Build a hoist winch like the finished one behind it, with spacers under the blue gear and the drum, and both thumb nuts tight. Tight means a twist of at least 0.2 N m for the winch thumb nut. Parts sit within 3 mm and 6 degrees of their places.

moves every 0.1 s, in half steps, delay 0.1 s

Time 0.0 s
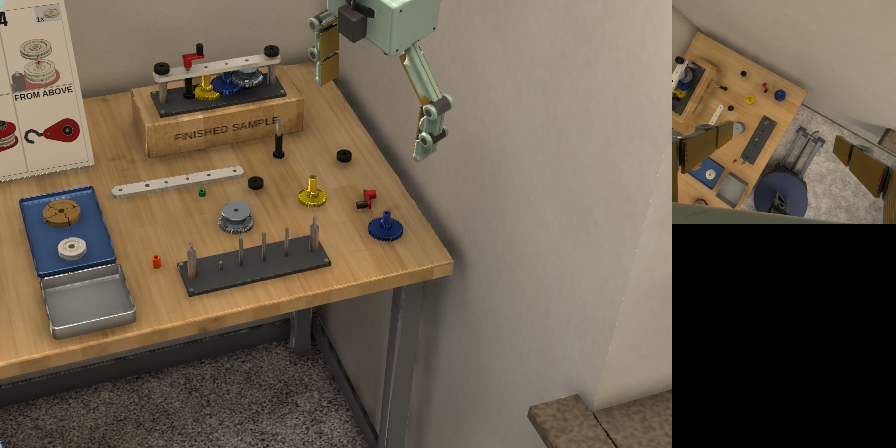C539 R523707563501599517568512428176e459539496

hold
B496500500
B485500500
B470500500
B457500500
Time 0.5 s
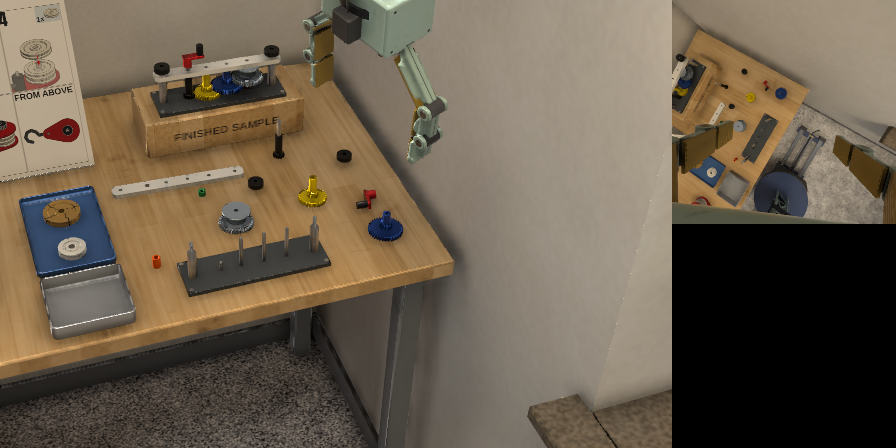C539 R520707561500599517568512428176e457539495

B448500501
B446500501
B449500500
B457500500
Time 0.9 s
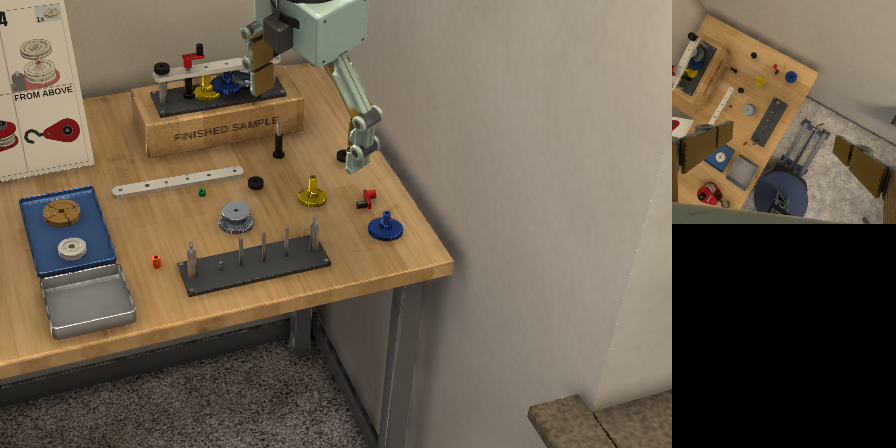C539 R501707555500599517568512428176e438539488

B468500500
B482500500
hold
hold
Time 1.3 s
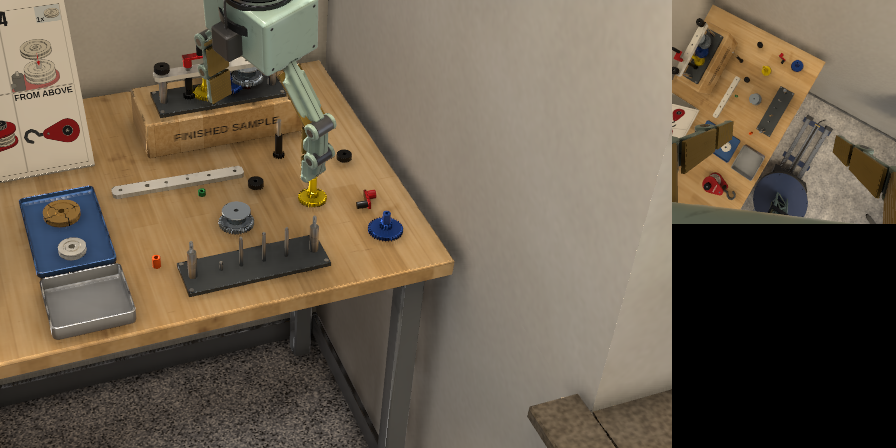C539 R487707549502598517568512428176e423538482

hold
hold
hold
hold
R493506502501492496460
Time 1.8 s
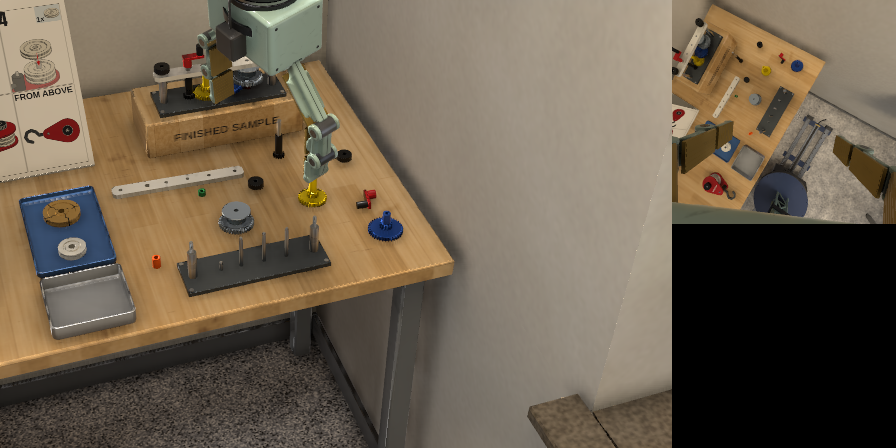C539 R488707549501599517568512428176e424538483

R488516505502484492460
R479526508503474489460
R472532510505464483500
R463542512505452476460
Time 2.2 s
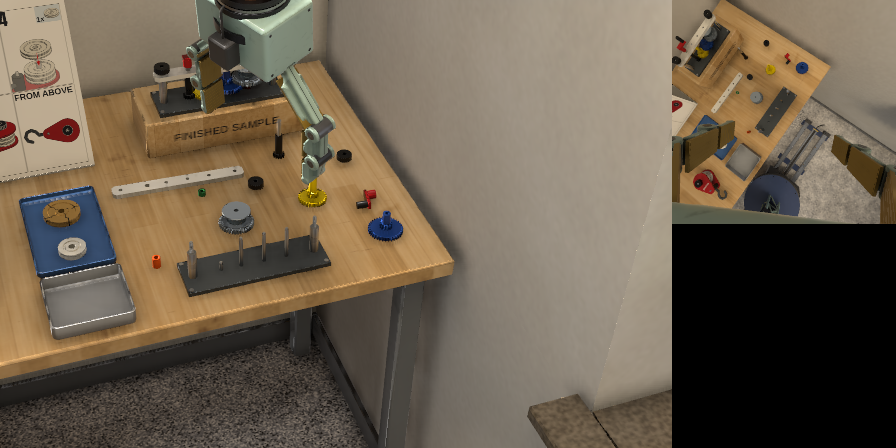C539 R486710550503598519577509436166e423538484

R459548513502446473460
R458552514499442470460
R457550516497442470460
R463540512495452474460
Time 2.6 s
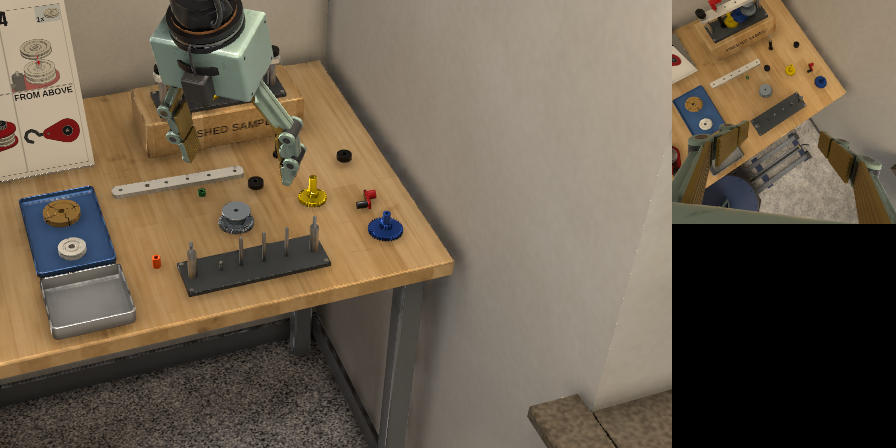C539 R477720553514596523596493471125e420539489

R472532508494464479460
R474526509494468484460
R476528511493468483460
R474530509491466481462
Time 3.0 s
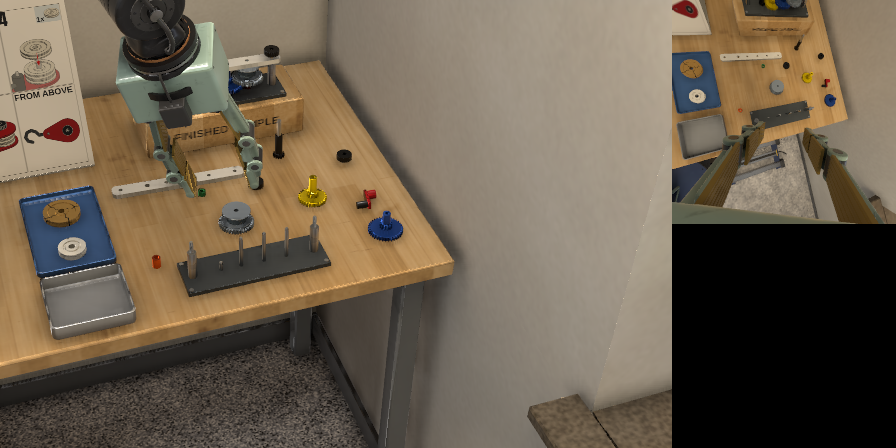C539 R471727555522594525597477500075e418542496

R476528510489466480500
R472532508486462477500
R467540511483454472500
R463546512480446469500
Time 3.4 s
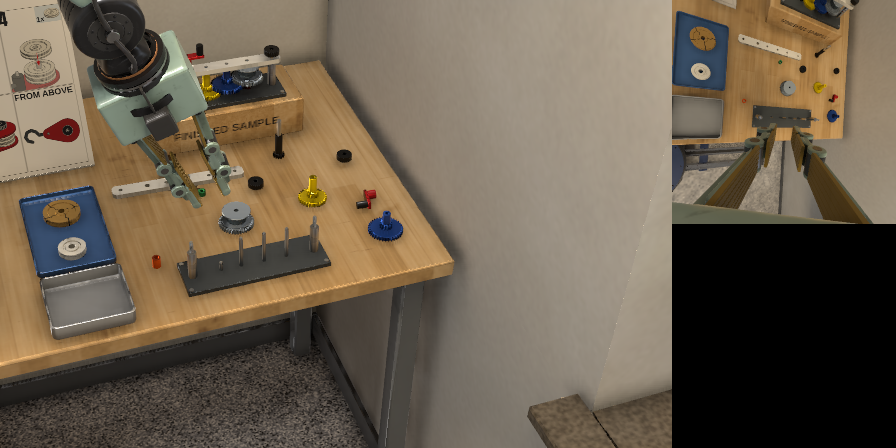C539 R466733557529592526590464526030e416545505

R462546514478444468500
R462544514476446468500
R462544514474448467500
R463542512472448467500
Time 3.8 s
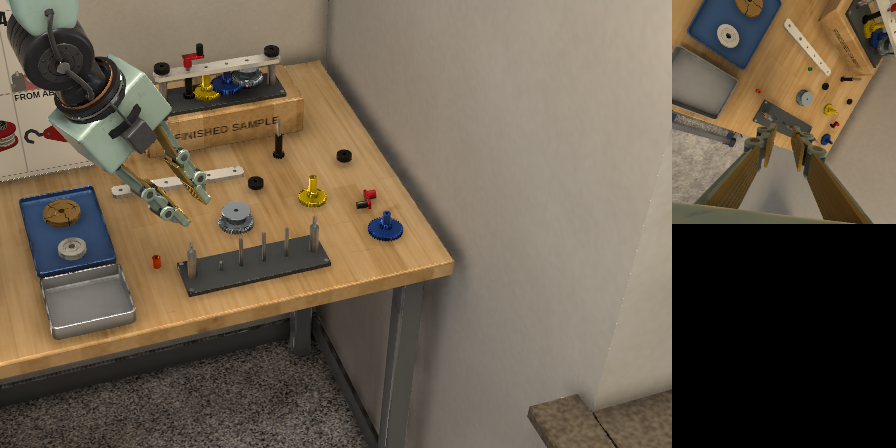C539 R457744560541588526557453568030e412554520

R465542510471450466500
R463544512471450466500
R460550515468450467500
R460552515468452467500
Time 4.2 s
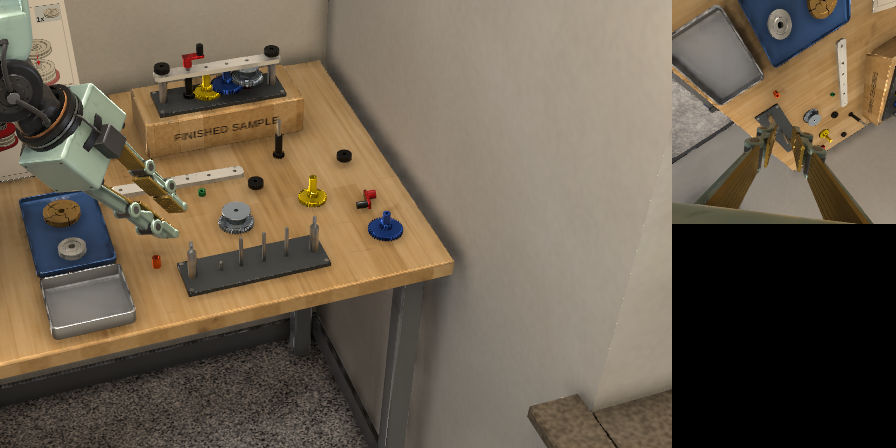C539 R449753562552581526514462591030e405566538

R464550514468454467500
R471542512468456467500
R483530509472462469500
R492524506480472475500
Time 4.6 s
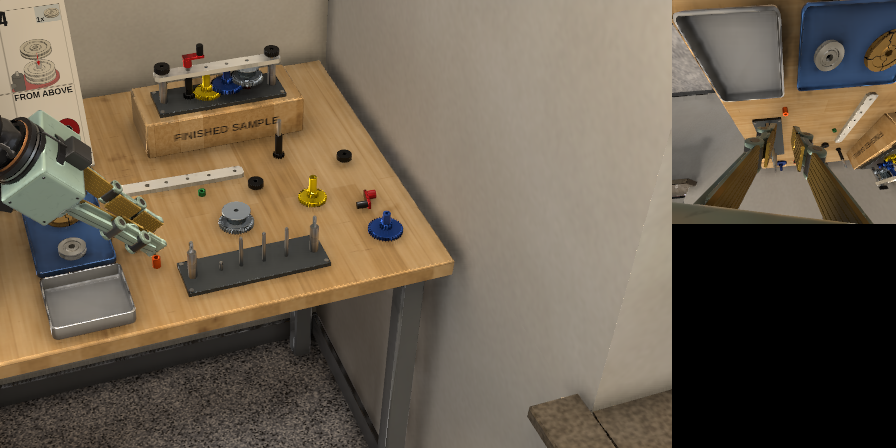C539 R442764565561574527474486595030e395584556

R501526504489484486500
R505526506496494493500
hold
R500504500500500500500
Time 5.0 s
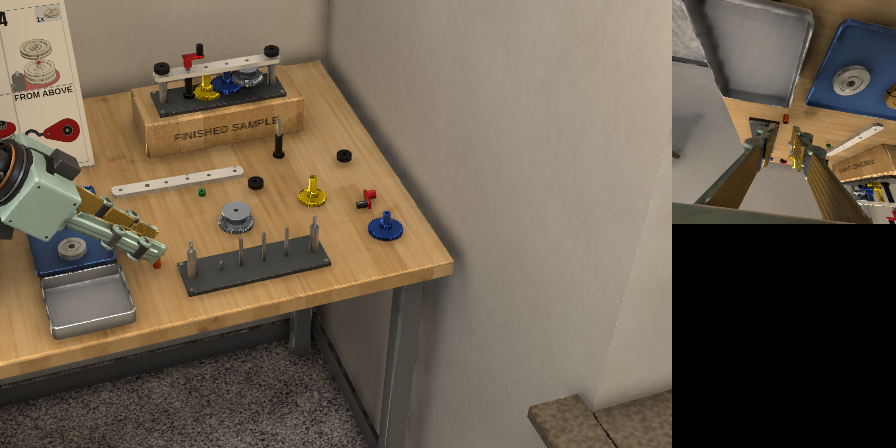C539 R442769566566569529459500591030e391595564

hold
R500500500
hold
hold
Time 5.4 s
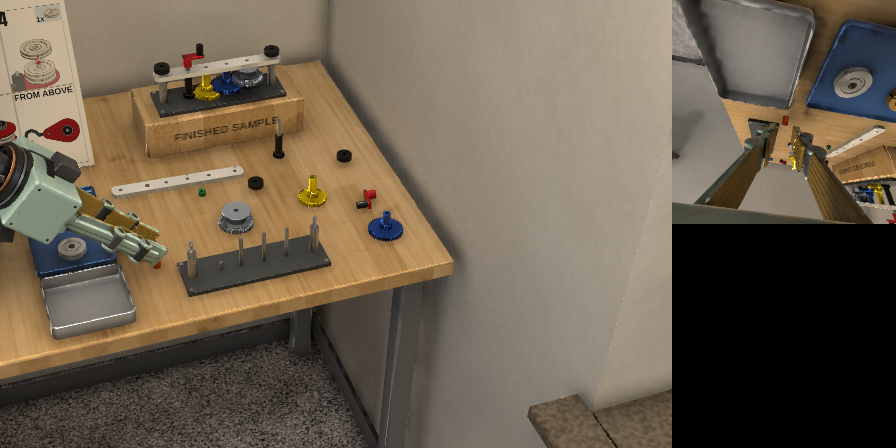C539 R442770567566569529459500591030e392595565

R502500501
hold
hold
hold
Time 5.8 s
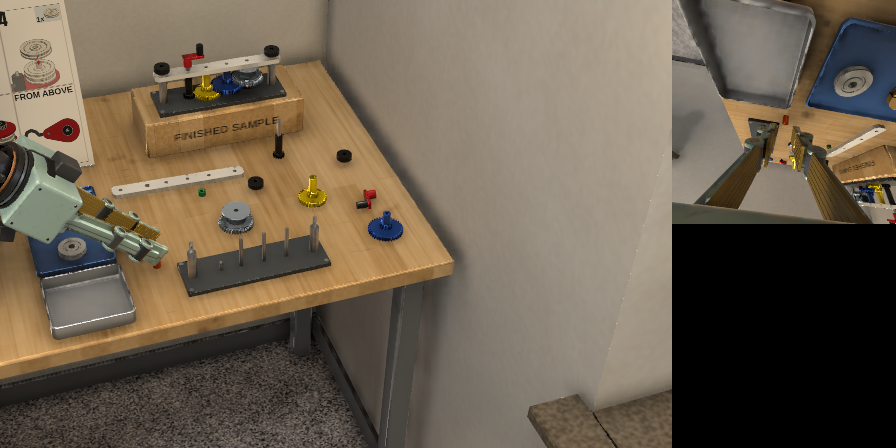C539 R442769567566569529459500591030e392595564

R504510501
R507520504
R511526505
R508522502
R506514502
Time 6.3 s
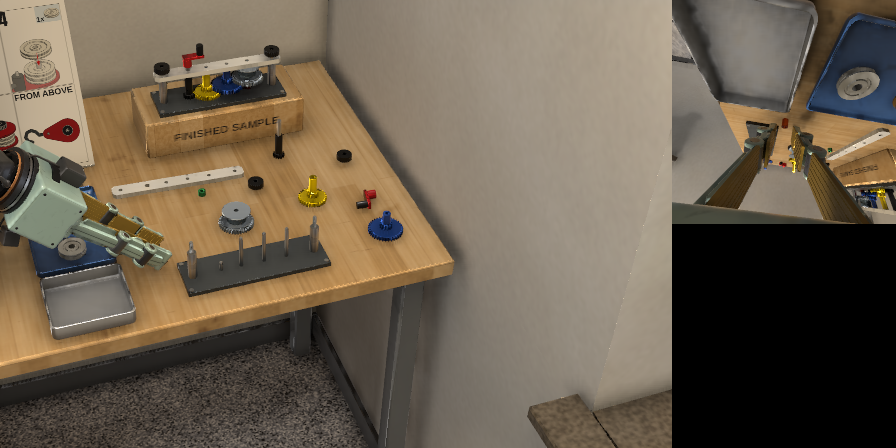C539 R443772567566569529459500591030e394599566

hold
hold
R498500499500500500470
hold
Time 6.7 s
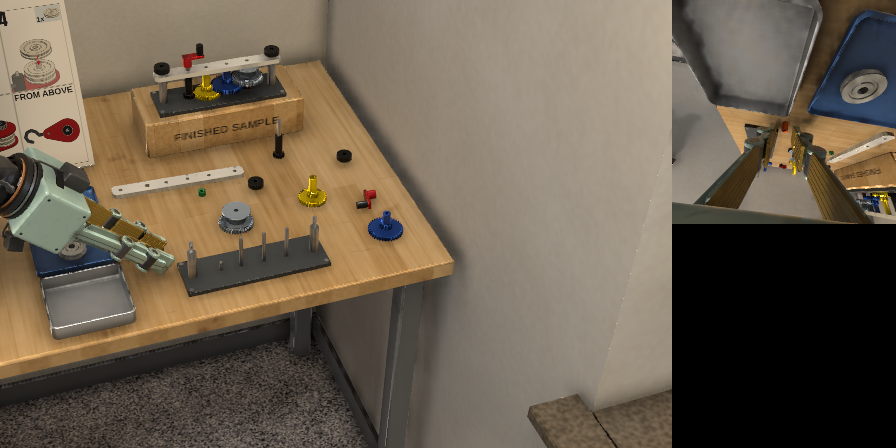C539 R444775567566569529459500591030e395601567

hold
hold
hold
hold
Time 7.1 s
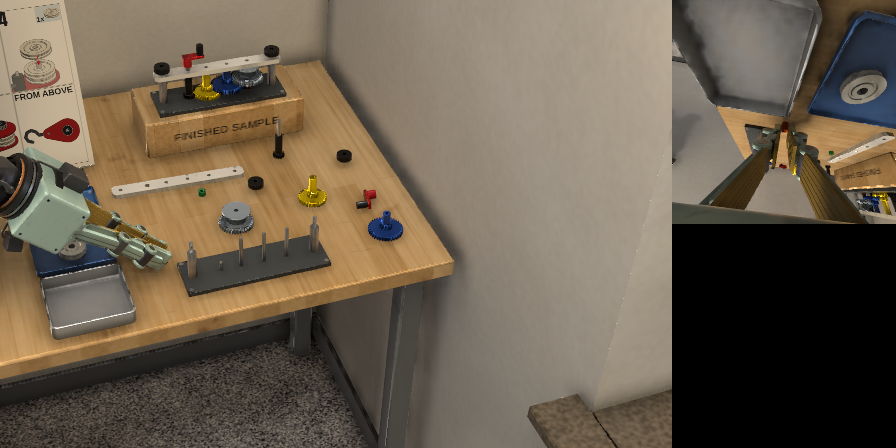C539 R444775567566569529459500591012e394601567

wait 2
R500478500
R499454502
R500436500501496502500
R502434501502490507500
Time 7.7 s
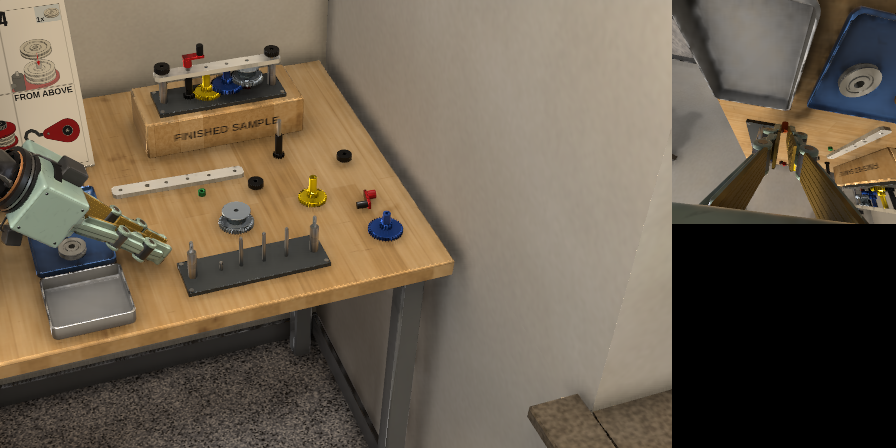C539 R444770568566569530459500591011e394596564

R504444501505478512500
R506460502507470519500
R516476503510468522500
R524484503511468520500
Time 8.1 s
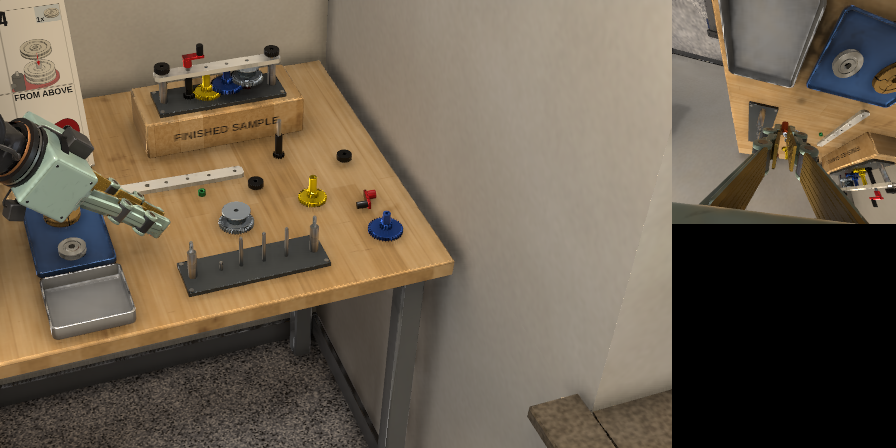C539 R444759568559572537450497587011e402580551

R534490504513470519500
R544490505514472517500
R551492505514474515500
R553494504515474513500
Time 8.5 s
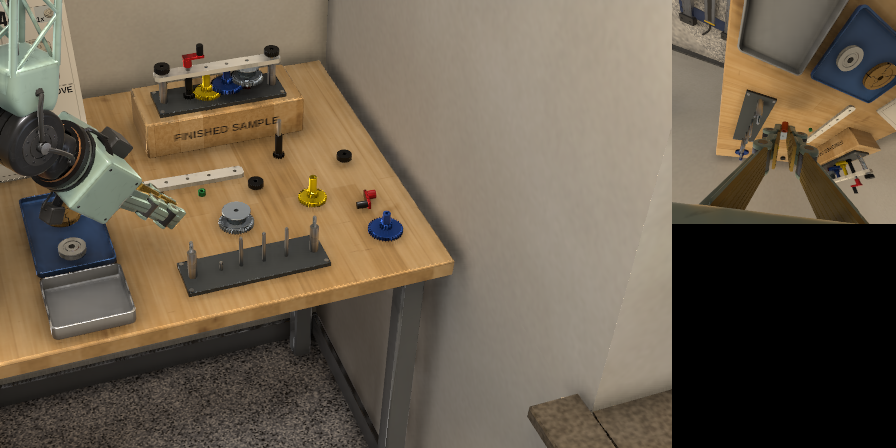C539 R450756569542575551435485575011e424574535

R555496504515472511500
R557496505516466509500
R557498505517462507500
R558498503518458503500
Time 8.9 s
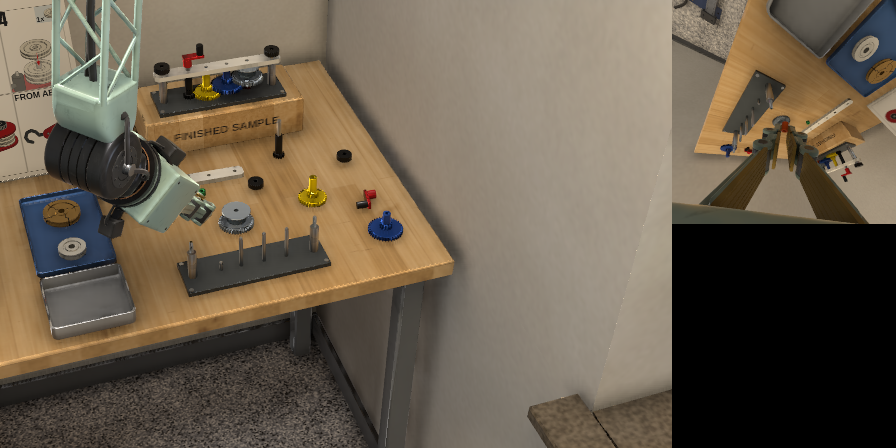C539 R462754571523572565423473557011e446575519

R556498502517456499500
R556498502514452494500
R556498502511450491500
R563498505508448486500
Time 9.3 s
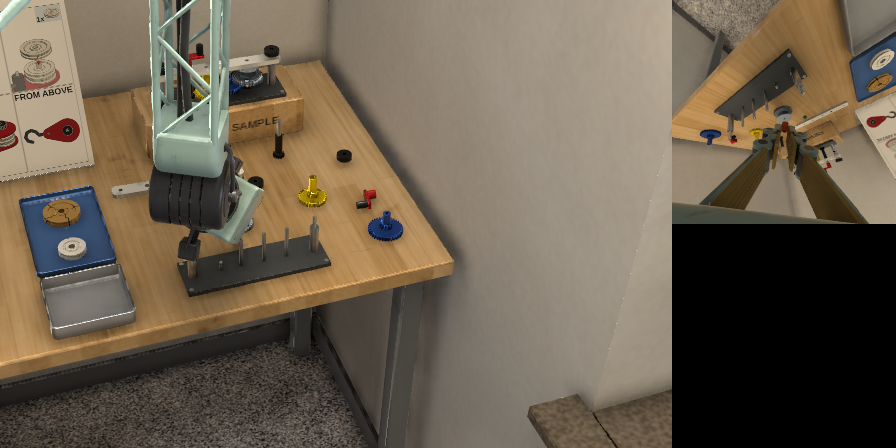C539 R474753572502565576409470528011e466581503

R572498505506446479500
R568502504504446474500
R558506503500446473500
R541506502498452472500
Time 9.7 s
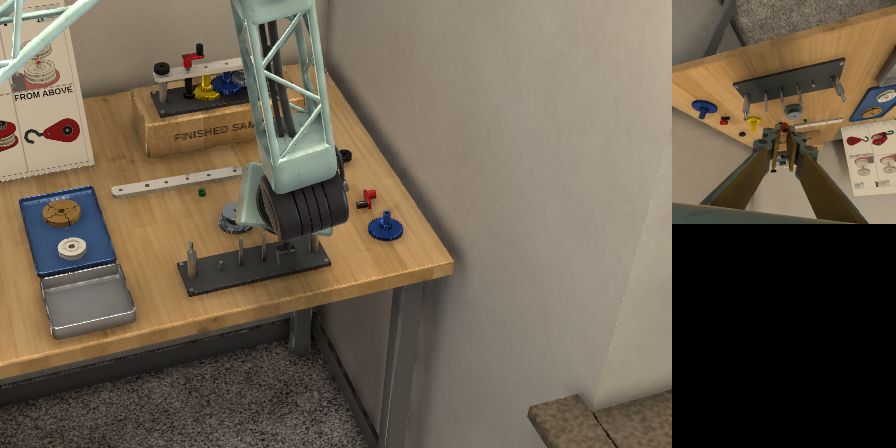C539 R488753573480563575402483487011e476587494

R527506502495460474500
R512514502497474482500
R506524502497488491500
R504520501499496496500
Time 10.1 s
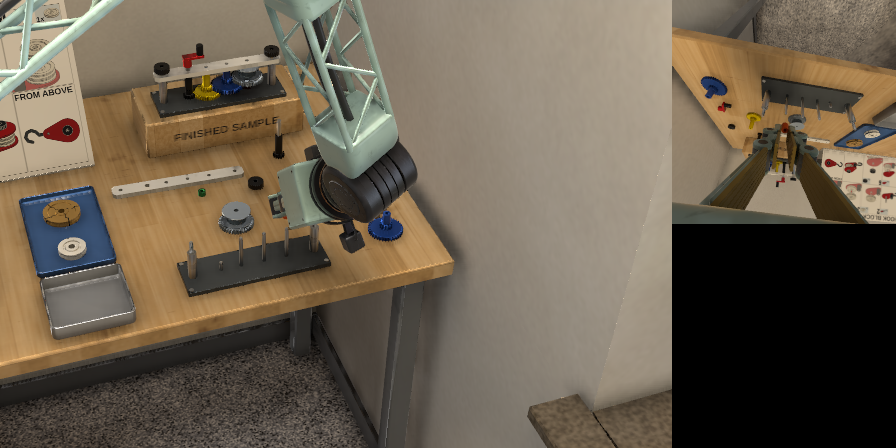C539 R494755573468568566409499458011e478590494

hold
hold
hold
hold
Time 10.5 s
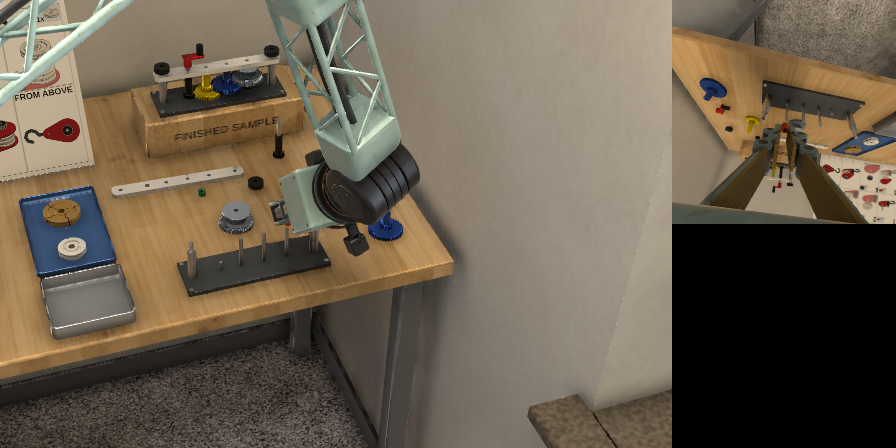C539 R495757573469569565410500456011e479591495

R500500500
R500502500
R500508500
R498514499
R498520499
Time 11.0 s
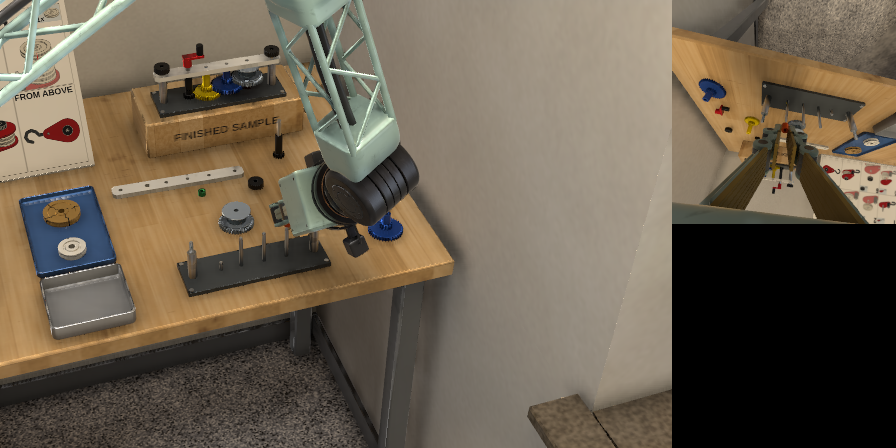C539 R495758573468569565410500456011e479592495

R500526500
R500534500
R501544498
R500560500
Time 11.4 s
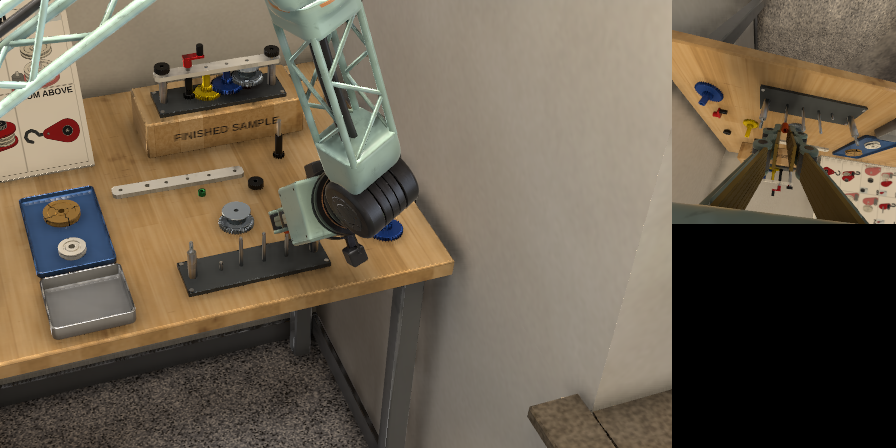C539 R494761573468568566410500456011e481595496

R499558502
R499536502
R500520500499502498508
R500510500
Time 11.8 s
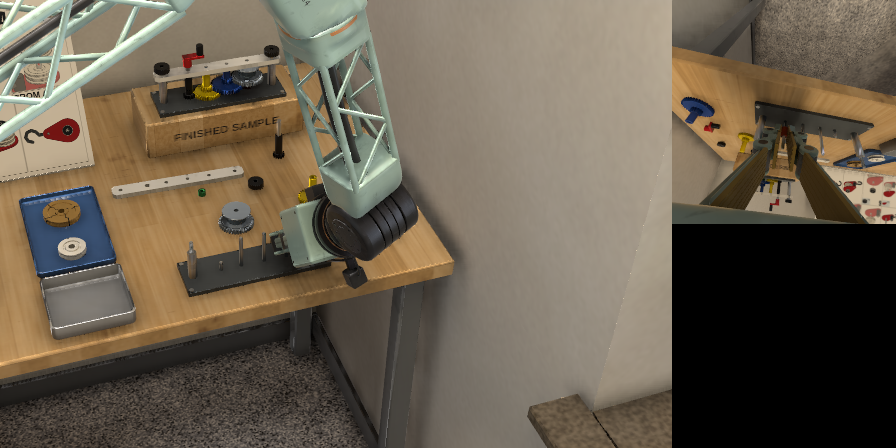C539 R495772573468569565410499456011e485603498

hold
hold
hold
hold
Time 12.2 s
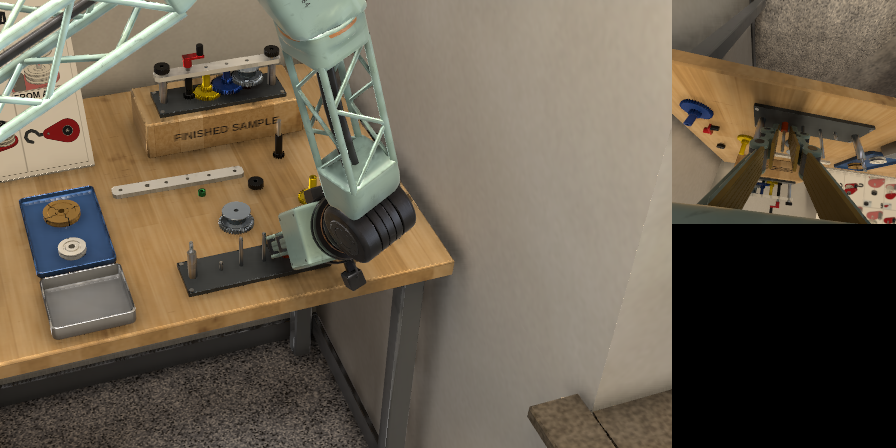C539 R494773573468569565410500456019e485604498

R500480500
R500456500
R500434500
R497428503500502500511
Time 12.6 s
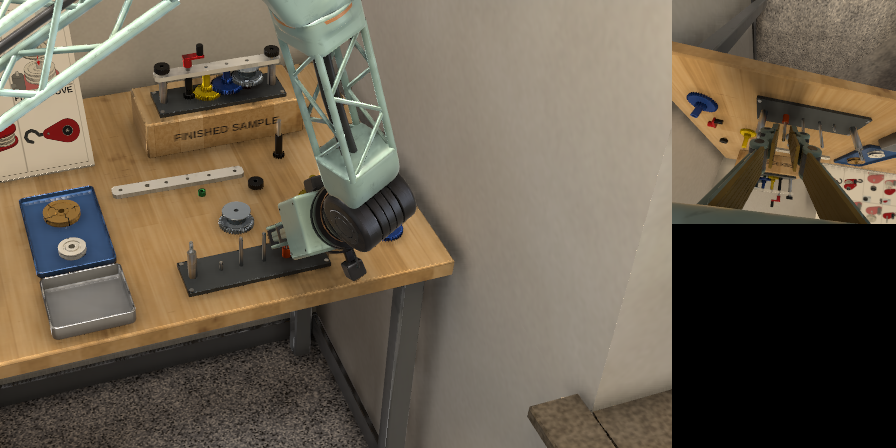C539 R495768573469569565410500456019e483600497

R477442522502508501500
R455464545504512501500
R438496561503512503500
R430514565503510503500
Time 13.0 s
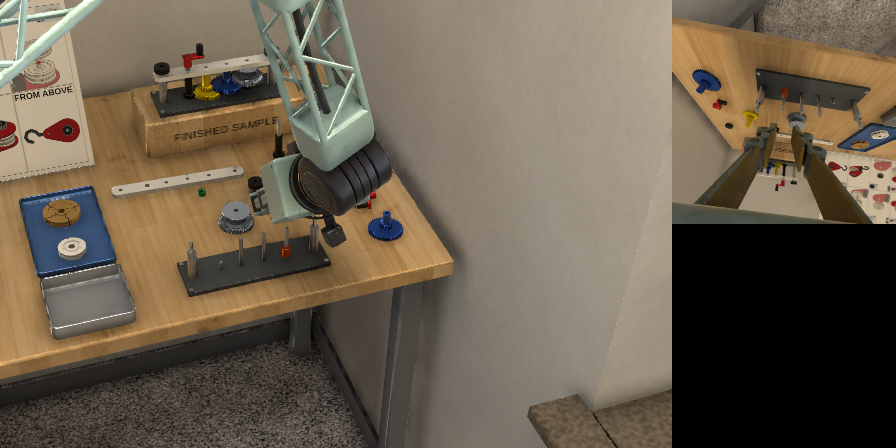C539 R488756580473569568407500463030e475589498

R430524567504510501500
R427526568504512501500
R430526567504512501500
R430526567504510501500
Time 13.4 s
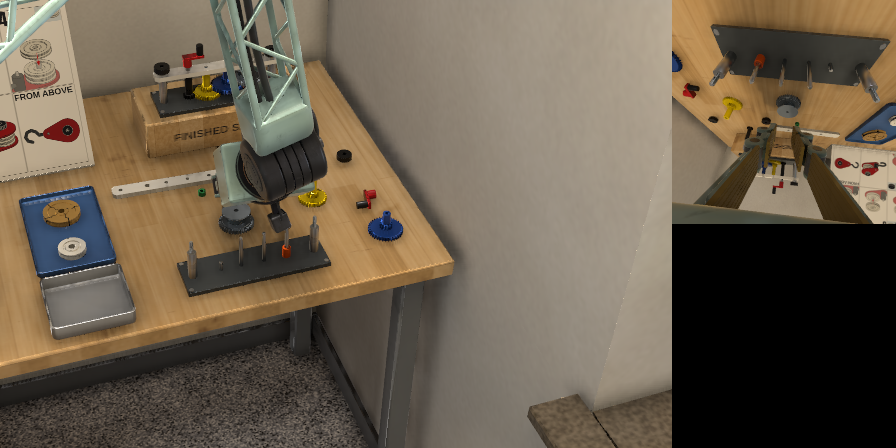C539 R473761594478567571404500470030e467590512

R435528564504510501500
R443530556504510499500
R463532541
R482530526502504501500
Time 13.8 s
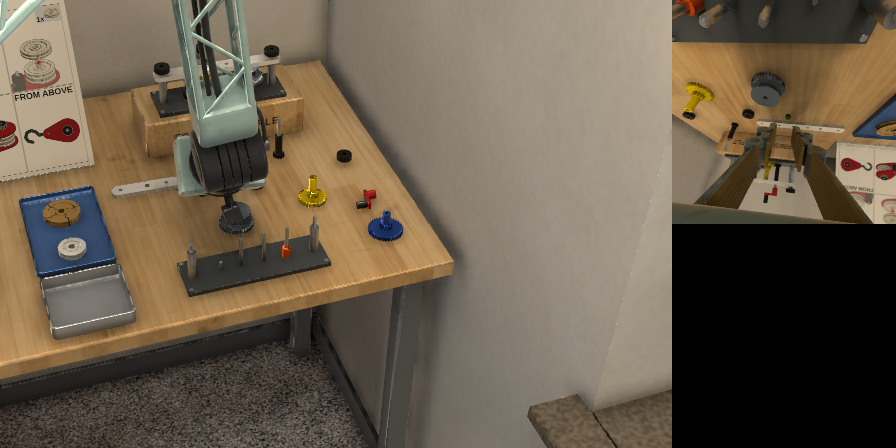C539 R460767606483566573403500477030e458595526

R497518511
hold
hold
R500500500
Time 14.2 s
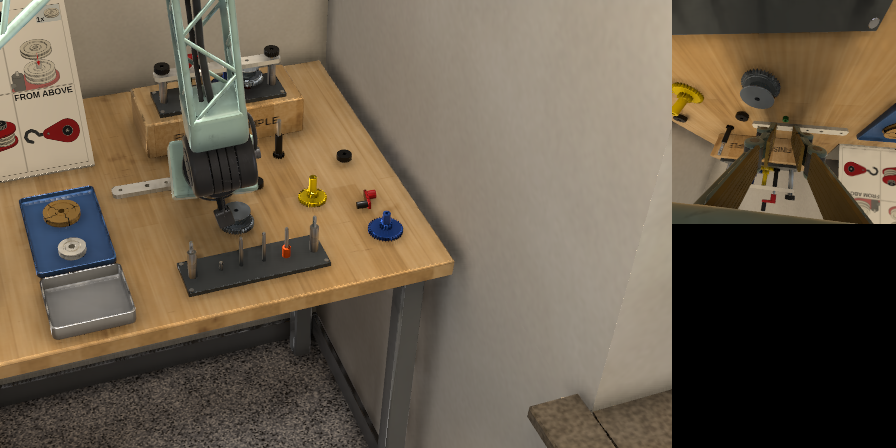C539 R459770609483565574402500478030e457599531

hold
hold
R499510504
R498522508
R497528511
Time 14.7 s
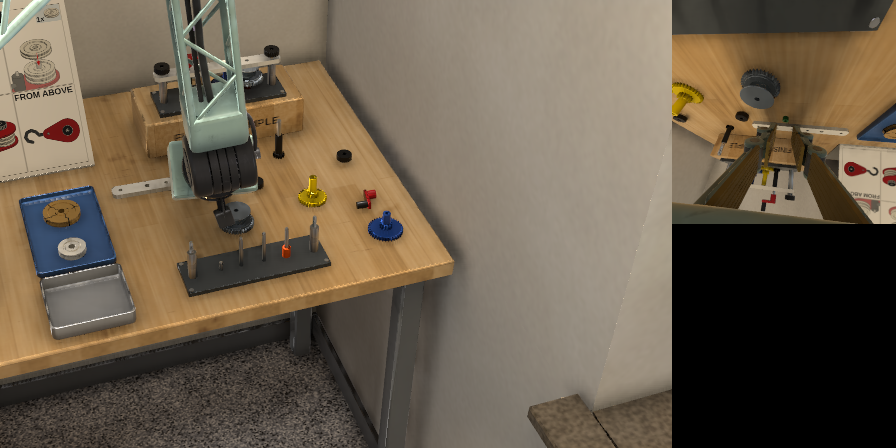C539 R459770609483565574402500478030e457600531

R497522510
R498512506
hold
hold
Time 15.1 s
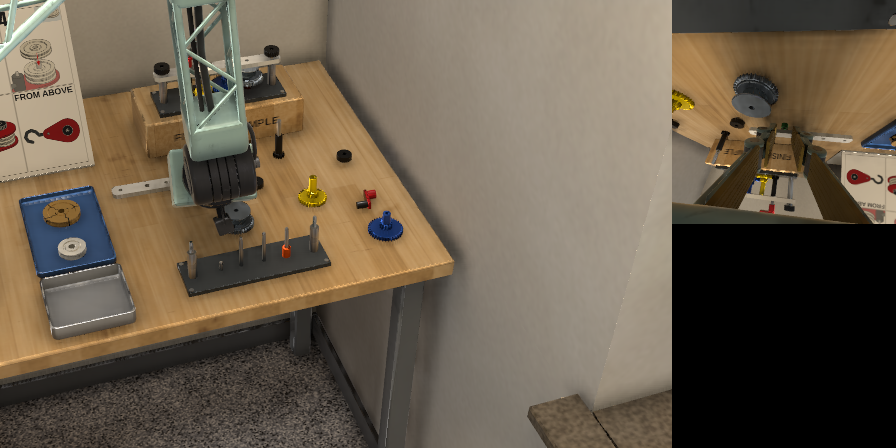C539 R458776611483565574402500478030e458604534

R500500500500500500469
hold
hold
hold
hold
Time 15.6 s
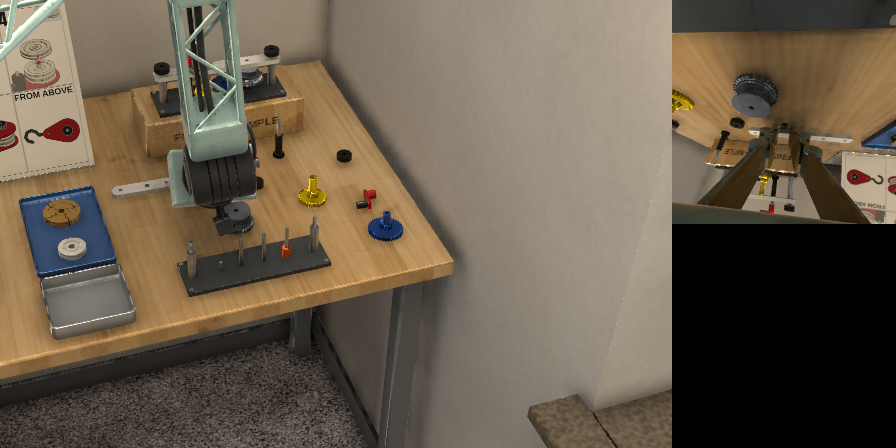C539 R458776611483565574402500478014e458604534

hold
hold
hold
R500478500
R503456497500498500500
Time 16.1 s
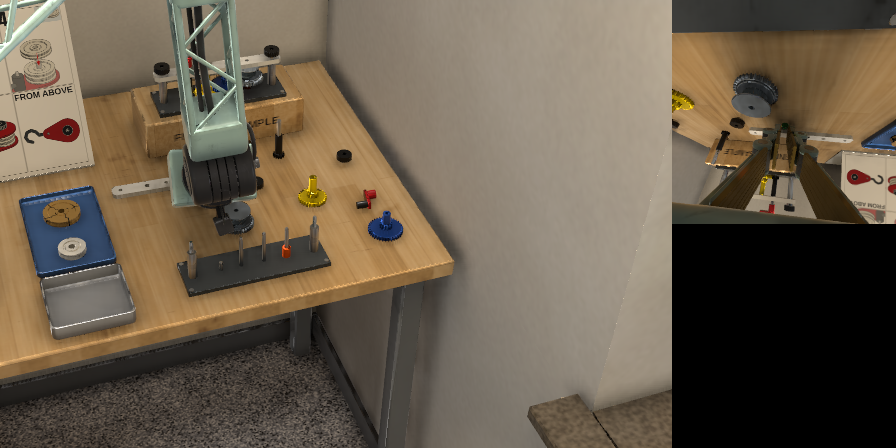C539 R458775611483565574402500478011e458604534

R516444476498494499500
R530448455500492500500
R542456436501490502500
R550468423501490502500
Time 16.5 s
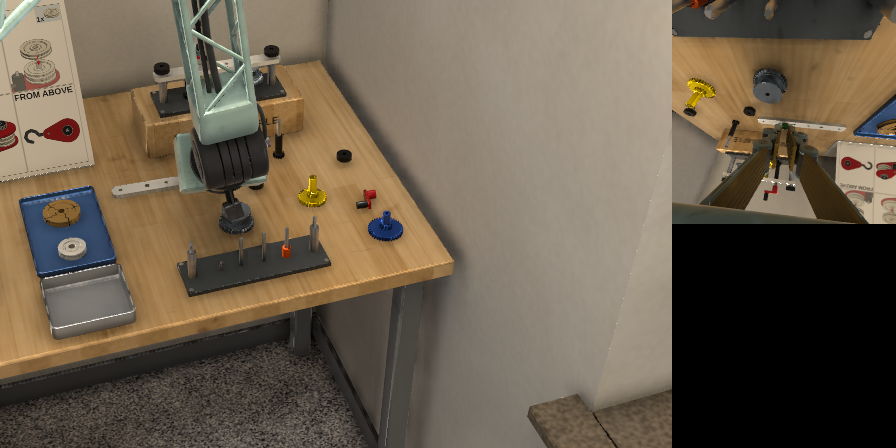C539 R461765606482566573403501476011e458594526

R556476417499492502500
R556478417499492502500
R556478419499492502500
R556480419499492502500
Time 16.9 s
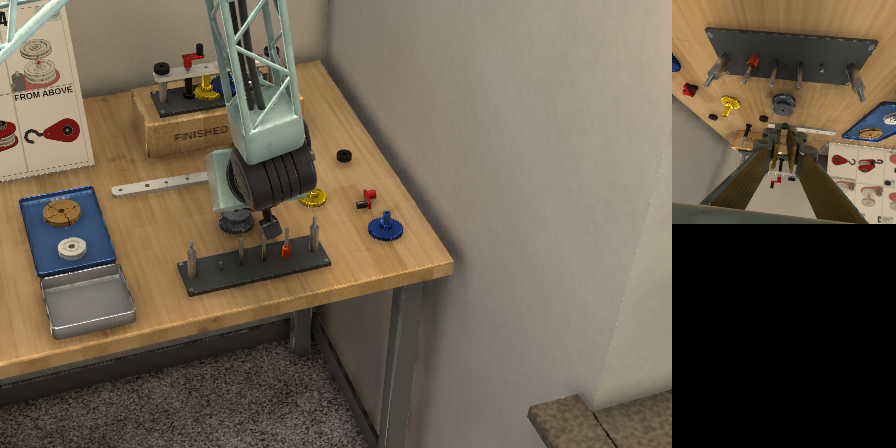C539 R474758587477565573405501470011e468590510

R553484420499492502500
R549492427498492499500
R533508452
R516522476498496501500
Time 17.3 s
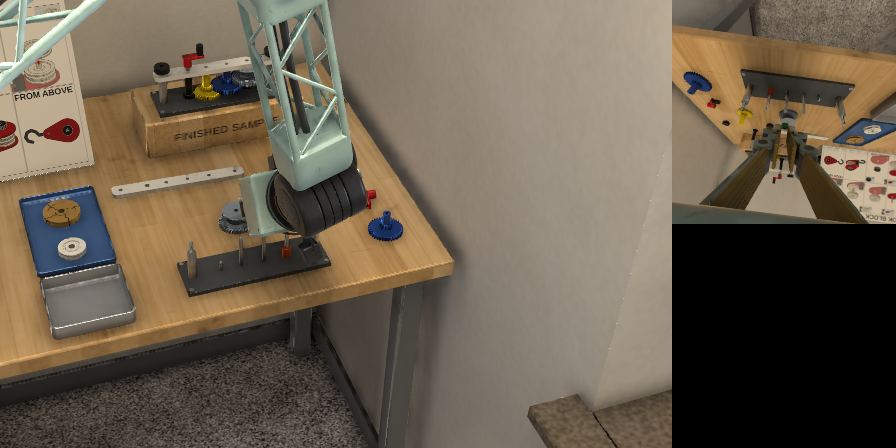C539 R485755571474565571406501465011e476587495

R506522493
R502510499500500500500
R500500500
hold
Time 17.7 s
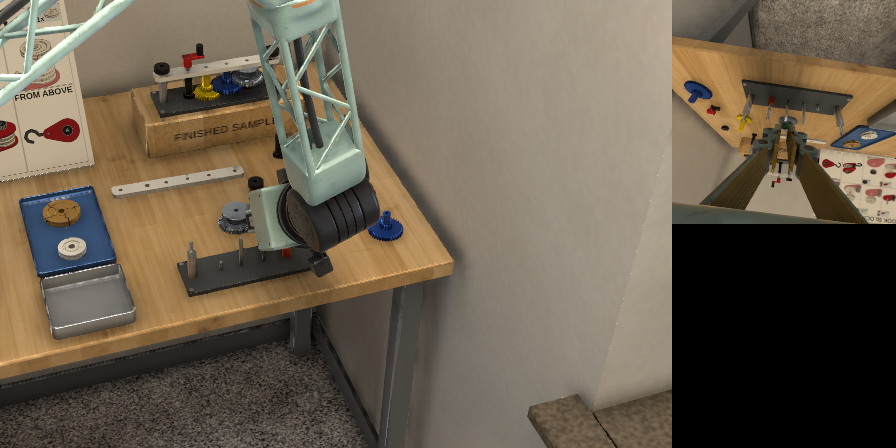C539 R486758570472565571407500464011e479591493

hold
R500506500
R500514500
R500528500
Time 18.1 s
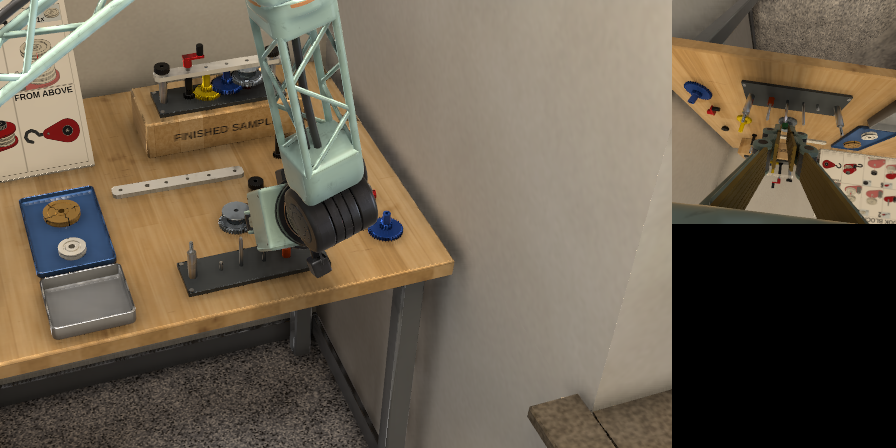C539 R486759570473565571407500464011e479591494

R500538500
R500546500
R500548500
R500542500
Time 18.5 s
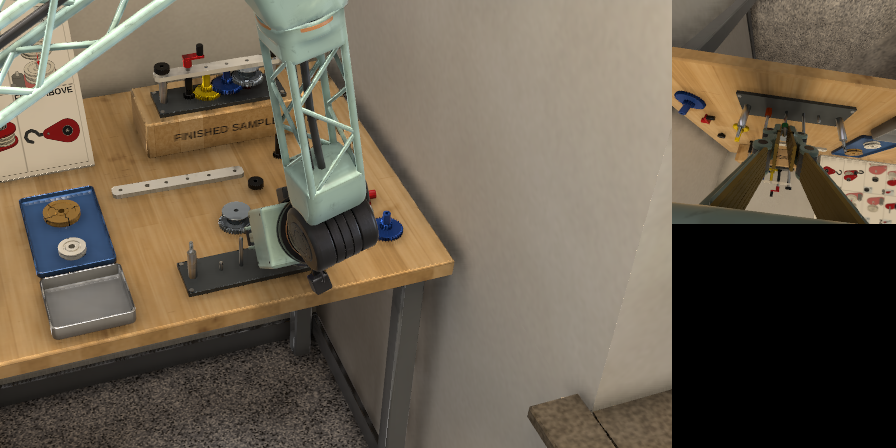C539 R486768570472565571407500463011e483597495

R500532500499502498510
R500518500499500498507
hold
hold
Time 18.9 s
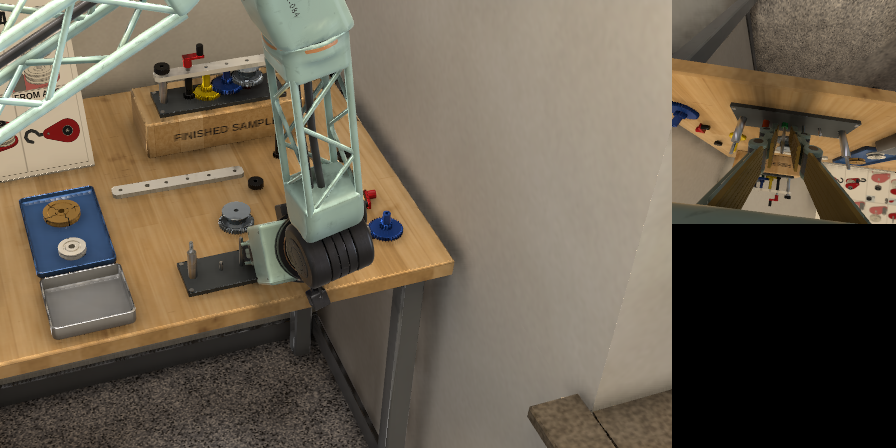C539 R486774570472565571407500463021e486604497

hold
hold
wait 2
R500476500
R500450500500502500500
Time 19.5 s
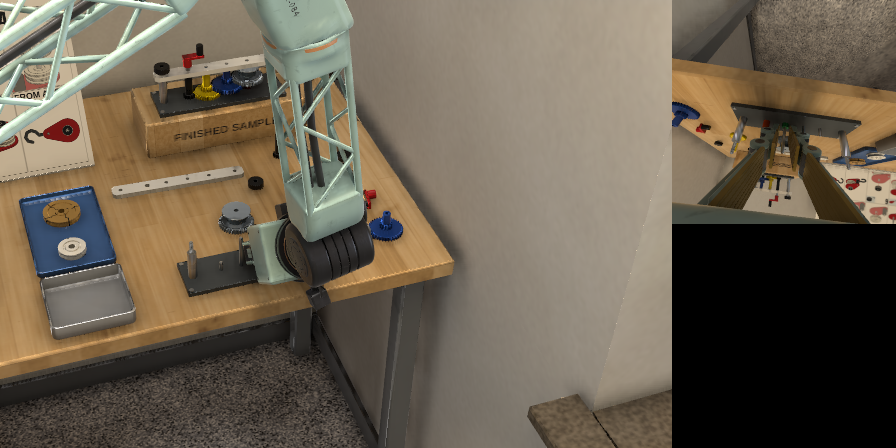C539 R486773570473565571407500464019e485603497

R498426499500506500500
R501422504499512502512
R515438532501524502500
R530462566502534501500
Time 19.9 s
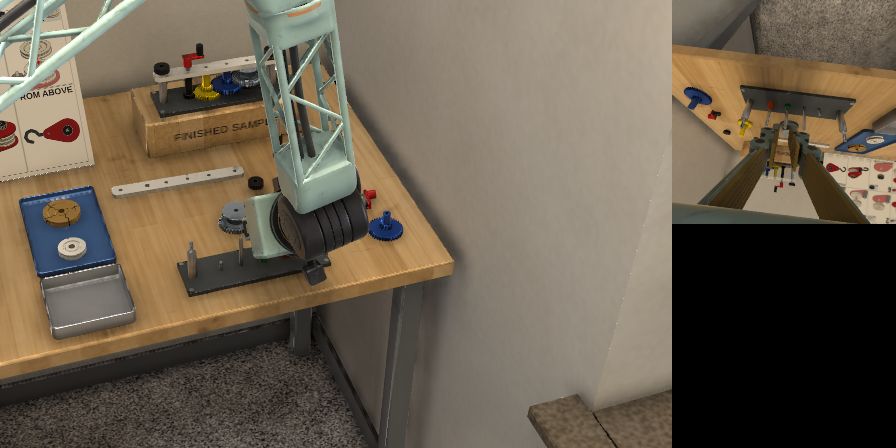C539 R486760570476565572405500469019e479591494

R540488589502536501500
R544500597504534499500
R547510600504532499500
R546516597503530497500
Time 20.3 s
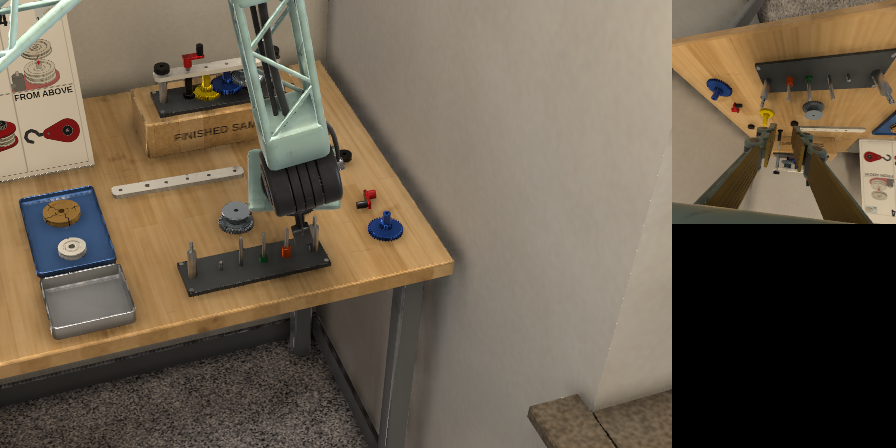C539 R494755587493564576400499492031e471587503

R536524580503528497500
R527534563503524497500
R516540544503516497500
R506540527
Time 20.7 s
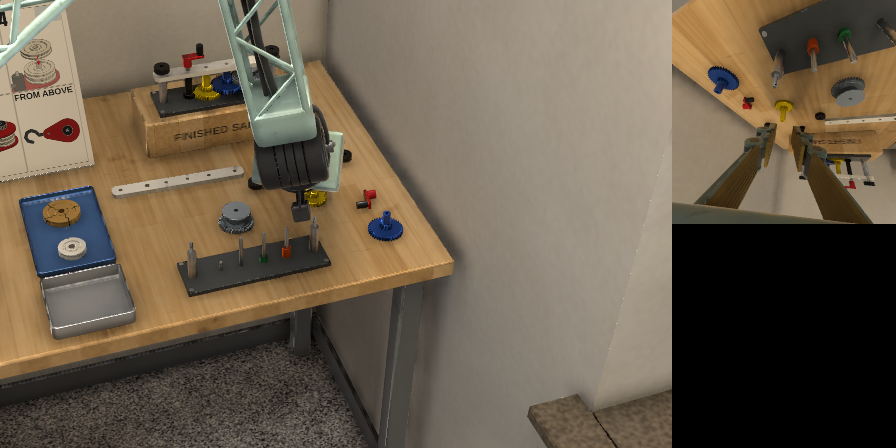C539 R502760604507563577401499510031e467594516

R502524513
hold
R500502500
hold
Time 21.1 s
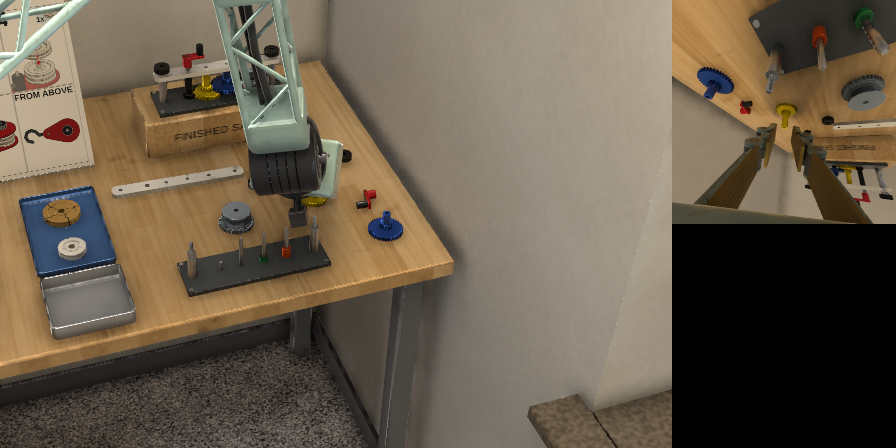C539 R502765608510563577401499513031e467599520

hold
hold
R501510504
R502520509
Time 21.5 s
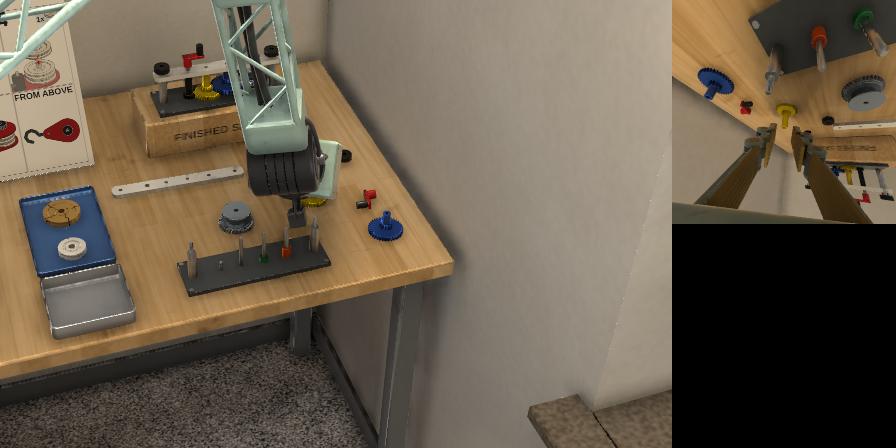C539 R502765608510563577401500513031e467599520

R503526511
R502524509
R500514506
hold
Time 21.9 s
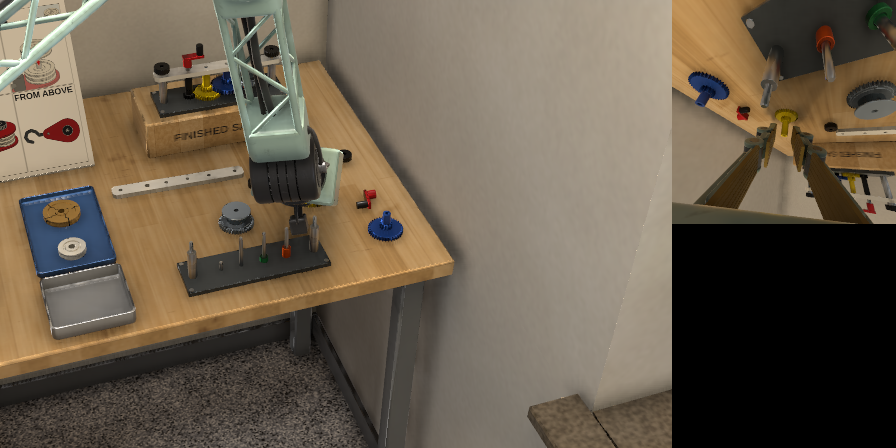C539 R503770610510563577401500513031e468604522

hold
R500500500500500500469
hold
hold
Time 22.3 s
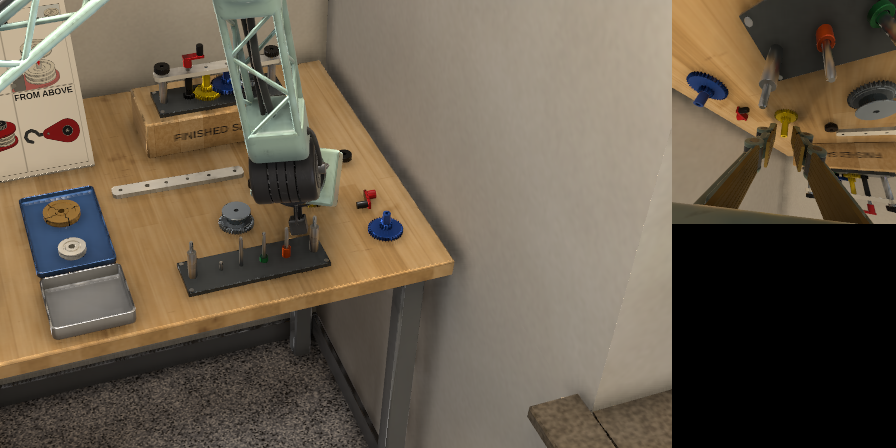C539 R503770610510562577401500513030e468604523

hold
hold
hold
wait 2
R500478500
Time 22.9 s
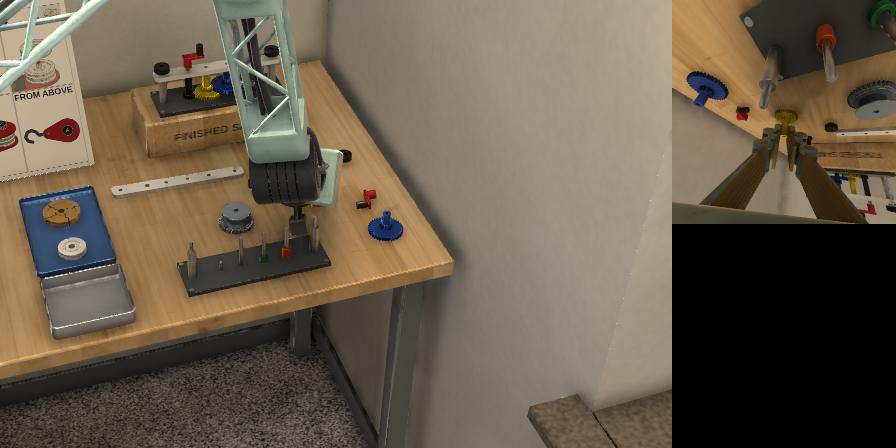C539 R503770610510562577401500513011e468604523

R499452498
R492430485498498499500
R482428470498496499500
R465444443499496502500
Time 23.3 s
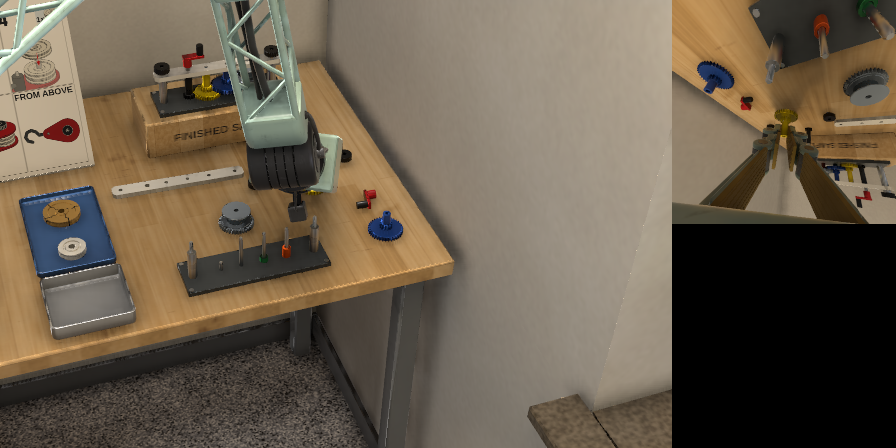C539 R503764610511562578401500513011e465596520

R451466420499496502500
R448482411501494502500
R446486409501494502500
R444488408
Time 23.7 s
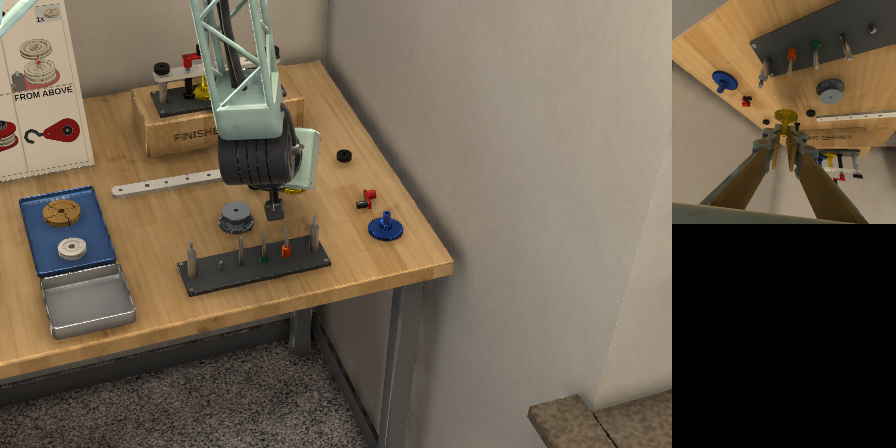C539 R493752594510563577401501512011e463585511

R444488410499494502500
R446492410499492504500
R450498418
R465514443501494504500
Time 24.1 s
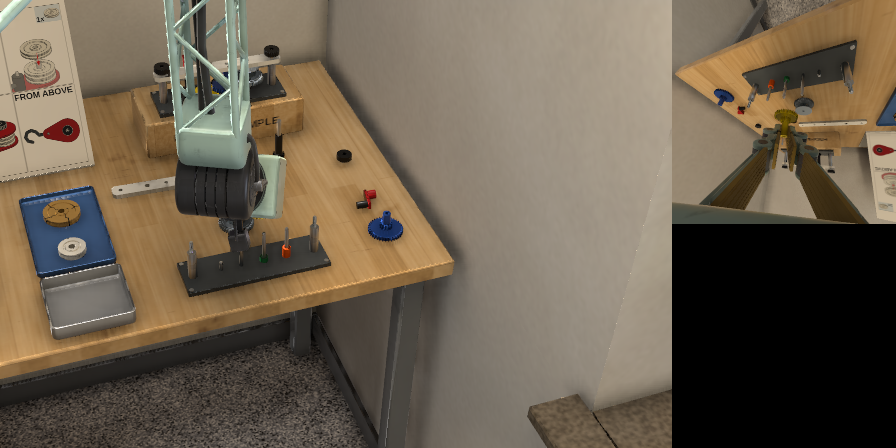C539 R482749574508563578400502509011e465579502

R481526471
R495524490
hold
hold
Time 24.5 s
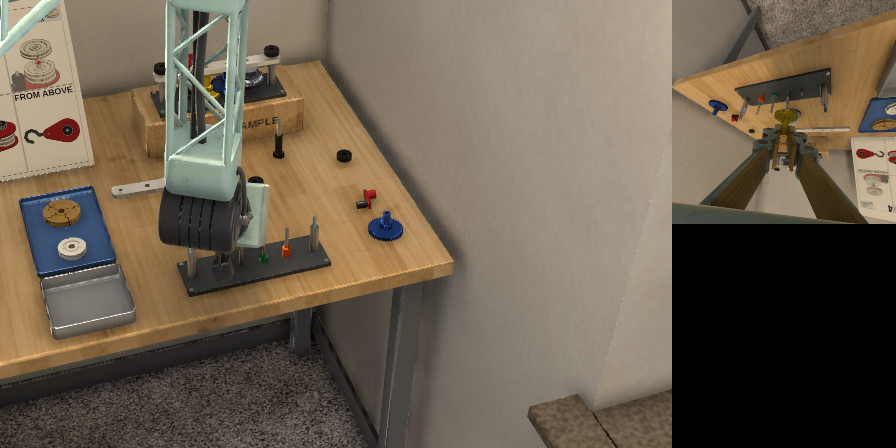C539 R477753566506562578400500507011e470582499

R499502502498500499500
hold
hold
R501504498
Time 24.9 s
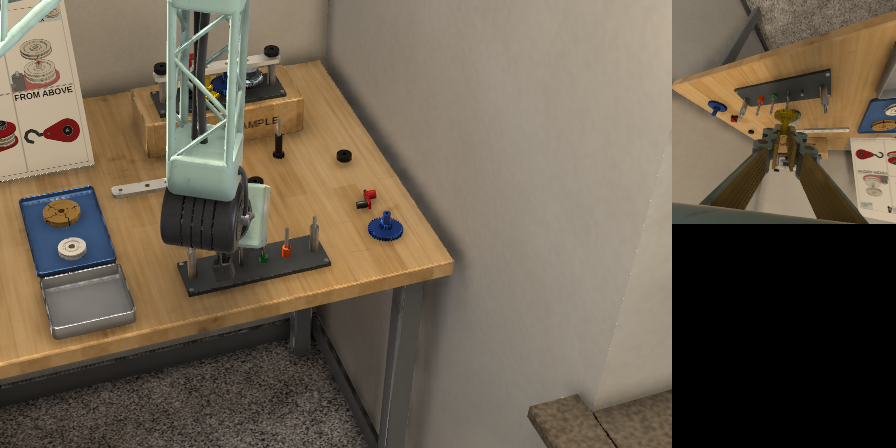C539 R477753566505563578400500507011e469582499

R500510500
R500518500
R500524500
R500532500
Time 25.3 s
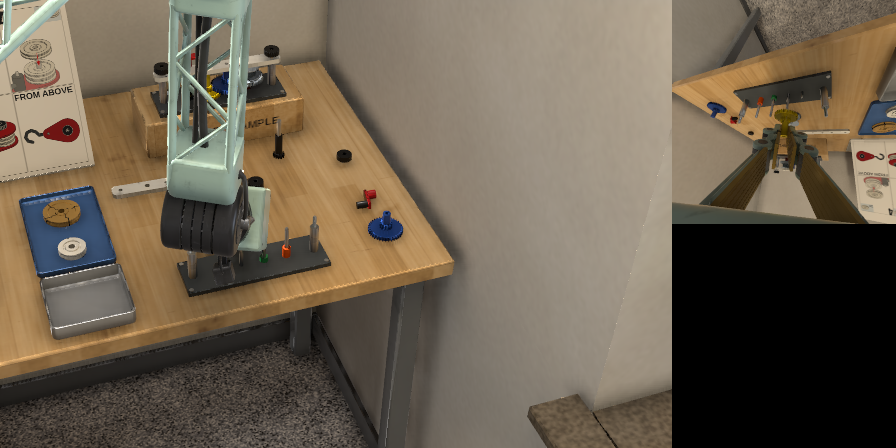C539 R477755566505563578400500507011e471584500

R500540500
R500542500
R500540500
R499534502
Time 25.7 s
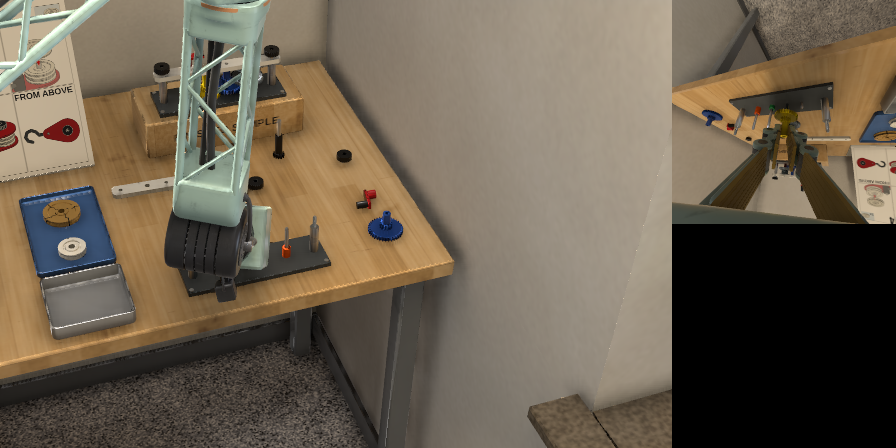C539 R477763566504562578400499506011e476592502

R500524500501502498510
R500516500500500500507
hold
hold
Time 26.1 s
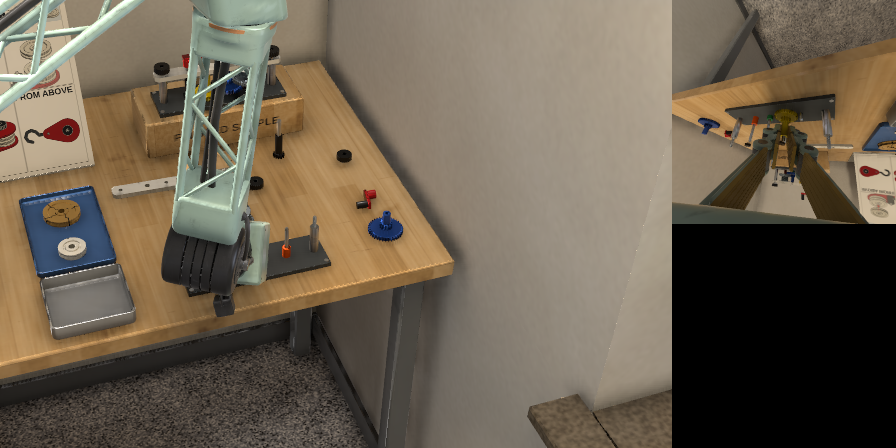C539 R477768566505562578400500507012e478598504

hold
hold
R500478500
R499456502500502500507
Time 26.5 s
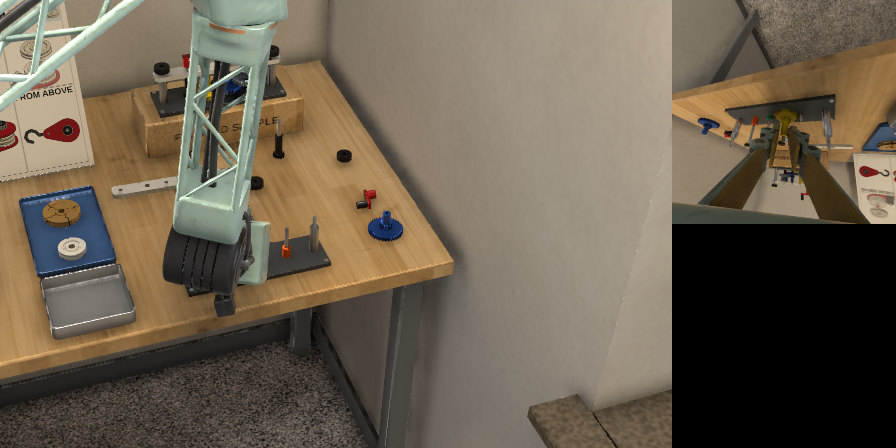C539 R477768566505562578400500507019e478598504

R500436513500504500500
R505432531500508500500
R509450561500510500500
R511476589500508500500
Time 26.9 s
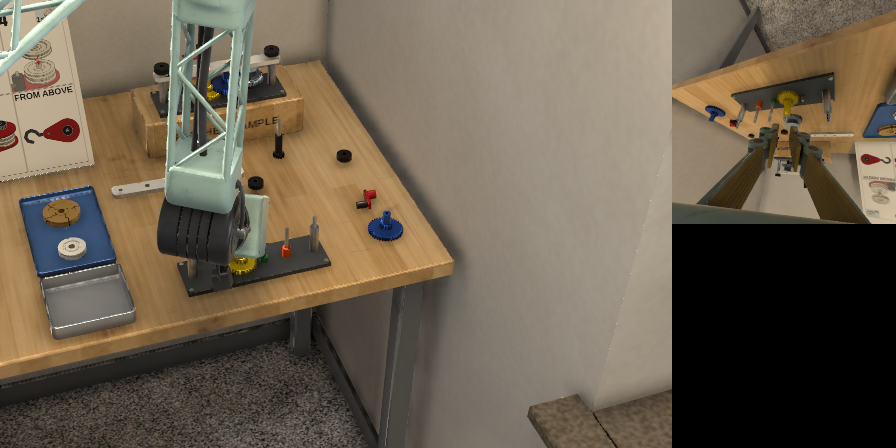C539 R477758568507562578400500509022e470586503

R515498603500508500500
R516500601501510498500
R514500600501512496500
R513502602501512498500
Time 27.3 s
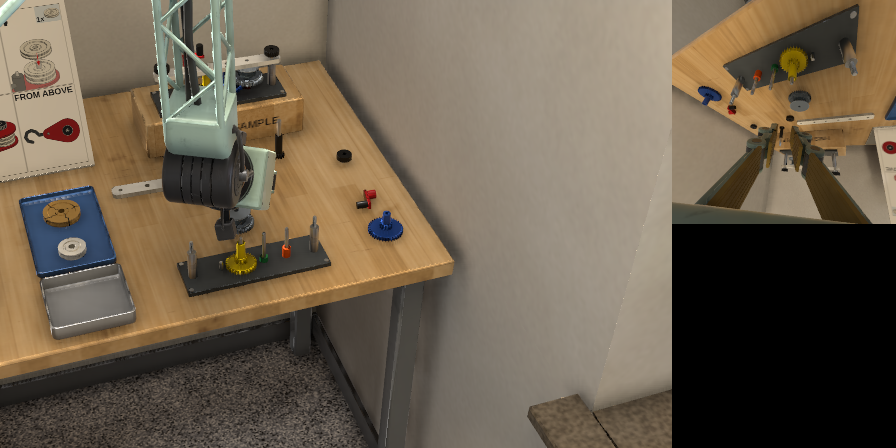C539 R480754589512562577401499515026e459584515

R513500602501512498500
R513500602501512496500
R513500602503512497500
R514502600502510499500
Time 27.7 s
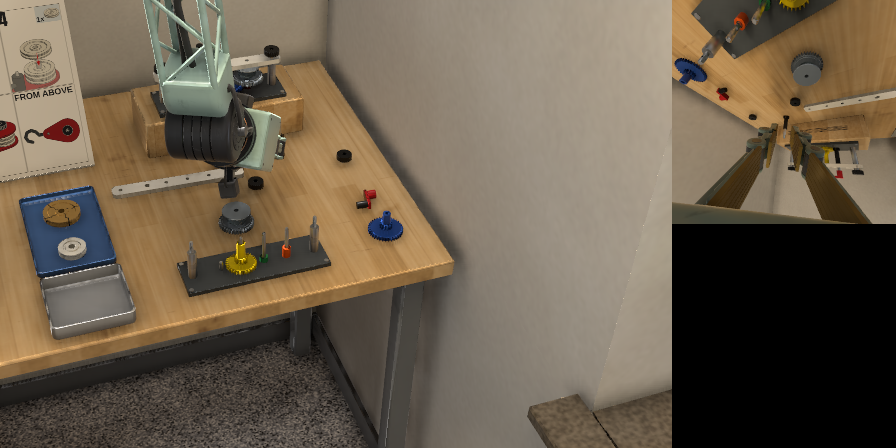C539 R483754612517562576403499522026e450586527

R513506596501510498500
R511512587501510496500
R511518562501508496500
R508524536501506498500
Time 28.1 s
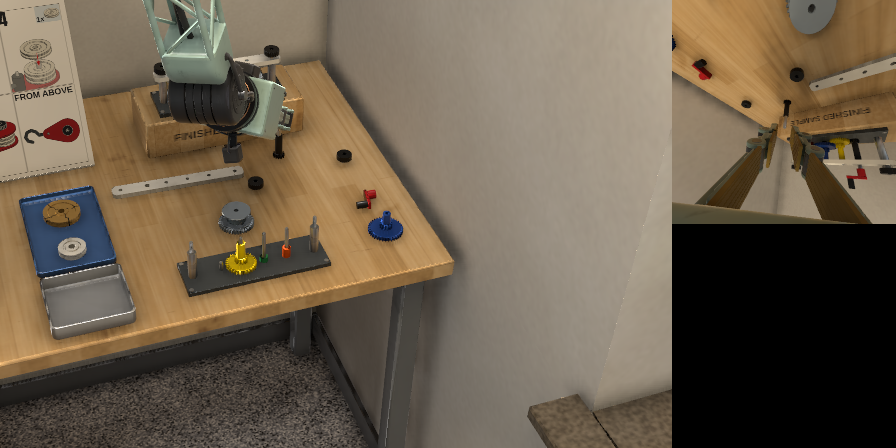C539 R485755630521562576404499527026e443591537

R504518514
hold
hold
hold
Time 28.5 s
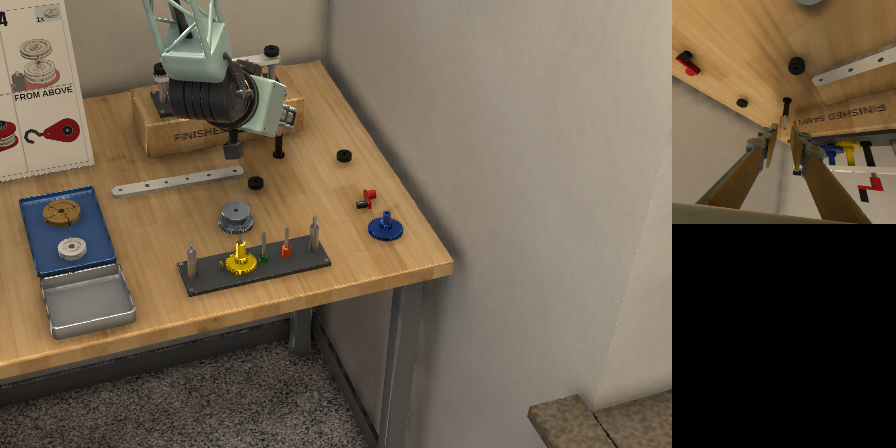C539 R486758637524562575405500531026e442595541

hold
hold
R503512505
R503522509
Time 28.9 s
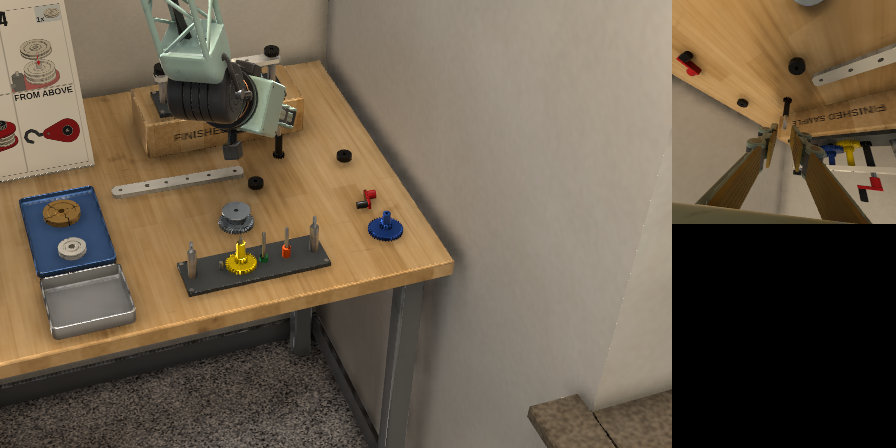C539 R486759637524562575405500531026e442595541

R505526512
R503522509
hold
R500504500
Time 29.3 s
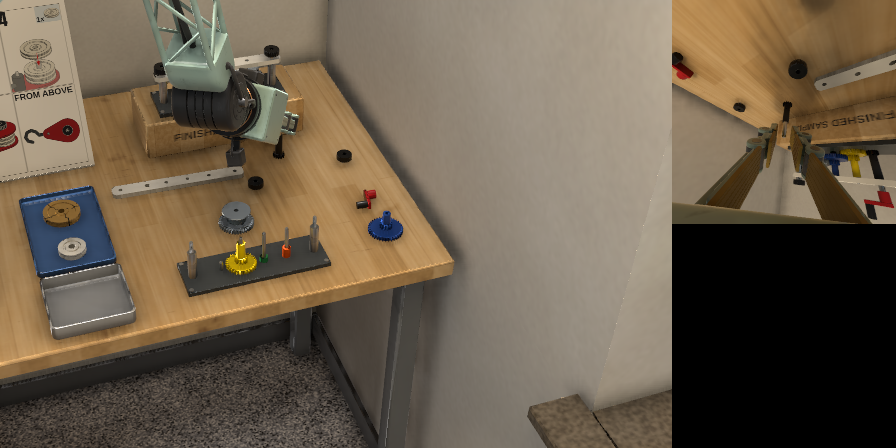C539 R487764639524562575405500531026e443600543

hold
R500502500500500500474
hold
hold
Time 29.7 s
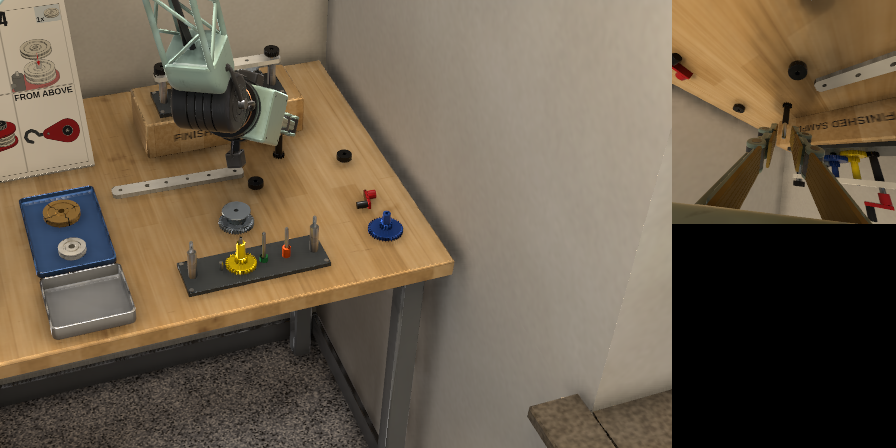C539 R487764639524562575405500531024e443600544

hold
hold
hold
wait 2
R500478500
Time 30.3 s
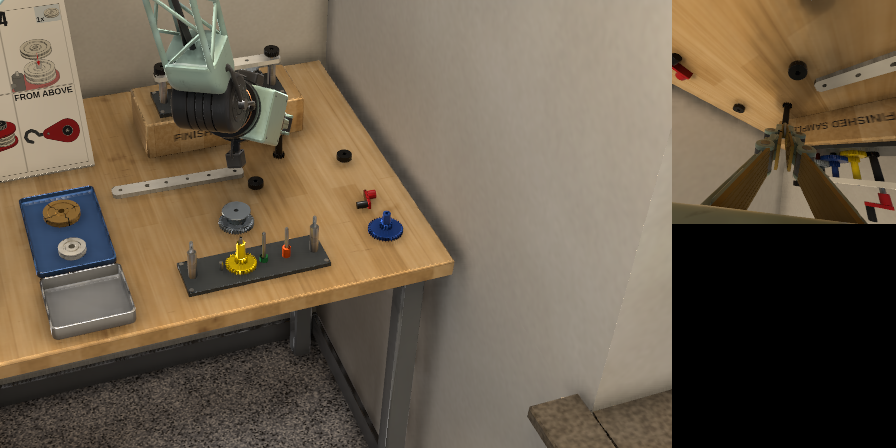C539 R487764639524562575405500531006e443601544

R499456496
R492446470500498500500
R488454444500494500500
R482466421
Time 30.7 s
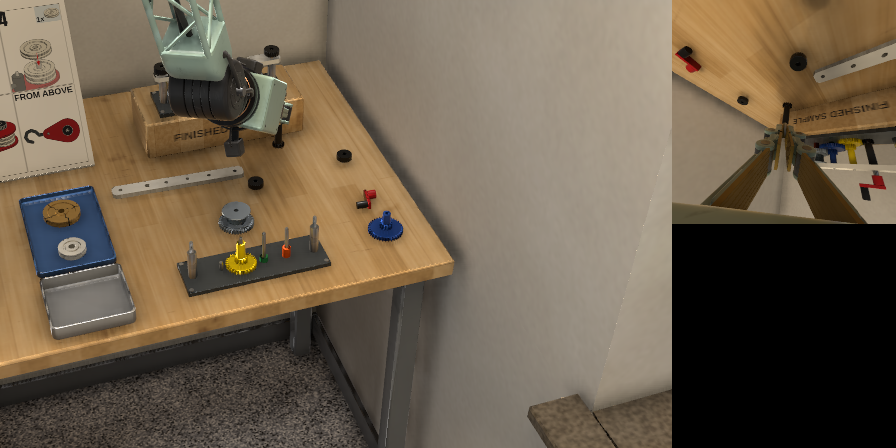C539 R486757637524562575405500531006e441594540

R477482410499494502500
R477492403
R477494403499494502500
R477494403
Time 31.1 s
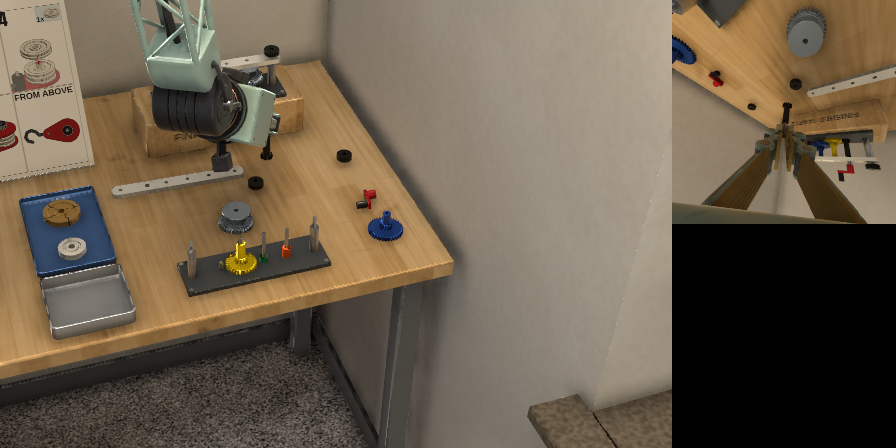C539 R482751618523561576404501528006e444585531

R476494401499494502500
R475494403499494502500
R477494403499494502500
R475496403499494502500
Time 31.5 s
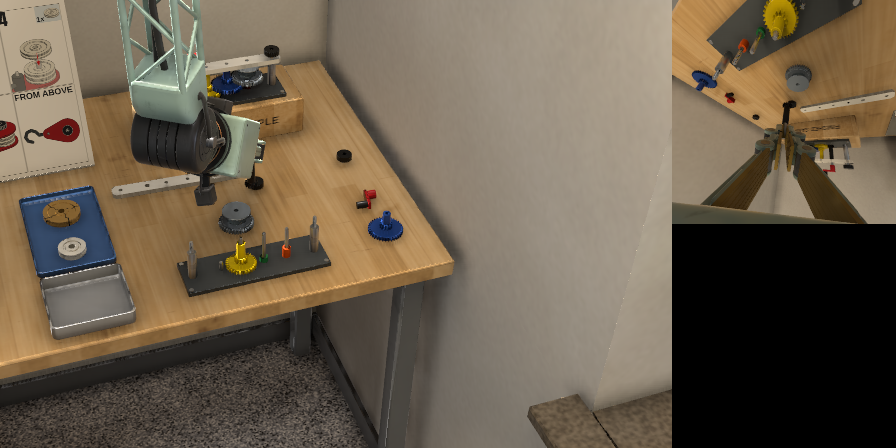C539 R477749597521561576403501526006e449580522

R478496401501494502500
R478496401501494502500
R478502406499494502500
R479518423499494502500
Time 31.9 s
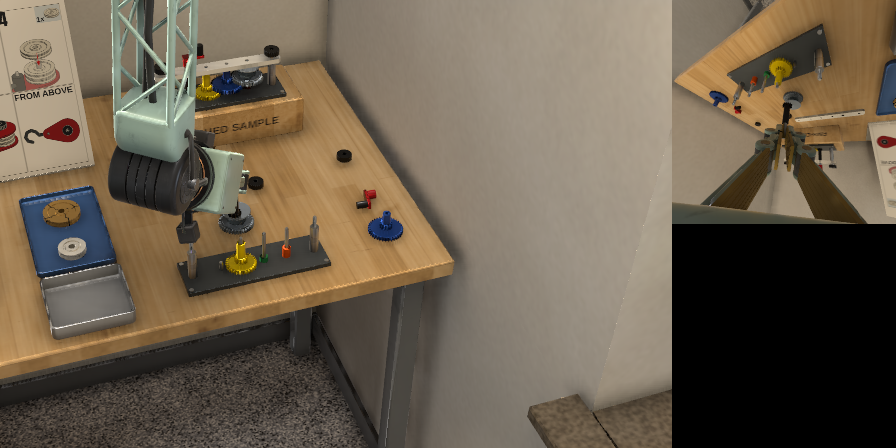C539 R472748576519561577403501523006e457578511

R486534443
R494544471
R497540489
R499526498
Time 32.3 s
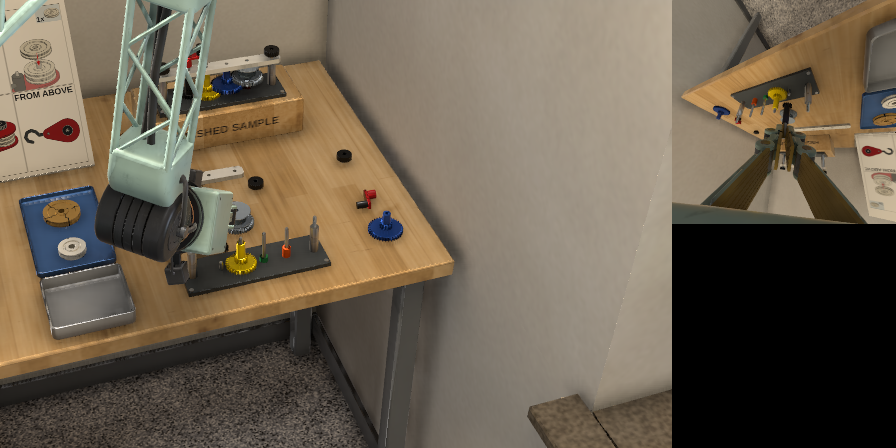C539 R469753563516561578402501520006e467585506

hold
hold
hold
hold
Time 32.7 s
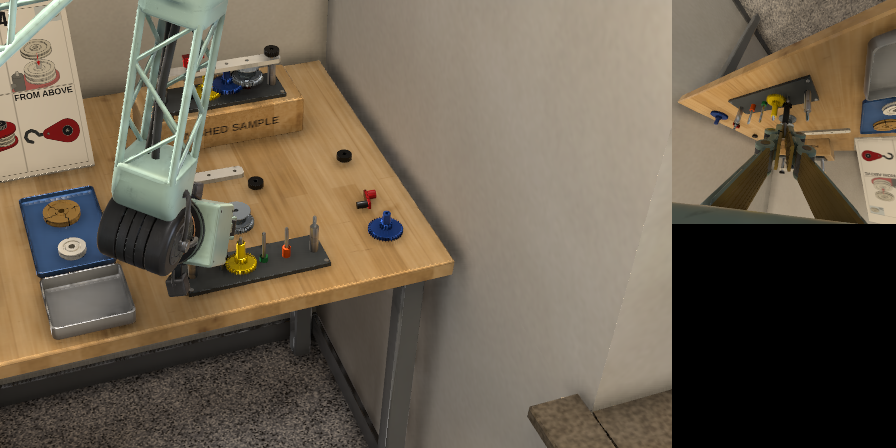C539 R469757563516561578402500520006e469588507

hold
R499508502
R499514502
R500516500
R500516500
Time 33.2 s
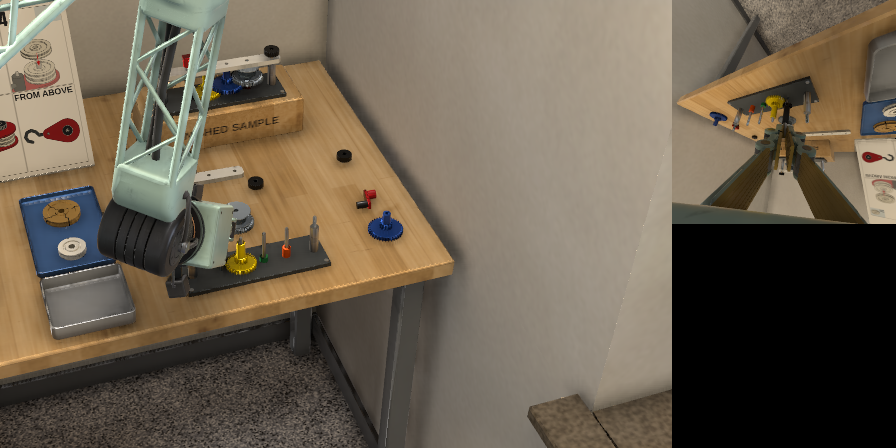C539 R469758563516561577402500520006e469589508

R500516500
R500516500500500500510
R500510500500500500508
hold
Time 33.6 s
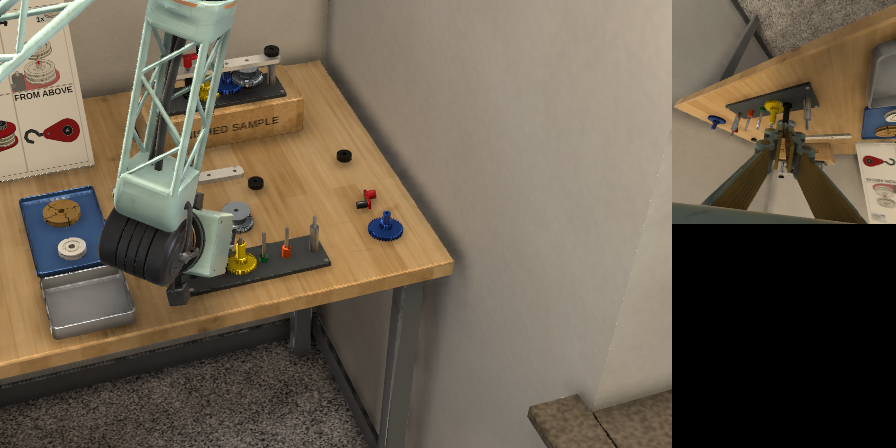C539 R469761563516561578402500520006e472593509

hold
hold
hold
R500478500
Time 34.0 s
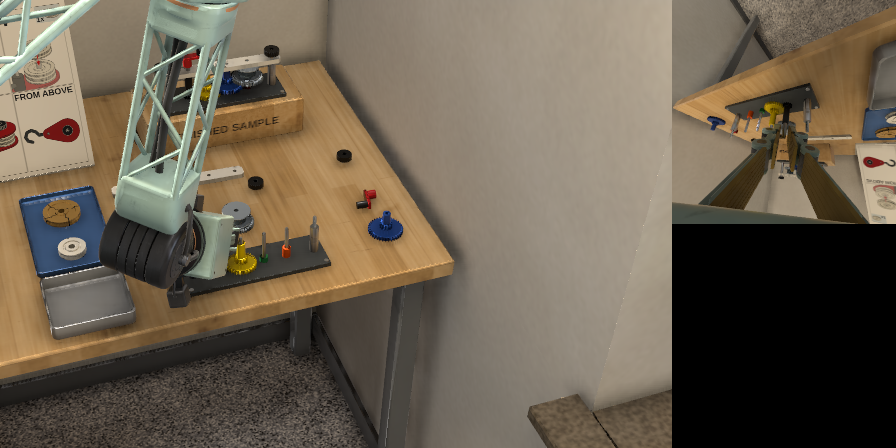C539 R469762563516561578402500520014e472594509

R502454501500500500516
R513436504
R534436510498496501500
R563462521
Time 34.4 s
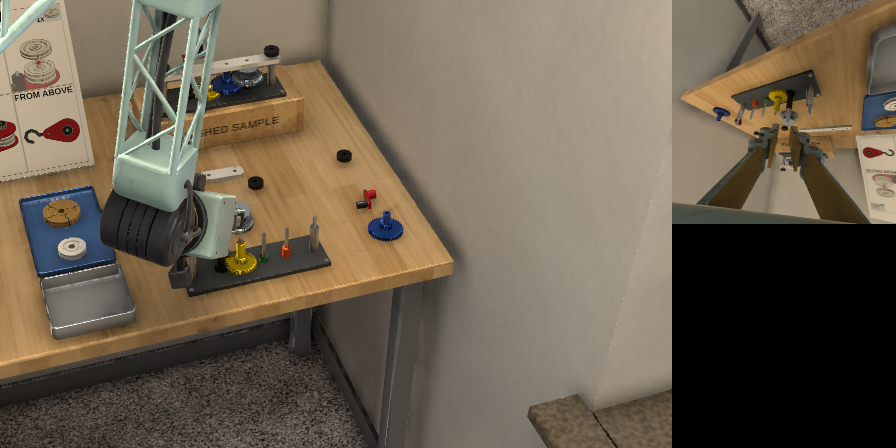C539 R471752564516561578402500520028e467585506

R587492529
R602512535500498500500
R601514533
R600514530501498498500
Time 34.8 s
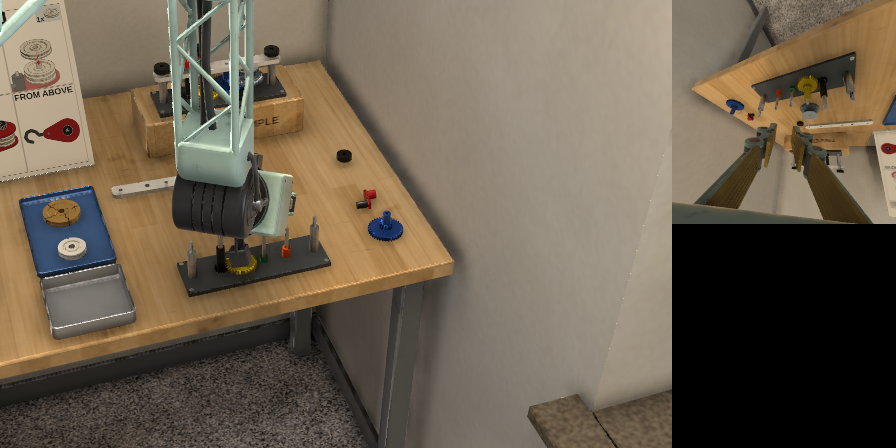C539 R490750571513562577401499517030e467580499

R599516532501498498500
R599514532
R598516534501500498500
R598518534
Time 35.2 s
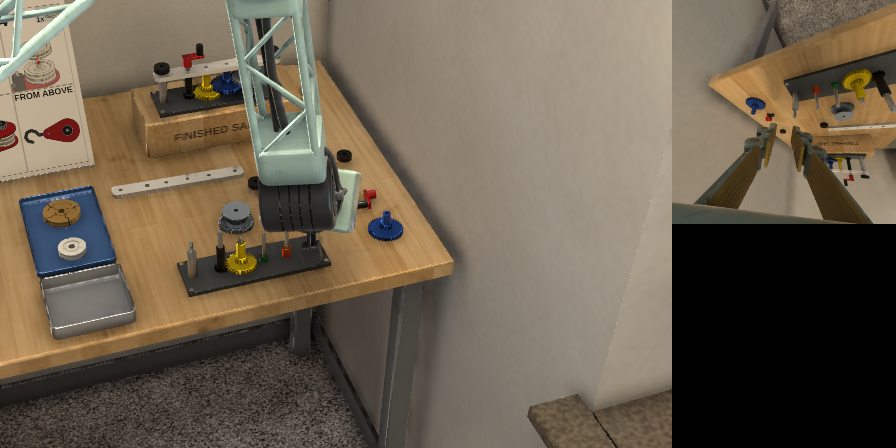C539 R508753577511562578401499514030e474586497

R594522535499500498500
R577532536
R557540534
R531542530
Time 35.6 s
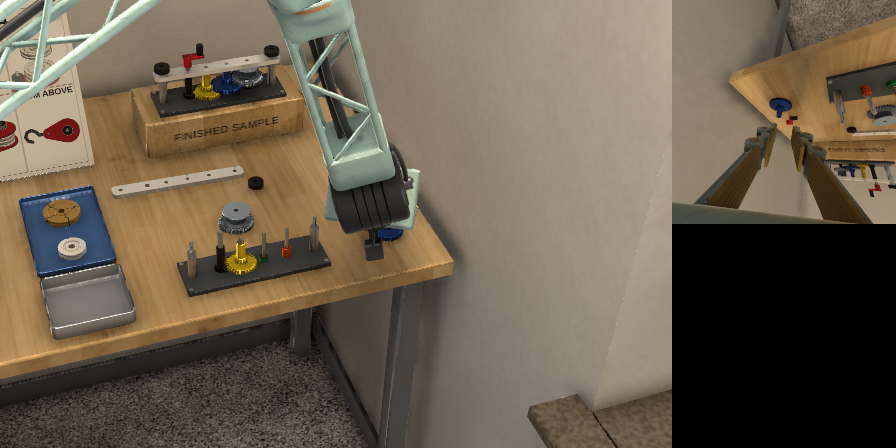C539 R528758584508563577401499512030e481596497

R510538522
R501522511
hold
hold
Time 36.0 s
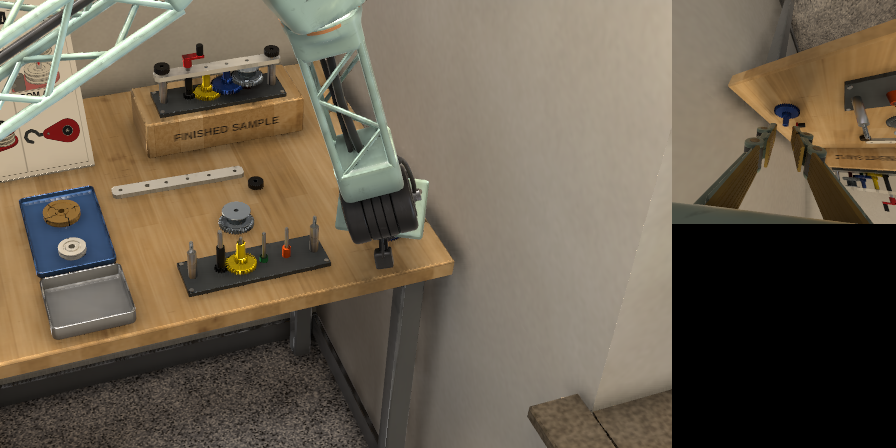C539 R532766589510562578401500513030e484604501

R498500501
hold
R498502501
hold
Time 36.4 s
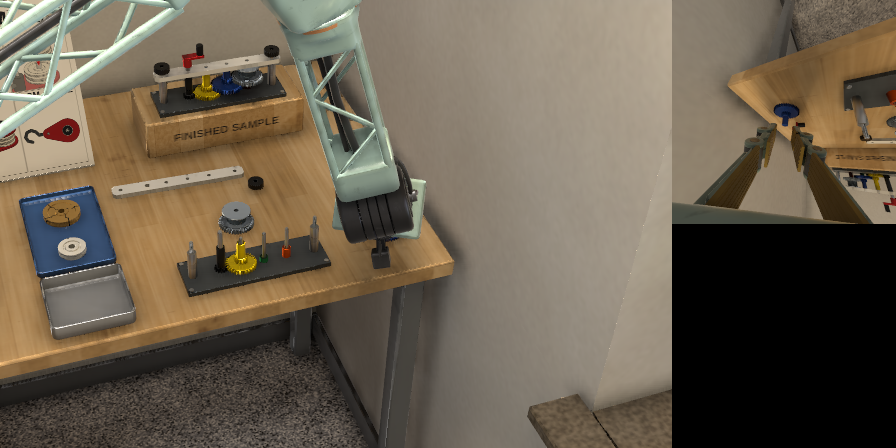C539 R532766589511562578401500514030e484604501

hold
hold
R500510506
R501520511
R503524511
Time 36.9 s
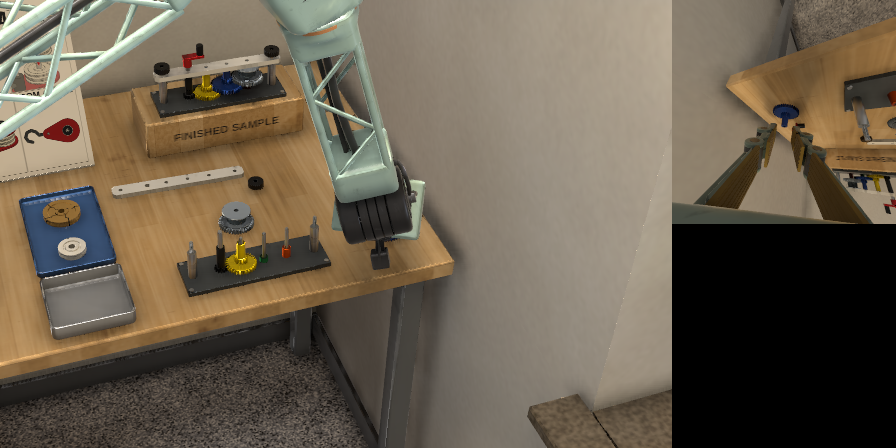C539 R532767590511562578401500514030e484605502

R504520507
R503512505
hold
hold
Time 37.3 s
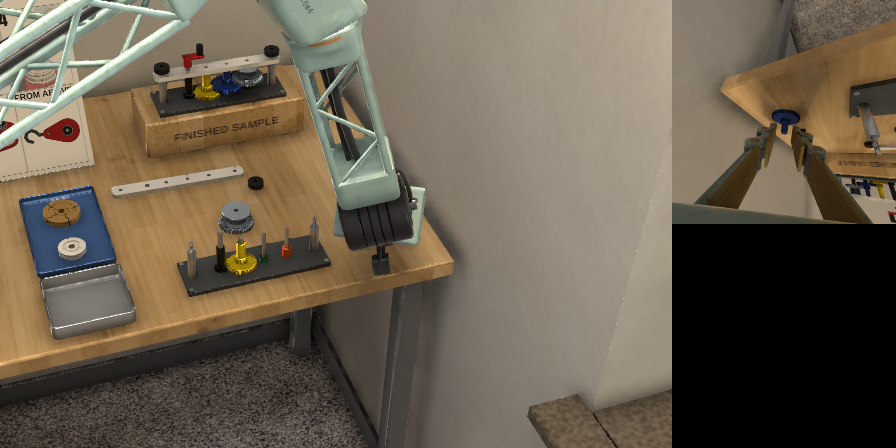C539 R532771592511562578401500513030e485609503

R500500500500500500470
R500500500
hold
hold
hold
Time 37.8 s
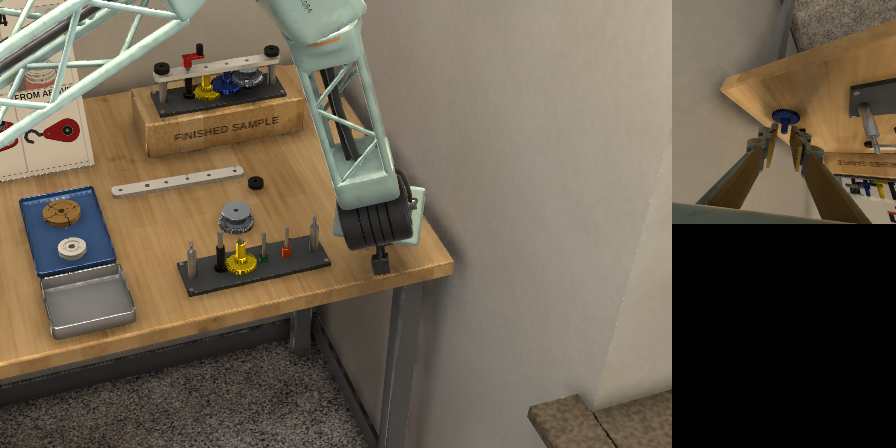C539 R532771592511562578401500513018e485609503

hold
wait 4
R502500499
hold
hold
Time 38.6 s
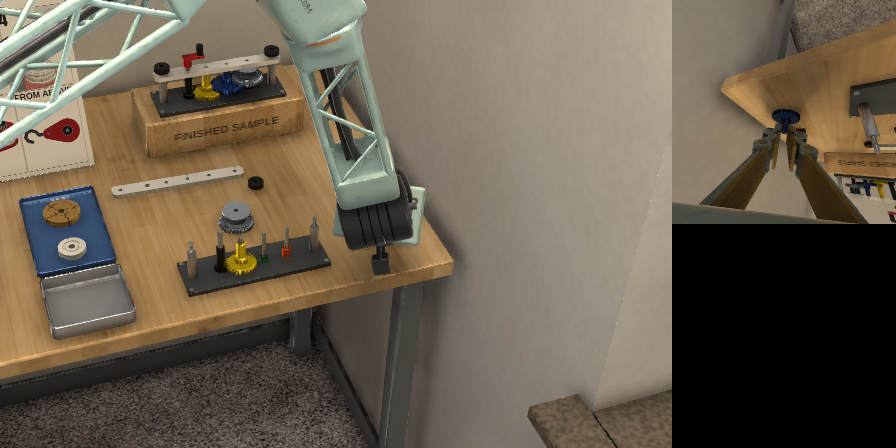C539 R532771592511562578401500514011e485609503

hold
R500478500
R498454499
R498428499500496500500
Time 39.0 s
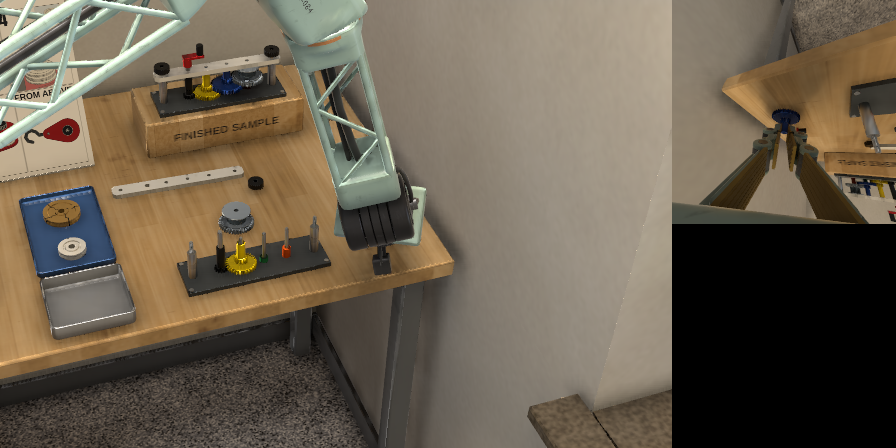C539 R533770592511562578401500514011e485608503

R494418498499490502500
R472422487499486502500
R445436473500482500500
R422464466502482501500
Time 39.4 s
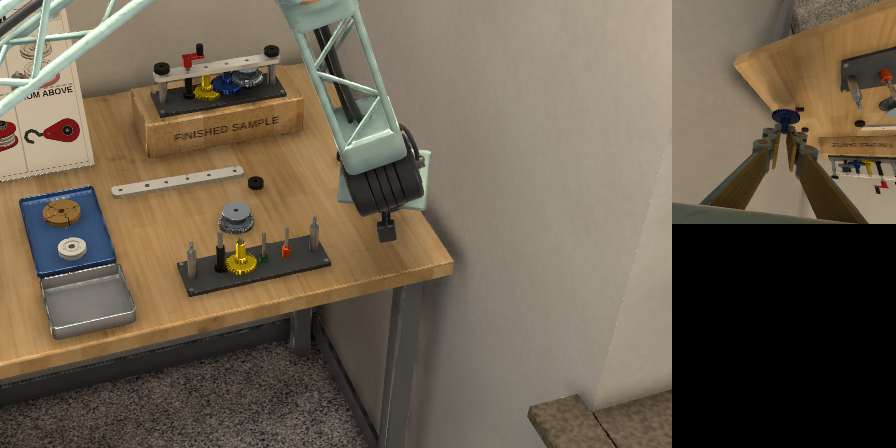C539 R530753590507562578400500509011e479594498

R410488460501484502500
R406502459501484504500
R404502457499484504500
R404504457499484504500
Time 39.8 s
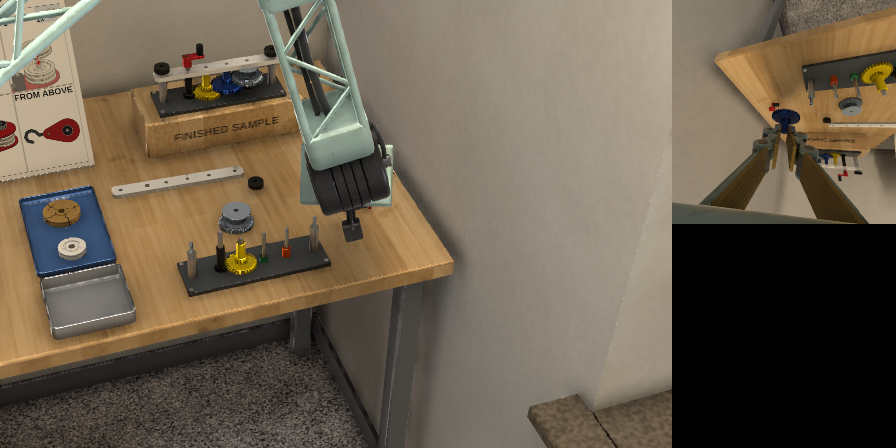C539 R513748582501562579400502500011e475586495

R404504457499484504500
R412510459499484504500
R421514464499484504500
R446524477501488504500
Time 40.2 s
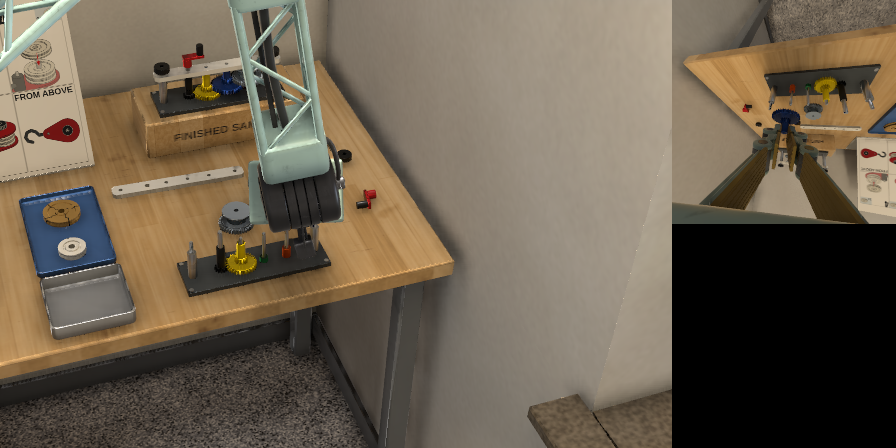C539 R493749572494562578400502491011e473582492

R474530490
R492522498499494502500
hold
R499500498
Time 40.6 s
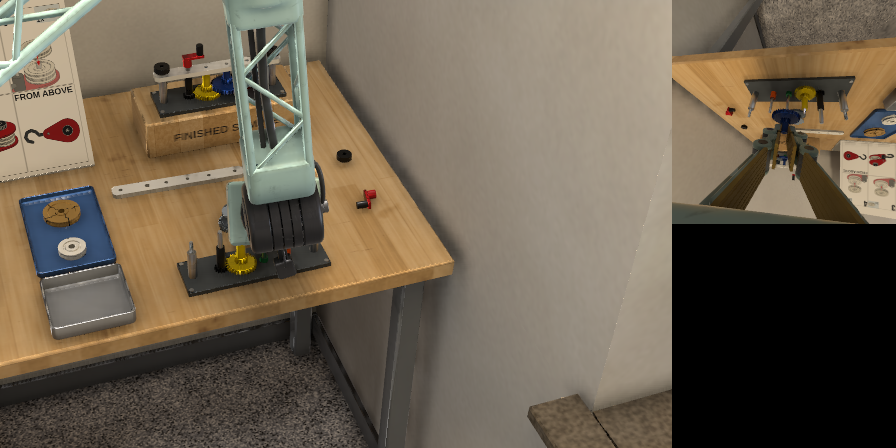C539 R486754569489562578401500485011e476586493

hold
hold
hold
R500506500
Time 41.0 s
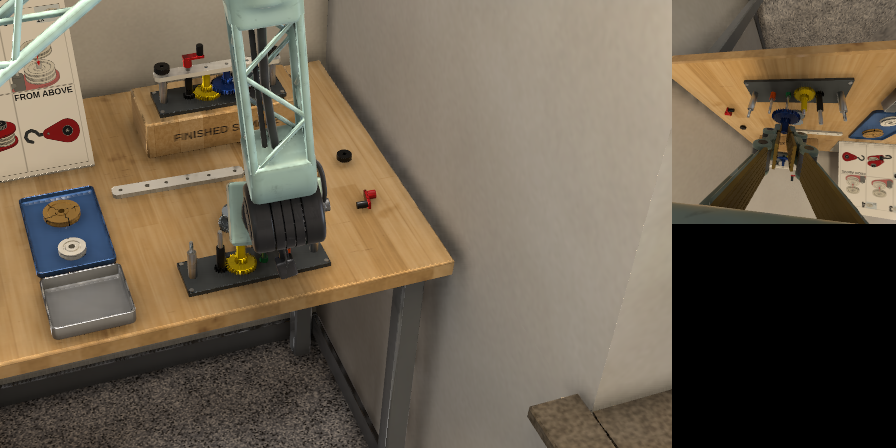C539 R486754569488562577401500485011e476585493

R499512502
R499518502
R500524500
R500534500
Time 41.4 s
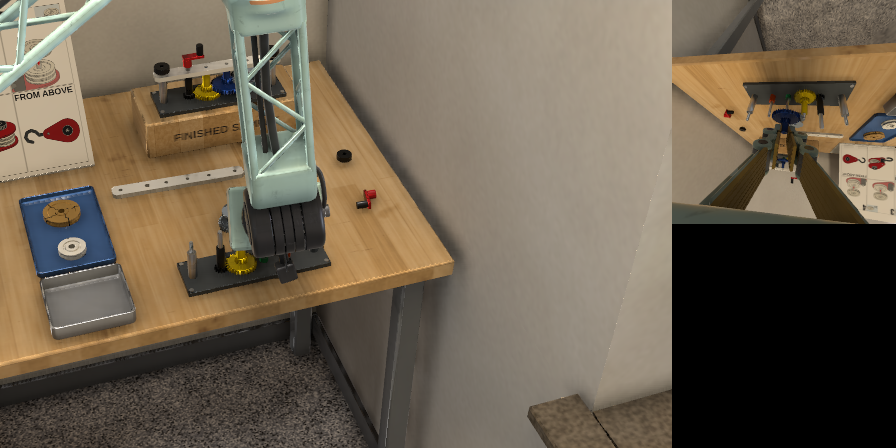C539 R486757569489562578401501485011e477587494

R500540500
R500534500
R500528500500502500500
R500520500
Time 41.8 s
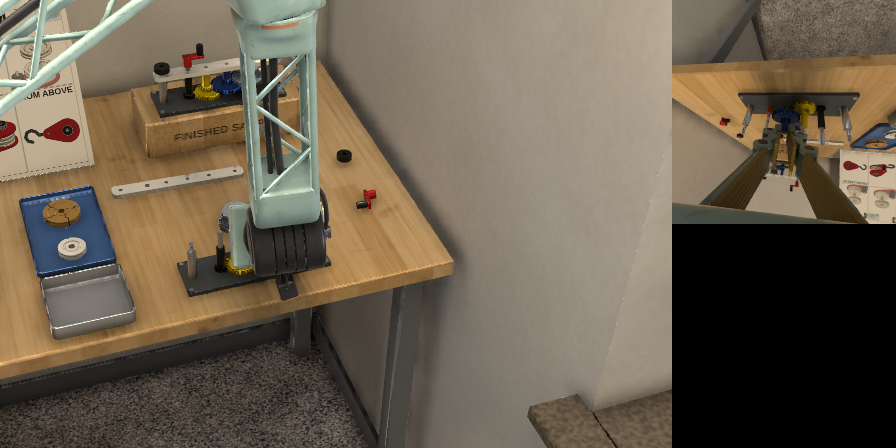C539 R486764569488562578401500484011e481594495

R500514500500500500510
R500508500500500500507
hold
R498500499
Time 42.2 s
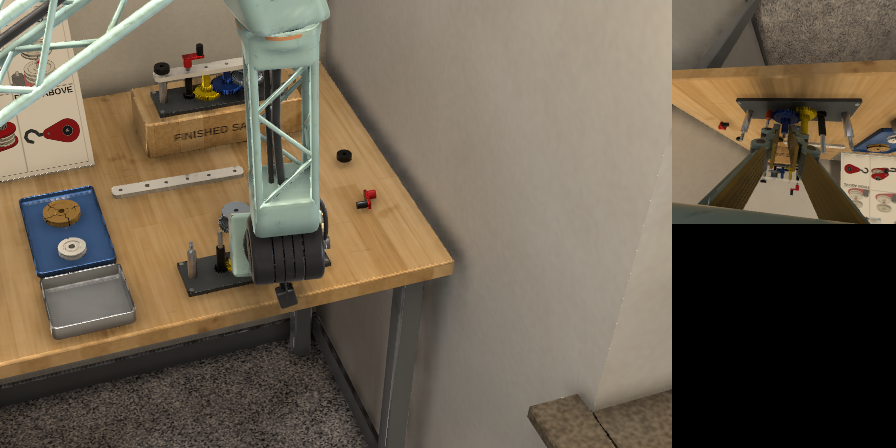C539 R486767569488562578401500485019e482597496

hold
hold
hold
R500480500
R500458500500502500500
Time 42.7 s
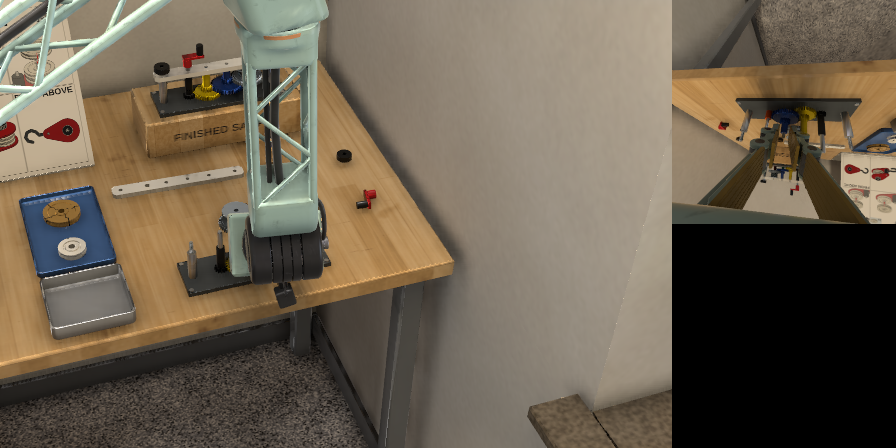C539 R486767569488562578401500485019e482597496

R500448500499514504500
R501452502498528506540
R498464506498540508540
R493478508497548510540
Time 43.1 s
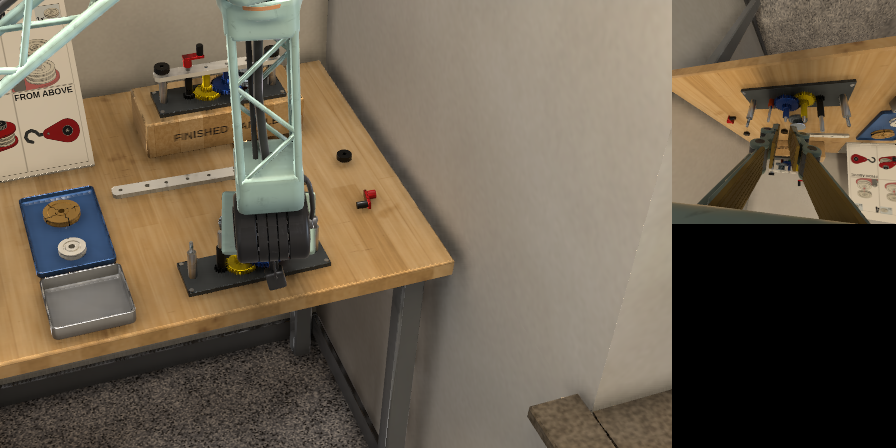C539 R486758569493562578400498492019e476588495

R488492517495548509540
R480502523494546507528
R473510534493542502500
R466516542494540500500
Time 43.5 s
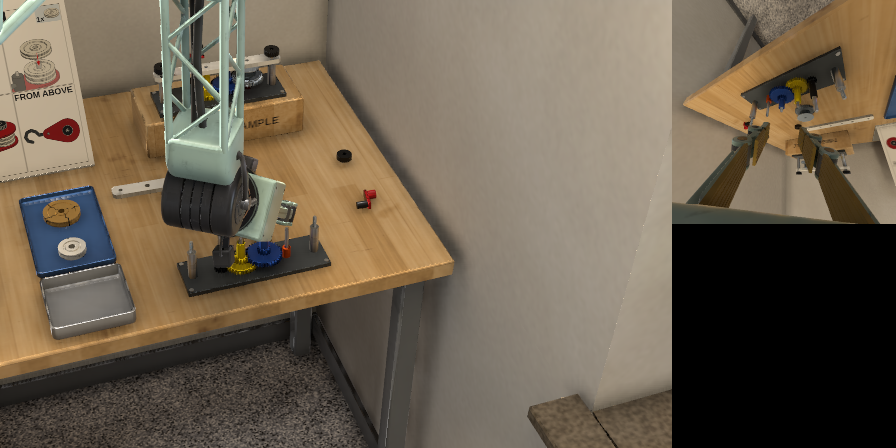C539 R483754572516565575405491529063e464582506

R463520547492536498500
R458526548493532496500
R460526549493532494500
R465528546492536491500
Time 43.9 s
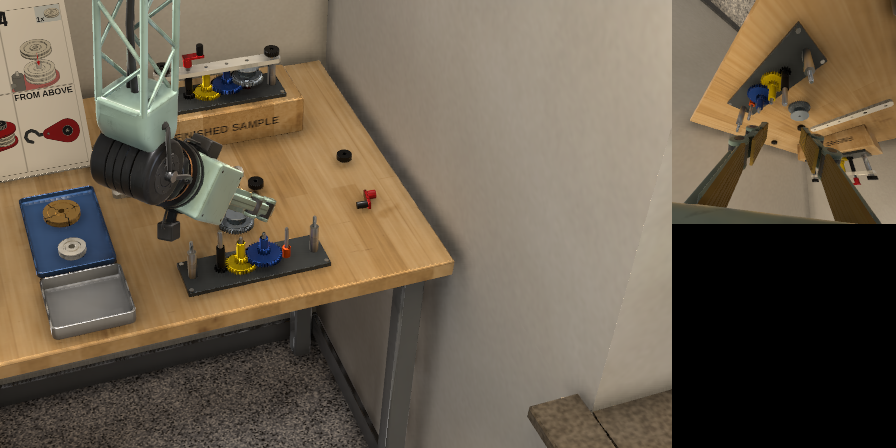C539 R477758580532567567414491550064e447583526

R469526539495538490500
R478522531495538488500
R490522520497532489500
R497528516498520493500
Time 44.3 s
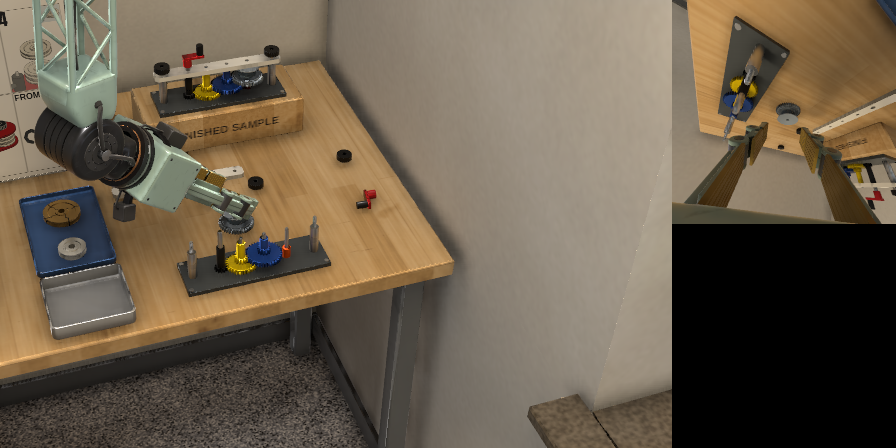C539 R470763590552567553430497571064e427589546

R503522509
R501510504
hold
hold
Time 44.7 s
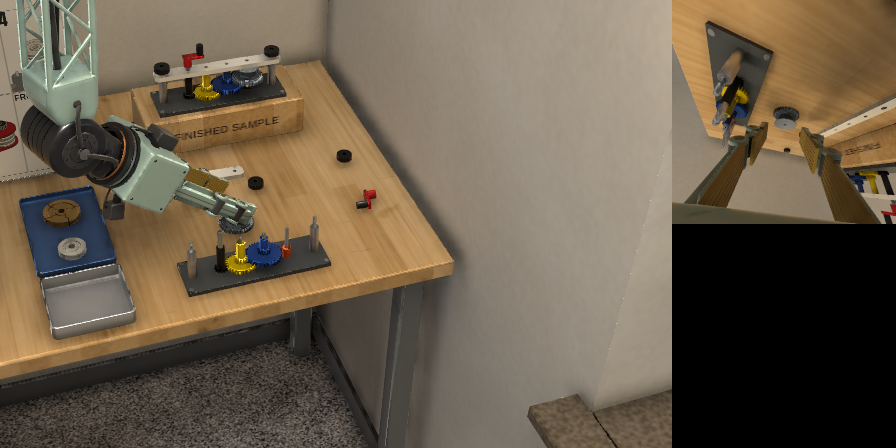C539 R470767592558566548436499577064e422593552

R502504501
R505512504
R508520507
R508522507
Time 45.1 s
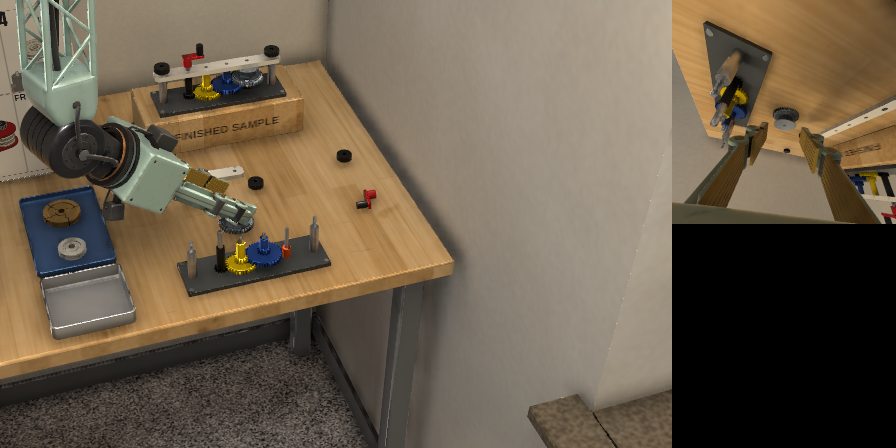C539 R470769592558566548437500577064e422595553

R507520506
R503514503
hold
hold
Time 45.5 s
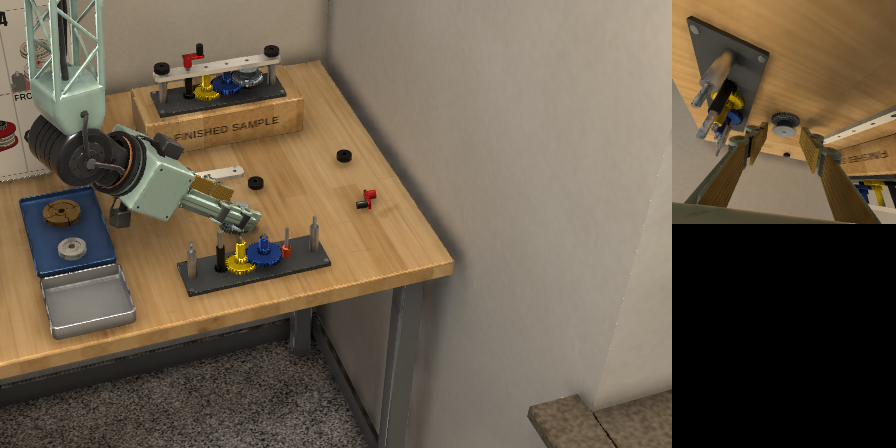C539 R472773593558566548437500577064e423599555

R500500500500500500460
R502500501500500500460
R500500500500500500460
R500500500500500500460
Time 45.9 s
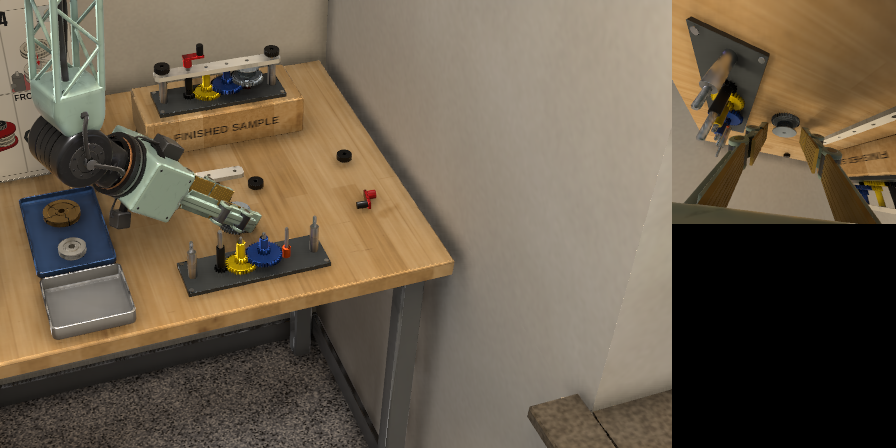C539 R472773593558566548437500577062e424599555

R500500500500500500460
R500500500500500500490
R500500500500500500490
R499500502500500500490
hold
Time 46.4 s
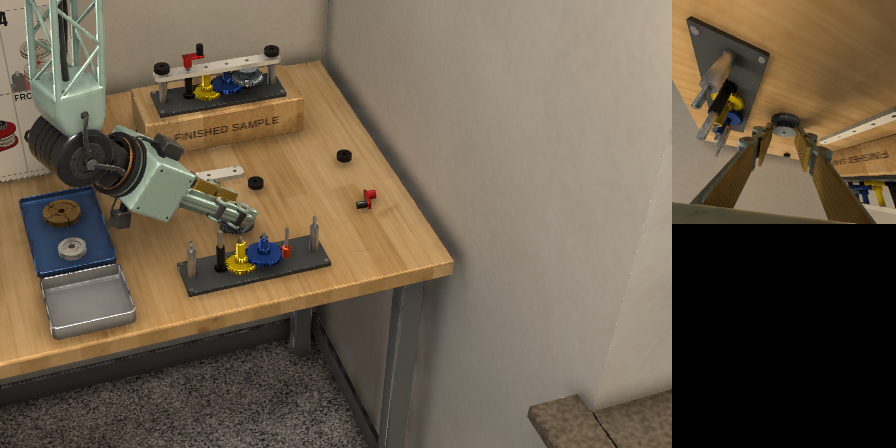C539 R472773593558566548437500577043e423599555

R500500500
hold
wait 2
R500476500
R502450499
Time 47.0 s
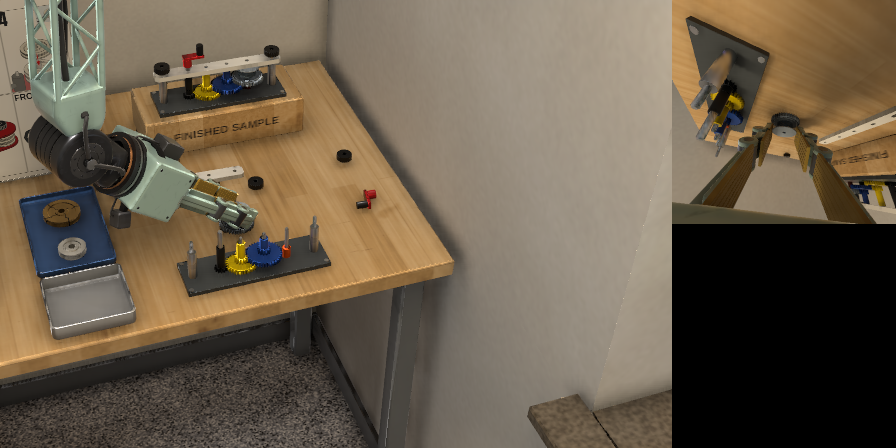C539 R472773593558566548437500577043e423599555

R512428487498498499500
R527424473
R548438452500498500500
R568458435502498501500
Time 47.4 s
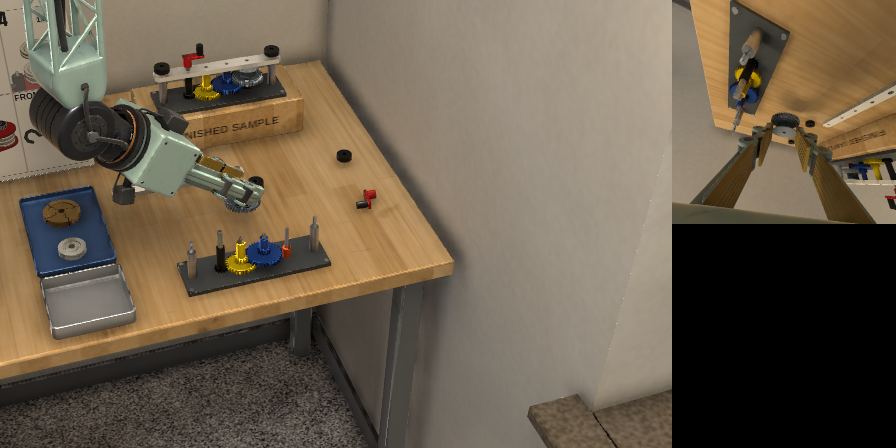C539 R474760591558566548436501577043e423586546

R576476427
R571484432502496501500
R548506452
R526522475
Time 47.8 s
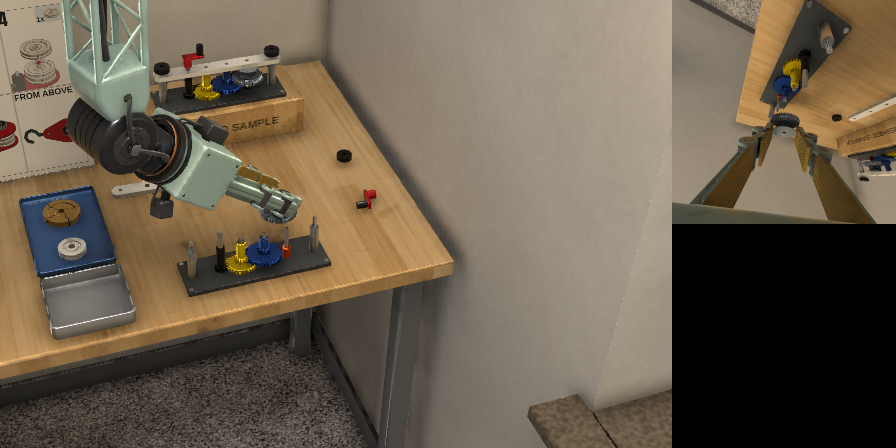C539 R489753577557566550434500575043e438579530

R509520492
R501508498499502498500
hold
hold
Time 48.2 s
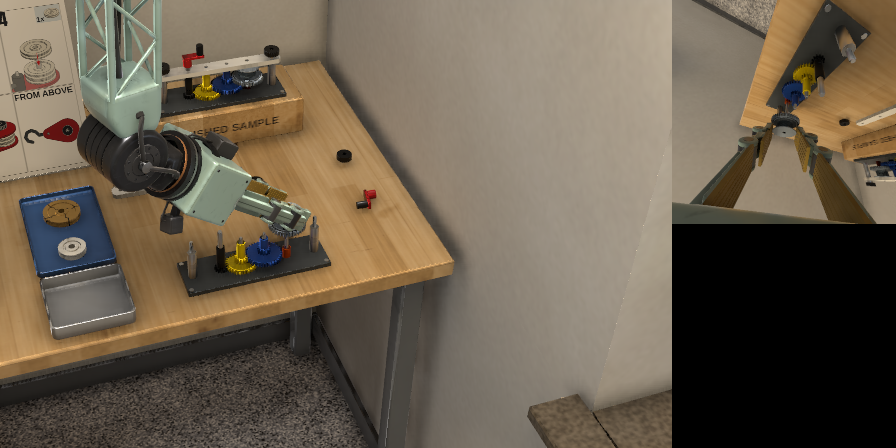C539 R492756573557566550434500575043e443582529

R500506500
R498512499
R500522500
R500530500
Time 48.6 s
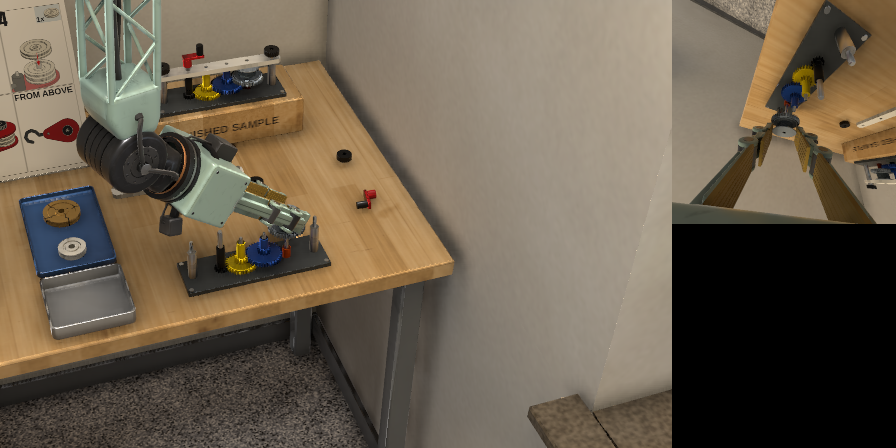C539 R492758573557566549434500575043e443583530

R500536500
R498532499
R498526501
R500520500499500502510
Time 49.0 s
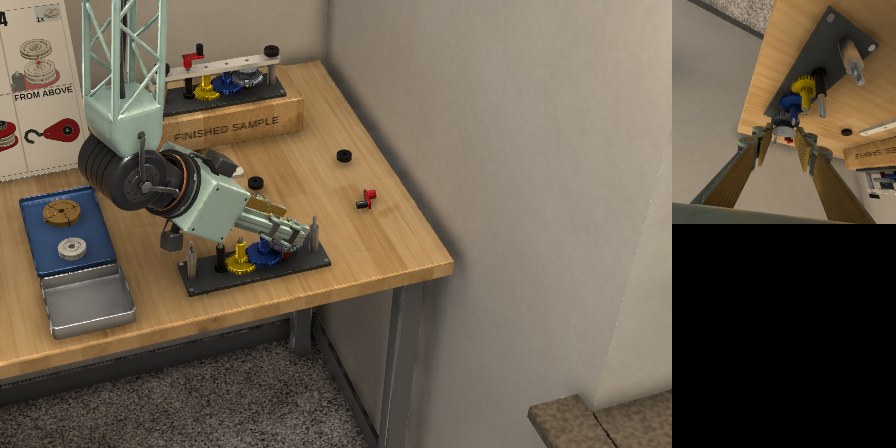C539 R492764573557565550434500575043e446590534

R500508500500500500508
hold
hold
R500500500
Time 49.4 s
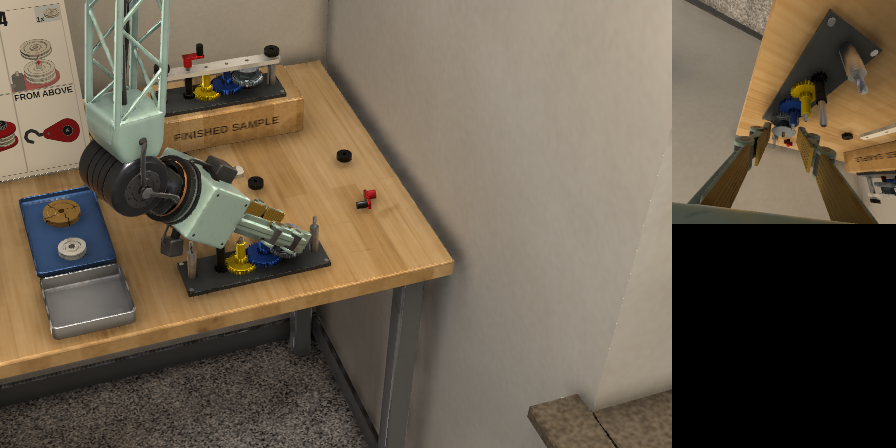C539 R492766573557566549434500575052e447593535

hold
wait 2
R500480500
R498456501500500500490
R490438505500506500500
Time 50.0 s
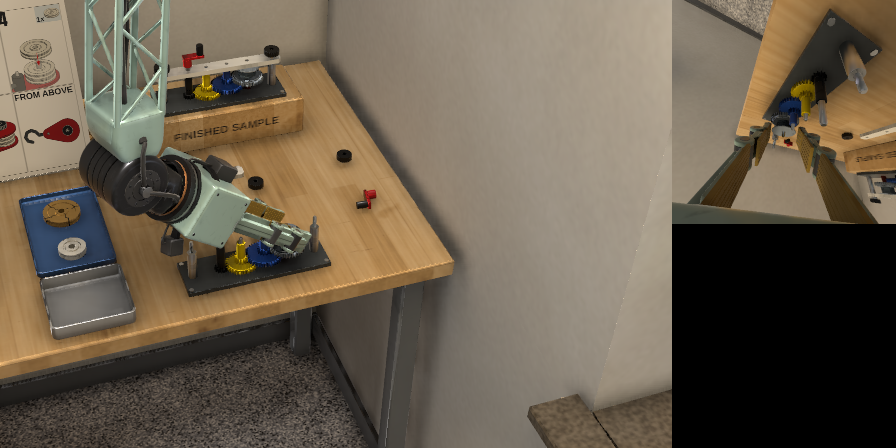C539 R492766573557566549434500575052e446591534

R480438517500512500500
R457464539500516500500
R435494558498516499500
R423516569498516499500
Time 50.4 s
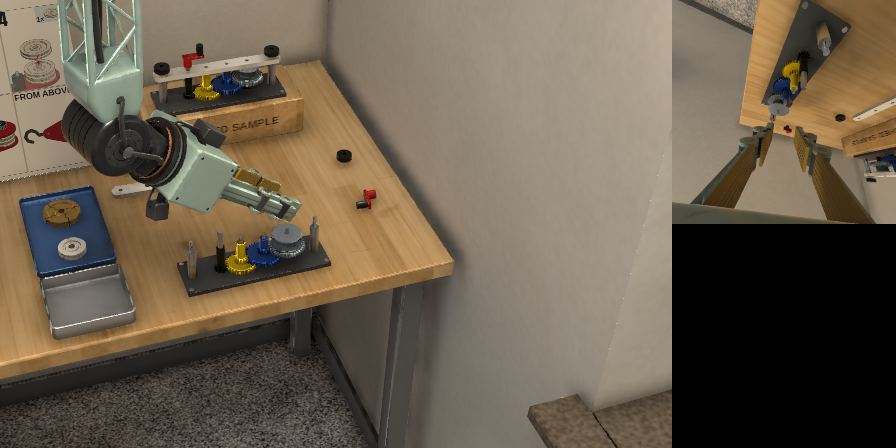C539 R487753577560565546439499580042e434580534

R423520567499516498500
R423522567499514498500
R422522566498514499500
R422522564500516500500
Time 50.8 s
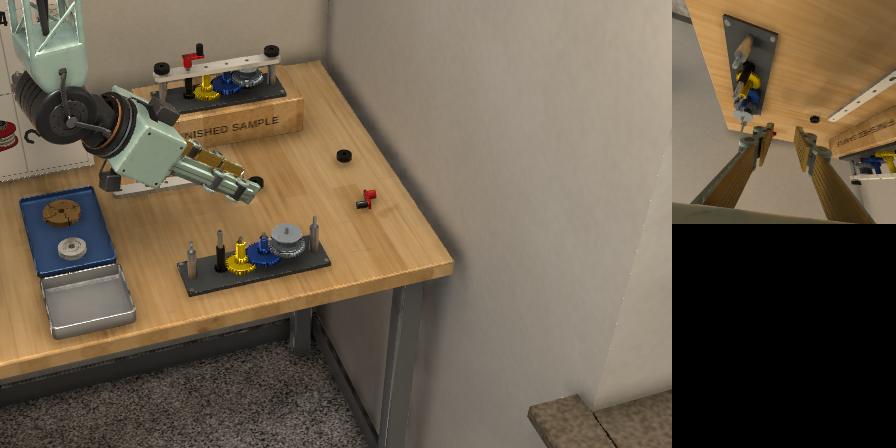C539 R471757592565565539448500586042e413584550

R423522567500514500500
R425522567500514500500
R426522565500512500500
R431526563500512500500
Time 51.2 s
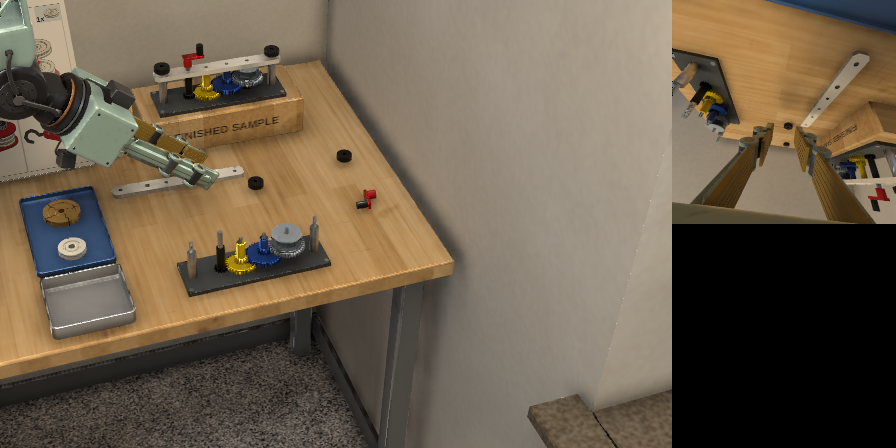C539 R455762605569565532458500591042e392590561

R441526555500512500500
R468530538500508500500
R492530520
R505520506
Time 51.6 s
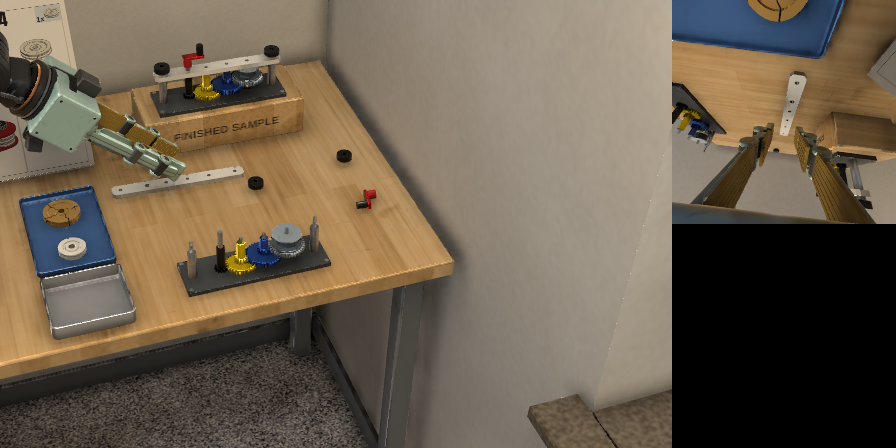C539 R443768617572565525467501594042e378598569

R503506503502498501500
hold
hold
R506510502
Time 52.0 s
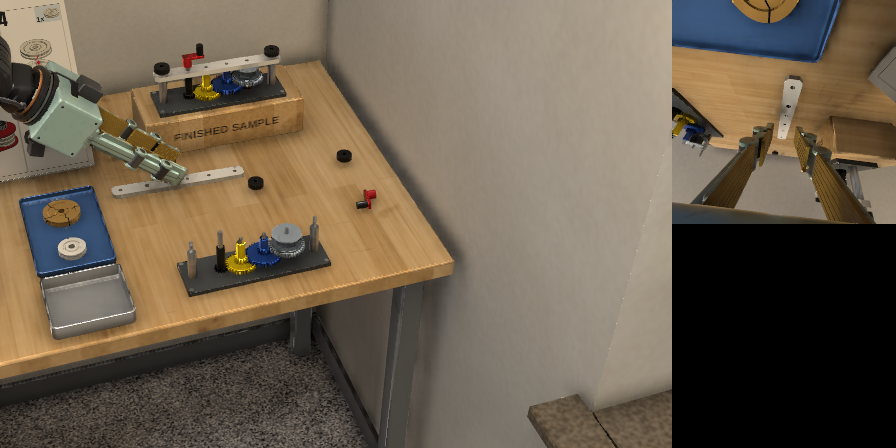C539 R443771618572565525467500594042e379600570

R510518503
R511524503500502500500
R510518503
R506512502
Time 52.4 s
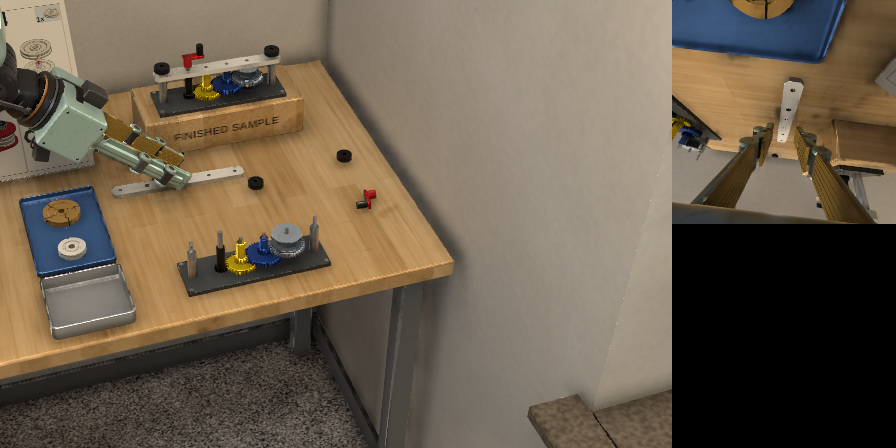C539 R445774618572565525467500594042e380604572

hold
hold
R500500500500500500460
R500500500500500500460
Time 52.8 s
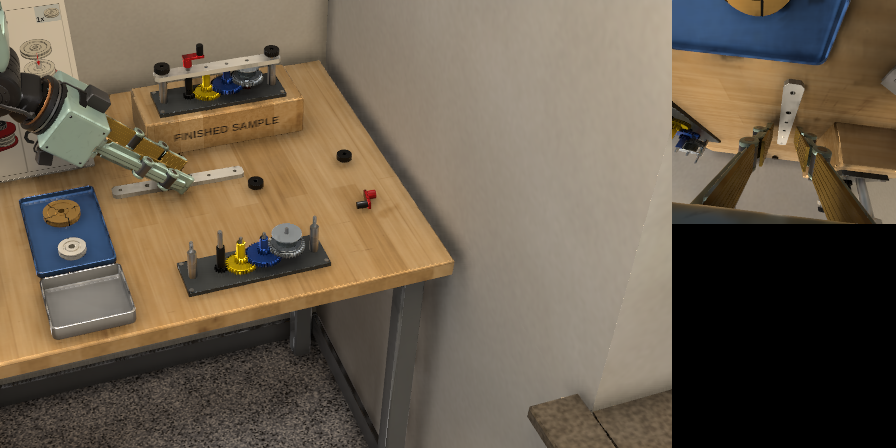C539 R445775618572565525467500595042e381605572

R500500500500500500460
R500500500500500500462
hold
hold
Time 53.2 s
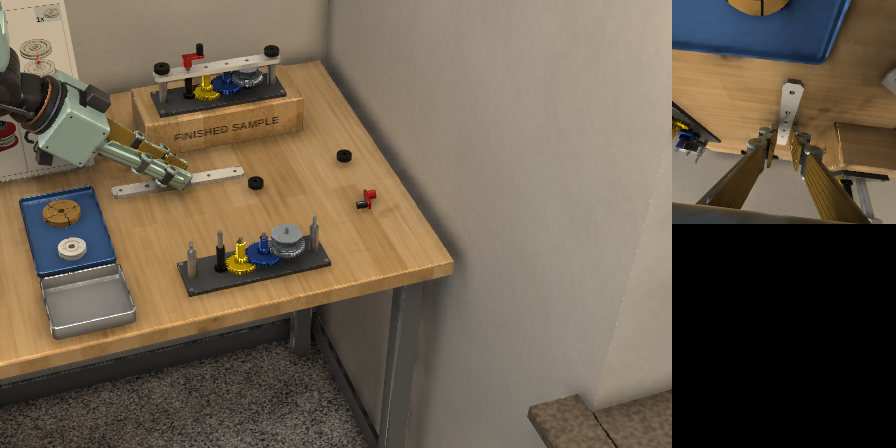C539 R446775618572565525467500595023e381605572

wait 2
R500478500
R501456496
R513442477
R532444455499498502500
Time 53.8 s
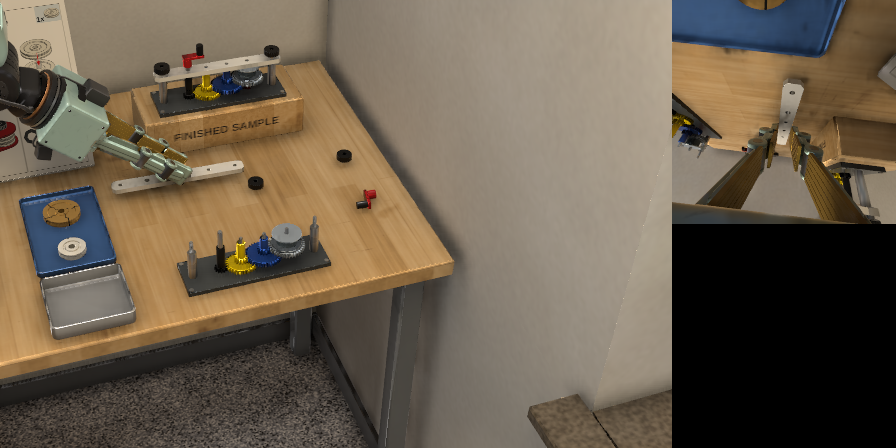C539 R445771618572565525467500594023e380601570

R546452437500498500500
R554462424
R555472421
R558474419
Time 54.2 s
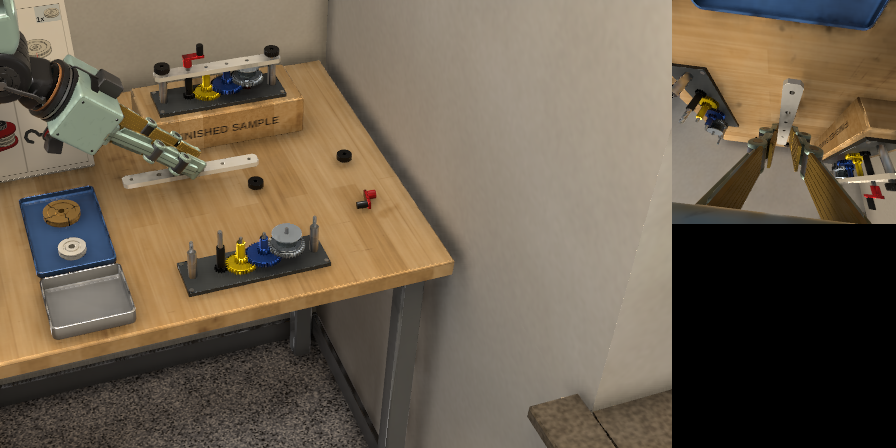C539 R454760606571565527465499594023e389589561

R556476419498500499500
R558476419
R556474419
R555474421
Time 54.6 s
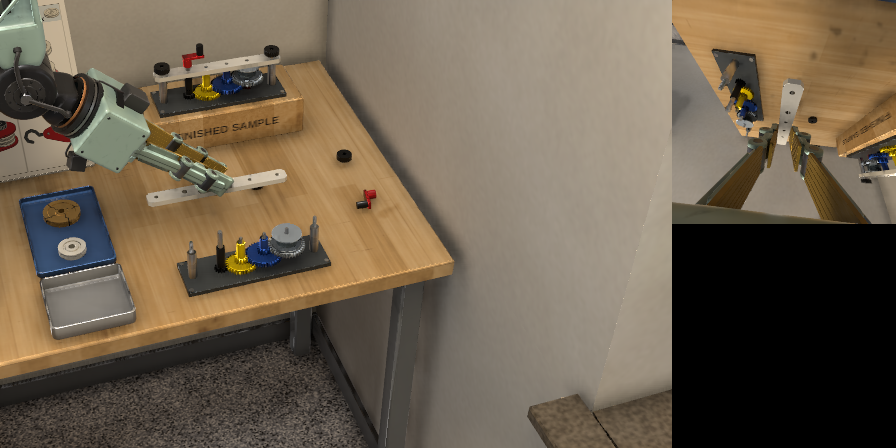C539 R465755591571565527465499594023e402582553

R555480423
R551488430499500498500
R533506454
R515520477
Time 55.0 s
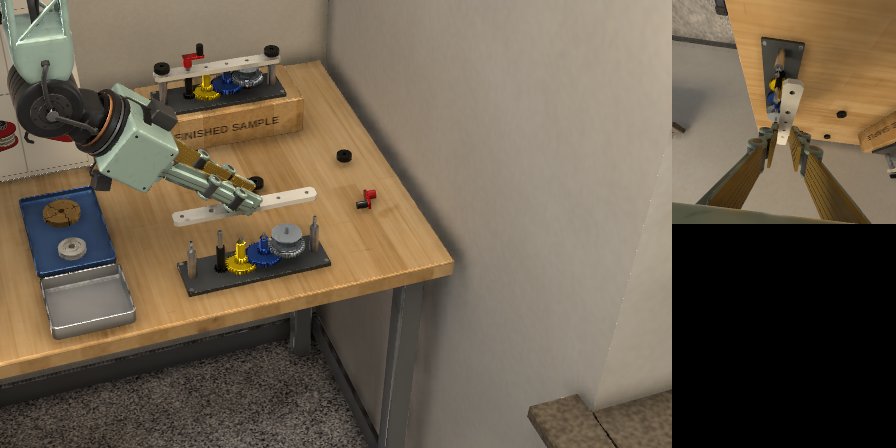C539 R478750572570565527464500593023e415577543

R506520495
hold
hold
hold
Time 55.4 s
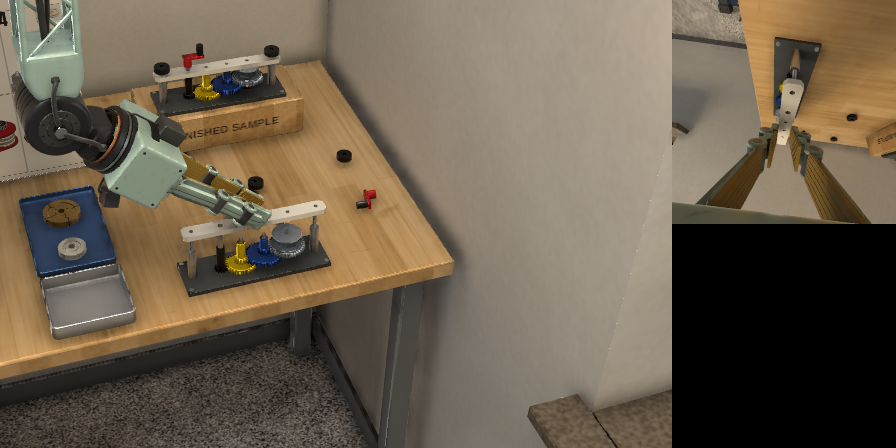C539 R480753569571565527464500593023e419581544

R498506499
R498512499
R498516499
R500514500
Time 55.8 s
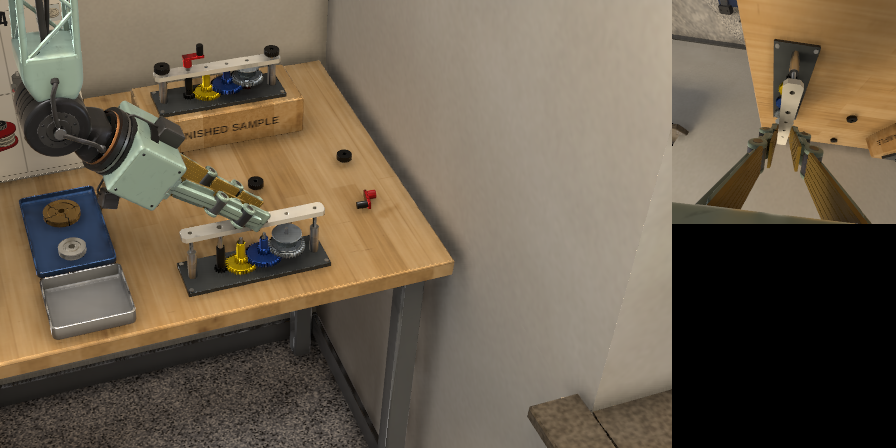C539 R480755569571565527464500593023e419582545

R499514502
R500516500
R500516500
R500514500
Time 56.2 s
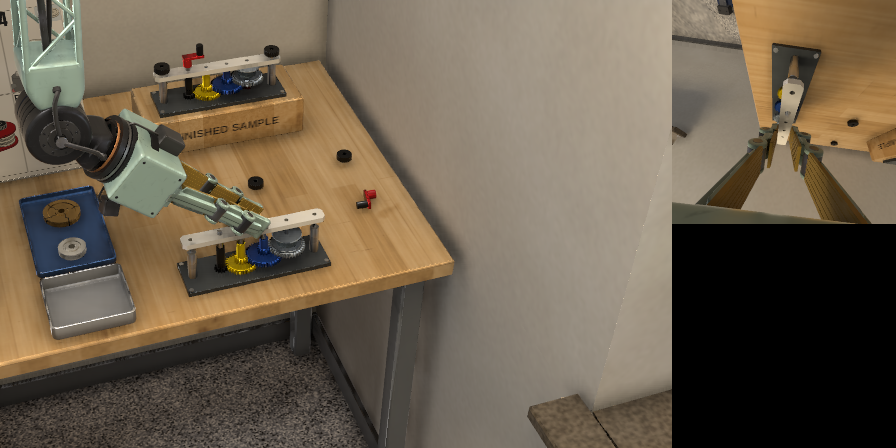C539 R480758569571565527464500593023e420585547

R500514500
R498514499499500502510
R498510499499500502507
R498504499500500500500
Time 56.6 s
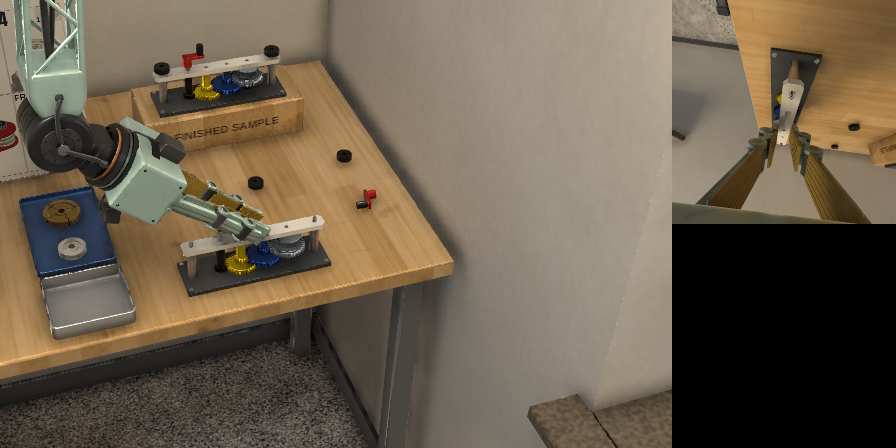C539 R480761569571565527465500593023e421588549

R500500500
hold
hold
hold
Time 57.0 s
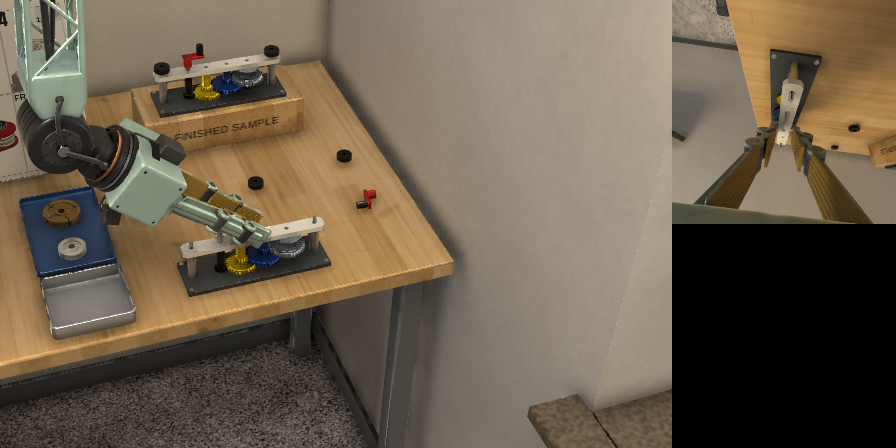C539 R480761569571565527465500593030e421588549

R500480500500498500500
R499462502500492500514
R497458516500478500500
R497470539502466501500
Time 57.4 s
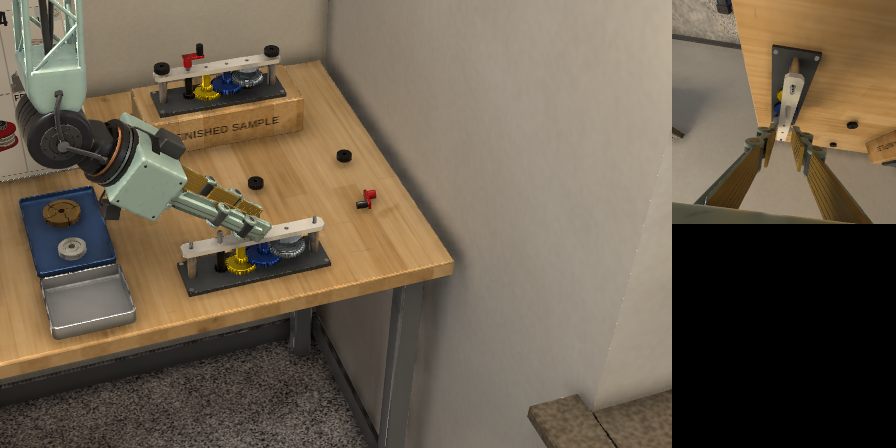C539 R480757569571565528462501593030e421584546

R497494566502464501500
R494514588502466501500
R493530600502464501500
R491532598504462499500
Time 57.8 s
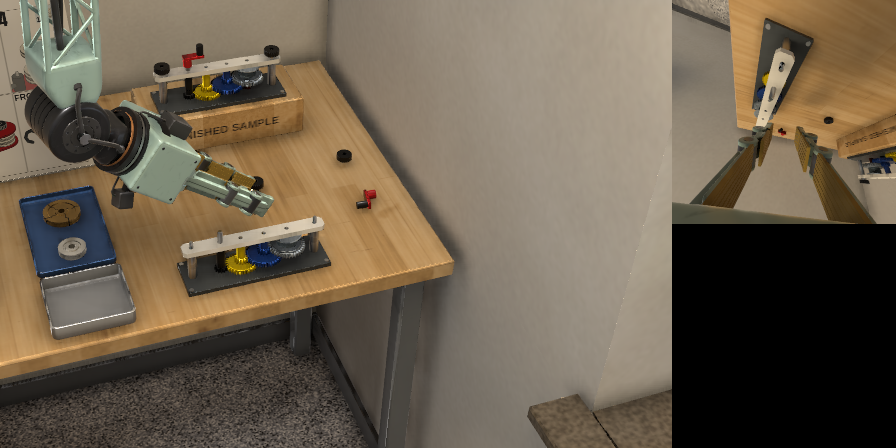C539 R479755583562565544442501581044e424582543

R492532596504464501500
R494534596504466501500
R495532584504466501500
R498532570504468501500
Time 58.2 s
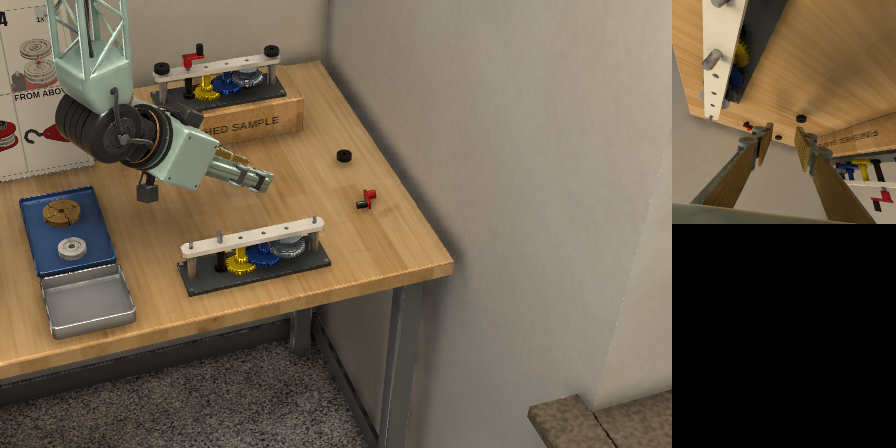C539 R477762603551564557424501565044e429590546

R501530546504476501500
R505528526503486503500
R505518512
R501508502
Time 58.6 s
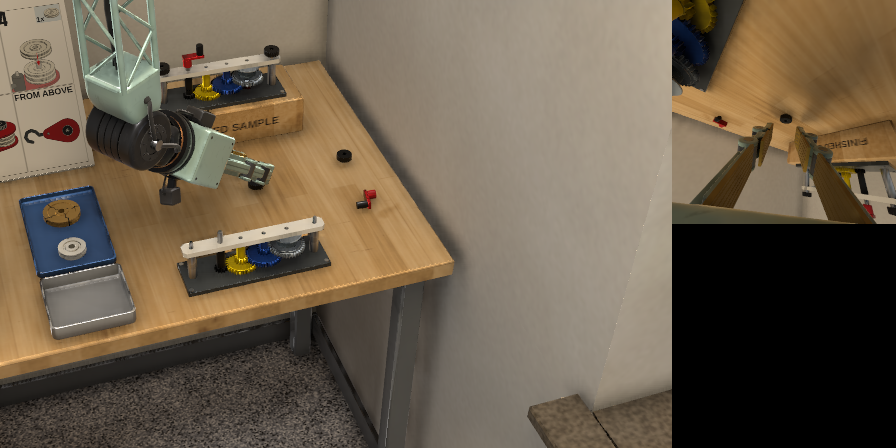C539 R476768614542564565415501553044e434598548

hold
hold
R503510505
R506520508
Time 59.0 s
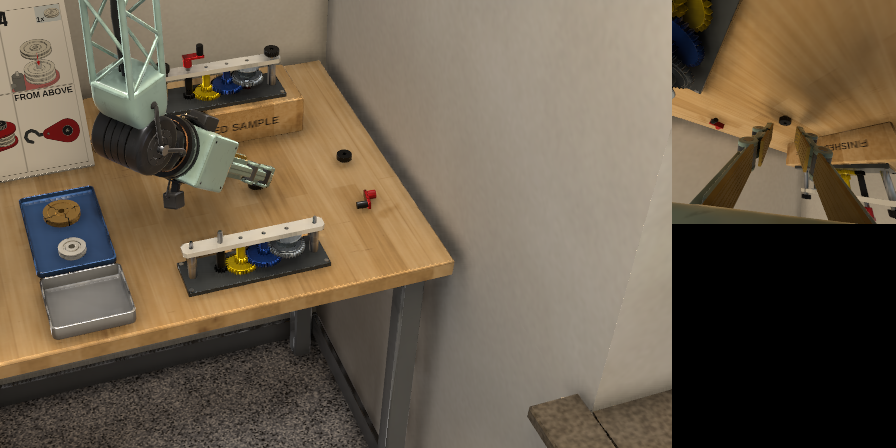C539 R477770615540564566415500552044e436599548

R507524511
R506520508
R503512505
hold
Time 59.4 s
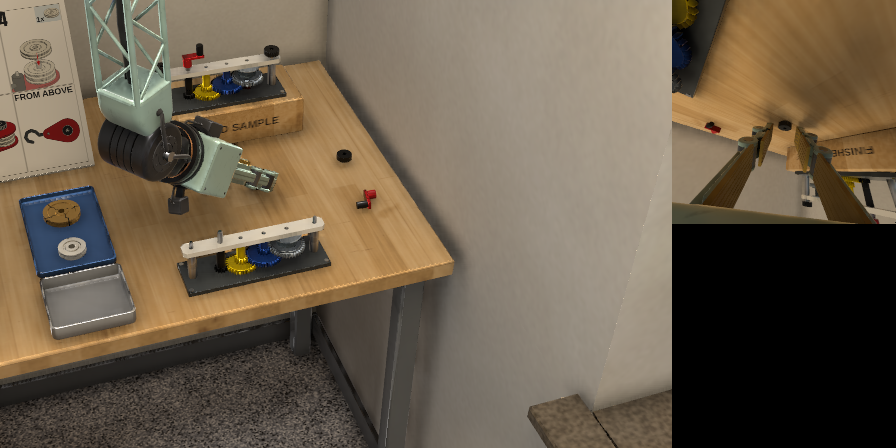C539 R478774616540564566415500552044e437603549

hold
R500500500500500500460
R500500500500500500460
R500500500500500500460
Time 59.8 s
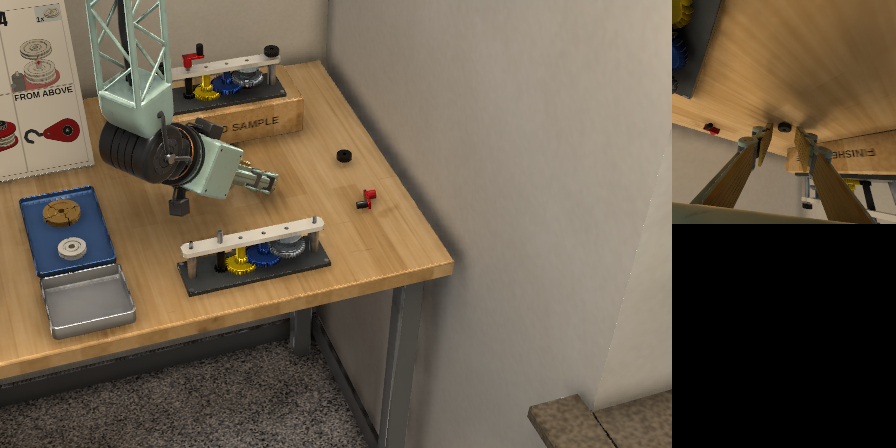C539 R478775617540564566414500552043e437604550

R500500500500500500467
hold
hold
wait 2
R500478500
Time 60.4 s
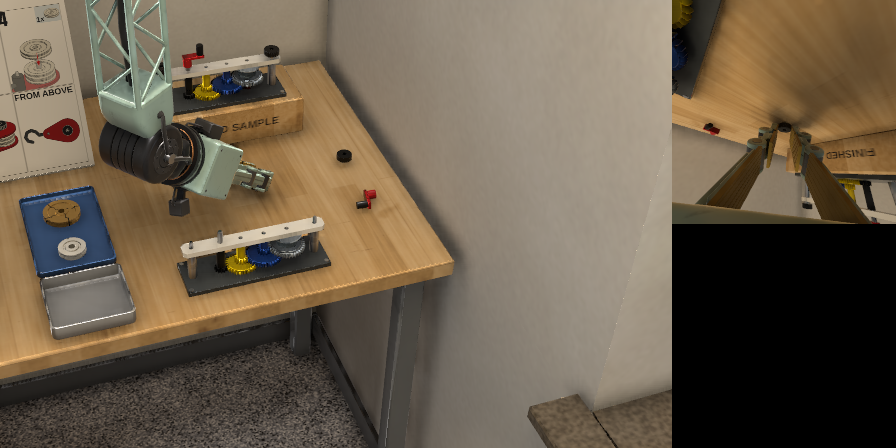C539 R478775617540564566414500552024e437604550

R499452498500498500500
R495432488498490499500
R492430472498480499500
R482444442499476502500
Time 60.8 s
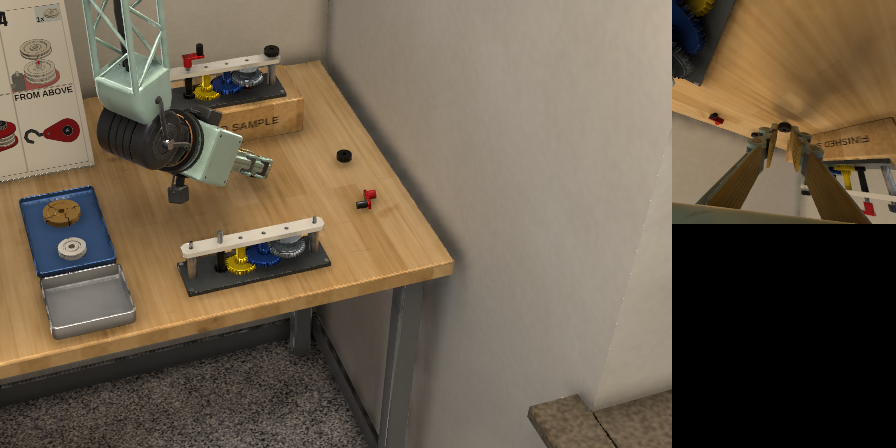C539 R478766616539563567413501550024e436596545

R472462414501476502500
R467478400503476503500
R466484398501474502500
R466486398501472502500
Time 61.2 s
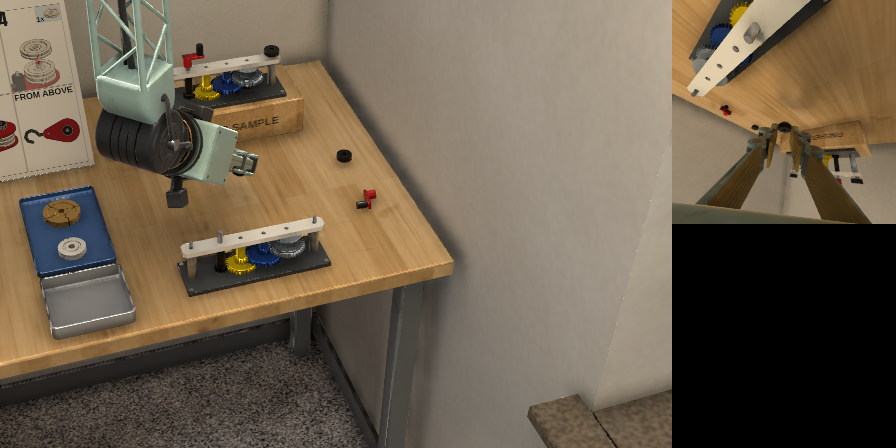C539 R472757600529564572407501536024e443585532

R466486398501472504500
R466486398501474504500
R466486398501476504500
R467490402501476504500
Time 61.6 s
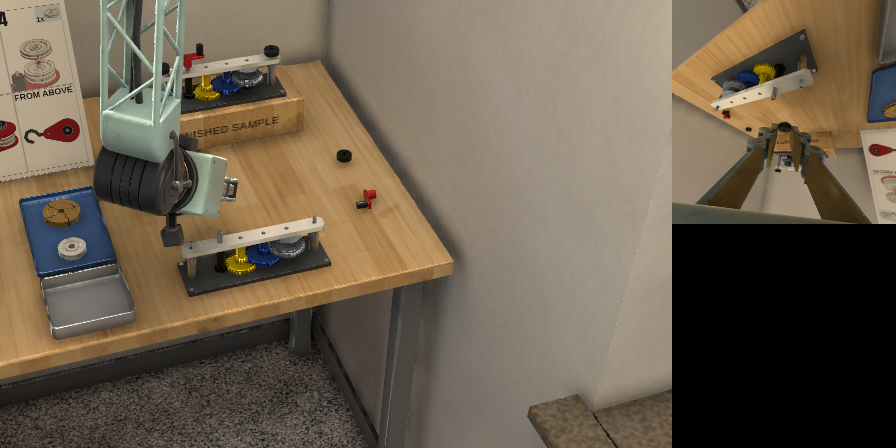C539 R465753578516563576402502519024e455581517

R470498414501476504500
R480514442499482504500
R490528472499488504500
R498522493499494502500
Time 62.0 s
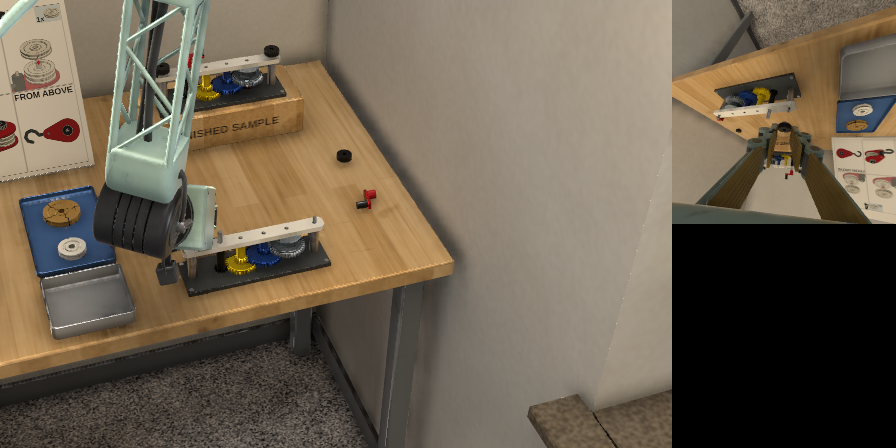C539 R460752560505563577400501505024e466581503

R501508496
hold
hold
R498506499
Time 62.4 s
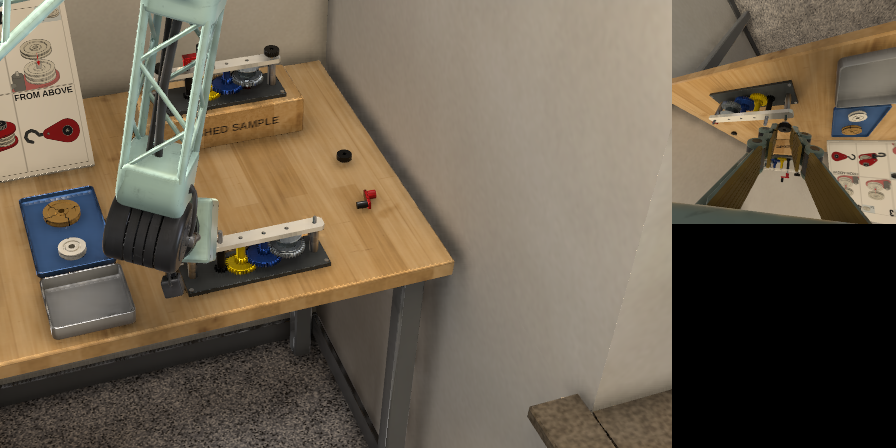C539 R459755559502563577400500503024e469584501

R499508498
R501512498
R500510500
R500512500
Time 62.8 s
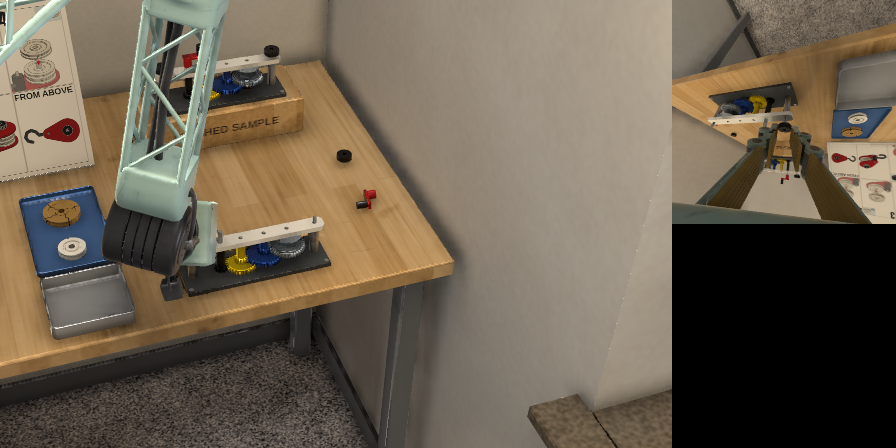C539 R459756559502563577400500503024e470586502

R500510500500500500511
hold
hold
hold
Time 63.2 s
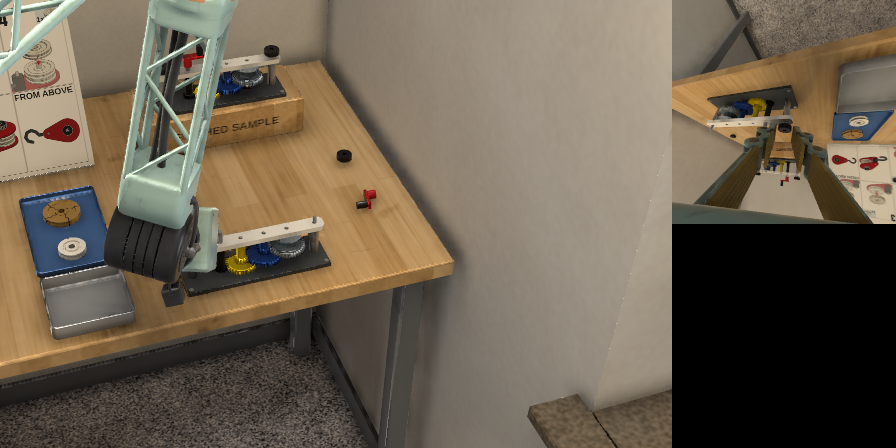C539 R459758559502563577400500503035e472588503

hold
hold
R498480499
R500462500498500499500
R500460500486496490500
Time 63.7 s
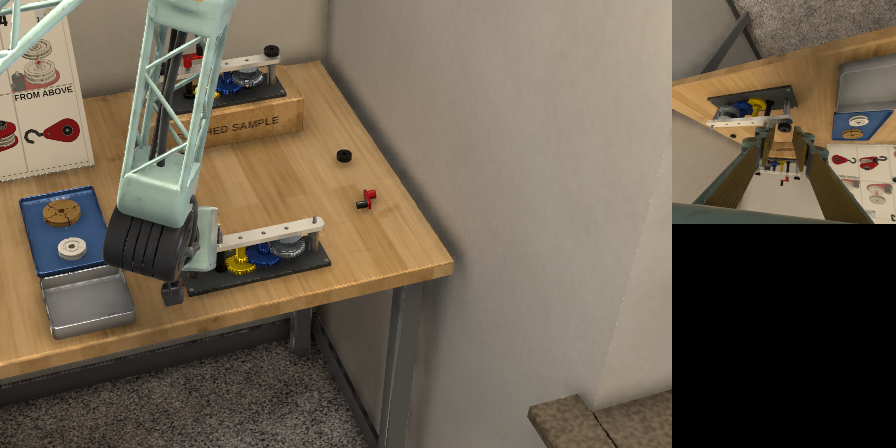C539 R459757559502563577400500503035e471586502

R501476502474490482500
R501488504460488473500
R503496503451486468500
R498498506446486471500
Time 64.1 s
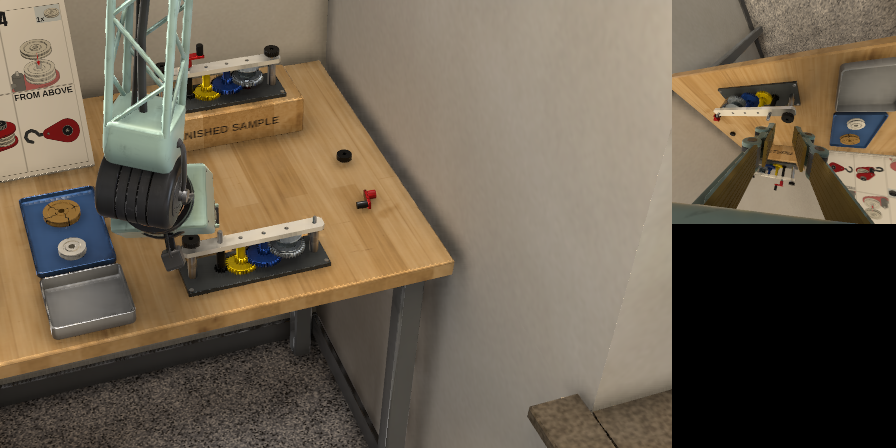C539 R460751559506574567401512495035e455570503

R501498502444490477500
R499498504446494486500
R499496504450496491500
R497496503463498497500
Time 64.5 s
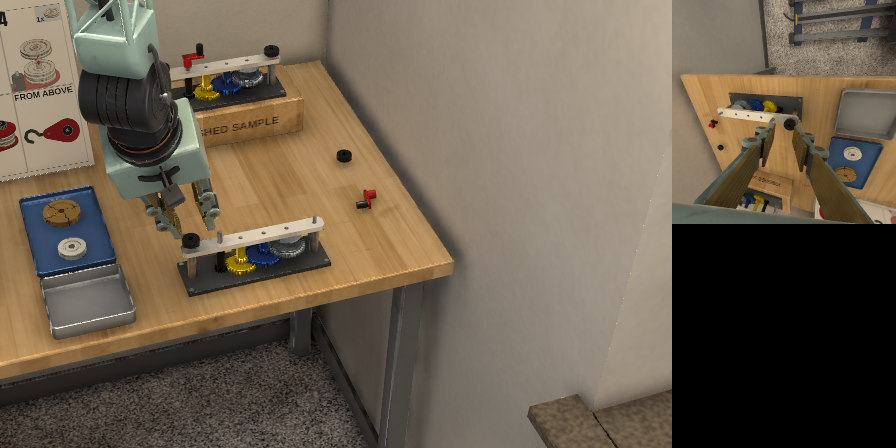C539 R460751560514591538405523479035e433558510

R494498505479500502500
R506498502487502500500
R511496499490502499500
R509496498489502501500
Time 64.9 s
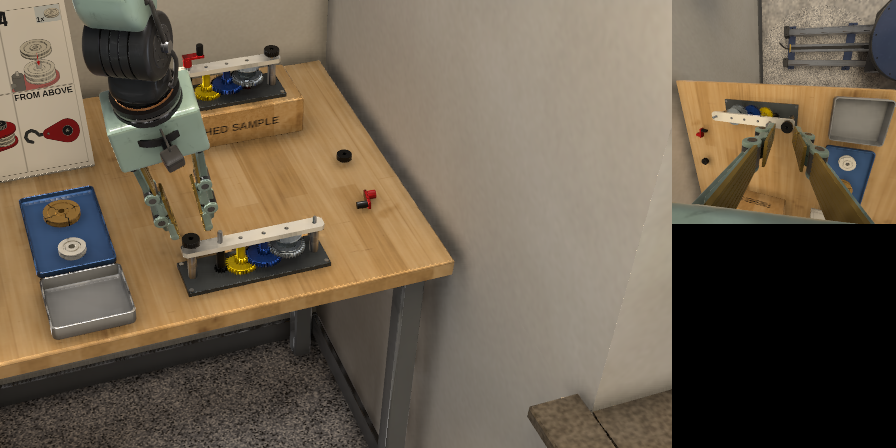C539 R459751560514597521405519475035e425557514

R503496503491500503500
R498500506492500506500
R499498504492500506500
R502500501493500504500
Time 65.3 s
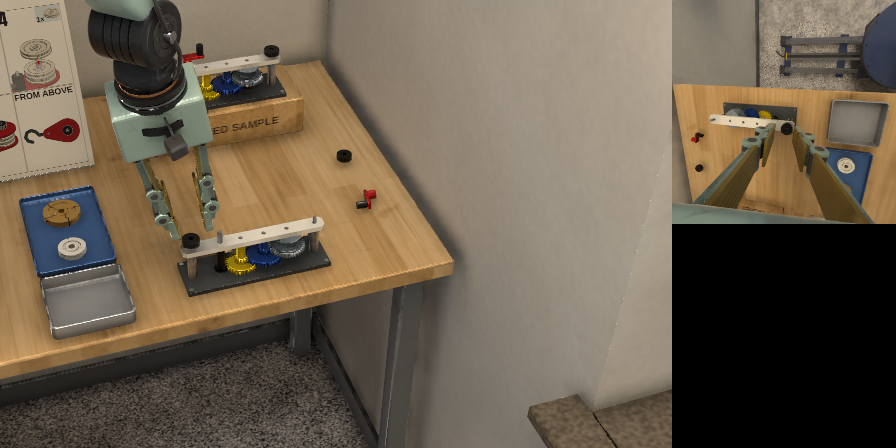C539 R459751560512598514405516474035e424557516

R500502500486502511500
R500504500477506520500
R501516504482506520500
R500530506
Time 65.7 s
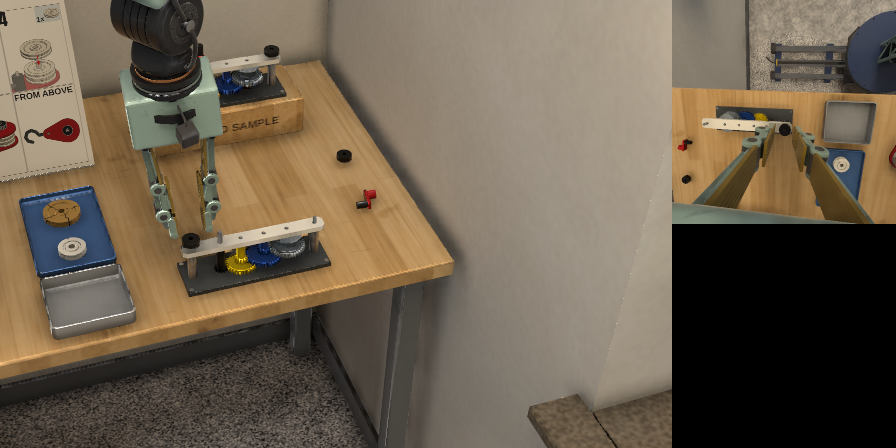C539 R459751560504600504403505475035e426560518

R499526502
R499510502
hold
hold
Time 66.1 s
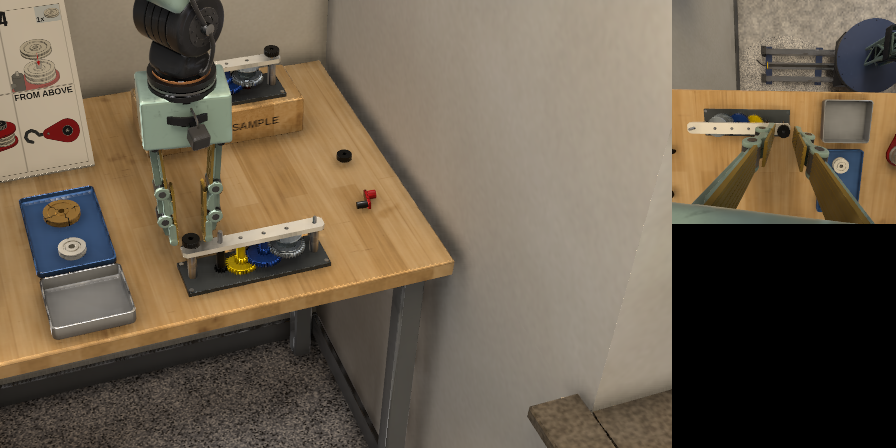C539 R459756561500600500403500476035e429564521

R500514500500500500494
R502524499
R506520502
R509506505
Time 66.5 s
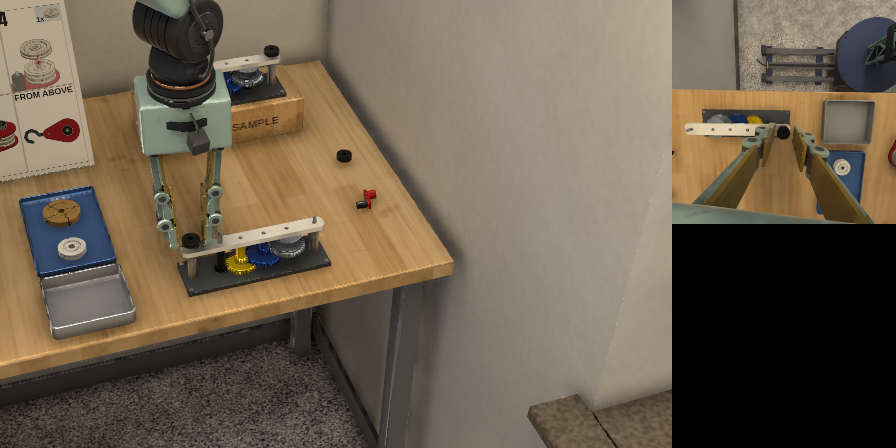C539 R459757561500600500403500476035e430566523

R502498521
R494500534
R488500526
R486500506
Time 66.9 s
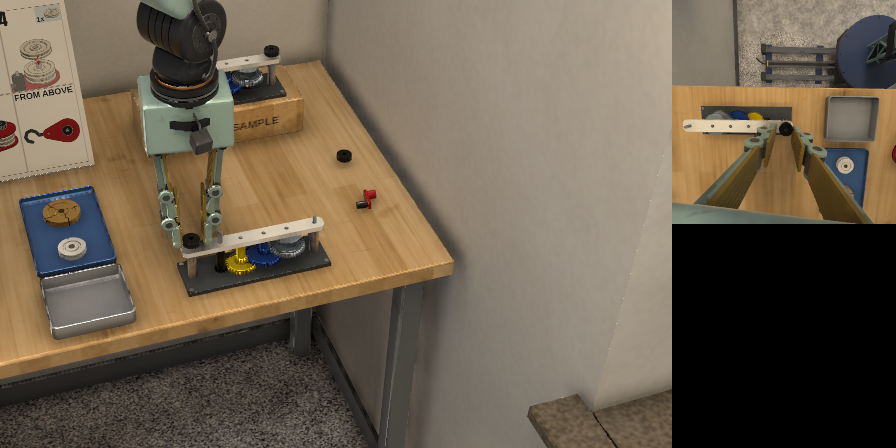C539 R459759565499600499403499476030e430568525

R491500481
R503500463
R509500450
R508500454
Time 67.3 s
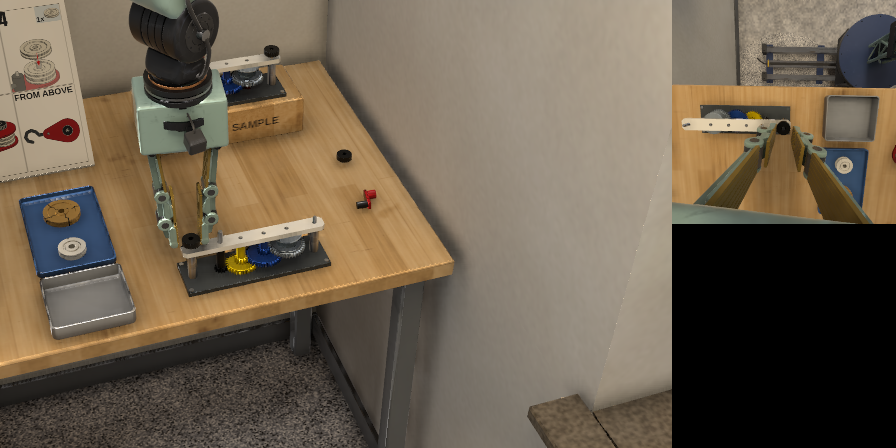C539 R459759562500600500403501475030e429566524

R513500472
R514500494
R509500519
R497500537
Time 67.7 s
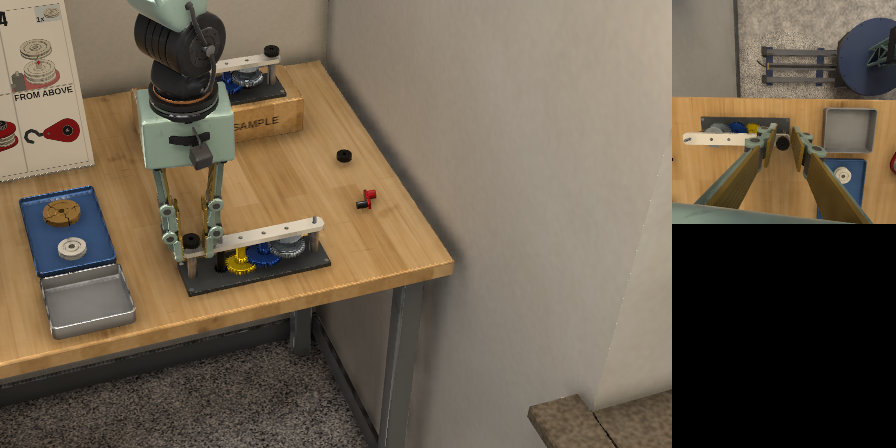C539 R461759557500600501403500476029e432566520

R492500548
R490500547
R487500528
R486500506
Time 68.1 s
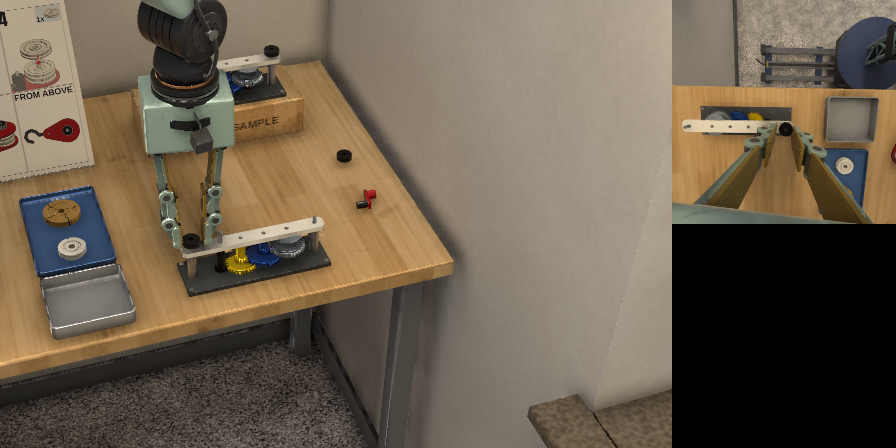C539 R459759565499600499403499475030e430568525

R492500479
R503500463
R509500450
R509500455
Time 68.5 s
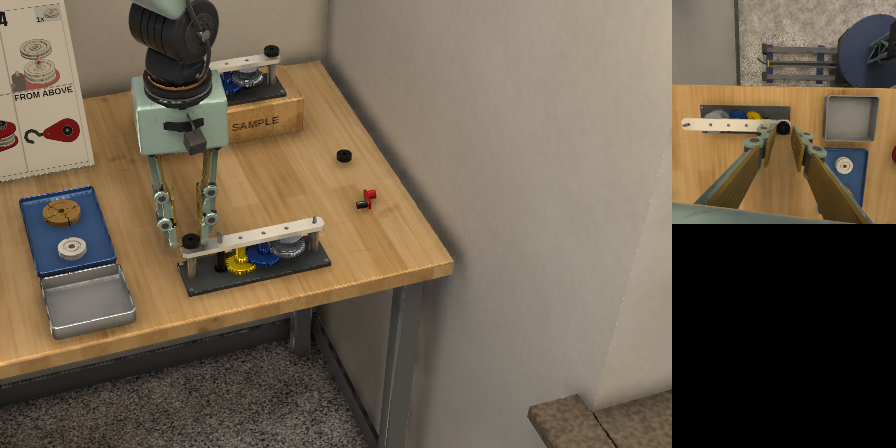C539 R459759562501600500403501475030e429566524

R513500472
R514500494
R509500519
R497500537
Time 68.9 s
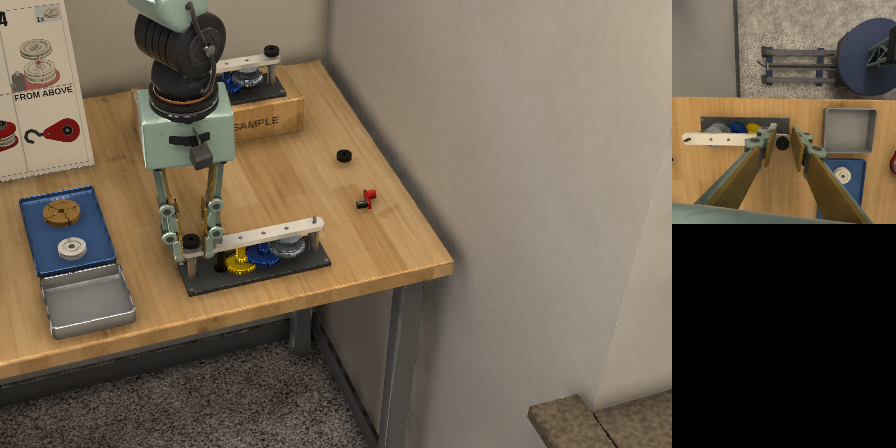C539 R461759557500600501403500476029e432566520

R491500550
R490500547
R487500528
R486500506
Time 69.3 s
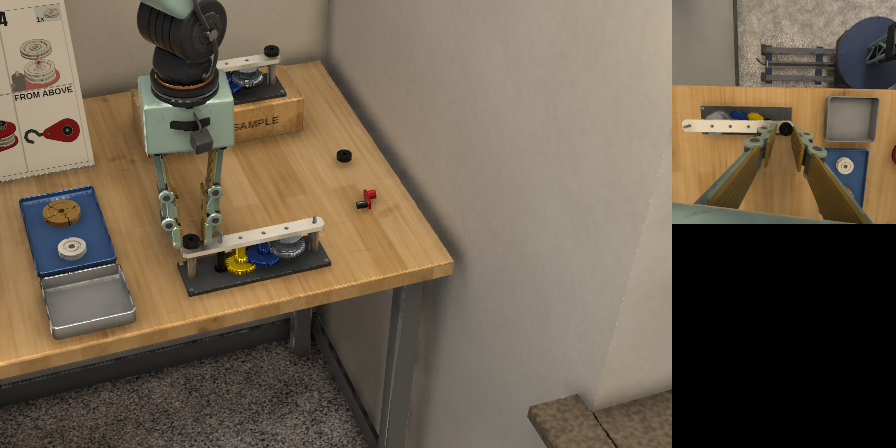C539 R460759564499600499403499475030e430568525

R492500479
R503500461
R509502450
R509500455
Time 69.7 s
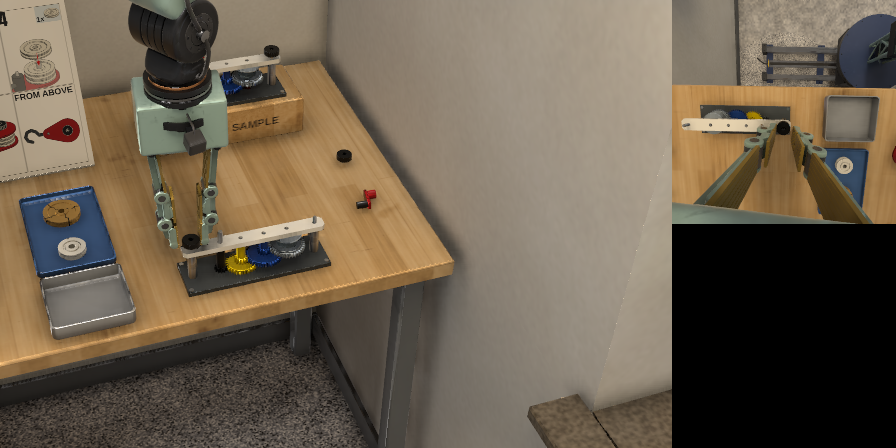C539 R459759562501600500403501475030e429566524

R513500472
R514500494
R506502521
R497500537
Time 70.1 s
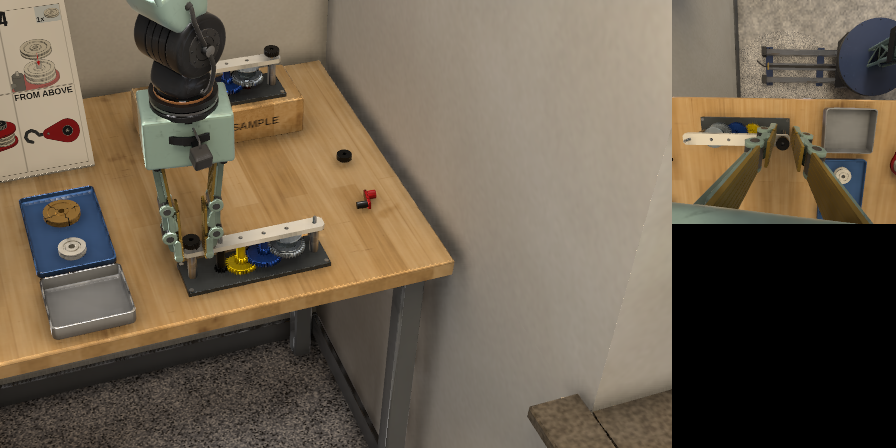C539 R461759556500600501403500476029e432566520

R492500548
R492500548
R487500528
R486500506
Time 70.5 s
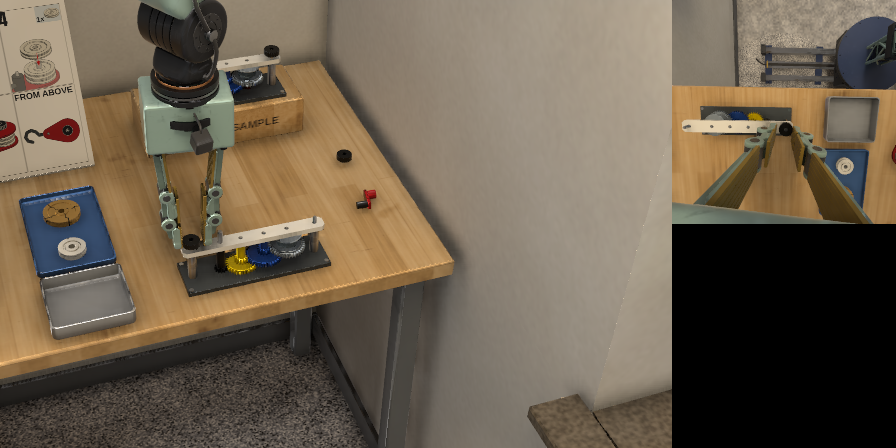C539 R459759565499600499403499475030e430568525

R492500479
R503500463
R508500452
R508500454
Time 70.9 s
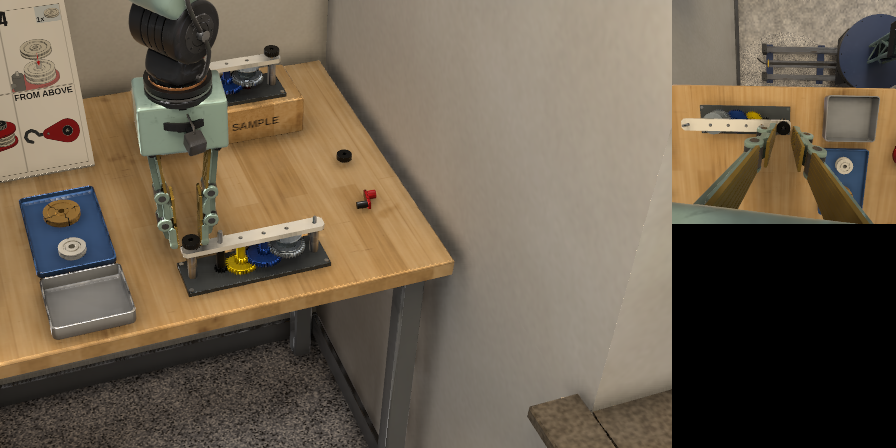C539 R459759562501600500403501475030e429567524

R513500471
R515500492
R508500521
R497500539
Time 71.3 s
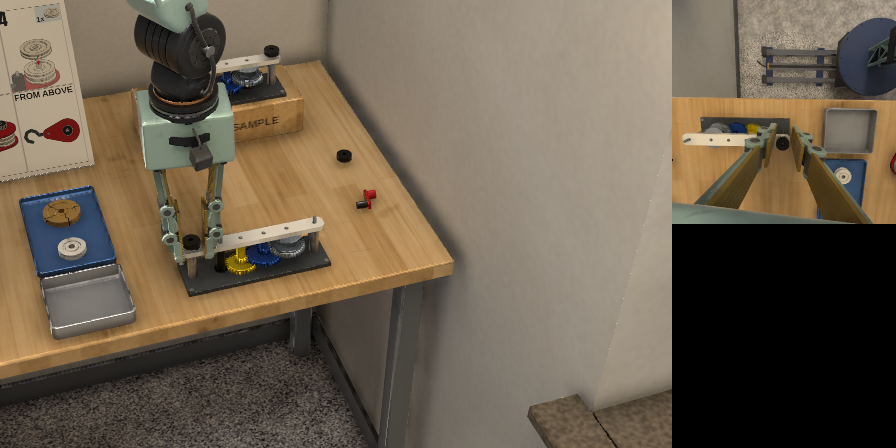C539 R461759557500600501403500476029e433566520

R492500548
R491500545
R487500528
R486502506
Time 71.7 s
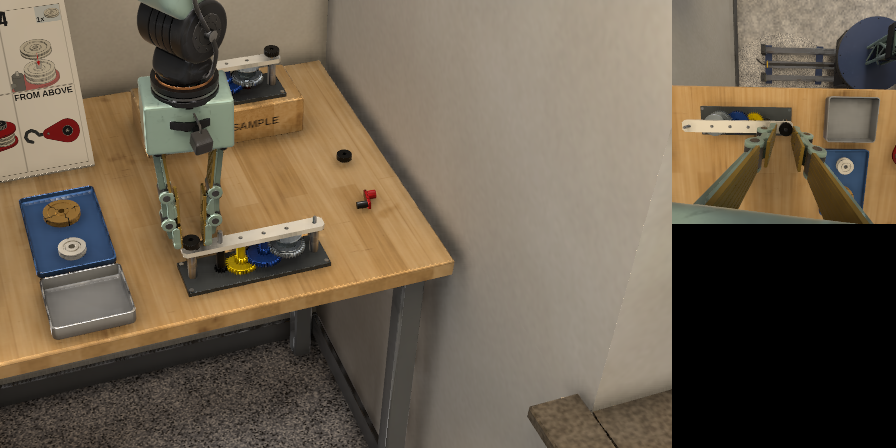C539 R459759565499600499403499475030e430568525

R492502479
R503500463
R506500452
R508500454
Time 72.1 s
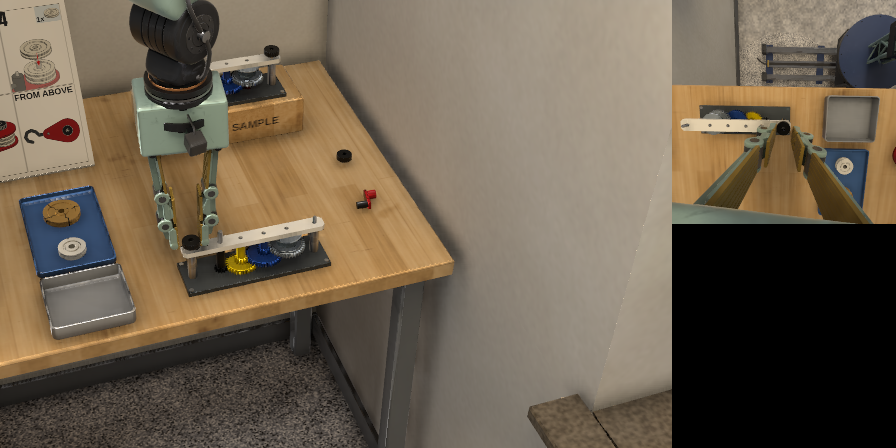C539 R459759562500600500403501475030e430567524

R504500468
hold
hold
hold
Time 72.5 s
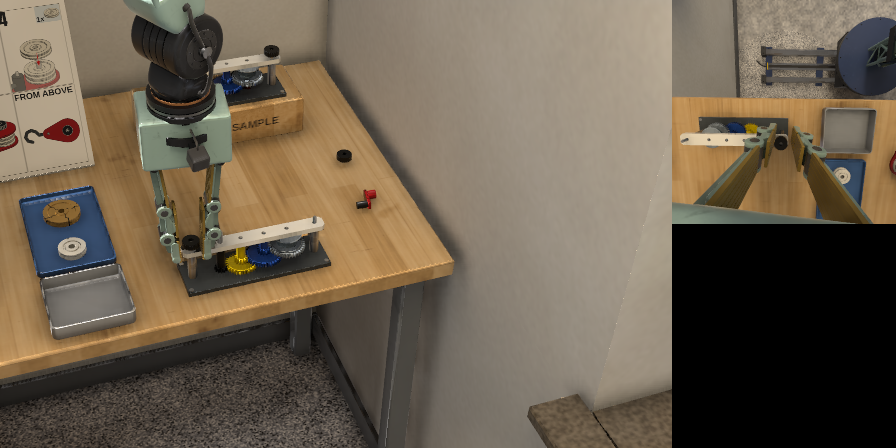C539 R460759556500600501403500476030e432565521

R506500502
R513500506
R508500521
R497500537
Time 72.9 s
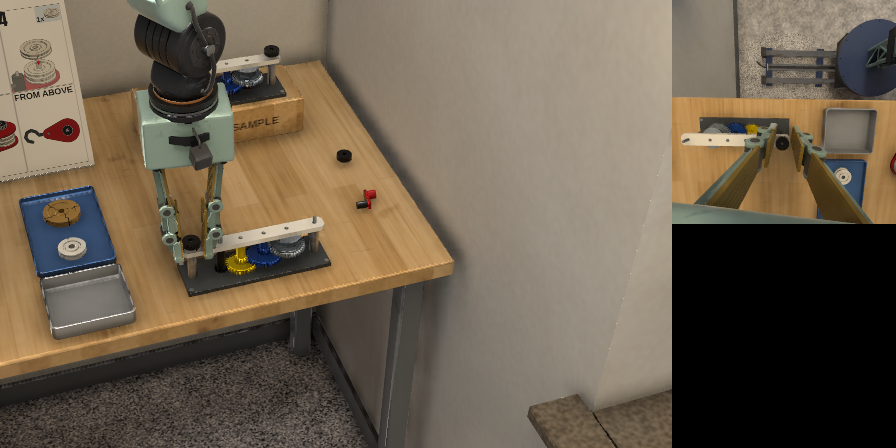C539 R461759557500600500403500476029e432566521

R491500550
R490500547
R487500528
R486500506
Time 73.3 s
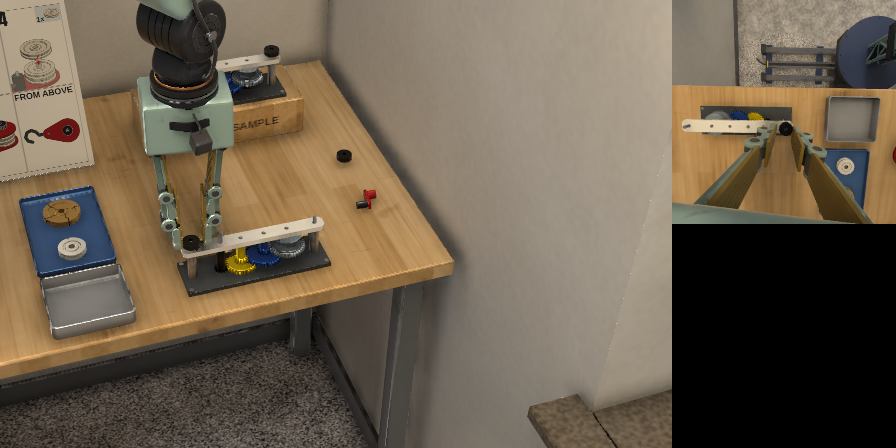C539 R459760565499600499403499476030e430568525

R492500479
R503500461
R509500450
R509500455
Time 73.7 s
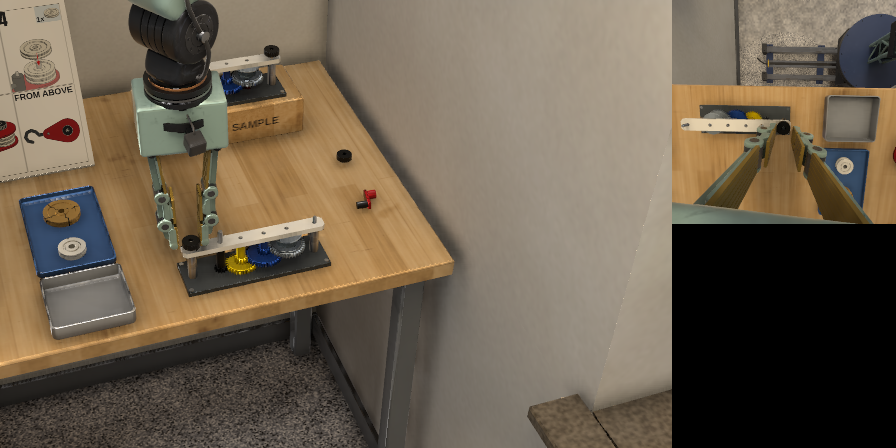C539 R459760562501600500403501475030e430567524

R513500471
R515500492
R506500521
R497502539
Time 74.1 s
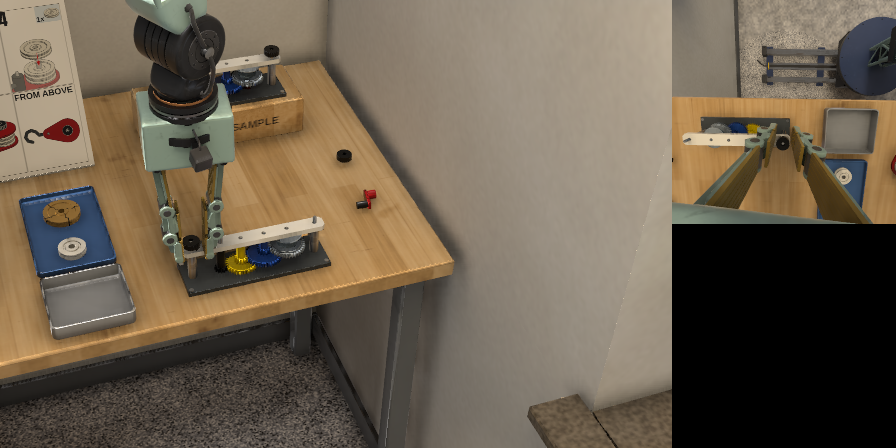C539 R461759556500600501403501476029e433566521

R491500550
R492502548
R487502529
R485502508
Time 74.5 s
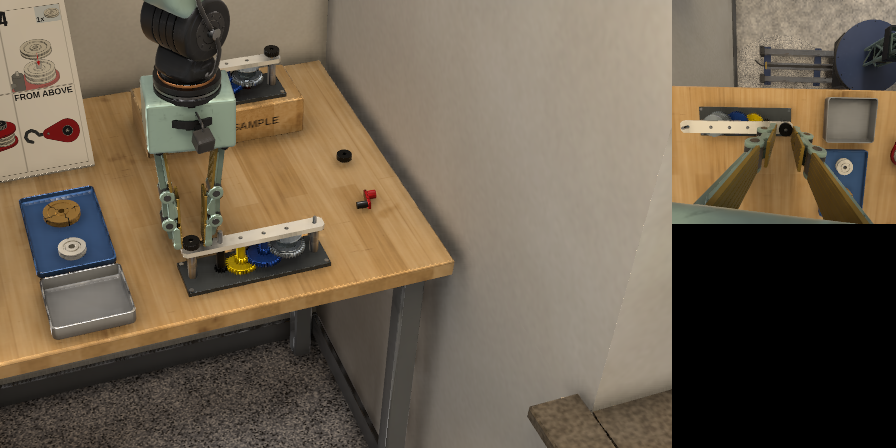C539 R459759565498600497403498475030e430569526

R491500481
R502500465
R507500469
R508500486
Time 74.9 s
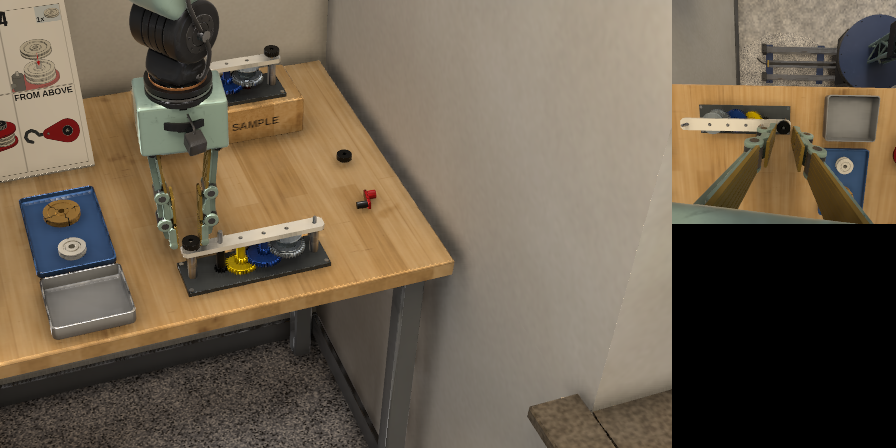C539 R459760563500600500403500475030e429567524

hold
hold
hold
R499500502500500500470
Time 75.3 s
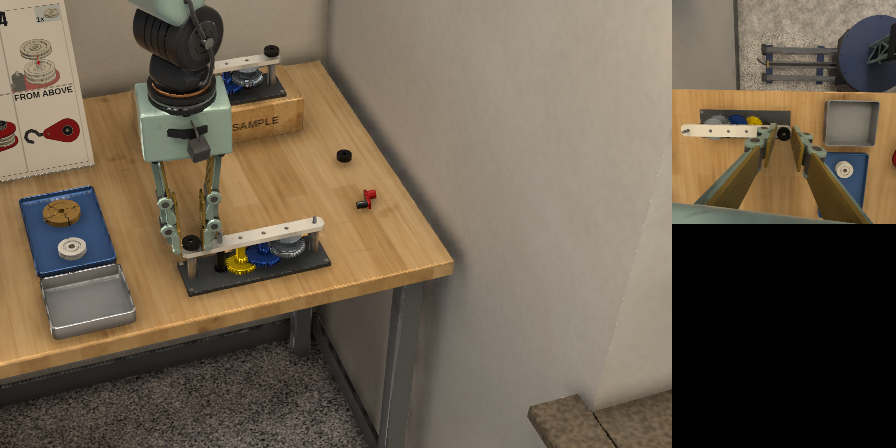C539 R459760561500600500403500476029e431567523

hold
R500500500
hold
R500500500500506500500
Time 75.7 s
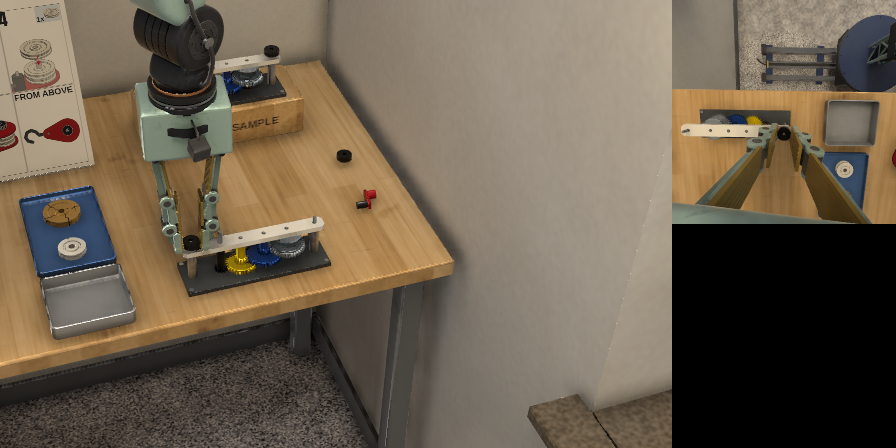C539 R460760561500600500403500476024e431567523

R500500500500534500500
R500500500500564500500
R500500500500580500500
R500500500500582500500
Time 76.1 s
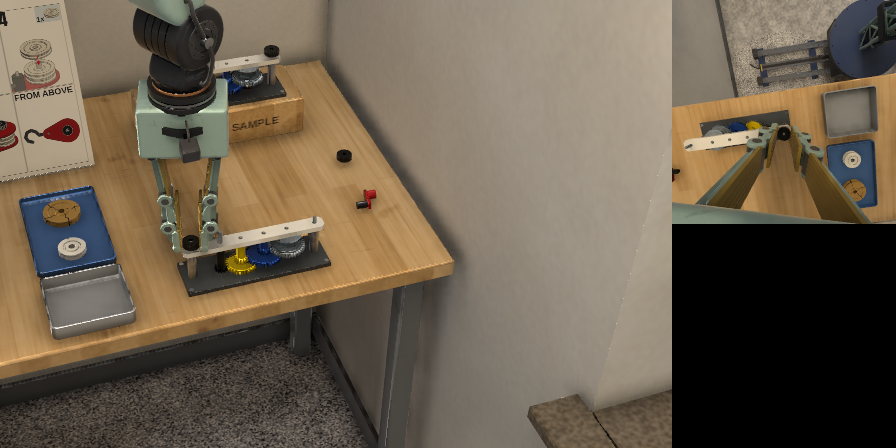C539 R459760561500600500400500499024e431567523

R500500500500582500500
R500500500500584500500
R500500500499584502500
R500500500499580502500
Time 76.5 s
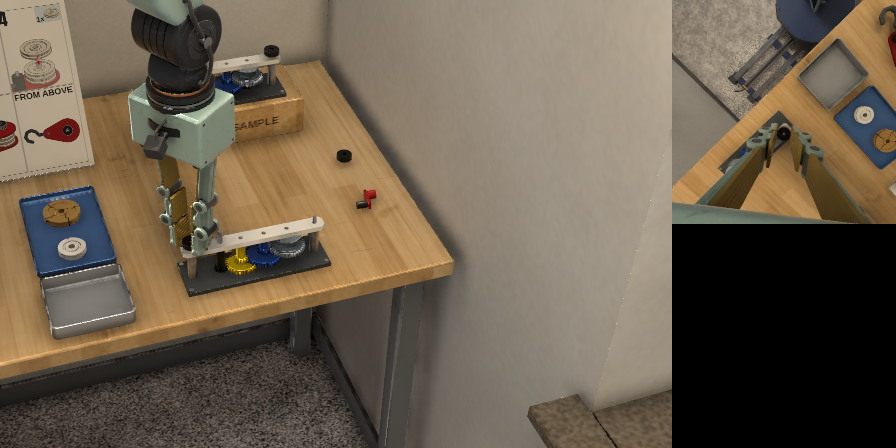C539 R459760561501600500418500557025e430567523

R502500501500552500500
hold
hold
hold
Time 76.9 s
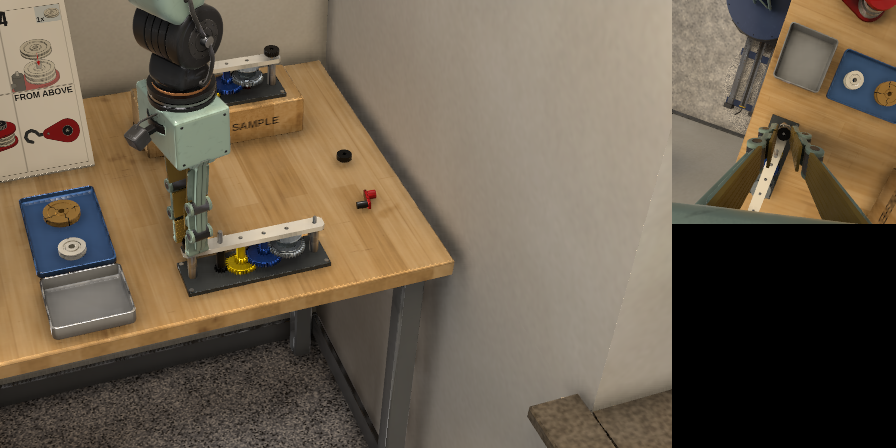C539 R459760561500600500445500583025e431567524

R500500500500520500500
R500500500500536500500
R501500498500528500500
hold
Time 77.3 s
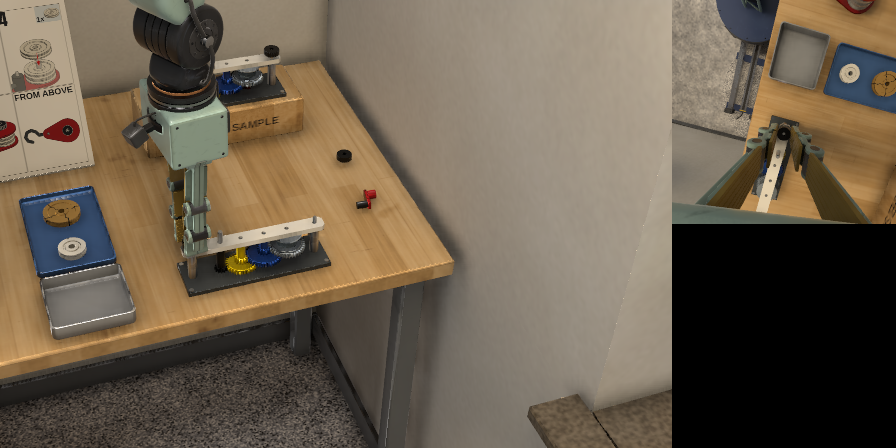C539 R459760561500600500456500590025e431567524

hold
R500500500500502500510
R500500500500502500509
hold
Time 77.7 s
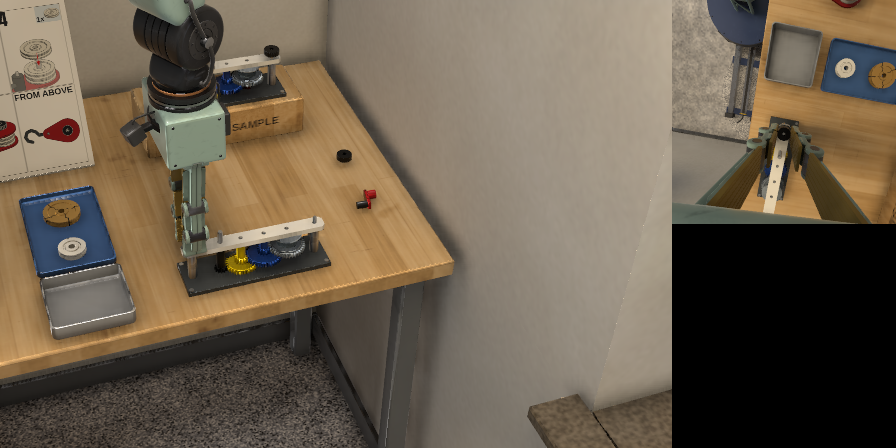C539 R459760561500600500460500592026e431567523

hold
hold
hold
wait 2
R500478500
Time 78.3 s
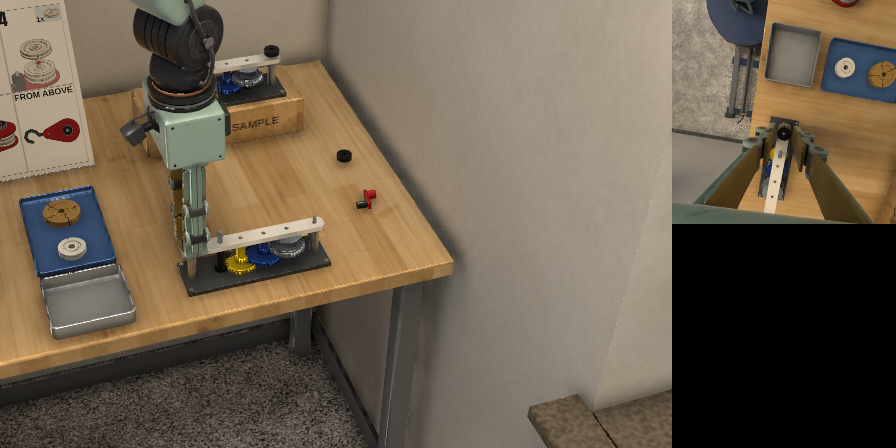C539 R459760561500600500460500592034e431567523

R502454501501498498510
R505436506509494492500
R512442516517488486500
R531468543520486483500
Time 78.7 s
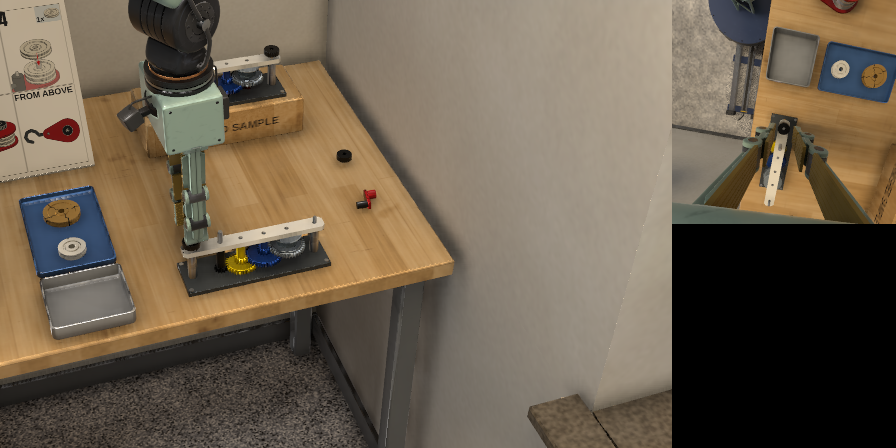C539 R460753562501600501459499591034e427561519

R551496572520486481500
R562520586520486481500
R562522584520486481500
R562524586521484479500
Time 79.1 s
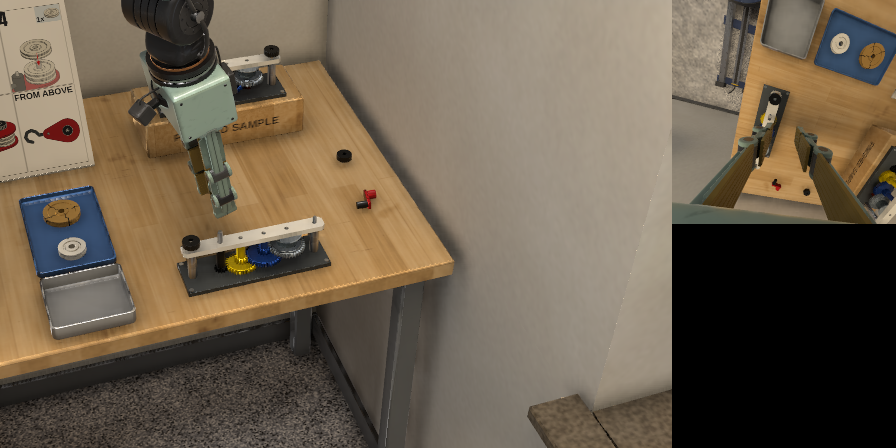C539 R469749575514597518448492585044e426560519

R561526587522484477500
R561524583522486475500
R562522584523486473500
R562526584521486473500
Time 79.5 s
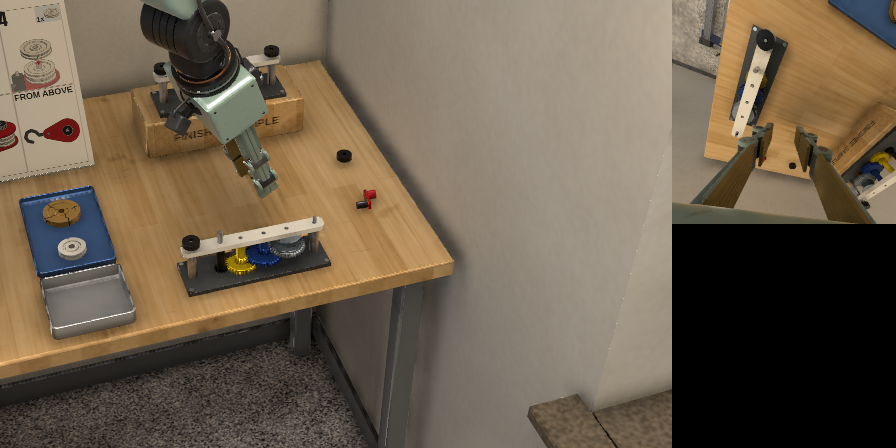C539 R482754593525591533438489578044e431570526

R562526586521488473500
R560526585521488473500
R560524585521488471500
R560526585521488473500
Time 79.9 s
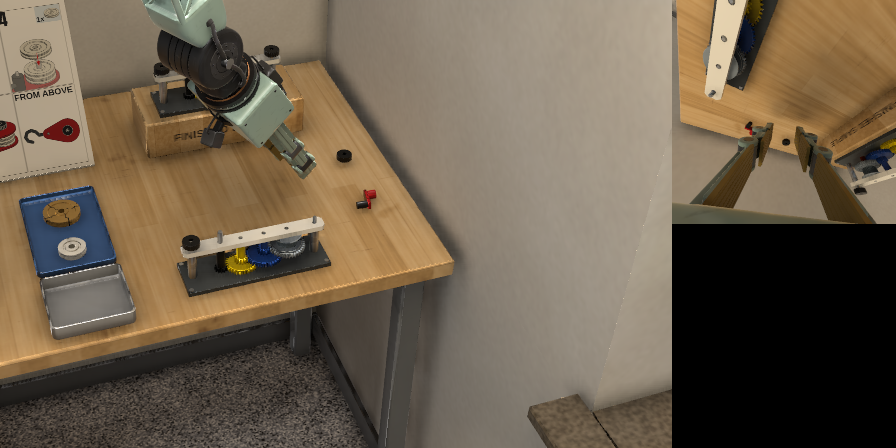C539 R495759611536581546429491570044e437582534

R559526582518490474500
R555528575518492474500
R545528566518492474500
R532530545514494481500
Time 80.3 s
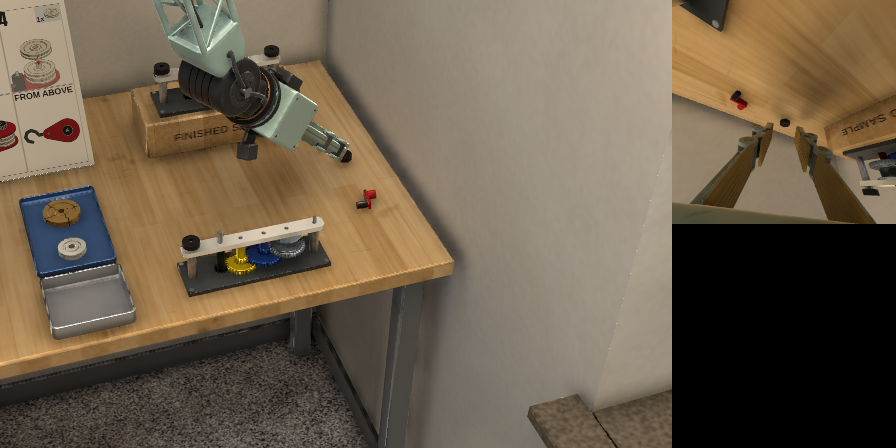C539 R508764629545568558423497563044e443598542

R519530527507498490500
R507520511
R501510504503500497500
R500500500
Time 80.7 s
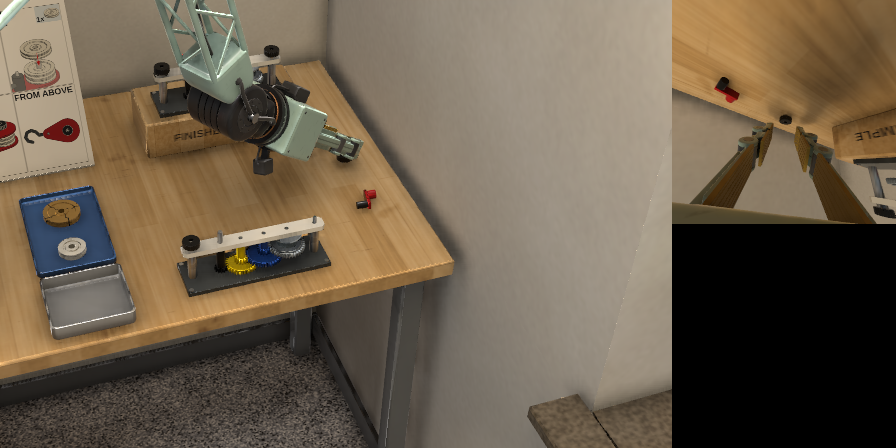C539 R513770636548561563421500561044e445609547

hold
R500502500
R503510503
R506520508
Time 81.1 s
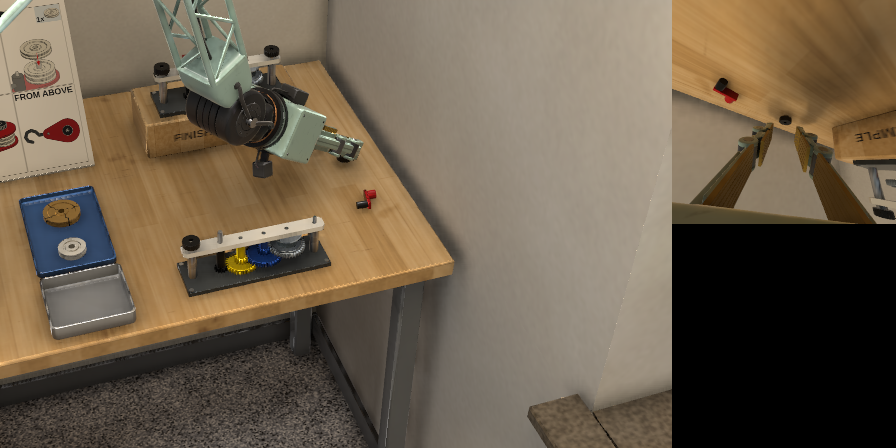C539 R513770636549560563421500561044e446609547

R508524509
R506522508
hold
hold
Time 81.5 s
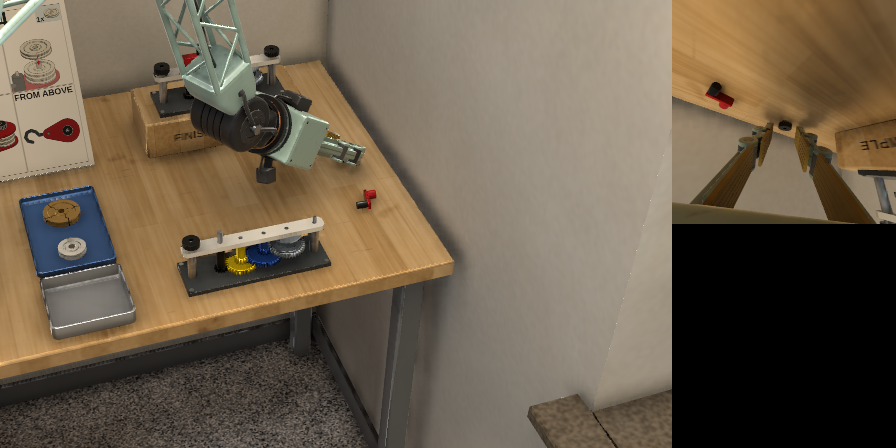C539 R514774637549560563421500561044e447614549

R500498500500500500460
R500502500500500500460
R500502500500500500460
R500500500500500500464
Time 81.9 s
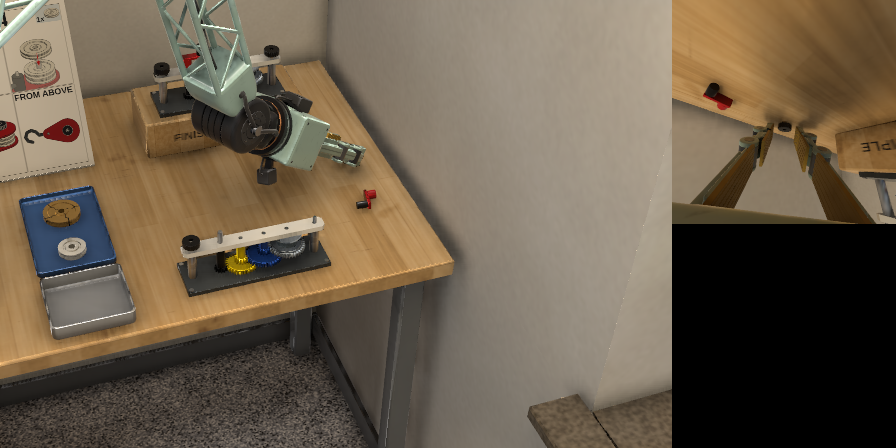C539 R514775638549560563421500561036e447614549

hold
hold
hold
hold
R500478500
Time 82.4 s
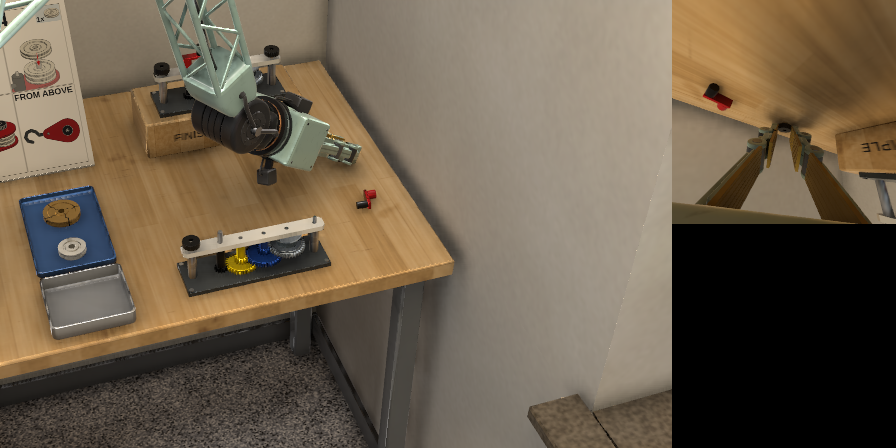C539 R514775638549560563421500561024e447614549

R499456496
R494442471
R488444442
R484454420500498500500
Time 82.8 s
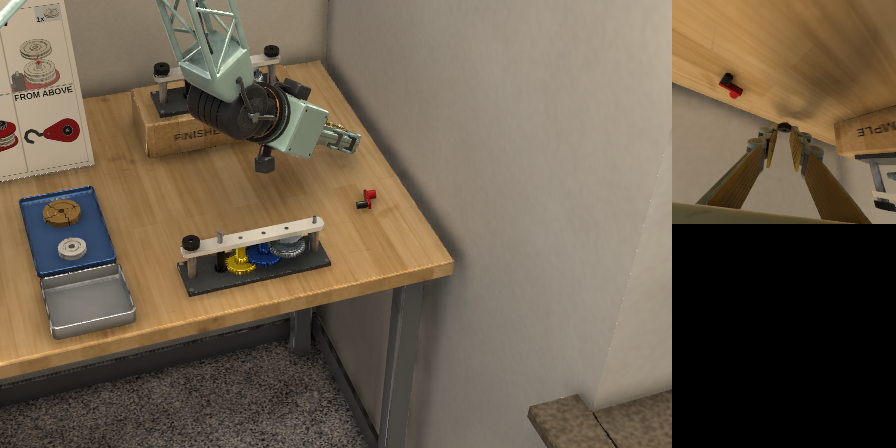C539 R513766634549560563421500561024e445607546

R484470409
R483480403
R481480402
R480480400499498502500
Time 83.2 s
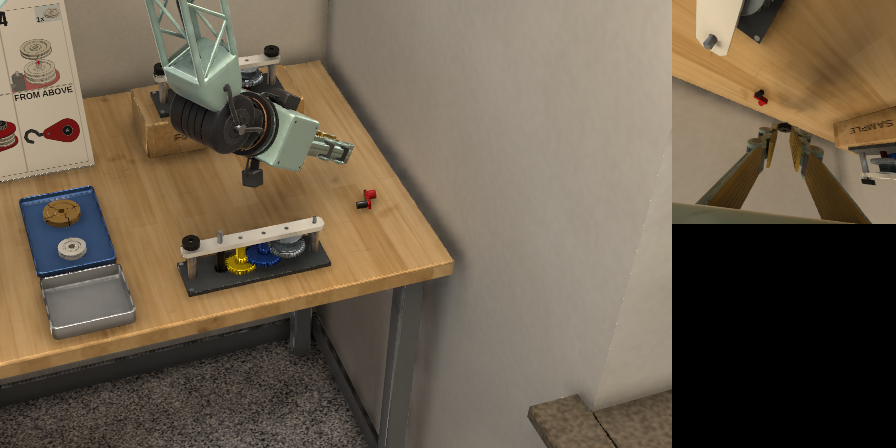C539 R510759614549560564420500561024e447596537

R481480402
R482480401
R482480401
R483486403
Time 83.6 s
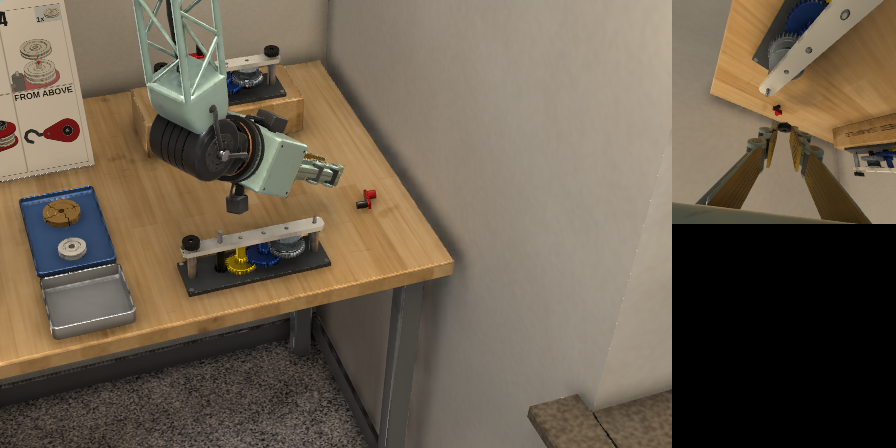C539 R506754593548560564420500560024e451587527

R484492414
R488510442500498500500
R494524471
R500524492
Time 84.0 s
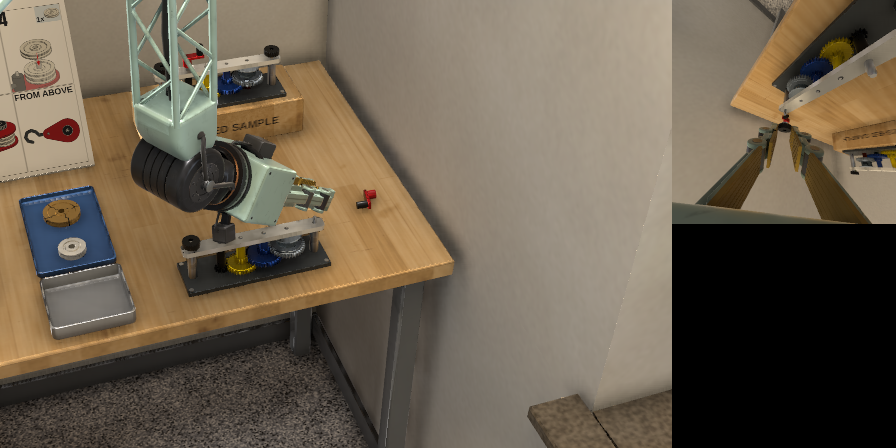C539 R503753577548560564420500559024e457584518

hold
hold
hold
R498504499
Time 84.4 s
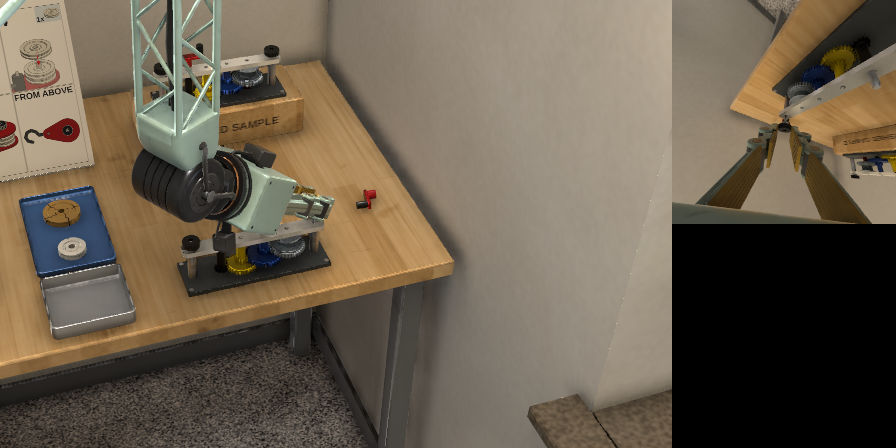C539 R503755577548560564419500559024e459587518

R499508498
R499510498
R500510500
R500510500
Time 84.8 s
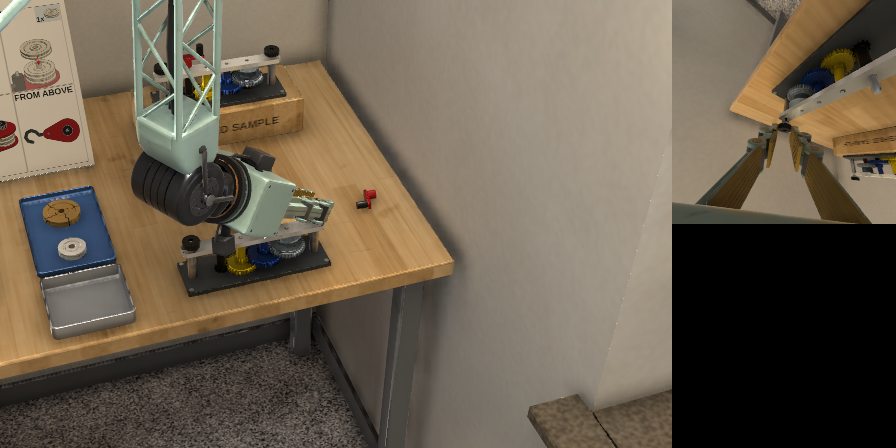C539 R503757576548560565420500559024e459588519

R500512500500500500511
hold
hold
hold
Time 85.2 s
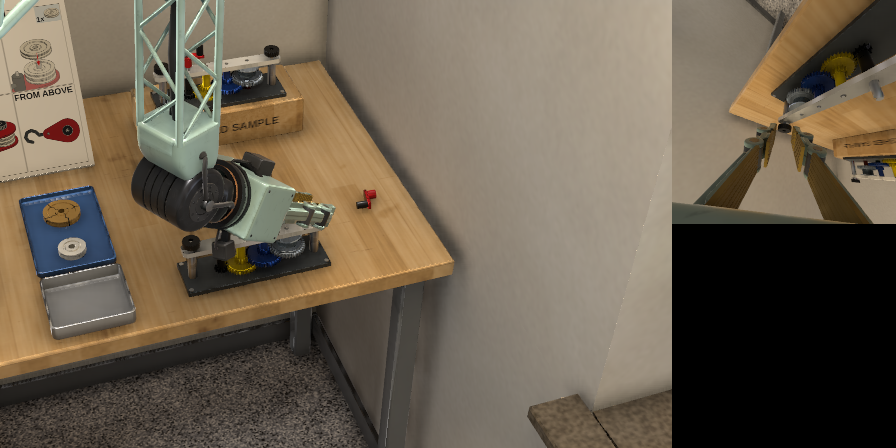C539 R503758576548560565420500559035e460590520

hold
hold
R500476500
R500456500498500501500
R500460500487502509500
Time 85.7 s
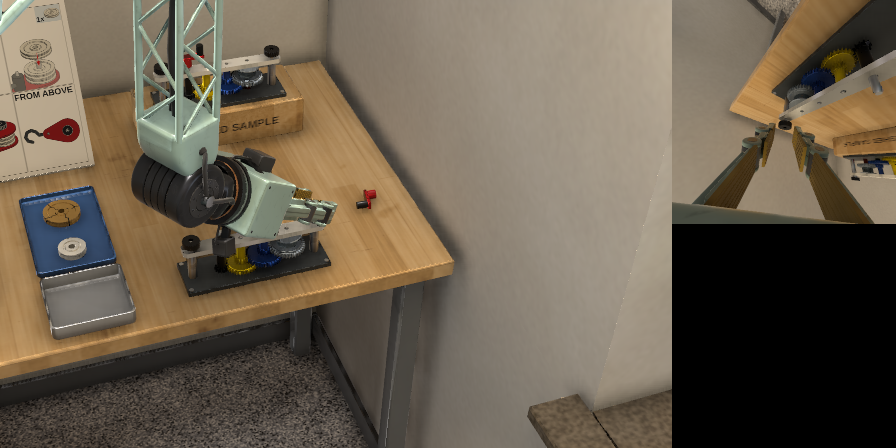C539 R503755576548560565420500559035e459588519

R503480503474502515500
R503492505467504519500
R501494502464504523500
R501498504463506524500
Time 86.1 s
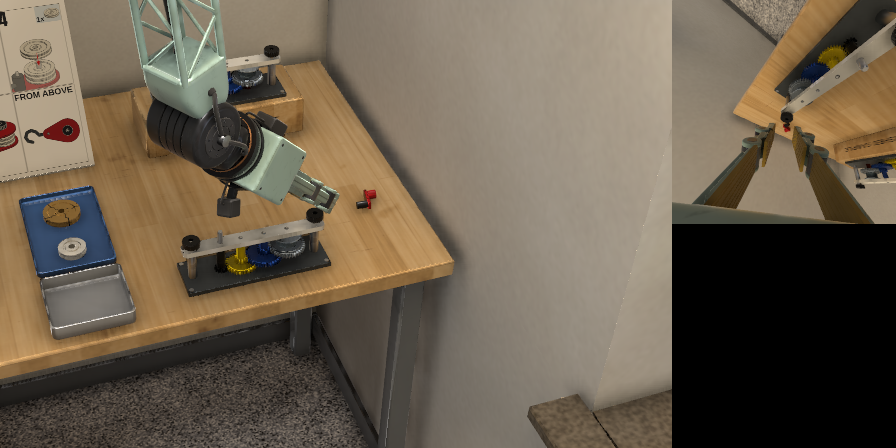C539 R503751577542574552420502561035e450575515

R503496503463508526500
R501498504465508527500
R501496502466508529500
R504500501466510529500
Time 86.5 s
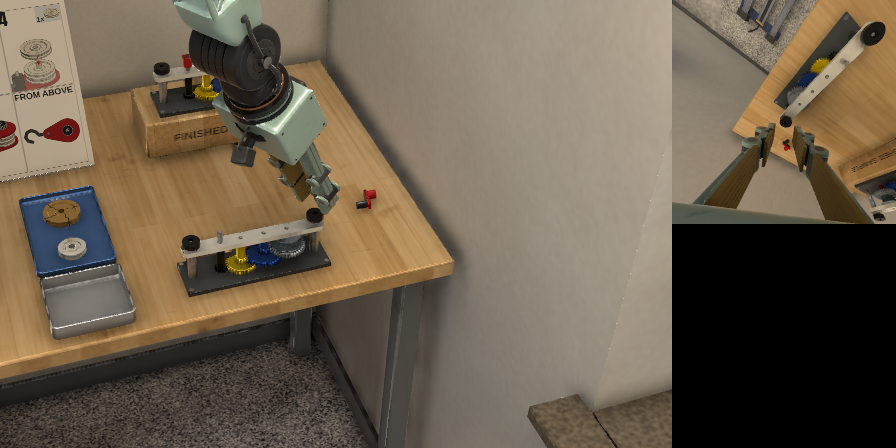C539 R503751577528591529423503564035e443568514

R503502503467510532500
R504502501469510533500
R501504502472508531500
R503520505481504521500
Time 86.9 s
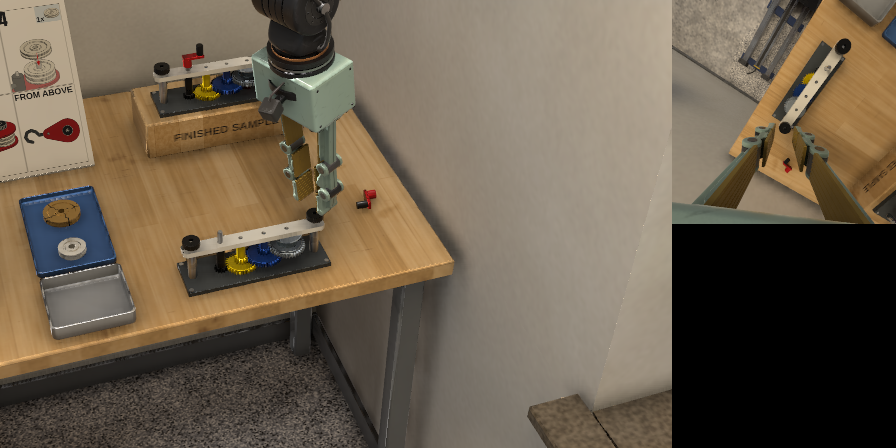C539 R504751578510599508427501568035e445574518

R503534505493502508500
R501528502
hold
hold
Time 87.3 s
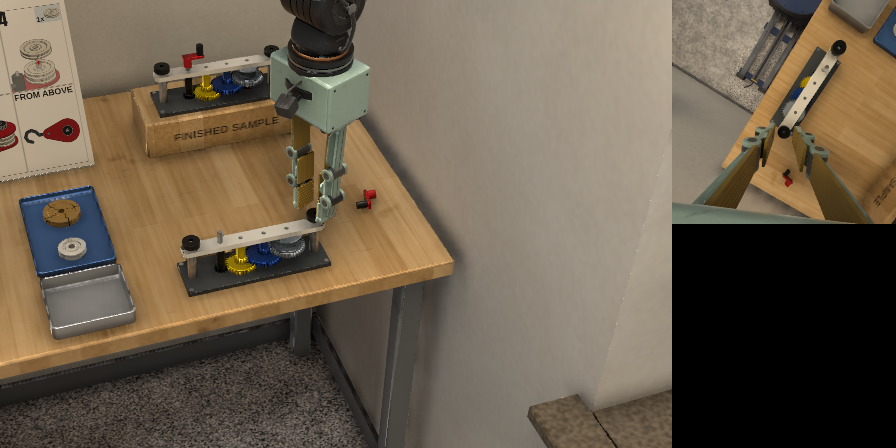C539 R504755578500600499428500570035e450582523

hold
R500514500500500500494
R502524501
R505520497
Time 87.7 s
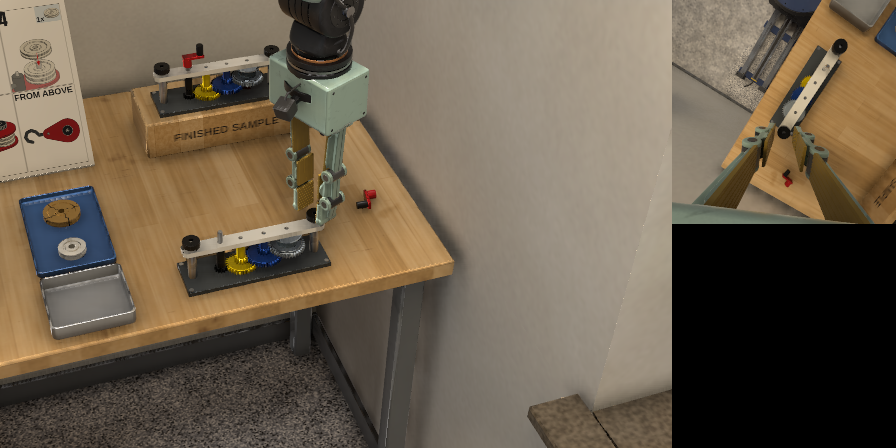C539 R504756578500600500428500570035e450582523

R509506497
R518500510
R527500523
R516500524
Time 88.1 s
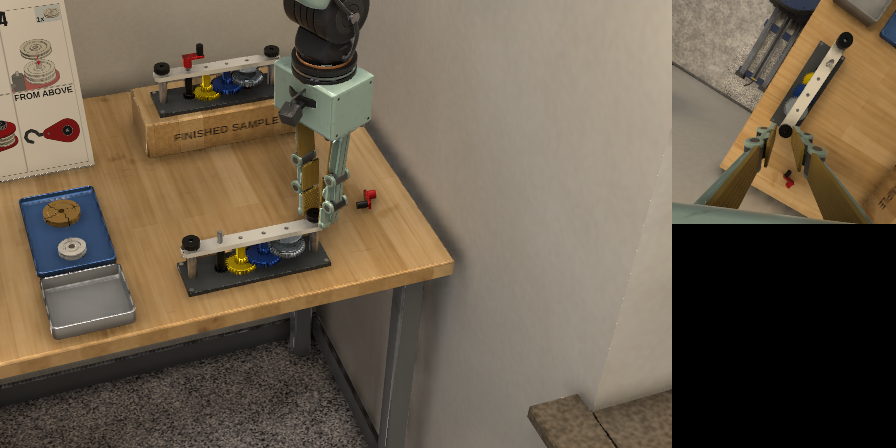C539 R506759580500600500428500570030e452585524

R497500516
R480500496
R469500478
R464500468
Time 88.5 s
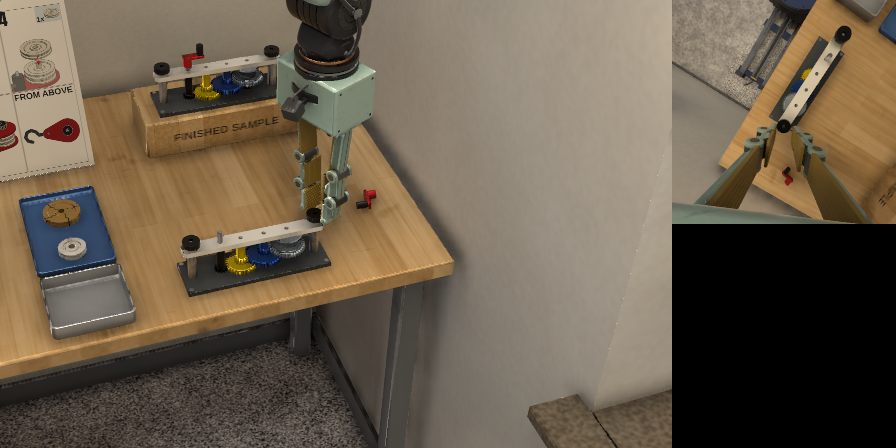C539 R506759581500600500428500570030e452586525

R466500469
R485500474
R505500485
R522500503
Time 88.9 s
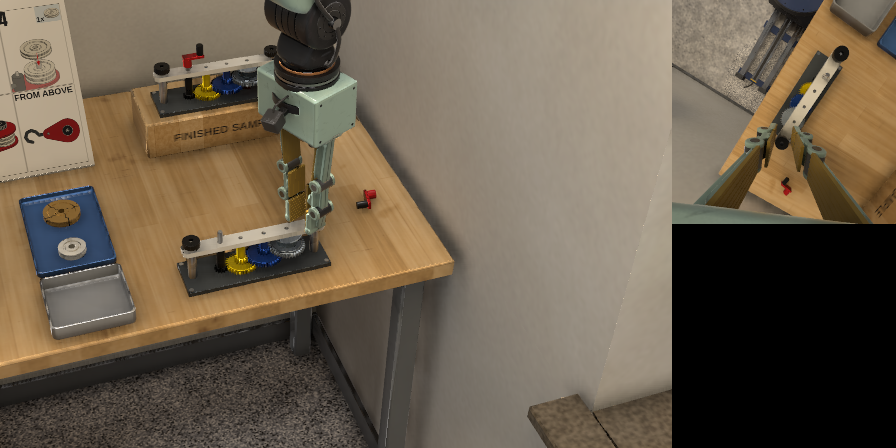C539 R501759575501600500428501570029e449581523

R529500521
R536500532
R534500531
R517502526
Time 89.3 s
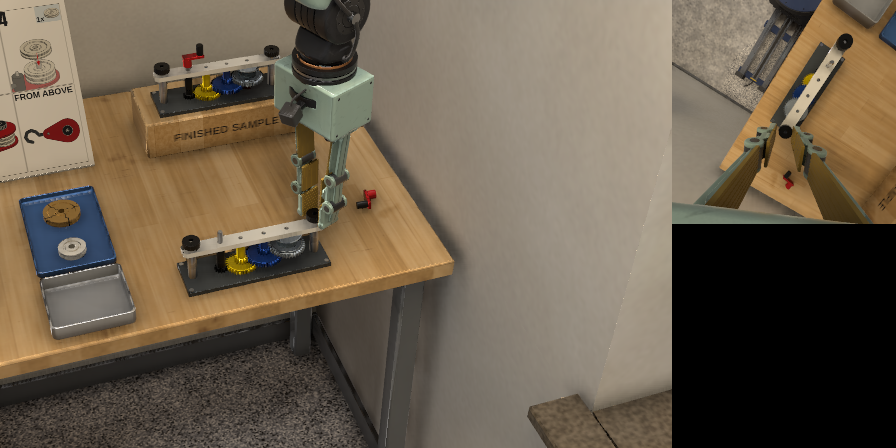C539 R506759580499600500428500570030e452585524

R499500516
R478500496
R469500478
R466500469
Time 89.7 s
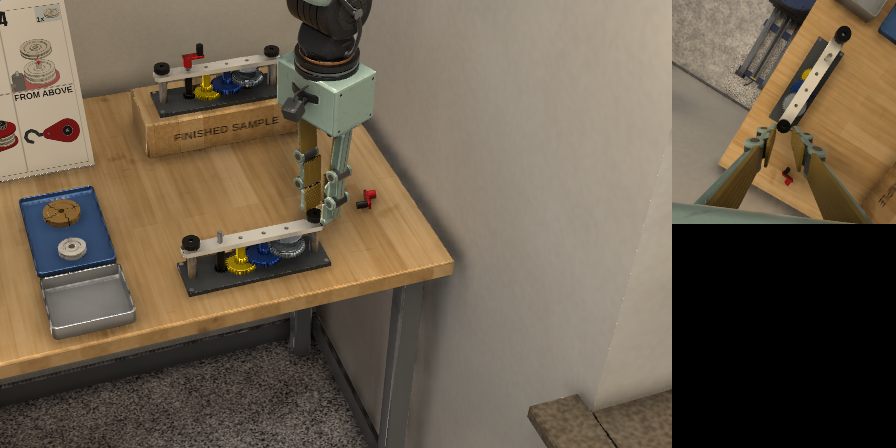C539 R506759581500600499428500570030e452586525

R467500469
R483500474
R503500484
R522500504
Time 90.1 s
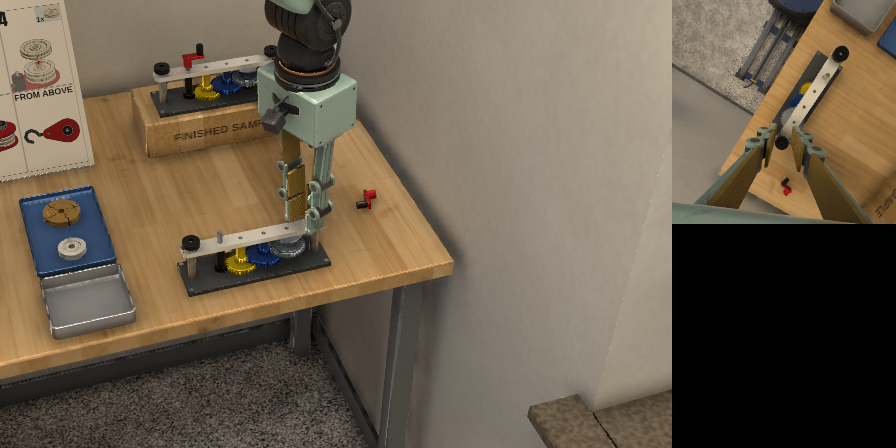C539 R501759575501600500428500570029e449581523

R531500522
R538500532
R534500531
R517502526
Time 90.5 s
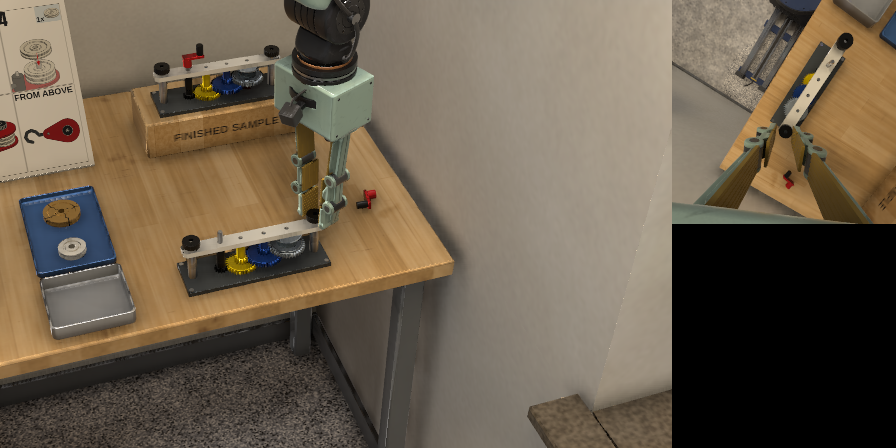C539 R506759579500600500428500570031e452585524

R497502516
R478500496
R469500478
R464500468
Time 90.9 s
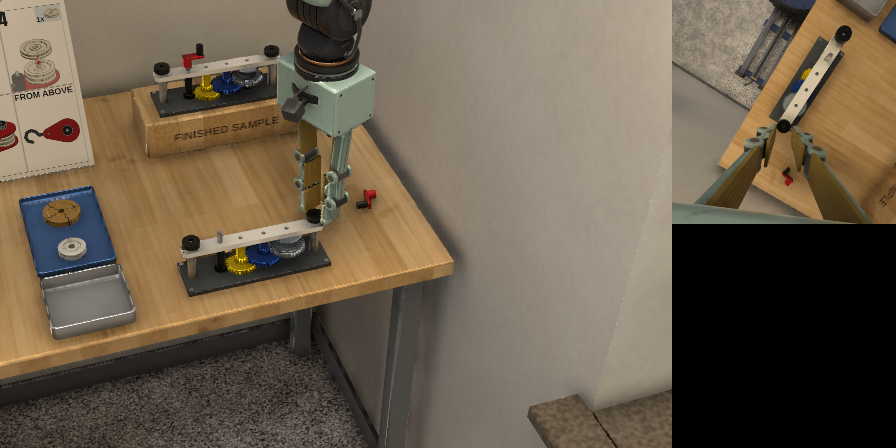C539 R506759581500600500428500570030e452586525

R467500469
R485500474
R503500484
R522500503
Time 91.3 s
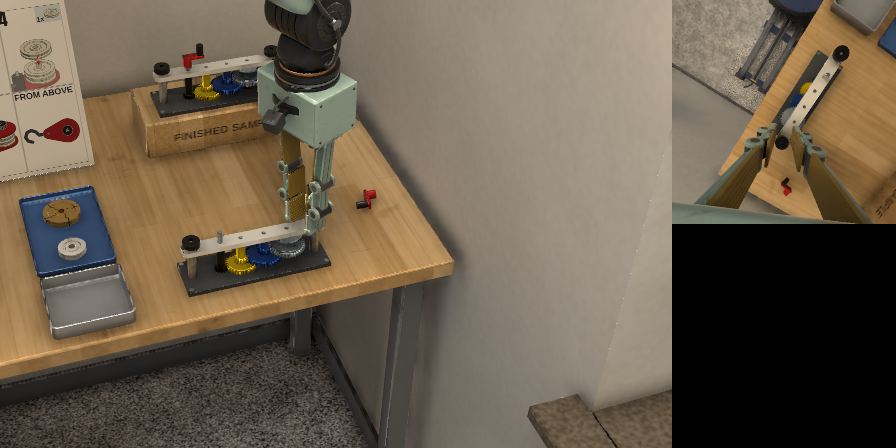C539 R501759575501600500428501570029e449582523

R531500522
R538500534
R534500531
R517500526
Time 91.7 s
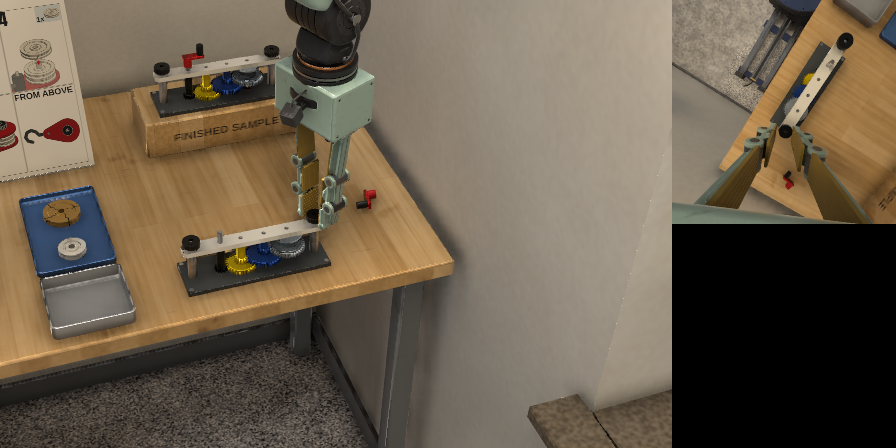C539 R506759580499600500428500570030e452585524

R497500516
R478500496
R470500476
R464500468
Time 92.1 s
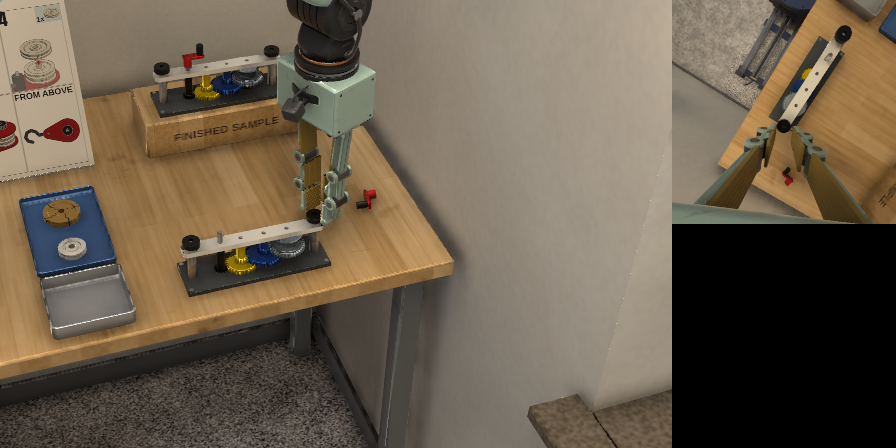C539 R506759581500600500428500570030e452586525

R467500469
R485500474
R505500485
R522500504
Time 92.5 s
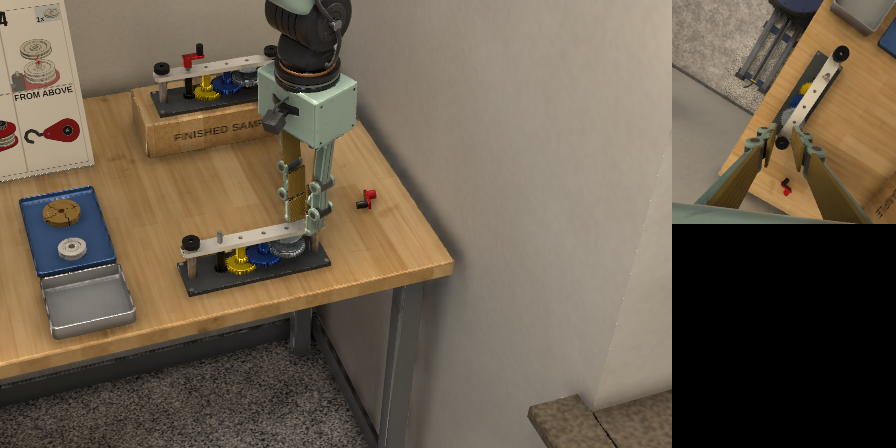C539 R501759575501600500428500570029e449582523

R529500521
R536502532
R534502531
R519502527
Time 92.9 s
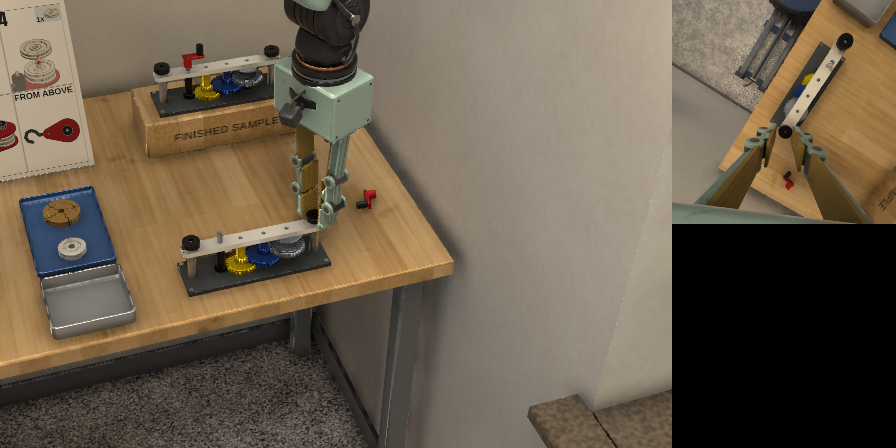C539 R505759579499600500428500569030e452585524

R499500516
R478500496
R469500478
R464500468
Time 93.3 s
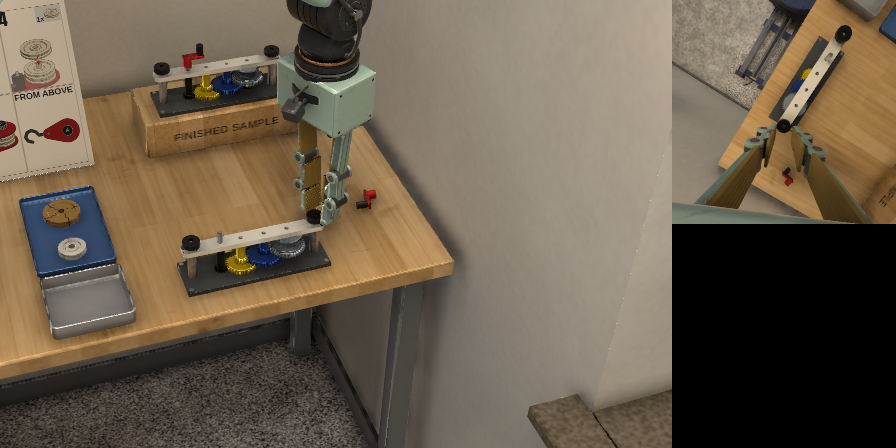C539 R506759581500600500428500570030e452587525

R467500469
R477500480
hold
hold
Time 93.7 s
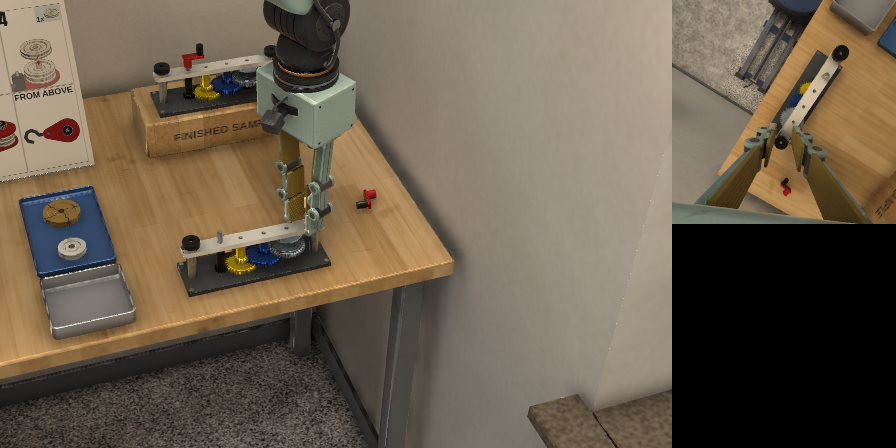C539 R500759576501600500428501570030e449582523

hold
R506500495
R513500491
R524500505
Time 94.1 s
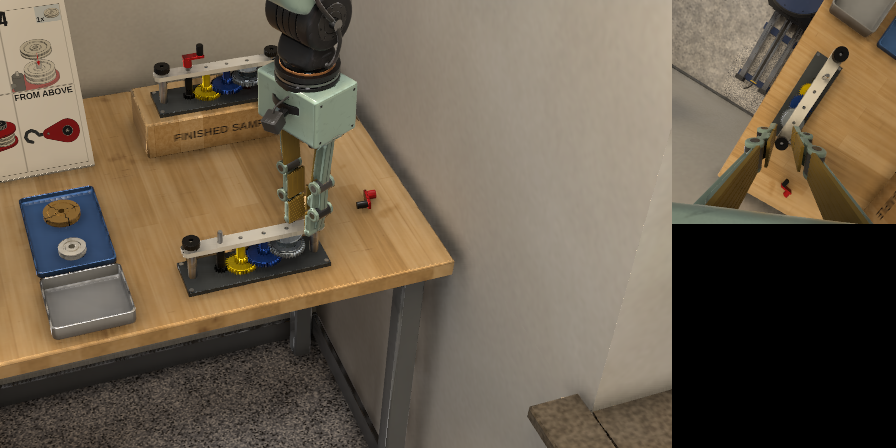C539 R501759575500600500428501570029e449582523

R530500524
R538500532
R534500531
R517500526
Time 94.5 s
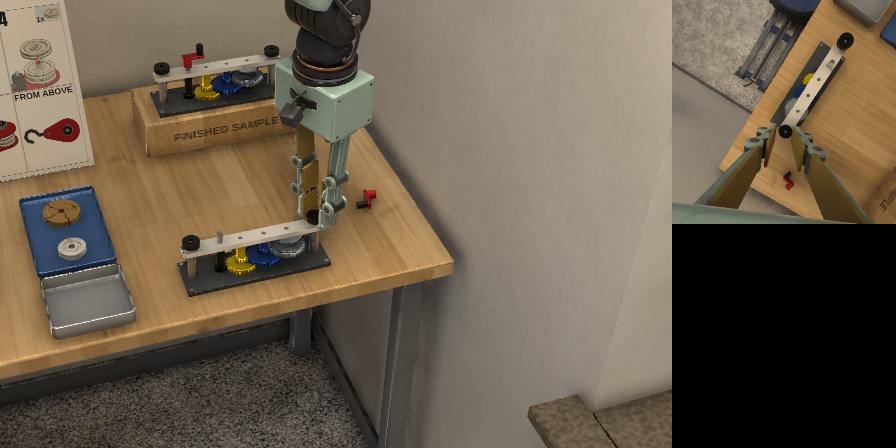C539 R506759580499600500428500570030e452585524

R497500516
R478500496
R469500478
R466500469
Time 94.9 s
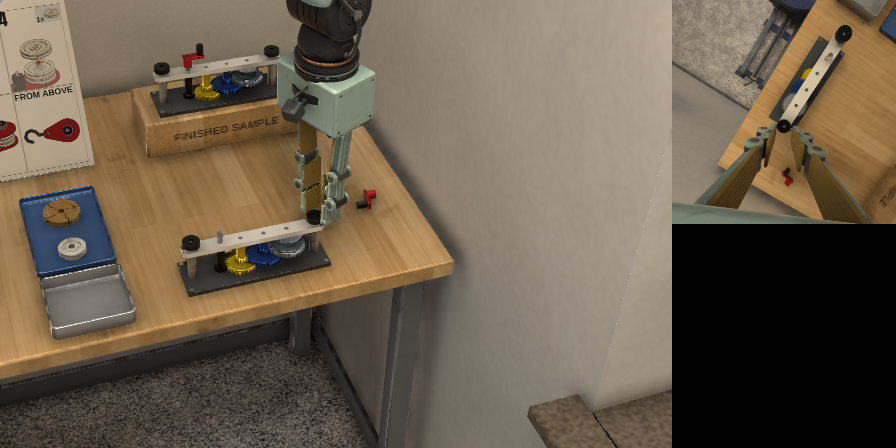C539 R506759582500600499428500570030e452587525

R467500469
R483500474
R503500484
R520500504
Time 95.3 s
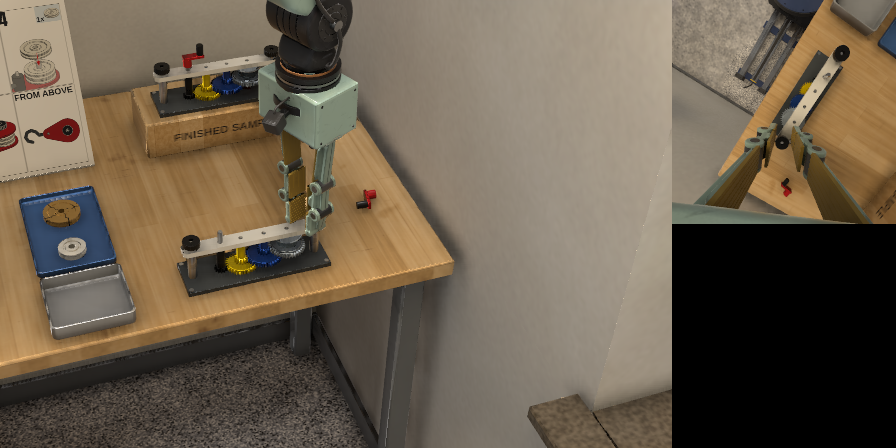C539 R501760575501600500428500570029e450582523

R531500522
R538502532
R536502532
R519502529
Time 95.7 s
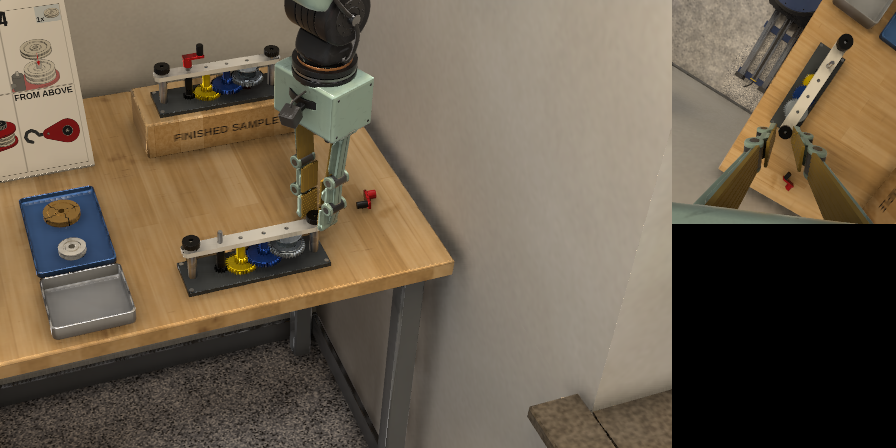C539 R506759579499600499428499569030e452585524

R501502517
R478500496
R473500479
R481500480
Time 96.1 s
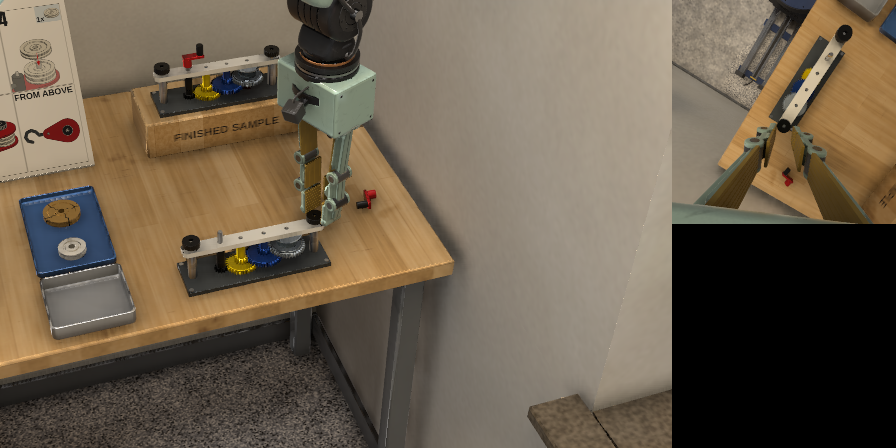C539 R506760581500600500428500570030e452587525

R495500488
R502502494
hold
hold
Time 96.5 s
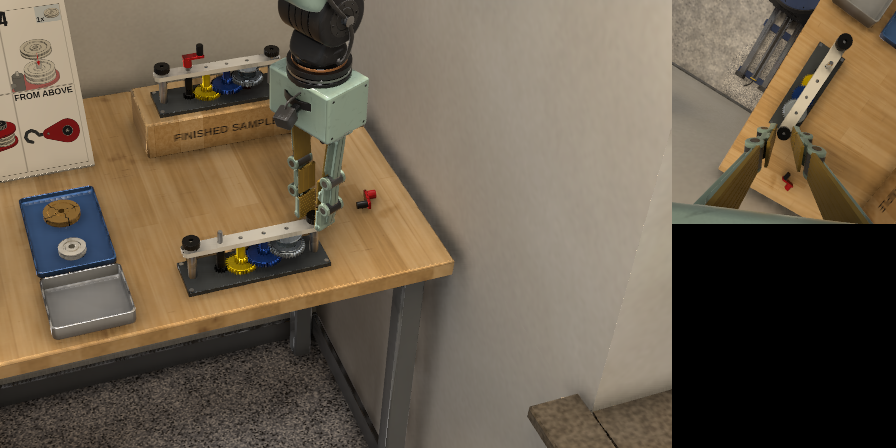C539 R504760579500600500428500570029e451585524

R500500500500500500470
hold
hold
hold
R500500500500506500500
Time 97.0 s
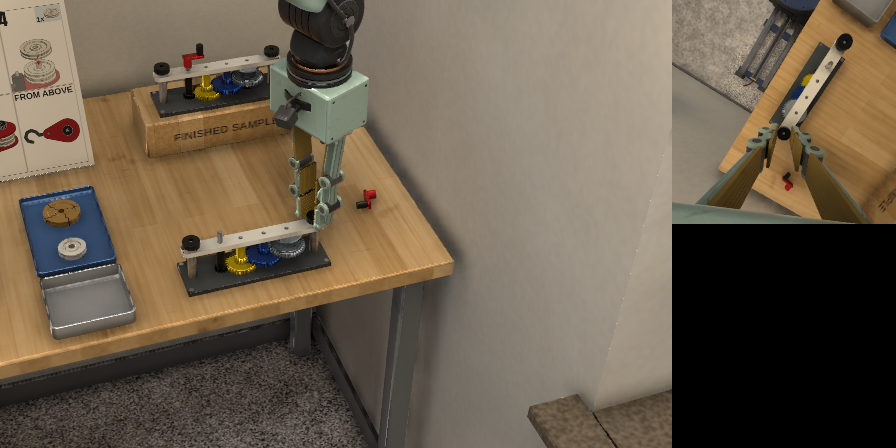C539 R504760579500600500428500570025e451585524

R500500500500534500500
R500500500500564500500
R500500500500580500500
R500500500500582500500
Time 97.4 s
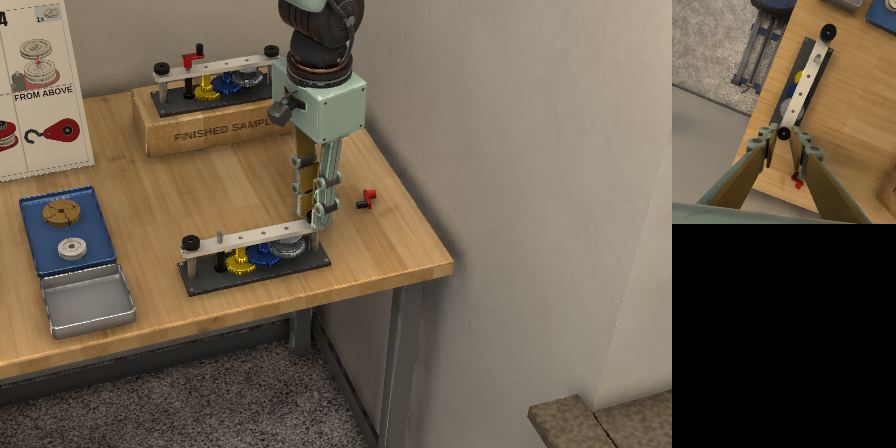C539 R504760579500600500447500585025e451585524

R500500500500582500500
R500500500500584500500
R500500500500584500500
R500500500502578501500
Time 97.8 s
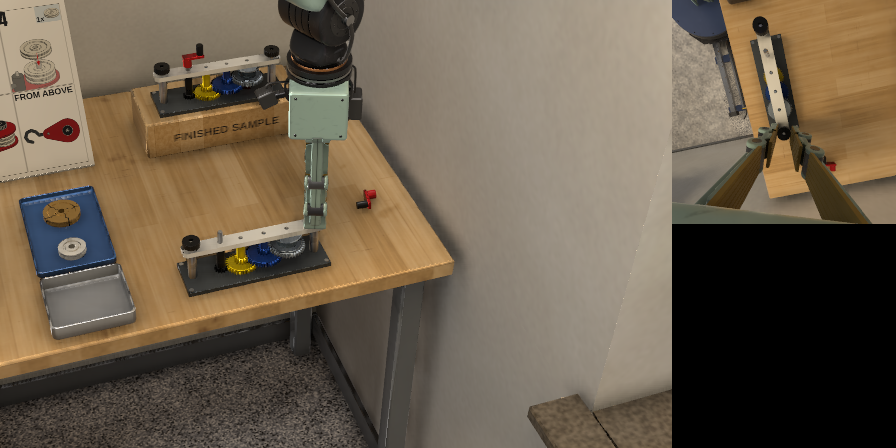C539 R504760579500600500506500600025e451585524

R500500500502552501500
hold
hold
hold
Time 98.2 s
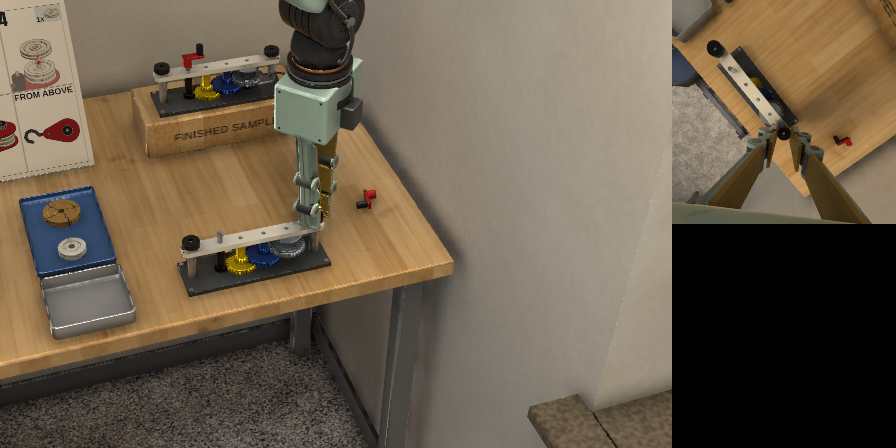C539 R504760579500600500542500591024e451585524

R500500500500520500500
R500500500500536500500
R500500500500528500500
hold
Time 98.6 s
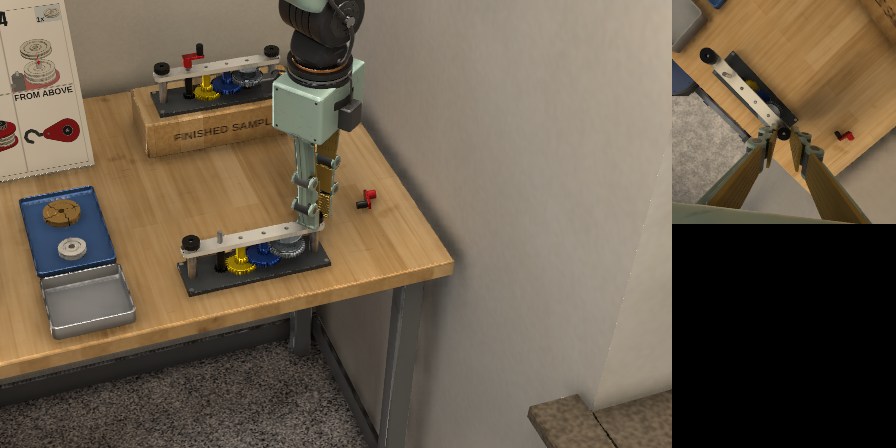C539 R504760579500600500553500585025e451585524

hold
R500500500500502500510
R500500500500502500509
hold
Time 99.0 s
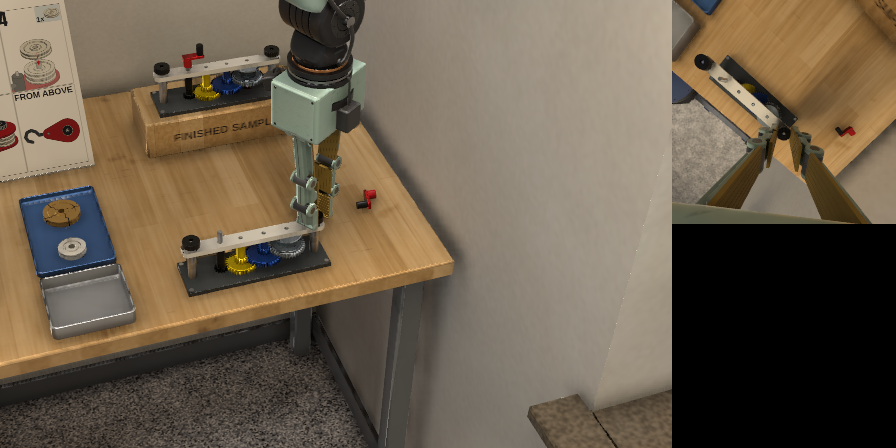C539 R504760579500600500557500582024e451585524

hold
hold
hold
R500476500
R500456500500502500500
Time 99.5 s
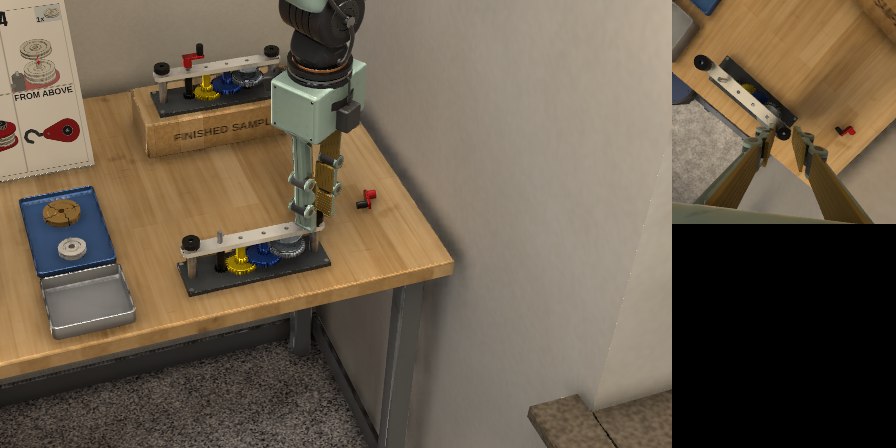C539 R504760579500600500557500582034e451585524

R500448500506516500500
R502458501513532498500
R502468501520546498500
R501476504524556497520
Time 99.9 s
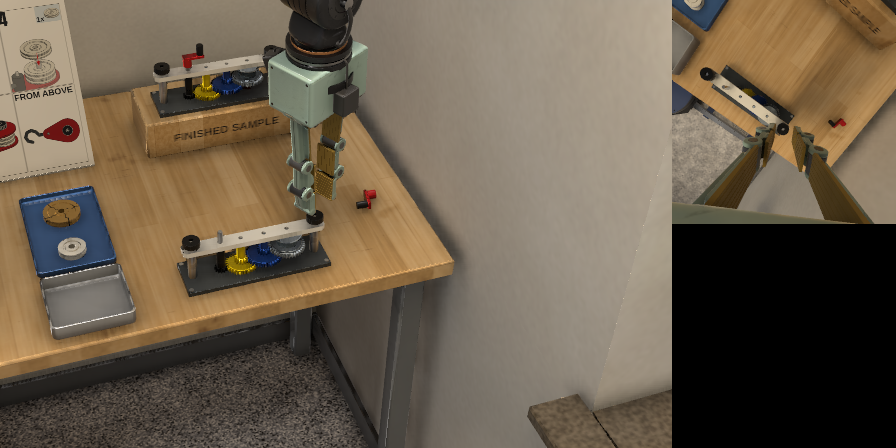C539 R504750579502600505567495574034e448577519

R505490510526562497500
R507496517526562497500
R510506522526562497500
R514512529526564495500
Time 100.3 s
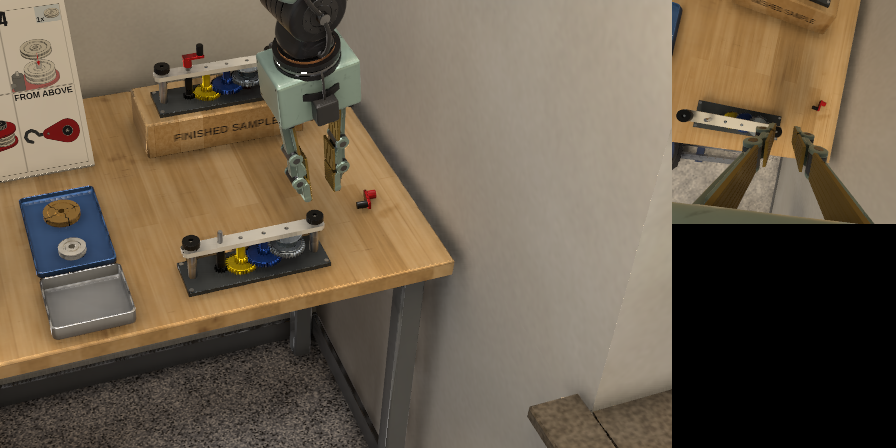C539 R505747581510597520592483536034e446571514

R518520539525564493500
R519528548525562493500
R519530548525562493500
R520528544526562491500
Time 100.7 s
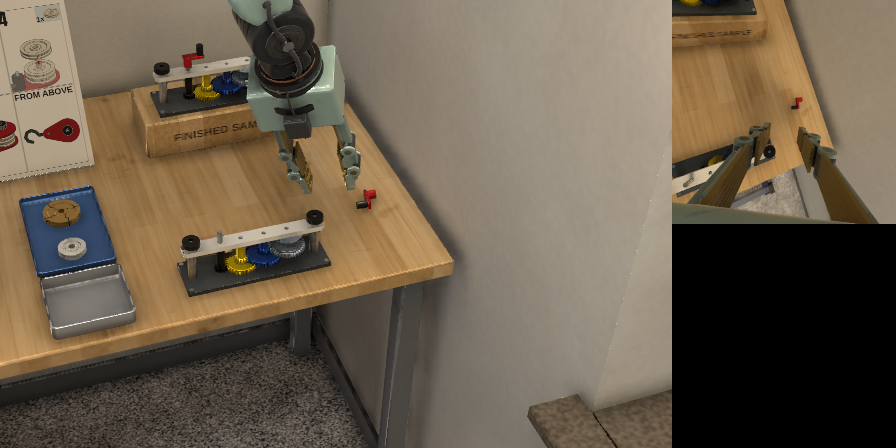C539 R508751587523593529597479492054e445573518

R518522545526562489500
R518528543527562487500
R521532548527560485500
R522538553528560483500
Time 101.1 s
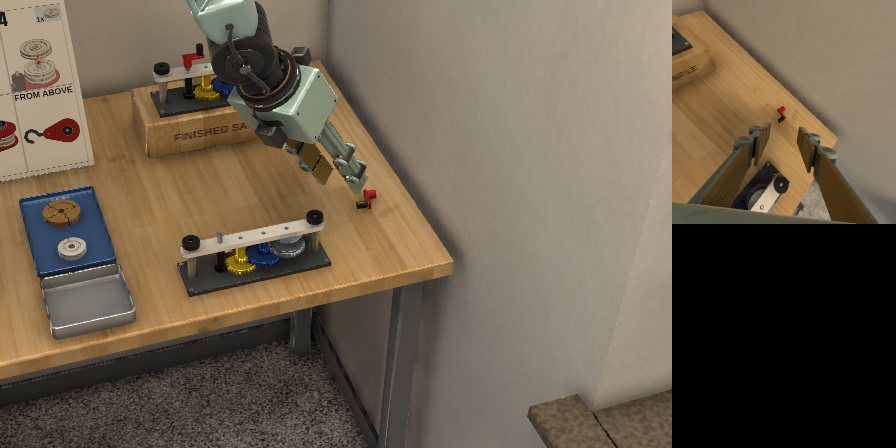C539 R513757597544584531578482440054e441581529

R520538550529560481500
R517532541529556480500
R515524527527550479500
R511520518523540480500
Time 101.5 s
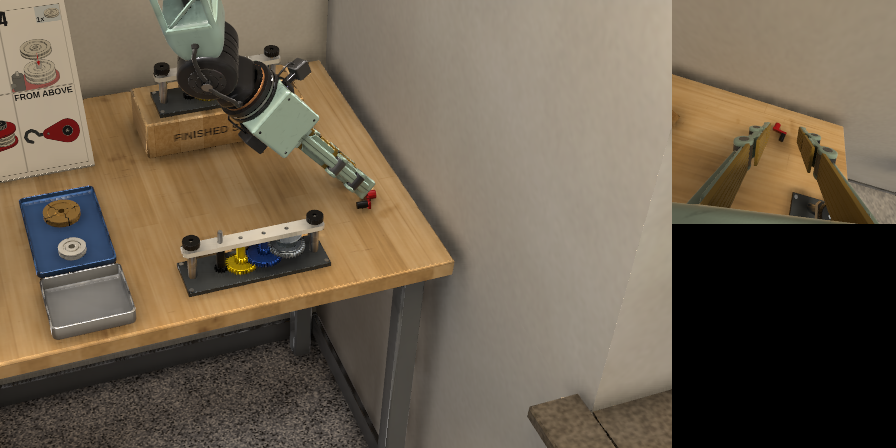C539 R518765607564573524543492410054e436596545

R511522514513526485500
R510526509505512491500
R507518506
hold
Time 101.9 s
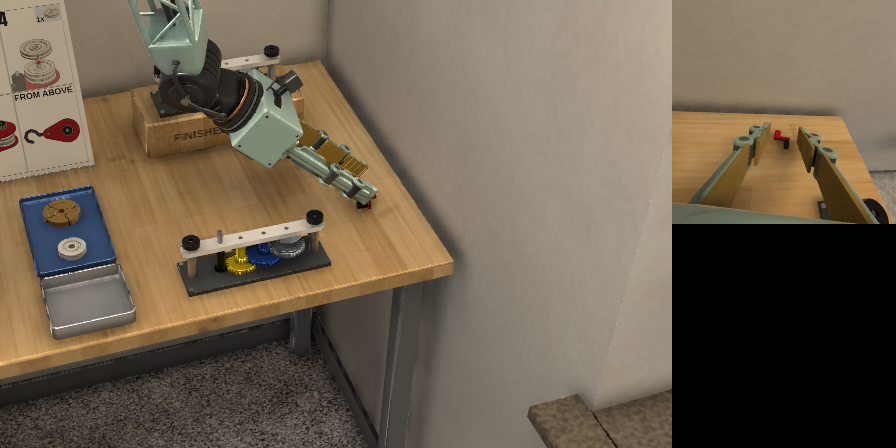C539 R520769610574565517522500403054e433606554

hold
hold
R506510502
R510520503
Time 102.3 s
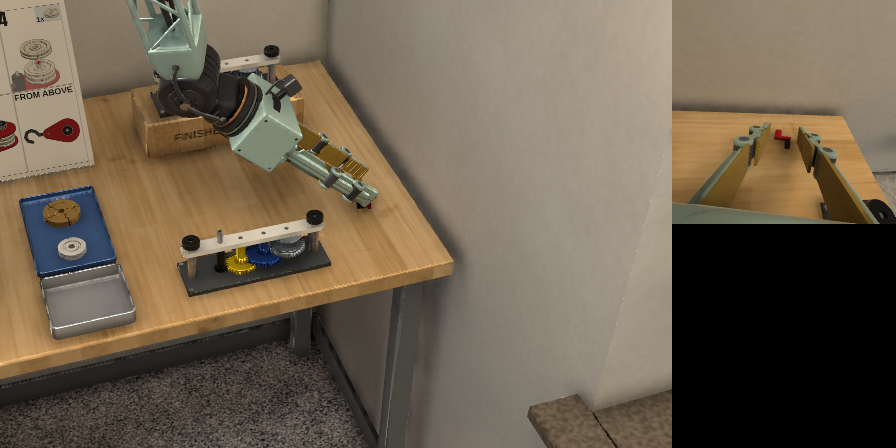C539 R520770610575564517523500403054e433608555

R511526505
R509520505502502501500
R506514502
hold
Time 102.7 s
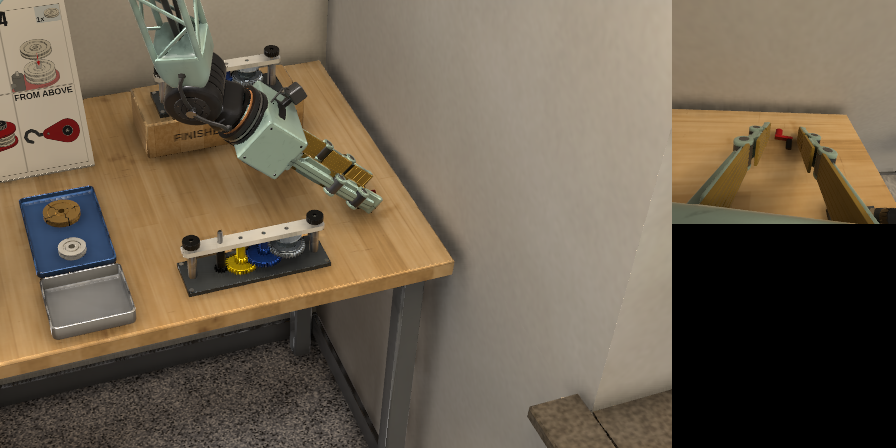C539 R522774611575564517522500403054e435612556

hold
R500498500500498500460
R500500500500500500460
R500500500500500500460
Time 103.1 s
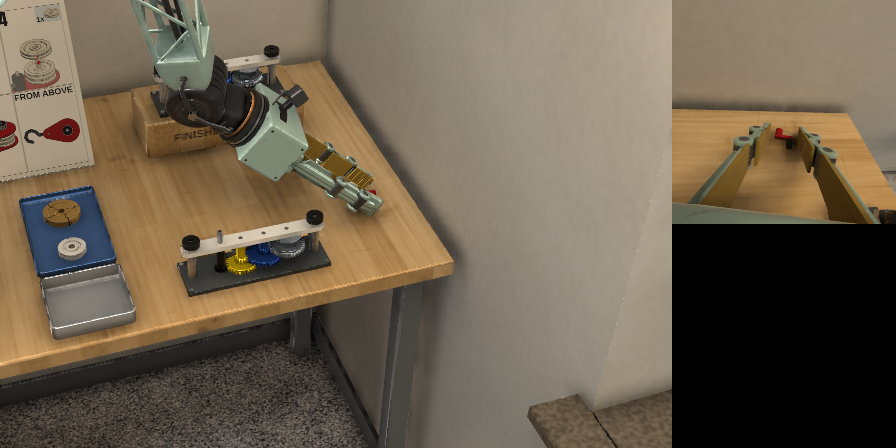C539 R523775611575564517522500402054e435613556

R499500502500500500460
R500498500500500500465
R500500500
hold
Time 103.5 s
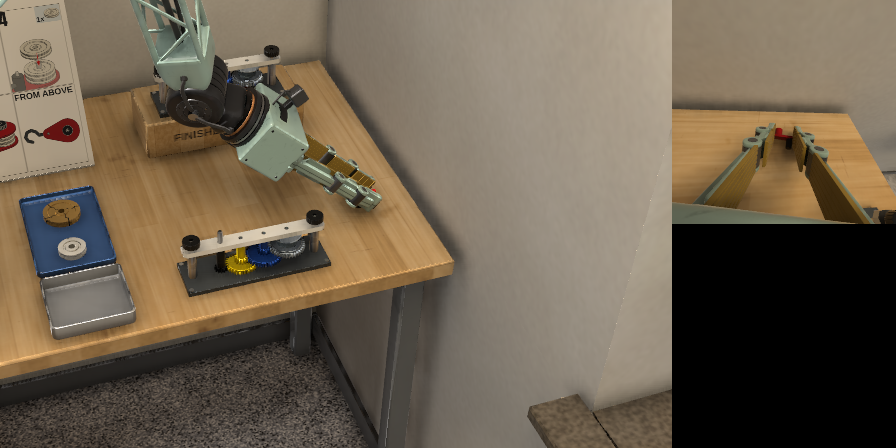C539 R523775611575564517522500402034e435613556

hold
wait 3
R500476500
R500454500499498502500
R498442499499488510500
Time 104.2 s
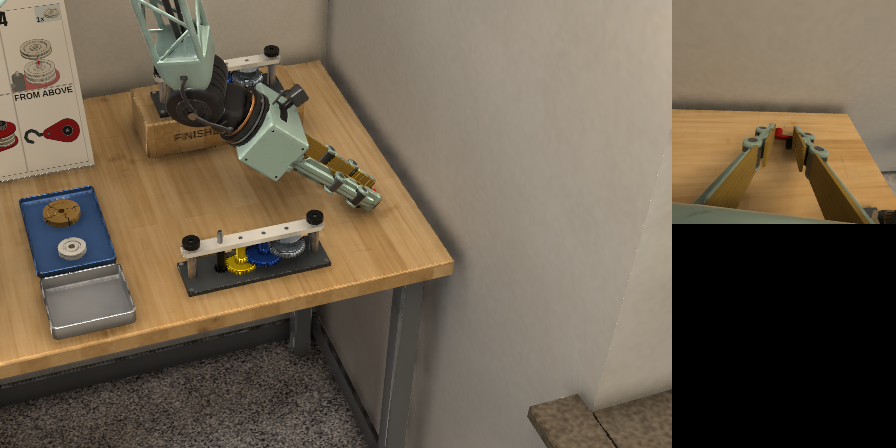C539 R523774611575564517522500402034e435612556

R496448499498474520500
R483456488495460532500
R465466477490450541500
R449474462485448542500
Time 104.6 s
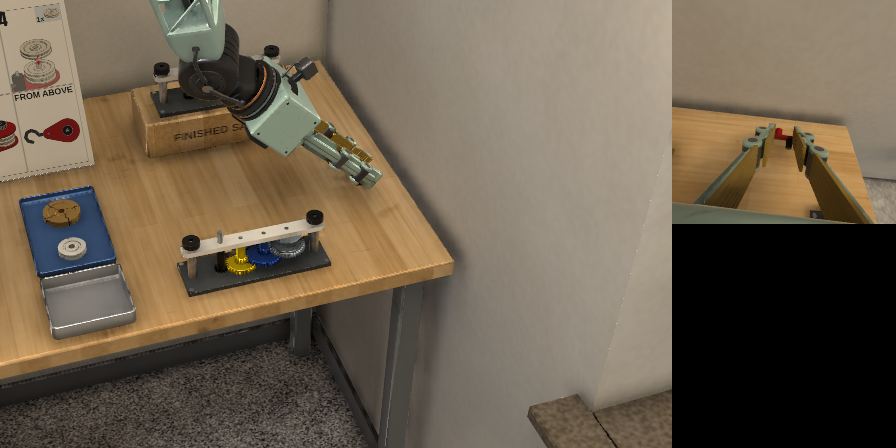C539 R521763611564572526538501407034e437596545

R437480452482450538500
R437484454481456534500
R448490459479462529500
R455494463478462525500
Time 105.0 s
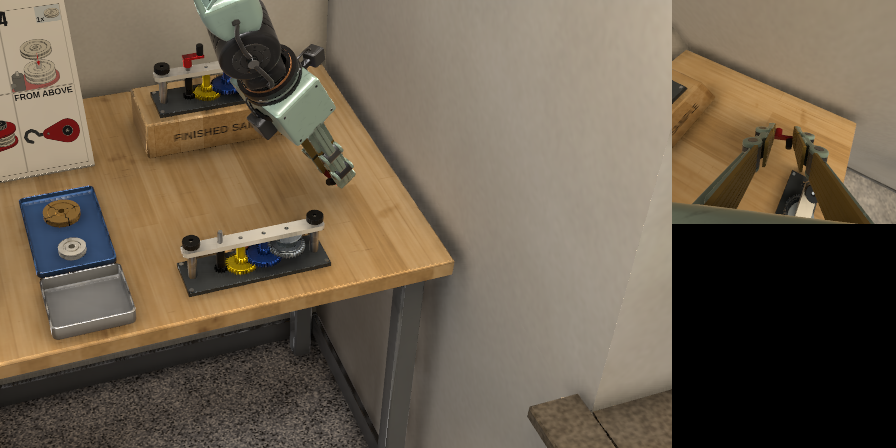C539 R509758602534588534567503425034e442581529

R453492463474460524500
R446490459466454523500
R443490454461450519500
R441490453456448516500
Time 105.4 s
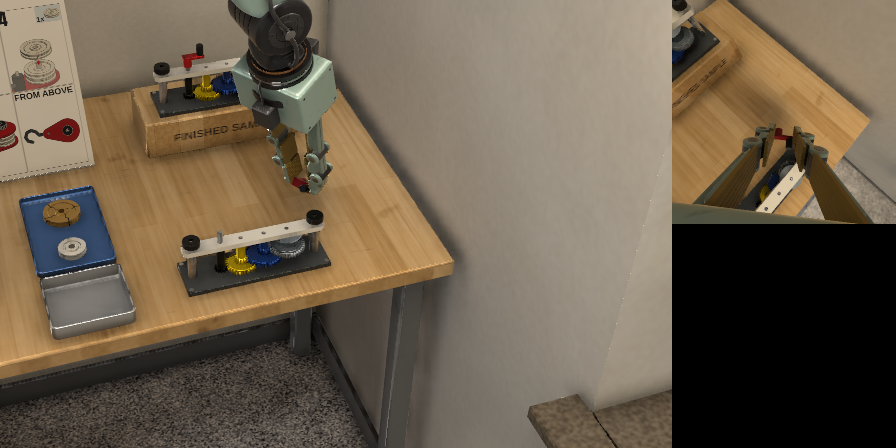C539 R498756594512597523586502449034e443577524

R442490455450448512500
R446490457446450507500
R446490457443454504500
R442490455441456501500
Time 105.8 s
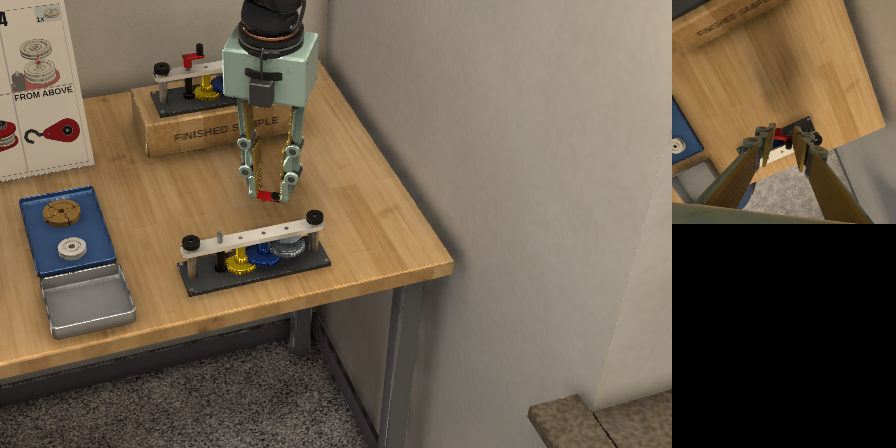C539 R486753584500600493599499484034e438579530

R442492455440456497500
R448494459439456494500
R460496467442460491500
R473502479447468490500
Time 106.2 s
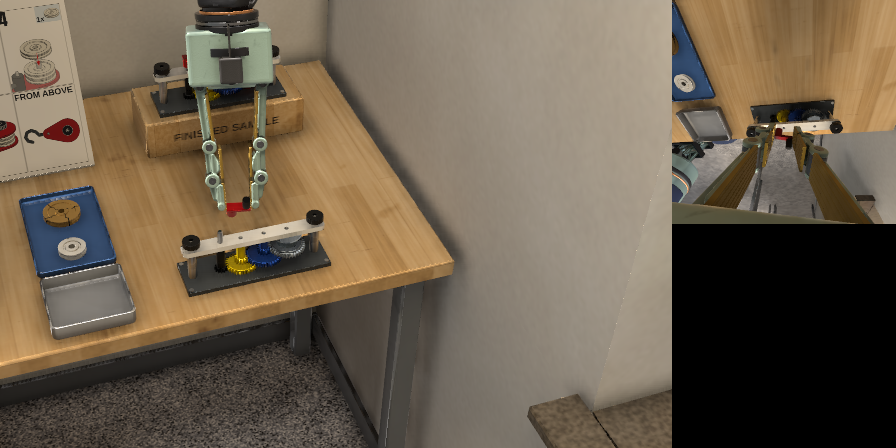C539 R474751575509590458598498518034e427586544

R483510487457476489500
R492522493473486492500
R497524497487492496500
R498514499
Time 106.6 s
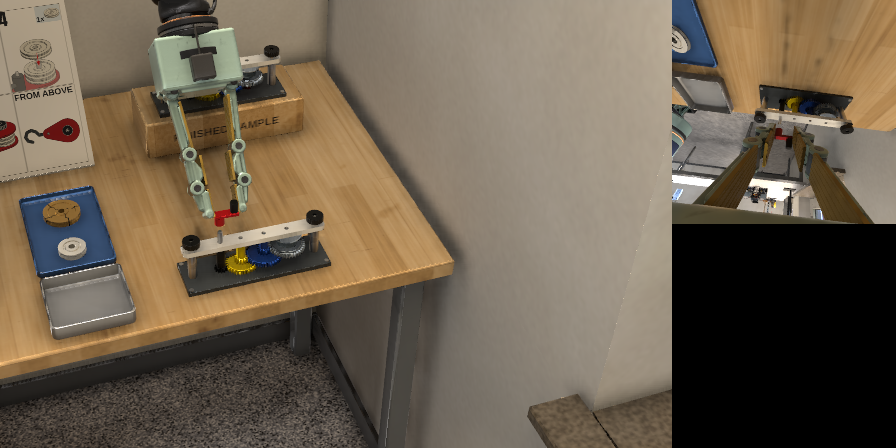C539 R470752572523575438594500535034e418599557

hold
R501500498
hold
R501502498
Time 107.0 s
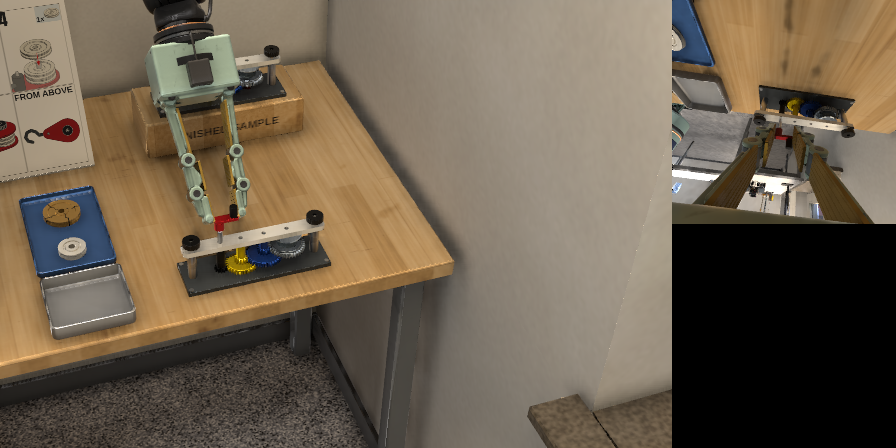C539 R470754572525572436593500537034e418601559

R501508498
R501512498
R501512498
R500512500
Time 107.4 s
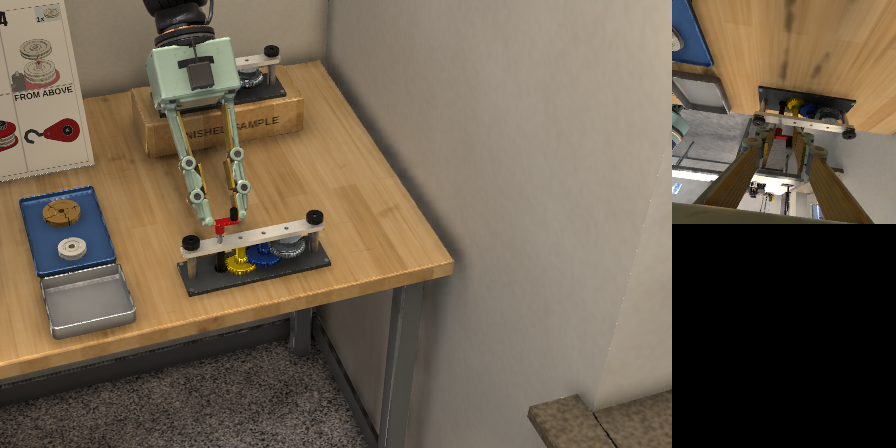C539 R470756571525572436593500537034e418602559

R501514498
R500514500
R500512500
R501512498
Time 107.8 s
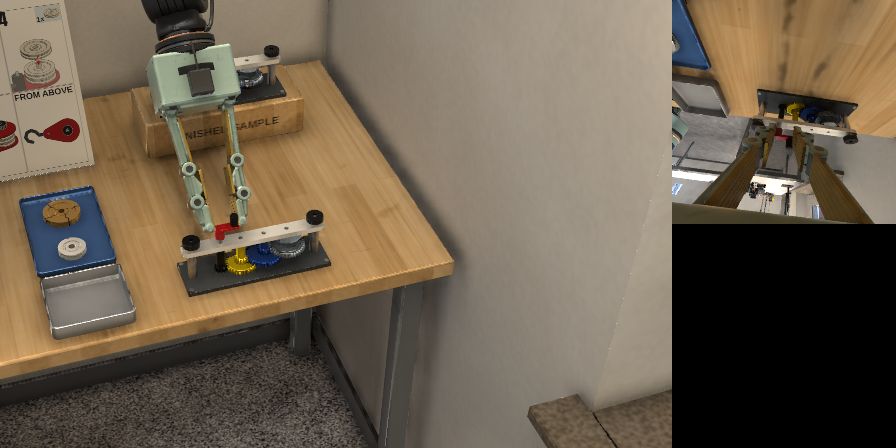C539 R470758571525572436593500537034e419604560

R501518498
R501520498
hold
hold
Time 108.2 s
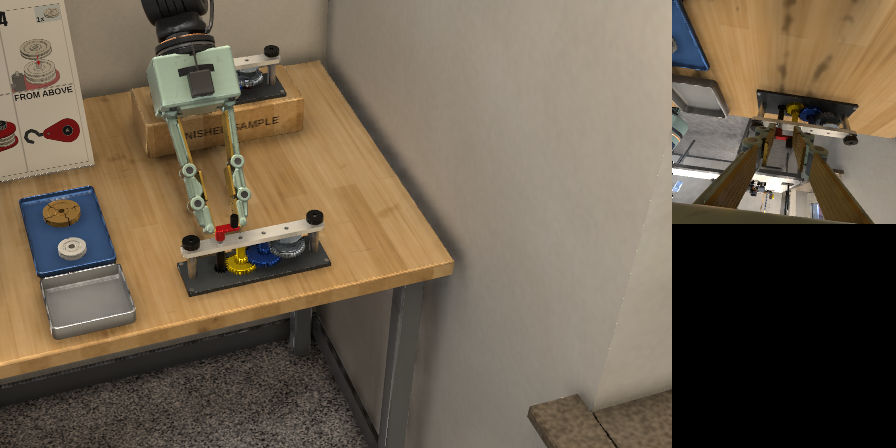C539 R470759571526571434593501537034e418606561

R501510498
R501502498
R501498496
R501494498
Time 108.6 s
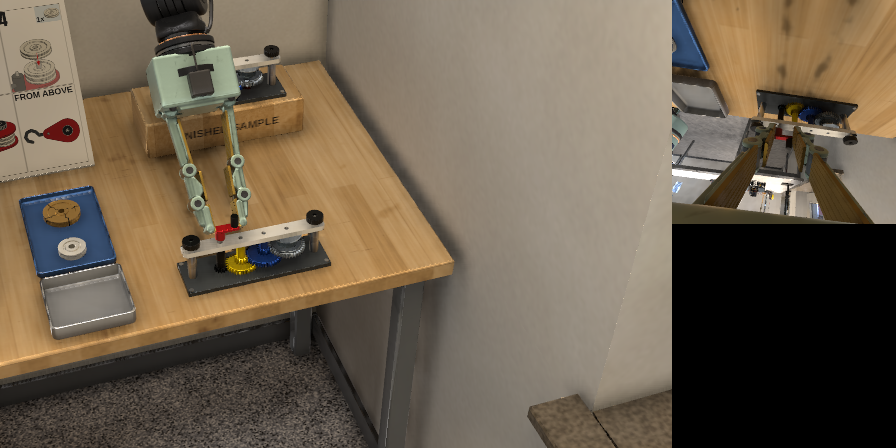C539 R470759571526572435593500537034e418605561

hold
hold
R501498498
R501502498500500500510
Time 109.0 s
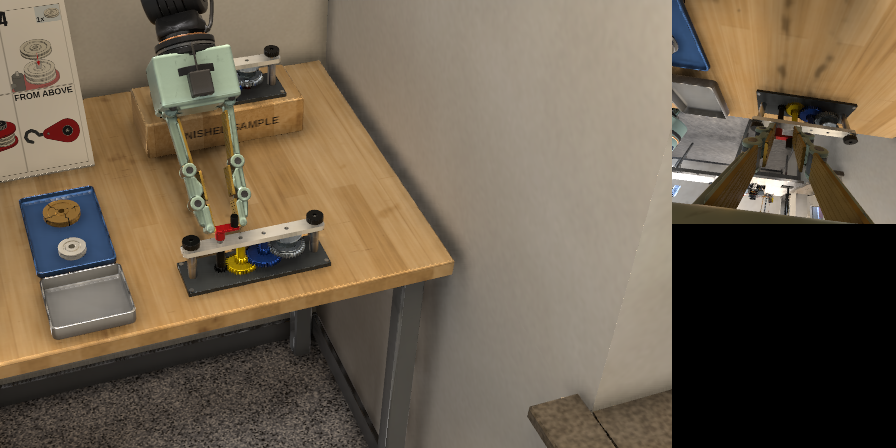C539 R470758571525573436593500537034e419603560

R501502498500500500509
hold
hold
R499496502
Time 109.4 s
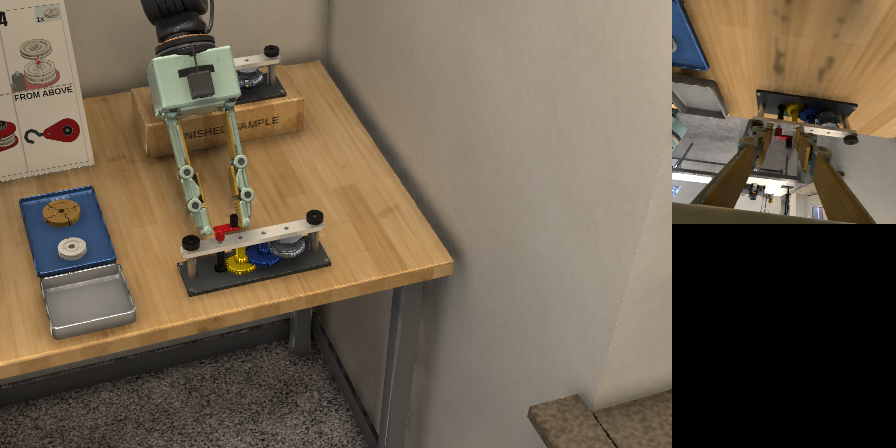C539 R470759571525573436593500537043e419603560

R495484509
R493466517500500500540
R490444526500500500540
R488430534498500499540
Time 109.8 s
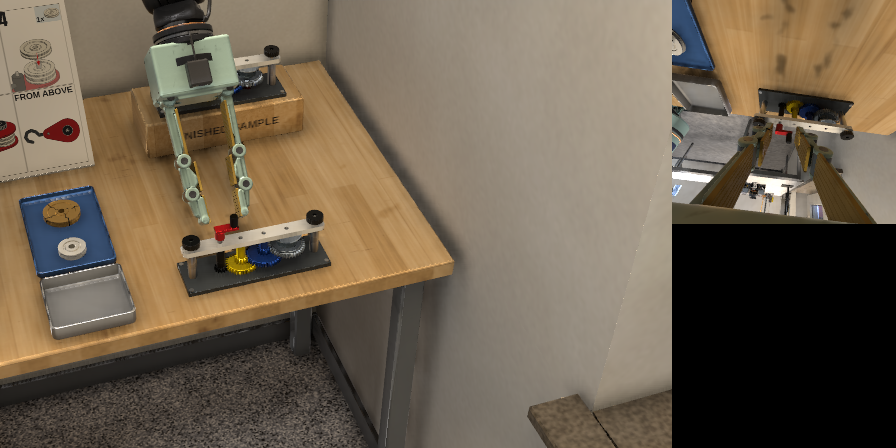C539 R469754573525573436593500537050e417601559

R484422539498500499533
R483420541
R484422539
R487430536
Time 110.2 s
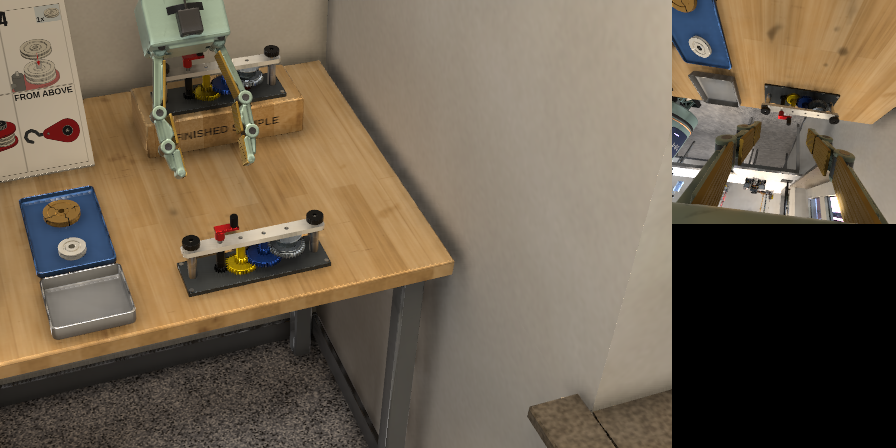C539 R466739581526573437593499537089e412594557

R489446528
R494464519
R497482510
hold
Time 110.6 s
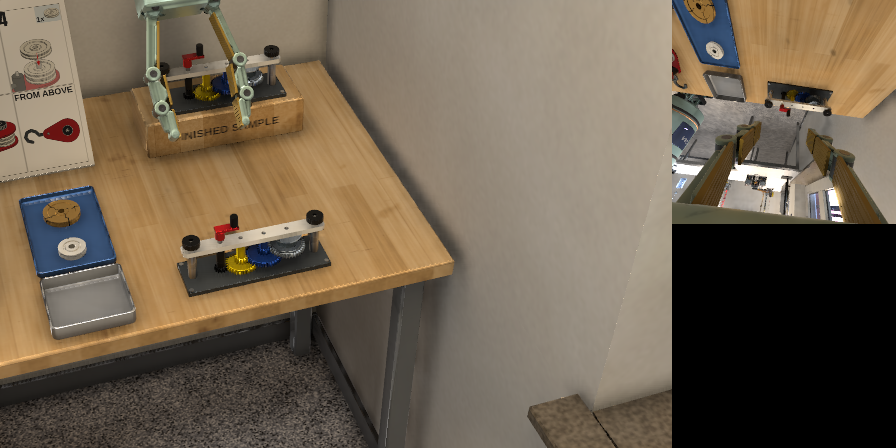C539 R464727587526573437593500537089e409590556

hold
hold
hold
hold
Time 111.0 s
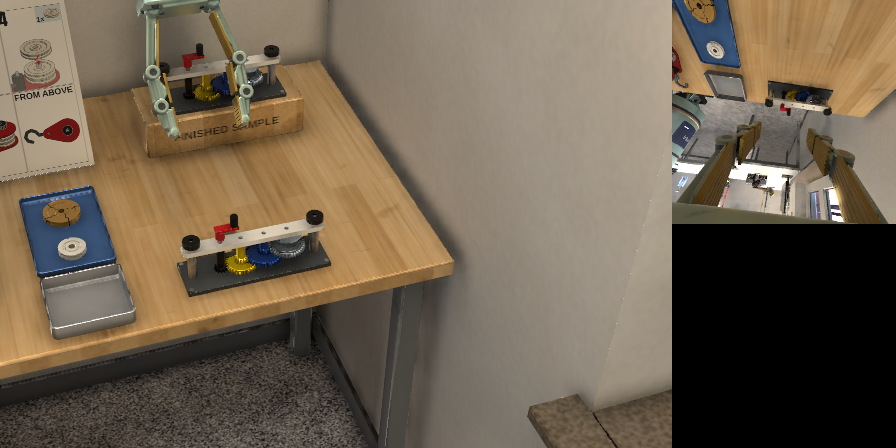C539 R464726587526572436593500537089e408590556

hold
hold
hold
hold
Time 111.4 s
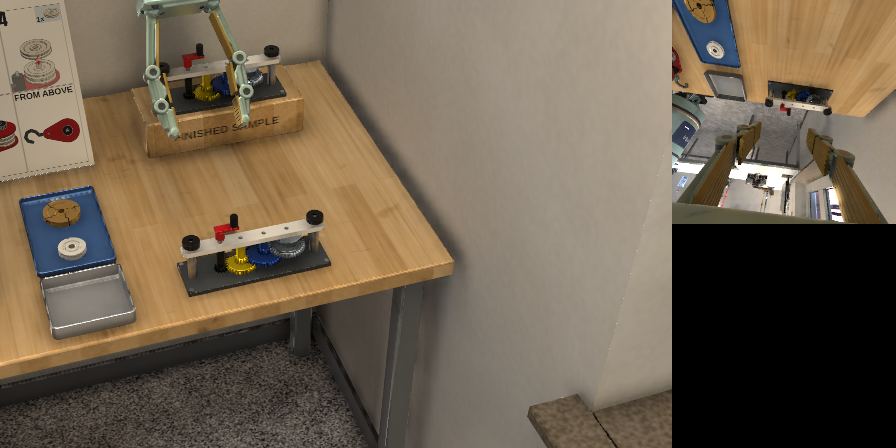C539 R464726587526572436593500537089e408590556

hold
hold
hold
hold
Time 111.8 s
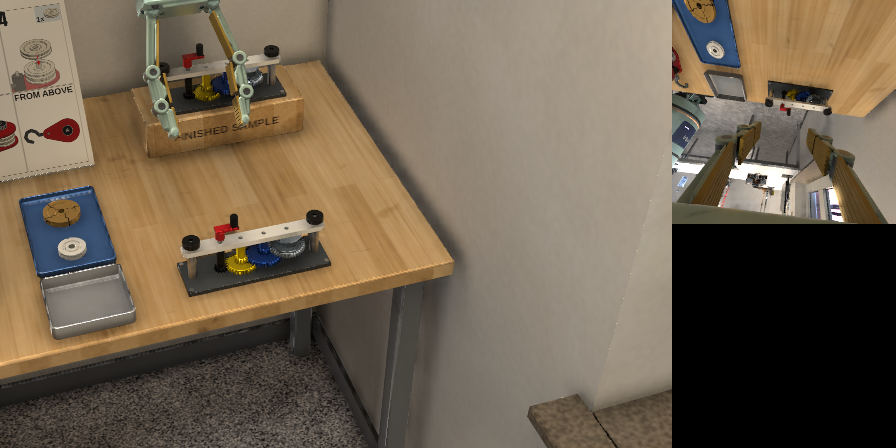C539 R464726587526572436593500537089e408590556

done
